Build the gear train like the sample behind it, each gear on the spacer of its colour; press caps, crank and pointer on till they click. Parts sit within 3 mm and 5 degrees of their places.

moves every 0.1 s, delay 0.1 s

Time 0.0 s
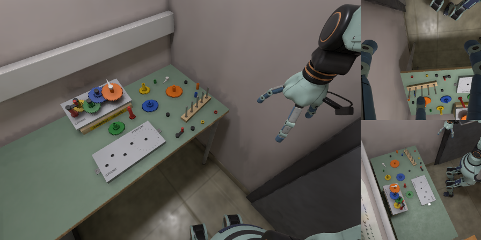C554 R577597326500600500400500492142t500418647i571541647m429541647e551503249

hold
B503499504
B510498514
B519497527
B529495540
B538494552
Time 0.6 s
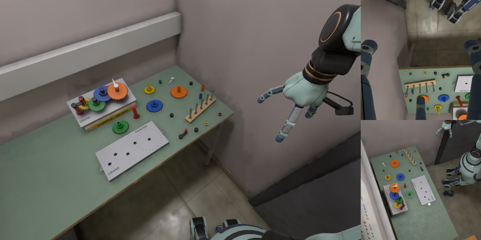C554 R577596327500600500400500492142t500418647i571541647m429541647e551503250

B544493560
B549493567
B553493572
B555493575
B553492573
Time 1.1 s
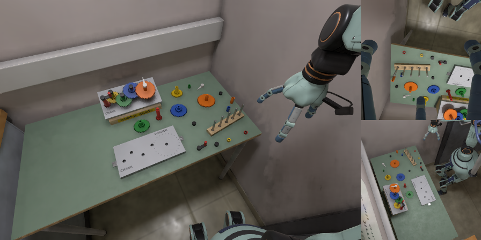C554 R577597326500600500400500492142t500418647i571541647m429541647e551503249

B550493570
B546494564
B541494557
B534494548
B525496535
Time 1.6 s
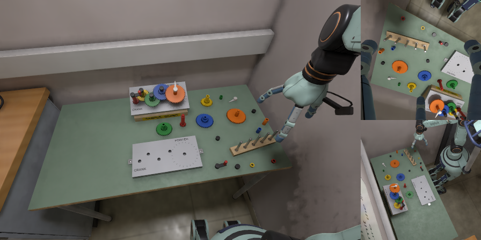C554 R577597326500600500400500492142t500418647i571541647m429541647e551503249

B516497523
hold
hold
hold
hold
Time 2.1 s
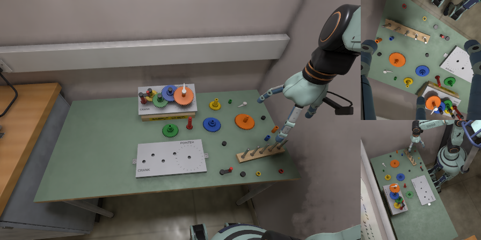C554 R577597326500600500400500492142t500418647i571541647m429541647e551503250

hold
hold
hold
hold
R500503500500502500500t500502501i497499501m503499501
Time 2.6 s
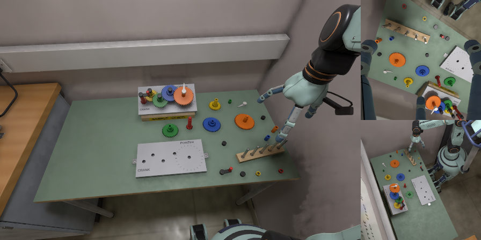C554 R577597326500600500400500492142t500418647i571541647m429541647e551503250

R499508500500504500500t500507502i490495503m510495503
R498515500500508500500t500510500i492495500m508495500
R497522501500511500500t500506501i493496502m507496502
R496527501500514500500t500499498i502501498m498501498
R496531500500516500500t500507499i494496498m506496498
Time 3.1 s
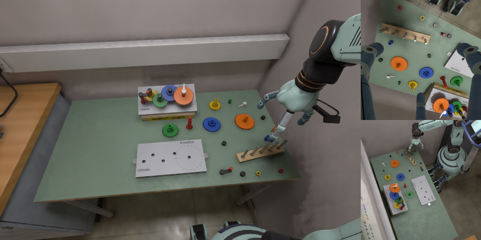C554 R575606327500600500400500509129t500426648i562536649m438536649e552503253

R496531501500517500500i494497498m506497498
R496531501500517500500t500510500i492496499m508496499
R496532501501517500500t500508500i491495500m509495500
R497532501501517500500t500507500i490494500m510494500
R496531500500517500500t500506500i490494500m510494500
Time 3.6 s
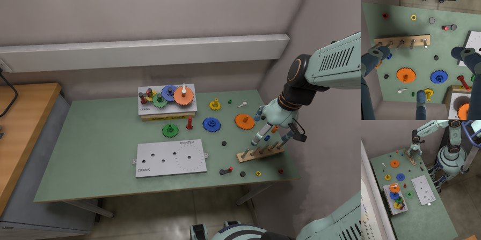C554 R574622327500600500407500538104t500439647i551530647m449530647e554505261

R496531500500517500500t500506500i490494500m510494500
R495532501500517500500t500507500i490494500m510494500
R495531501500516500500t500508500i490494500m510494500
R496526500501514500500t500508500i490494500m510494500
R498521500501511500500t500509500i489494500m511494500
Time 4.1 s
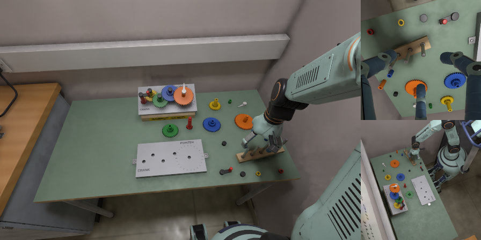C554 R571639327500600499424500564074t500450647i536521647m464521647e556509273

R499514500500507500500t500512500i489494500m511494500
R499508500500504500500t500512500i494496500m506496500
R499504500t500513500i495497500m505497500
Rt500510499i498499499m502499499
Rt500508498i488493496m512493496
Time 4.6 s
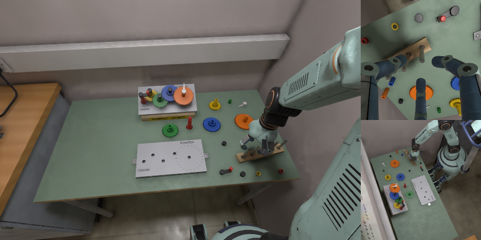C554 R571645327500600500430500572042t500469647i524514647m476514647e557512279

Rt500505500i498499500m502499500
Rt500506498i494496498m506496498
Rt500501500i501500501m499500501
Ri504502501m497502501
hold
Rt500499501i503502501m497502501
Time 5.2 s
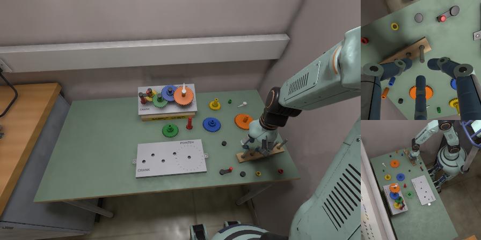C554 R571645327500600500430500572031t500475646i519511646m481511646e557512279

hold
R500503500
R500506500
R499512500t500504499i495497498m505497498
R498517500t500503500i497499500m502499500
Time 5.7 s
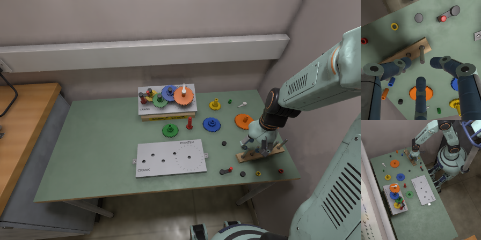C554 R571647328500600500430500572036t500474647i522513647m478513646e558513281

R498521500t500504499i495497498m505497498
R499524499t500502501i499499501m501499501
R500525499t500503499i496498499m504498499
R500525500t500501500i500500501m500500501
R500521500t500504498i496498498m504498498
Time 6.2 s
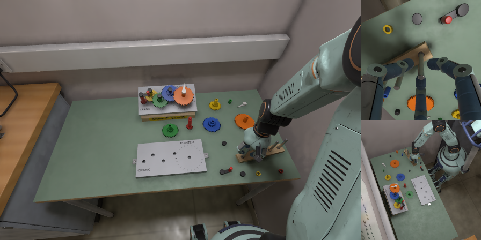C554 R570659327500600500430500572024t500479646i517510646m483510646e560519292

R500516500t500499501i501501501m498501501
R500511500t500499501m498501501
R500507500
hold
R500501500i501500500
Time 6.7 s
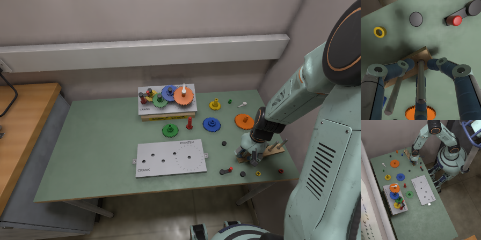C554 R570666327500600500430500572026t500479647i518510646m482510646e561523296

hold
R500500500500501500500
R500500500
hold
Rt500503500i497499500m503498500
R499500499t500504499i495497498m505497498
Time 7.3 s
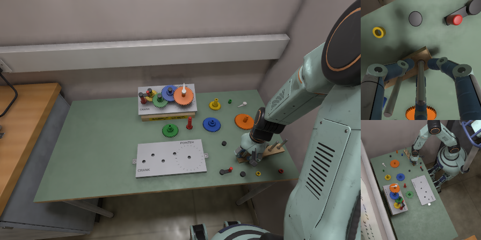C554 R570666327500600500431500572026t500479647i518510646m482511646e561523296

R499500498t500503500i497499500m503498500
Rt500504500i497498500m503498500
R500500499t500504500m502499501
Rt500504500i497498500m503498500
Rt500504500i497498500m504498500
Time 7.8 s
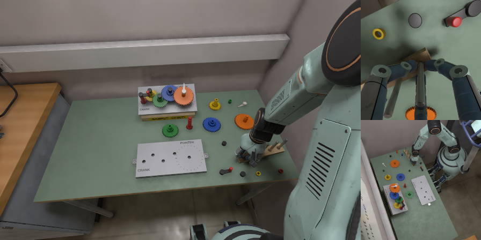C554 R570666327500600500431500572015t500486646i513508646m487508646e561523296

Rt500504500i497498500m504498500
Rt500504500i497498500m504498500
Rt500504500i496498500m502499500
Rt500504498i495497497m506496497
Rt500513492i483490489m518489488
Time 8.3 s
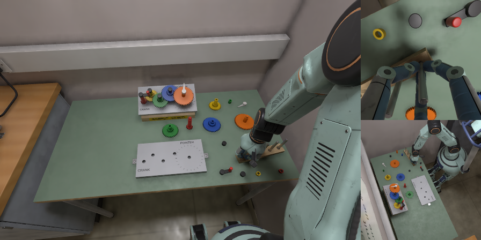C554 R570666327500600500431500572007t500490647i510506647m490506647e561523296

Rt500520486i475485479m527484478
Rt500516490i480488485m522488484
hold
Ri480489486
Rt500515491
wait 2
R500498500
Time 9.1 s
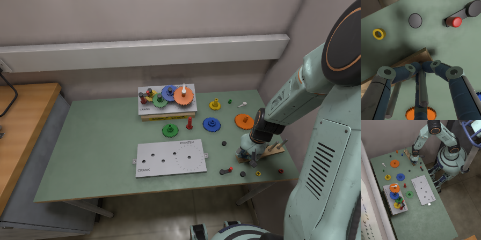C554 R570666327500600500431500572004t500491645i509505645m491505646e561523296

R500496500
R500493500
R500492500
R500491500
R500489500t500516490i479488484m523488483
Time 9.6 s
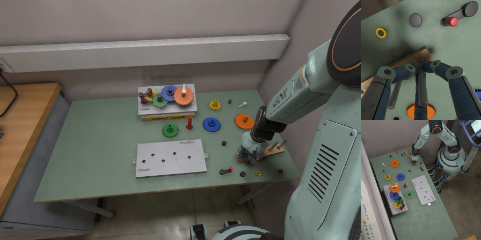C554 R570663327500600500431500572004t500491645i509505645m491505646e560521293

R500488500t500518489i476487482m525486480
R498488500t500520487i473486479m528484477
R491484500t500521486i472485478m529484476
R481481499
R468487498
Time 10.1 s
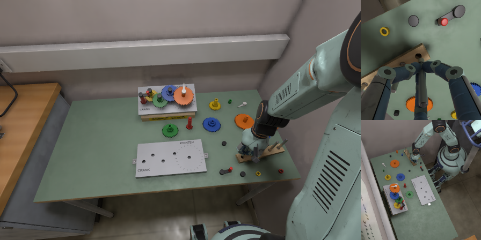C554 R565655327500600500431500572003t500492645i509505645m491505646e557516286

R459495498
R455499498
R455500498500500501500
R455500498500499502500
R455500498
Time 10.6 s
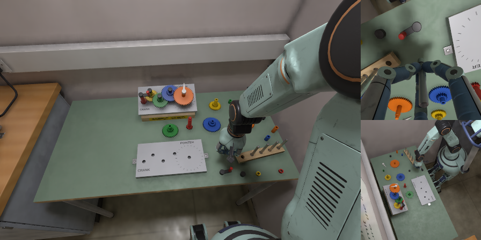C554 R544654326500600500431500572003t500492645i509505645m491505646e549514284

R455500498
R454500498
R455500498
R455500498500500502500
R454500498
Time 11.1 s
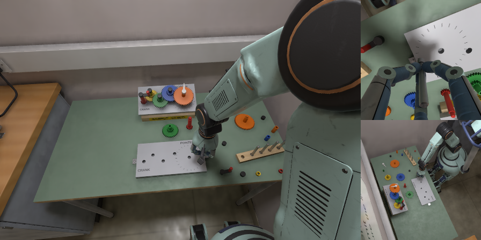C554 R520654325500600500430500572003t500492645i509505645m491505646e539516284

R455500498
R456500498
R454500498
R455500498500500502500
R455500498
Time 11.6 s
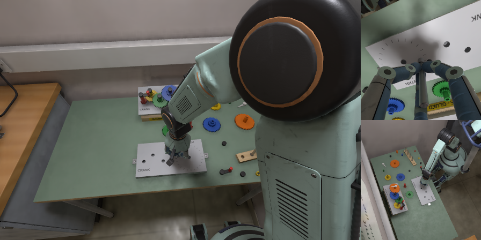C554 R493653324498600500430498572003t500492645i509505645m491505646e526519285

R455501498
R455501498
R455500498
R456500498
R463501498
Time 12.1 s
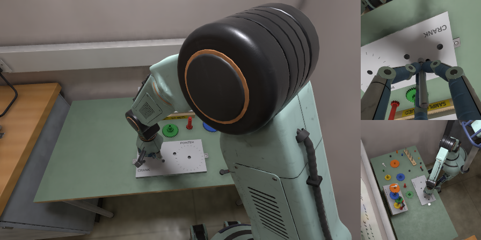C554 R468654323498600500430498572003t500492645i509505645m491505646e513525286

R472503498
R484505499
R493506500500500501500
R498504500t500520487i472486477m530484475
R500501500500500501500
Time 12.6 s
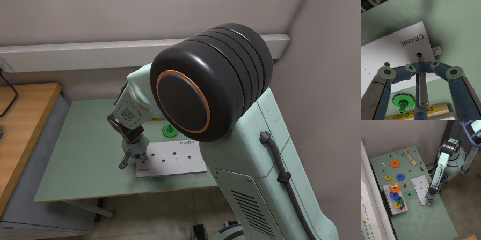C554 R460656322497600500430498572003t500492645i509505645m491505646e508529287

hold
hold
R501504499501500500500
R502509498502500500500
R502510498502500500500
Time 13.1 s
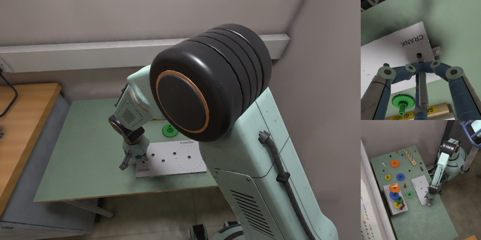C554 R460658322496600501431496572003t500492645i509505645m491505646e508529287

R502509499502500500500
R501507499
R501505500
hold
R500501500
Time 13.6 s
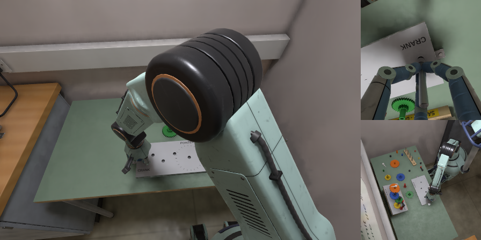C554 R461662322496600503430495572003t500492645i509505645m491505646e507531288

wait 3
R500500500
R500501500
R500503499
R500504500
R500504500
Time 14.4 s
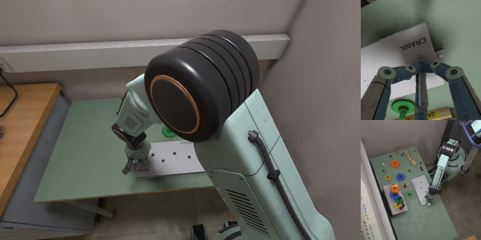C554 R460663321496600503431495572003t500492645i509505645m491505646e506531288

R500504500
R500505499
R500500500
hold
hold
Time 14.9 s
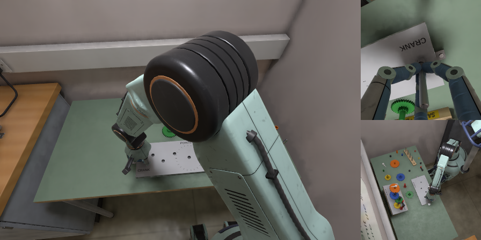C554 R460663322496600503431495572003t500492645i509505645m491505646e506532288

hold
Rt500519488m531485474
hold
R500500499
R501499499
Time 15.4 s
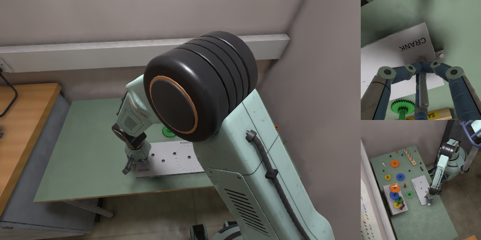C554 R460663321496600503431495572003t500492645i509505645m491505646e506532288

R501500500
hold
R500502500
R500503500
R500504500
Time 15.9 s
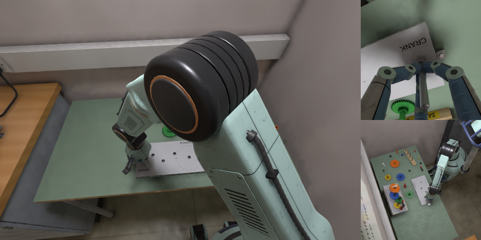C554 R461663322496600503431495572003t500492645i509505645m491505646e506532288

R500500500
hold
hold
hold
Ri471487477
hold
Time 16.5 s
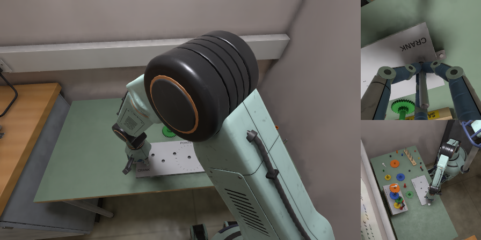C554 R461663322496600503431495572003t500492645i509505645m491505646e506532288

hold
R500502500
hold
hold
R500503500
R500502500
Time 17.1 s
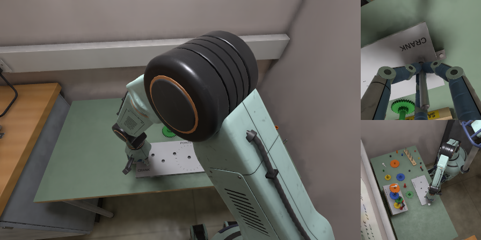C554 R460663322496600503431495572003t500492645i509506645m491505646e506532288

R500501500
R501501500
hold
R500499499
R500500498
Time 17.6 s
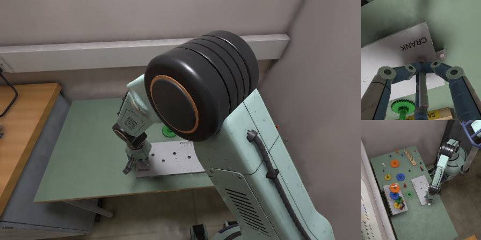C554 R461663322496600503431495572003t500492645i509506645m491505646e506532288

R500502499
R500502501
R500503501
hold
R499501499t499518489
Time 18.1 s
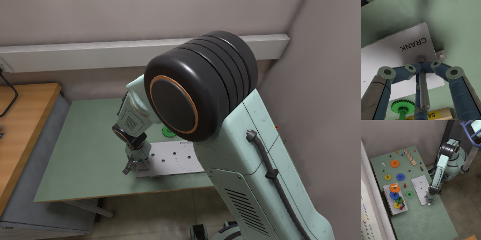C554 R461663322496600503431495572003t500492645i509506645m491505646e506532288

hold
R499501501
R499500502
R499500502
R499501501
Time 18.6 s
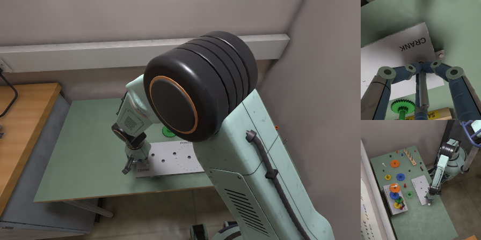C554 R460663322497600503430495572003t500492645i509505645m491505646e506532288

hold
R500502500
hold
R500503500
hold
R499502500
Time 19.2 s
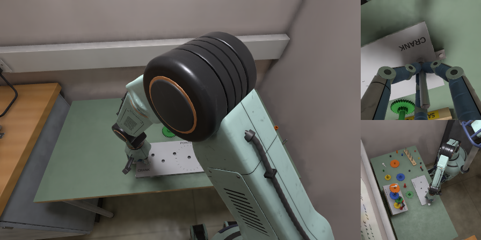C554 R460664322496600503430495572003t500492645i509506645m491505646e505532289

R499501500
R500502500
R500503500500500499500
R500504500t499518489m531485473
R500504500
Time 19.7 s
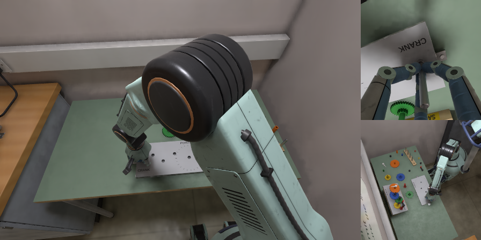C554 R460665322497600503431496572003t500492645i509505645m491505646e505533289

R500503500
R500503500500500499500
R500504500
R500504500
R500503500
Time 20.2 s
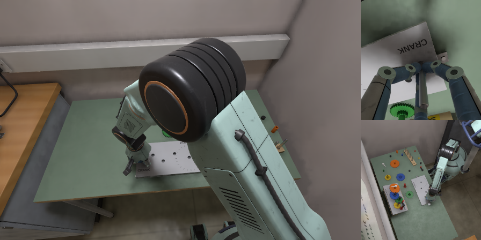C554 R460667322499600503430497572003t500492645i509505645m491505646e504535290

R500504500
R500504500
R500505500
hold
R500504500
R500503500
hold
R500500500
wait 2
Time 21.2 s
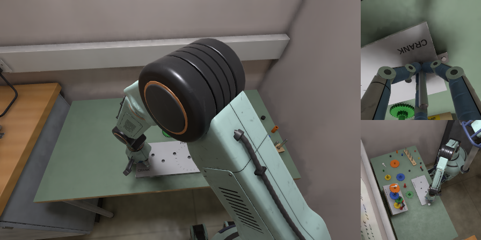C554 R460667322498600503430497572003t500492645i509505645m491505645e504535290

hold
hold
hold
R500503500
R500505500
R500507500
hold
R500507500
R500508500t500521486i473484478m528484477
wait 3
R500506500
R500504500t500516490i479488485m522487484
R500503500t500506497i492496496m508495496
R500502500t500499500i501500500m499500500
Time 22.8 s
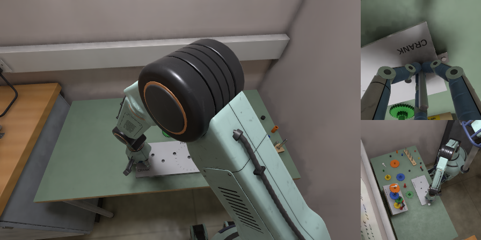C554 R460667322498600503430496572003t500491645i509505645m491505645e503535290

Rt500497500i502501500m498502500
Rt500496500i504502500m496502500
Rt500490500i508505500m493505500
Rt500491501i508505501m493504500
Ri504503501
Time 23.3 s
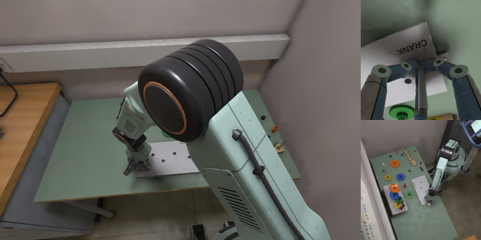C554 R460668322498600503430497572022t500481645i517509645m484509646e503535290

Rt500498501i501501501m498501501
R500499500
R500495500
R500490500
R500484500
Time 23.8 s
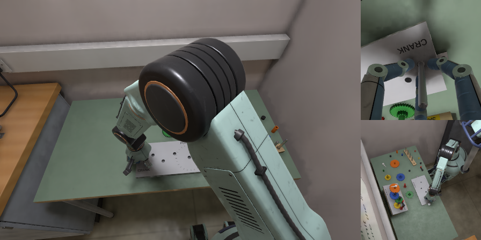C554 R460666322498600503430497572026t500479646i518510646m482510647e504535290

R500479500
R500474500
R500473500
R500472500
R500473500
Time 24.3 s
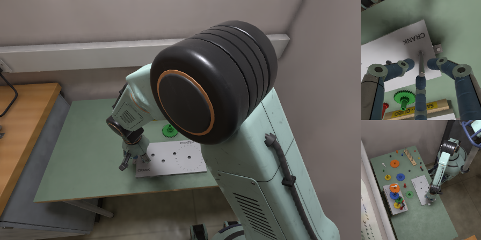C554 R460653322498600503430496572026t500479646i518510646m482510647e508528285

R500478500
R501484500
R509482501
R520479502500501500500
R535484502500503500500
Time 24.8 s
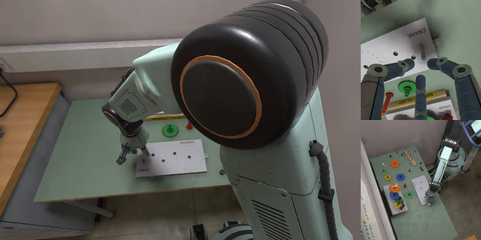C554 R463642322498600503431496572026t500479646i518510646m482510647e514522281

R546493502499504500500
R550499503499504499500
R550500504499504499500
R551500503499504499500
R551500503500504499500
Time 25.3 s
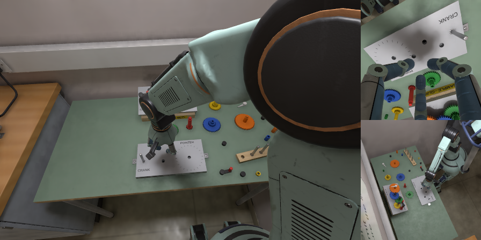C554 R488639324498600502436497577026t500479646i518510646m482510647e528514277

R551500503500504499500
R551500504500504499500
R551500504499504499500
R551500503499504499500
R551500503500504499500
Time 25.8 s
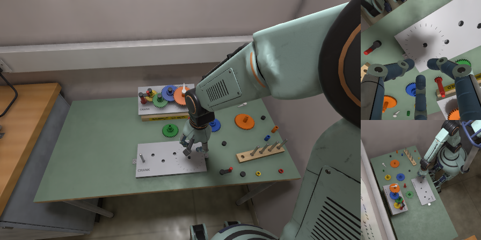C554 R516639325498600501442498581026t500479646i518510646m482510647e540510274

R552500503500504499500
R552500503500504499500
R551500504499504498500
R550500504499504498500
R551500505500504499500
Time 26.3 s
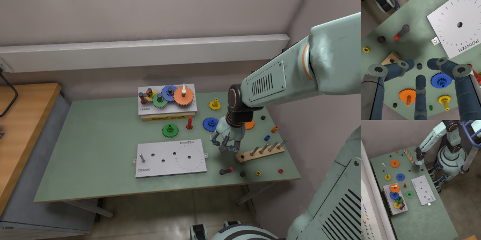C554 R547639327499600501449499586026t500479646i518510646m482510647e550508272

R552500504500504499500
R553500504499504499500
R551501504499503499500
R548504504500502498500
R537512503
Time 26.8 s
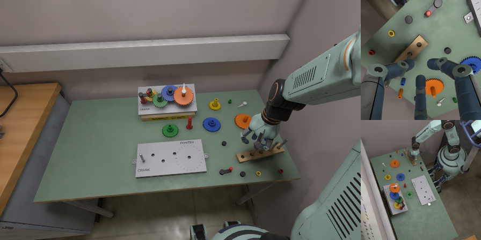C554 R575639329499600500454499589026t500479646i518510646m482510647e558510275

R523518502
R511517501
R503512500
R500506500
hold
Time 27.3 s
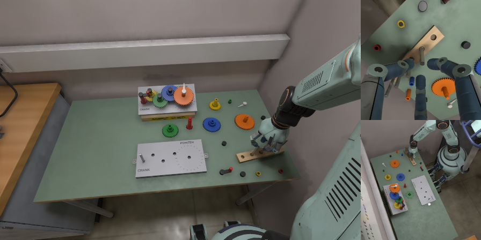C554 R581646329500600500454500589026t500479646i518510646m482510647e562513281

hold
hold
R500511502
R500521503
R500525503
R500523501
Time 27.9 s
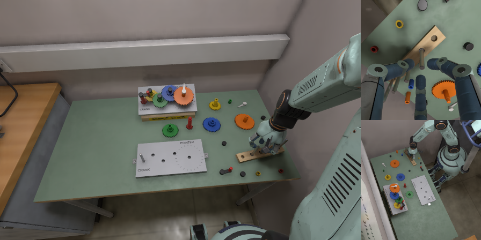C554 R581652330500600500454500589026t500479646i518510646m482510647e564517287

R500521500
R500520500
R500517500
R500515500
R500512500
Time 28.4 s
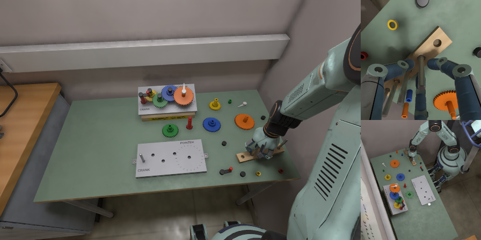C554 R581663330500600500454500589026t500479646i518510646m482510647e566523295

R500508500
R500504500
hold
hold
Rt500503500i497498500m503499500
R499500499t500504499i495497498m506497498
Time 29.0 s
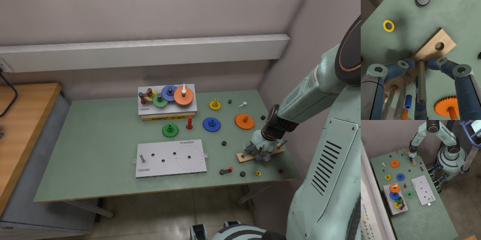C554 R581666330500600500454500589025t500480646i517510646m482510647e567524297

Rt500504500i497498500m504498500
Rt500504500i497498500m504498500
Rt500504501i498499501m503498501
Rt500504500i497498500m504498500
Rt500505500i496498500m504497500
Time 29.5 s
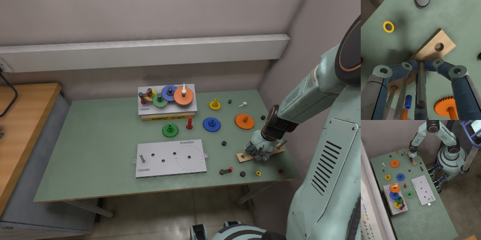C554 R581666330500600500454500589013t500486647i513507646m488507647e566524296

Rt500505500i496498500m505497500
Rt500505500i496498500m505497500
Rt500507496i491495495m510494494
Rt500515490i480488485m521488484
Rt500523484i471483475m530483473
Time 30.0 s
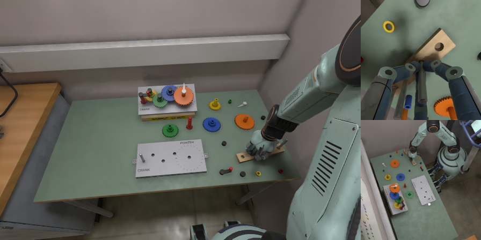C554 R581666330500600500454500589005t500491646i510505646m491505647e566524296

hold
Ri472485477m529484475
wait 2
R500498500
R500495500
R500493500
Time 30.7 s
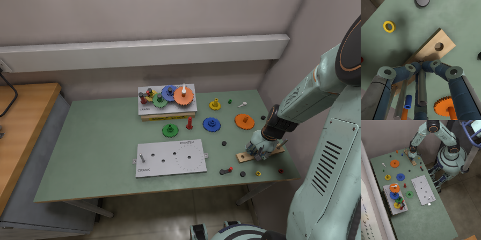C554 R581665330500600500454500589003t500491646i510505646m492504646e566524296

R500492500
R500491500
R500489501
R500488501
R498487500
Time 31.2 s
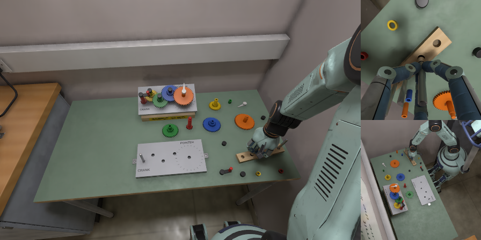C554 R581660330500600501454500589003t500491646i510505646m492504646e565520292

R489485499
R476485500
R463490500
R454496500
R451500500
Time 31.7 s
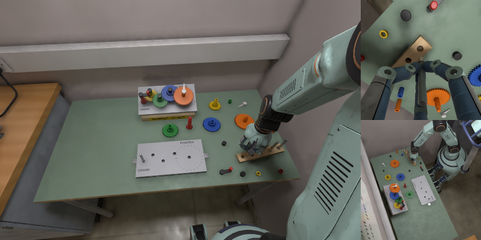C554 R566654330501600501454500589003t500491646i510505646m492504646e557516287

R449500501
R449500500
R449501499
R449501499
R449501500499501501500
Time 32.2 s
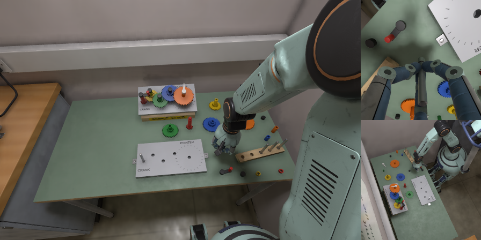C554 R538654330501600500454500589003t500491646i510505646m492504646e545516287

R450501500
R450500501
R449500501
R450501500
R450501500
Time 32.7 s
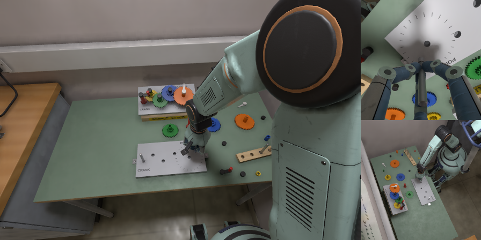C554 R513655330501600500455501589003t500491645i510505646m492504646e535518288

R450500500t500521486i471486477m529485476
R448501500
R449501500
R449501500
R451501499
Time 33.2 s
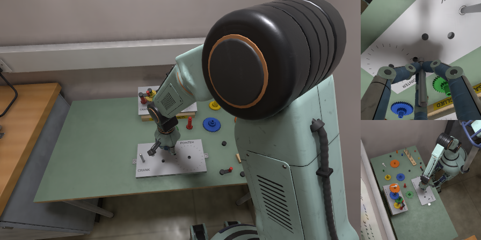C554 R486655330501600500455501589003t500492645i509505646m492504646e522523289

R460505499
R472508500
R485510500
R496509500
R500505500i471486476m530485475
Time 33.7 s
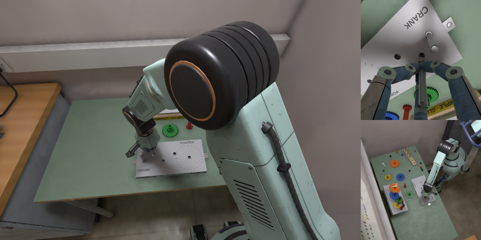C554 R470659330501600499455501589003t500492645i509505646m492504646e511531291

R501501500500500501500
R500500500
hold
hold
R500502500501500500500
R500503499502500500500
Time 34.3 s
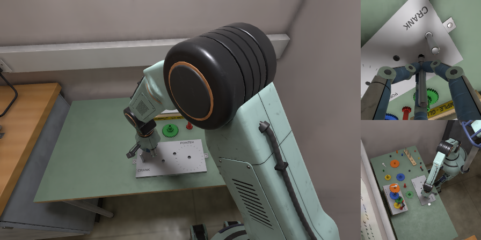C554 R470660330500600500455500589003t500492645i509505646m492505646e511531292

R500504499502500501500
R500504499502500501500
R500504499502500500500
R500503500
R500503500
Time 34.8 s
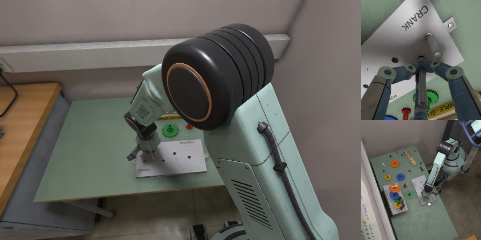C554 R470662329499600503455497589003t500492645i509505646m492505646e510531291

R501503500
R500503500
R500504500
R500505500
R500505500
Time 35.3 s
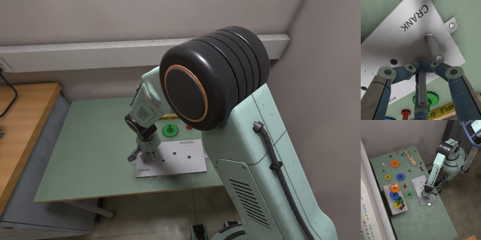C554 R470664330499600503455497589003t500492645i509505646m492505646e510532292

R500504500
R500503500
R500504500
R500504500
R500504501
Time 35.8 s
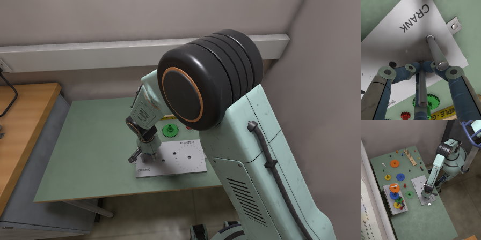C554 R470666330499600503455497589003t500492645i509505646m492505646e509534293

R500503501
R500500500
Rt500520487i471487477m530486474
R500500500
hold
hold
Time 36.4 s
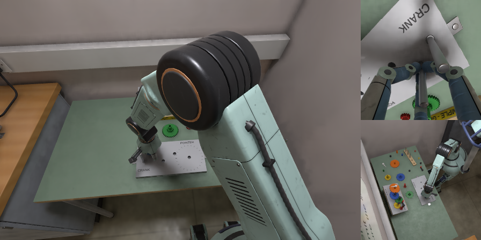C554 R470667330499600503455497589004t500491645i510505646m492505646e509534293

hold
Rt500517489i474488480m527488479
Rt500507496i488495493m512494493
Rt500499500i501500500m499500500
Rt500497500i502501500m498501500
Rt500496500i503502500m497502500
Rt500490500i508505500m492505499
Rt500491501m492505500
Ri504503501
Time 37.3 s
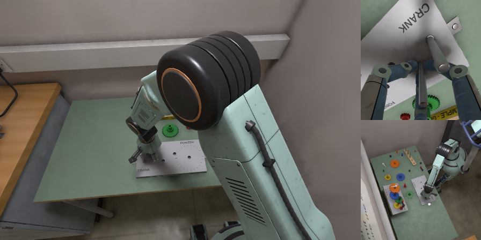C554 R470667330499600503455497589022t500481646i517509646m484509646e509534293

Rm498501501
hold
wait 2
R500495500
R500490500
R500484500
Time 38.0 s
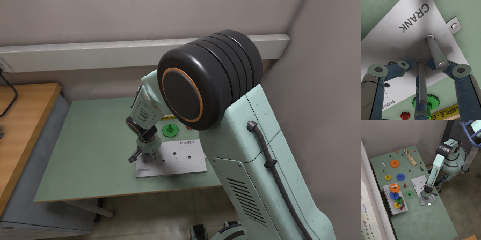C554 R470665330499600503455497589026t500479646i518511647m482510647e509534293

R500479500
R500475500
R500472500
R501472500
R501473500
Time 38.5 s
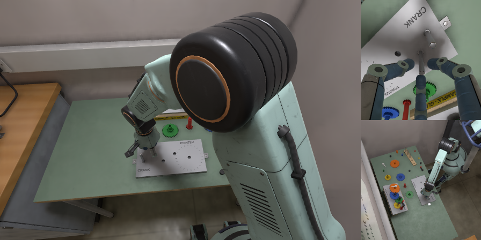C554 R470651330499600504455496589026t500479646i518511647m482510647e515525287

R500479500
R501484500
R508482501499499500500
R517480501499498500500
R531485501500496499500
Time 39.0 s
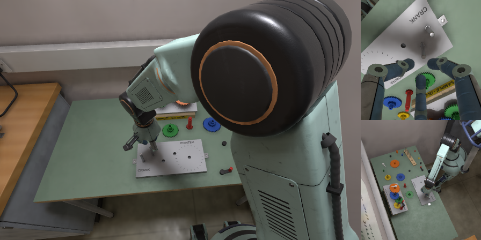C554 R474640330499600503454497589026t500479646i518511647m482510647e521520282

R542493501500494499500
R547499501500493500500
R548501501499493500500
R547500501499493499500
R547500501500493499500
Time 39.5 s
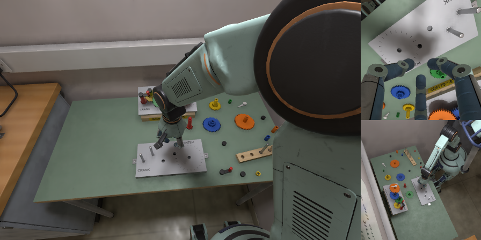C554 R496638330498600502444497583026t500479646i518511647m482510647e531514279

R547500501500494499500
R548501500499494499500
R547501500499493499500
R547500501500493499500
R547499502500493498500
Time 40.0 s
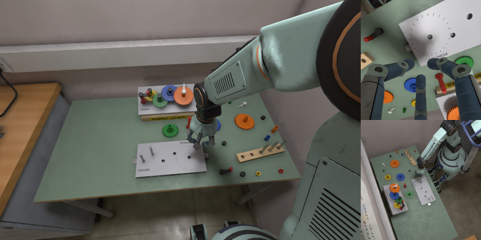C554 R522639330498600501434498575026t500479646i518511647m482510647e542511276

R547499502500493498500
R548500502500493499500
R547501502499494499500
R547501502499494499500
R547501502500493499500
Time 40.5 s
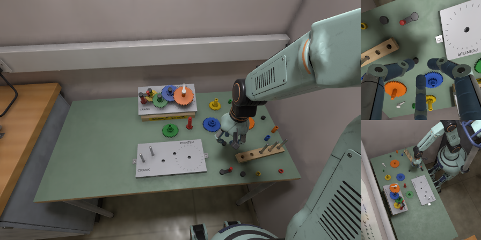C554 R548638331499600501425499566026t500479646i518511647m482510647e549510274

R548501502500493498500
R548501502500493498500
R548501502499493499500
R547500503499494499500
R548501503500495499500
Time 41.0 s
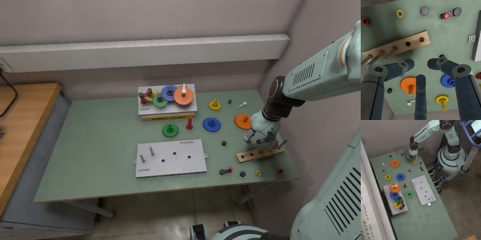C554 R576639332499600500416499554026t500479646i518511647m482510647e559511277

R546505502500496499500
R533512501
R519517501
R508516500
R503511500
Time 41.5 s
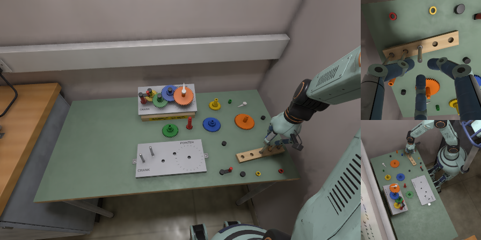C554 R592645332499600500414500551026t500479646i518511647m482510647e566515283

R500506500
hold
hold
hold
R500510500
R500521500
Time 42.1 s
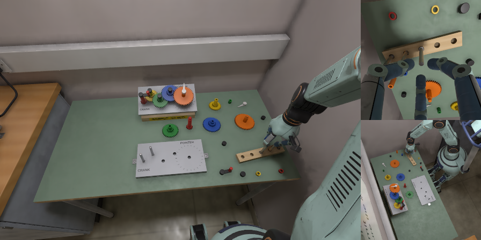C554 R592647332500600500414500551026t500479646i518511647m482510647e567516284

R500525501
R500523501
R500521500
R500519500
R500517500
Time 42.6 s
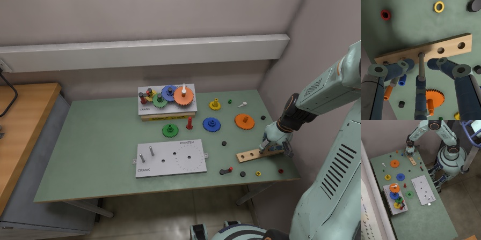C554 R592658333500600500414500551026t500479646i518511647m482510647e570522292

R500514500
R500512500
R500509500
R500504500
hold
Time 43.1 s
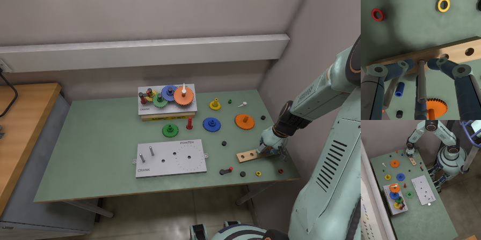C554 R592666333500600500414500551026t500479646i518511647m482510647e572526297

hold
hold
Rt500502500i497498499m503498499
Rt500507497i490494495m510494495
Rt500503499i496498498m504498498
Rt500507497i492495496m509495496
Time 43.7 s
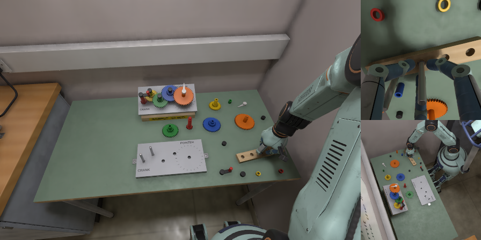C554 R592666333500600500414500551014t500484645i513507644m488507644e572526297

Rt500499501i501501501m499501501
Rt500503499i495497498m505497498
Rt500509495i488493493m511493493
Rt500519489i478487484m522487484
Rt500519489i478487483m522488483
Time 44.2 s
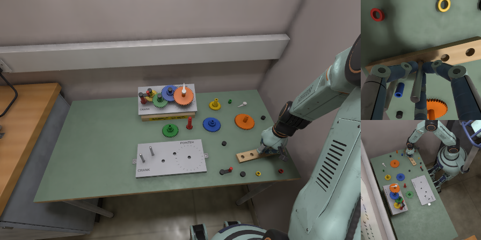C554 R592666332500600500414500551005t500487644i508505643m492504642e572526297

hold
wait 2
R500498500
R500496500
R500494499
R501492499
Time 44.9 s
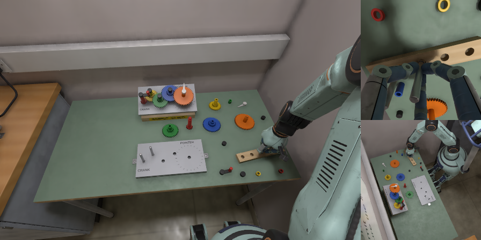C554 R592665332500600500414500551004t500488644i508505642m493504642e572526297

R501490500
R501489499
R501488499
R499487499
R489485499
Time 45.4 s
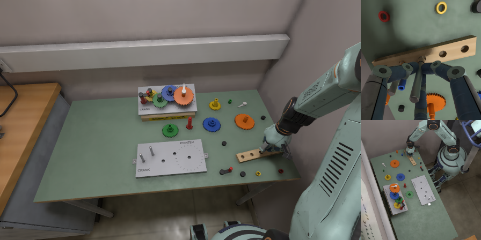C554 R592660332500600500414500551004t500488644i508505642m493504642e571523293

R477485498
R463491497499500499500
R454497496499500499500
R450499497499500499500
R449500496499500499500
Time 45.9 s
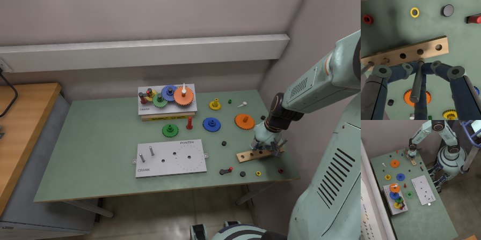C554 R575654331502600499414502551004t500488644i508505642m493504642e559517288

R450500496499500499500
R449500496
R450500496499500500500
R450500497499500499500
R449500497499500499500
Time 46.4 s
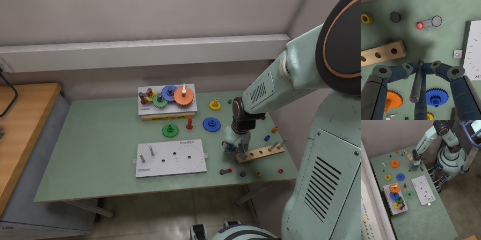C554 R550654329504600498414505551004t500488644i507505642m493504642e549516287

R449500496
R449500496499500500500
R449500497499500499500i480486484m520488485
R449501497
R448502496499500500500
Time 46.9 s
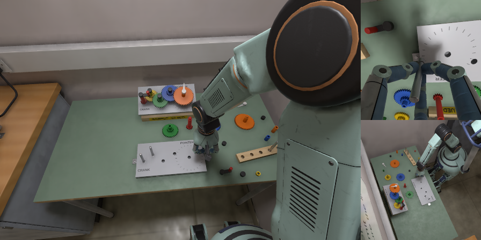C554 R519654327508600497415509551004t500488644i508505642m493504642e534519288

R449501495498500500500
R450501496499500500500
R449501497499500500500
R451502497499500500500
R459506497
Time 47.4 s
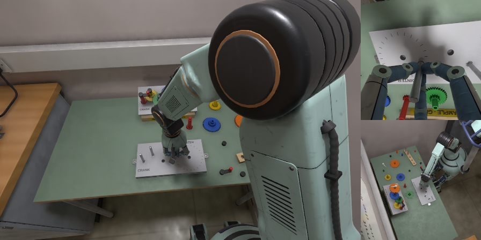C554 R491655325510599495415511551003t500488644i508504642m493504642e519524289

R471509498
R485510499
R495509500
R500506500500500500500
hold
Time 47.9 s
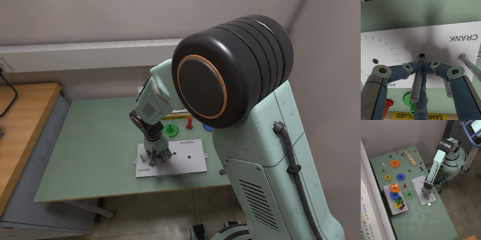C554 R481660324509599494415511551003t500488644i508504642m493504642e513529291

hold
hold
R500500500
R500502499
R500503499
R500503498
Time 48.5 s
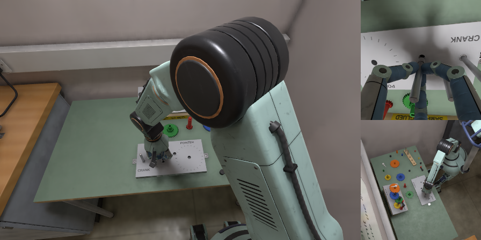C554 R481661323510599494415511551003t500488644i508504642m493504642e513529291

R500503499
R500503499
R500503500
R500503500t500519488i481486484
R500503500
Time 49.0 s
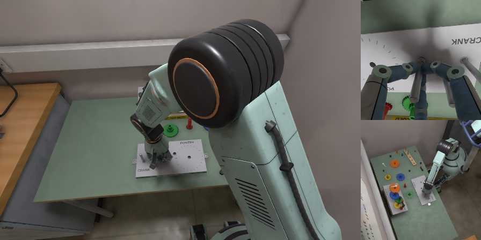C554 R481662323510599494415511551003t500488644i508504642m493504642e512530292

R500504500
R500504500
R500504500
R500504500
R500504500
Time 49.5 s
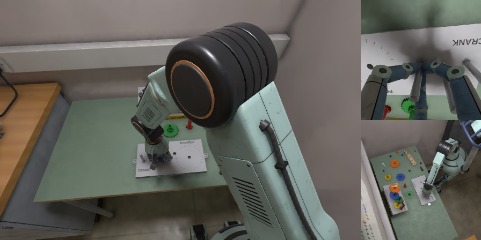C554 R481665323510599494415511551003t500488644i508504642m493504642e512531293

R500504500
R500505500
R500504500
R500503500
R500502500
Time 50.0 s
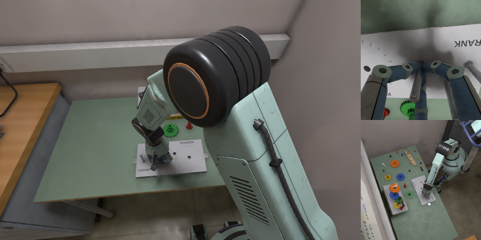C554 R481667323510599494415511551003t500488644i508504642m493504642e511532293

hold
R500501499
hold
R500500500
hold
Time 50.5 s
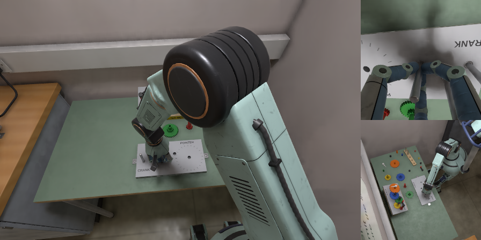C554 R481667323510599494415511551003t500488644i508504642m493504642e511533293

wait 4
Rt500517489i482487486m517488487
Rt500508496i492494495m508494495
Rt500499500i501500500m500501500
Rt500498500i502501500m498502500
Rt500497500i503502500m497502500
hold
hold
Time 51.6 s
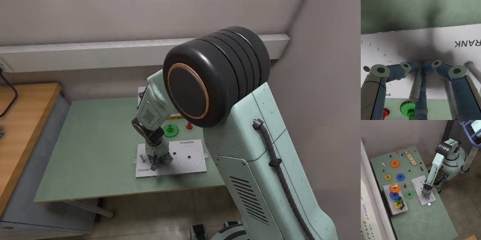C554 R481667323510599494415511551009t500485644i510506643m491505643e511533293

hold
Rt500501500
Rt500499500i503501501m497502501
Rt500497501i505503502m494503502
Rt500495502i506503503m494504503
Ri505503503m495503503
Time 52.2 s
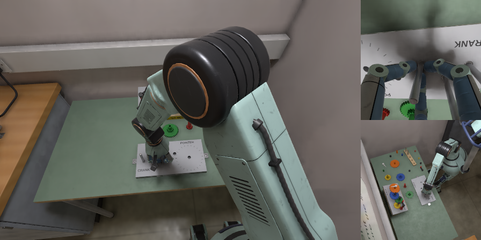C554 R481667323510599494415511551016t500483644i514507644m487508644e511533293

Rm497502502
R500496500t500498501m498501501
R500492500i501501500
R500486500
R500480500
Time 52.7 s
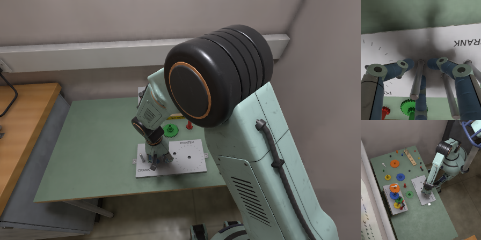C554 R481664323510599494415511551027t500478647i519511646m482511647e512531292

R500475500
R500473499
R500472499499500500500
R500472500
R500477501
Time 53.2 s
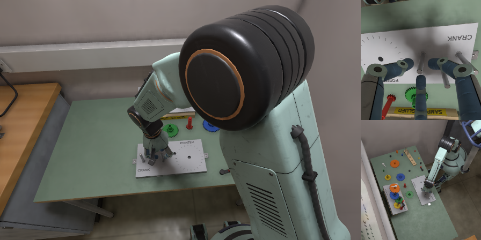C554 R481652323509599494415511551028t500478647i519511646m482511647e517524287

R500484500
R506483500500501500500
R514478501500502500500
R527483503500504500500m499500500
R540492505501506501500
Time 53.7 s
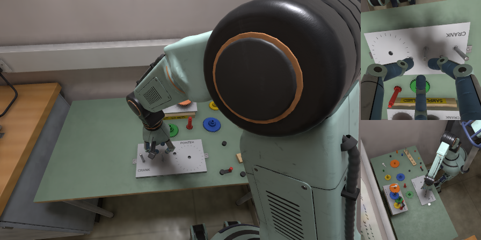C554 R484640323509599494415511552028t500478647i519511646m482511647e523518282

R547498505501507501500
R547500505501508500500
R548500505501508500500
R547500504501507500500
R547501504501507500500
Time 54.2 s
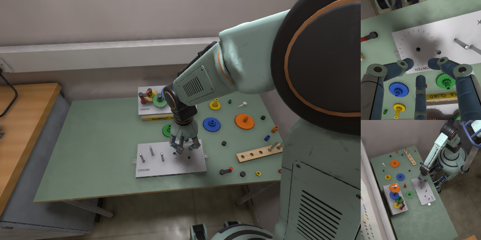C554 R508638326506600494423508563028t500478647i519511646m481511647e535513278

R546501504501507500500
R547501505502507500500
R547501505501507500500
R549501505501508500500
R549501506501508500500
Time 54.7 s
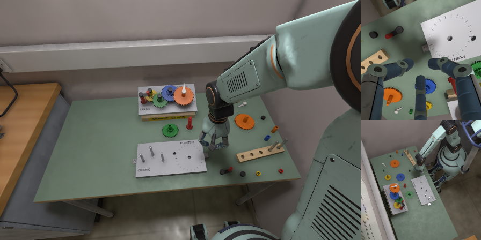C554 R536639328503600496433506574028t500478647i519511646m481511647e547510275

R548500506501507500500
R547500505501507500500
R547500505502507500500
R547500505502507500500
R548500505501507500500
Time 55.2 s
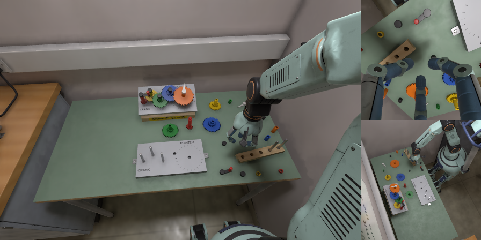C554 R560639331501600497443503582028t500478647i519511646m481511647e553510276

R547500505501508500500
R548500504501508500500
R548500505501507500500
R548502505501506500500
R547504505501505499500
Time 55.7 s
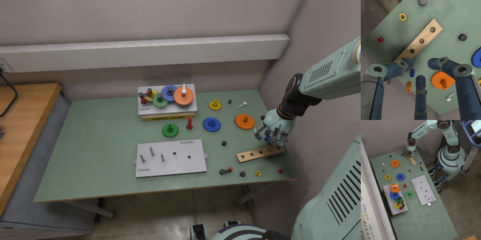C554 R586639333499600500455500589028t500478647i519511646m481511647e562512279

R537509504500503499500
R524516503
R512517502
R504512501
R500507500
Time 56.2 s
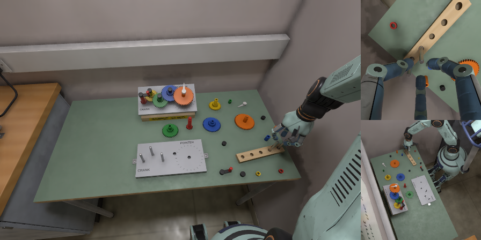C554 R603645335499600500459500591028t500478647i519511646m481511647e572518286

hold
hold
R500510500
R500521500
R499525501
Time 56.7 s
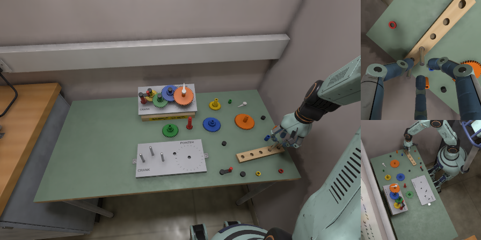C554 R603650335500600500459500591028t500478647i519511646m481511647e574521290

R499522501
R500521500
R500520500
R500517500
R500515500
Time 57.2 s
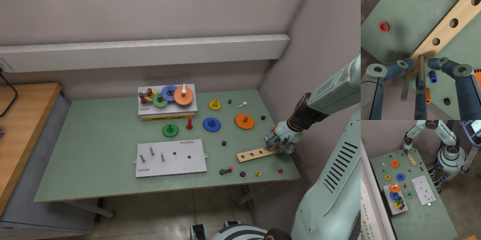C554 R603661335500600500459500591028t500478647i519511646m481511647e577527296

R500512500
R500508500
R500505500
hold
hold
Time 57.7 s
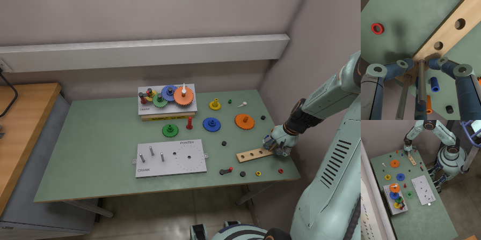C554 R603666335500600500459500591028t500478647i519511646m481511647e578529298

hold
Rt500505500i496498500m505498500
hold
Rt500506500i496498500m505497500
Rt500506500i496498500m505497500
Rt500505500i496498500m505497500
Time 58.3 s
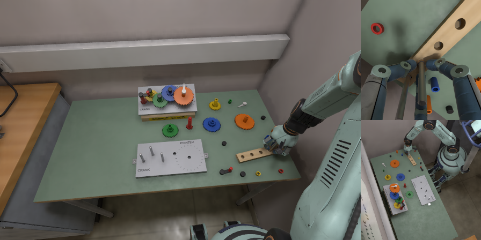C554 R603666335500600500459500591016t500485647i515509646m486508647e578529298

Rt500506500i496498500m505497500
Rt500506500i496497500m505497500
Rt500506500i496497500m505497500
Rt500505497i494497497m507496496
Rt500514491i483490488m518489487
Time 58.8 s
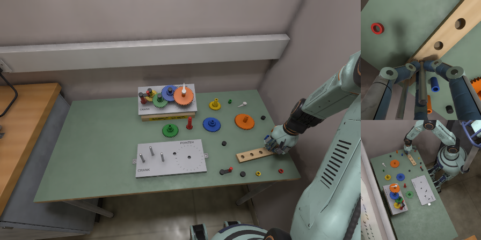C554 R603666335500600500459500591006t500491648i511507647m491506648e578529298

Rt500522485i473484478m528484476
Rt500524483i471483475m530483473
Rt500523484i471484476m529483474
Rm529484475
Rt500522485
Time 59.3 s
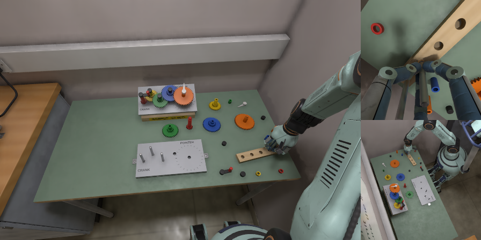C554 R603666335500600500459500591003t500493646i510506646m492504646e578529298

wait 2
R500497500
R500495500
R500494500
R500493500
R500490500
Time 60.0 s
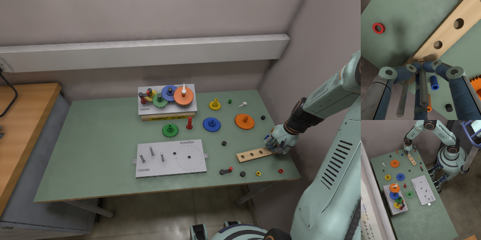C554 R603664335500600500459500591003t500492646i510506646m492504646e577527297

R499488501
R499488501
R498488501
R489485500
R477484499
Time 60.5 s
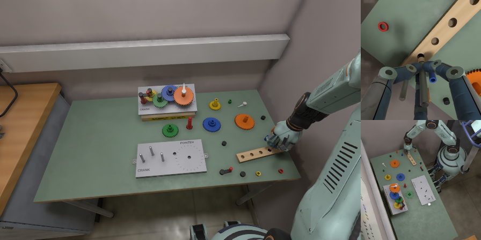C554 R602658335500600500459500591003t500492646i510506646m492504646e574523293

R464489498
R455497498
R451500498501500501500
R450500498m530485475
R450500498
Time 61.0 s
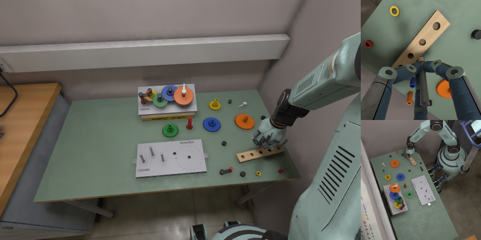C554 R580654334500600501459499591003t500493646i510506646m492504646e562518289

R450500498501500500500
R451500497
R451500497501500501500
R452500497
R453500498
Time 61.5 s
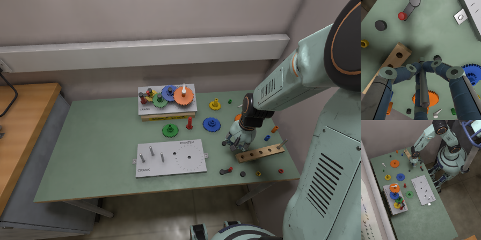C554 R555654333500600502459498591003t500493646i510506646m492504646e553517288

R452500498501500501500
R450501498
R450501498
R450500498
R450500498501500501500
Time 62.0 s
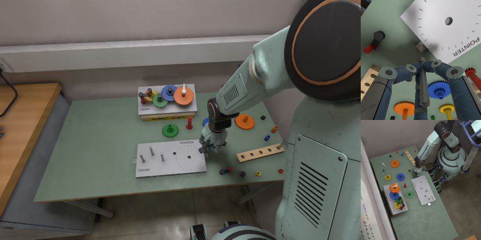C554 R529655332500600503460497591003t500493645i510506646m492504646e541517288

R451500497t500521486m531486474
R452501498
R454502499
R462505498
R472509498
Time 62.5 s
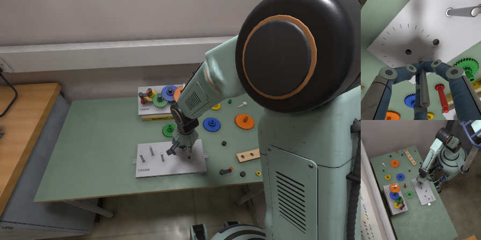C554 R502655331500600504460496591003t500493645i510506646m492504646e529520288

R485510500
R495509501
R500505500
R501502500i470485475
R501500500501500501500
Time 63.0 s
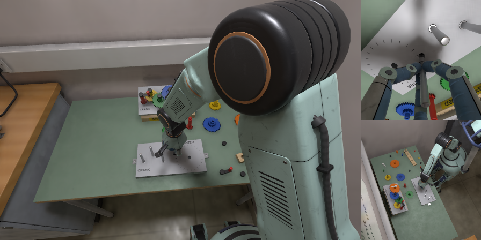C554 R495659331499600504460496591003t500493645i510506646m492504646e524524291

hold
hold
hold
R499502500
R498504500
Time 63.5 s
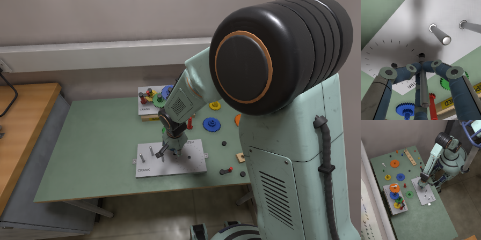C554 R495660331499600505460495591003t500493645i510506646m492504646e524524291

R498504500499500499500
R499504500
R500504499t500520487m532487474
R500504499
R500503500
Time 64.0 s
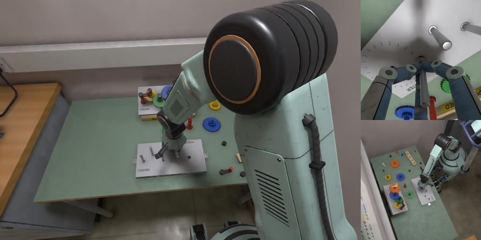C554 R494662331500600504460496591003t500493645i510506646m492505646e523525292

R500503500
R500503500
R500504500
R500505500
R500505500
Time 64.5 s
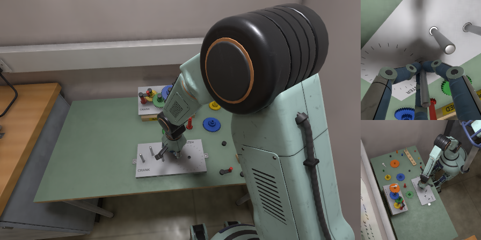C554 R494664331500600504460496591003t500493645i510506646m492505646e522527294

R500505500
R500504500
R499504500
R499504500
R500504500
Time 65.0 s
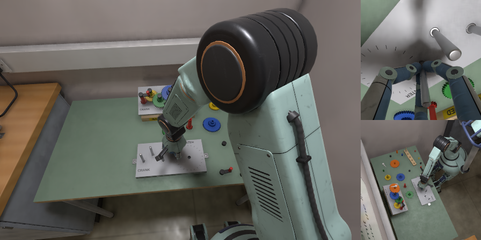C554 R494667331500600504460496591003t500493645i510506646m492505646e521528295

R500503500i469485474
R500500500
hold
hold
hold
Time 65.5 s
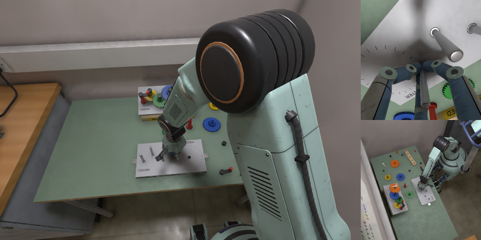C554 R494667331500600504460496591003t500493645i510506646m492505646e521528295

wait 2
R499500499t500514492i477489484m523489483
Rt500504498i493497496m508497496
Rt500499500i501500500m499501500
Rt500497500i503501500m498502500
Rt500494500i504502500m496503500
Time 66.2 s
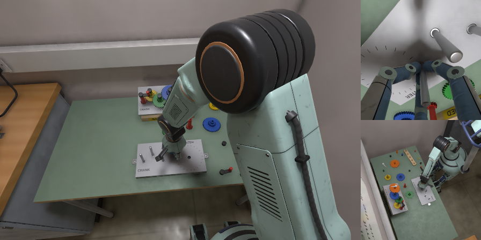C554 R494667331500600504460496591007t500491646i511507646m490506647e521528295

Rt500487500i510506500m490506499
Ri507504500
Rt500493500i504502500m494503500
hold
hold
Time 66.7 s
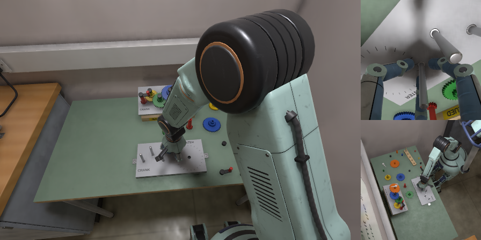C554 R494667331500600504460496591029t500478646i519511646m481512646e521528295

Rm500499500
hold
hold
hold
R500495500
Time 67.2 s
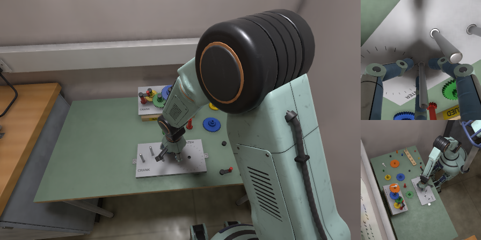C554 R494667331500600504460496591029t500478646i519511646m480511646e521528295

R501490500
R501484500
R500479500
R500476500
R500474500
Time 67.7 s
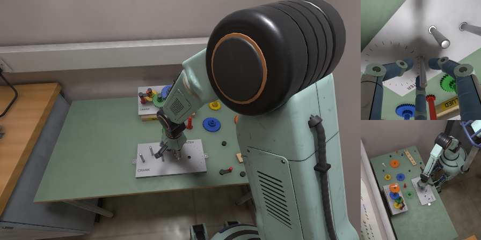C554 R494658331499600504460496591029t500478646i519511646m480511646e524523290

R500471501
R499473501
R499478501
R501484500
R509482500500499500500
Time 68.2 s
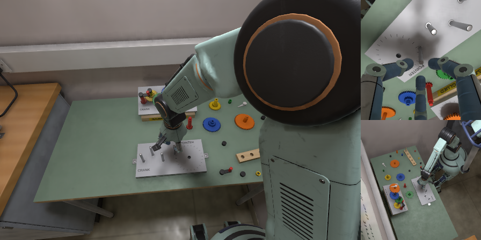C554 R494645331499600504460496591029t500478646i519511646m480511646e529517282

R520479501500497500500
R535485502499496500500
R546494503499495500500
R550499503499494499500
R550500503500494499500
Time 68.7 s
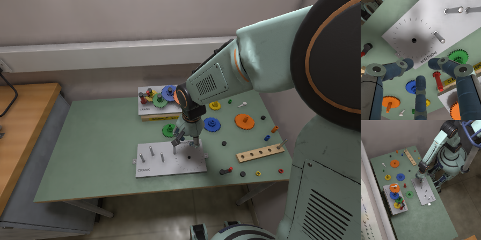C554 R513638332499600503452496588029t500478646i519511646m480511646e539512277

R552501504500494499500
R553501504499495499500
R551500504499495499500
R551499504500494499500
R551500504500494499500
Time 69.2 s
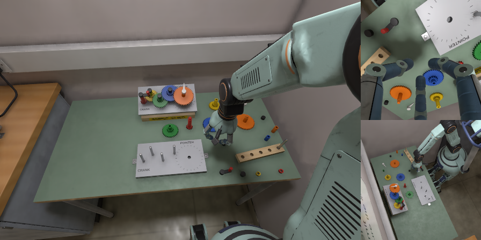C554 R539638333498600502444497583029t500478646i519511646m480511646e547510275

R550501504499494498500
R550501504499494498500
R551501504500495499500
R551500503500495499500
R551500503499494499500
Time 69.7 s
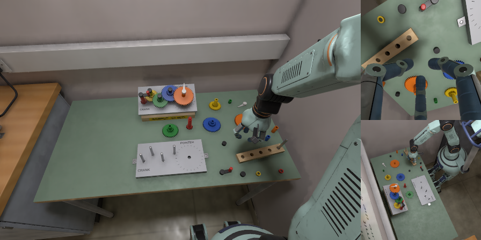C554 R569638335498600501434498575029t500478646i519511646m480511646e557511278

R550500503499494499500
R551501504500494498500
R551501504500494498500
R551501504499495499500
R550502504499496499500
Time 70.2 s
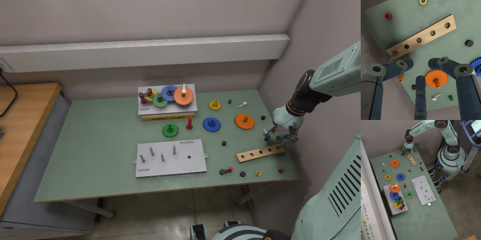C554 R597639337499600500426499568029t500478646i519511646m480511646e568515283

R548505503500496499500
R537512502
R522517502
R510516501
R503512500
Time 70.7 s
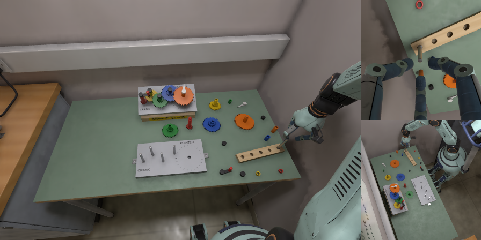C554 R614645338499600500424499565029t500478646i519511646m480511646e577521288

R500506500
hold
R500500500
hold
R500502500
R500511500
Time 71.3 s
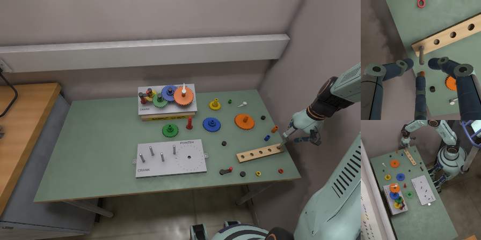C554 R614647338500600500424500565029t500478646i519511646m480511646e578522289

R499521500
R499525500
R500523500
R500521500
R500520500
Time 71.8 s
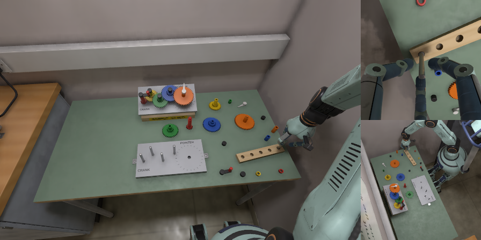C554 R614657338500600500424500565029t500478646i519511646m480511646e580526294

R500517500
R500515500
R500512500
R500509500
hold
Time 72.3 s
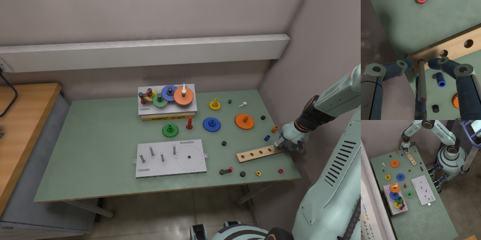C554 R614666338500600500424500565029t500478646i519511646m480511646e583531298

hold
R500500500
hold
Rt500504500i497498500m504498500
hold
Ri497498500m504498500
Rt500504500i497498500m504498500
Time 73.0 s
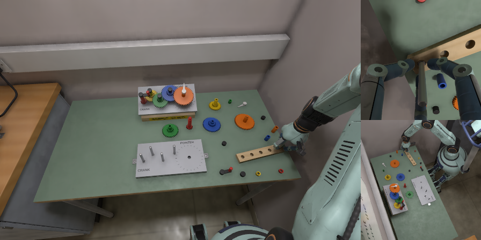C554 R614666338500600500424500565023t500481646i517510646m483509646e584532299

Ri497498500m504498500
Rt500504500i497498500m504498500
Rt500504500i496498500m504498500
Rm504498500
Rt500504500i496498500m504498500
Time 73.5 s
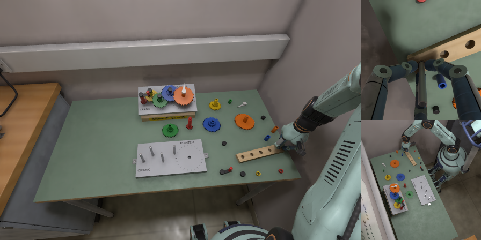C554 R614666338500600500424500565011t500487646i513507646m489506647e584532299

Rt500504501i496498501m505497500
Rt500504501i500501500m500500499
Rt500503498i494497496m507496496
Rt500512492i482489487m519489487
Rt500520486i472483478m528484478
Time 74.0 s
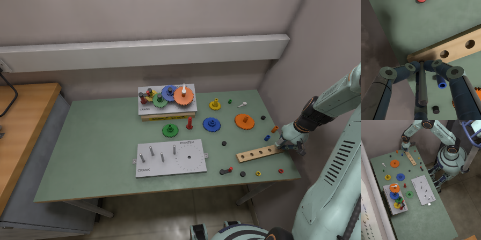C554 R614666338500600500424500565007t500490647i511507647m490506647e584532299

Rt500522484i470483476m530484475
Rt500522485
Rt500521486m529485476
hold
hold
R500498500
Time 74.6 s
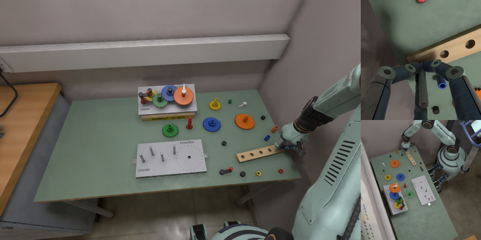C554 R614667338500600500424500565003t500492645i510505646m492504646e584532299

R500496500
R500493500
R500492500
R500490500
R500489500
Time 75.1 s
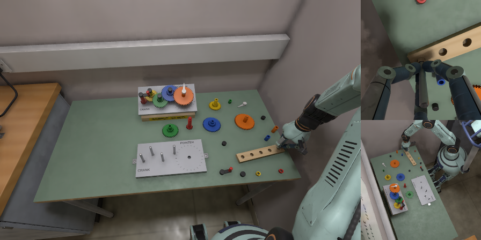C554 R614663338500600500424500565003t500492645i510505646m492504646e583530297

R500488500
R498487500
R489485500
R478485499
R465489497500499500500
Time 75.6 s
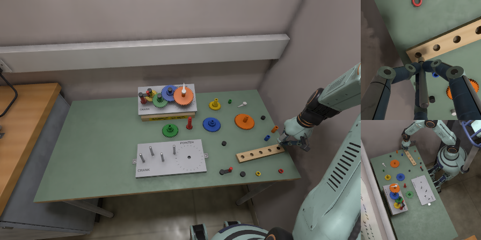C554 R610656338500600500424500565003t500492645i510505646m492504646e580526294

R457496495
R453500494500499500500
R454501494500499501500
R454500495500499501500
R453500495501499501500
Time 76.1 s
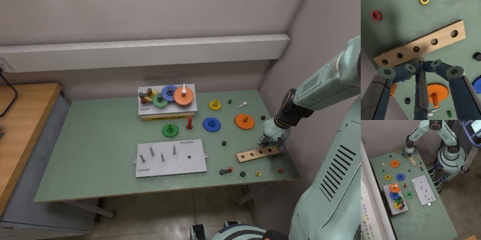C554 R587655335500600501423500564003t500492645i510505646m492504646e568520291

R454500494501498501500
R454500494
R454500494500499501500i470484476m529486476
R454500495500499501500
R454500495500498501500
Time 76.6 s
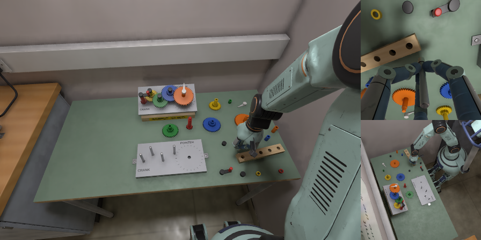C554 R559655332500600502421499562003t500492645i510505646m492504646e554517288

R454501495
R453501495501499501500
R453500495501499501500
R453500495
R452500495500499501500
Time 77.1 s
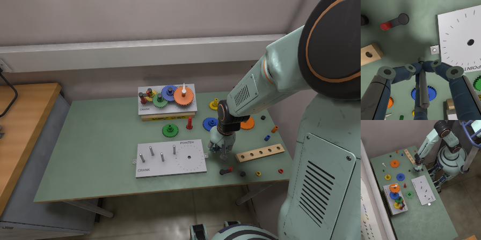C554 R533655330500600503420498560003t500492645i510505646m492504646e543516287

R452501494500498501500
R454501494
R464505495
R474509497
R486510499i470485476m530487477
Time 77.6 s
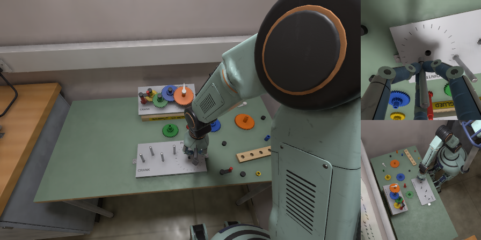C554 R512657327499600503419498559003t500492645i510505646m492504646e533519288

R496508500501500501500
R500505500
hold
hold
hold
R500500501
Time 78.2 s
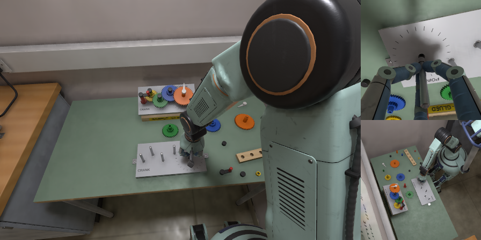C554 R511660327499600504419497559003t500492645i510506646m493504646e532520289

R500502501500500501500
R500504500
R500505499500500502500
R500504500
R501504500
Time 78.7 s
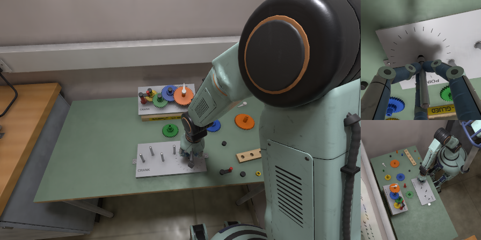C554 R511662327496600504419495559003t500492645i510506646m493504646e532521291

R500504500
R499503500
R499503500
R500504500
R500504500
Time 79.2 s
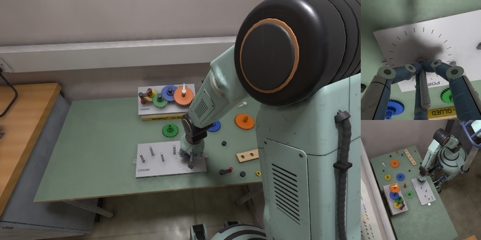C554 R511664327496600504419495559003t500492645i510506646m493504646e531523292

R500504500
R500504500
R500505500t501520487i469485475m530487476
R500504500
R500504500
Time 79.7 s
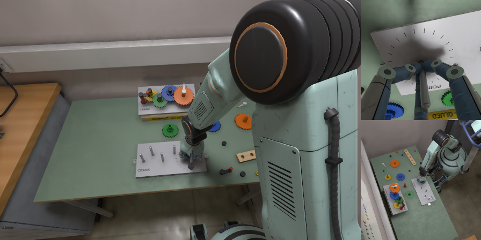C554 R511666327496600504419495559003t500492645i510506646m492504646e530524294

R500504500
R500504500
hold
R500500500
hold
hold
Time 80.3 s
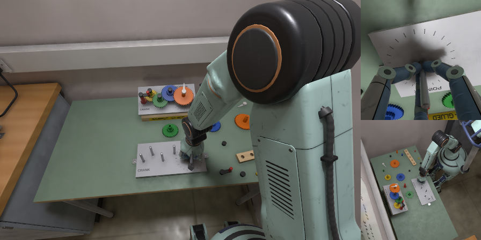C554 R511667327496600504419495559004t500492645i510506646m492505646e530525295

hold
R500500500
Rt501519487m530488476
Rt500511494i481491489m518493489
Rt500501499i498499499m502499499
Rt500498500i501501500m498501500
Rt500496500i503502500m497502500
Rt500491501i507504500m491505500
Rt500488501i510506500m488507500
Rt500491501i506504500m492505500
hold
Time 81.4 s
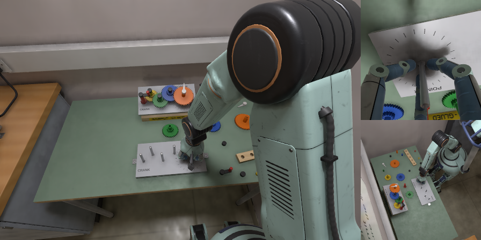C554 R511667327496600504419495559026t500480646i519511646m482510646e530525295

hold
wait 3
R500496500
R500490500
R500484500
R500479500
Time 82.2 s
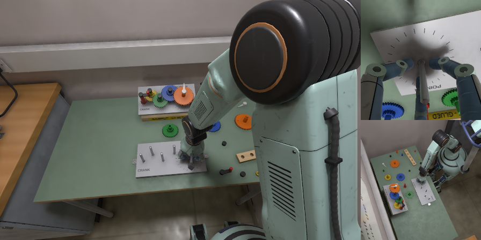C554 R511664327496600504419495559030t500478646i520512646m480512646e531522292

R500475500
R500472500
R500472500
R500472500
R500478500
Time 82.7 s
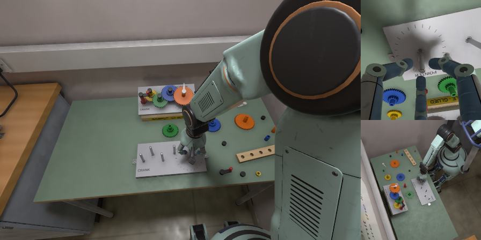C554 R511650327496600504419495559030t500478646i520512646m480512646e536514281

R501485500
R508483499
R518480498500499500500
R531488495500498499500
R542497494499498499500
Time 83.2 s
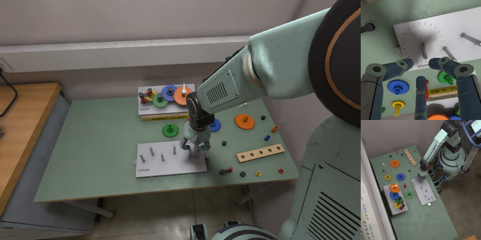C554 R516640326496600504419494558030t500478646i520512646m480512646e542509273

R546502494499498499500
R547503494500498499500
R547504493500498499500
R548503493499498499500
R547503493499497498500
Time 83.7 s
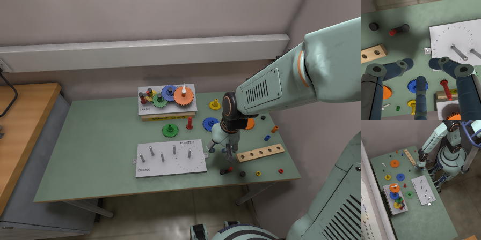C554 R539641323496600503417495555030t500478646i520512646m480512646e548508270

R547503493
R548503492499498498500
R547504492499498498500
R547504493500498498500
R548503494500497499500
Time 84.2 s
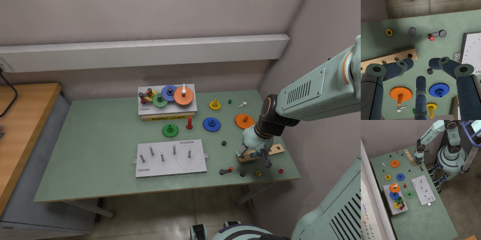C554 R567642318497600502414497551030t500478646i520512646m480512646e556508270

R548503494499497499500
R547504494499498498500
R547504494499498498500
R547503494499498498500
R547507493499498498500
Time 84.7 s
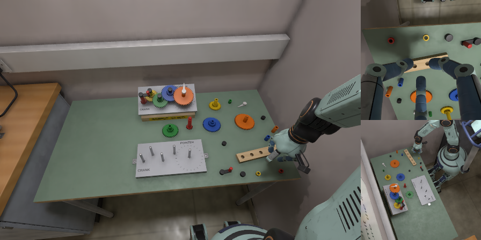C554 R593644314498600501412498547030t500478646i520512646m480512646e566510274

R543514493500498498500
R531527496500498498500
R516538499499498499500
R506539500
R502532500500500499500
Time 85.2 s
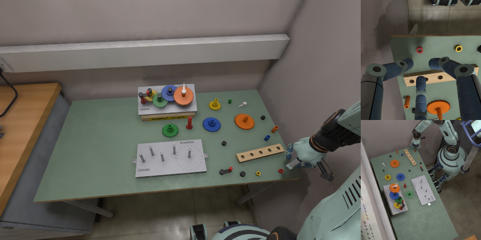C554 R609657312499600500410499544030t500478646i520512646m480512646e580519285

R500520500
R500512499
R500506499
hold
hold
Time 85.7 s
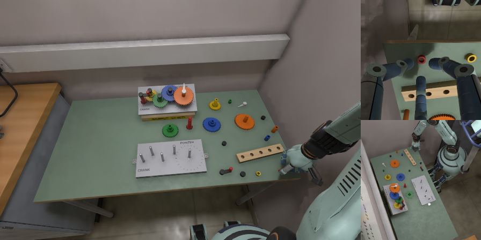C554 R609665312500600500410500544030t500478646i520512646m480512646e583523288

R499505501
R499510501
R499513500
R500513500
R500512500
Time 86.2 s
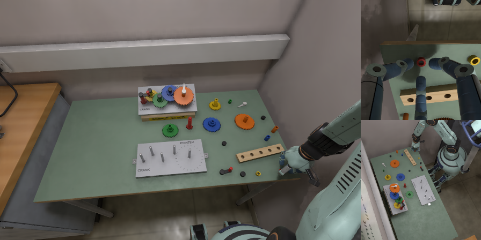C554 R609670312500600500410500544030t500478646i520512646m480512646e585527292

R500509500
R500505500
hold
hold
hold
hold
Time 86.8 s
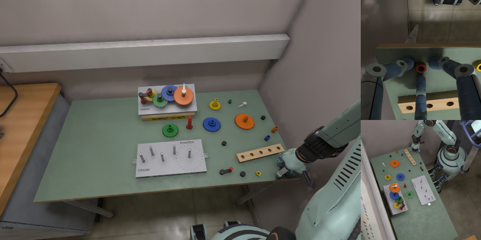C554 R609673312500600500410500544030t500478646i520512646m480512646e586528293

R500501500
R500502500
R500503500
R500503500
R500502500
R500500500
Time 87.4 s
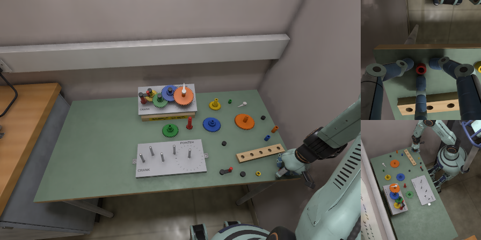C554 R609674312500600500410500544030t500477647i520512647m480512647e587529294

Rt500499501i500499501m500500501
hold
Rt500499500
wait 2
Rt500505500i495497500m505497500
hold
Rt500505500i495497499m505497499
Rt500505500i495497500m505497500
Rt500505500i495497500m505497500
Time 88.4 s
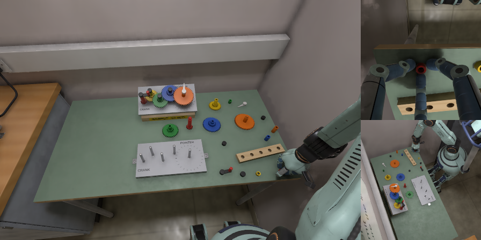C554 R609674312500600500410500544019t500482647i515509647m485509647e587529294

Rt500505500
Rt500501500i498499499m502499499
Rt500504497i493496496m506496496
Rt500507496i489494494m510494494
Rt500508496i490494494
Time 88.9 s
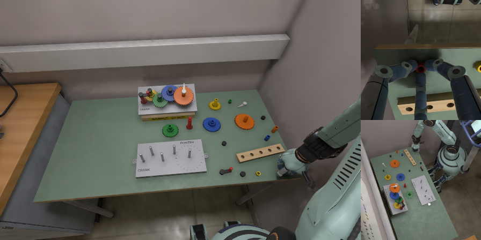C554 R609674312500600500410500544014t500485646i512507647m487507647e587529294

hold
R500500501
R500499501i491495495
R500497500
R500495500
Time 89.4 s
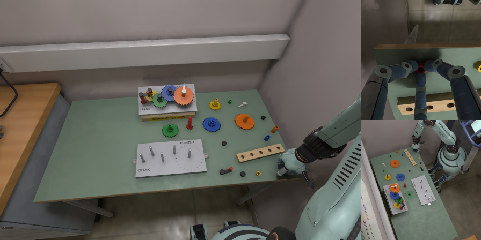C554 R609674312500600500410500544013t500485646i512507646m488507646e586529294

R500494500
R500492500
R500490499
R500489500
R499488500i492494495m509496495
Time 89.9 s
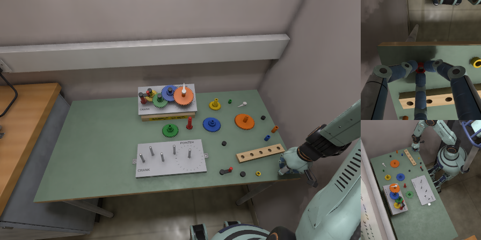C554 R609669312500600500410500544013t500485646i512507646m488507646e584525291

R493482500
R484475501
R471475501
R461478502
R456481502
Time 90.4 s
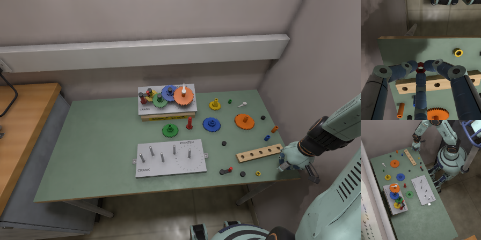C554 R602659312500600500410500544013t500485646i513507646m488507646e576518285

R454482503
R454483504
R453483503
R454483503
R454483503
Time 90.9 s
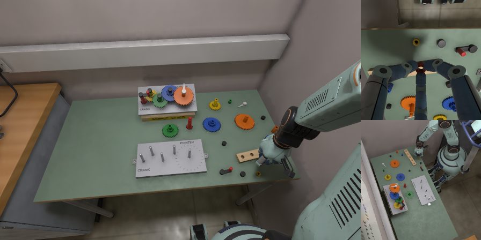C554 R575648314501600500410501544013t500485646i513507646m488507646e557509273

R453485503
R453489503
R452493504
R452496504
R451499504
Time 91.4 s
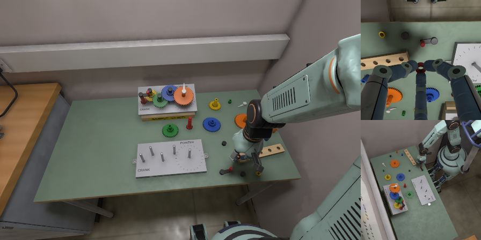C554 R549642316501600500410501544013t500485646i513507646m488507646e550507267

R451500504
R451500504m507495496
R450501505
R450501505
R450501505
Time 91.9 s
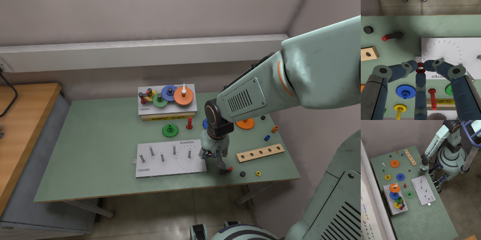C554 R522642318501600500410501544013t500485646i512507646m488507646e542509272

R450502504
R450502503
R449502503
R450502503
R450501503
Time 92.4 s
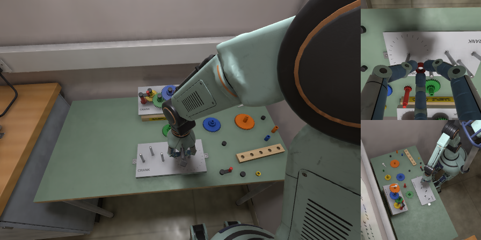C554 R496642320501600500410501544013t500485646i512507646m488506646e530514277

R449500504
R450500504
R451500504
R458500503
R468501502
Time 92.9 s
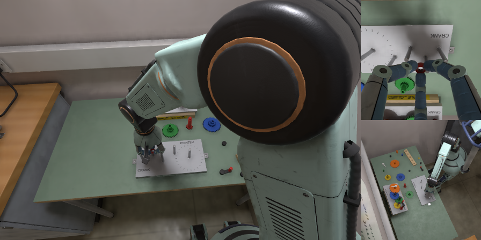C554 R469642322501600500410501544013t500485646i512507646m488506646e516521281

R478501501
R487501501
R494500500
hold
hold
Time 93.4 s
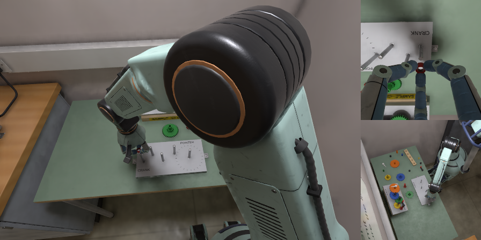C554 R460642322500600500410500544013t500485646i512507646m488506646e512523282

hold
R500501501
R501503500
R501506500t500508496i492495496m508497497
R501506500
R500506500
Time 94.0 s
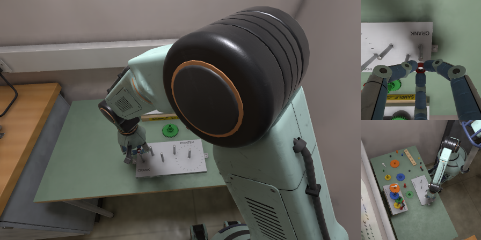C554 R460644322500600500410500544013t500485646i512507646m488507646e512524283

R500506500
R500506500m508495496
R500505500
R500505500
R500506500
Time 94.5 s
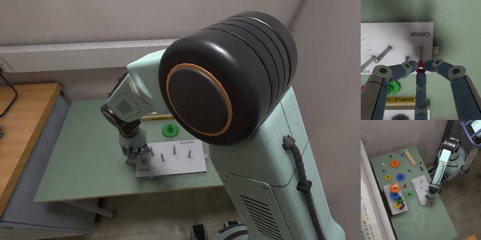C554 R460647322500600500410500544013t500486646i513507646m488507646e511525284

R501506500
R501505500
R500504500
R500503500
R500503500
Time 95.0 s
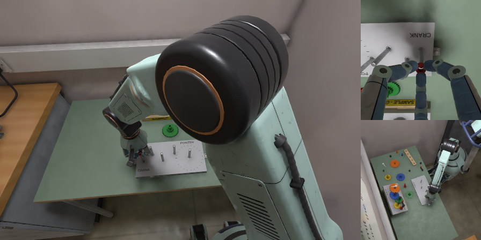C554 R460650323500600500410500544013t500486646i513507646m488507646e510526285

R500504500
R500505500
R500505500
R500506500
R500506500
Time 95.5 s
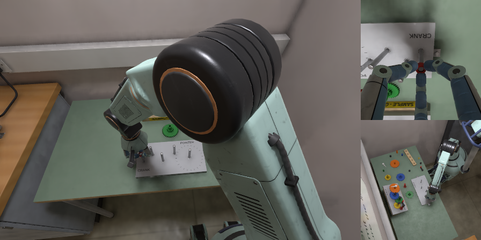C554 R460652323500600500410500544013t500486646i513507646m488507646e509528286

R500506499
R500505499
R500505500
R500506501
R500506500
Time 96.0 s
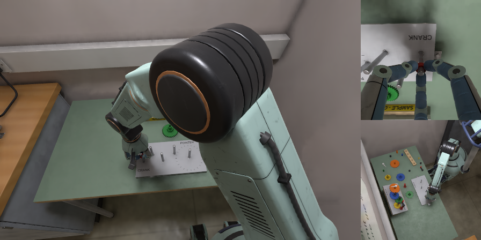C554 R460655322500600500410500544013t500486646i513507646m488507646e508529287

R500506500
R500506500
R500506500
R501505500
R501506500
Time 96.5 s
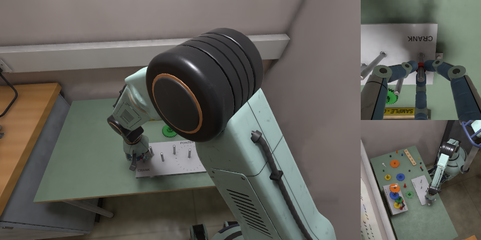C554 R460658322500600500410500544013t500486646i513507646m488507646e507531288

R500506500
R500506500
R500506499i491495496m508494496
R500506499
R500505500
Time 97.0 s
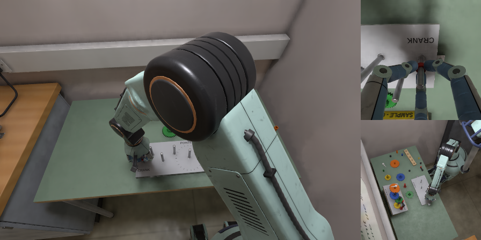C554 R461662322500600500410500544013t500486646i513507646m488507646e506532289

R500505500
R500506500
R500506500
R500506500
R500506500
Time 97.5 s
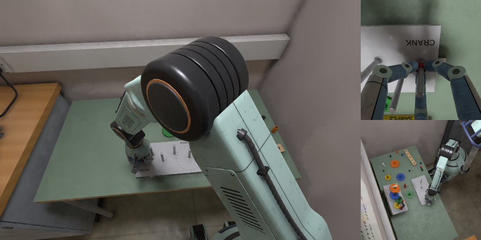C554 R460665322500600500410500544013t500486646i512507647m488507647e504535290

R500505500
R501505500
R501506500i491494495m509496495
R500505500
R500504500
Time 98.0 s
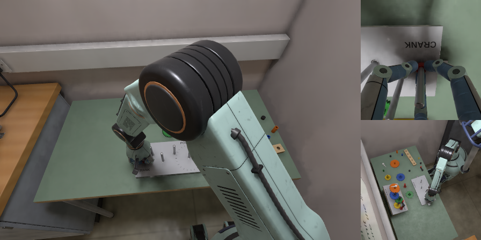C554 R461668322500600500410500544012t500486646i512508647m488507646e503536291

R500503500
R500503500
hold
R500500500
hold
hold
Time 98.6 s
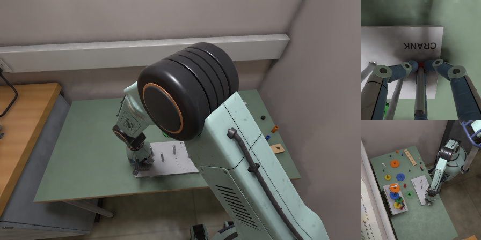C554 R460669322500600500410500544012t500486646i512507646m488507646e503537291

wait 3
R501500500t500505498i493495496m507496497
Rt500502499i497498499m503498499
Rt500499500i501500500m499500500
Rt500497500i502501500m497501500
Rt500495500i504502500m496502500
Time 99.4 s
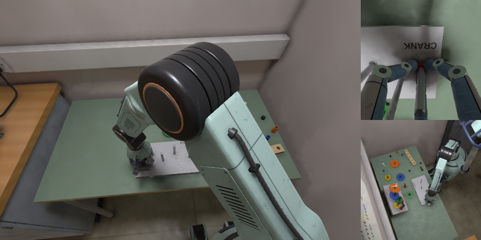C554 R461669322500600500410500544015t500484646i513508647m487508647e503537291

Rt500493500i507504500m493504500
Ri507504500
Ri507504500m496502500
Ri503502500
Ri499500500
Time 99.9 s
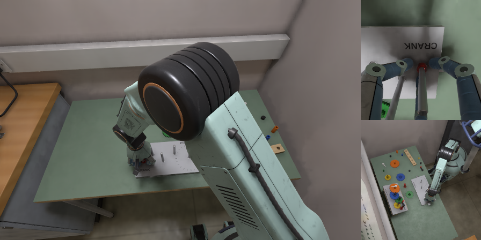C554 R461669322500600500410500544031t500477646i521512646m480511646e503537291

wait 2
R500496500i499499500
R500490500
R499484500
R499479500
R500475500
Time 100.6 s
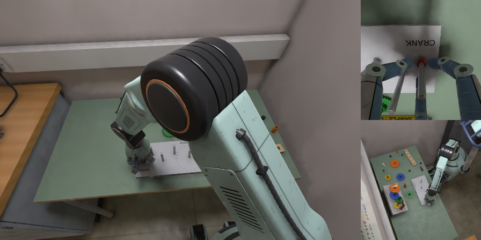C554 R460662322500600500410500544030t500477646i520511646m480511646e505533289

R500473500
R500472500
R500472500
R500478500
R501484500
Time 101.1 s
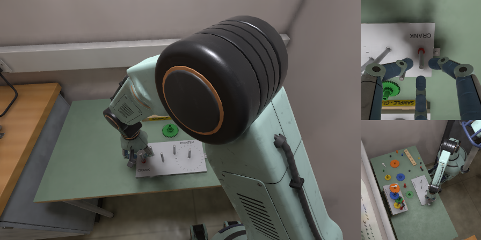C554 R460649322500600500410499544030t500477646i520511646m480511646e510526285

R504478500500501499500
R510472499500503500500
R525478497500506500500
R540489496499508500500
R548497495499510500500
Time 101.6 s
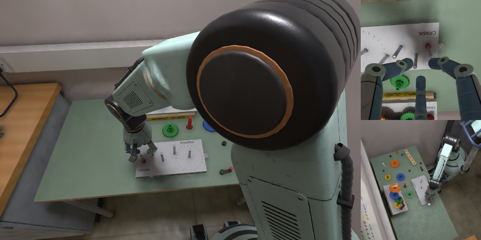C554 R471638321500600500414500551030t500477646i520511646m480511646e521517279

R549502495500510499500
R549503495500510499500
R548503495500509499500
R550503495500510499500
R551504495500510500500
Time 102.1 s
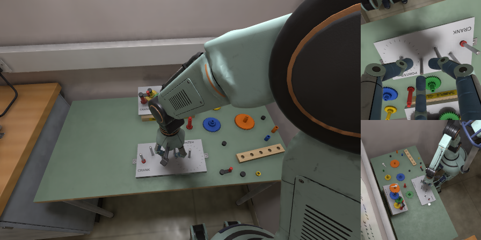C554 R495639318500600500424500565030t500477646i520511646m480511646e532512275

R549504495500509500500
R548504495500509499500
R549504495500510499500
R549503495500510499500
R549503495499510499500
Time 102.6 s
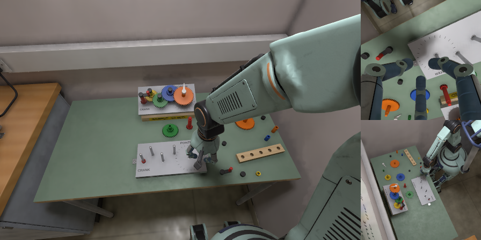C554 R525641315499600500439499579030t500477646i520511646m480511646e545508268

R549503495500510499500
R549504495500510499500
R550504496500509499500
R551504496500510498500
R551503496500510498500
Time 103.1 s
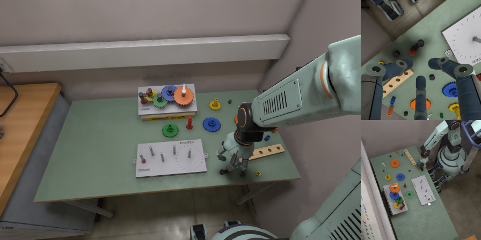C554 R552643312499600500454499589030t500477646i520511646m480511646e551507266

R551503496500510499500
R549504495499510499500
R548507495499509499500
R546511497500509499500
R533525498500507498500
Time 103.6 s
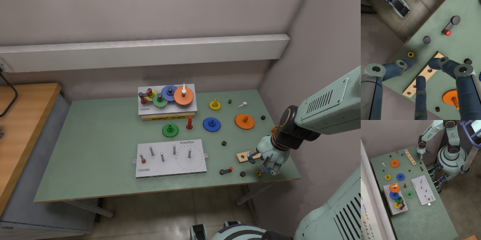C554 R576646310499600500469500595030t500477646i520511646m480511646e557508269

R519538499500505498500
R508540500
R502532500
R499522499
R500513499
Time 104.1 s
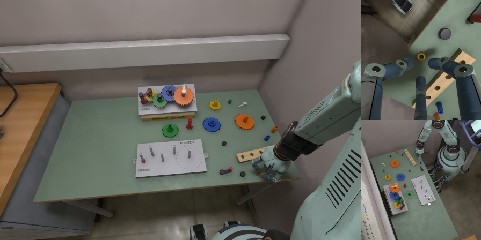C554 R583663309500600500475500597030t500477646i520511646m480511646e568517286

R500506500500500500500
hold
hold
hold
R500502500
R500504500
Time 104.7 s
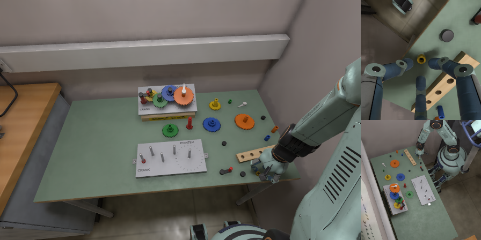C554 R583665309500600500475500597030t500477646i520511646m480511646e569519289

R499505500
R499505499
R499505499
R500505500
R500506500
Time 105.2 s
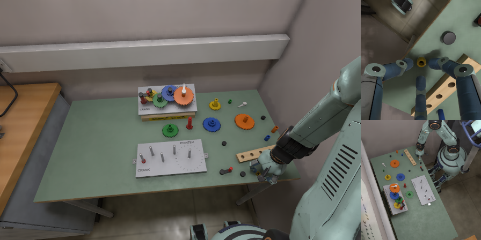C554 R583668309500600500475500597030t500477646i520511646m480511646e570521292

R499506500
R499505501
R500505501
R500506500
R500506500
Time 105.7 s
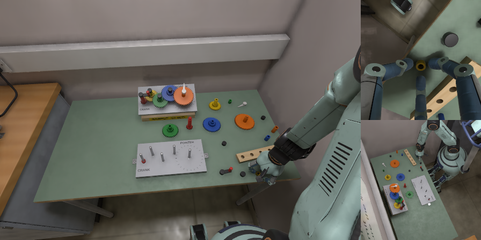C554 R583671309500600500475500597030t500477646i520511646m480511646e571524295

R500504500
R500503499
R500503499
R500502500
R500502501
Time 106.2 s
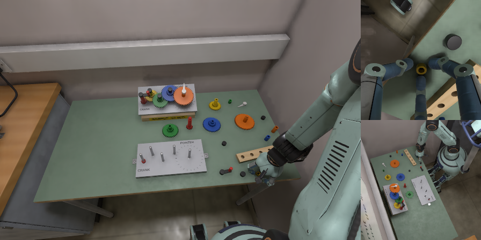C554 R583673309500600500476500597030t500477646i520511646m480511646e572525296

R500502500
R500502500
R500502500
R500500500
hold
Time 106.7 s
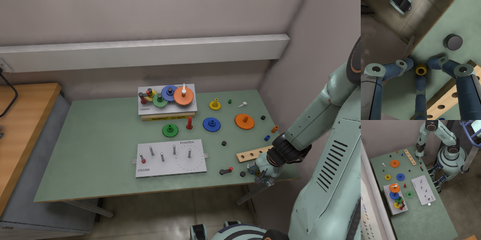C554 R583674309500600500475500597030t500477646i520511646m480511646e572526297

hold
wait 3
Rt500504500i496498500m504498500
hold
Rt500504500i496498500m504498500
Rt500504500i496498500m504498500
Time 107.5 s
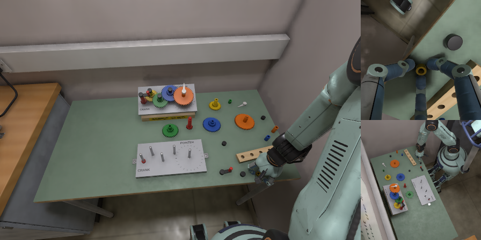C554 R583674309500600500475500597022t500481646i516509646m483510646e572526297

Rt500504500i496498500m504498500
Rt500504500i496498500m504498500
Rt500504500i496498500m504498500
Rt500501500i499499499m501499499
Rt500503498i495497497m506497497
Rt500506496i491494494m510494494
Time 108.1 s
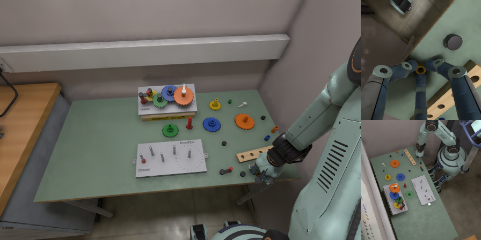C554 R583674309500600500475500597015t500485647i513508647m486508647e572526297

hold
Rt500506497m508495496
Ri492496496
hold
hold
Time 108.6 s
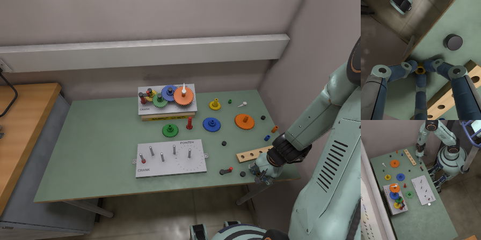C554 R583674309500600500475500597013t500485646i512507645m488507646e572526297

R500498500
R500497500
R500495500
R500494500
R500492500
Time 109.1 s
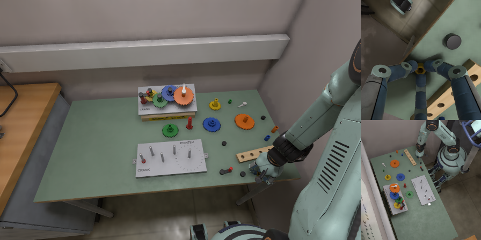C554 R583672309500600500475500597013t500485646i512507646m488507646e571524295

R500490500
R500489500
R499488500
R492480500
R484473502
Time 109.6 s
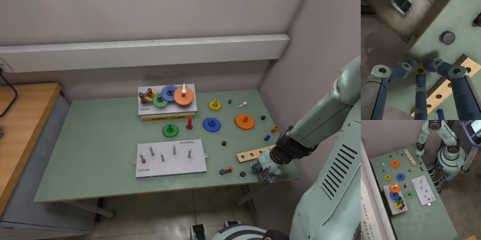C554 R583667309500600500475500597013t500485646i512507645m488507646e569520291

R472473505
R463476507
R459478507
R457479508
R456479508
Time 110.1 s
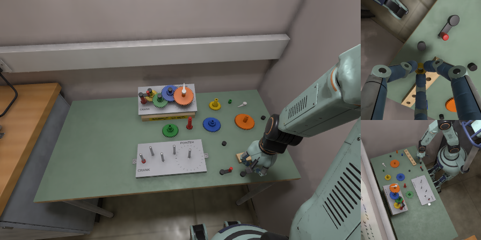C554 R567653312501600500475500597013t500485646i512507645m488507646e557511278

R456480507
R454482508i493495497m508494496
R454486509
R453491509
R451495509
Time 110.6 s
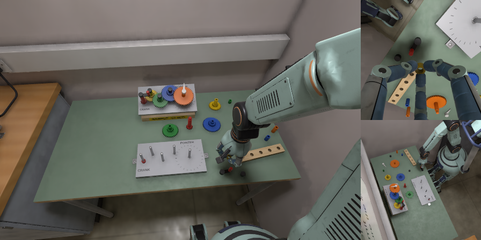C554 R541642317501600500476500597013t500485646i512507646m488507646e547508269

R451499509
R451501509
R450502509
R451502509
R451502509
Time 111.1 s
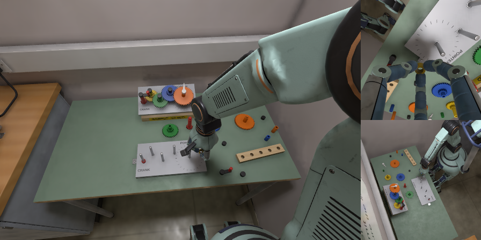C554 R517642321501600500475500597013t500485646i512506646m488507646e540510274

R451501509
R452501508
R451501507
R451501508
R454501509
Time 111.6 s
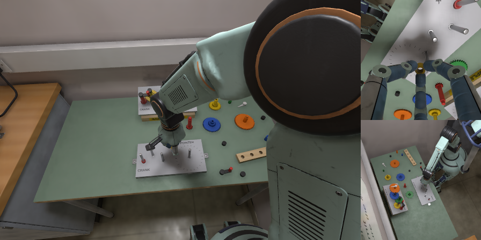C554 R488642326501600500475501597013t500485646i512506646m488507646e525517282

R460501508
R469501505
R479500503
R488500502
R495500501
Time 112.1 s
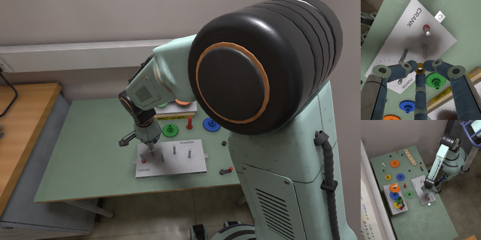C554 R471642329501600500475501597013t500485646i512506646m488507646e518522284

hold
R500500500
hold
R500501500
R500503501
R500504502
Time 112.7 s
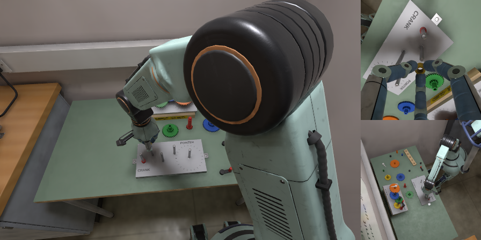C554 R470643330500600500475500597013t500485646i512506646m488507646e517523285

R499505502
R499506501
R500506501
R500506501
R500506500
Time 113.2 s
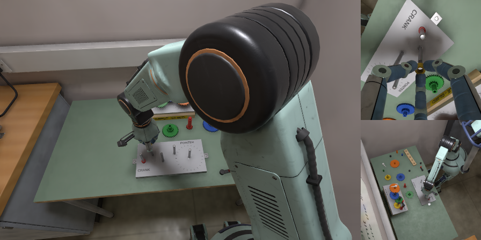C554 R469646330500600500475500597013t500485646i512506646m488507646e516524287

R500506500
R500505500
R500505500
R500506500
R500505500
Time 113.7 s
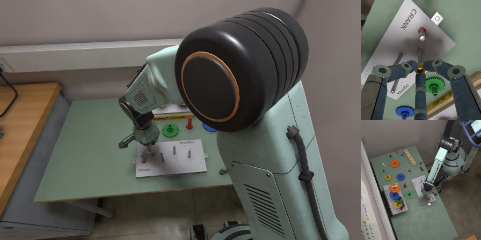C554 R469649330500600500475500597013t500485646i512506646m488507646e515526287

R500504500
R500503500
R500503500
R500504500
R500505500
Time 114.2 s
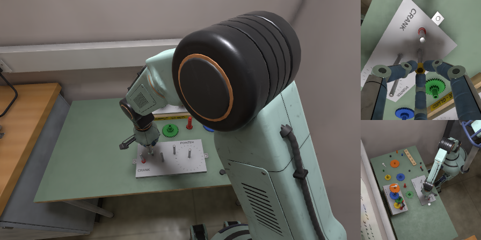C554 R469651330500600500475500597013t500485646i512506646m488507646e514527289

R500505500
R500505500
R500506500
R500506500
R500506500
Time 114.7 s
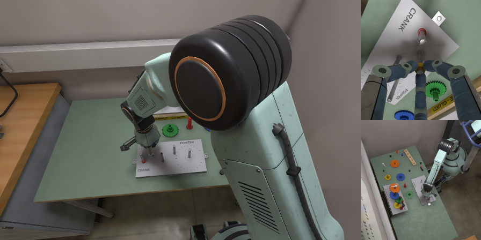C554 R469654330500600500475500597013t500485646i512506646m488507646e513528290

R500505500
R500505500
R500505500
R500506500
R500506500
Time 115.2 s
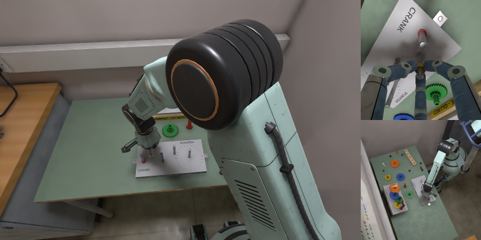C554 R469657330500600500475500597013t500485646i512506646m488507646e512530291

R500506500
R500505500
R500505500
R500506500
R500506500
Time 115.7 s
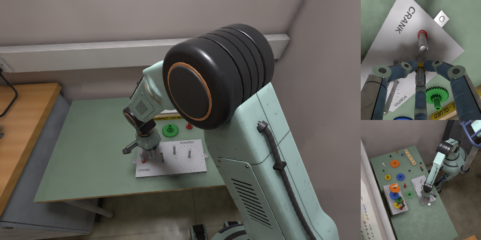C554 R469660330500600500475500597013t500485646i512506646m488507646e511531292

R500506500
R500506500
R500506500
R500505500
R500505500
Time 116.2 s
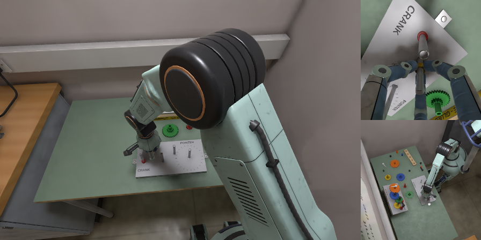C554 R469664330500600500475500597013t500485646i512506646m488507646e510533293

R500506500
R500506500
R500506500
R500506500
R500505500
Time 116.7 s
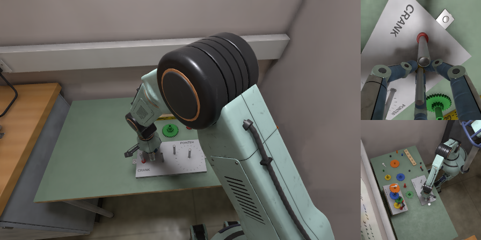C554 R469667330500600500475500597013t500485646i512506646m488507646e509535294

R500505500
R500505500
R500504500
R500503500
R500504500
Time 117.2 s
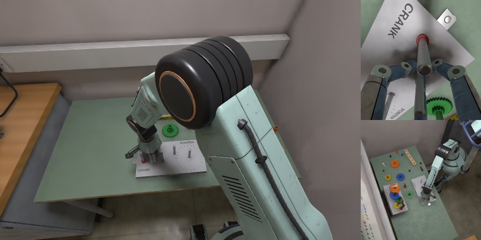C554 R469669330500600500475500597013t500485646i512506646m488506646e508537295

hold
R500500500
hold
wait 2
Rt500507497m507494495
hold
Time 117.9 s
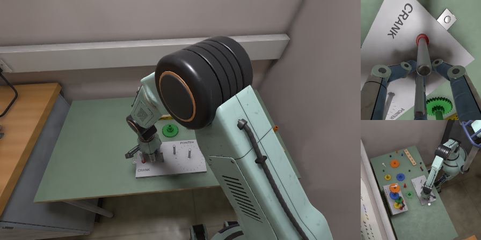C554 R469669330500600500475500597013t500485646i512506646m488506646e508537295

Rt500503499i496498498m504497498
Rt500500499i500500501m500500501
Rt500498500i502501500m498501500
Rt500496500i504502500m497502500
Rt500494500i507504500m494504500
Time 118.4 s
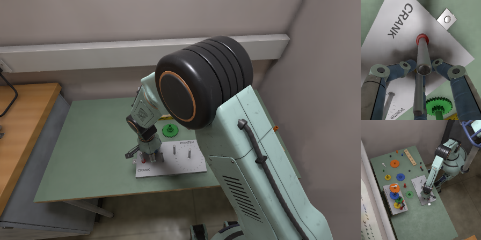C554 R469669330500600500475500597016t500483646i513507646m486507646e508537295

Ri508505500m493505500
Ri507505500m493505500
Rt500499501i506504501m495504501
Ri501501501m499501501
hold
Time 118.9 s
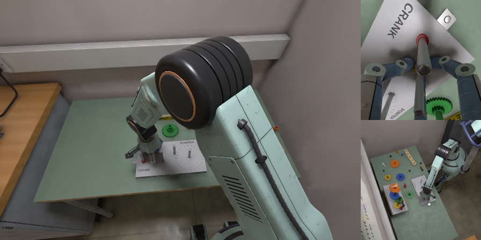C554 R469669330500600500475500597032t500477647i522512647m479512646e508537295

Rt500504498i494497498m505497498
Rt500507497i490495496m509495496
Rt500499500i499500500m501500500
R500497500i503502502m497502502
R500493500
R500487500
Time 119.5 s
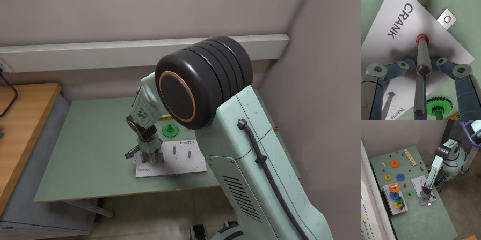C554 R469668330500600500475500597028t500478646i518511646m481511646e508536295

R500481500
R500476500
R500473500
R500472499
R499471500
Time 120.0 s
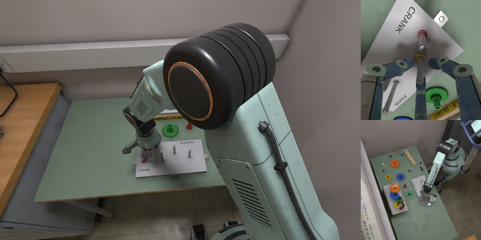C554 R469656330500600500475500597030t500477646i520511647m480512647e513528290

R499476500
R500483500
R502481502
R504473505500499500500
R513473511500497500500
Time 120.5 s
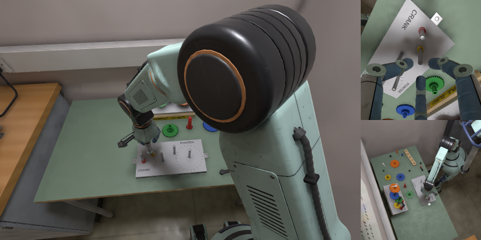C554 R469645330500600500475500597030t500477646i520511647m480512647e516524286

R526482521500494500500
R536491529500492500500
R539498531500491499500
R538501531500491499500
R539502532500491500500
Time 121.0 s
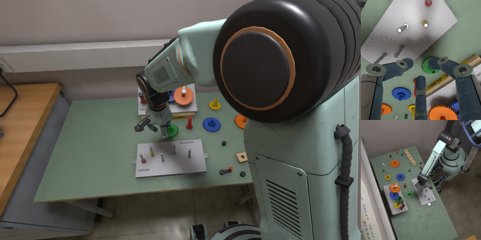C554 R486637344500600500463500593030t500477646i520511647m480512647e527521288

R539502532501492500500
R539501532501492499500
R539500531500491499500
R538500531500491499500
R538501531501491499500
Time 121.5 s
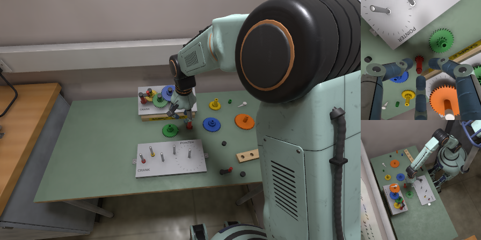C554 R508637361500600499448500585030t500477646i520511647m480512647e535525296

R538501530501492500500
R538501530500492500500
R538501532500491500500
R538501532501491499500
R539501531501492499500
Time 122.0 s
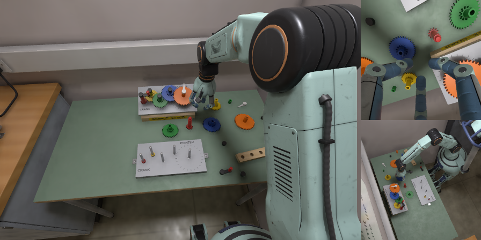C554 R528638378499600499434500575030t500477646i520511647m480512647e542532305

R539501531501492500500
R538501532501491500500
R538501532501491499500
R537501530500492499500
R538501531500492500500
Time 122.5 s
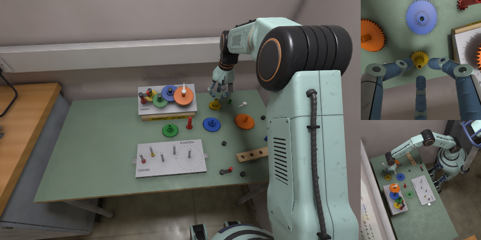C554 R550638395500600500423500564030t500477646i520511647m480512647e552544316

R538501531501491500500
R537506530501491500500
R535514528501492499500
R526527521501493499500
R513540511501495500500
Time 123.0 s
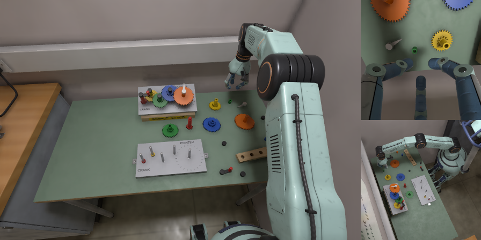C554 R569642411500600500414500550030t500477646i520511647m480512647e561566326

R504543504
R500536501
R499527500
R499518500
R500510500
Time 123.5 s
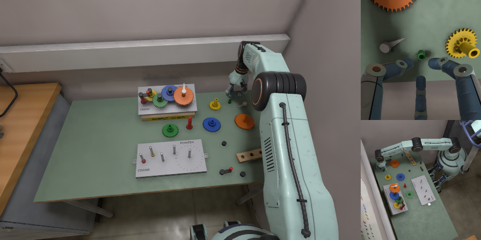C554 R572661412500600500412500548030t500477646i520511647m480512647e562576329

R500504500500499500500
R500500500
hold
hold
R500507499
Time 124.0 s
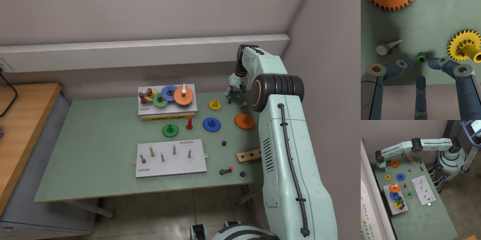C554 R572663412500600500412500547030t500477646i520511647m480512647e562576329

R499513498
R499515499
R499514500
R500513500
R500511500
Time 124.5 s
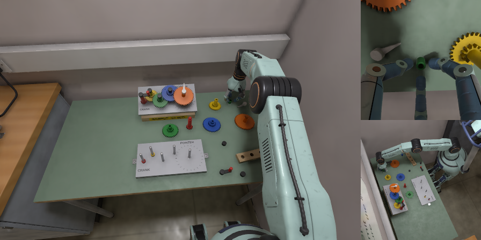C554 R571669412500600500412500547030t500477646i520511647m480512647e562580330

R500509500
R500506500
R500503499
hold
R500500500
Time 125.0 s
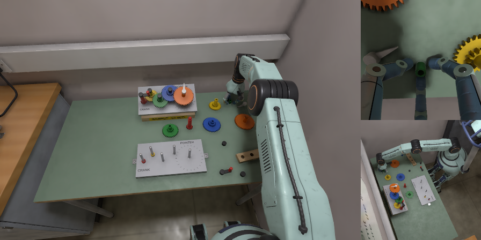C554 R571673412500600500412500547030t500477646i520511647m480512647e562581330

hold
hold
hold
R501500500t500504500i496497500m504497500
hold
Rt500504500i495497500m505497500
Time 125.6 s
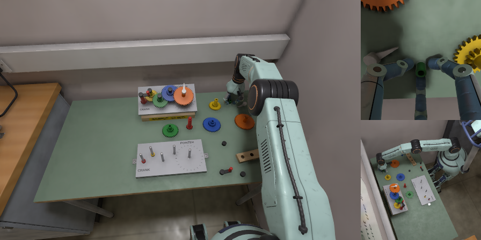C554 R572673412500600500412500547026t500479646i518510647m482510647e562581330

Rt500504500i495497500m505498500
Rt500504500i495497500m505498500
Rt500504501i495497500m505497500
Rt500502500i499500499m501499499
Rt500503498i495497497m505497497
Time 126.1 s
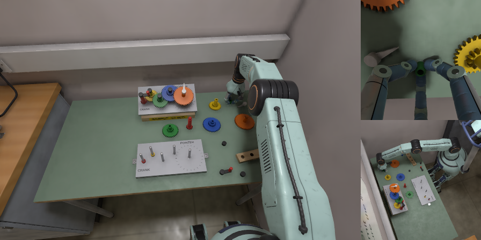C554 R572673412500600500412500547015t500484647i513507648m487508648e562581330

Rt500506496i491495494m509495494
Rt500507496i489494494m511494494
Ri490495495
Rm510495495
hold
hold
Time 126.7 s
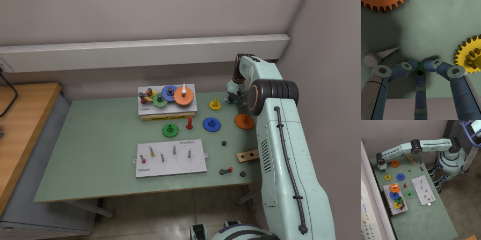C554 R572673412500600500412500547013t500485646i512506646m488507646e562581330

R500499501
R500497501
R500495500
R500493500
R500492500
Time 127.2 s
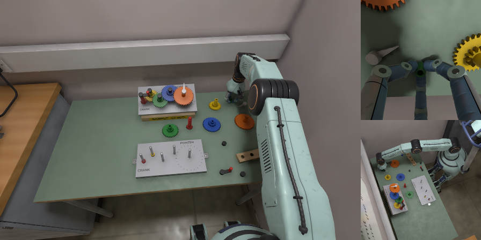C554 R572671412500600500412500547013t500485646i512506646m488507646e562581330

R500490500
R500489500
R500486500
R500478500i490497495m509494495
R499468499
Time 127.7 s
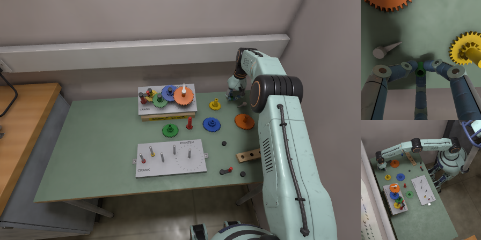C554 R572665412500600500412500547013t500485646i512506646m488507646e562577329

R495462494
R489459488
R480466480
R472476473
R469485469
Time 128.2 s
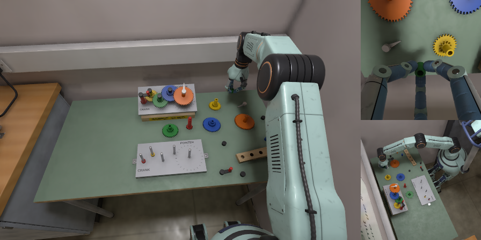C554 R565646405500600501412499547013t500485646i511507646m487507646e559559324

R468489468
R467492467
R467495467499500500500
R466498467
R465499467
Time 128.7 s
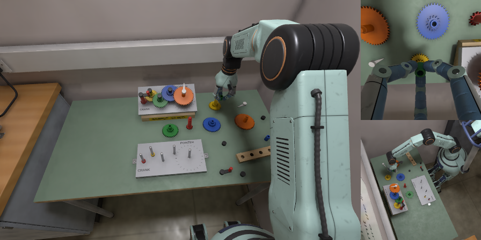C554 R545641386500600501412500547013t500485646i511507646m487507646e548536310

R465499466
R467500466
R467500466
R466500466
R466499466499500500500
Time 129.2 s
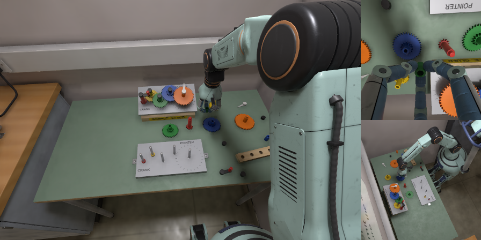C554 R526641367500600501412500547012t500485646i511507646m487507646e541526299

R465499466i491496496m511495495
R465500467
R466501467
R467501467
R466501466
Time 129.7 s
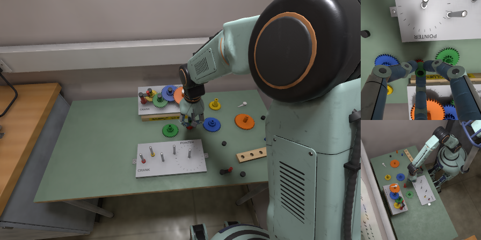C554 R507641349501600500412500547013t500485646i512506646m487507646e534520290

R466500466
R466500466
R466500466
R468501466
R472501471
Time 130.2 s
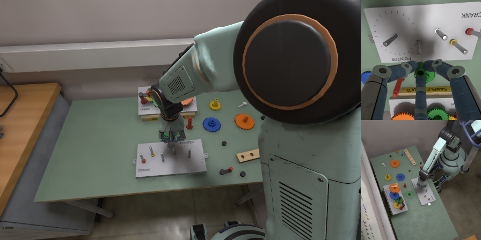C554 R489642330501600500412500547012t500485646i512506646m487507646e527517282

R478500479
R486500487
R492500492
R496500496
hold
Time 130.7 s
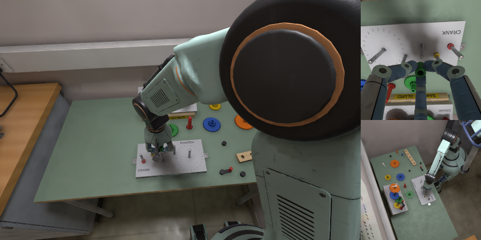C554 R481642323500600500412500547012t500485646i512506646m487507646e524517280

hold
hold
R500502500
R500504499501500500500
R500505499501500501500
R499505499501500501500
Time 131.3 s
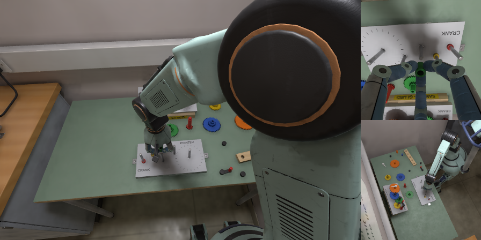C554 R481642323500600500412500547012t500485646i512506646m487507646e524517280

R499506499
R500506499501500500500
R500505500
R500505500501500501500
R500506500
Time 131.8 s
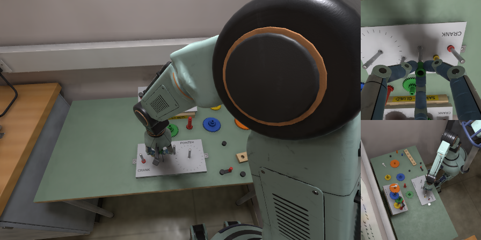C554 R481646323499600502412498547012t500485646i512506646m487507646e523518281

R500506500
R500505500
R500505500
R500504500i491497496m511495494
R500503500
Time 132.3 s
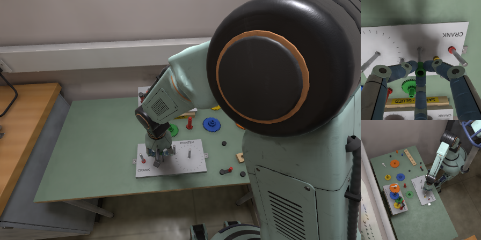C554 R481648323498600503412497547012t500485646i512506646m487507646e522519282

R500503500
R500504500
R500505500
R500505500
R500505500
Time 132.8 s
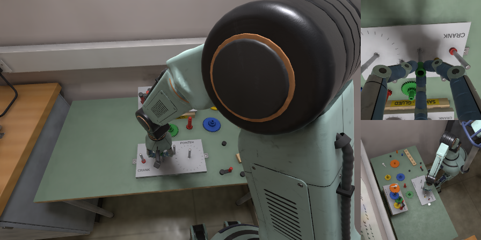C554 R481651323498600503412497547012t500486646i512507646m488507646e521520284

R500505500
R500506500
R500506500
R500505500
R500505500
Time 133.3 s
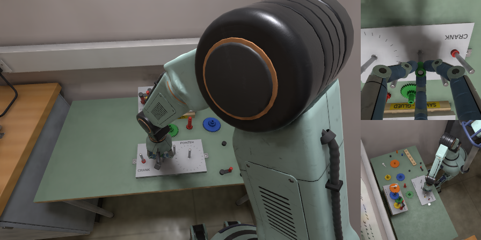C554 R481654323498600502412497547012t500486646i512507646m488507646e520522285

R500506500
R500506500
R500505500
R500505500
R500506500
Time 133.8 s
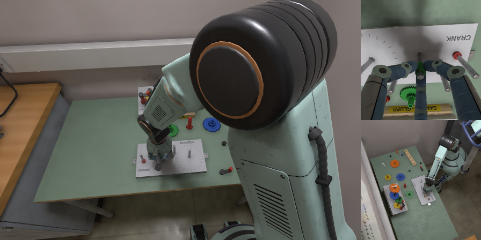C554 R481657323498600502412497547012t500486646i512507646m488508646e518523287

R500506500
R500506500
R500505500
R500505500
R500506500
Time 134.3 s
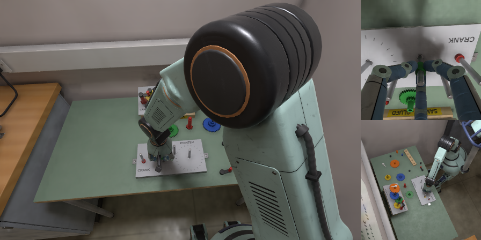C554 R481660323498600502412497547012t500486646i512507646m488508646e517525288

R500506500
R500505500
R500505500
R500506500
R500506500
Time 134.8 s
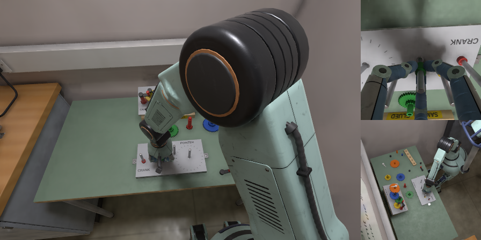C554 R481663323498600502412497547012t500486646i512507646m488508646e516526289

R499506500
R499506500
R500505500
R500505500t500505498i490498496m510494494
R500506500
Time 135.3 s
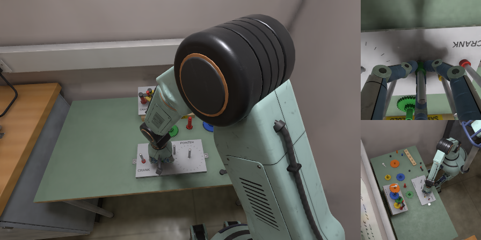C554 R481666323498600503412497547012t500486645i512506646m488508646e514528291

R500505501
R500504501t500504498i492498497m509495495
R500503500
R500503500t500505498m510495495
Rt500506498i491498496m511495495
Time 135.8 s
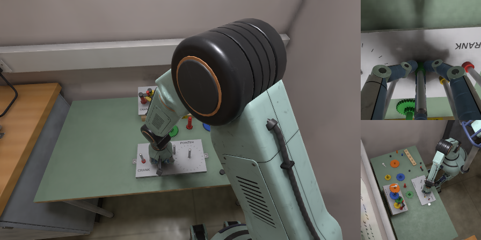C554 R481668323498600503412497547013t500485646i511507646m487507646e513530292

R500500500
hold
Ri491497496
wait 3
Rt500503499i495498498m507497497
Rt500501500i499500500m501499500
Rt500498500i501501500m499501500
Rt500496500i503502500m497502500
Rt500493500i508505500m494504500
Rt500493500i508505500m494504500
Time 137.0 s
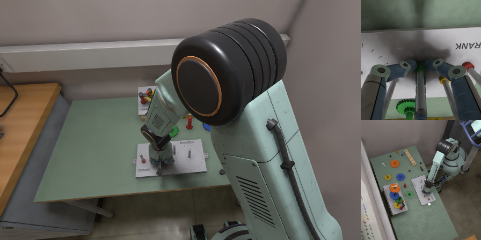C554 R481668323498600503412497547018t500482646i514508647m485508647e514530292

Rt500496500i505503500
Rm498501500
hold
hold
R500495500
R500489500
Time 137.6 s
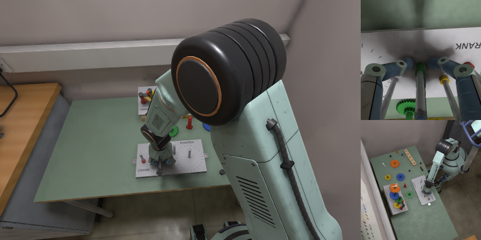C554 R481668323498600503412497547031t500477646i520512647m480512647e514529292

R500483500
R500479500
R500475500
R500473499
R500472499
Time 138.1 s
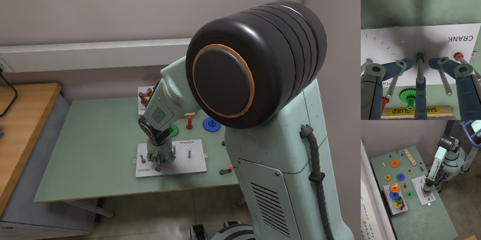C554 R481655323498600503412497547031t500477646i520512647m480512647e519522286

R500473500
R500479500
R501483501
R505477502
R511471503500501499500
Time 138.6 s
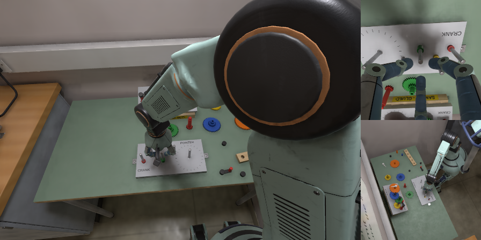C554 R482642323498600503412497547031t500477646i520512647m480512647e525516279

R526478505
R540488509499501500500
R548496512499502500500
R550500513
R550502511500501499500
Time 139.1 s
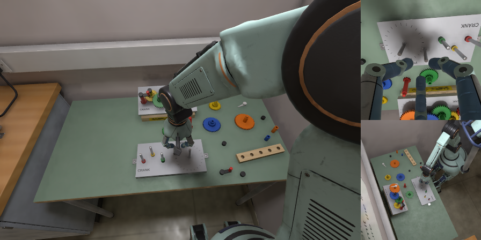C554 R500636327498600502413498549031t500477646i520512647m480512647e534512275

R549501511500502499500
R549501512
R549501512500501499500
R549501512500502498500
R550501512
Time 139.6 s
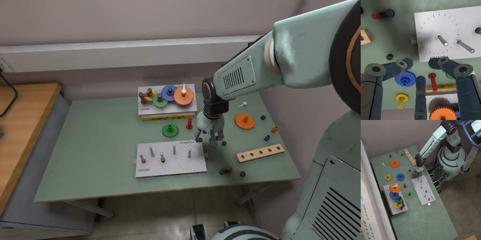C554 R530637334499600502415498552031t500477646i520512647m480512647e545510275

R551502512500501499500
R550502511500502499500
R550502511
R550502512499502499500
R550501513
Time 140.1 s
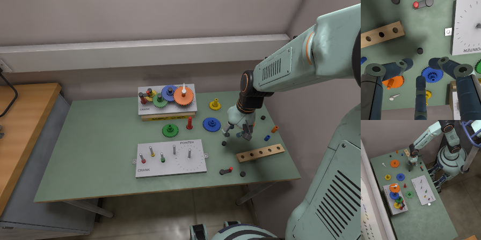C554 R555637339499600501416498554031t500477646i520512647m480512647e551511278

R550501513500501499500
R549502512500502498500
R550502512
R550502512500501499500
R549503512500502499500
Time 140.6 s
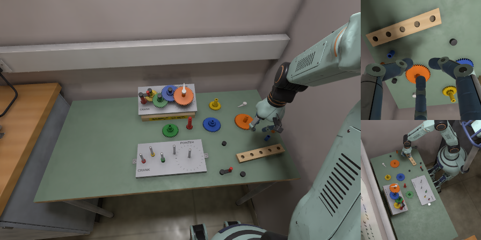C554 R585638346499600500417499556031t500477646i520512647m480512647e563516286

R549506511
R545511511500501499500
R532526508500501499500
R517540504500501499500
R506541501
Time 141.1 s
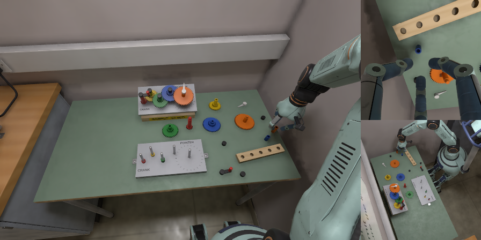C554 R604649351500600499419500558031t500477646i520512647m480512647e574526296

R501534500
R499522500
R500512500
R500506500
R500502500
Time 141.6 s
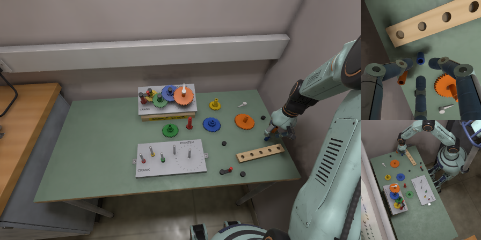C554 R605660351500600500419500559031t500477646i520512647m480512647e577532301

hold
hold
R500507501
R500514502
R501516501
R501515501
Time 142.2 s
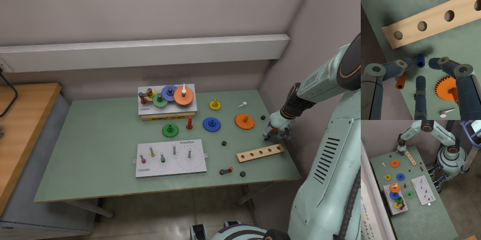C554 R605665351500600500419501559031t500477646i520512647m480512647e578534304

R500513500
R500511500
R500509500
R500507500
hold
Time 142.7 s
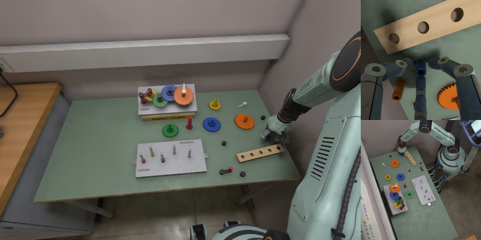C554 R605671351500600500419501559031t500477646i520512647m480512647e579538306

hold
hold
Rt500504500i496497500m505497500
hold
Rt500504500i495497500m505497500
Rt500504501i495497500m505497500
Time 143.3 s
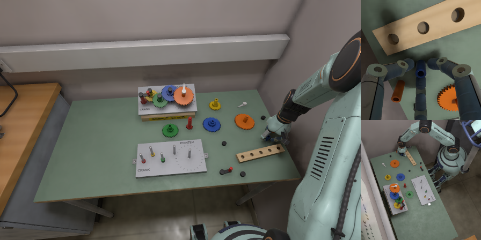C554 R605671351501600500419500559023t500480646i517509647m484509647e579538306

Rt500504501i495497500m505497500
Rt500505500i495497500m505497500
Ri499500499m501499499
Rt500504498i495497497m505497497
Rt500507496i491495494m510495494
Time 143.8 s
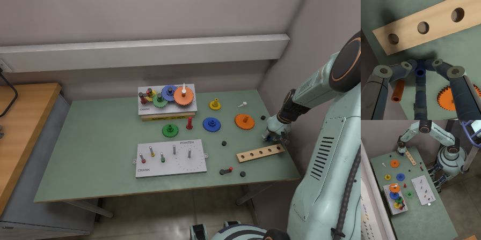C554 R605671351501600500419500559015t500484647i513508647m487507647e579538306

Rt500508496i489494494m511494494
hold
hold
R500499500
R500497500
R500495500
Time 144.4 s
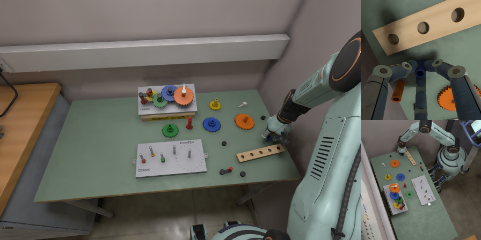C554 R605670351501600500419500559013t500485647i512507646m488507647e579538306

R500494500
R500492500
R500490500
R500488500
R500486500
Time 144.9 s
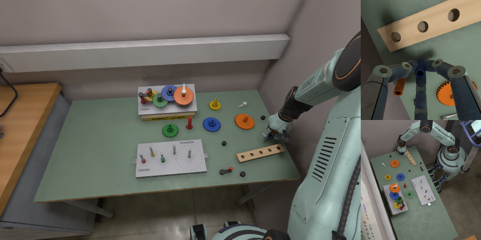C554 R605666351501600500419500559013t500485647i512507646m488507647e578535304

R498479499
R493470499500501500500
R481467496500504500500
R469469494500507500500
R461475493499508500500
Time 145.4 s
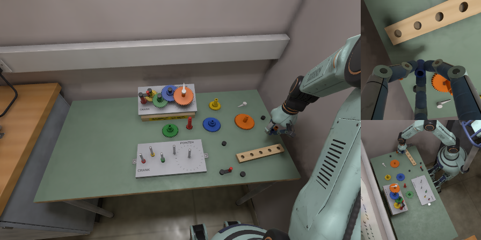C554 R599652350501600500421500562013t500485647i512507646m488507647e571525296

R457480493499508501500
R456482492500508501500
R455482492500509501500
R453485492500509501500
R451490492500508501500
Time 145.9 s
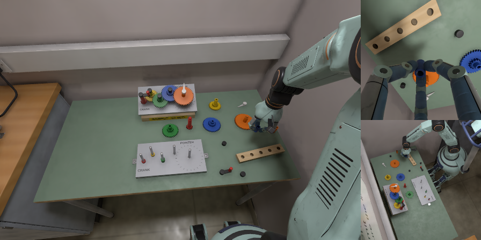C554 R578642347501600500431500572013t500485647i512507646m488507647e561517288

R452495491499508501500
R453498491499508501500
R453500491500508501500i491495496m510493495
R452501490500508501500
R451500491500508501500
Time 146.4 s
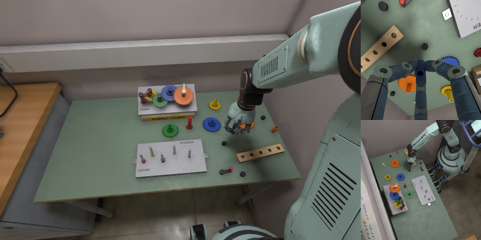C554 R552639342501600500443500582013t500485647i512507646m488507647e551513282

R452500492500508501500
R452501492500508501500
R451502492500509501500
R452501492500508501500
R452501492500508501500
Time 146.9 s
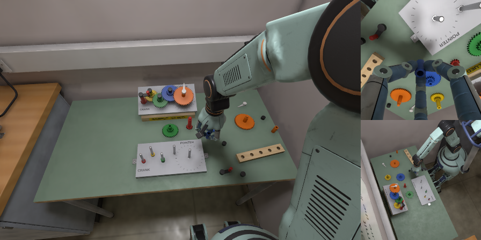C554 R523639336501600500459500591013t500485647i512507647m488507647e541513280

R451501492500507501500
R453501492500505501500
R460501492499503501500
R469501494
R479501497500500501500
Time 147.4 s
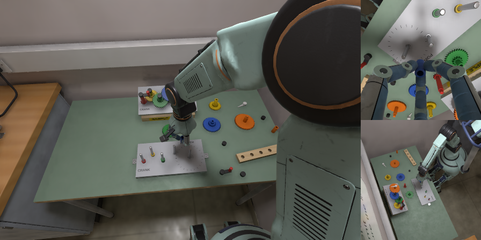C554 R499640332501600500468500595013t500485647i512507647m488507647e531515281

R488500498
R494500499
hold
hold
hold
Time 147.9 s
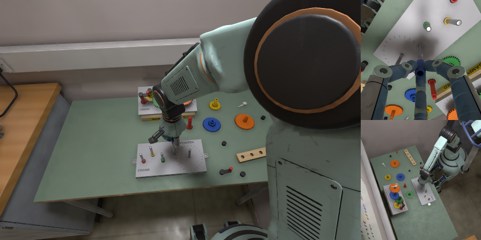C554 R494640331500600500468500595013t500485647i512507647m488507647e530516282

R500501500i490496495m510494494
R500503500
R500505500500500499500
R500506500
R499506501501500499500
R500506500
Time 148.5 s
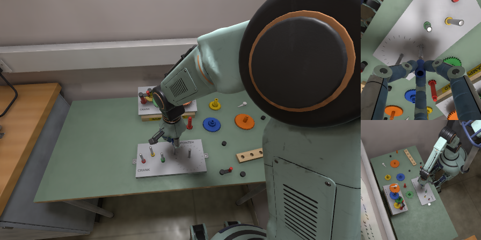C554 R494642331501600500468500595012t500485647i512507646m488507647e529517283

R500505500
R500505500
R500506500
R500506500
R500504500
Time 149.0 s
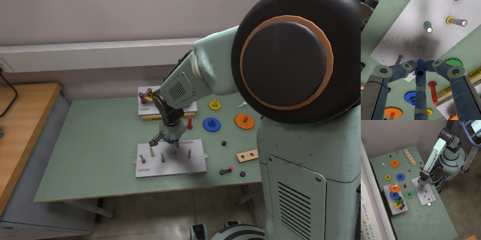C554 R494645332501600501468500595012t500485647i512507646m488507647e528518285

R500503500
R500503500
R500503500
R500504500
R500505500
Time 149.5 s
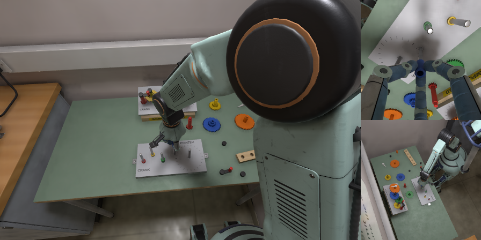C554 R494647332501600501468500595012t500485647i512507646m488507647e527519285

R500505500
R500505500
R500506500
R500506500
R500505500
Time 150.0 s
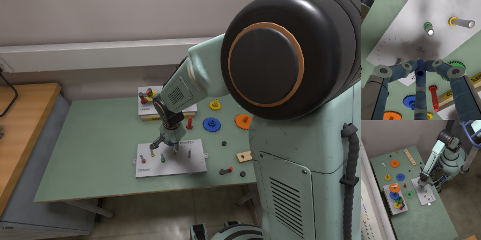C554 R494650332501600501468500595012t500485647i512507646m488507647e526520287

R500505500
R500506500
R500506500
R500506500
R500505500
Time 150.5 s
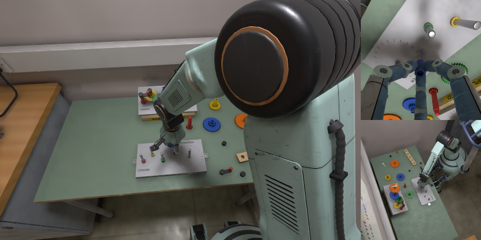C554 R494653332501600501468500595012t500485647i512507646m488507647e525522288

R500505500
R500506500
R500506500
R500506500
R500505500
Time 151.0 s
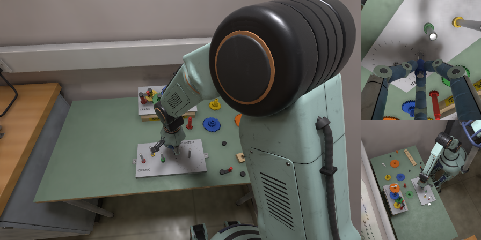C554 R494656332501600501468500595012t500485647i512507646m488507647e524523290

R500505500
R500505500
R500506500
R500506500
R501506500
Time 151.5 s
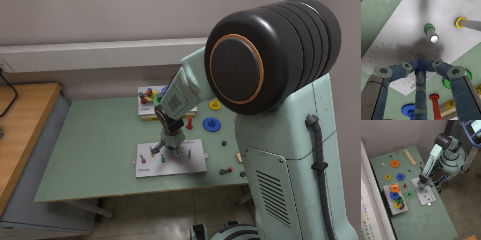C554 R494659332501600501468500595012t500485647i512507646m488507647e523525292

R501505500
R500505500
R500506500
R500506500
R500506500i491495495m511495494
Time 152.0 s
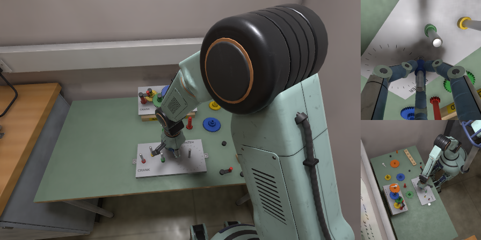C554 R494663332501600501468500595012t500485647i512507646m488507647e522527294

R500506500
R500505500
R500504500
R500503500
R500503500
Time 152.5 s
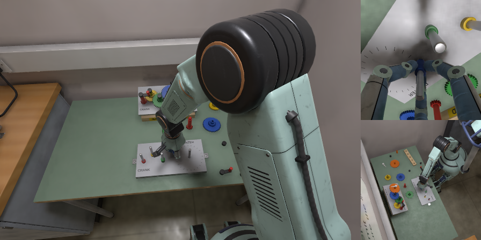C554 R494665332501600501468500595012t500485647i512507646m489507646e521529295

R500503500
R500502500
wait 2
Rt500505498i493497497m507495497
Rt500501499i498499499m502499499
Rt500499500i501501500m499501500
Rt500497500i503502500m497502500
Rt500495500i505503500m495503500
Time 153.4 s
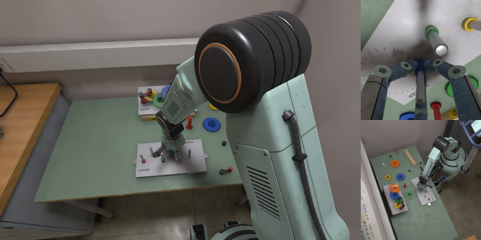C554 R494666332501600501468500595016t500483647i514508647m487508647e521529296

Rt500492500i507504500m492504500
Rt500495500i505503500m494503500
Rm497501500
hold
hold
R500495500
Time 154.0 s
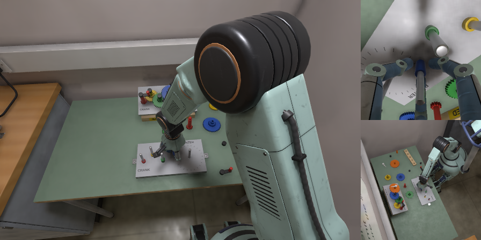C554 R494666332501600501468500595030t500477647i520511646m480512647e520529296

R500490500
R500484500
R499479500
R500476500
R500473500
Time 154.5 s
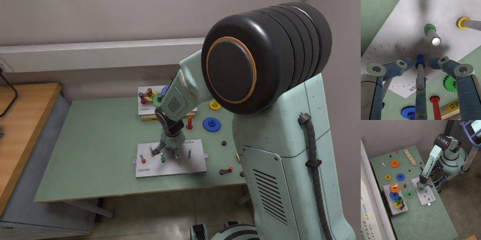C554 R494660332501600501468500595031t500477647i520511646m480512647e523525292

R500472500
R500472500
R500479500
R501484501
R506480502
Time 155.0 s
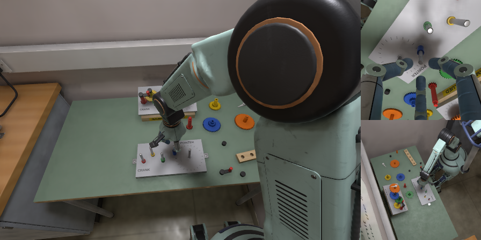C554 R494646332501600501468499595031t500477647i520511646m480512647e528518285

R514476504500499500500
R528482507500497500500
R540492510499497500500
R546498512499497500500
R548501513500496499500
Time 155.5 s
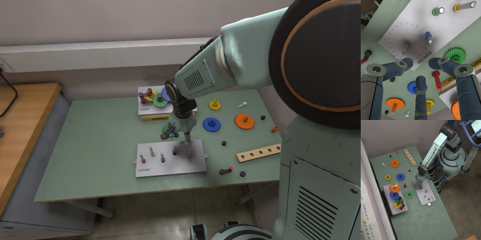C554 R505637335501600501465500594031t500477647i520511646m480512647e535514280

R547501512500496499500
R547501512500497499500
R546501512500497500500
R547501512500496500500
R547502512500496499500
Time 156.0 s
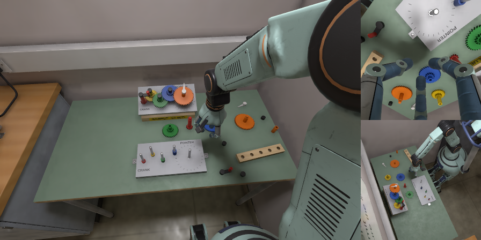C554 R533637342500600500458500591031t500477647i520511646m480512647e546513281

R547502511500497499500
R546501512500497499500
R547501512501497499500
R547501512500496499500
R546501513500496499500
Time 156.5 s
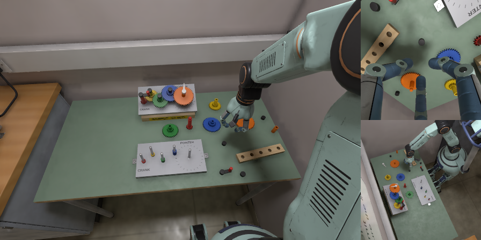C554 R559638348500600500452500588031t500477647i520511646m480512647e555515286

R547501513500497499500
R548501512500497499500
R546501512500496500500
R546501513500496500500
R546501513500497499500
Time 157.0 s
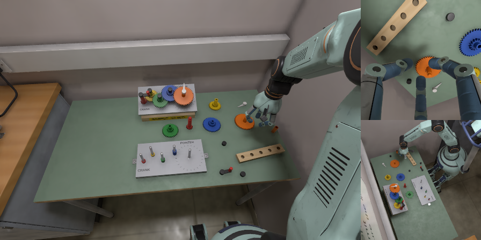C554 R582638354500600500446500584031t500477647i520512646m480512647e563519291

R546502512500497499500
R546503512501497499500
R545506512501497499500
R536519509500497500500
R525532506500498500500
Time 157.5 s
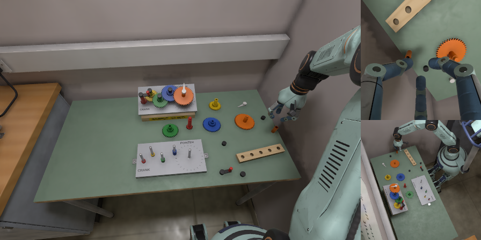C554 R608640361500600500441500581031t500477647i520511646m480512647e575527297

R513534504
R503529501
R499520499
R499512499
R499506500
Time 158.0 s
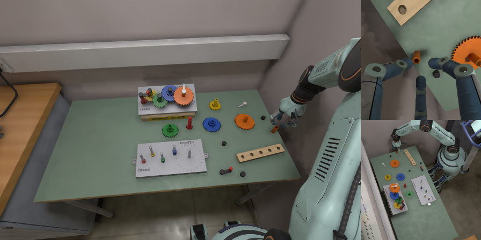C554 R614655362500600500440500580031t500477647i520512646m480512647e581537305

hold
hold
hold
R501501500
R502503500
R503505501
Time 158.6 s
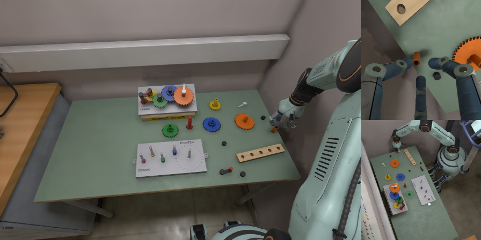C554 R614657362500600500440500580031t500477647i520512646m480512647e581537305

R503505501
R503505501
R502505501
R502505500
R503505500
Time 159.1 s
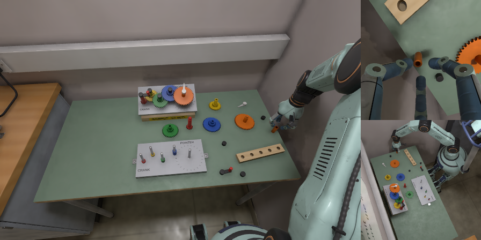C554 R616660362500600500440500580031t500477647i520512646m480512647e583540306

R503505501
R502505501
R502505500
R502505500
R501505500
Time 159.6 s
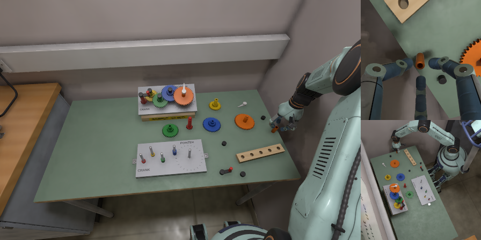C554 R617662363500600500440500580031t500477647i520512646m480512647e584542307

R500506500
R500506500
R500506500
R500505500
R500505500
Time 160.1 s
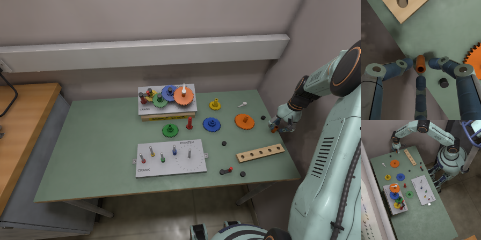C554 R617666363500600500440500580031t500477647i520512646m480512647e585543308

R500506500
R500506500
R500506500
R500506500
R500504500
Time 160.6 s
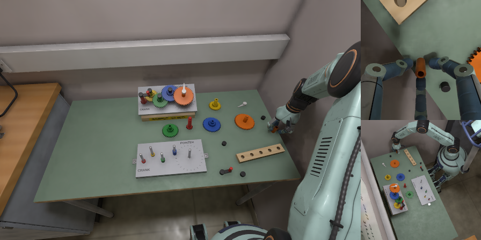C554 R617669363500600500440500580031t500477647i520512646m480512647e585545310

R500503500
hold
hold
Rt500502500i498499500m502499500
Rt500505500i496498500m504497500
Rt500505500i496498500m504497500
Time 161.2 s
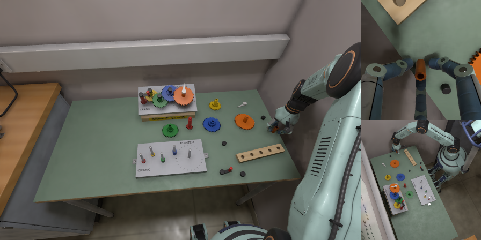C554 R617670363500600500440500580027t500479647i519511647m482511647e585546310

Rt500505500i496498500m505497500
Rt500505500i496498500m505498500
Rt500505500i496497500m505498500
Rt500505500i496497500m505497500
Rt500501499i499499499m502499499
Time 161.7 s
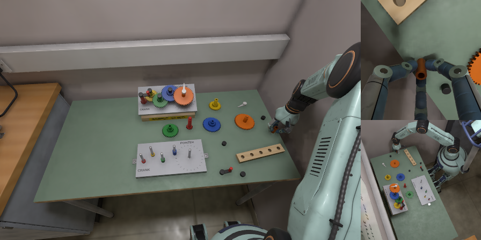C554 R617670363500600500440500580015t500485647i514508647m487508647e585546310

Rt500504498i495497497m506496497
Rt500507496i491495495m510494494
Rt500508496i490495495
Rm510494494
hold
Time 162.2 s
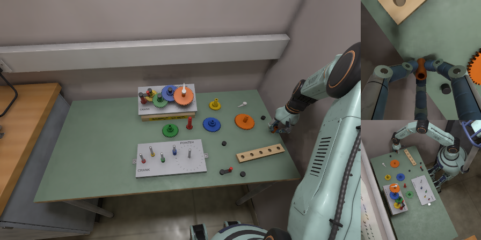C554 R617670363500600500440500580013t500486646i513507646m488508647e585546310

hold
R500499500
R500497500
R500495500
R500493500
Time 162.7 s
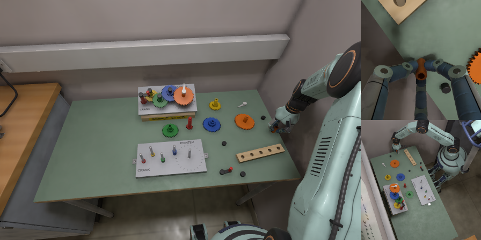C554 R617669363500600500440500580013t500486646i513507646m488508647e585545310

R500491500
R500490500
R500489500
R500487500
R499478500
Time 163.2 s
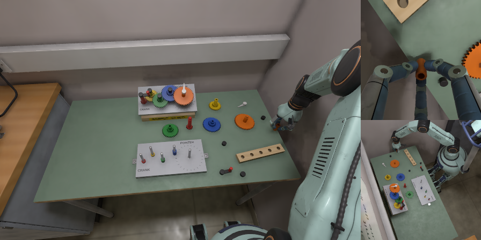C554 R617663363500600500440500580013t500486646i513507646m488508647e584542307

R495468498500499500500
R485464494500497500500
R473466490499496500500
R464472488499495500500
R458479487500495500500
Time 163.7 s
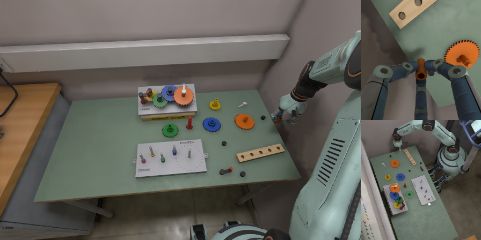C554 R606645359500600500435500576013t500486646i513507646m488508647e575528299

R456482486500495500500i490496496m509493495
R456483485499495501500
R455486484499494501500
R454490484499494501500
R453495484500495501500
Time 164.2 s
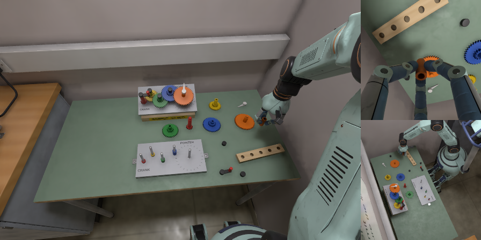C554 R582637351501600500428500569013t500486646i512507646m487507647e562517288

R453498484500495500500
R453500483499495500500
R453500484499495501500
R453500485500495501500
R454501485500495501500
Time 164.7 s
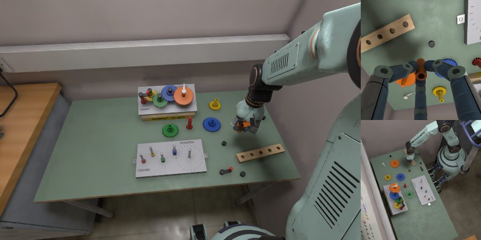C554 R559637343501600500422501563012t500486646i512507646m487507647e554513282

R453501485500495501500
R454501485499495501500
R454500484499494501500
R454501484500495501500
R452501484500496501500i492496495m511495494
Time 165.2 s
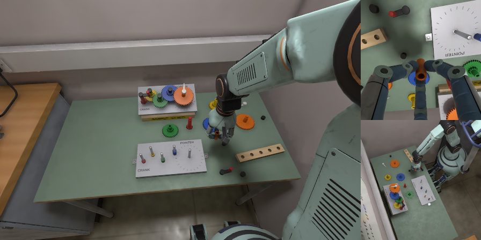C554 R533637334501600500416501555012t500486646i512507646m487507647e546511277

R454501485500496501500
R460501487
R469501490
R480500494
R488500496
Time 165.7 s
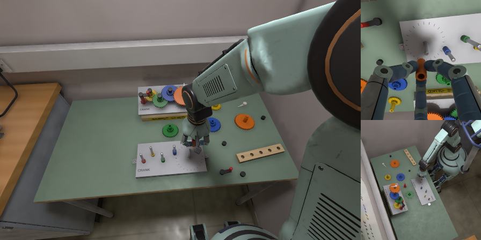C554 R512638327501600501414500551012t500487646i513507646m488507647e539511275

hold
hold
R500500500
hold
hold
R500502500
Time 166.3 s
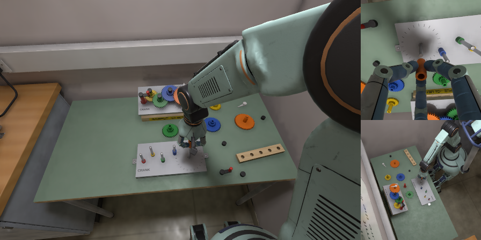C554 R510638327500600500414500551012t500487646i513507646m488507647e538511275

R500504500501500500500
R500506500
R500506500501500500500
R500505500502500500500
R500505500
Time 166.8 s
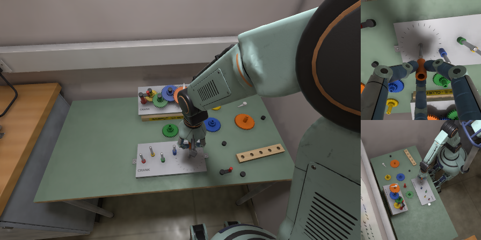C554 R510640327500600502414499551012t500487646i513507646m488507647e538512276

R500506500
R500506500
R500506500t500506497i491497496m510493494
R500506499
R500505500
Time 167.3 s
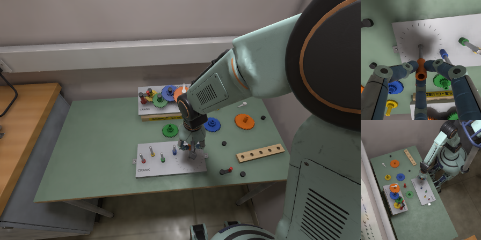C554 R510643327500600503414499551012t500486646i512507646m487507647e537512278

R500505500
R501504500
R500504500
R500503500
R500503500
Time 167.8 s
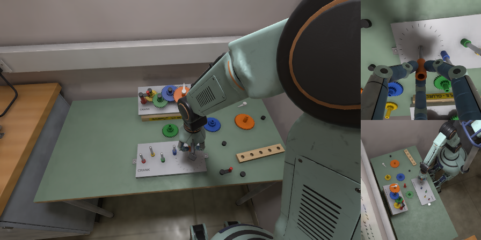C554 R510646327500600503414499551013t500486646i512507646m487507647e536514280

R500504500
R500505500
R500505500
R500505500
R500506500
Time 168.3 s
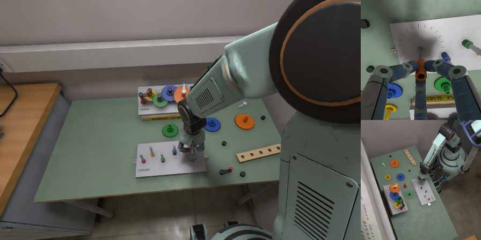C554 R510648327500600503414499551013t500486646i512507646m487507647e535515282

R500506500m511494494
R500506500
R500505500
R500505500
R500506500
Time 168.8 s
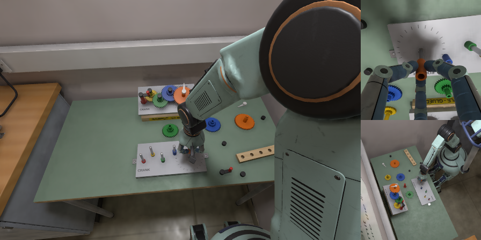C554 R510652327500600503414499551012t500486646i512507646m487507647e534516284

R500506500
R500506500
R500506500
R500506500
R500505500
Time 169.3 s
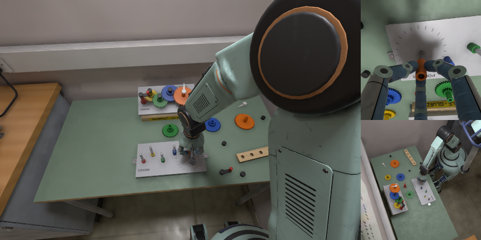C554 R510655327500600503414499551012t500486646i512507646m487507647e533518286

R500505500
R499506500
R499506500
R500505500
R500505500
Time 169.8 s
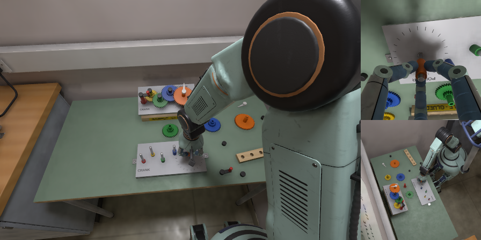C554 R510658327500600503414499551012t500486646i512507646m487507647e532520288

R500506500i492497496m512495493
R500506500
R500506500
R500505500
R500505500
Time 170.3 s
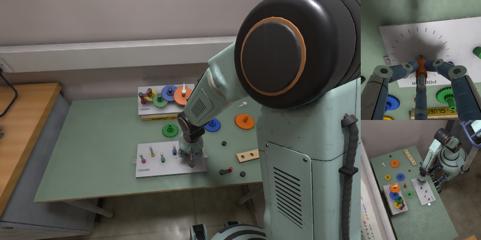C554 R510661327500600503414499551012t500487646i513507646m488508646e531521291

R500506500
R500506500
R500505500
R500505500
R500504500
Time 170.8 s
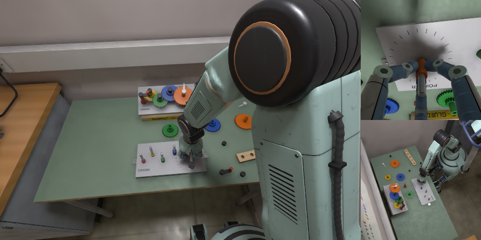C554 R510664327500600503414499551013t500487646i513507646m488508646e530523293

R500504500
R500503500
R500502500
Rm511493494
R500500500
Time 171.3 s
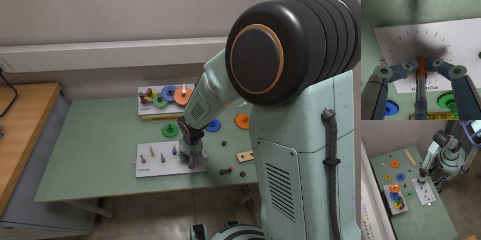C554 R510665327500600503414499551012t500487646i512507646m488508646e529524293

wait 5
Rt499505498i493497497m510494495
Rt500502499i497499499m505497498
Rt500499500i501500500m499500500
Rt500497500i502501500m498501500
Rt500496500i504502500m496502500
Rt500491500i507505500m493504500
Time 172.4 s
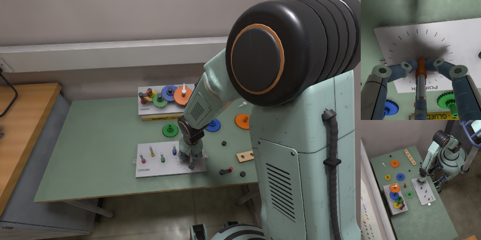C554 R510665327500600503414499551018t500483646i515508646m485509646e529524293

Rt500493500i506504500
hold
hold
Ri501500501
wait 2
R500495500
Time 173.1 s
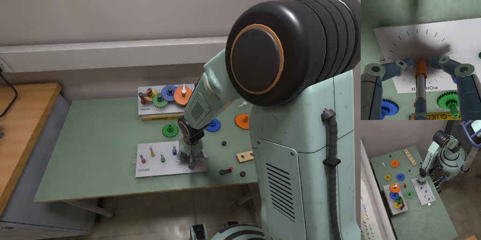C554 R510665327500600503414499551032t500477646i521512647m479512647e529524293

R500490499
R500484499
R500479500
R500474500
R500474500
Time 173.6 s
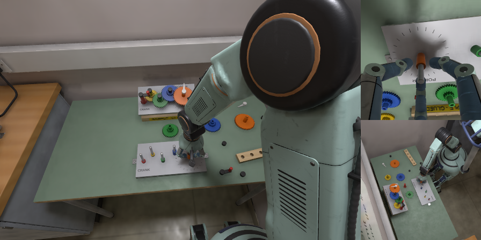C554 R510657327500600503414498551032t500477646i521512647m479512647e532520288

R500481501
R500487501500501499500
R500484501500505500500
R500478503500510500500
R501477512500514500500
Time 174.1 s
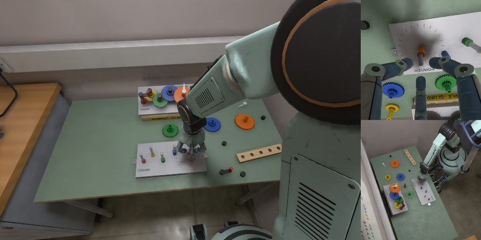C554 R510645327500600503418499558032t500477646i521512647m479512647e536513279

R501480522499517500500
R500488530499519500500
R500497533499519500500
R501501534500518500500
R502501535500518500500
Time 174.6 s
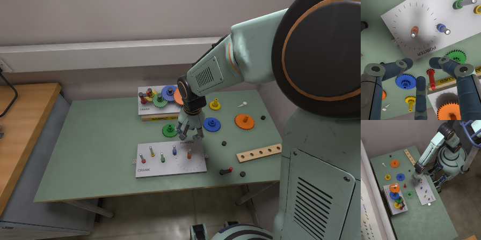C554 R511639343501600501443499582032t500477646i521512647m479512647e536516285

R502501534500518501500
R502501536500519501500
R502501535500519500500
R502502534500518500500
R502507533500518500500
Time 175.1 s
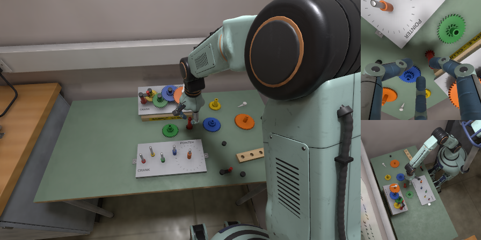C554 R512640362501600500474500597032t500477646i521512647m479512647e535525297

R501513529500518500500
R501518517501511500500
R501520507
R500515501
R500508500
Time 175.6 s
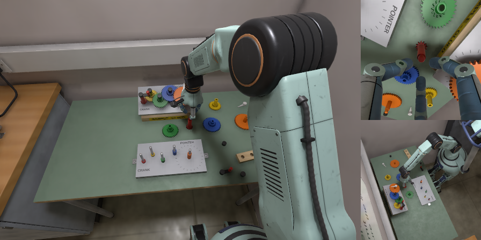C554 R512648370501600500491500600032t500477646i521512647m479512647e534532304

R500504499500500500500
hold
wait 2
R500501500
R500503500
R499505500
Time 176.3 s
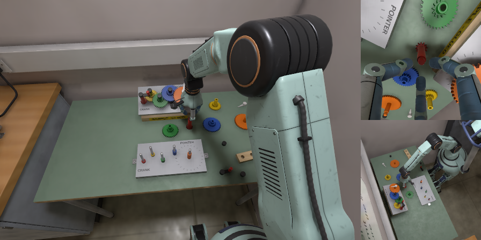C554 R512650370501600500491500600032t500477646i521512647m479512647e533533305

R499506500
R499506500
R500506500
R500505500
R500505500
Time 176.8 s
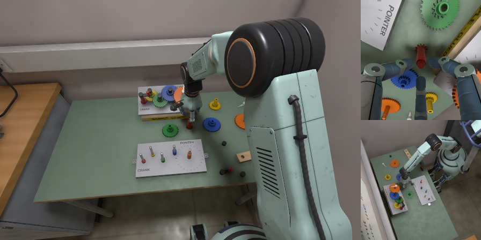C554 R512653370501600500491500600032t500477646i521512647m479512647e533535307

R499506500
R499506500
R500506500
R500506500
R500506500
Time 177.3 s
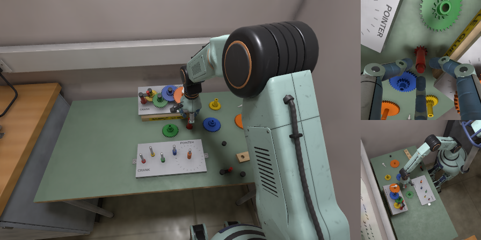C554 R512656370501600500491500600032t500477646i521512647m479512647e532537308

R500505500
R500505500
R500506500
R500506500
R500505500
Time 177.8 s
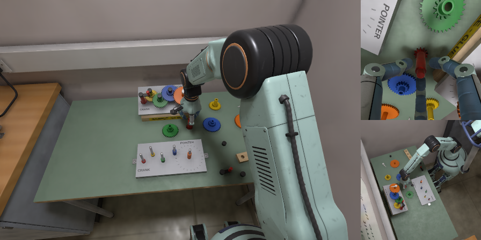C554 R512659370501600500491500600032t500477646i521512647m479512647e532538309

R500505500
R500506500
R500506500
R500505500
R500505500
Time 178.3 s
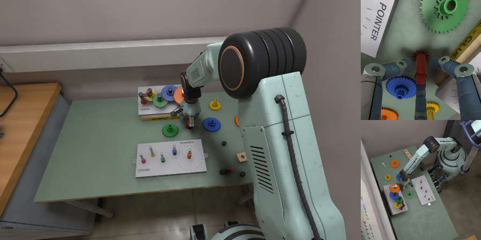C554 R512662370501600500491500600032t500477646i521512647m479512647e531540310

R500505500
R500505500
R500503500
hold
hold
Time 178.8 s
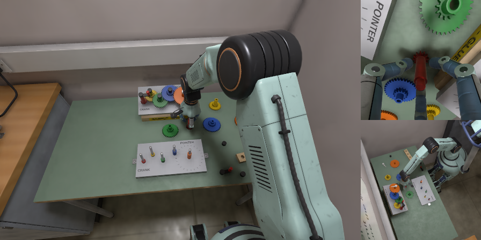C554 R512664370501600500491500600032t500477646i521512647m479512647e531541311

hold
R499501500t500504501i495497500m504498500
hold
Rt500504500i495497500m504497500
Rt500506500i495497500m504497500
Ri495497500m504497500
Rt500505500i495497500m505498500
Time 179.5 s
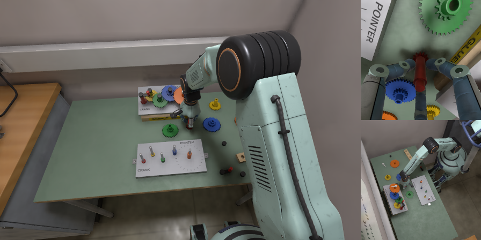C554 R512665370501600500491500600021t500482647i515509647m483509647e531541311

Rt500501500i495497500m503499500
Rt500502499i497499499m503499499
R500500500t500506497i493497496m507496496
Rt500508496i491495494m510494494
Rt500506498i492496496m508495496
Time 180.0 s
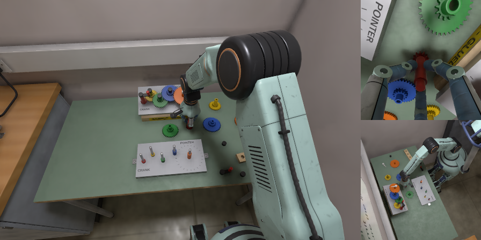C554 R512665370501600500491500600014t500485647i512507647m486508647e531541311

Rt500505498
Ri493497496
Rm507495496
hold
hold
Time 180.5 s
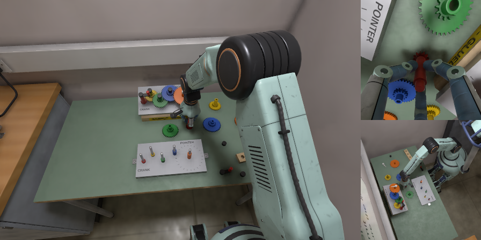C554 R512665370501600500491500600014t500486647i512506646m486508647e531541311

R500498500
R500497500
R500495500
R500494500
R500491500
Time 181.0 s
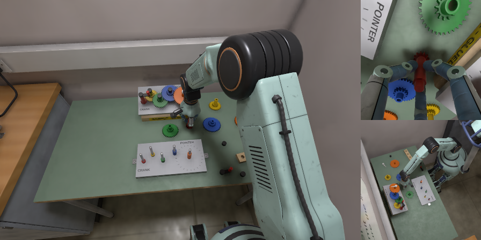C554 R512663370501600500491500600014t500486647i512506646m486508647e531540310

R500490499
R500489499
R501487500
R501478501500498500500
R500468500500494500500
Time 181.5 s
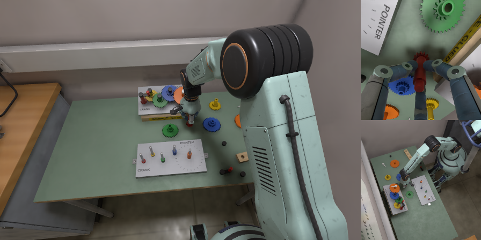C554 R512658370501600500491500600014t500486647i512506646m486508647e532537308

R497460497500489500500
R493458493499484500500
R484466485499482500500
R474477477500481500500t500507497i492497497m509495496
R468486471500481500500m509494495
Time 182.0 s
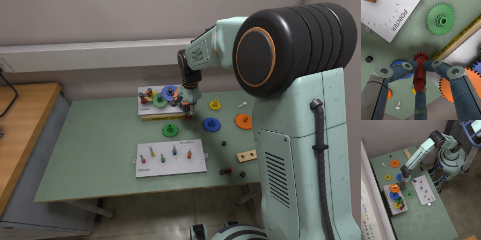C554 R506637365500600500465500594014t500486647i512506646m486508647e532525296

R467493469499482500500i492497496
R466497469499482500500i491496496
R467499470499481500500t500508496i490495495m510493494
R466500469500481501500
R466501468500482501500i491496495m510494495
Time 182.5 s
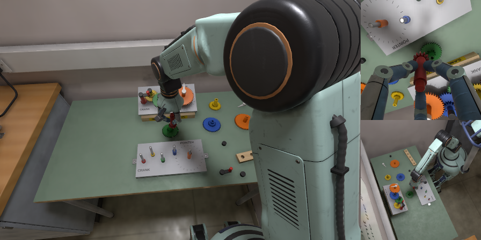C554 R488634348501600500434500575013t500486647i511506647m486508647e526521288

R467501468499482500500
R467501468499481500500
R466501468499482501500
R467500469499484501500
R472500474500490500500
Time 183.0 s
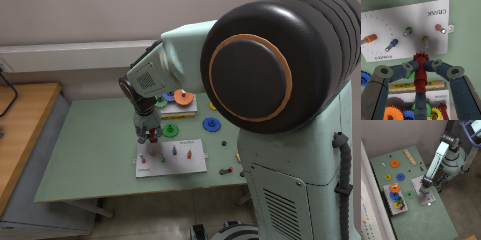C554 R471635332500600500414500551013t500486646i511507646m485508647e520520283

R478501479
R485501485
R492500492
R496500497
hold
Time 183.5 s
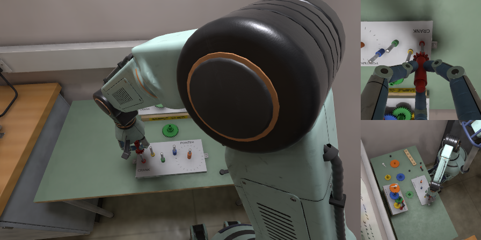C554 R461635322501600500410500544013t500486646i511507646m485508647e516520280

hold
hold
R500501499
R500503499
R500505499501500500500
R500506499502500500500
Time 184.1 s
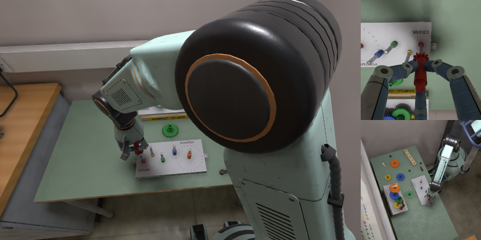C554 R460636322500600500410500544013t500486646i511507646m485508647e515521280

R500506499
R499505499501500500500
R500506499
R500506500
R500505500
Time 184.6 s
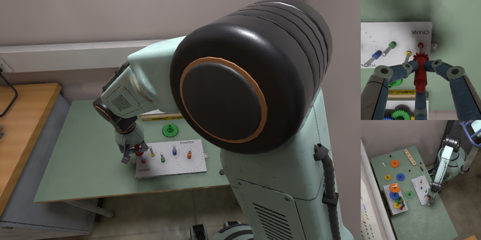C554 R460639321501600502410499544013t500486646i511507646m485508647e514521280

R500504500
R500504500
R500503500
R500503500
R501504500
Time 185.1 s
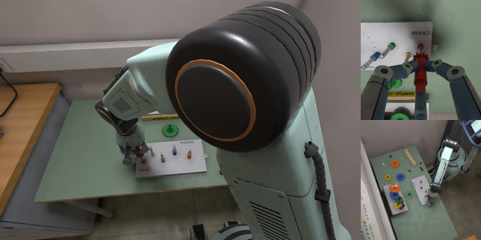C554 R460641322500600502410499544013t500486646i511507646m485508647e513522281

R501505500t499507497m511494494
R500505500
R500505500
R500506500
R500506500
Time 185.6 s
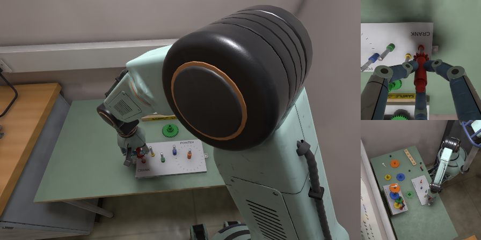C554 R460644321501600502410499544013t500486646i511507646m486508646e512523282

R500505500
R500505500
R500506500
R500506500
R500505500
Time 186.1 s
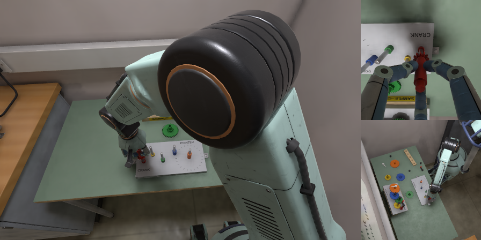C554 R460647321501600502410500544013t500486646i511506646m486508646e511525283

R500505500
R500506500
R500506500
R500506500
R500505500
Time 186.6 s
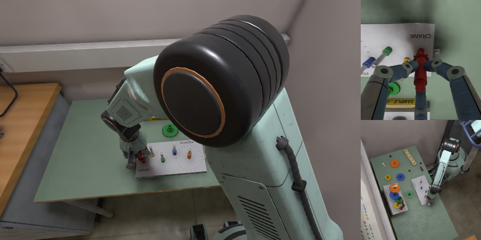C554 R460650321501600502410500544013t500486646i511506646m486508646e509526284

R500505500
R500505500t499507497i491497496
R500506500
R500506500
R500506500
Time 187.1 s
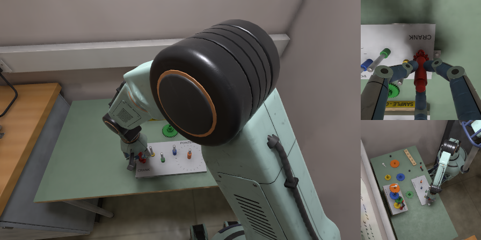C554 R460653322501600502410499544013t500486646i511507647m486508646e508527285

R500505500
R500505500
R500505500
R500505500
R500505500
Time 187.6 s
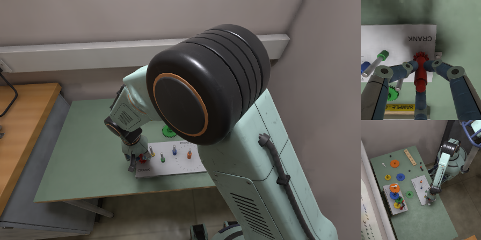C554 R460656322501600502410499544013t500486646i511507647m486508646e507529286

R500504500
R500504500
R500503500
R500500500
hold
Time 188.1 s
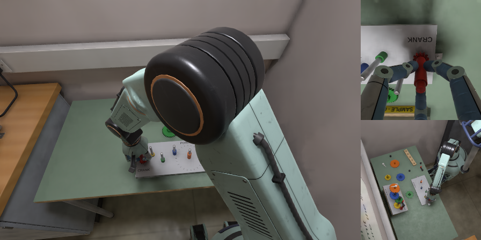C554 R460658322500600502410499544013t500487646i511507647m486508646e506530287

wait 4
Rt499505498i493497497m509495496
Rt500502499i497499499m503498499
Rt500499500i501500500m499500500
Rt500497500i503502500m498501500
Rt500495500i504503500m496502500
Rt500491500i509505500m492505500
Ri507504500m495503500
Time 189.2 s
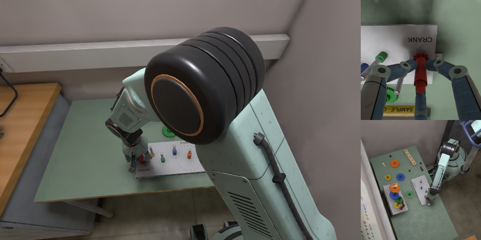C554 R460658322501600502410499544025t500480647i516510647m481511647e507530286

Rm498501500
hold
hold
R500495500
R500489500
R500483499
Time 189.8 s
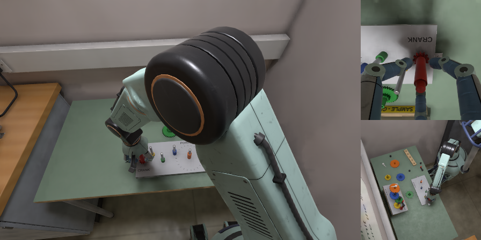C554 R460656322500600502410499544033t500476647i521512647m479512647e508529286

R500479500
R500475500
R500474500
R500479500
R501483501
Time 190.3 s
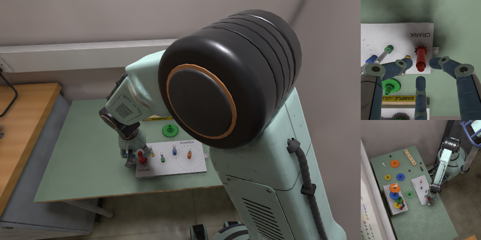C554 R460645321500600502410499544033t500476647i521512647m479512647e512524282

R504479503
R511474507500501500500
R524480515500504500500
R535490522500507500500
R539496527499509500500
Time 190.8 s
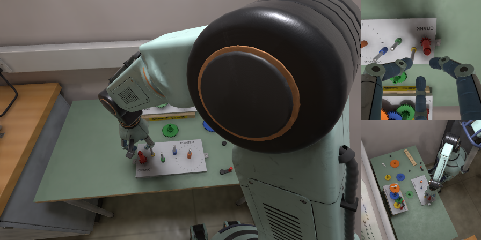C554 R466634325500600503411499546033t500476647i521512647m479512647e519518279

R541499528499510499500
R542501527500510499500
R543501526500511500500
R542501526500510500500
R541501527501510499500
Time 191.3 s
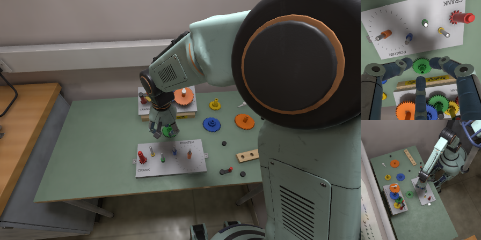C554 R491633341500600501422499563033t500476647i521512647m479512647e530517284

R541500527501510499500
R540500527500510500500
R541501527500510500500
R540502528500510499500
R539502529500510499500
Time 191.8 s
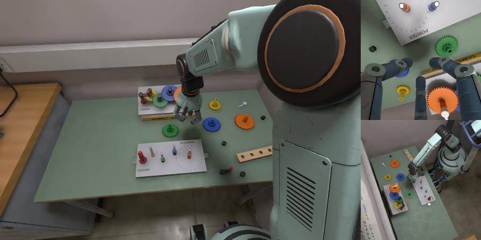C554 R511633354500600501434499575033t500476647i521512647m479512647e536519289

R536502531500510500500
R534502536500511500500
R529503540500510499500
R526503543501510499500
R524504543501510500500
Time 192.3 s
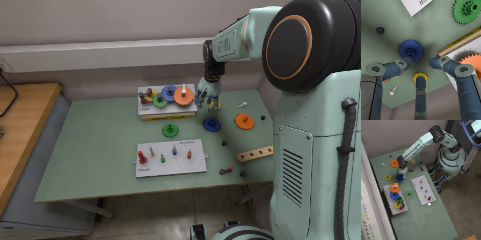C554 R530634373500600500450500587033t500476647i521512647m479512647e543526300

R524504542500510500500
R525504542500510500500
R524506543501510500500
R522510540501510500500
R518523532501508500500
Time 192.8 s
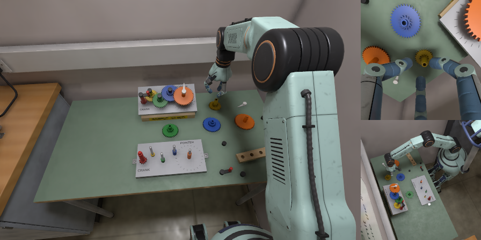C554 R544636396500600500468500595033t500476647i521512647m479512647e548543315

R511535521501505499500
R506537510
R502531503
R500521500
R500513499
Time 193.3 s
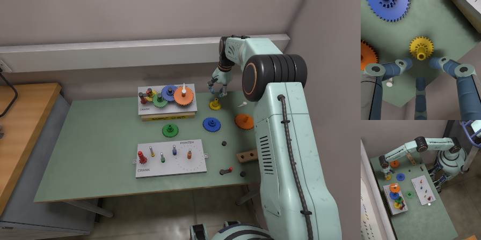C554 R550653406501600500476501597033t500476647i521512647m479512647e550561325

R499506500
hold
R500500500
hold
R500501500
R499506500
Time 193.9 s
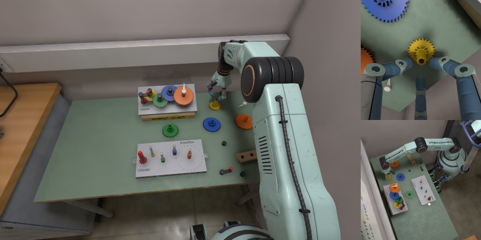C554 R550656406501600500476500597033t500476647i521512647m479512647e550561325

R499511499
R499512499
R499512499
R499511500
R500510500
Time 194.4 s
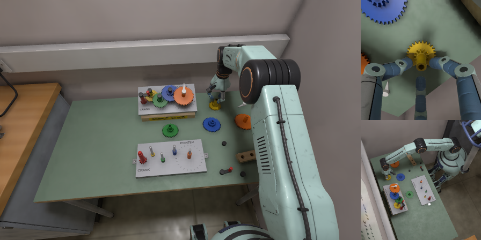C554 R549661405501600500476500597033t500476647i521512647m479512647e550563326

R500509500
R500508500
R499506500
R500504500
R500502500
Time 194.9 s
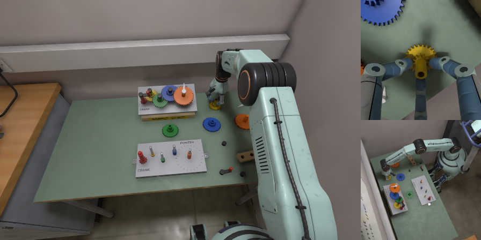C554 R549665406501600500476500597033t500476647i521512647m479512647e550566327

hold
hold
R500500501
Rt500505500i495497500m505498500
hold
Rt500505500i495497500m505497500
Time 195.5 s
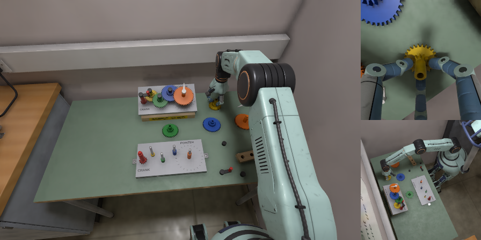C554 R549666406501600500476500597026t500480647i518511647m482511647e550566327

Rt500505500i495497500m505497500
Rt500505500i495497500m505497500
Rt500505500i495497500m505497500
Rt500501500i495497500m501499500
Rt500503498i495497497m505497497
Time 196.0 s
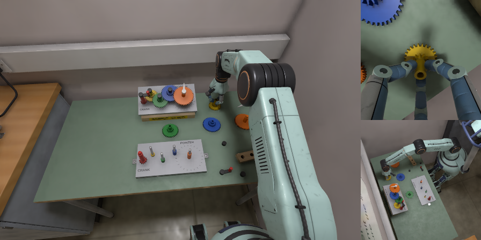C554 R549666406501600500476500597016t500484647i513508648m486508648e550566327

Rt500507496i492495494m509495494
Rt500506497i493496495m508495495
Ri494496496m507496496
Ri494496497
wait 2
R500499500
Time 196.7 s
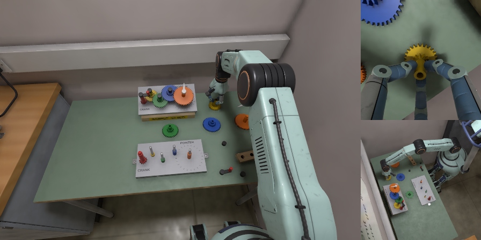C554 R549666406501600500476500597014t500485646i512507646m487508646e550566327

R500497500t500506497i493495496m507495496
R500495500
R500493500t500507497
R500490500
R500488500i492495496
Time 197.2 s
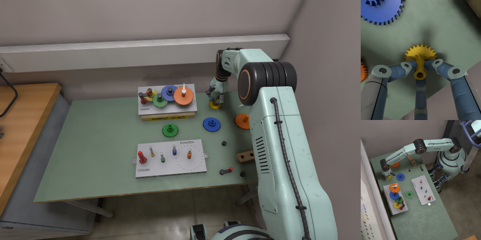C554 R549663406501600500476500597014t500485646i512507646m487508646e550565326

R500488499m507494496
R500487499
R500479500
R500470500
R499462497
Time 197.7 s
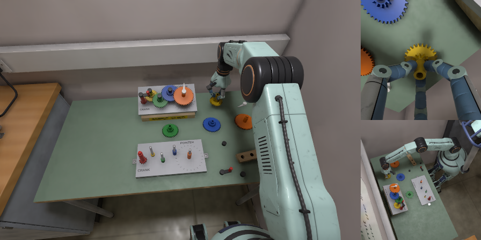C554 R549654406501600500476500597014t500485646i512507646m487507646e550561325

R497458492
R493464482499501500500
R490473471t500508497m508494496
R487483463500501501500t500508496i492494495m509494495
R485492459500501501500
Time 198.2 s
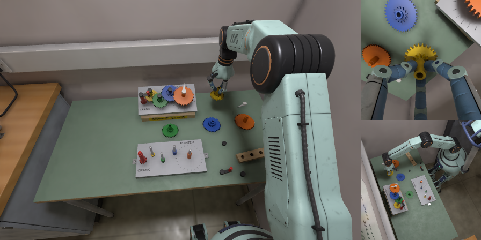C554 R545636394500600501477499597014t500485646i512507646m487507646e548540313

R484497458499501500500
R484497459
R483498460499501500500
R482498460499502500500
R478499463
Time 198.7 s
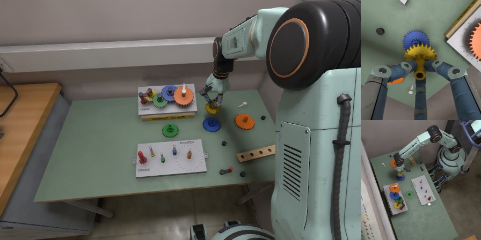C554 R536635374500600501479500598013t500485646i512507646m487507646e545527301

R472499466499501500500
R467499471499501500500
R463500474499502501500
R462501477
R461502478500501500500
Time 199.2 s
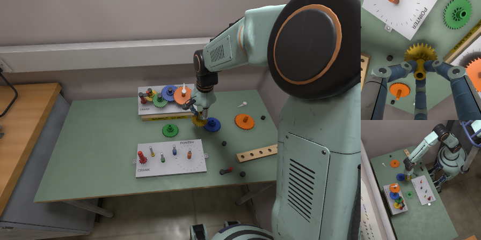C554 R517635356500600500482500598013t500485646i512507646m487507646e539519290

R460501478500501500500
R460501478
R462501479499501501500
R462501479499502501500
R460501477
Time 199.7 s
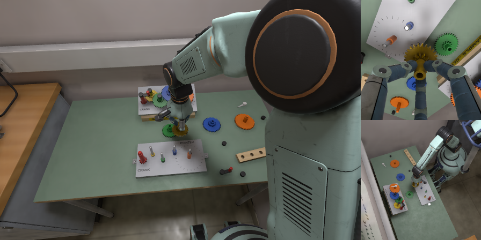C554 R495635344500600500484500599013t500485646i512507646m487507646e530518286

R461501477500501501500
R461501478
R462501480
R467501482
R475501486
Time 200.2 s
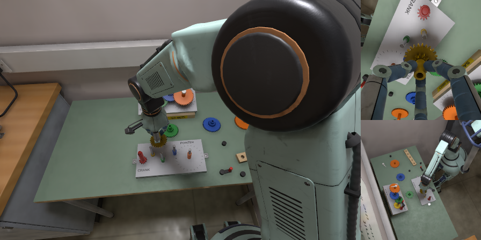C554 R476636333500600500485500599013t500485646i512507646m487507646e523519283

R484500491
R491500495i493494496m508493496
R495500498
hold
R500500500
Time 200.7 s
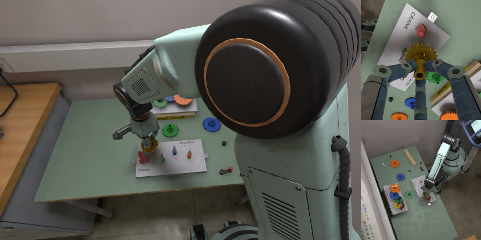C554 R470636330500600500485500599013t500484646i512507646m487507647e520520282

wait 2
R500502501500500499500
R499504501500500498500
R498506501500500498500
R498506501500500498500
R499505500
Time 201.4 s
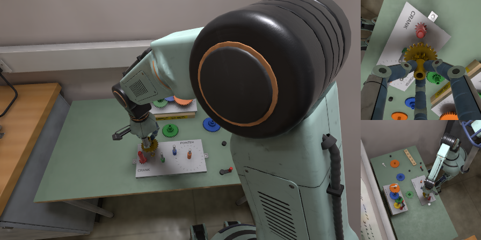C554 R469638330502600500485501599013t500484646i512507646m487507647e518521283

R499505500500499499500
R500506500
R500506500
R500505500
R500503500
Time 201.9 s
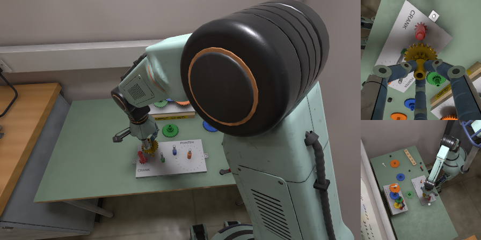C554 R469641330503600500484501599013t500484646i512507646m487507647e516523285

R500503500
R500504500
R500504500
R500504500
R500505500
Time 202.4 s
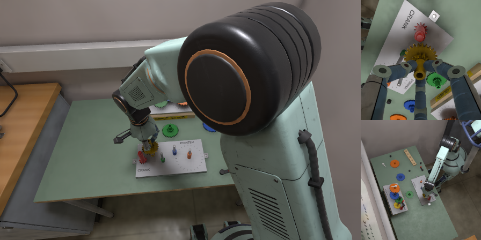C554 R469643330503600500484501599013t500484646i512507646m487507647e515524286

R500505500
R500505500
R500506500t500509496i494494497
R500506500
R500505500
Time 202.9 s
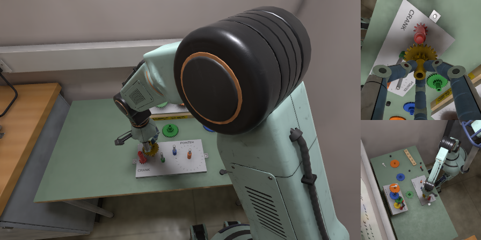C554 R469646330503600500484501599014t500485646i512506646m487507647e514525287

R500505500
R500506500
R500506500
R500505500
R500505500
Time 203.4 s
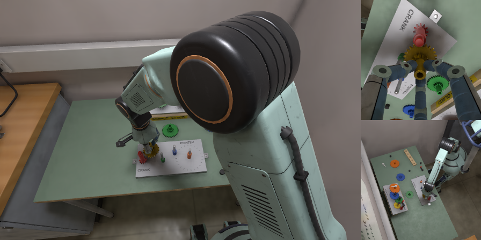C554 R469649330503600500484501599014t500485646i512506647m487507647e513526288

R500505500
R500505500
R500506500
R500506500
R500506500
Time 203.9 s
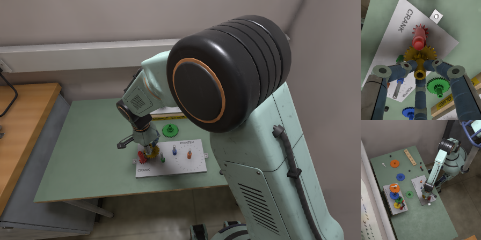C554 R469652330503600500484501599014t500485646i512506647m487507647e512528289

R500505500
R500505500
R500505500
R500506500
R500506500
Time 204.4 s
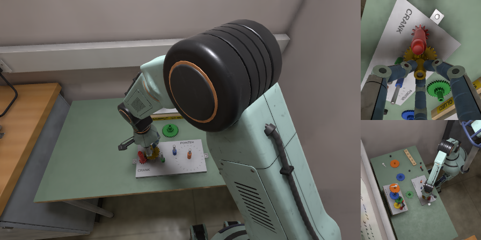C554 R469655330503600500484501599014t500485646i512506647m487507647e511530290

R500506500
R500505500
R500504500
R500503500
R500503500
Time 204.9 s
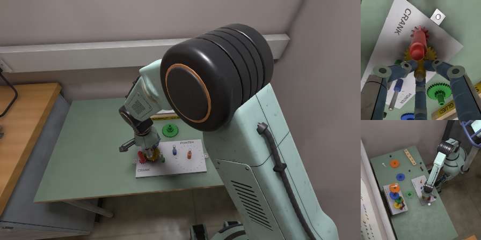C554 R469658330503600500484501599014t500485646i512506647m487507647e510531291

R500503500
hold
R500500500
hold
hold
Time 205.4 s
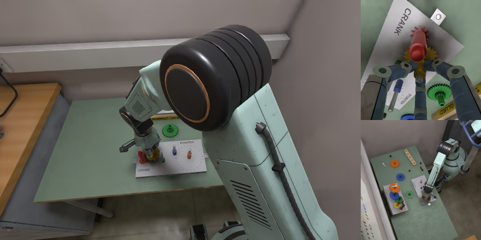C554 R469658330503600500484501599013t500485646i512506647m487507647e510531291

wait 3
Rt500505498i496497498m504497498
Rt500499500i499500500m501500500
Rt500498500i502501500m498501500
Rt500496500i504502500m496502500
Rt500492500i509505500m492505500
Rm493504500
Rt500497500i505503500m496503500
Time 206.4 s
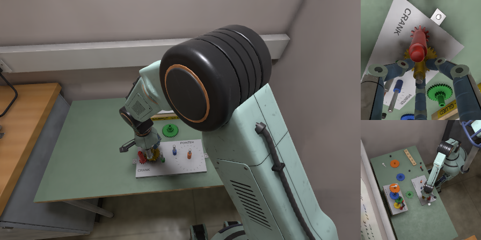C554 R469659330503600500484501599027t500477647i518510647m481510647e510531291

hold
hold
hold
R500495500
R500489500
R500483500
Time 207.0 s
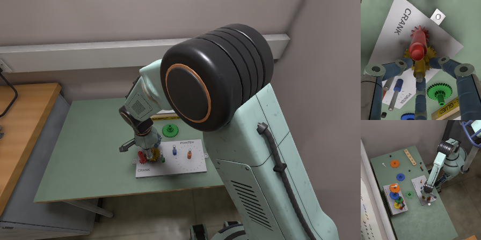C554 R469656330503600500484501599033t500476647i521512647m479512647e511530290

R500479500
R500475500
R500474500
R500479500
R501485501
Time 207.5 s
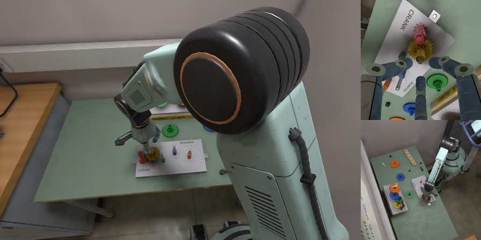C554 R469644330503600500484501599033t500476647i521512647m479512647e515524286

R504485509
R509484518499499500500
R515491529500498501500
R519499537500498501500
R522504541500498501500
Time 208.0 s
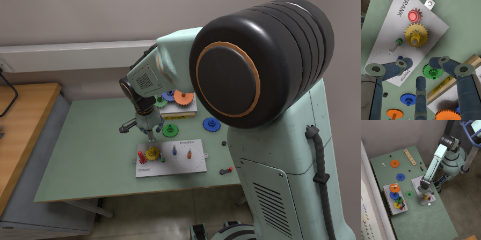C554 R474638340502600500482501598033t500476647i521512647m479512647e519523287

R522505540500498500500
R523506541501498500500
R521510538501497501500
R517521530
R512532521501498501500
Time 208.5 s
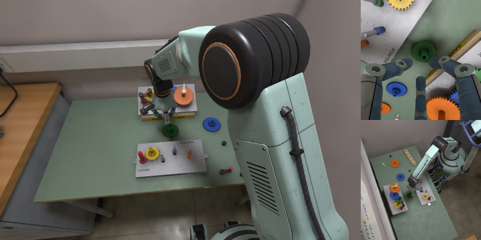C554 R486644362501600499478501598033t500476647i521512647m479512647e522533301

R505534510
R501529503500499500500
R500520500
R500512500
R500505500
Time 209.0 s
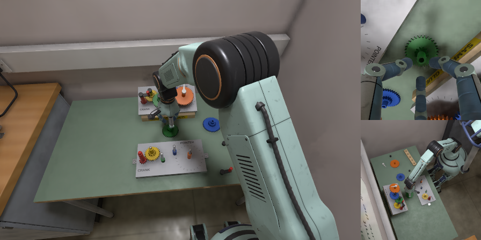C554 R488657365500600499476501597033t500476647i521512647m479512647e521540306

hold
hold
R500501500
R500503500
R499505500
R499505500
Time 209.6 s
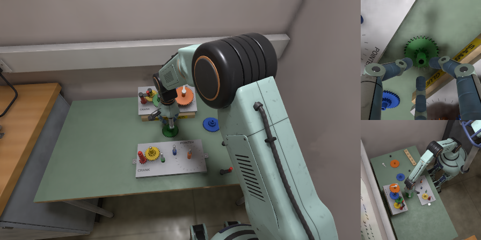C554 R488659365500600499476501597033t500476647i521512647m479512647e520541307

R499505499
R500506499
R500506500
R500506500
R499506500
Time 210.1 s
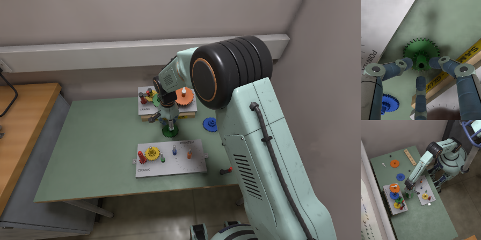C554 R488662365500600499476501597033t500476647i521512647m479512647e520542308

R499506500
R500505500
R500505500
R500506500
R500506500
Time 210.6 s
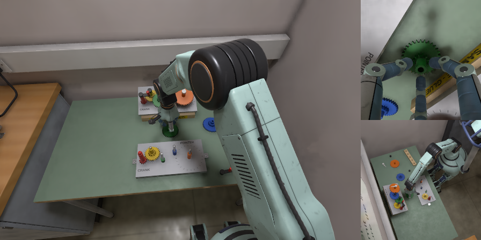C554 R487665365500600499476501597033t500476647i521512647m479512647e519544309

R500506500
R500505500
R500503500
R500502500
hold
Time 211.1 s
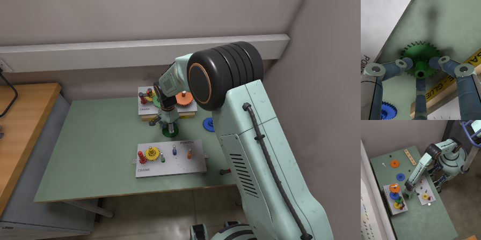C554 R487668365500600499476501597033t500476647i521512647m479512647e519546310

hold
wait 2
R500500501t500505500i495498500m505497500
hold
Rt500505500i495498500m505497500
Rt500505500i495497500m505497500
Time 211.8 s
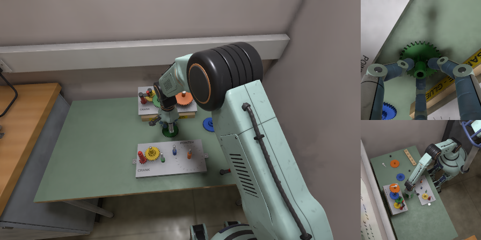C554 R487668365500600499476501597024t500480647i517510647m483510647e519546310

Rt500505500i495497500m505497500
Rt500505500i495497500m505497500
Rt500500499i495497500m501500500
Rt500503498i496498498m505497497
Rt500506497i493496495m509495495
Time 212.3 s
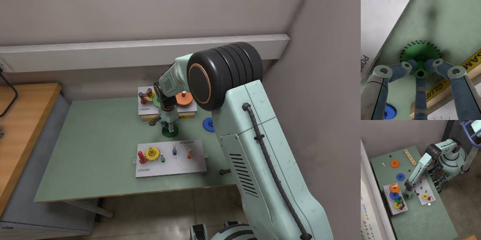C554 R487668365500600499476501597016t500484647i513507648m486508648e519546310

hold
hold
R500498500
R500496500m507495496
R500494500
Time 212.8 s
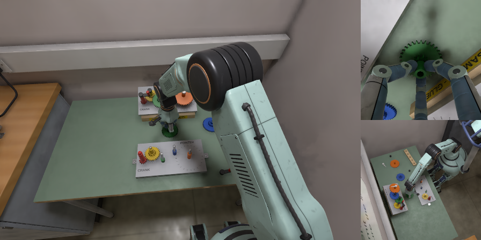C554 R487667365500600499476501597014t500485646i512507646m487508647e519546310

R500493500
R500491500
R500489500
R500489500
R500490500
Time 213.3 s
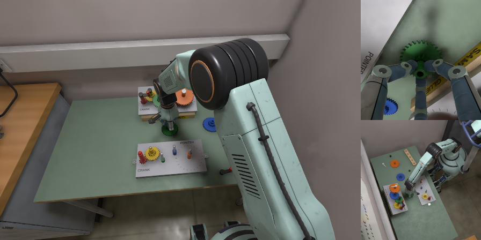C554 R487663365500600499476501597014t500484646i512507646m487507647e520543308

R500485500
R500478500
R500471500
R500468500500499500500
R499468497500494500500
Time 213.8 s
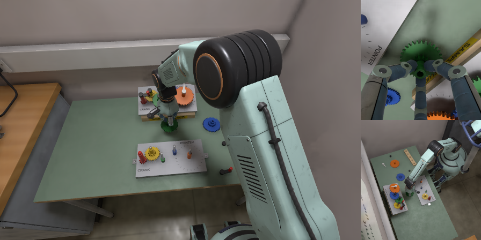C554 R487653365500600499476501597014t500484646i512507646m487507647e521538305

R498470492500488500500t500507497i493495496m509494495
R497475484500484500500t500508497i492494496
R497481476500483500500m510493495
R496489471500483500500
R495496468500482500500t500507497m508494496
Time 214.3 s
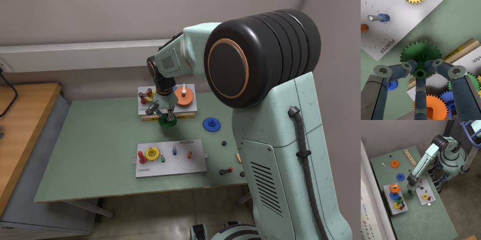C554 R486638357500600500453500588014t500485647i513507646m487507647e524526294

R495500467499482500500t500506497i494496497m506495496
R495501467499482500500
R496501467500482500500t500507497m507495496
R496500467500482500500
R496500467499482500500
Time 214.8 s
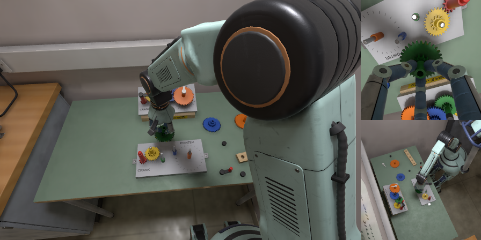C554 R483638339500600501425499567014t500485647i513507646m487507647e525519285

R495501469499483500500
R496501474500487500500
R497501480500492500500
R498500486
R499500491499499500500
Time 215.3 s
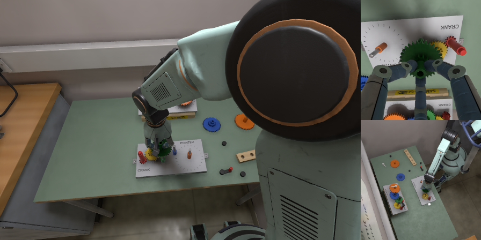C554 R481638325500600501412499547014t500485647i513507646m487507647e526516279

R499500496
hold
hold
hold
R500501500
R500503500500499498500
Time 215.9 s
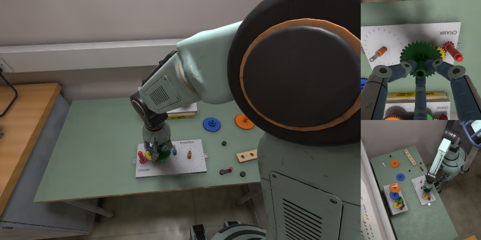C554 R481638323500600500412500547014t500485647i513507646m487507647e525516278

R500505500500498498500
R500505501500498498500
R500505501
R500505500500499499500
R500505499
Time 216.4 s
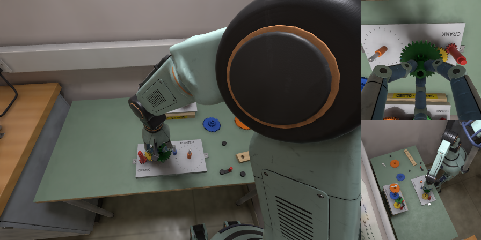C554 R481641323503600500410503544014t500485647i513507646m487507647e523517280

R500505500
R500504500
R500503500
R501503500
R501504500
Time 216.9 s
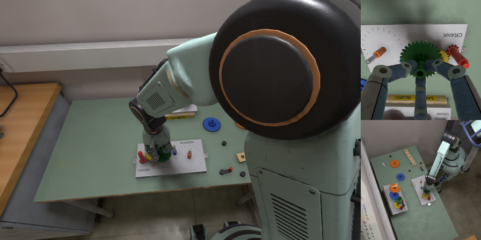C554 R481644323503600500410503544014t500485647i513507646m487507647e522518281

R500504500
R500505500
R500505500m506496497
R500506500
R500506500
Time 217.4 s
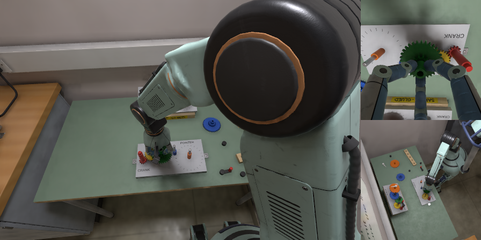C554 R481646323503600500410503544014t500485647i513507646m487507647e522519282

R500506500
R500505500
R500505500
R501506500
R501506500
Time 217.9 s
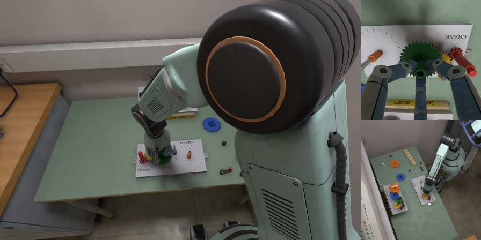C554 R481649323503600500410503544014t500485647i513507646m487507647e520520284

R500505500
R500505500
R500505500
R500506500
R500506500
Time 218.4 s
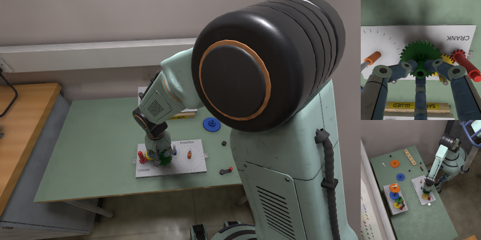C554 R481653323503600500410503544014t500485647i513507646m487507647e519522286

R500505499
R500505499
R500505500
R500506501
R499505500
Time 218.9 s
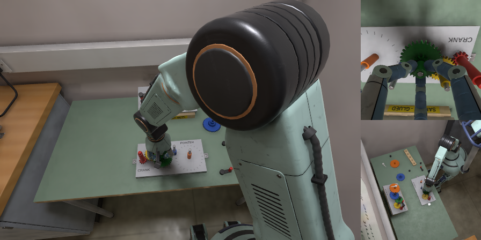C554 R481656323503600500410503544014t500485647i513507646m487507647e517524287

R499504500
R500504500
R501504500
R500503500
hold
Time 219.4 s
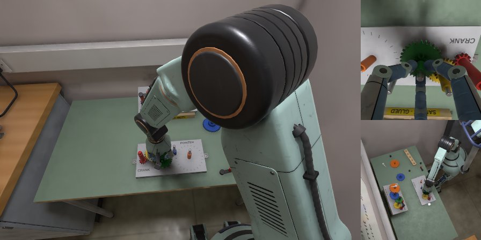C554 R481658323503600500410503544014t500485647i513507646m487507647e516525288

R500501500
Rt500508496i493495496m507495496
Ri494495497m506495497
Rt500506497i495496497m506496497
Rt500502499i498498499m502498499
Rt500499500i501500500m499500500
Rt500497500i503502500m497502500
Rt500495500i504503500m496503500
Rt500492500i507505500m493505500
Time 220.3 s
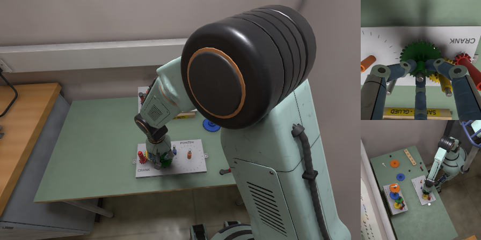C554 R481658323503600500410503544020t500481646i515509646m484509647e516525288

Rt500494500i506503500m494503500
Rt500497500i504502500m497502500
hold
hold
R500495500
R500490500
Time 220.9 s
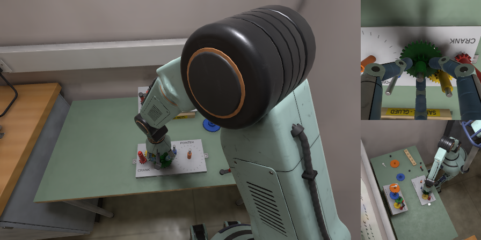C554 R481658323503600500410503544032t500476647i521512647m479512647e517525288

R500484500
R500479499
R500475500
R501474500
R500478500
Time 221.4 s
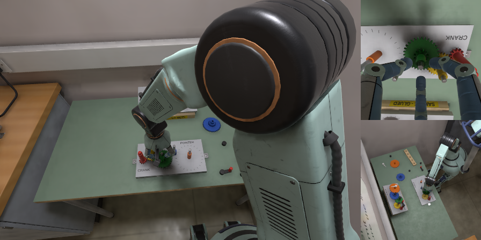C554 R481647323503600500410503544032t500476647i521512647m479512647e522519282

R501484502
R509484508499502500500
R519484516499505500500
R529491525500509500500
R536499532501513500500
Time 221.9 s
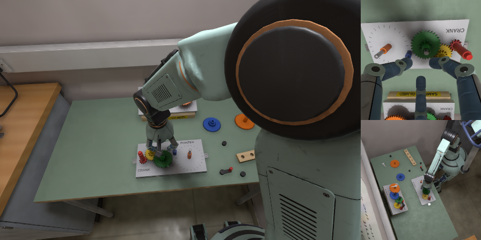C554 R487638328503600499413503548032t500476647i521512647m480512647e528516281

R539503534501516500500
R539504533500516500500
R539504533500516500500
R539504533501516500500
R539504533501516500500
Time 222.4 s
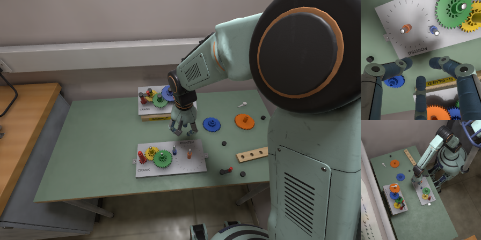C554 R508639346501600498430502572032t500476647i521512647m480512647e535519289

R538504533501516500500
R538504532501515500500
R538504533501515500500
R539505533501516500500
R538508532501516500500
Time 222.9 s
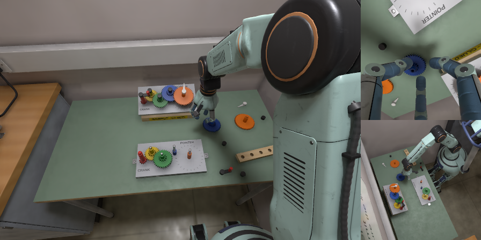C554 R527641362500600499452501588032t500476647i521512647m480512647e541524297

R529521525501515500500
R519534516501514500500
R509536507501508500500
R503532502
R500523499
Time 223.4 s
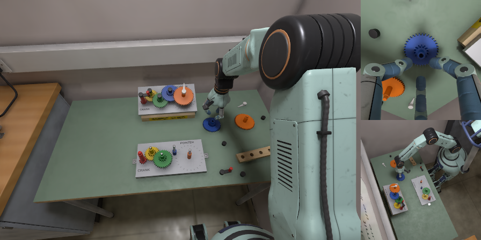C554 R541654373499600499475500597032t500476647i521512647m480512647e547534308

R500513499
R500506500
hold
hold
hold
R499505500
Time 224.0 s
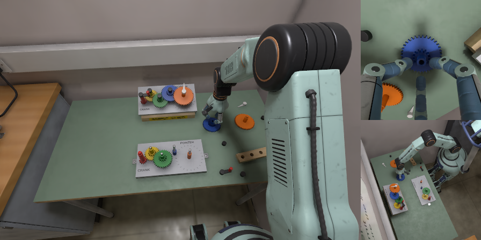C554 R541661373499600500475500597032t500476647i521512647m480512647e546538311

R499510501
R499512501
R499511501
R500509500
R500508500
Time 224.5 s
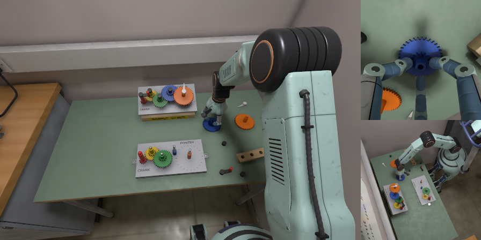C554 R541666374499600500475500597032t500476647i521512647m480512647e546541314

R500506500
R500505500
hold
hold
hold
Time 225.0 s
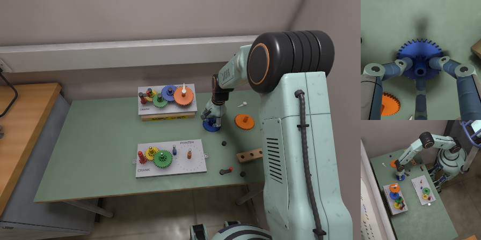C554 R541669374499600500475500597032t500476647i521512647m480512647e546542315

hold
Rt500505500i496498500m505497500
hold
Rt500505500i496498500m505497500
Rt500505500i496497500m505497500
Rt500505500i496498500m505497500
Rt500505500i496497500m505497500
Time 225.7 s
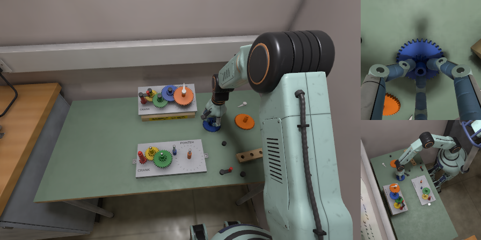C554 R541669374499600500475500597021t500482647i517510647m485509647e546542315

Rt500500499i495498500m501499499
Rt500499500i498499500
Rt500505498i496498498m506496497
Rt500508497i494496496m510494496
Rm509495496
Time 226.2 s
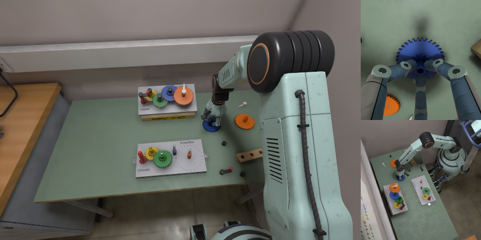C554 R541669374499600500475500597015t500484647i513508647m487507647e546542315

hold
hold
R500498500
R500496500
R500495499
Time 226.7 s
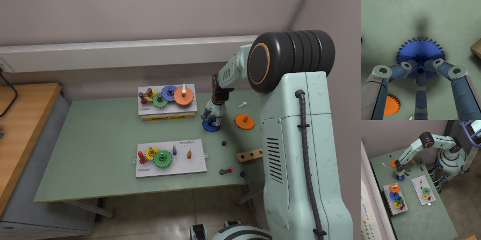C554 R541668374499600500475500597014t500485647i513507646m488507647e546542314

R500494499
R500491500
R500488500
R500487500
R500487500t500507497i493496496m508493496
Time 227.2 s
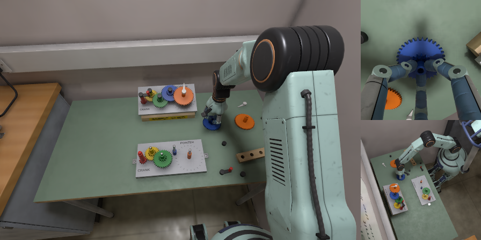C554 R541663373499600500475500597014t500485647i513507646m488507647e546540313

R500480501t500508497i492495496m509493495
R500471500t500509496i491494495m510492494
R500462499
R497459497
R489462491500499499500
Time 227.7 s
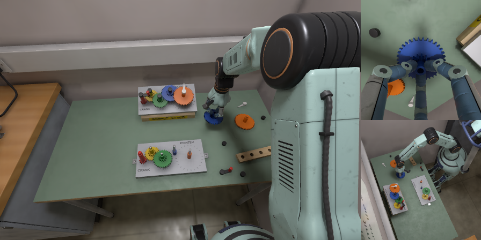C554 R540646373499600500475499597013t500485647i513507646m488507647e546530304

R480471483
R473483476499499500500
R469494472499498500500
R467499470
R467500469500498500500
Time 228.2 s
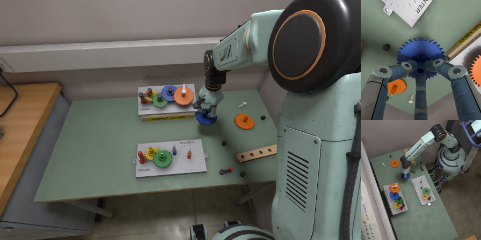C554 R526638360500600500473500596013t500485647i513507646m488507647e541521294

R467500470
R468500470
R468500470499498500500
R467500470
R468501471
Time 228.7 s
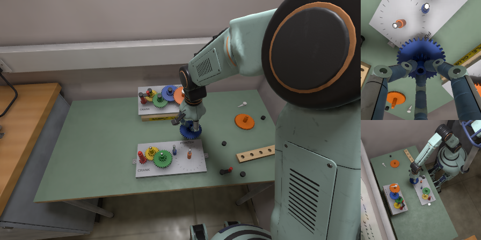C554 R508638344501600500470500595013t500485647i513507646m488507647e535517285

R469501472500499501500
R474501476
R479501480
R486500487
R492500492
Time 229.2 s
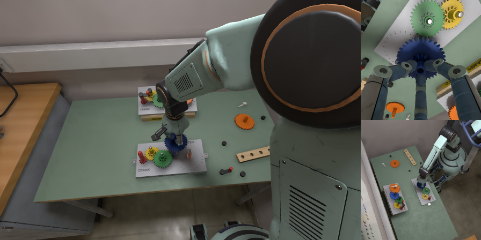C554 R495639332501600501469500595013t500485647i513507646m488507647e531515281

R497500497
Ri492494495m509492495
hold
R500500500
hold
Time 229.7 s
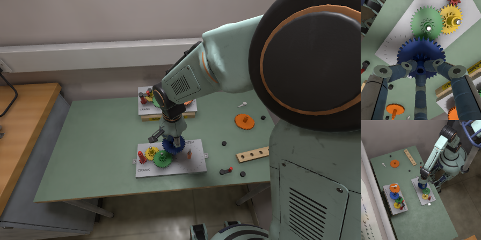C554 R494639331500600500469500595013t500485647i513507646m488507647e531515281

R499502501499499499500
R499505501499498498500
R499506501500498499500
R500506501500498499500
R500506501i493494496
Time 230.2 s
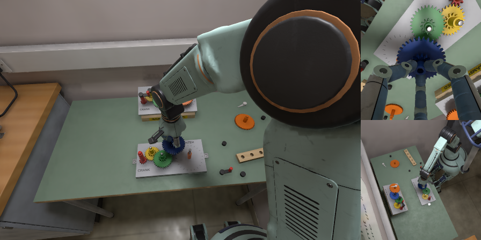C554 R494641332502600500466501594013t500485647i513507646m488507647e529517283

R500505500
R500505500
R500505500
R500504500
R500503500
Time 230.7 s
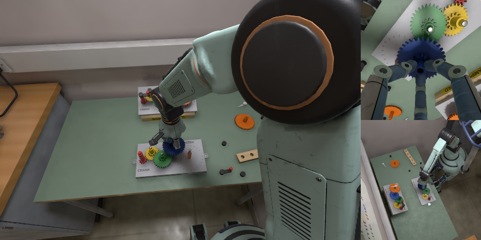C554 R494644332503600499466501594013t500485647i513507646m488506647e528518284

R500503500
R500504500
R500504500
R500504500
R500505500
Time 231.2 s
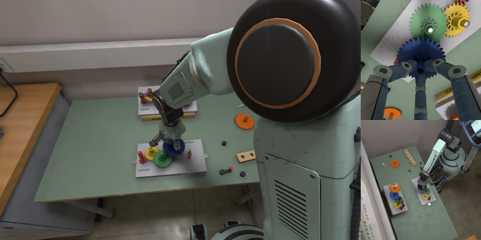C554 R494646332503600499466501594013t500485647i513507646m488506647e527519285

R500506500
R500506500
R500505500
R500505500
R500505500
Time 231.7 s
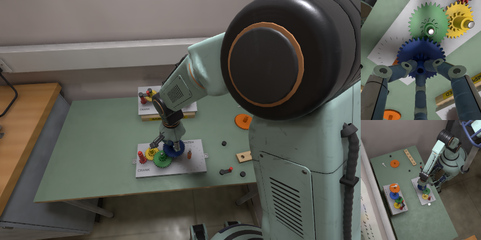C554 R494649332503600499466501594013t500485647i513507646m488506647e526520287

R500505500
R500506500
R501506500
R501505500
R500505500
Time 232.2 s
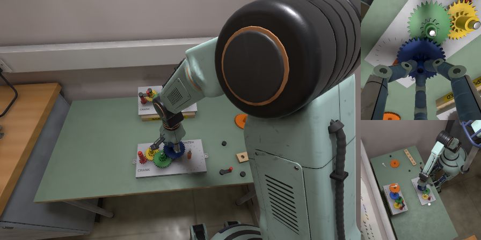C554 R494652332503600499466501594013t500485647i513507646m488506647e525522288

R499506499i494494497
R499506500
R500505500
R500505500
R500504500
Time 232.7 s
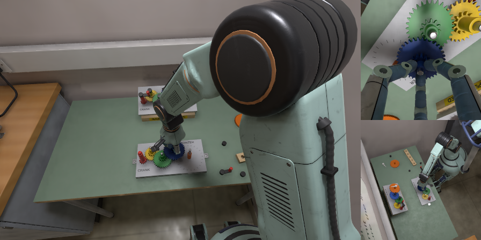C554 R494655332503600499466501594014t500485647i514507647m488506647e524523290

R500503500
R500503500
hold
R500500500
hold
R500500500
hold
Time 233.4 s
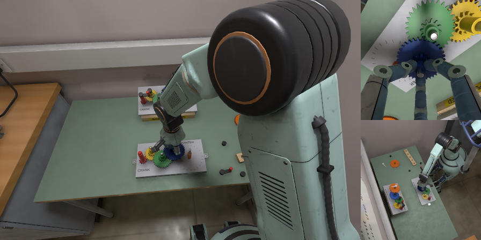C554 R494656332503600499466501594014t500484647i514507647m488507647e524524291

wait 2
Rt500507497i495496497m506495497
Rt500502499i498499499m502498499
Rt500499500i501501500m499501500
Rt500497500i503502500m497502500
Rt500495500i505502500m494503500
Rt500491499i508505500m491505499
Rt500494499i505503500m493504499
Rt500498500i502502500m497502500
Ri500501500
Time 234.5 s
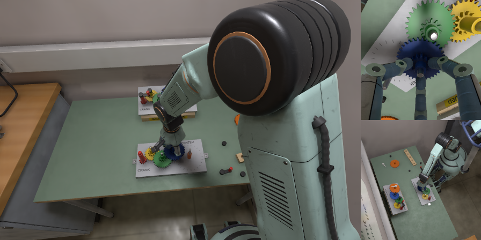C554 R494656332503600499466501594032t500475646i521511647m480511646e524524291

hold
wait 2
R500495500
R500490500
R500484499
R500481500
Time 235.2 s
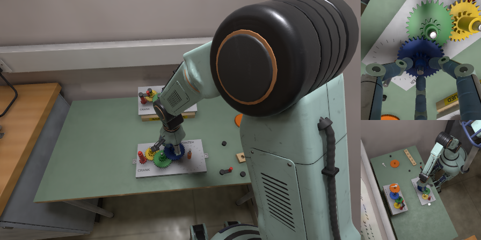C554 R494653332503600499466501594032t500476647i521512647m479512647e525522288

R500483500
R500485501
R503478502
R508472504500499500500
R521478510500496500500
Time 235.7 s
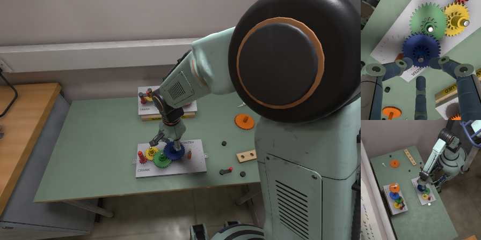C554 R494643332502600500466501594032t500476647i521512647m479512647e528518284

R534488517499494500500
R541497522499493500500
R542501523500493500500
R541503521501493499500
R542504521501493499500
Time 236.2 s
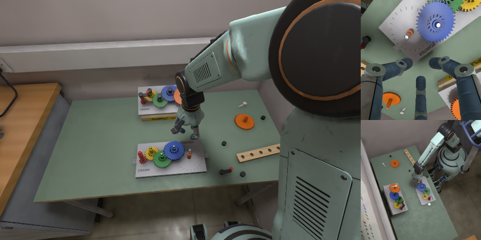C554 R514638342502600499455501589032t500476647i521512647m479512647e538516284

R542504521500494500500
R543503521500494500500
R542503521500493500500
R541503522500493499500
R541503522501493499500
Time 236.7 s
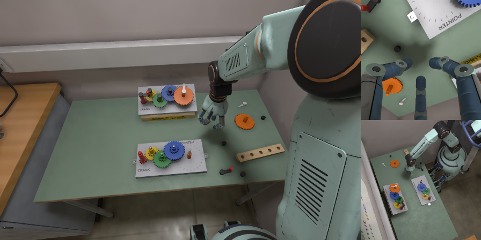C554 R535639352501600499445501583032t500476647i521512647m479512647e545518289

R541504522501493500500
R541503521500493500500
R542503522500493500500
R541503521501494500500
R541503521501494499500
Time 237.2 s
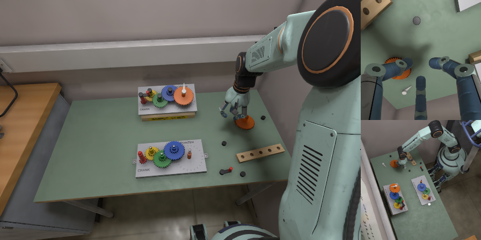C554 R560641365500600499433501574032t500476647i521512647m479512647e556525299

R542503521501493499500
R541505521500493500500
R537513519500494500500
R531523516500496500500
R518529510501498499500
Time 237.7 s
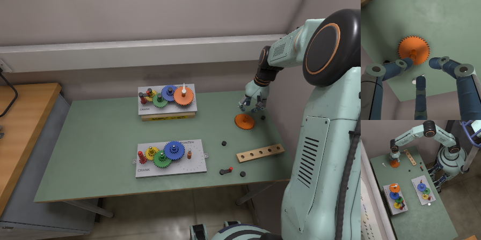C554 R580644375500600500425500567032t500476647i521512647m479512647e564532306

R506528504
R500521500
R500513499500500500500
hold
hold
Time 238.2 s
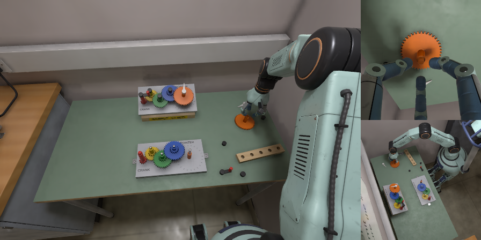C554 R585657378500600500424500565032t500476647i521512647m479512647e567540312

R500500500
hold
R500501500
R499507500
R498512501
R499514501
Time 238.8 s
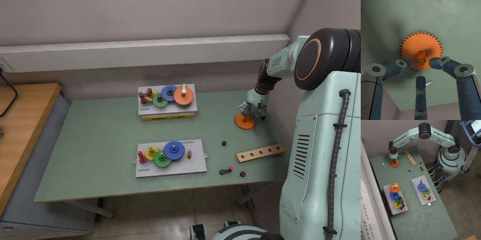C554 R585659378500600500424500565032t500476647i521512647m479512647e567542313

R500513500
R500513500
R499512500
R500510500
R500509500
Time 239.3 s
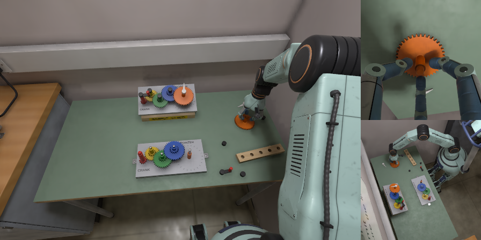C554 R584666378500600500424500565032t500476647i521512647m479512647e568546315

R500507500
R500505500
hold
hold
hold
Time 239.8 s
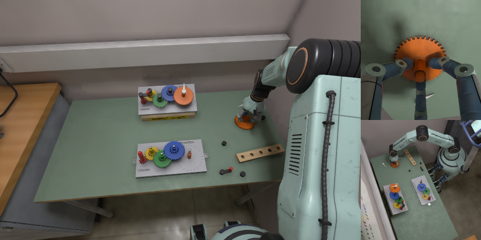C554 R584668378500600500424500565032t500476647i521512647m479512647e568547316

R501500500
Rt500505500i496498500m505497500
hold
Rt500505500i496497500m505497500
Rt500505500i496497500m505497500
Rt500505500i496497500m505497500
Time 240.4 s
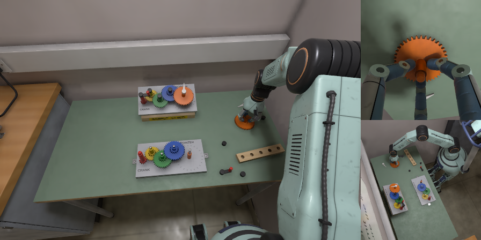C554 R585668378500600500424500565020t500482647i516509647m485509647e568547316

Rt500505500i495498500m506497499
Rt500501500i495498500m501499499
Rt500503498i497499498m504497497
Rt500506497i493496496m509495496
Rt500507497m510495496
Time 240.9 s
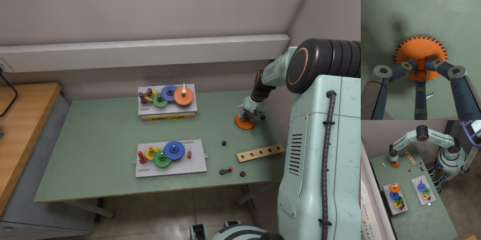C554 R585669378500600500424500565015t500485647i513508647m487508647e568547316

Rm509495496
Rm508495496
hold
hold
R500498500
R500497500
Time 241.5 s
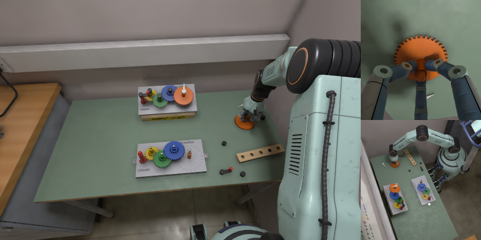C554 R585668378500600500424500565014t500485647i513508647m488508647e568547316

R500495500
R500493500
R500490500
R500488500
R501488499i493495496m508493495
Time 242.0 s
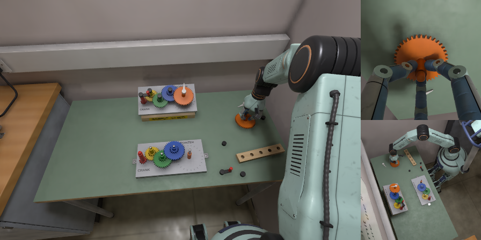C554 R584665378500600500424500565014t500485647i513508647m488508647e568545315

R501488499t500507496i492494495m509493494
R500480500t500508496i491494495m510492494
R499471501m510493494
R498463500m510493495
R496460497
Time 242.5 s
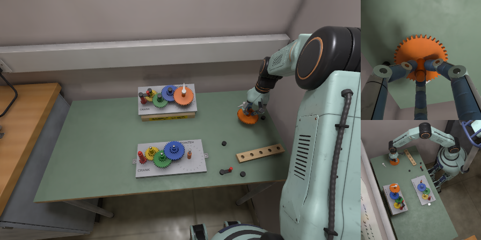C554 R584653378500600500424500565014t500485647i513507646m488507647e567540311

R488463491500499500500
R479469486500498500500
R471481481499498500500
R467492477499498500500
R465499475500498500500
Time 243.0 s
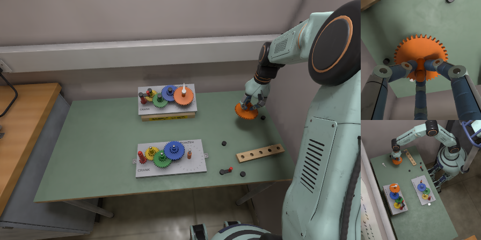C554 R574638371501600500422501563014t500485647i513507646m488507647e561527301

R465500475500498501500
R464500475499498501500
R463500475499498500500
R464500475500498500500
R465500476500498501500
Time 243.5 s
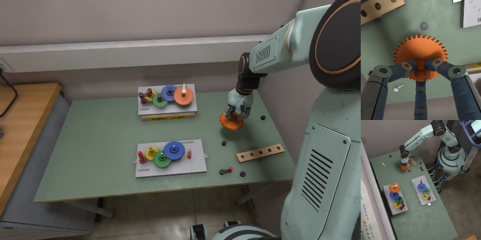C554 R553638356501600501420500560014t500485647i513507646m488507647e551518290

R465500475499498501500
R464500476499498501500
R464500476500498501500
R464500475500498500500
R465500475500498500500
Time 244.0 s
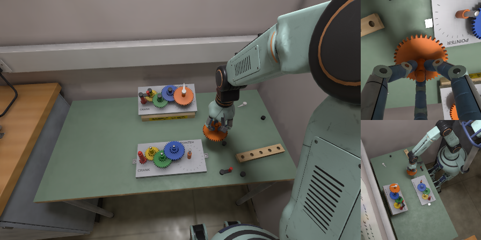C554 R533638342501600500418500557014t500485647i513507646m488507647e545514282

R466500475500498501500
R466500475499498501500
R466500476
R471500480
R477500484
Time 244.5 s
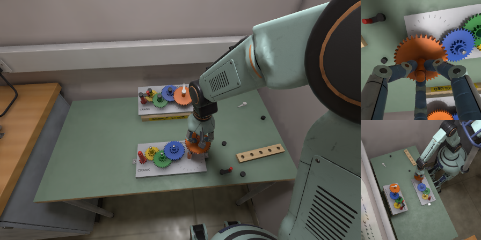C554 R515638330501600500416500555014t500485647i513507646m488507647e540511277

R485500489m509492494
R491500494
R496500497
hold
R500500500
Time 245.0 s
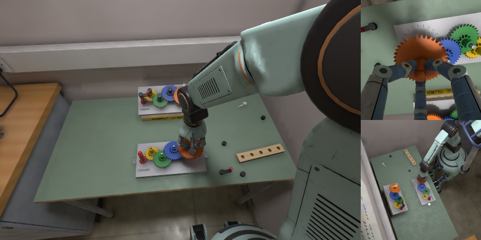C554 R510638326500600500416500555014t500485647i513507646m488506647e538511275

hold
hold
R500502501
R499504501501500499500
R499505501
R499506501501501499500
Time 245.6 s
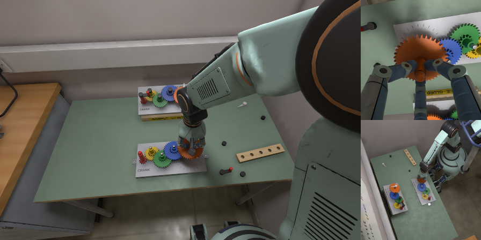C554 R510640327501600501416500555014t500485647i513507646m488506647e538512276

R500506501
R500506500
R500505500
R500505501
R500505501
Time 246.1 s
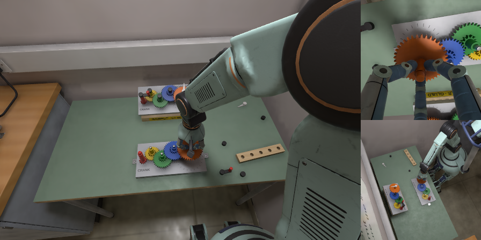C554 R510643327502600501417501556014t500485647i513507646m488506647e536513279

R500504500i492494495
R500503499
R500503500
R500503500
R501504500
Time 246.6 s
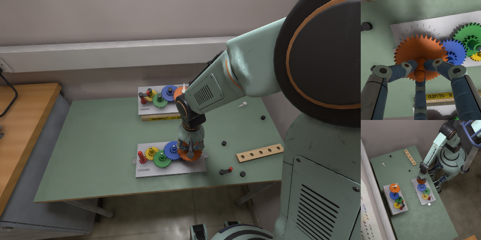C554 R510645327502600501417501556013t500485647i513506646m487506647e536514280

R501505500
R500505501
R500505500
R500506500
R500506500
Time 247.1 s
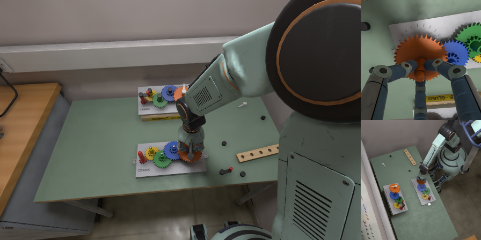C554 R510648327501600501417501556013t500485647i513506646m487506647e535515282

R500505500
R500505500
R500506500
R500506500
R500505499t500509496i493494496m509493495
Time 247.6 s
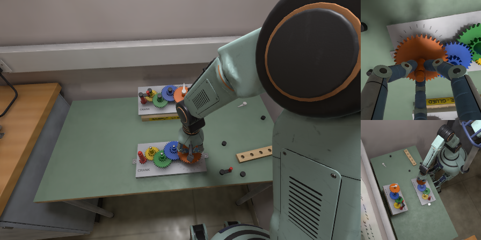C554 R510652327502600501417501556013t500485647i513506646m487506647e533517285

R500505499
R500504500
R500503500
R500503500
R500503500
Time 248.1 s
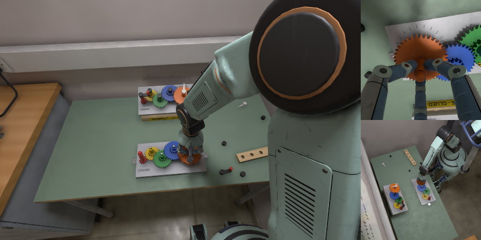C554 R510654327501600501417500556013t500485647i513506646m488506647e533518286

R500500500
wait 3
R500500500
hold
Rt500508497i494496497m508494496
Rt500503499i497498499m503497499
Rt500499500i501500500m499500500
Rt500497500i502501500m498501500
Rt500496500i504502500m496502500
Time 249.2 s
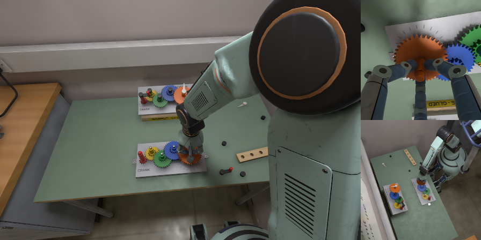C554 R510653327501600501417500556017t500483647i515507646m486507647e533518286

Rt500491499i509506500m490506499
Rt500493499i506505500m492505499
Rt500496500m495504500
hold
hold
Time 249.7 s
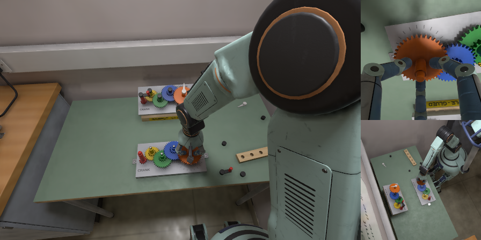C554 R510653327501600501417500556035t500475647i521512646m478513647e533518286

R500495500
R500490500m501500500
R500484500
R500480500
R500482500
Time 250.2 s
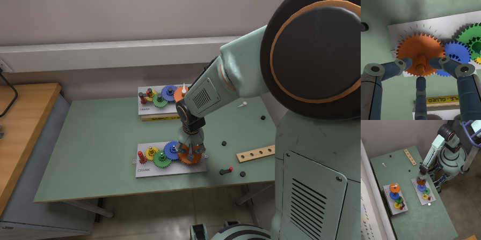C554 R510647327501600501417500556034t500475647i521512646m478513647e535515281

R501485500
R506482503500503500500
R514478506500507500500
R527487511500512500500
R538499517500516500500
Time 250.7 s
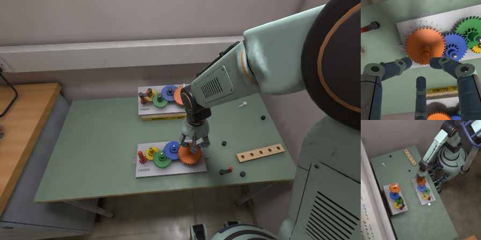C554 R516638330501600502423500564034t500475647i521512646m479513647e540511276

R542506519499517500500
R543508519500517500500
R544509519500518500500
R542510518500517500500
R541513518500517499500
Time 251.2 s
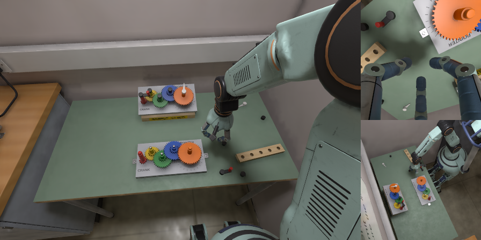C554 R540642340500600500448500585034t500475647i521512646m479513647e547514283

R539518517500517499500
R528529513500518500500
R516539507501517500500
R506539503501511499500
R501531500
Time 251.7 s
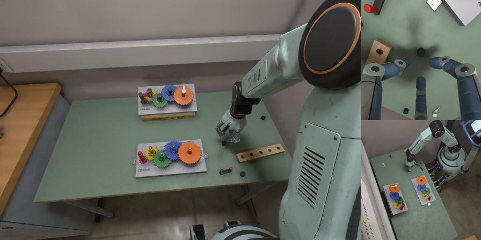C554 R553659345500600500475500597034t500475647i521512646m479513647e551523297

R500520499501501500500
R500512499
R500505499500500500500
R499501500
hold
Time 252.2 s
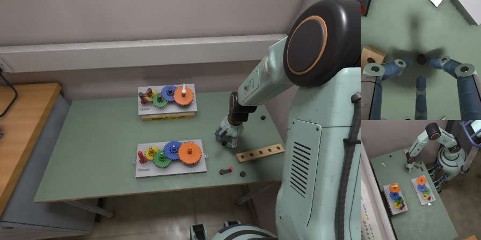C554 R553665345500600500476500597034t500475647i521512646m479513647e551527301

R500500500
hold
R500502500
R500505501
R499506501
R499506501
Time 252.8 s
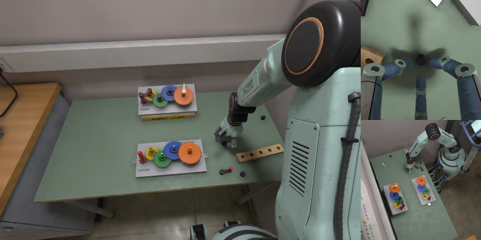C554 R552666345500600500476500597034t500475647i521512646m479513647e551528302

R499505500
R500505500
R500506500
R500506500
R500505500
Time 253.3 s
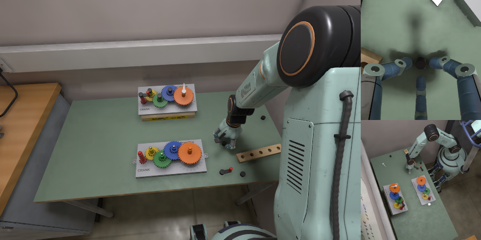C554 R552669346500600500476500597034t500475647i521512646m479513647e551530304

R500505500
R500506500
R500506500
R500506500
R500504501
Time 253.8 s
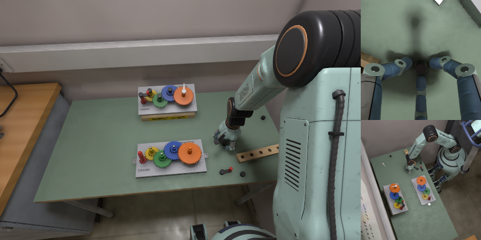C554 R552672346500600500476500597034t500475647i521512646m479513647e551532306

R500503501
R500502500
R500502500
R500502500
R500502500
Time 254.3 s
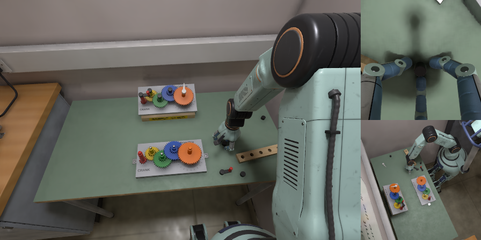C554 R552674346500600500476500597034t500475647i521512646m479513647e551533307

R500500500
Rm499500500
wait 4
Rt500505500i496498500m504497500
hold
Rt500506500i496498500m505497500
Rt500505500i496498500m505498500
Rt500505500i496498500m505498500
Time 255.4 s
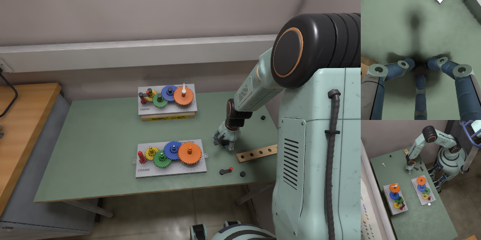C554 R552674346500600500476500597024t500481647i518510646m482510647e551533307

Rt500505500i496498500m505497500
Rt500506500i496497500m505497500
Rt500503498i497498498m504498498
Rt500505496i493496495m508495495
Rt500507495i490494494m511493493
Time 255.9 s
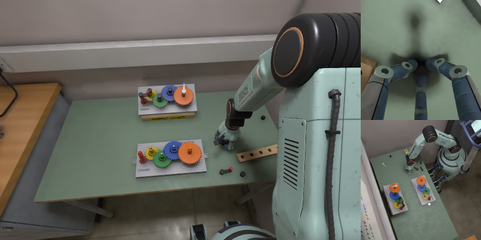C554 R552674346500600500476500597017t500485647i515509647m486509647e551533307

Rm510494494
Rt500509496i489494495m511494494
R500499500t500514494i483491491m517490490
R500497500t500516492i479489488m520488487
R500495500
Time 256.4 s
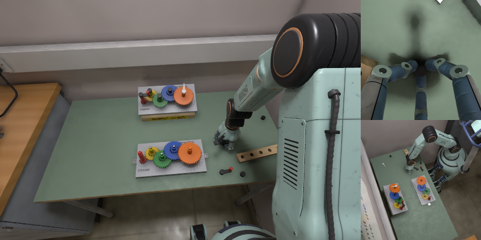C554 R552673346500600500476500597015t500486646i514508646m487508646e551533307

R500494500
R500492500
R500490500
R500489500
R499487500
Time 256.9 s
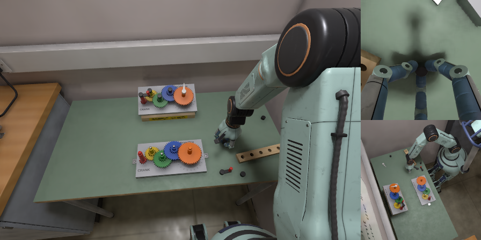C554 R552670346500600500476500597015t500486646i514508646m487508646e551530305

R496479499
R490470497
R478466495
R467468493
R460471493
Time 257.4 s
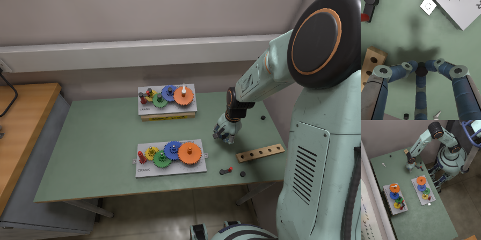C554 R547657345500600500476500597015t500486646i514508646m487508646e549522296

R458473492
R456476492
R454480492
R452487491
R451494491
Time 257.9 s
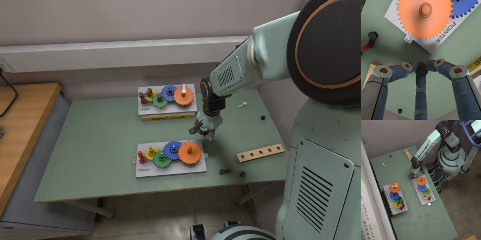C554 R521642340501600501476500597015t500486646i514508646m487508646e539515284

R450500490
R450502490
R450502490
R451501490
R451501490
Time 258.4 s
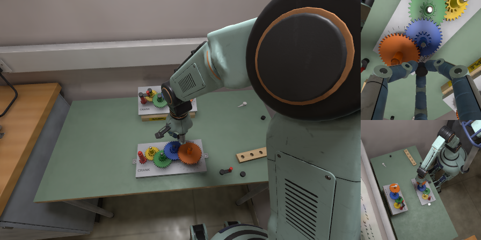C554 R497642335501600500476500597015t500486646i514508646m487508646e530517284

R451502491
R458502492
R467502493
R477501495
R486500497
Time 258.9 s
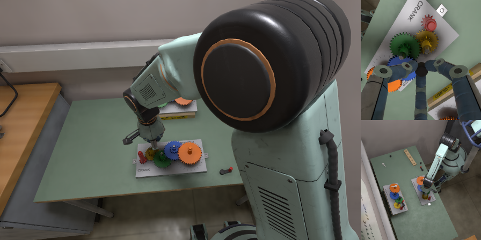C554 R472642330501600500476500597014t500486646i514508646m487508646e518522285

R494500499
hold
hold
hold
hold
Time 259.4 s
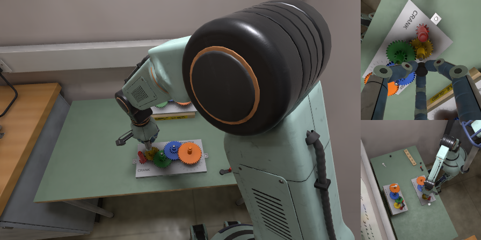C554 R469642330500600500475500597014t500486646i514508646m487508646e517523285

R500503500
R501505500
R501506500
R500505500
R500505500
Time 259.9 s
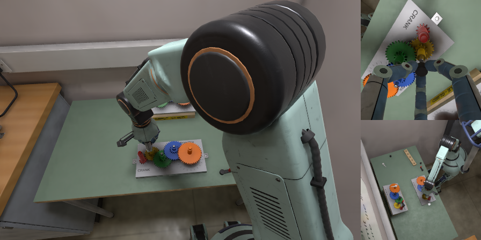C554 R470645330500600500476500597014t500486646i514508646m487508646e516523285

R500506500
R501506500
R501506500
R500505500
R499505500
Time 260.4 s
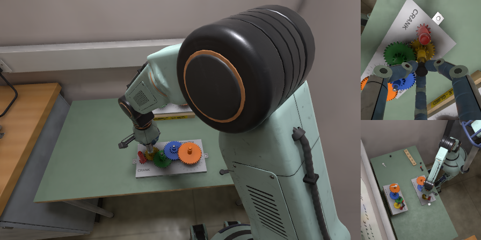C554 R470648330500600500476500597014t500486646i514508646m487508646e515525287

R499505500
R500505500
R501504500
R500503500
R500503500
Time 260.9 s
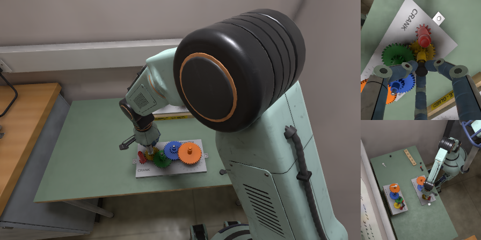C554 R470650330500600500476500597014t500486646i514508646m487508646e514526288

R500504500
R500504500
R500504500
R500503500
R500502500
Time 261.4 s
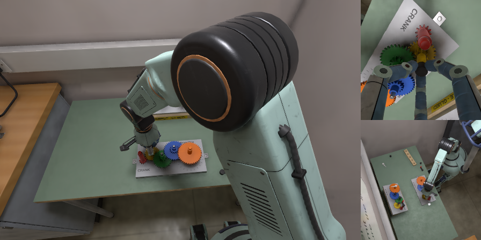C554 R470652330500600500476500597014t500486646i514508646m487508646e514527289

R500503500
hold
R500503500
R500500500
hold
hold
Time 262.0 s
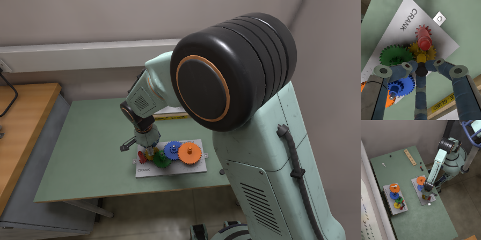C554 R470653330500600500476500597014t500486646i514508646m487508646e514527289

hold
hold
hold
hold
R500500500
R500499500
R500498500
R500498500
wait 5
R500500500
R500501500
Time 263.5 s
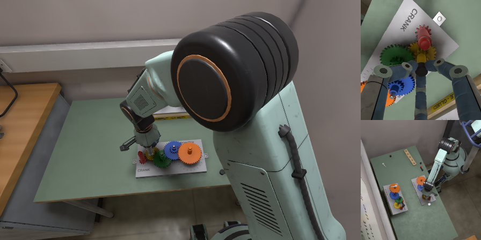C554 R470652330500600500476500597014t500486646i514508646m487508646e514527288

R500502500
R500502500
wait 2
Rt500508496i490494494m511494494
Rt500499500i499500500m501500500
Rt500498500i502501500m498501500
Rt500496500i503502500m497502500
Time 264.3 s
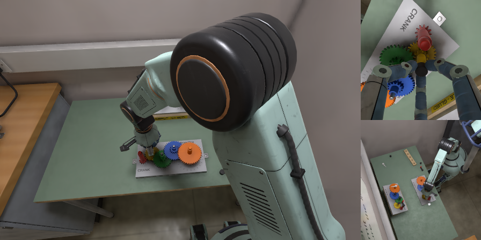C554 R470652330500600500476500597017t500484646i515509646m486508646e513527289

Rt500492500i507504500m493504500
Rt500492500i507504500m493504500
Ri504502500m495503500
Rm498501500
hold
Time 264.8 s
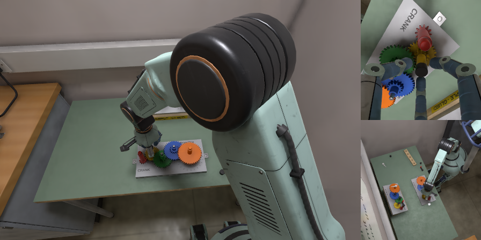C554 R470653330500600500476500597034t500475646i522512646m478513646e513527289

hold
R500495500
R500489500
R500483500
R500480500
R500482500
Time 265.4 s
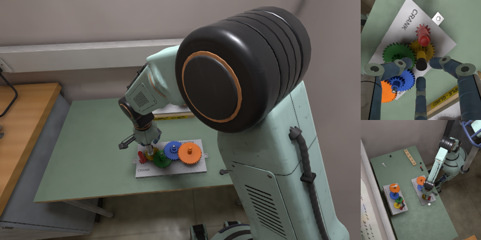C554 R470646330500600500475500597034t500475646i522512646m478513646e516524286

R500485501
R505480502
R512475504
R526481508499499500500
R538491513499497500500
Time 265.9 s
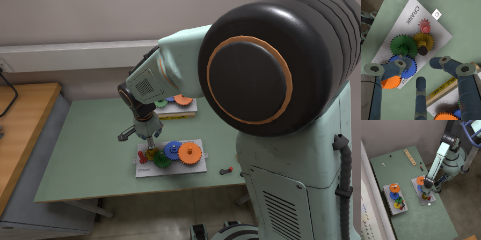C554 R476635332500600500475500597034t500475646i522512646m478513646e523519282

R544498516500496500500
R546500516500495500500
R547502515500495499500
R546502515500495499500
R546502516500494499500
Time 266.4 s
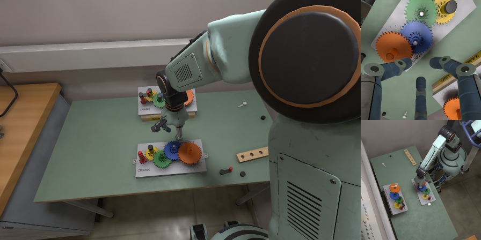C554 R501635340500600499466500594034t500475646i522512646m478513646e533516283

R546501516500494499500
R546501515501495499500
R546501515501495500500
R545501515500495500500
R546502516500495499500
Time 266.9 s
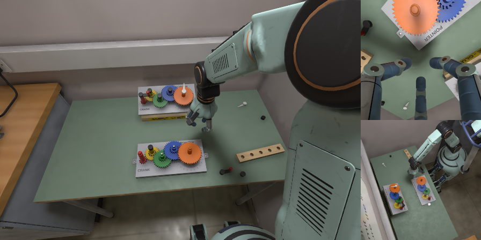C554 R526636348499600500457500590034t500475646i522512646m478513646e543516286

R545503516500494499500
R544503516500494499500
R545503519500495499500
R544503520500495499500
R544503520501495499500
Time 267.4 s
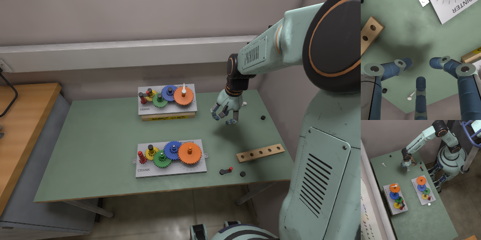C554 R551638358499600499447501585034t500475646i522512646m478513646e551519292

R544503519501495499500
R545503519500495499500
R545503519500494499500
R545503519500494500500
R545503519501495500500
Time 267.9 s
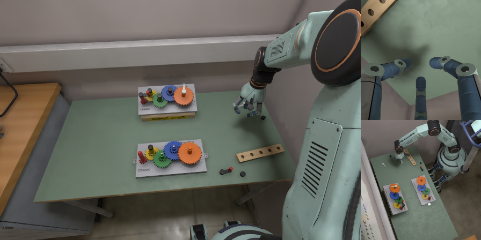C554 R573639367500600499439501580034t500475646i522512646m478513646e559524298

R544503518501495499500
R543503518500495499500
R543503520500495499500
R543504520501494499500
R542511518501494500500
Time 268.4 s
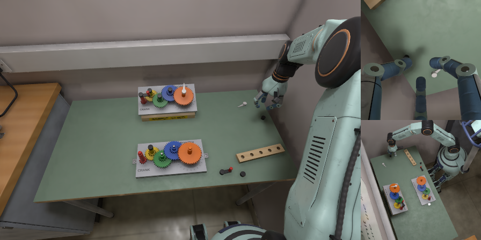C554 R597640378500600499432501573034t500475646i522512646m478513646e570534306

R537520516500495500500
R523533511
R510542505501499499500
R502540501
R500531500
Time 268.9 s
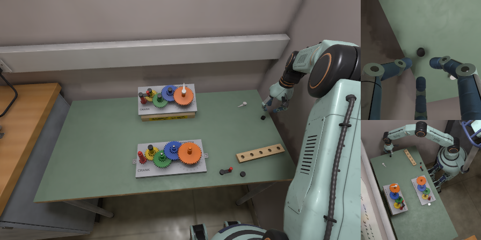C554 R611658383500600499427500569034t500475646i522512646m478513646e580551315

R500521500
R500513500
hold
R499502500
hold
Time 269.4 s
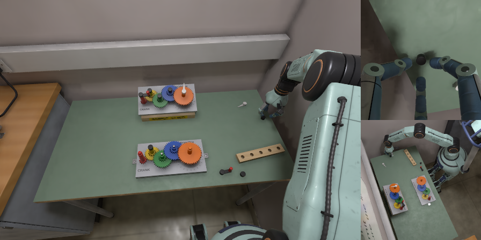C554 R611665383500600500427500569034t500475646i522512646m478513646e581555317

R500500500
hold
R500502500
R500505500
R500506500
R500506500
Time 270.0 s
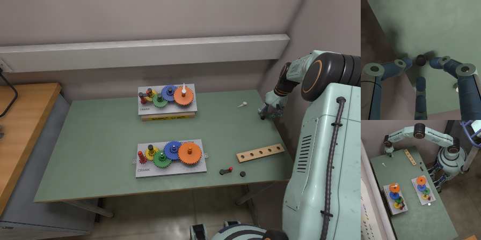C554 R611666383500600500427500569034t500475646i522512646m478513646e581556317

R500506500
R500506501
R500505501
R500505500
R500506499
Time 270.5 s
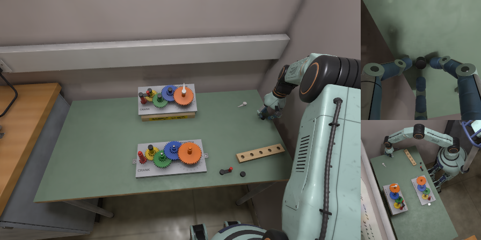C554 R611669384500600500427500569034t500475646i522512646m478513646e581557318

R500506500
R500506500
R500506500
R500506500
R500504500
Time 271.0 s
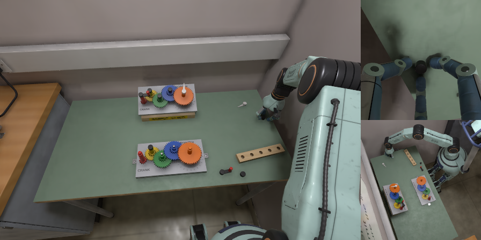C554 R611673384500600500427500569034t500475646i522512646m478513646e582560319

R500503500
R500502500
R500502500
R500502500
R500503500
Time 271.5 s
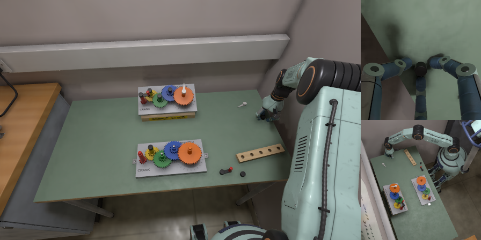C554 R611674384500600500427500569034t500475646i522512646m478513646e582560319

hold
R500500500
Rt500503499i496498499m505497499
Rt500505499i494497498m506496498
Rt500505499i494497498m506497498
hold
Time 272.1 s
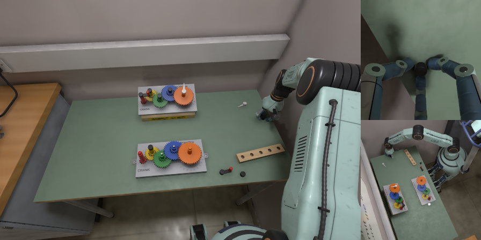C554 R611674384500600500427500569025t500479645i518510645m483510645e582560319

Rm502499499
Rt500495501i506503502m494503502
hold
Rt500496501i505503502m494503502
R500500499t500503501i498499501m502499501
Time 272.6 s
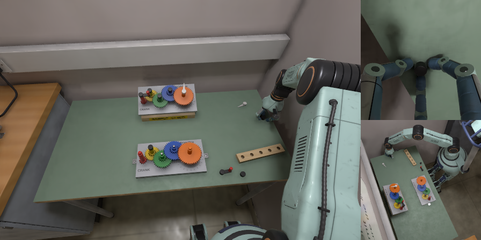C554 R611674384500600500427500569032t500476646i521512646m480512646e582560319

hold
Rt500504500i496498500
Rt500505500i496498500m504498500
Rt500505500i496498500m504498500
Rt500505500i496498500m504498500
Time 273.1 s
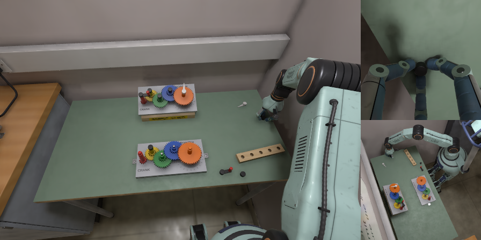C554 R611674384500600500427500569020t500483647i516509647m484509647e582560319

Rt500505500i496497500m504497500
Rt500502499i498499499m502499499
Rt500504497i494496496m506496496
Rt500507496i490494494m510494494
hold
Rm509495496
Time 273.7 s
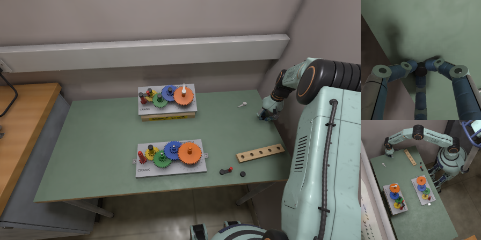C554 R611674383500600500427500569016t500485646i514508646m486508646e582560319

Ri492495496
hold
hold
R500499500t500509496i489494494m511494494
R500497500t500514493i483491490m517490490
R500495500t500516492i480489488m520489488
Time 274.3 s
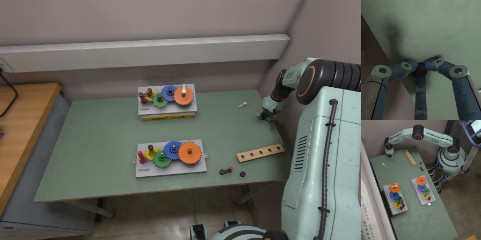C554 R611674384500600500427500569016t500485646i514508646m486508646e582560319

R500493500
R500491500t500516492m520489488
R500490500
R500489500
R499486500
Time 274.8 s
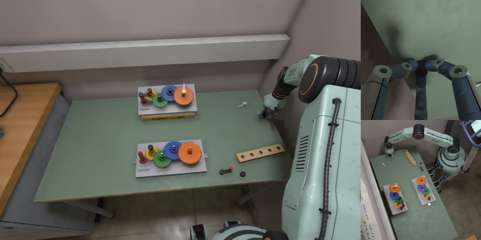C554 R610669383500600500427500569015t500486646i514508646m487508646e581557318

R495478498
R488471495
R475472488499498500500
R464476483499497500500
R458479481500497500500
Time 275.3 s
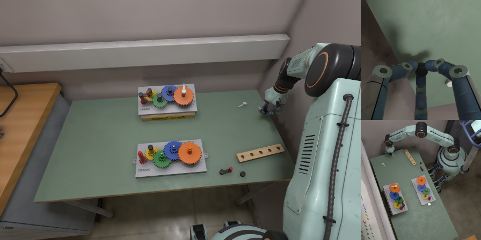C554 R605658381500600500427500568015t500486646i514508646m487508646e577547314

R456481480500497501500
R457483479499497501500
R457483480499497500500
R456482480499497500500
R456483479499497501500
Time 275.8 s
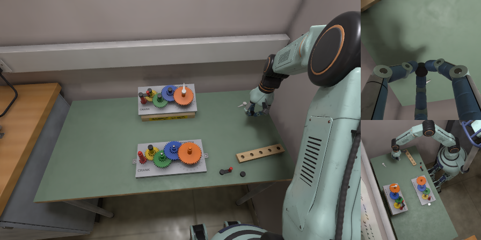C554 R581647370501600500423501564015t500486646i514508646m487508646e564531304

R455487478500497501500
R455491478500497501500
R454495479499497501500
R454499479499496500500
R454501478500496500500
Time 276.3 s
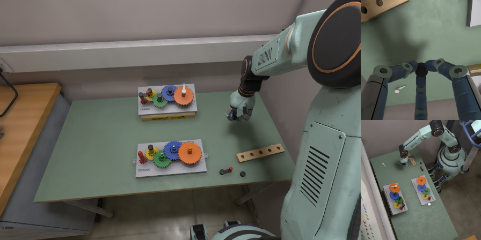C554 R554641357500600500419500559014t500486646i514508646m487508646e551520292

R454501478500497501500m520488487
R455501479499497501500
R455501478499497501500
R455501478500497501500
R454501477500497501500
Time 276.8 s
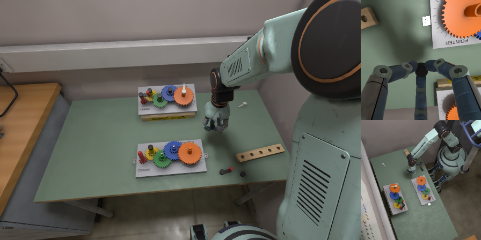C554 R529642345501600500416500554014t500486646i513508646m487508646e542516286

R454501478499497501500
R454501479499497501500
R455501479500497501500
R455501478500497501500
R455501478500498501500
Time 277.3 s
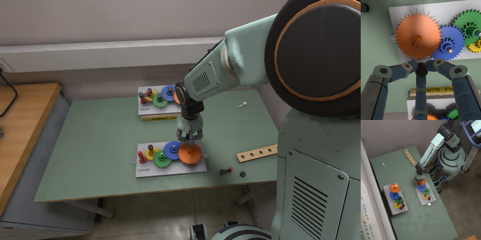C554 R504642333500600500413500549014t500486646i513508646m487508646e533516282

R455501479500498500500
R462501483
R470501487
R481500491499500501500
R489500495
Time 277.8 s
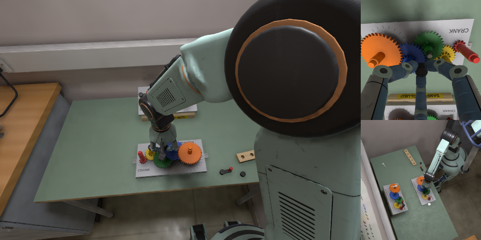C554 R483643324501600500412501547014t500486646i513508646m487508646e524517280

R495500498
R498500499
hold
hold
hold
R501503500
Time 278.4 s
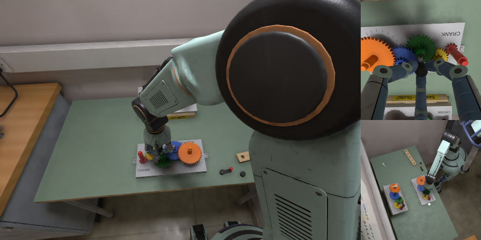C554 R481643323500600500412500547014t500486646i513508646m487508646e524517280

R501505500
R501506500
R500505499
R500505499
R500506500
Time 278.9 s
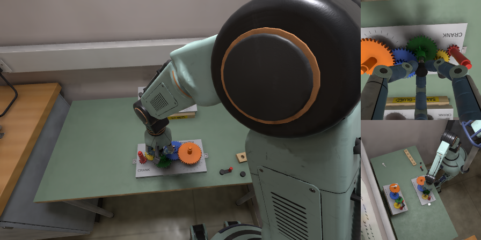C554 R482645323500600500412500547014t500486646i513508646m487508646e523518281

R500506500
R500506500
R500506500
R500506500
R500504500
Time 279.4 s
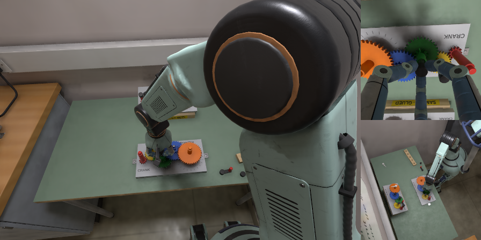C554 R482649323500600500412500547014t500486646i513508646m487508646e522520283

R500503500
R500503500
R500504500
R500504500
R500504500
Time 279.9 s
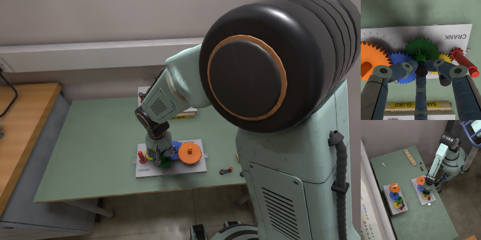C554 R482651323500600500412500547014t500486646i513508646m487508646e521521284

R500504500
R500504500
R500504500
R500505500
R500505500
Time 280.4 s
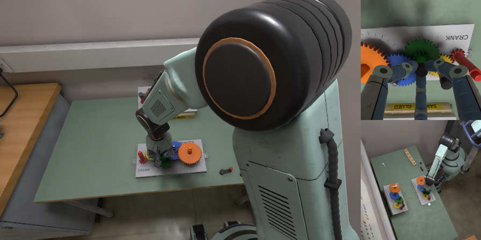C554 R481653323500600500412500547014t500486646i514508646m487508645e520522285

R500500500
Ri480490488
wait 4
Rt500514492i482491489m518489489
Rt500506497i491496496m508495496
Rt500499500i501500500m499500500
Rt500497500i502501500m498501500
Rt500496500i504502500m497502500
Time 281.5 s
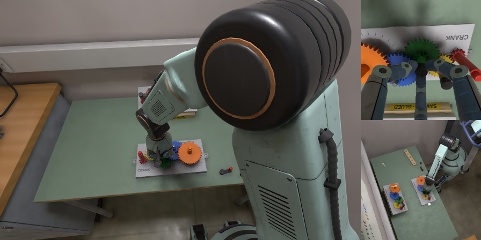C554 R482653323500600500412500547018t500484646i515509646m485509646e520522285

Rt500491500i507504500m493504500
Rm493504500
Ri504502501m496502501
hold
hold
R500495500
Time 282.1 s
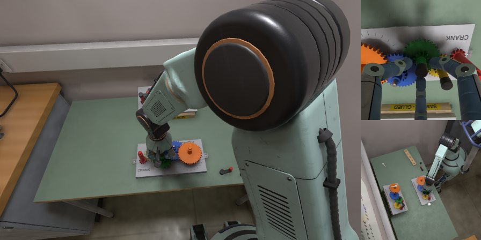C554 R482653323500600500412500547034t500475646i522513647m478513647e520522285

R500490500
R500484499
R500480500
R500483500
R500486500
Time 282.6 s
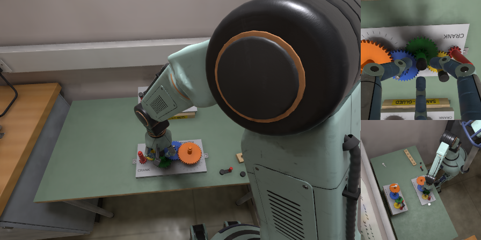C554 R482645323500600500412500547034t500475646i522513647m478512647e523518281

R502482500
R508477499500501500500
R521480497500507500500
R532489495500514500500
R539497494500518500500
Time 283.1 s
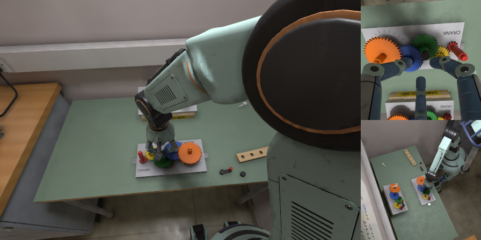C554 R486636322500600500414500550034t500475646i522513647m478512647e529513276

R541501494500518500500
R540503494500517499500
R539504493500517499500
R540504493500518499500
R540503494500518500500
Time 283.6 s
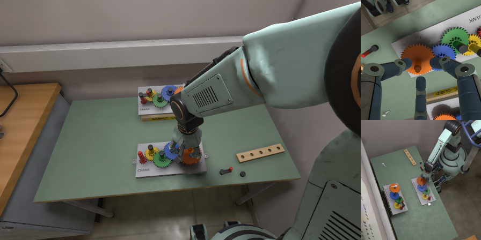C554 R508636318500600500435499576034t500475646i522513647m478512647e539509270

R541503494500518500500
R541503494500517499500
R541503494500517499500
R540503494500517499500
R539503494500518499500
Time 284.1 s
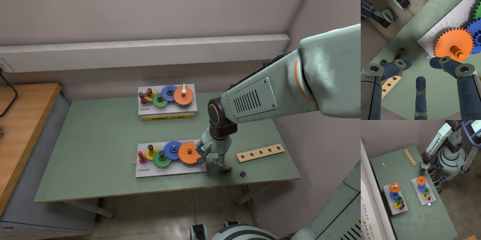C554 R530638315499600501464499593034t500475646i522513647m478512647e547506265

R540504494500518499500
R541504494500518499500
R541504493499518499500
R539504493500517499500
R539507494500518499500
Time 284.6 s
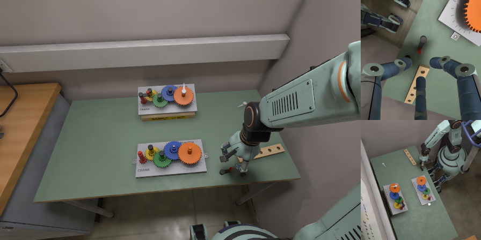C554 R554640311499600500500500600034t500475646i522513647m478512647e552505262

R533517495500518499500
R524528497500517499500
R512536499500514499500
R504538499500510499500
R500533499500505499500
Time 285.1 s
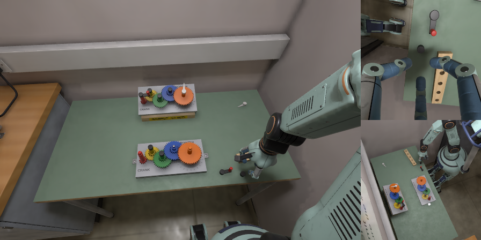C554 R567654309500600500530500595034t500475646i522513647m478512647e557512279

R500527500
R500517500
R500510500
hold
R500501500
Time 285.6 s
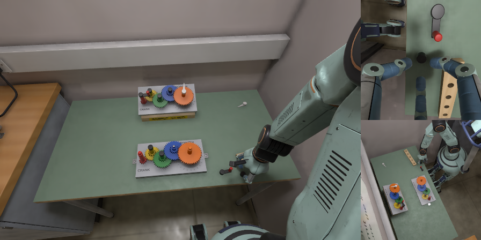C554 R567664308500600500533500594034t500475646i522513647m478512647e559517289

hold
hold
hold
R499502500
R499505500
R499506500
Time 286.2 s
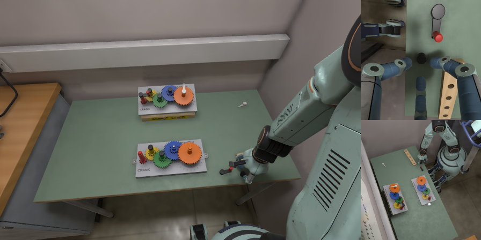C554 R567665309500600500533500595034t500475646i522513647m478512647e560518290

R499506500
R499505501
R499505501
R500505501
R500505500
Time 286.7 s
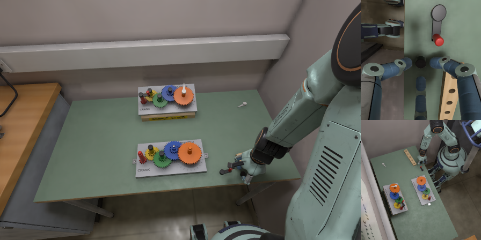C554 R566668309500600500533500594034t500475646i522513647m478512647e560520292

R500505500
R500506500
R500506500
R500505500
R500505500
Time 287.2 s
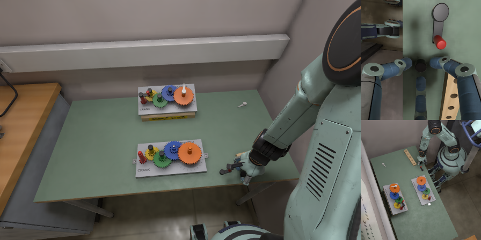C554 R566671309501600500533500595034t500475646i522513647m478512647e560523296

R500505500
R500504500
R500503500
R500502500
R500502500
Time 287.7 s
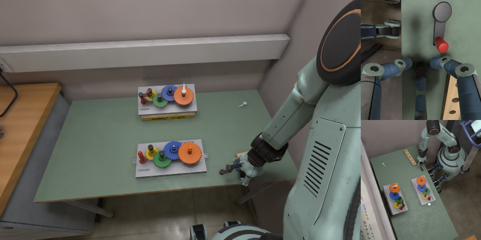C554 R566673309501600500533500594034t500475646i522513647m478512647e561525298

R500502500
R500502500
R500500500500500500500
hold
hold
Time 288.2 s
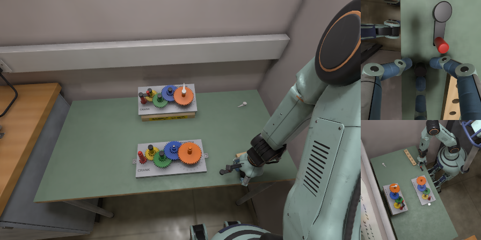C554 R566674309501600500533500594034t500475646i522512647m478512647e561525298

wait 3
Rt500504501i495497500m505497500
hold
Rt500504500i495497500m505497500
Rt500506500i495497500m505497500
Ri495497500m505497500
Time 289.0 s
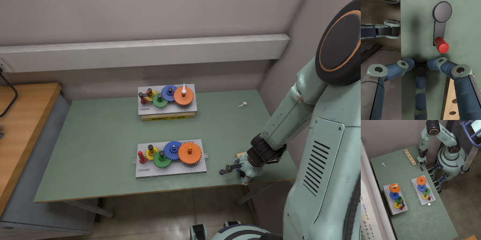C554 R566674309500600500533500594024t500479647i517510647m483509647e561525298

Rt500505500i495497500m505497500
Rt500501499i498499499m502499499
Rt500504498i494497497m506497497
Rt500508496i490495494m510494494
Ri490494494m511494494
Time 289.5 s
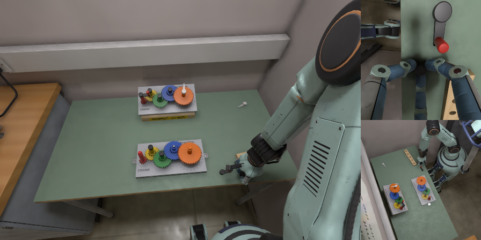C554 R566674309501600500533500594017t500483647i514508647m486508647e561525298

hold
Ri491495496m510495495
hold
hold
R500498499t500509496i489493494m512493494
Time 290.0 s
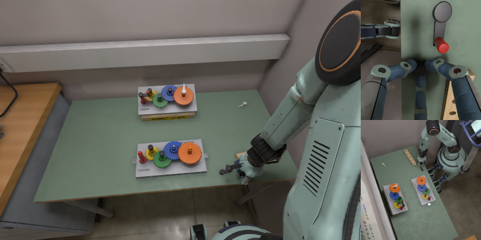C554 R566674309501600500533500594016t500484646i514508646m486507647e561525298

R500497499t500515493i482489489m519490489
R500495500t500517491i480488486m521488486
R500493501500500500500
R500492500i480488487
R500491500
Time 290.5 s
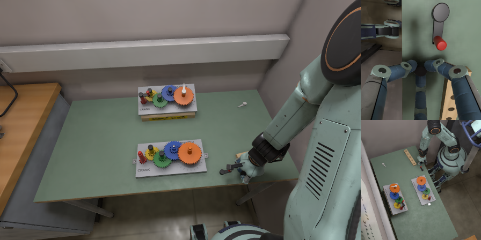C554 R566671309500600501533499594014t500484646i513507646m487507646e561523296

R500489500
R500486500
R500478500
R498468500
R490462503500499500500
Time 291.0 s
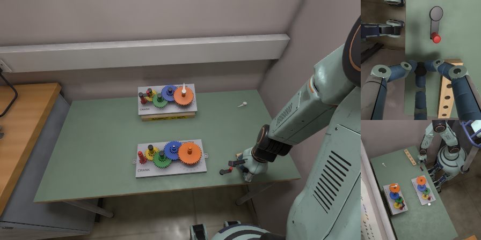C554 R566660309500600500533500594014t500484646i513507646m487507646e558514284

R481461506500497500500
R469467510500493500500
R461475512499489501500
R457482513499488501500
R456487513500488501500
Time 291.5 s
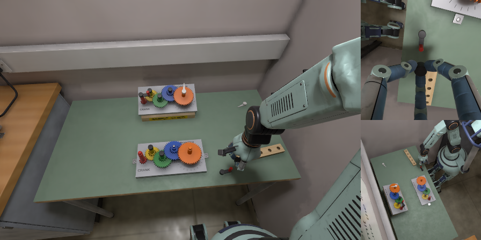C554 R551644314501600500521499598014t500484646i513507646m487507646e551507269

R455492514500487501500
R454497514499487501500
R452500515499487501500
R452502515500488502500
R452502514500488502500
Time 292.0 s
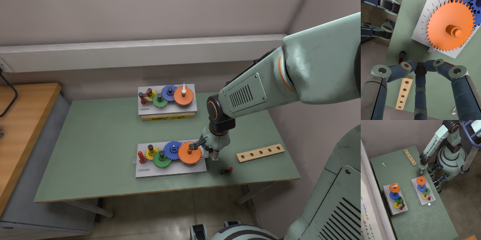C554 R527641321501600500498500600014t500484646i513507646m487507646e545509271

R453503514500487501500
R453503514500487501500
R454503514500489501500
R462503512500494501500
R469503509
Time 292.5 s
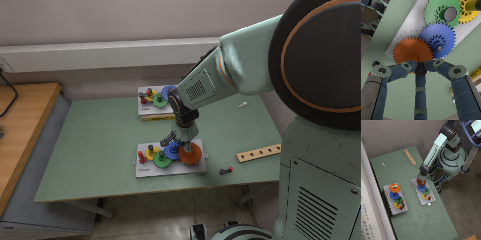C554 R500642329501600500476500597014t500484646i513507646m487507646e532515281

R479502506
R487501504
hold
Ri481488488m521489486
R500500500
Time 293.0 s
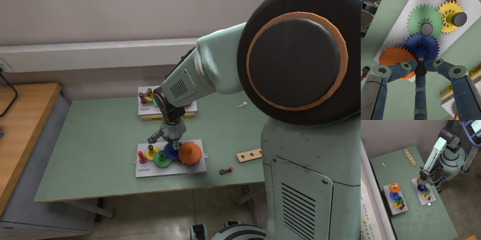C554 R494643331500600500476500597014t500484646i513507646m487507646e529517283

hold
hold
R500502500
R500505500
R500506500
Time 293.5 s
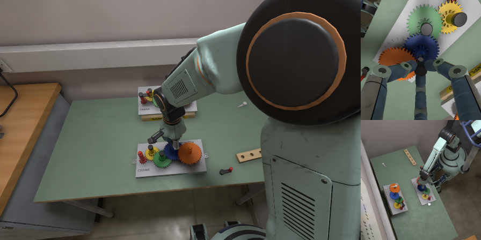C554 R494644331500600500476500597014t500484646i513507646m487507646e529517284

R500506500
R500506500
R500505500
R500505500
R500506500
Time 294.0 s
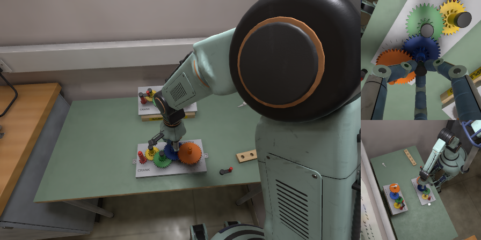C554 R494647331500600500476500597014t500484646i513507646m487507646e528519285

R500506500
R500506500
R500505500
R500504500
R500503500
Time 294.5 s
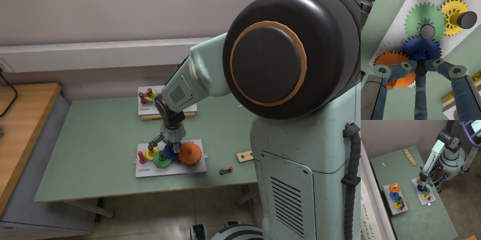C554 R494650331500600500476500597014t500484646i513507646m487507646e527520287

R500503500
R500504500
R500504500
R500504500
R500504500
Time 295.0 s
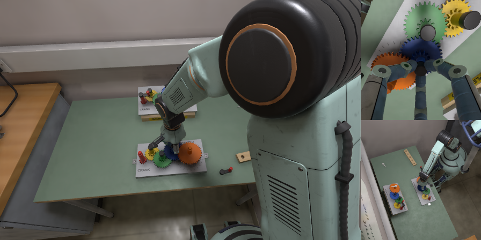C554 R494652331500600500476500597014t500484646i513507646m487507646e526521288

R500504500
R500505500
hold
R500500500m520489488
hold
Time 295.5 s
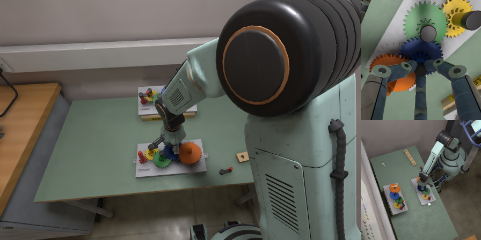C554 R494653332500600500476500597014t500485646i513507646m488507646e526521288

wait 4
Rt500514493i483490490m517490490
Rt500506497i493495496m508496496
Rt500499500i501500500m499500500
Rt500497500i502501500m498501500
Rt500496500i504502500m496502500
Rt500492500i507505500m492505500
Ri507504500
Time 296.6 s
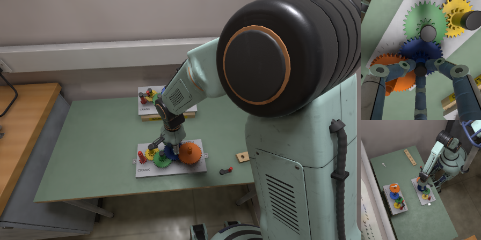C554 R494653331500600500476500597020t500481646i516509646m485508646e526521288

Ri504503500
hold
hold
R500495500
R500489499
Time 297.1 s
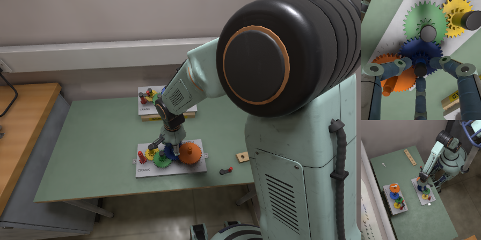C554 R494652331500600500476500597035t500474646i522513646m478513646e526521288

R500483499
R500481500
R500483500
R500484500500499500500
R505479498500498500500
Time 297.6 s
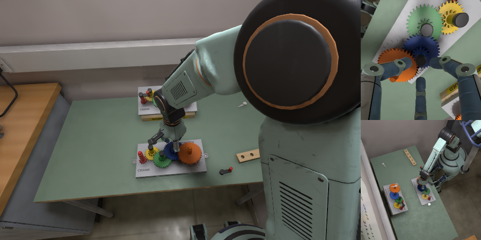C554 R494643331500600500475500597035t500474646i522513646m478513646e529517283

R512475496500497500500
R526483490500494500500
R539495484499492500500
R544503482499491500500
R545505483500490499500
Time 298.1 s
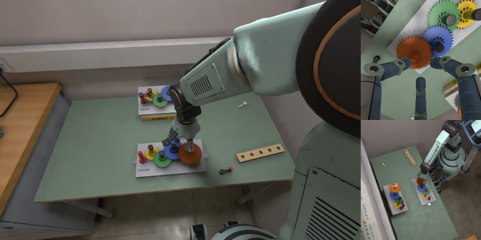C554 R509636325499600500464500593035t500474646i522513646m478513646e539510273

R545506482500490499500
R546507482500490499500
R546507482500490499500
R544507482500491499500
R542513483500491499500
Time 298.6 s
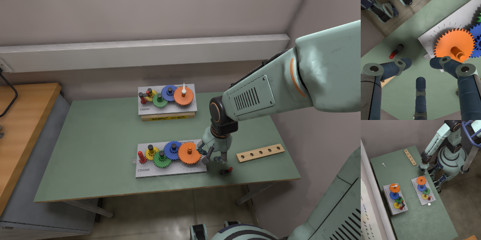C554 R534640315499600500447499585035t500474646i522513646m478513646e547507266

R537521485500490499500
R523533491499490499500
R511542496499491499500
R503540500500495499500
R501532500
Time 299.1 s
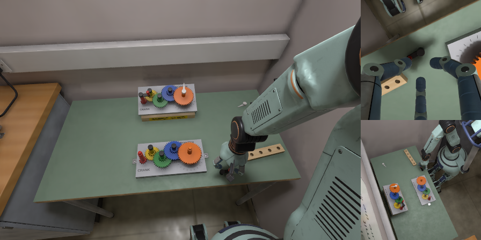C554 R545658310500600499435500576035t500474646i522513646m478513646e548513281

R500521499
R500513500
R500506500
hold
hold
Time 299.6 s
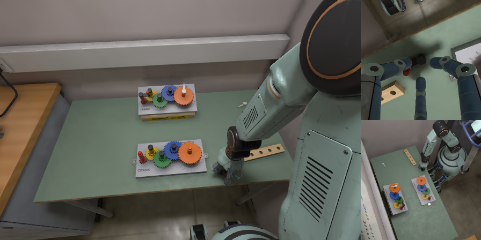C554 R545664311500600500435500576035t500474646i522513646m478513646e547517289

hold
R500501500
R500504501
R500505501
R500506501
R500506501
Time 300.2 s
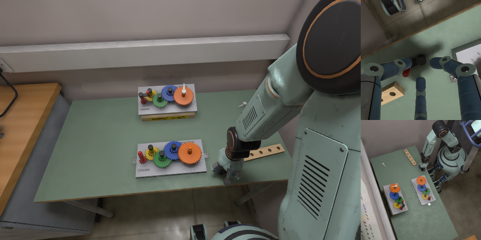C554 R545665311500600500435500576035t500474646i522513646m478513646e547518290

R500506500
R500505500
R499506500
R499506501
R500505501
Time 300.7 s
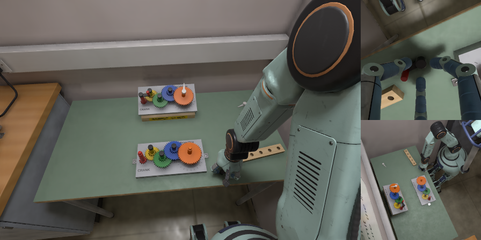C554 R545669311500600500435500576035t500474646i522513646m478513646e547521294

R500505500
R500506500
R500506500
R500505500
R500504500
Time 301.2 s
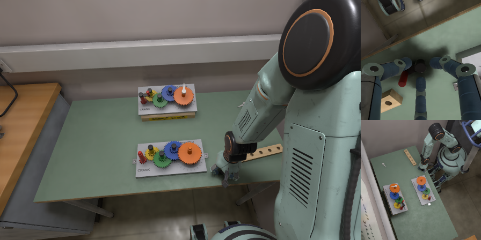C554 R545672311500600500435500576035t500474646i522513646m478513646e546524297

R500503500
R500502500
R500502500
R500502500
R500502500
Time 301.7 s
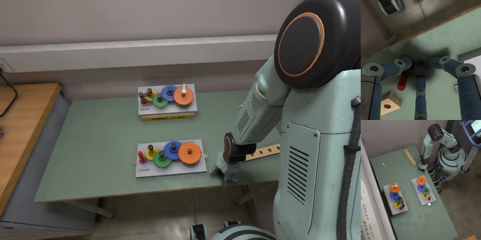C554 R545673311500600500435500576035t500474646i522513646m478513646e546525299

R500502500
R500503500
R500500500
Rt500501500i498499500m502499500
Rt500505499i494496498m507496498
Ri494496498
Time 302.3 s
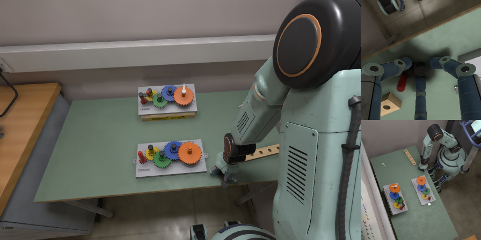C554 R545674311500600500435500576035t500475646i522513646m478513646e546525299

Rt500504499i495497498
hold
Rt500502501i500500502m500500502
Rm500500502
Rt500502501i499500502m501500502
Rt500504501i497499501m503498501
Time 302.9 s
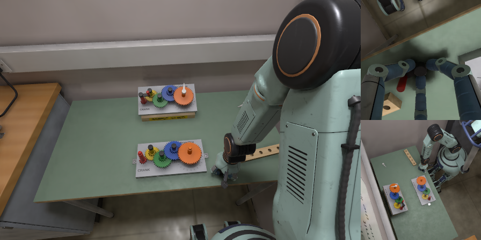C554 R545674311500600500435500576022t500481646i516509646m484509646e546525299

Ri496498500m504498500
Ri496497500m505497500
Rt500503498i496498498m504498498
Rt500506497i492495496m508495496
Rt500508496i490494494m510494494
hold
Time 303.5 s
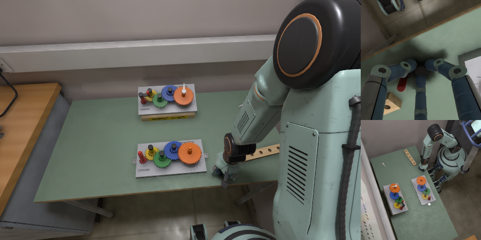C554 R545674311500600500435500576017t500483647i514508647m486508647e546525299

hold
R500499500i491495495
R500497500t500512494i486492491m515492491
R500495500t500516491i480489487m520488487
R500493500t500517491m520488487
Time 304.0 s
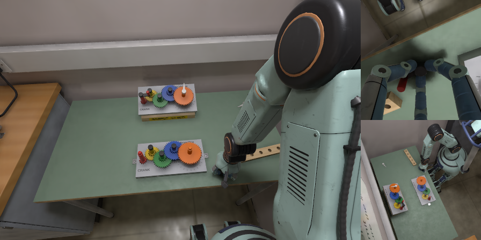C554 R545673311500600500435500576015t500484646i513507646m487508646e546524298

R500492500
R500491500
R500489500
R500486500
R500477500
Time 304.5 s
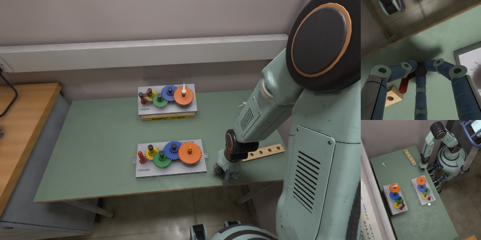C554 R545667311500600500435500576015t500485646i513507646m487508646e547519292

R498467500
R493460501
R486458502500501500500
R475463503500502500500
R464472505499502500500
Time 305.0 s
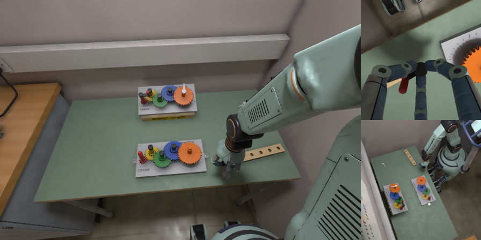C554 R538646312500600501436499577015t500485646i513507646m487508646e547508270

R457480506499502500500
R454484507
R451489507500502501500
R450495507500502501500
R449499507500502501500
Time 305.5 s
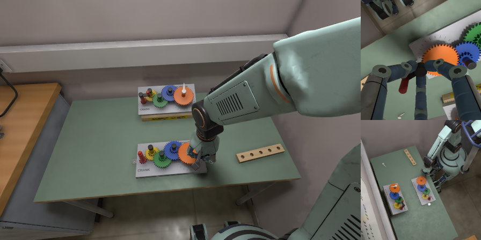C554 R514639315501600500439500579015t500485646i513507646m487508646e541508269

R450501507499502501500
R450502506499502501500
R450501506500502501500m519487487
R449501506500502501500
R450501506500502501500
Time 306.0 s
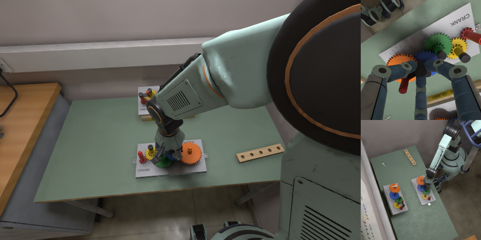C554 R487638319501600500442501581014t500485646i513507645m487508646e528513276

R451502506
R453502506500501501500
R459501505
R468500504
R479500502
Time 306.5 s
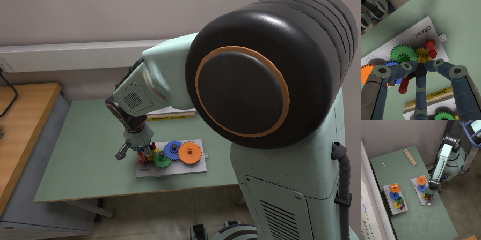C554 R464639322501600500443501582014t500485646i513507645m487508646e516521281

R488501501
R494500501
hold
R500500500
hold
R501501500
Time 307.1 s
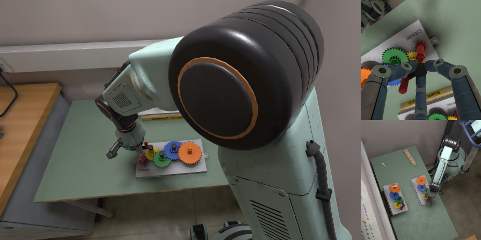C554 R460639322500600500443500582014t500485646i513507645m487508646e514522281

R501503500501502500500
R500505500501504500500
R500505500500505499500i480490488m519486487
R500506500500504499500
R500506500
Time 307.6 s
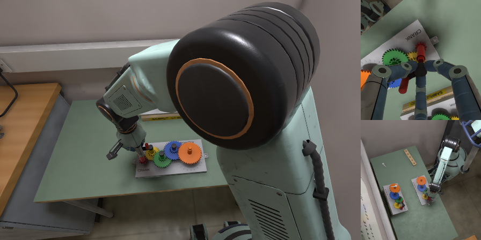C554 R460641322501600500448500585014t500485646i512508645m486507646e513523282

R500505500500502500500
R500505500500503500500
R500506500
R501506499i482489489
R501506499
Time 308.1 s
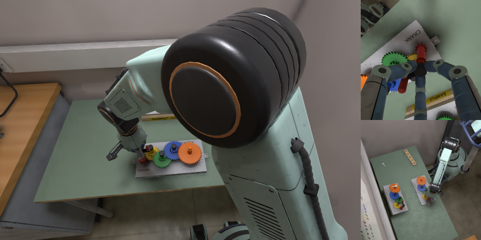C554 R460644322501600500451500587014t500485646i512508645m486507646e512524283

R500505500
R500504500
R500503500
R500504500
R500504500
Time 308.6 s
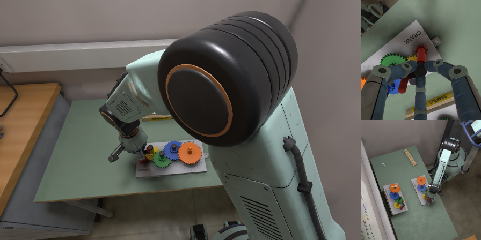C554 R460647322501600500451500587014t500485646i512508645m486507646e511525283

R500504500
R500504500
R500504500
R500505499
R500506499
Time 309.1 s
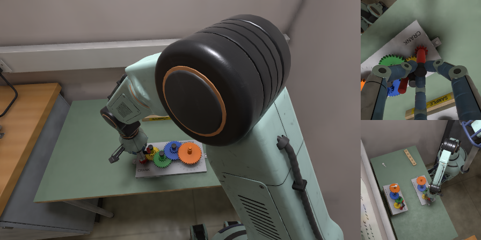C554 R460648322501600501451500587014t500485646i512508645m486507646e510526284

R500500500
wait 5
Rt500513493i485491491m516490490
Rt500505498i494497497m506496497
Rt500499500i501500500m499500500
Rt500497500i502502500m498501500
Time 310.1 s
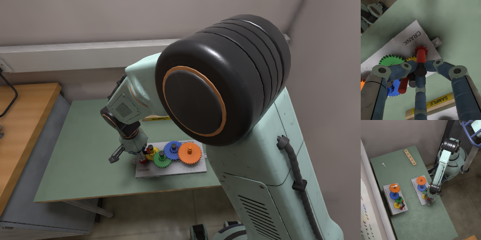C554 R460648322501600500451500587016t500484646i513508646m486508646e510526284

Rt500496500i504502500m496502500
Rt500492500i507504500m493504500
hold
Ri504503501
Ri502501501m499501501
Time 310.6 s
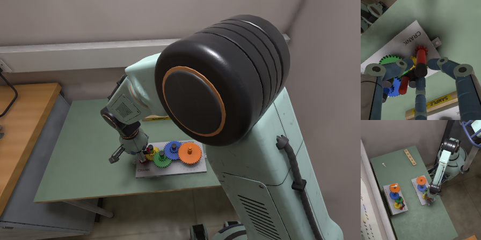C554 R460648322501600500451500587032t500475646i520512646m479511646e510526284

hold
hold
R500495500
R500490500
R501484500
R500479500
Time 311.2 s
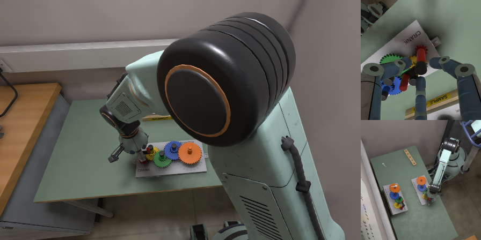C554 R460645322501600500451500587034t500474646i521512647m478512647e512524283

R500474500
R500473500
R500479500
R501485501
R509486505
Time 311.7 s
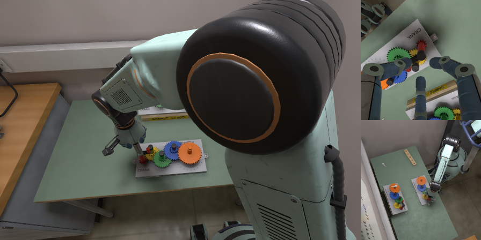C554 R460634322501600501451500587034t500474646i521512647m478512647e516520279

R520484511500499500500
R531489517500496500500
R539498521500492500500
R542503523500489499500
R543503524500487499500
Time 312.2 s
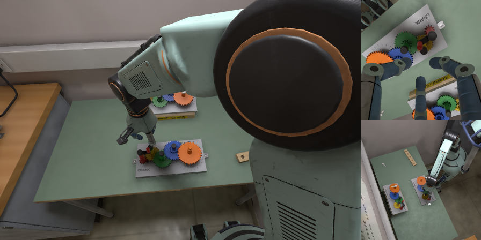C554 R475628330500600500444500583034t500474646i521512647m479512647e526516279

R544502524500486500500
R543502523500486500500
R542502523500485499500
R542502523501485499500
R542502523501486499500
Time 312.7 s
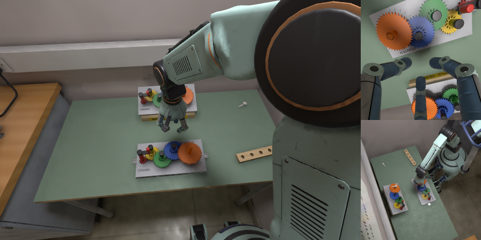C554 R497629342500600500425500566034t500474646i521512647m479512647e533515282

R544502523500486499500
R544503523500486499500
R543504524500486500500
R542505525500486500500
R541505527500485499500
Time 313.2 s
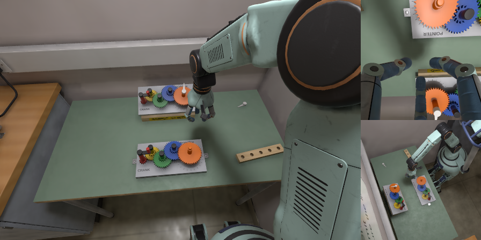C554 R523631355500600500409500542034t500474646i521512647m479512647e542518289

R539506529501485499500
R538507530501486499500
R538508530500486500500
R538509530500486500500
R537509530501486499500
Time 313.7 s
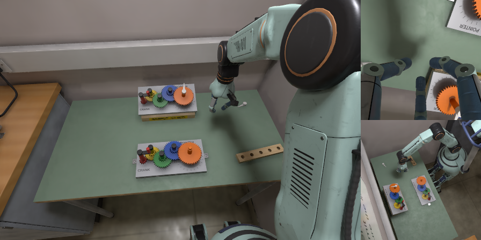C554 R544635371499600500401499516034t500474646i521512647m479512647e549526300

R537508529501486499500
R538508530501485500500
R538508530501486500500
R538508529500486499500
R538508529500486499500
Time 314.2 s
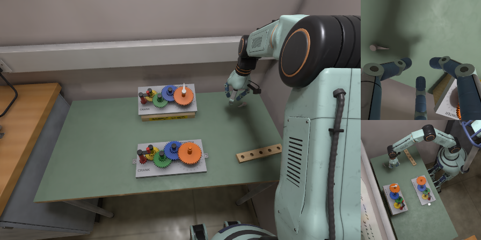C554 R565639387500600500401500489034t500474646i521512647m479512647e558539312

R537508530501486500500
R537509530501486500500
R537511529501486500500
R535516527501487500500
R525528520501491499500
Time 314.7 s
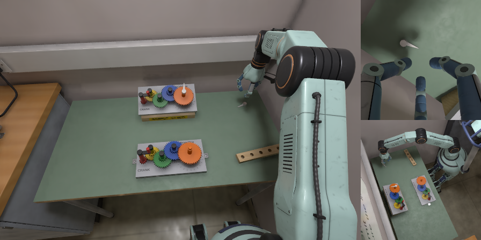C554 R584644402499600500406499465034t500474646i521512647m479512647e567555321

R515538513501496499500
R507537506
R502531501
R500522500
R500513500500500500500
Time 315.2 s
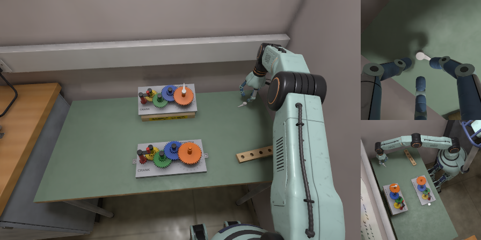C554 R591662408500600500410500457034t500474646i521512647m479512647e572575327

R500506500
hold
hold
hold
R500502500
R500504501
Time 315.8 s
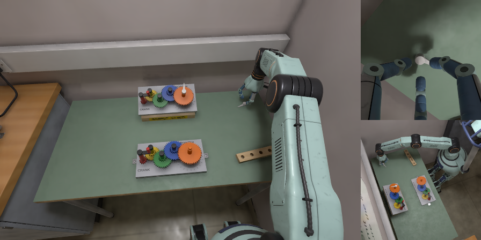C554 R591664408500600500410500457034t500474646i521512647m479512647e572576327

R500506501
R500506500
R501506500
R501506501
R501506501
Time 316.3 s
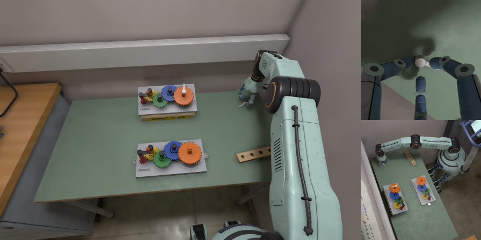C554 R592667408500600500410500457034t500474646i521512647m479512647e572578328

R500505500
R500505500
R500506500
R500506500
R500506500
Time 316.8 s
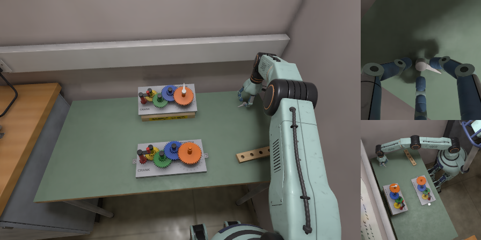C554 R592671408500600500410500457034t500474646i521512647m479512647e572581328

R500506500
R500505500
R500503500
R500502500
R500502500
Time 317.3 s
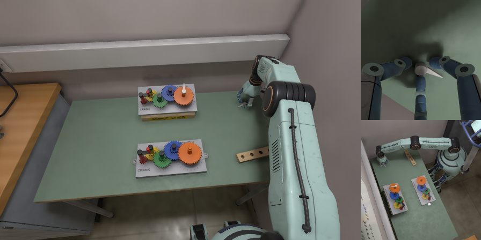C554 R592673408500600500410500457034t500474646i521512647m479512647e572582328

R500503500
R500503500
R500500500t500501500
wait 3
Rm499501500
hold
Rt500501501i498499500m502499500
Rt500504501i496497500m505497500
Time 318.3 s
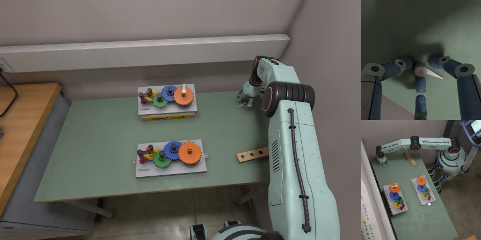C554 R592674408500600500410500457033t500476646i521512647m478512647e572583329

Rt500505500i495497500
Rt500506500i495497500m505497500
Rt500506500i495498500m505497500
Rt500505500i495498500m505497500
Rt500506500i495497500m503499500
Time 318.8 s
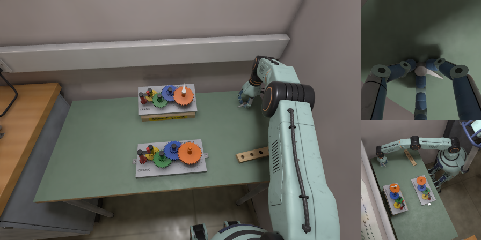C554 R592674408500600500410500457019t500483647i515509647m485509647e572583329

Rt500503498i496497497m505497497
Rt500506496i492495495m509495495
Rt500507495i490494493m511493493
Ri490495495m510494495
Rt500508497i490495495
R500499500t500513494i484491491m517491491
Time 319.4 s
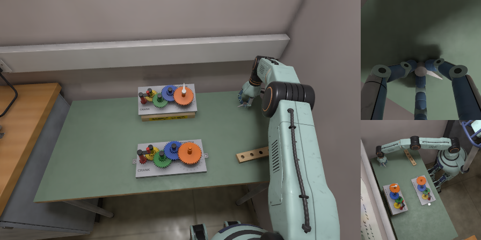C554 R592674408500600500410500457016t500484646i514508646m486508646e572583329

R500497500t500517491i480488487m521489486
R500495500i479488487m522489486
R500494500t500516492
R500492499m521489487
R500491499
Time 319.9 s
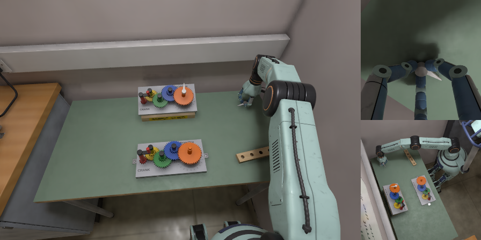C554 R592672408500600500410500457015t500485646i513508646m486508646e572581328

R500490500
R500490500
R500485500
R499477499
R494472494500504500500
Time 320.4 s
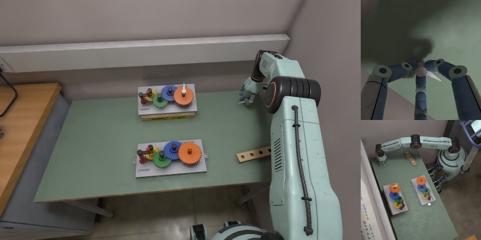C554 R592665408500600500410500457015t500485646i513508646m486508646e572575327

R489471489500510500500
R483473483500515500500
R479478479499517500500
R477482477499518500500
R475483476499519500500
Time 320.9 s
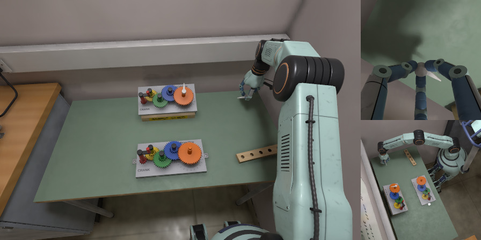C554 R583651400500600500402500479015t500485646i513508646m486508646e566553320

R476484475499519500500
R476485475500519500500
R476485476500519501500
R476484476499519501500
R476487476499518500500
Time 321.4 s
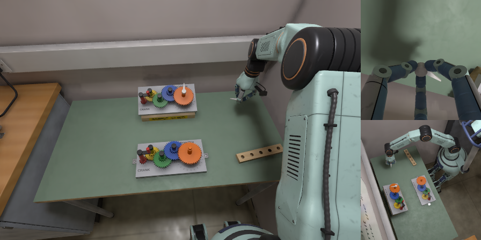C554 R570642386500600501401500516015t500485646i513508646m486508646e559536310

R476490475499518500500
R475493475499518500500
R474495473499519501500
R474497473500519501500
R473498473500519500500
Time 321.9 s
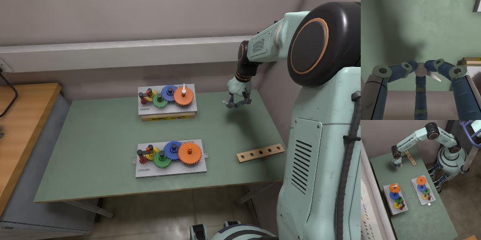C554 R556638372500600500413500549015t500485646i513508646m486508646e552525299

R474500474499518500500
R475501474499518500500
R475500474499519501500
R474500474499519501500
R473500473500519500500i481487487
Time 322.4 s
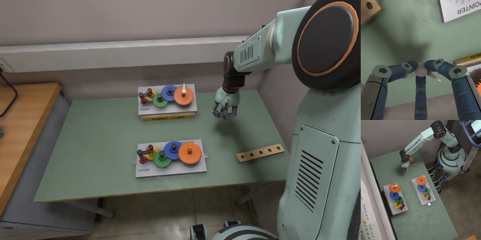C554 R542638358500600500436500576015t500485646i513508646m486508646e547519291

R474500473500519500500
R474500473499519501500
R473500473499519501500
R473500474500519500500
R473501473500519500500
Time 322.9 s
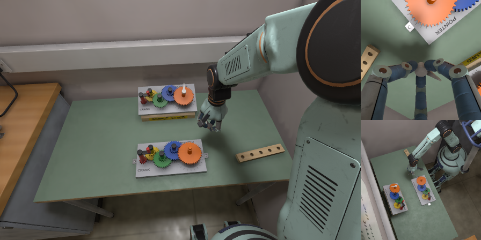C554 R527638343500600500467500594015t500485646i513507646m487508646e542514282

R474501474499519500500
R475500475499518501500
R477500477500516501500
R482501481500512500500
R487501486499507500500
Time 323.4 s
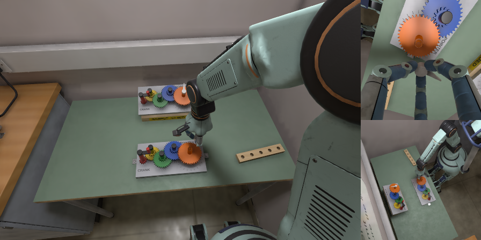C554 R514638330501600500499500600015t500485646i513507646m487508646e539511277

R492500492
R496500496
R498500499500500501500
hold
hold
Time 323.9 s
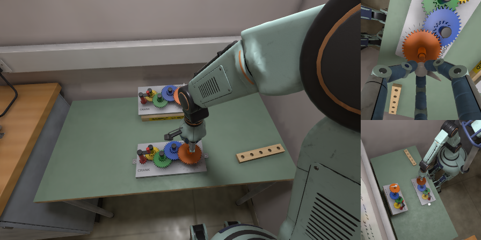C554 R510638327500600500503500600015t500485646i513507646m487508646e538511276

hold
R500502500500498500500
R500504500500496500500
R499505500500495500500
R499506500500496500500
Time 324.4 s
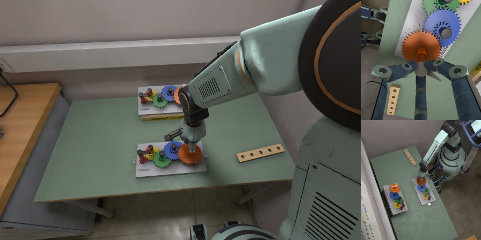C554 R510640327500600500499500600015t500485646i513507646m487508646e538512277

R500506500500497500500
R500506501500497500500
R500505501500497500500
R500505500
R500506500500499500500i480489488
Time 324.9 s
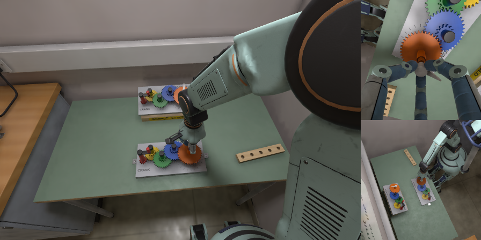C554 R510642327500600500493500600015t500485646i513507646m487508646e537513279

R500506500
R500505500
R500505500
R500504500
R500504500
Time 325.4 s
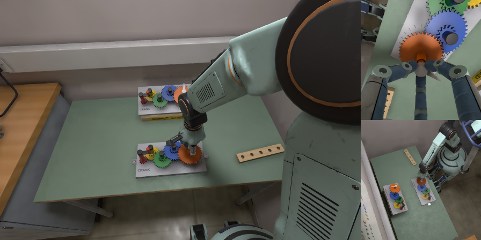C554 R510646327500600499492501600015t500485646i513508646m487508646e536514281

R500503500
R500503500
R500504500
R500504500
R500503500
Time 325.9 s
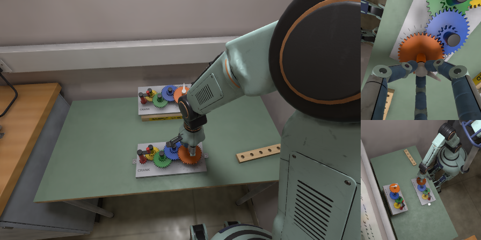C554 R510648327500600500492500600015t500485646i513508646m487508646e535515282

R500503500
R500505500
R500506500
R500500500
hold
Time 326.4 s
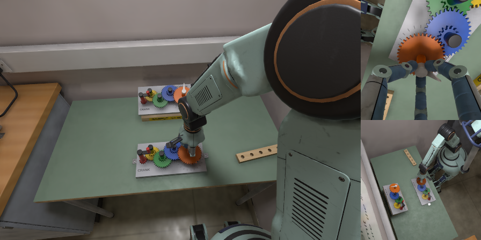C554 R510649327500600500492500600014t500485646i513508646m487508646e535515283

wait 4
Rt500513494i484490490m517491490
Rt500505498i494496497m507497497
Rt500499500i501500500m499500500
Rt500497500i502502500m498501500
Rt500495500i504502500m496502500
Rt500491500i507504500m493505500
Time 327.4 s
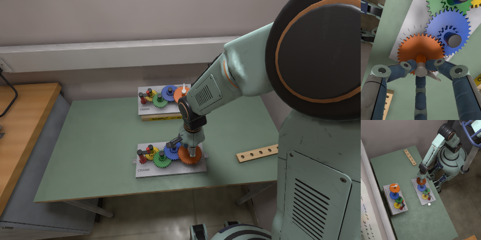C554 R510648327500600500492500600020t500482646i515509646m484509646e535515283

hold
Rt500496500m496503500
hold
hold
R500495500
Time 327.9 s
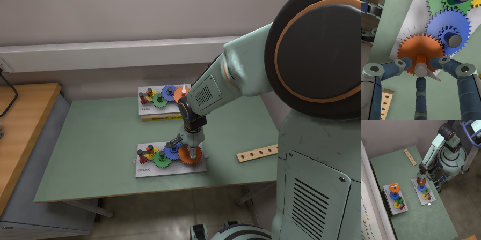C554 R510648327500600499492501600035t500475646i522513646m478513646e535515283

R500489500
R500483499
R500479500
R500475500
R500474500
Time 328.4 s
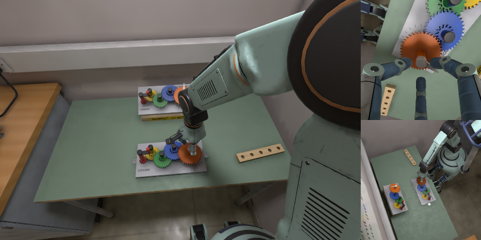C554 R510639327500600500492500600035t500475646i522513646m478513646e538511276

R500480500
R500485500
R502480501
R507473501500499500500t500497500i503502500m497501500
R520474502500497500500
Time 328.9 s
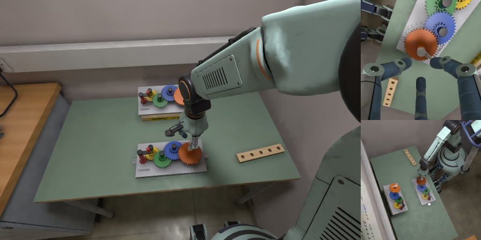C554 R512626327500600500492500600036t500474646i523513646m478513646e542508268

R533481504500494500500t500494500i505503500m495503500
R540489506500492499500t500494500i505503500m495503500
R544494506500490499500t500494500i505503500m495503500
R544496506500489499500t500493500i506503500m494504500
R544497506500489499500i505503500m495503500
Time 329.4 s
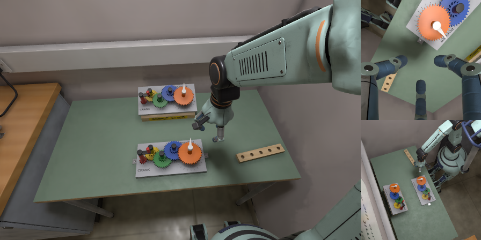C554 R530620329499600500478500598052t500466646i529517646m471517646e548506262

R543497507500489499500t500492500i507504500m493504500
R544497507500489499500t500495500
R545497507500489499500t500492500i508504500m492504500
R543497507500489499500t500495500i505503500m495503500
R536497505500491499500t500495500i505503500m495503500
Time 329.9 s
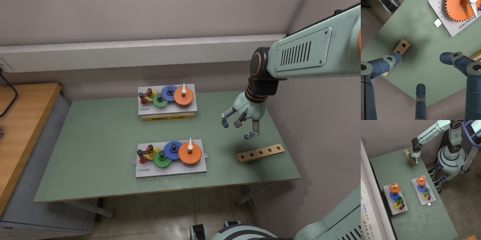C554 R554618333499600500458500591073t500455647i538522646m462522646e551505262

R529498504501494499500
R519499503501497499500
R512500502
R506500501
hold
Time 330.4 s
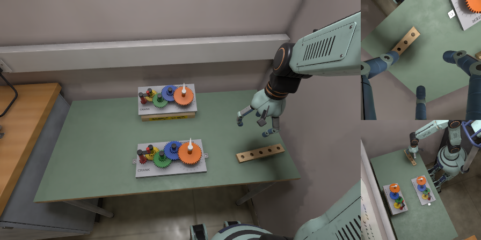C554 R566617334500600501451499587080t500452646i542524646m458524646e553506263

hold
hold
hold
hold
hold
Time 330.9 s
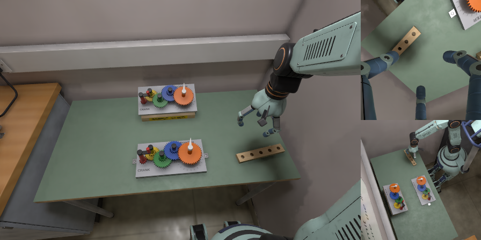C554 R566617335500600501451499587080t500452646i542524646m458524646e553506263

hold
hold
hold
hold
hold
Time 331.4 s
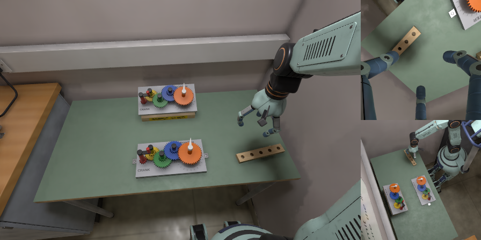C554 R566617335500600501451499587080t500452646i542524646m458524646e553506263

done
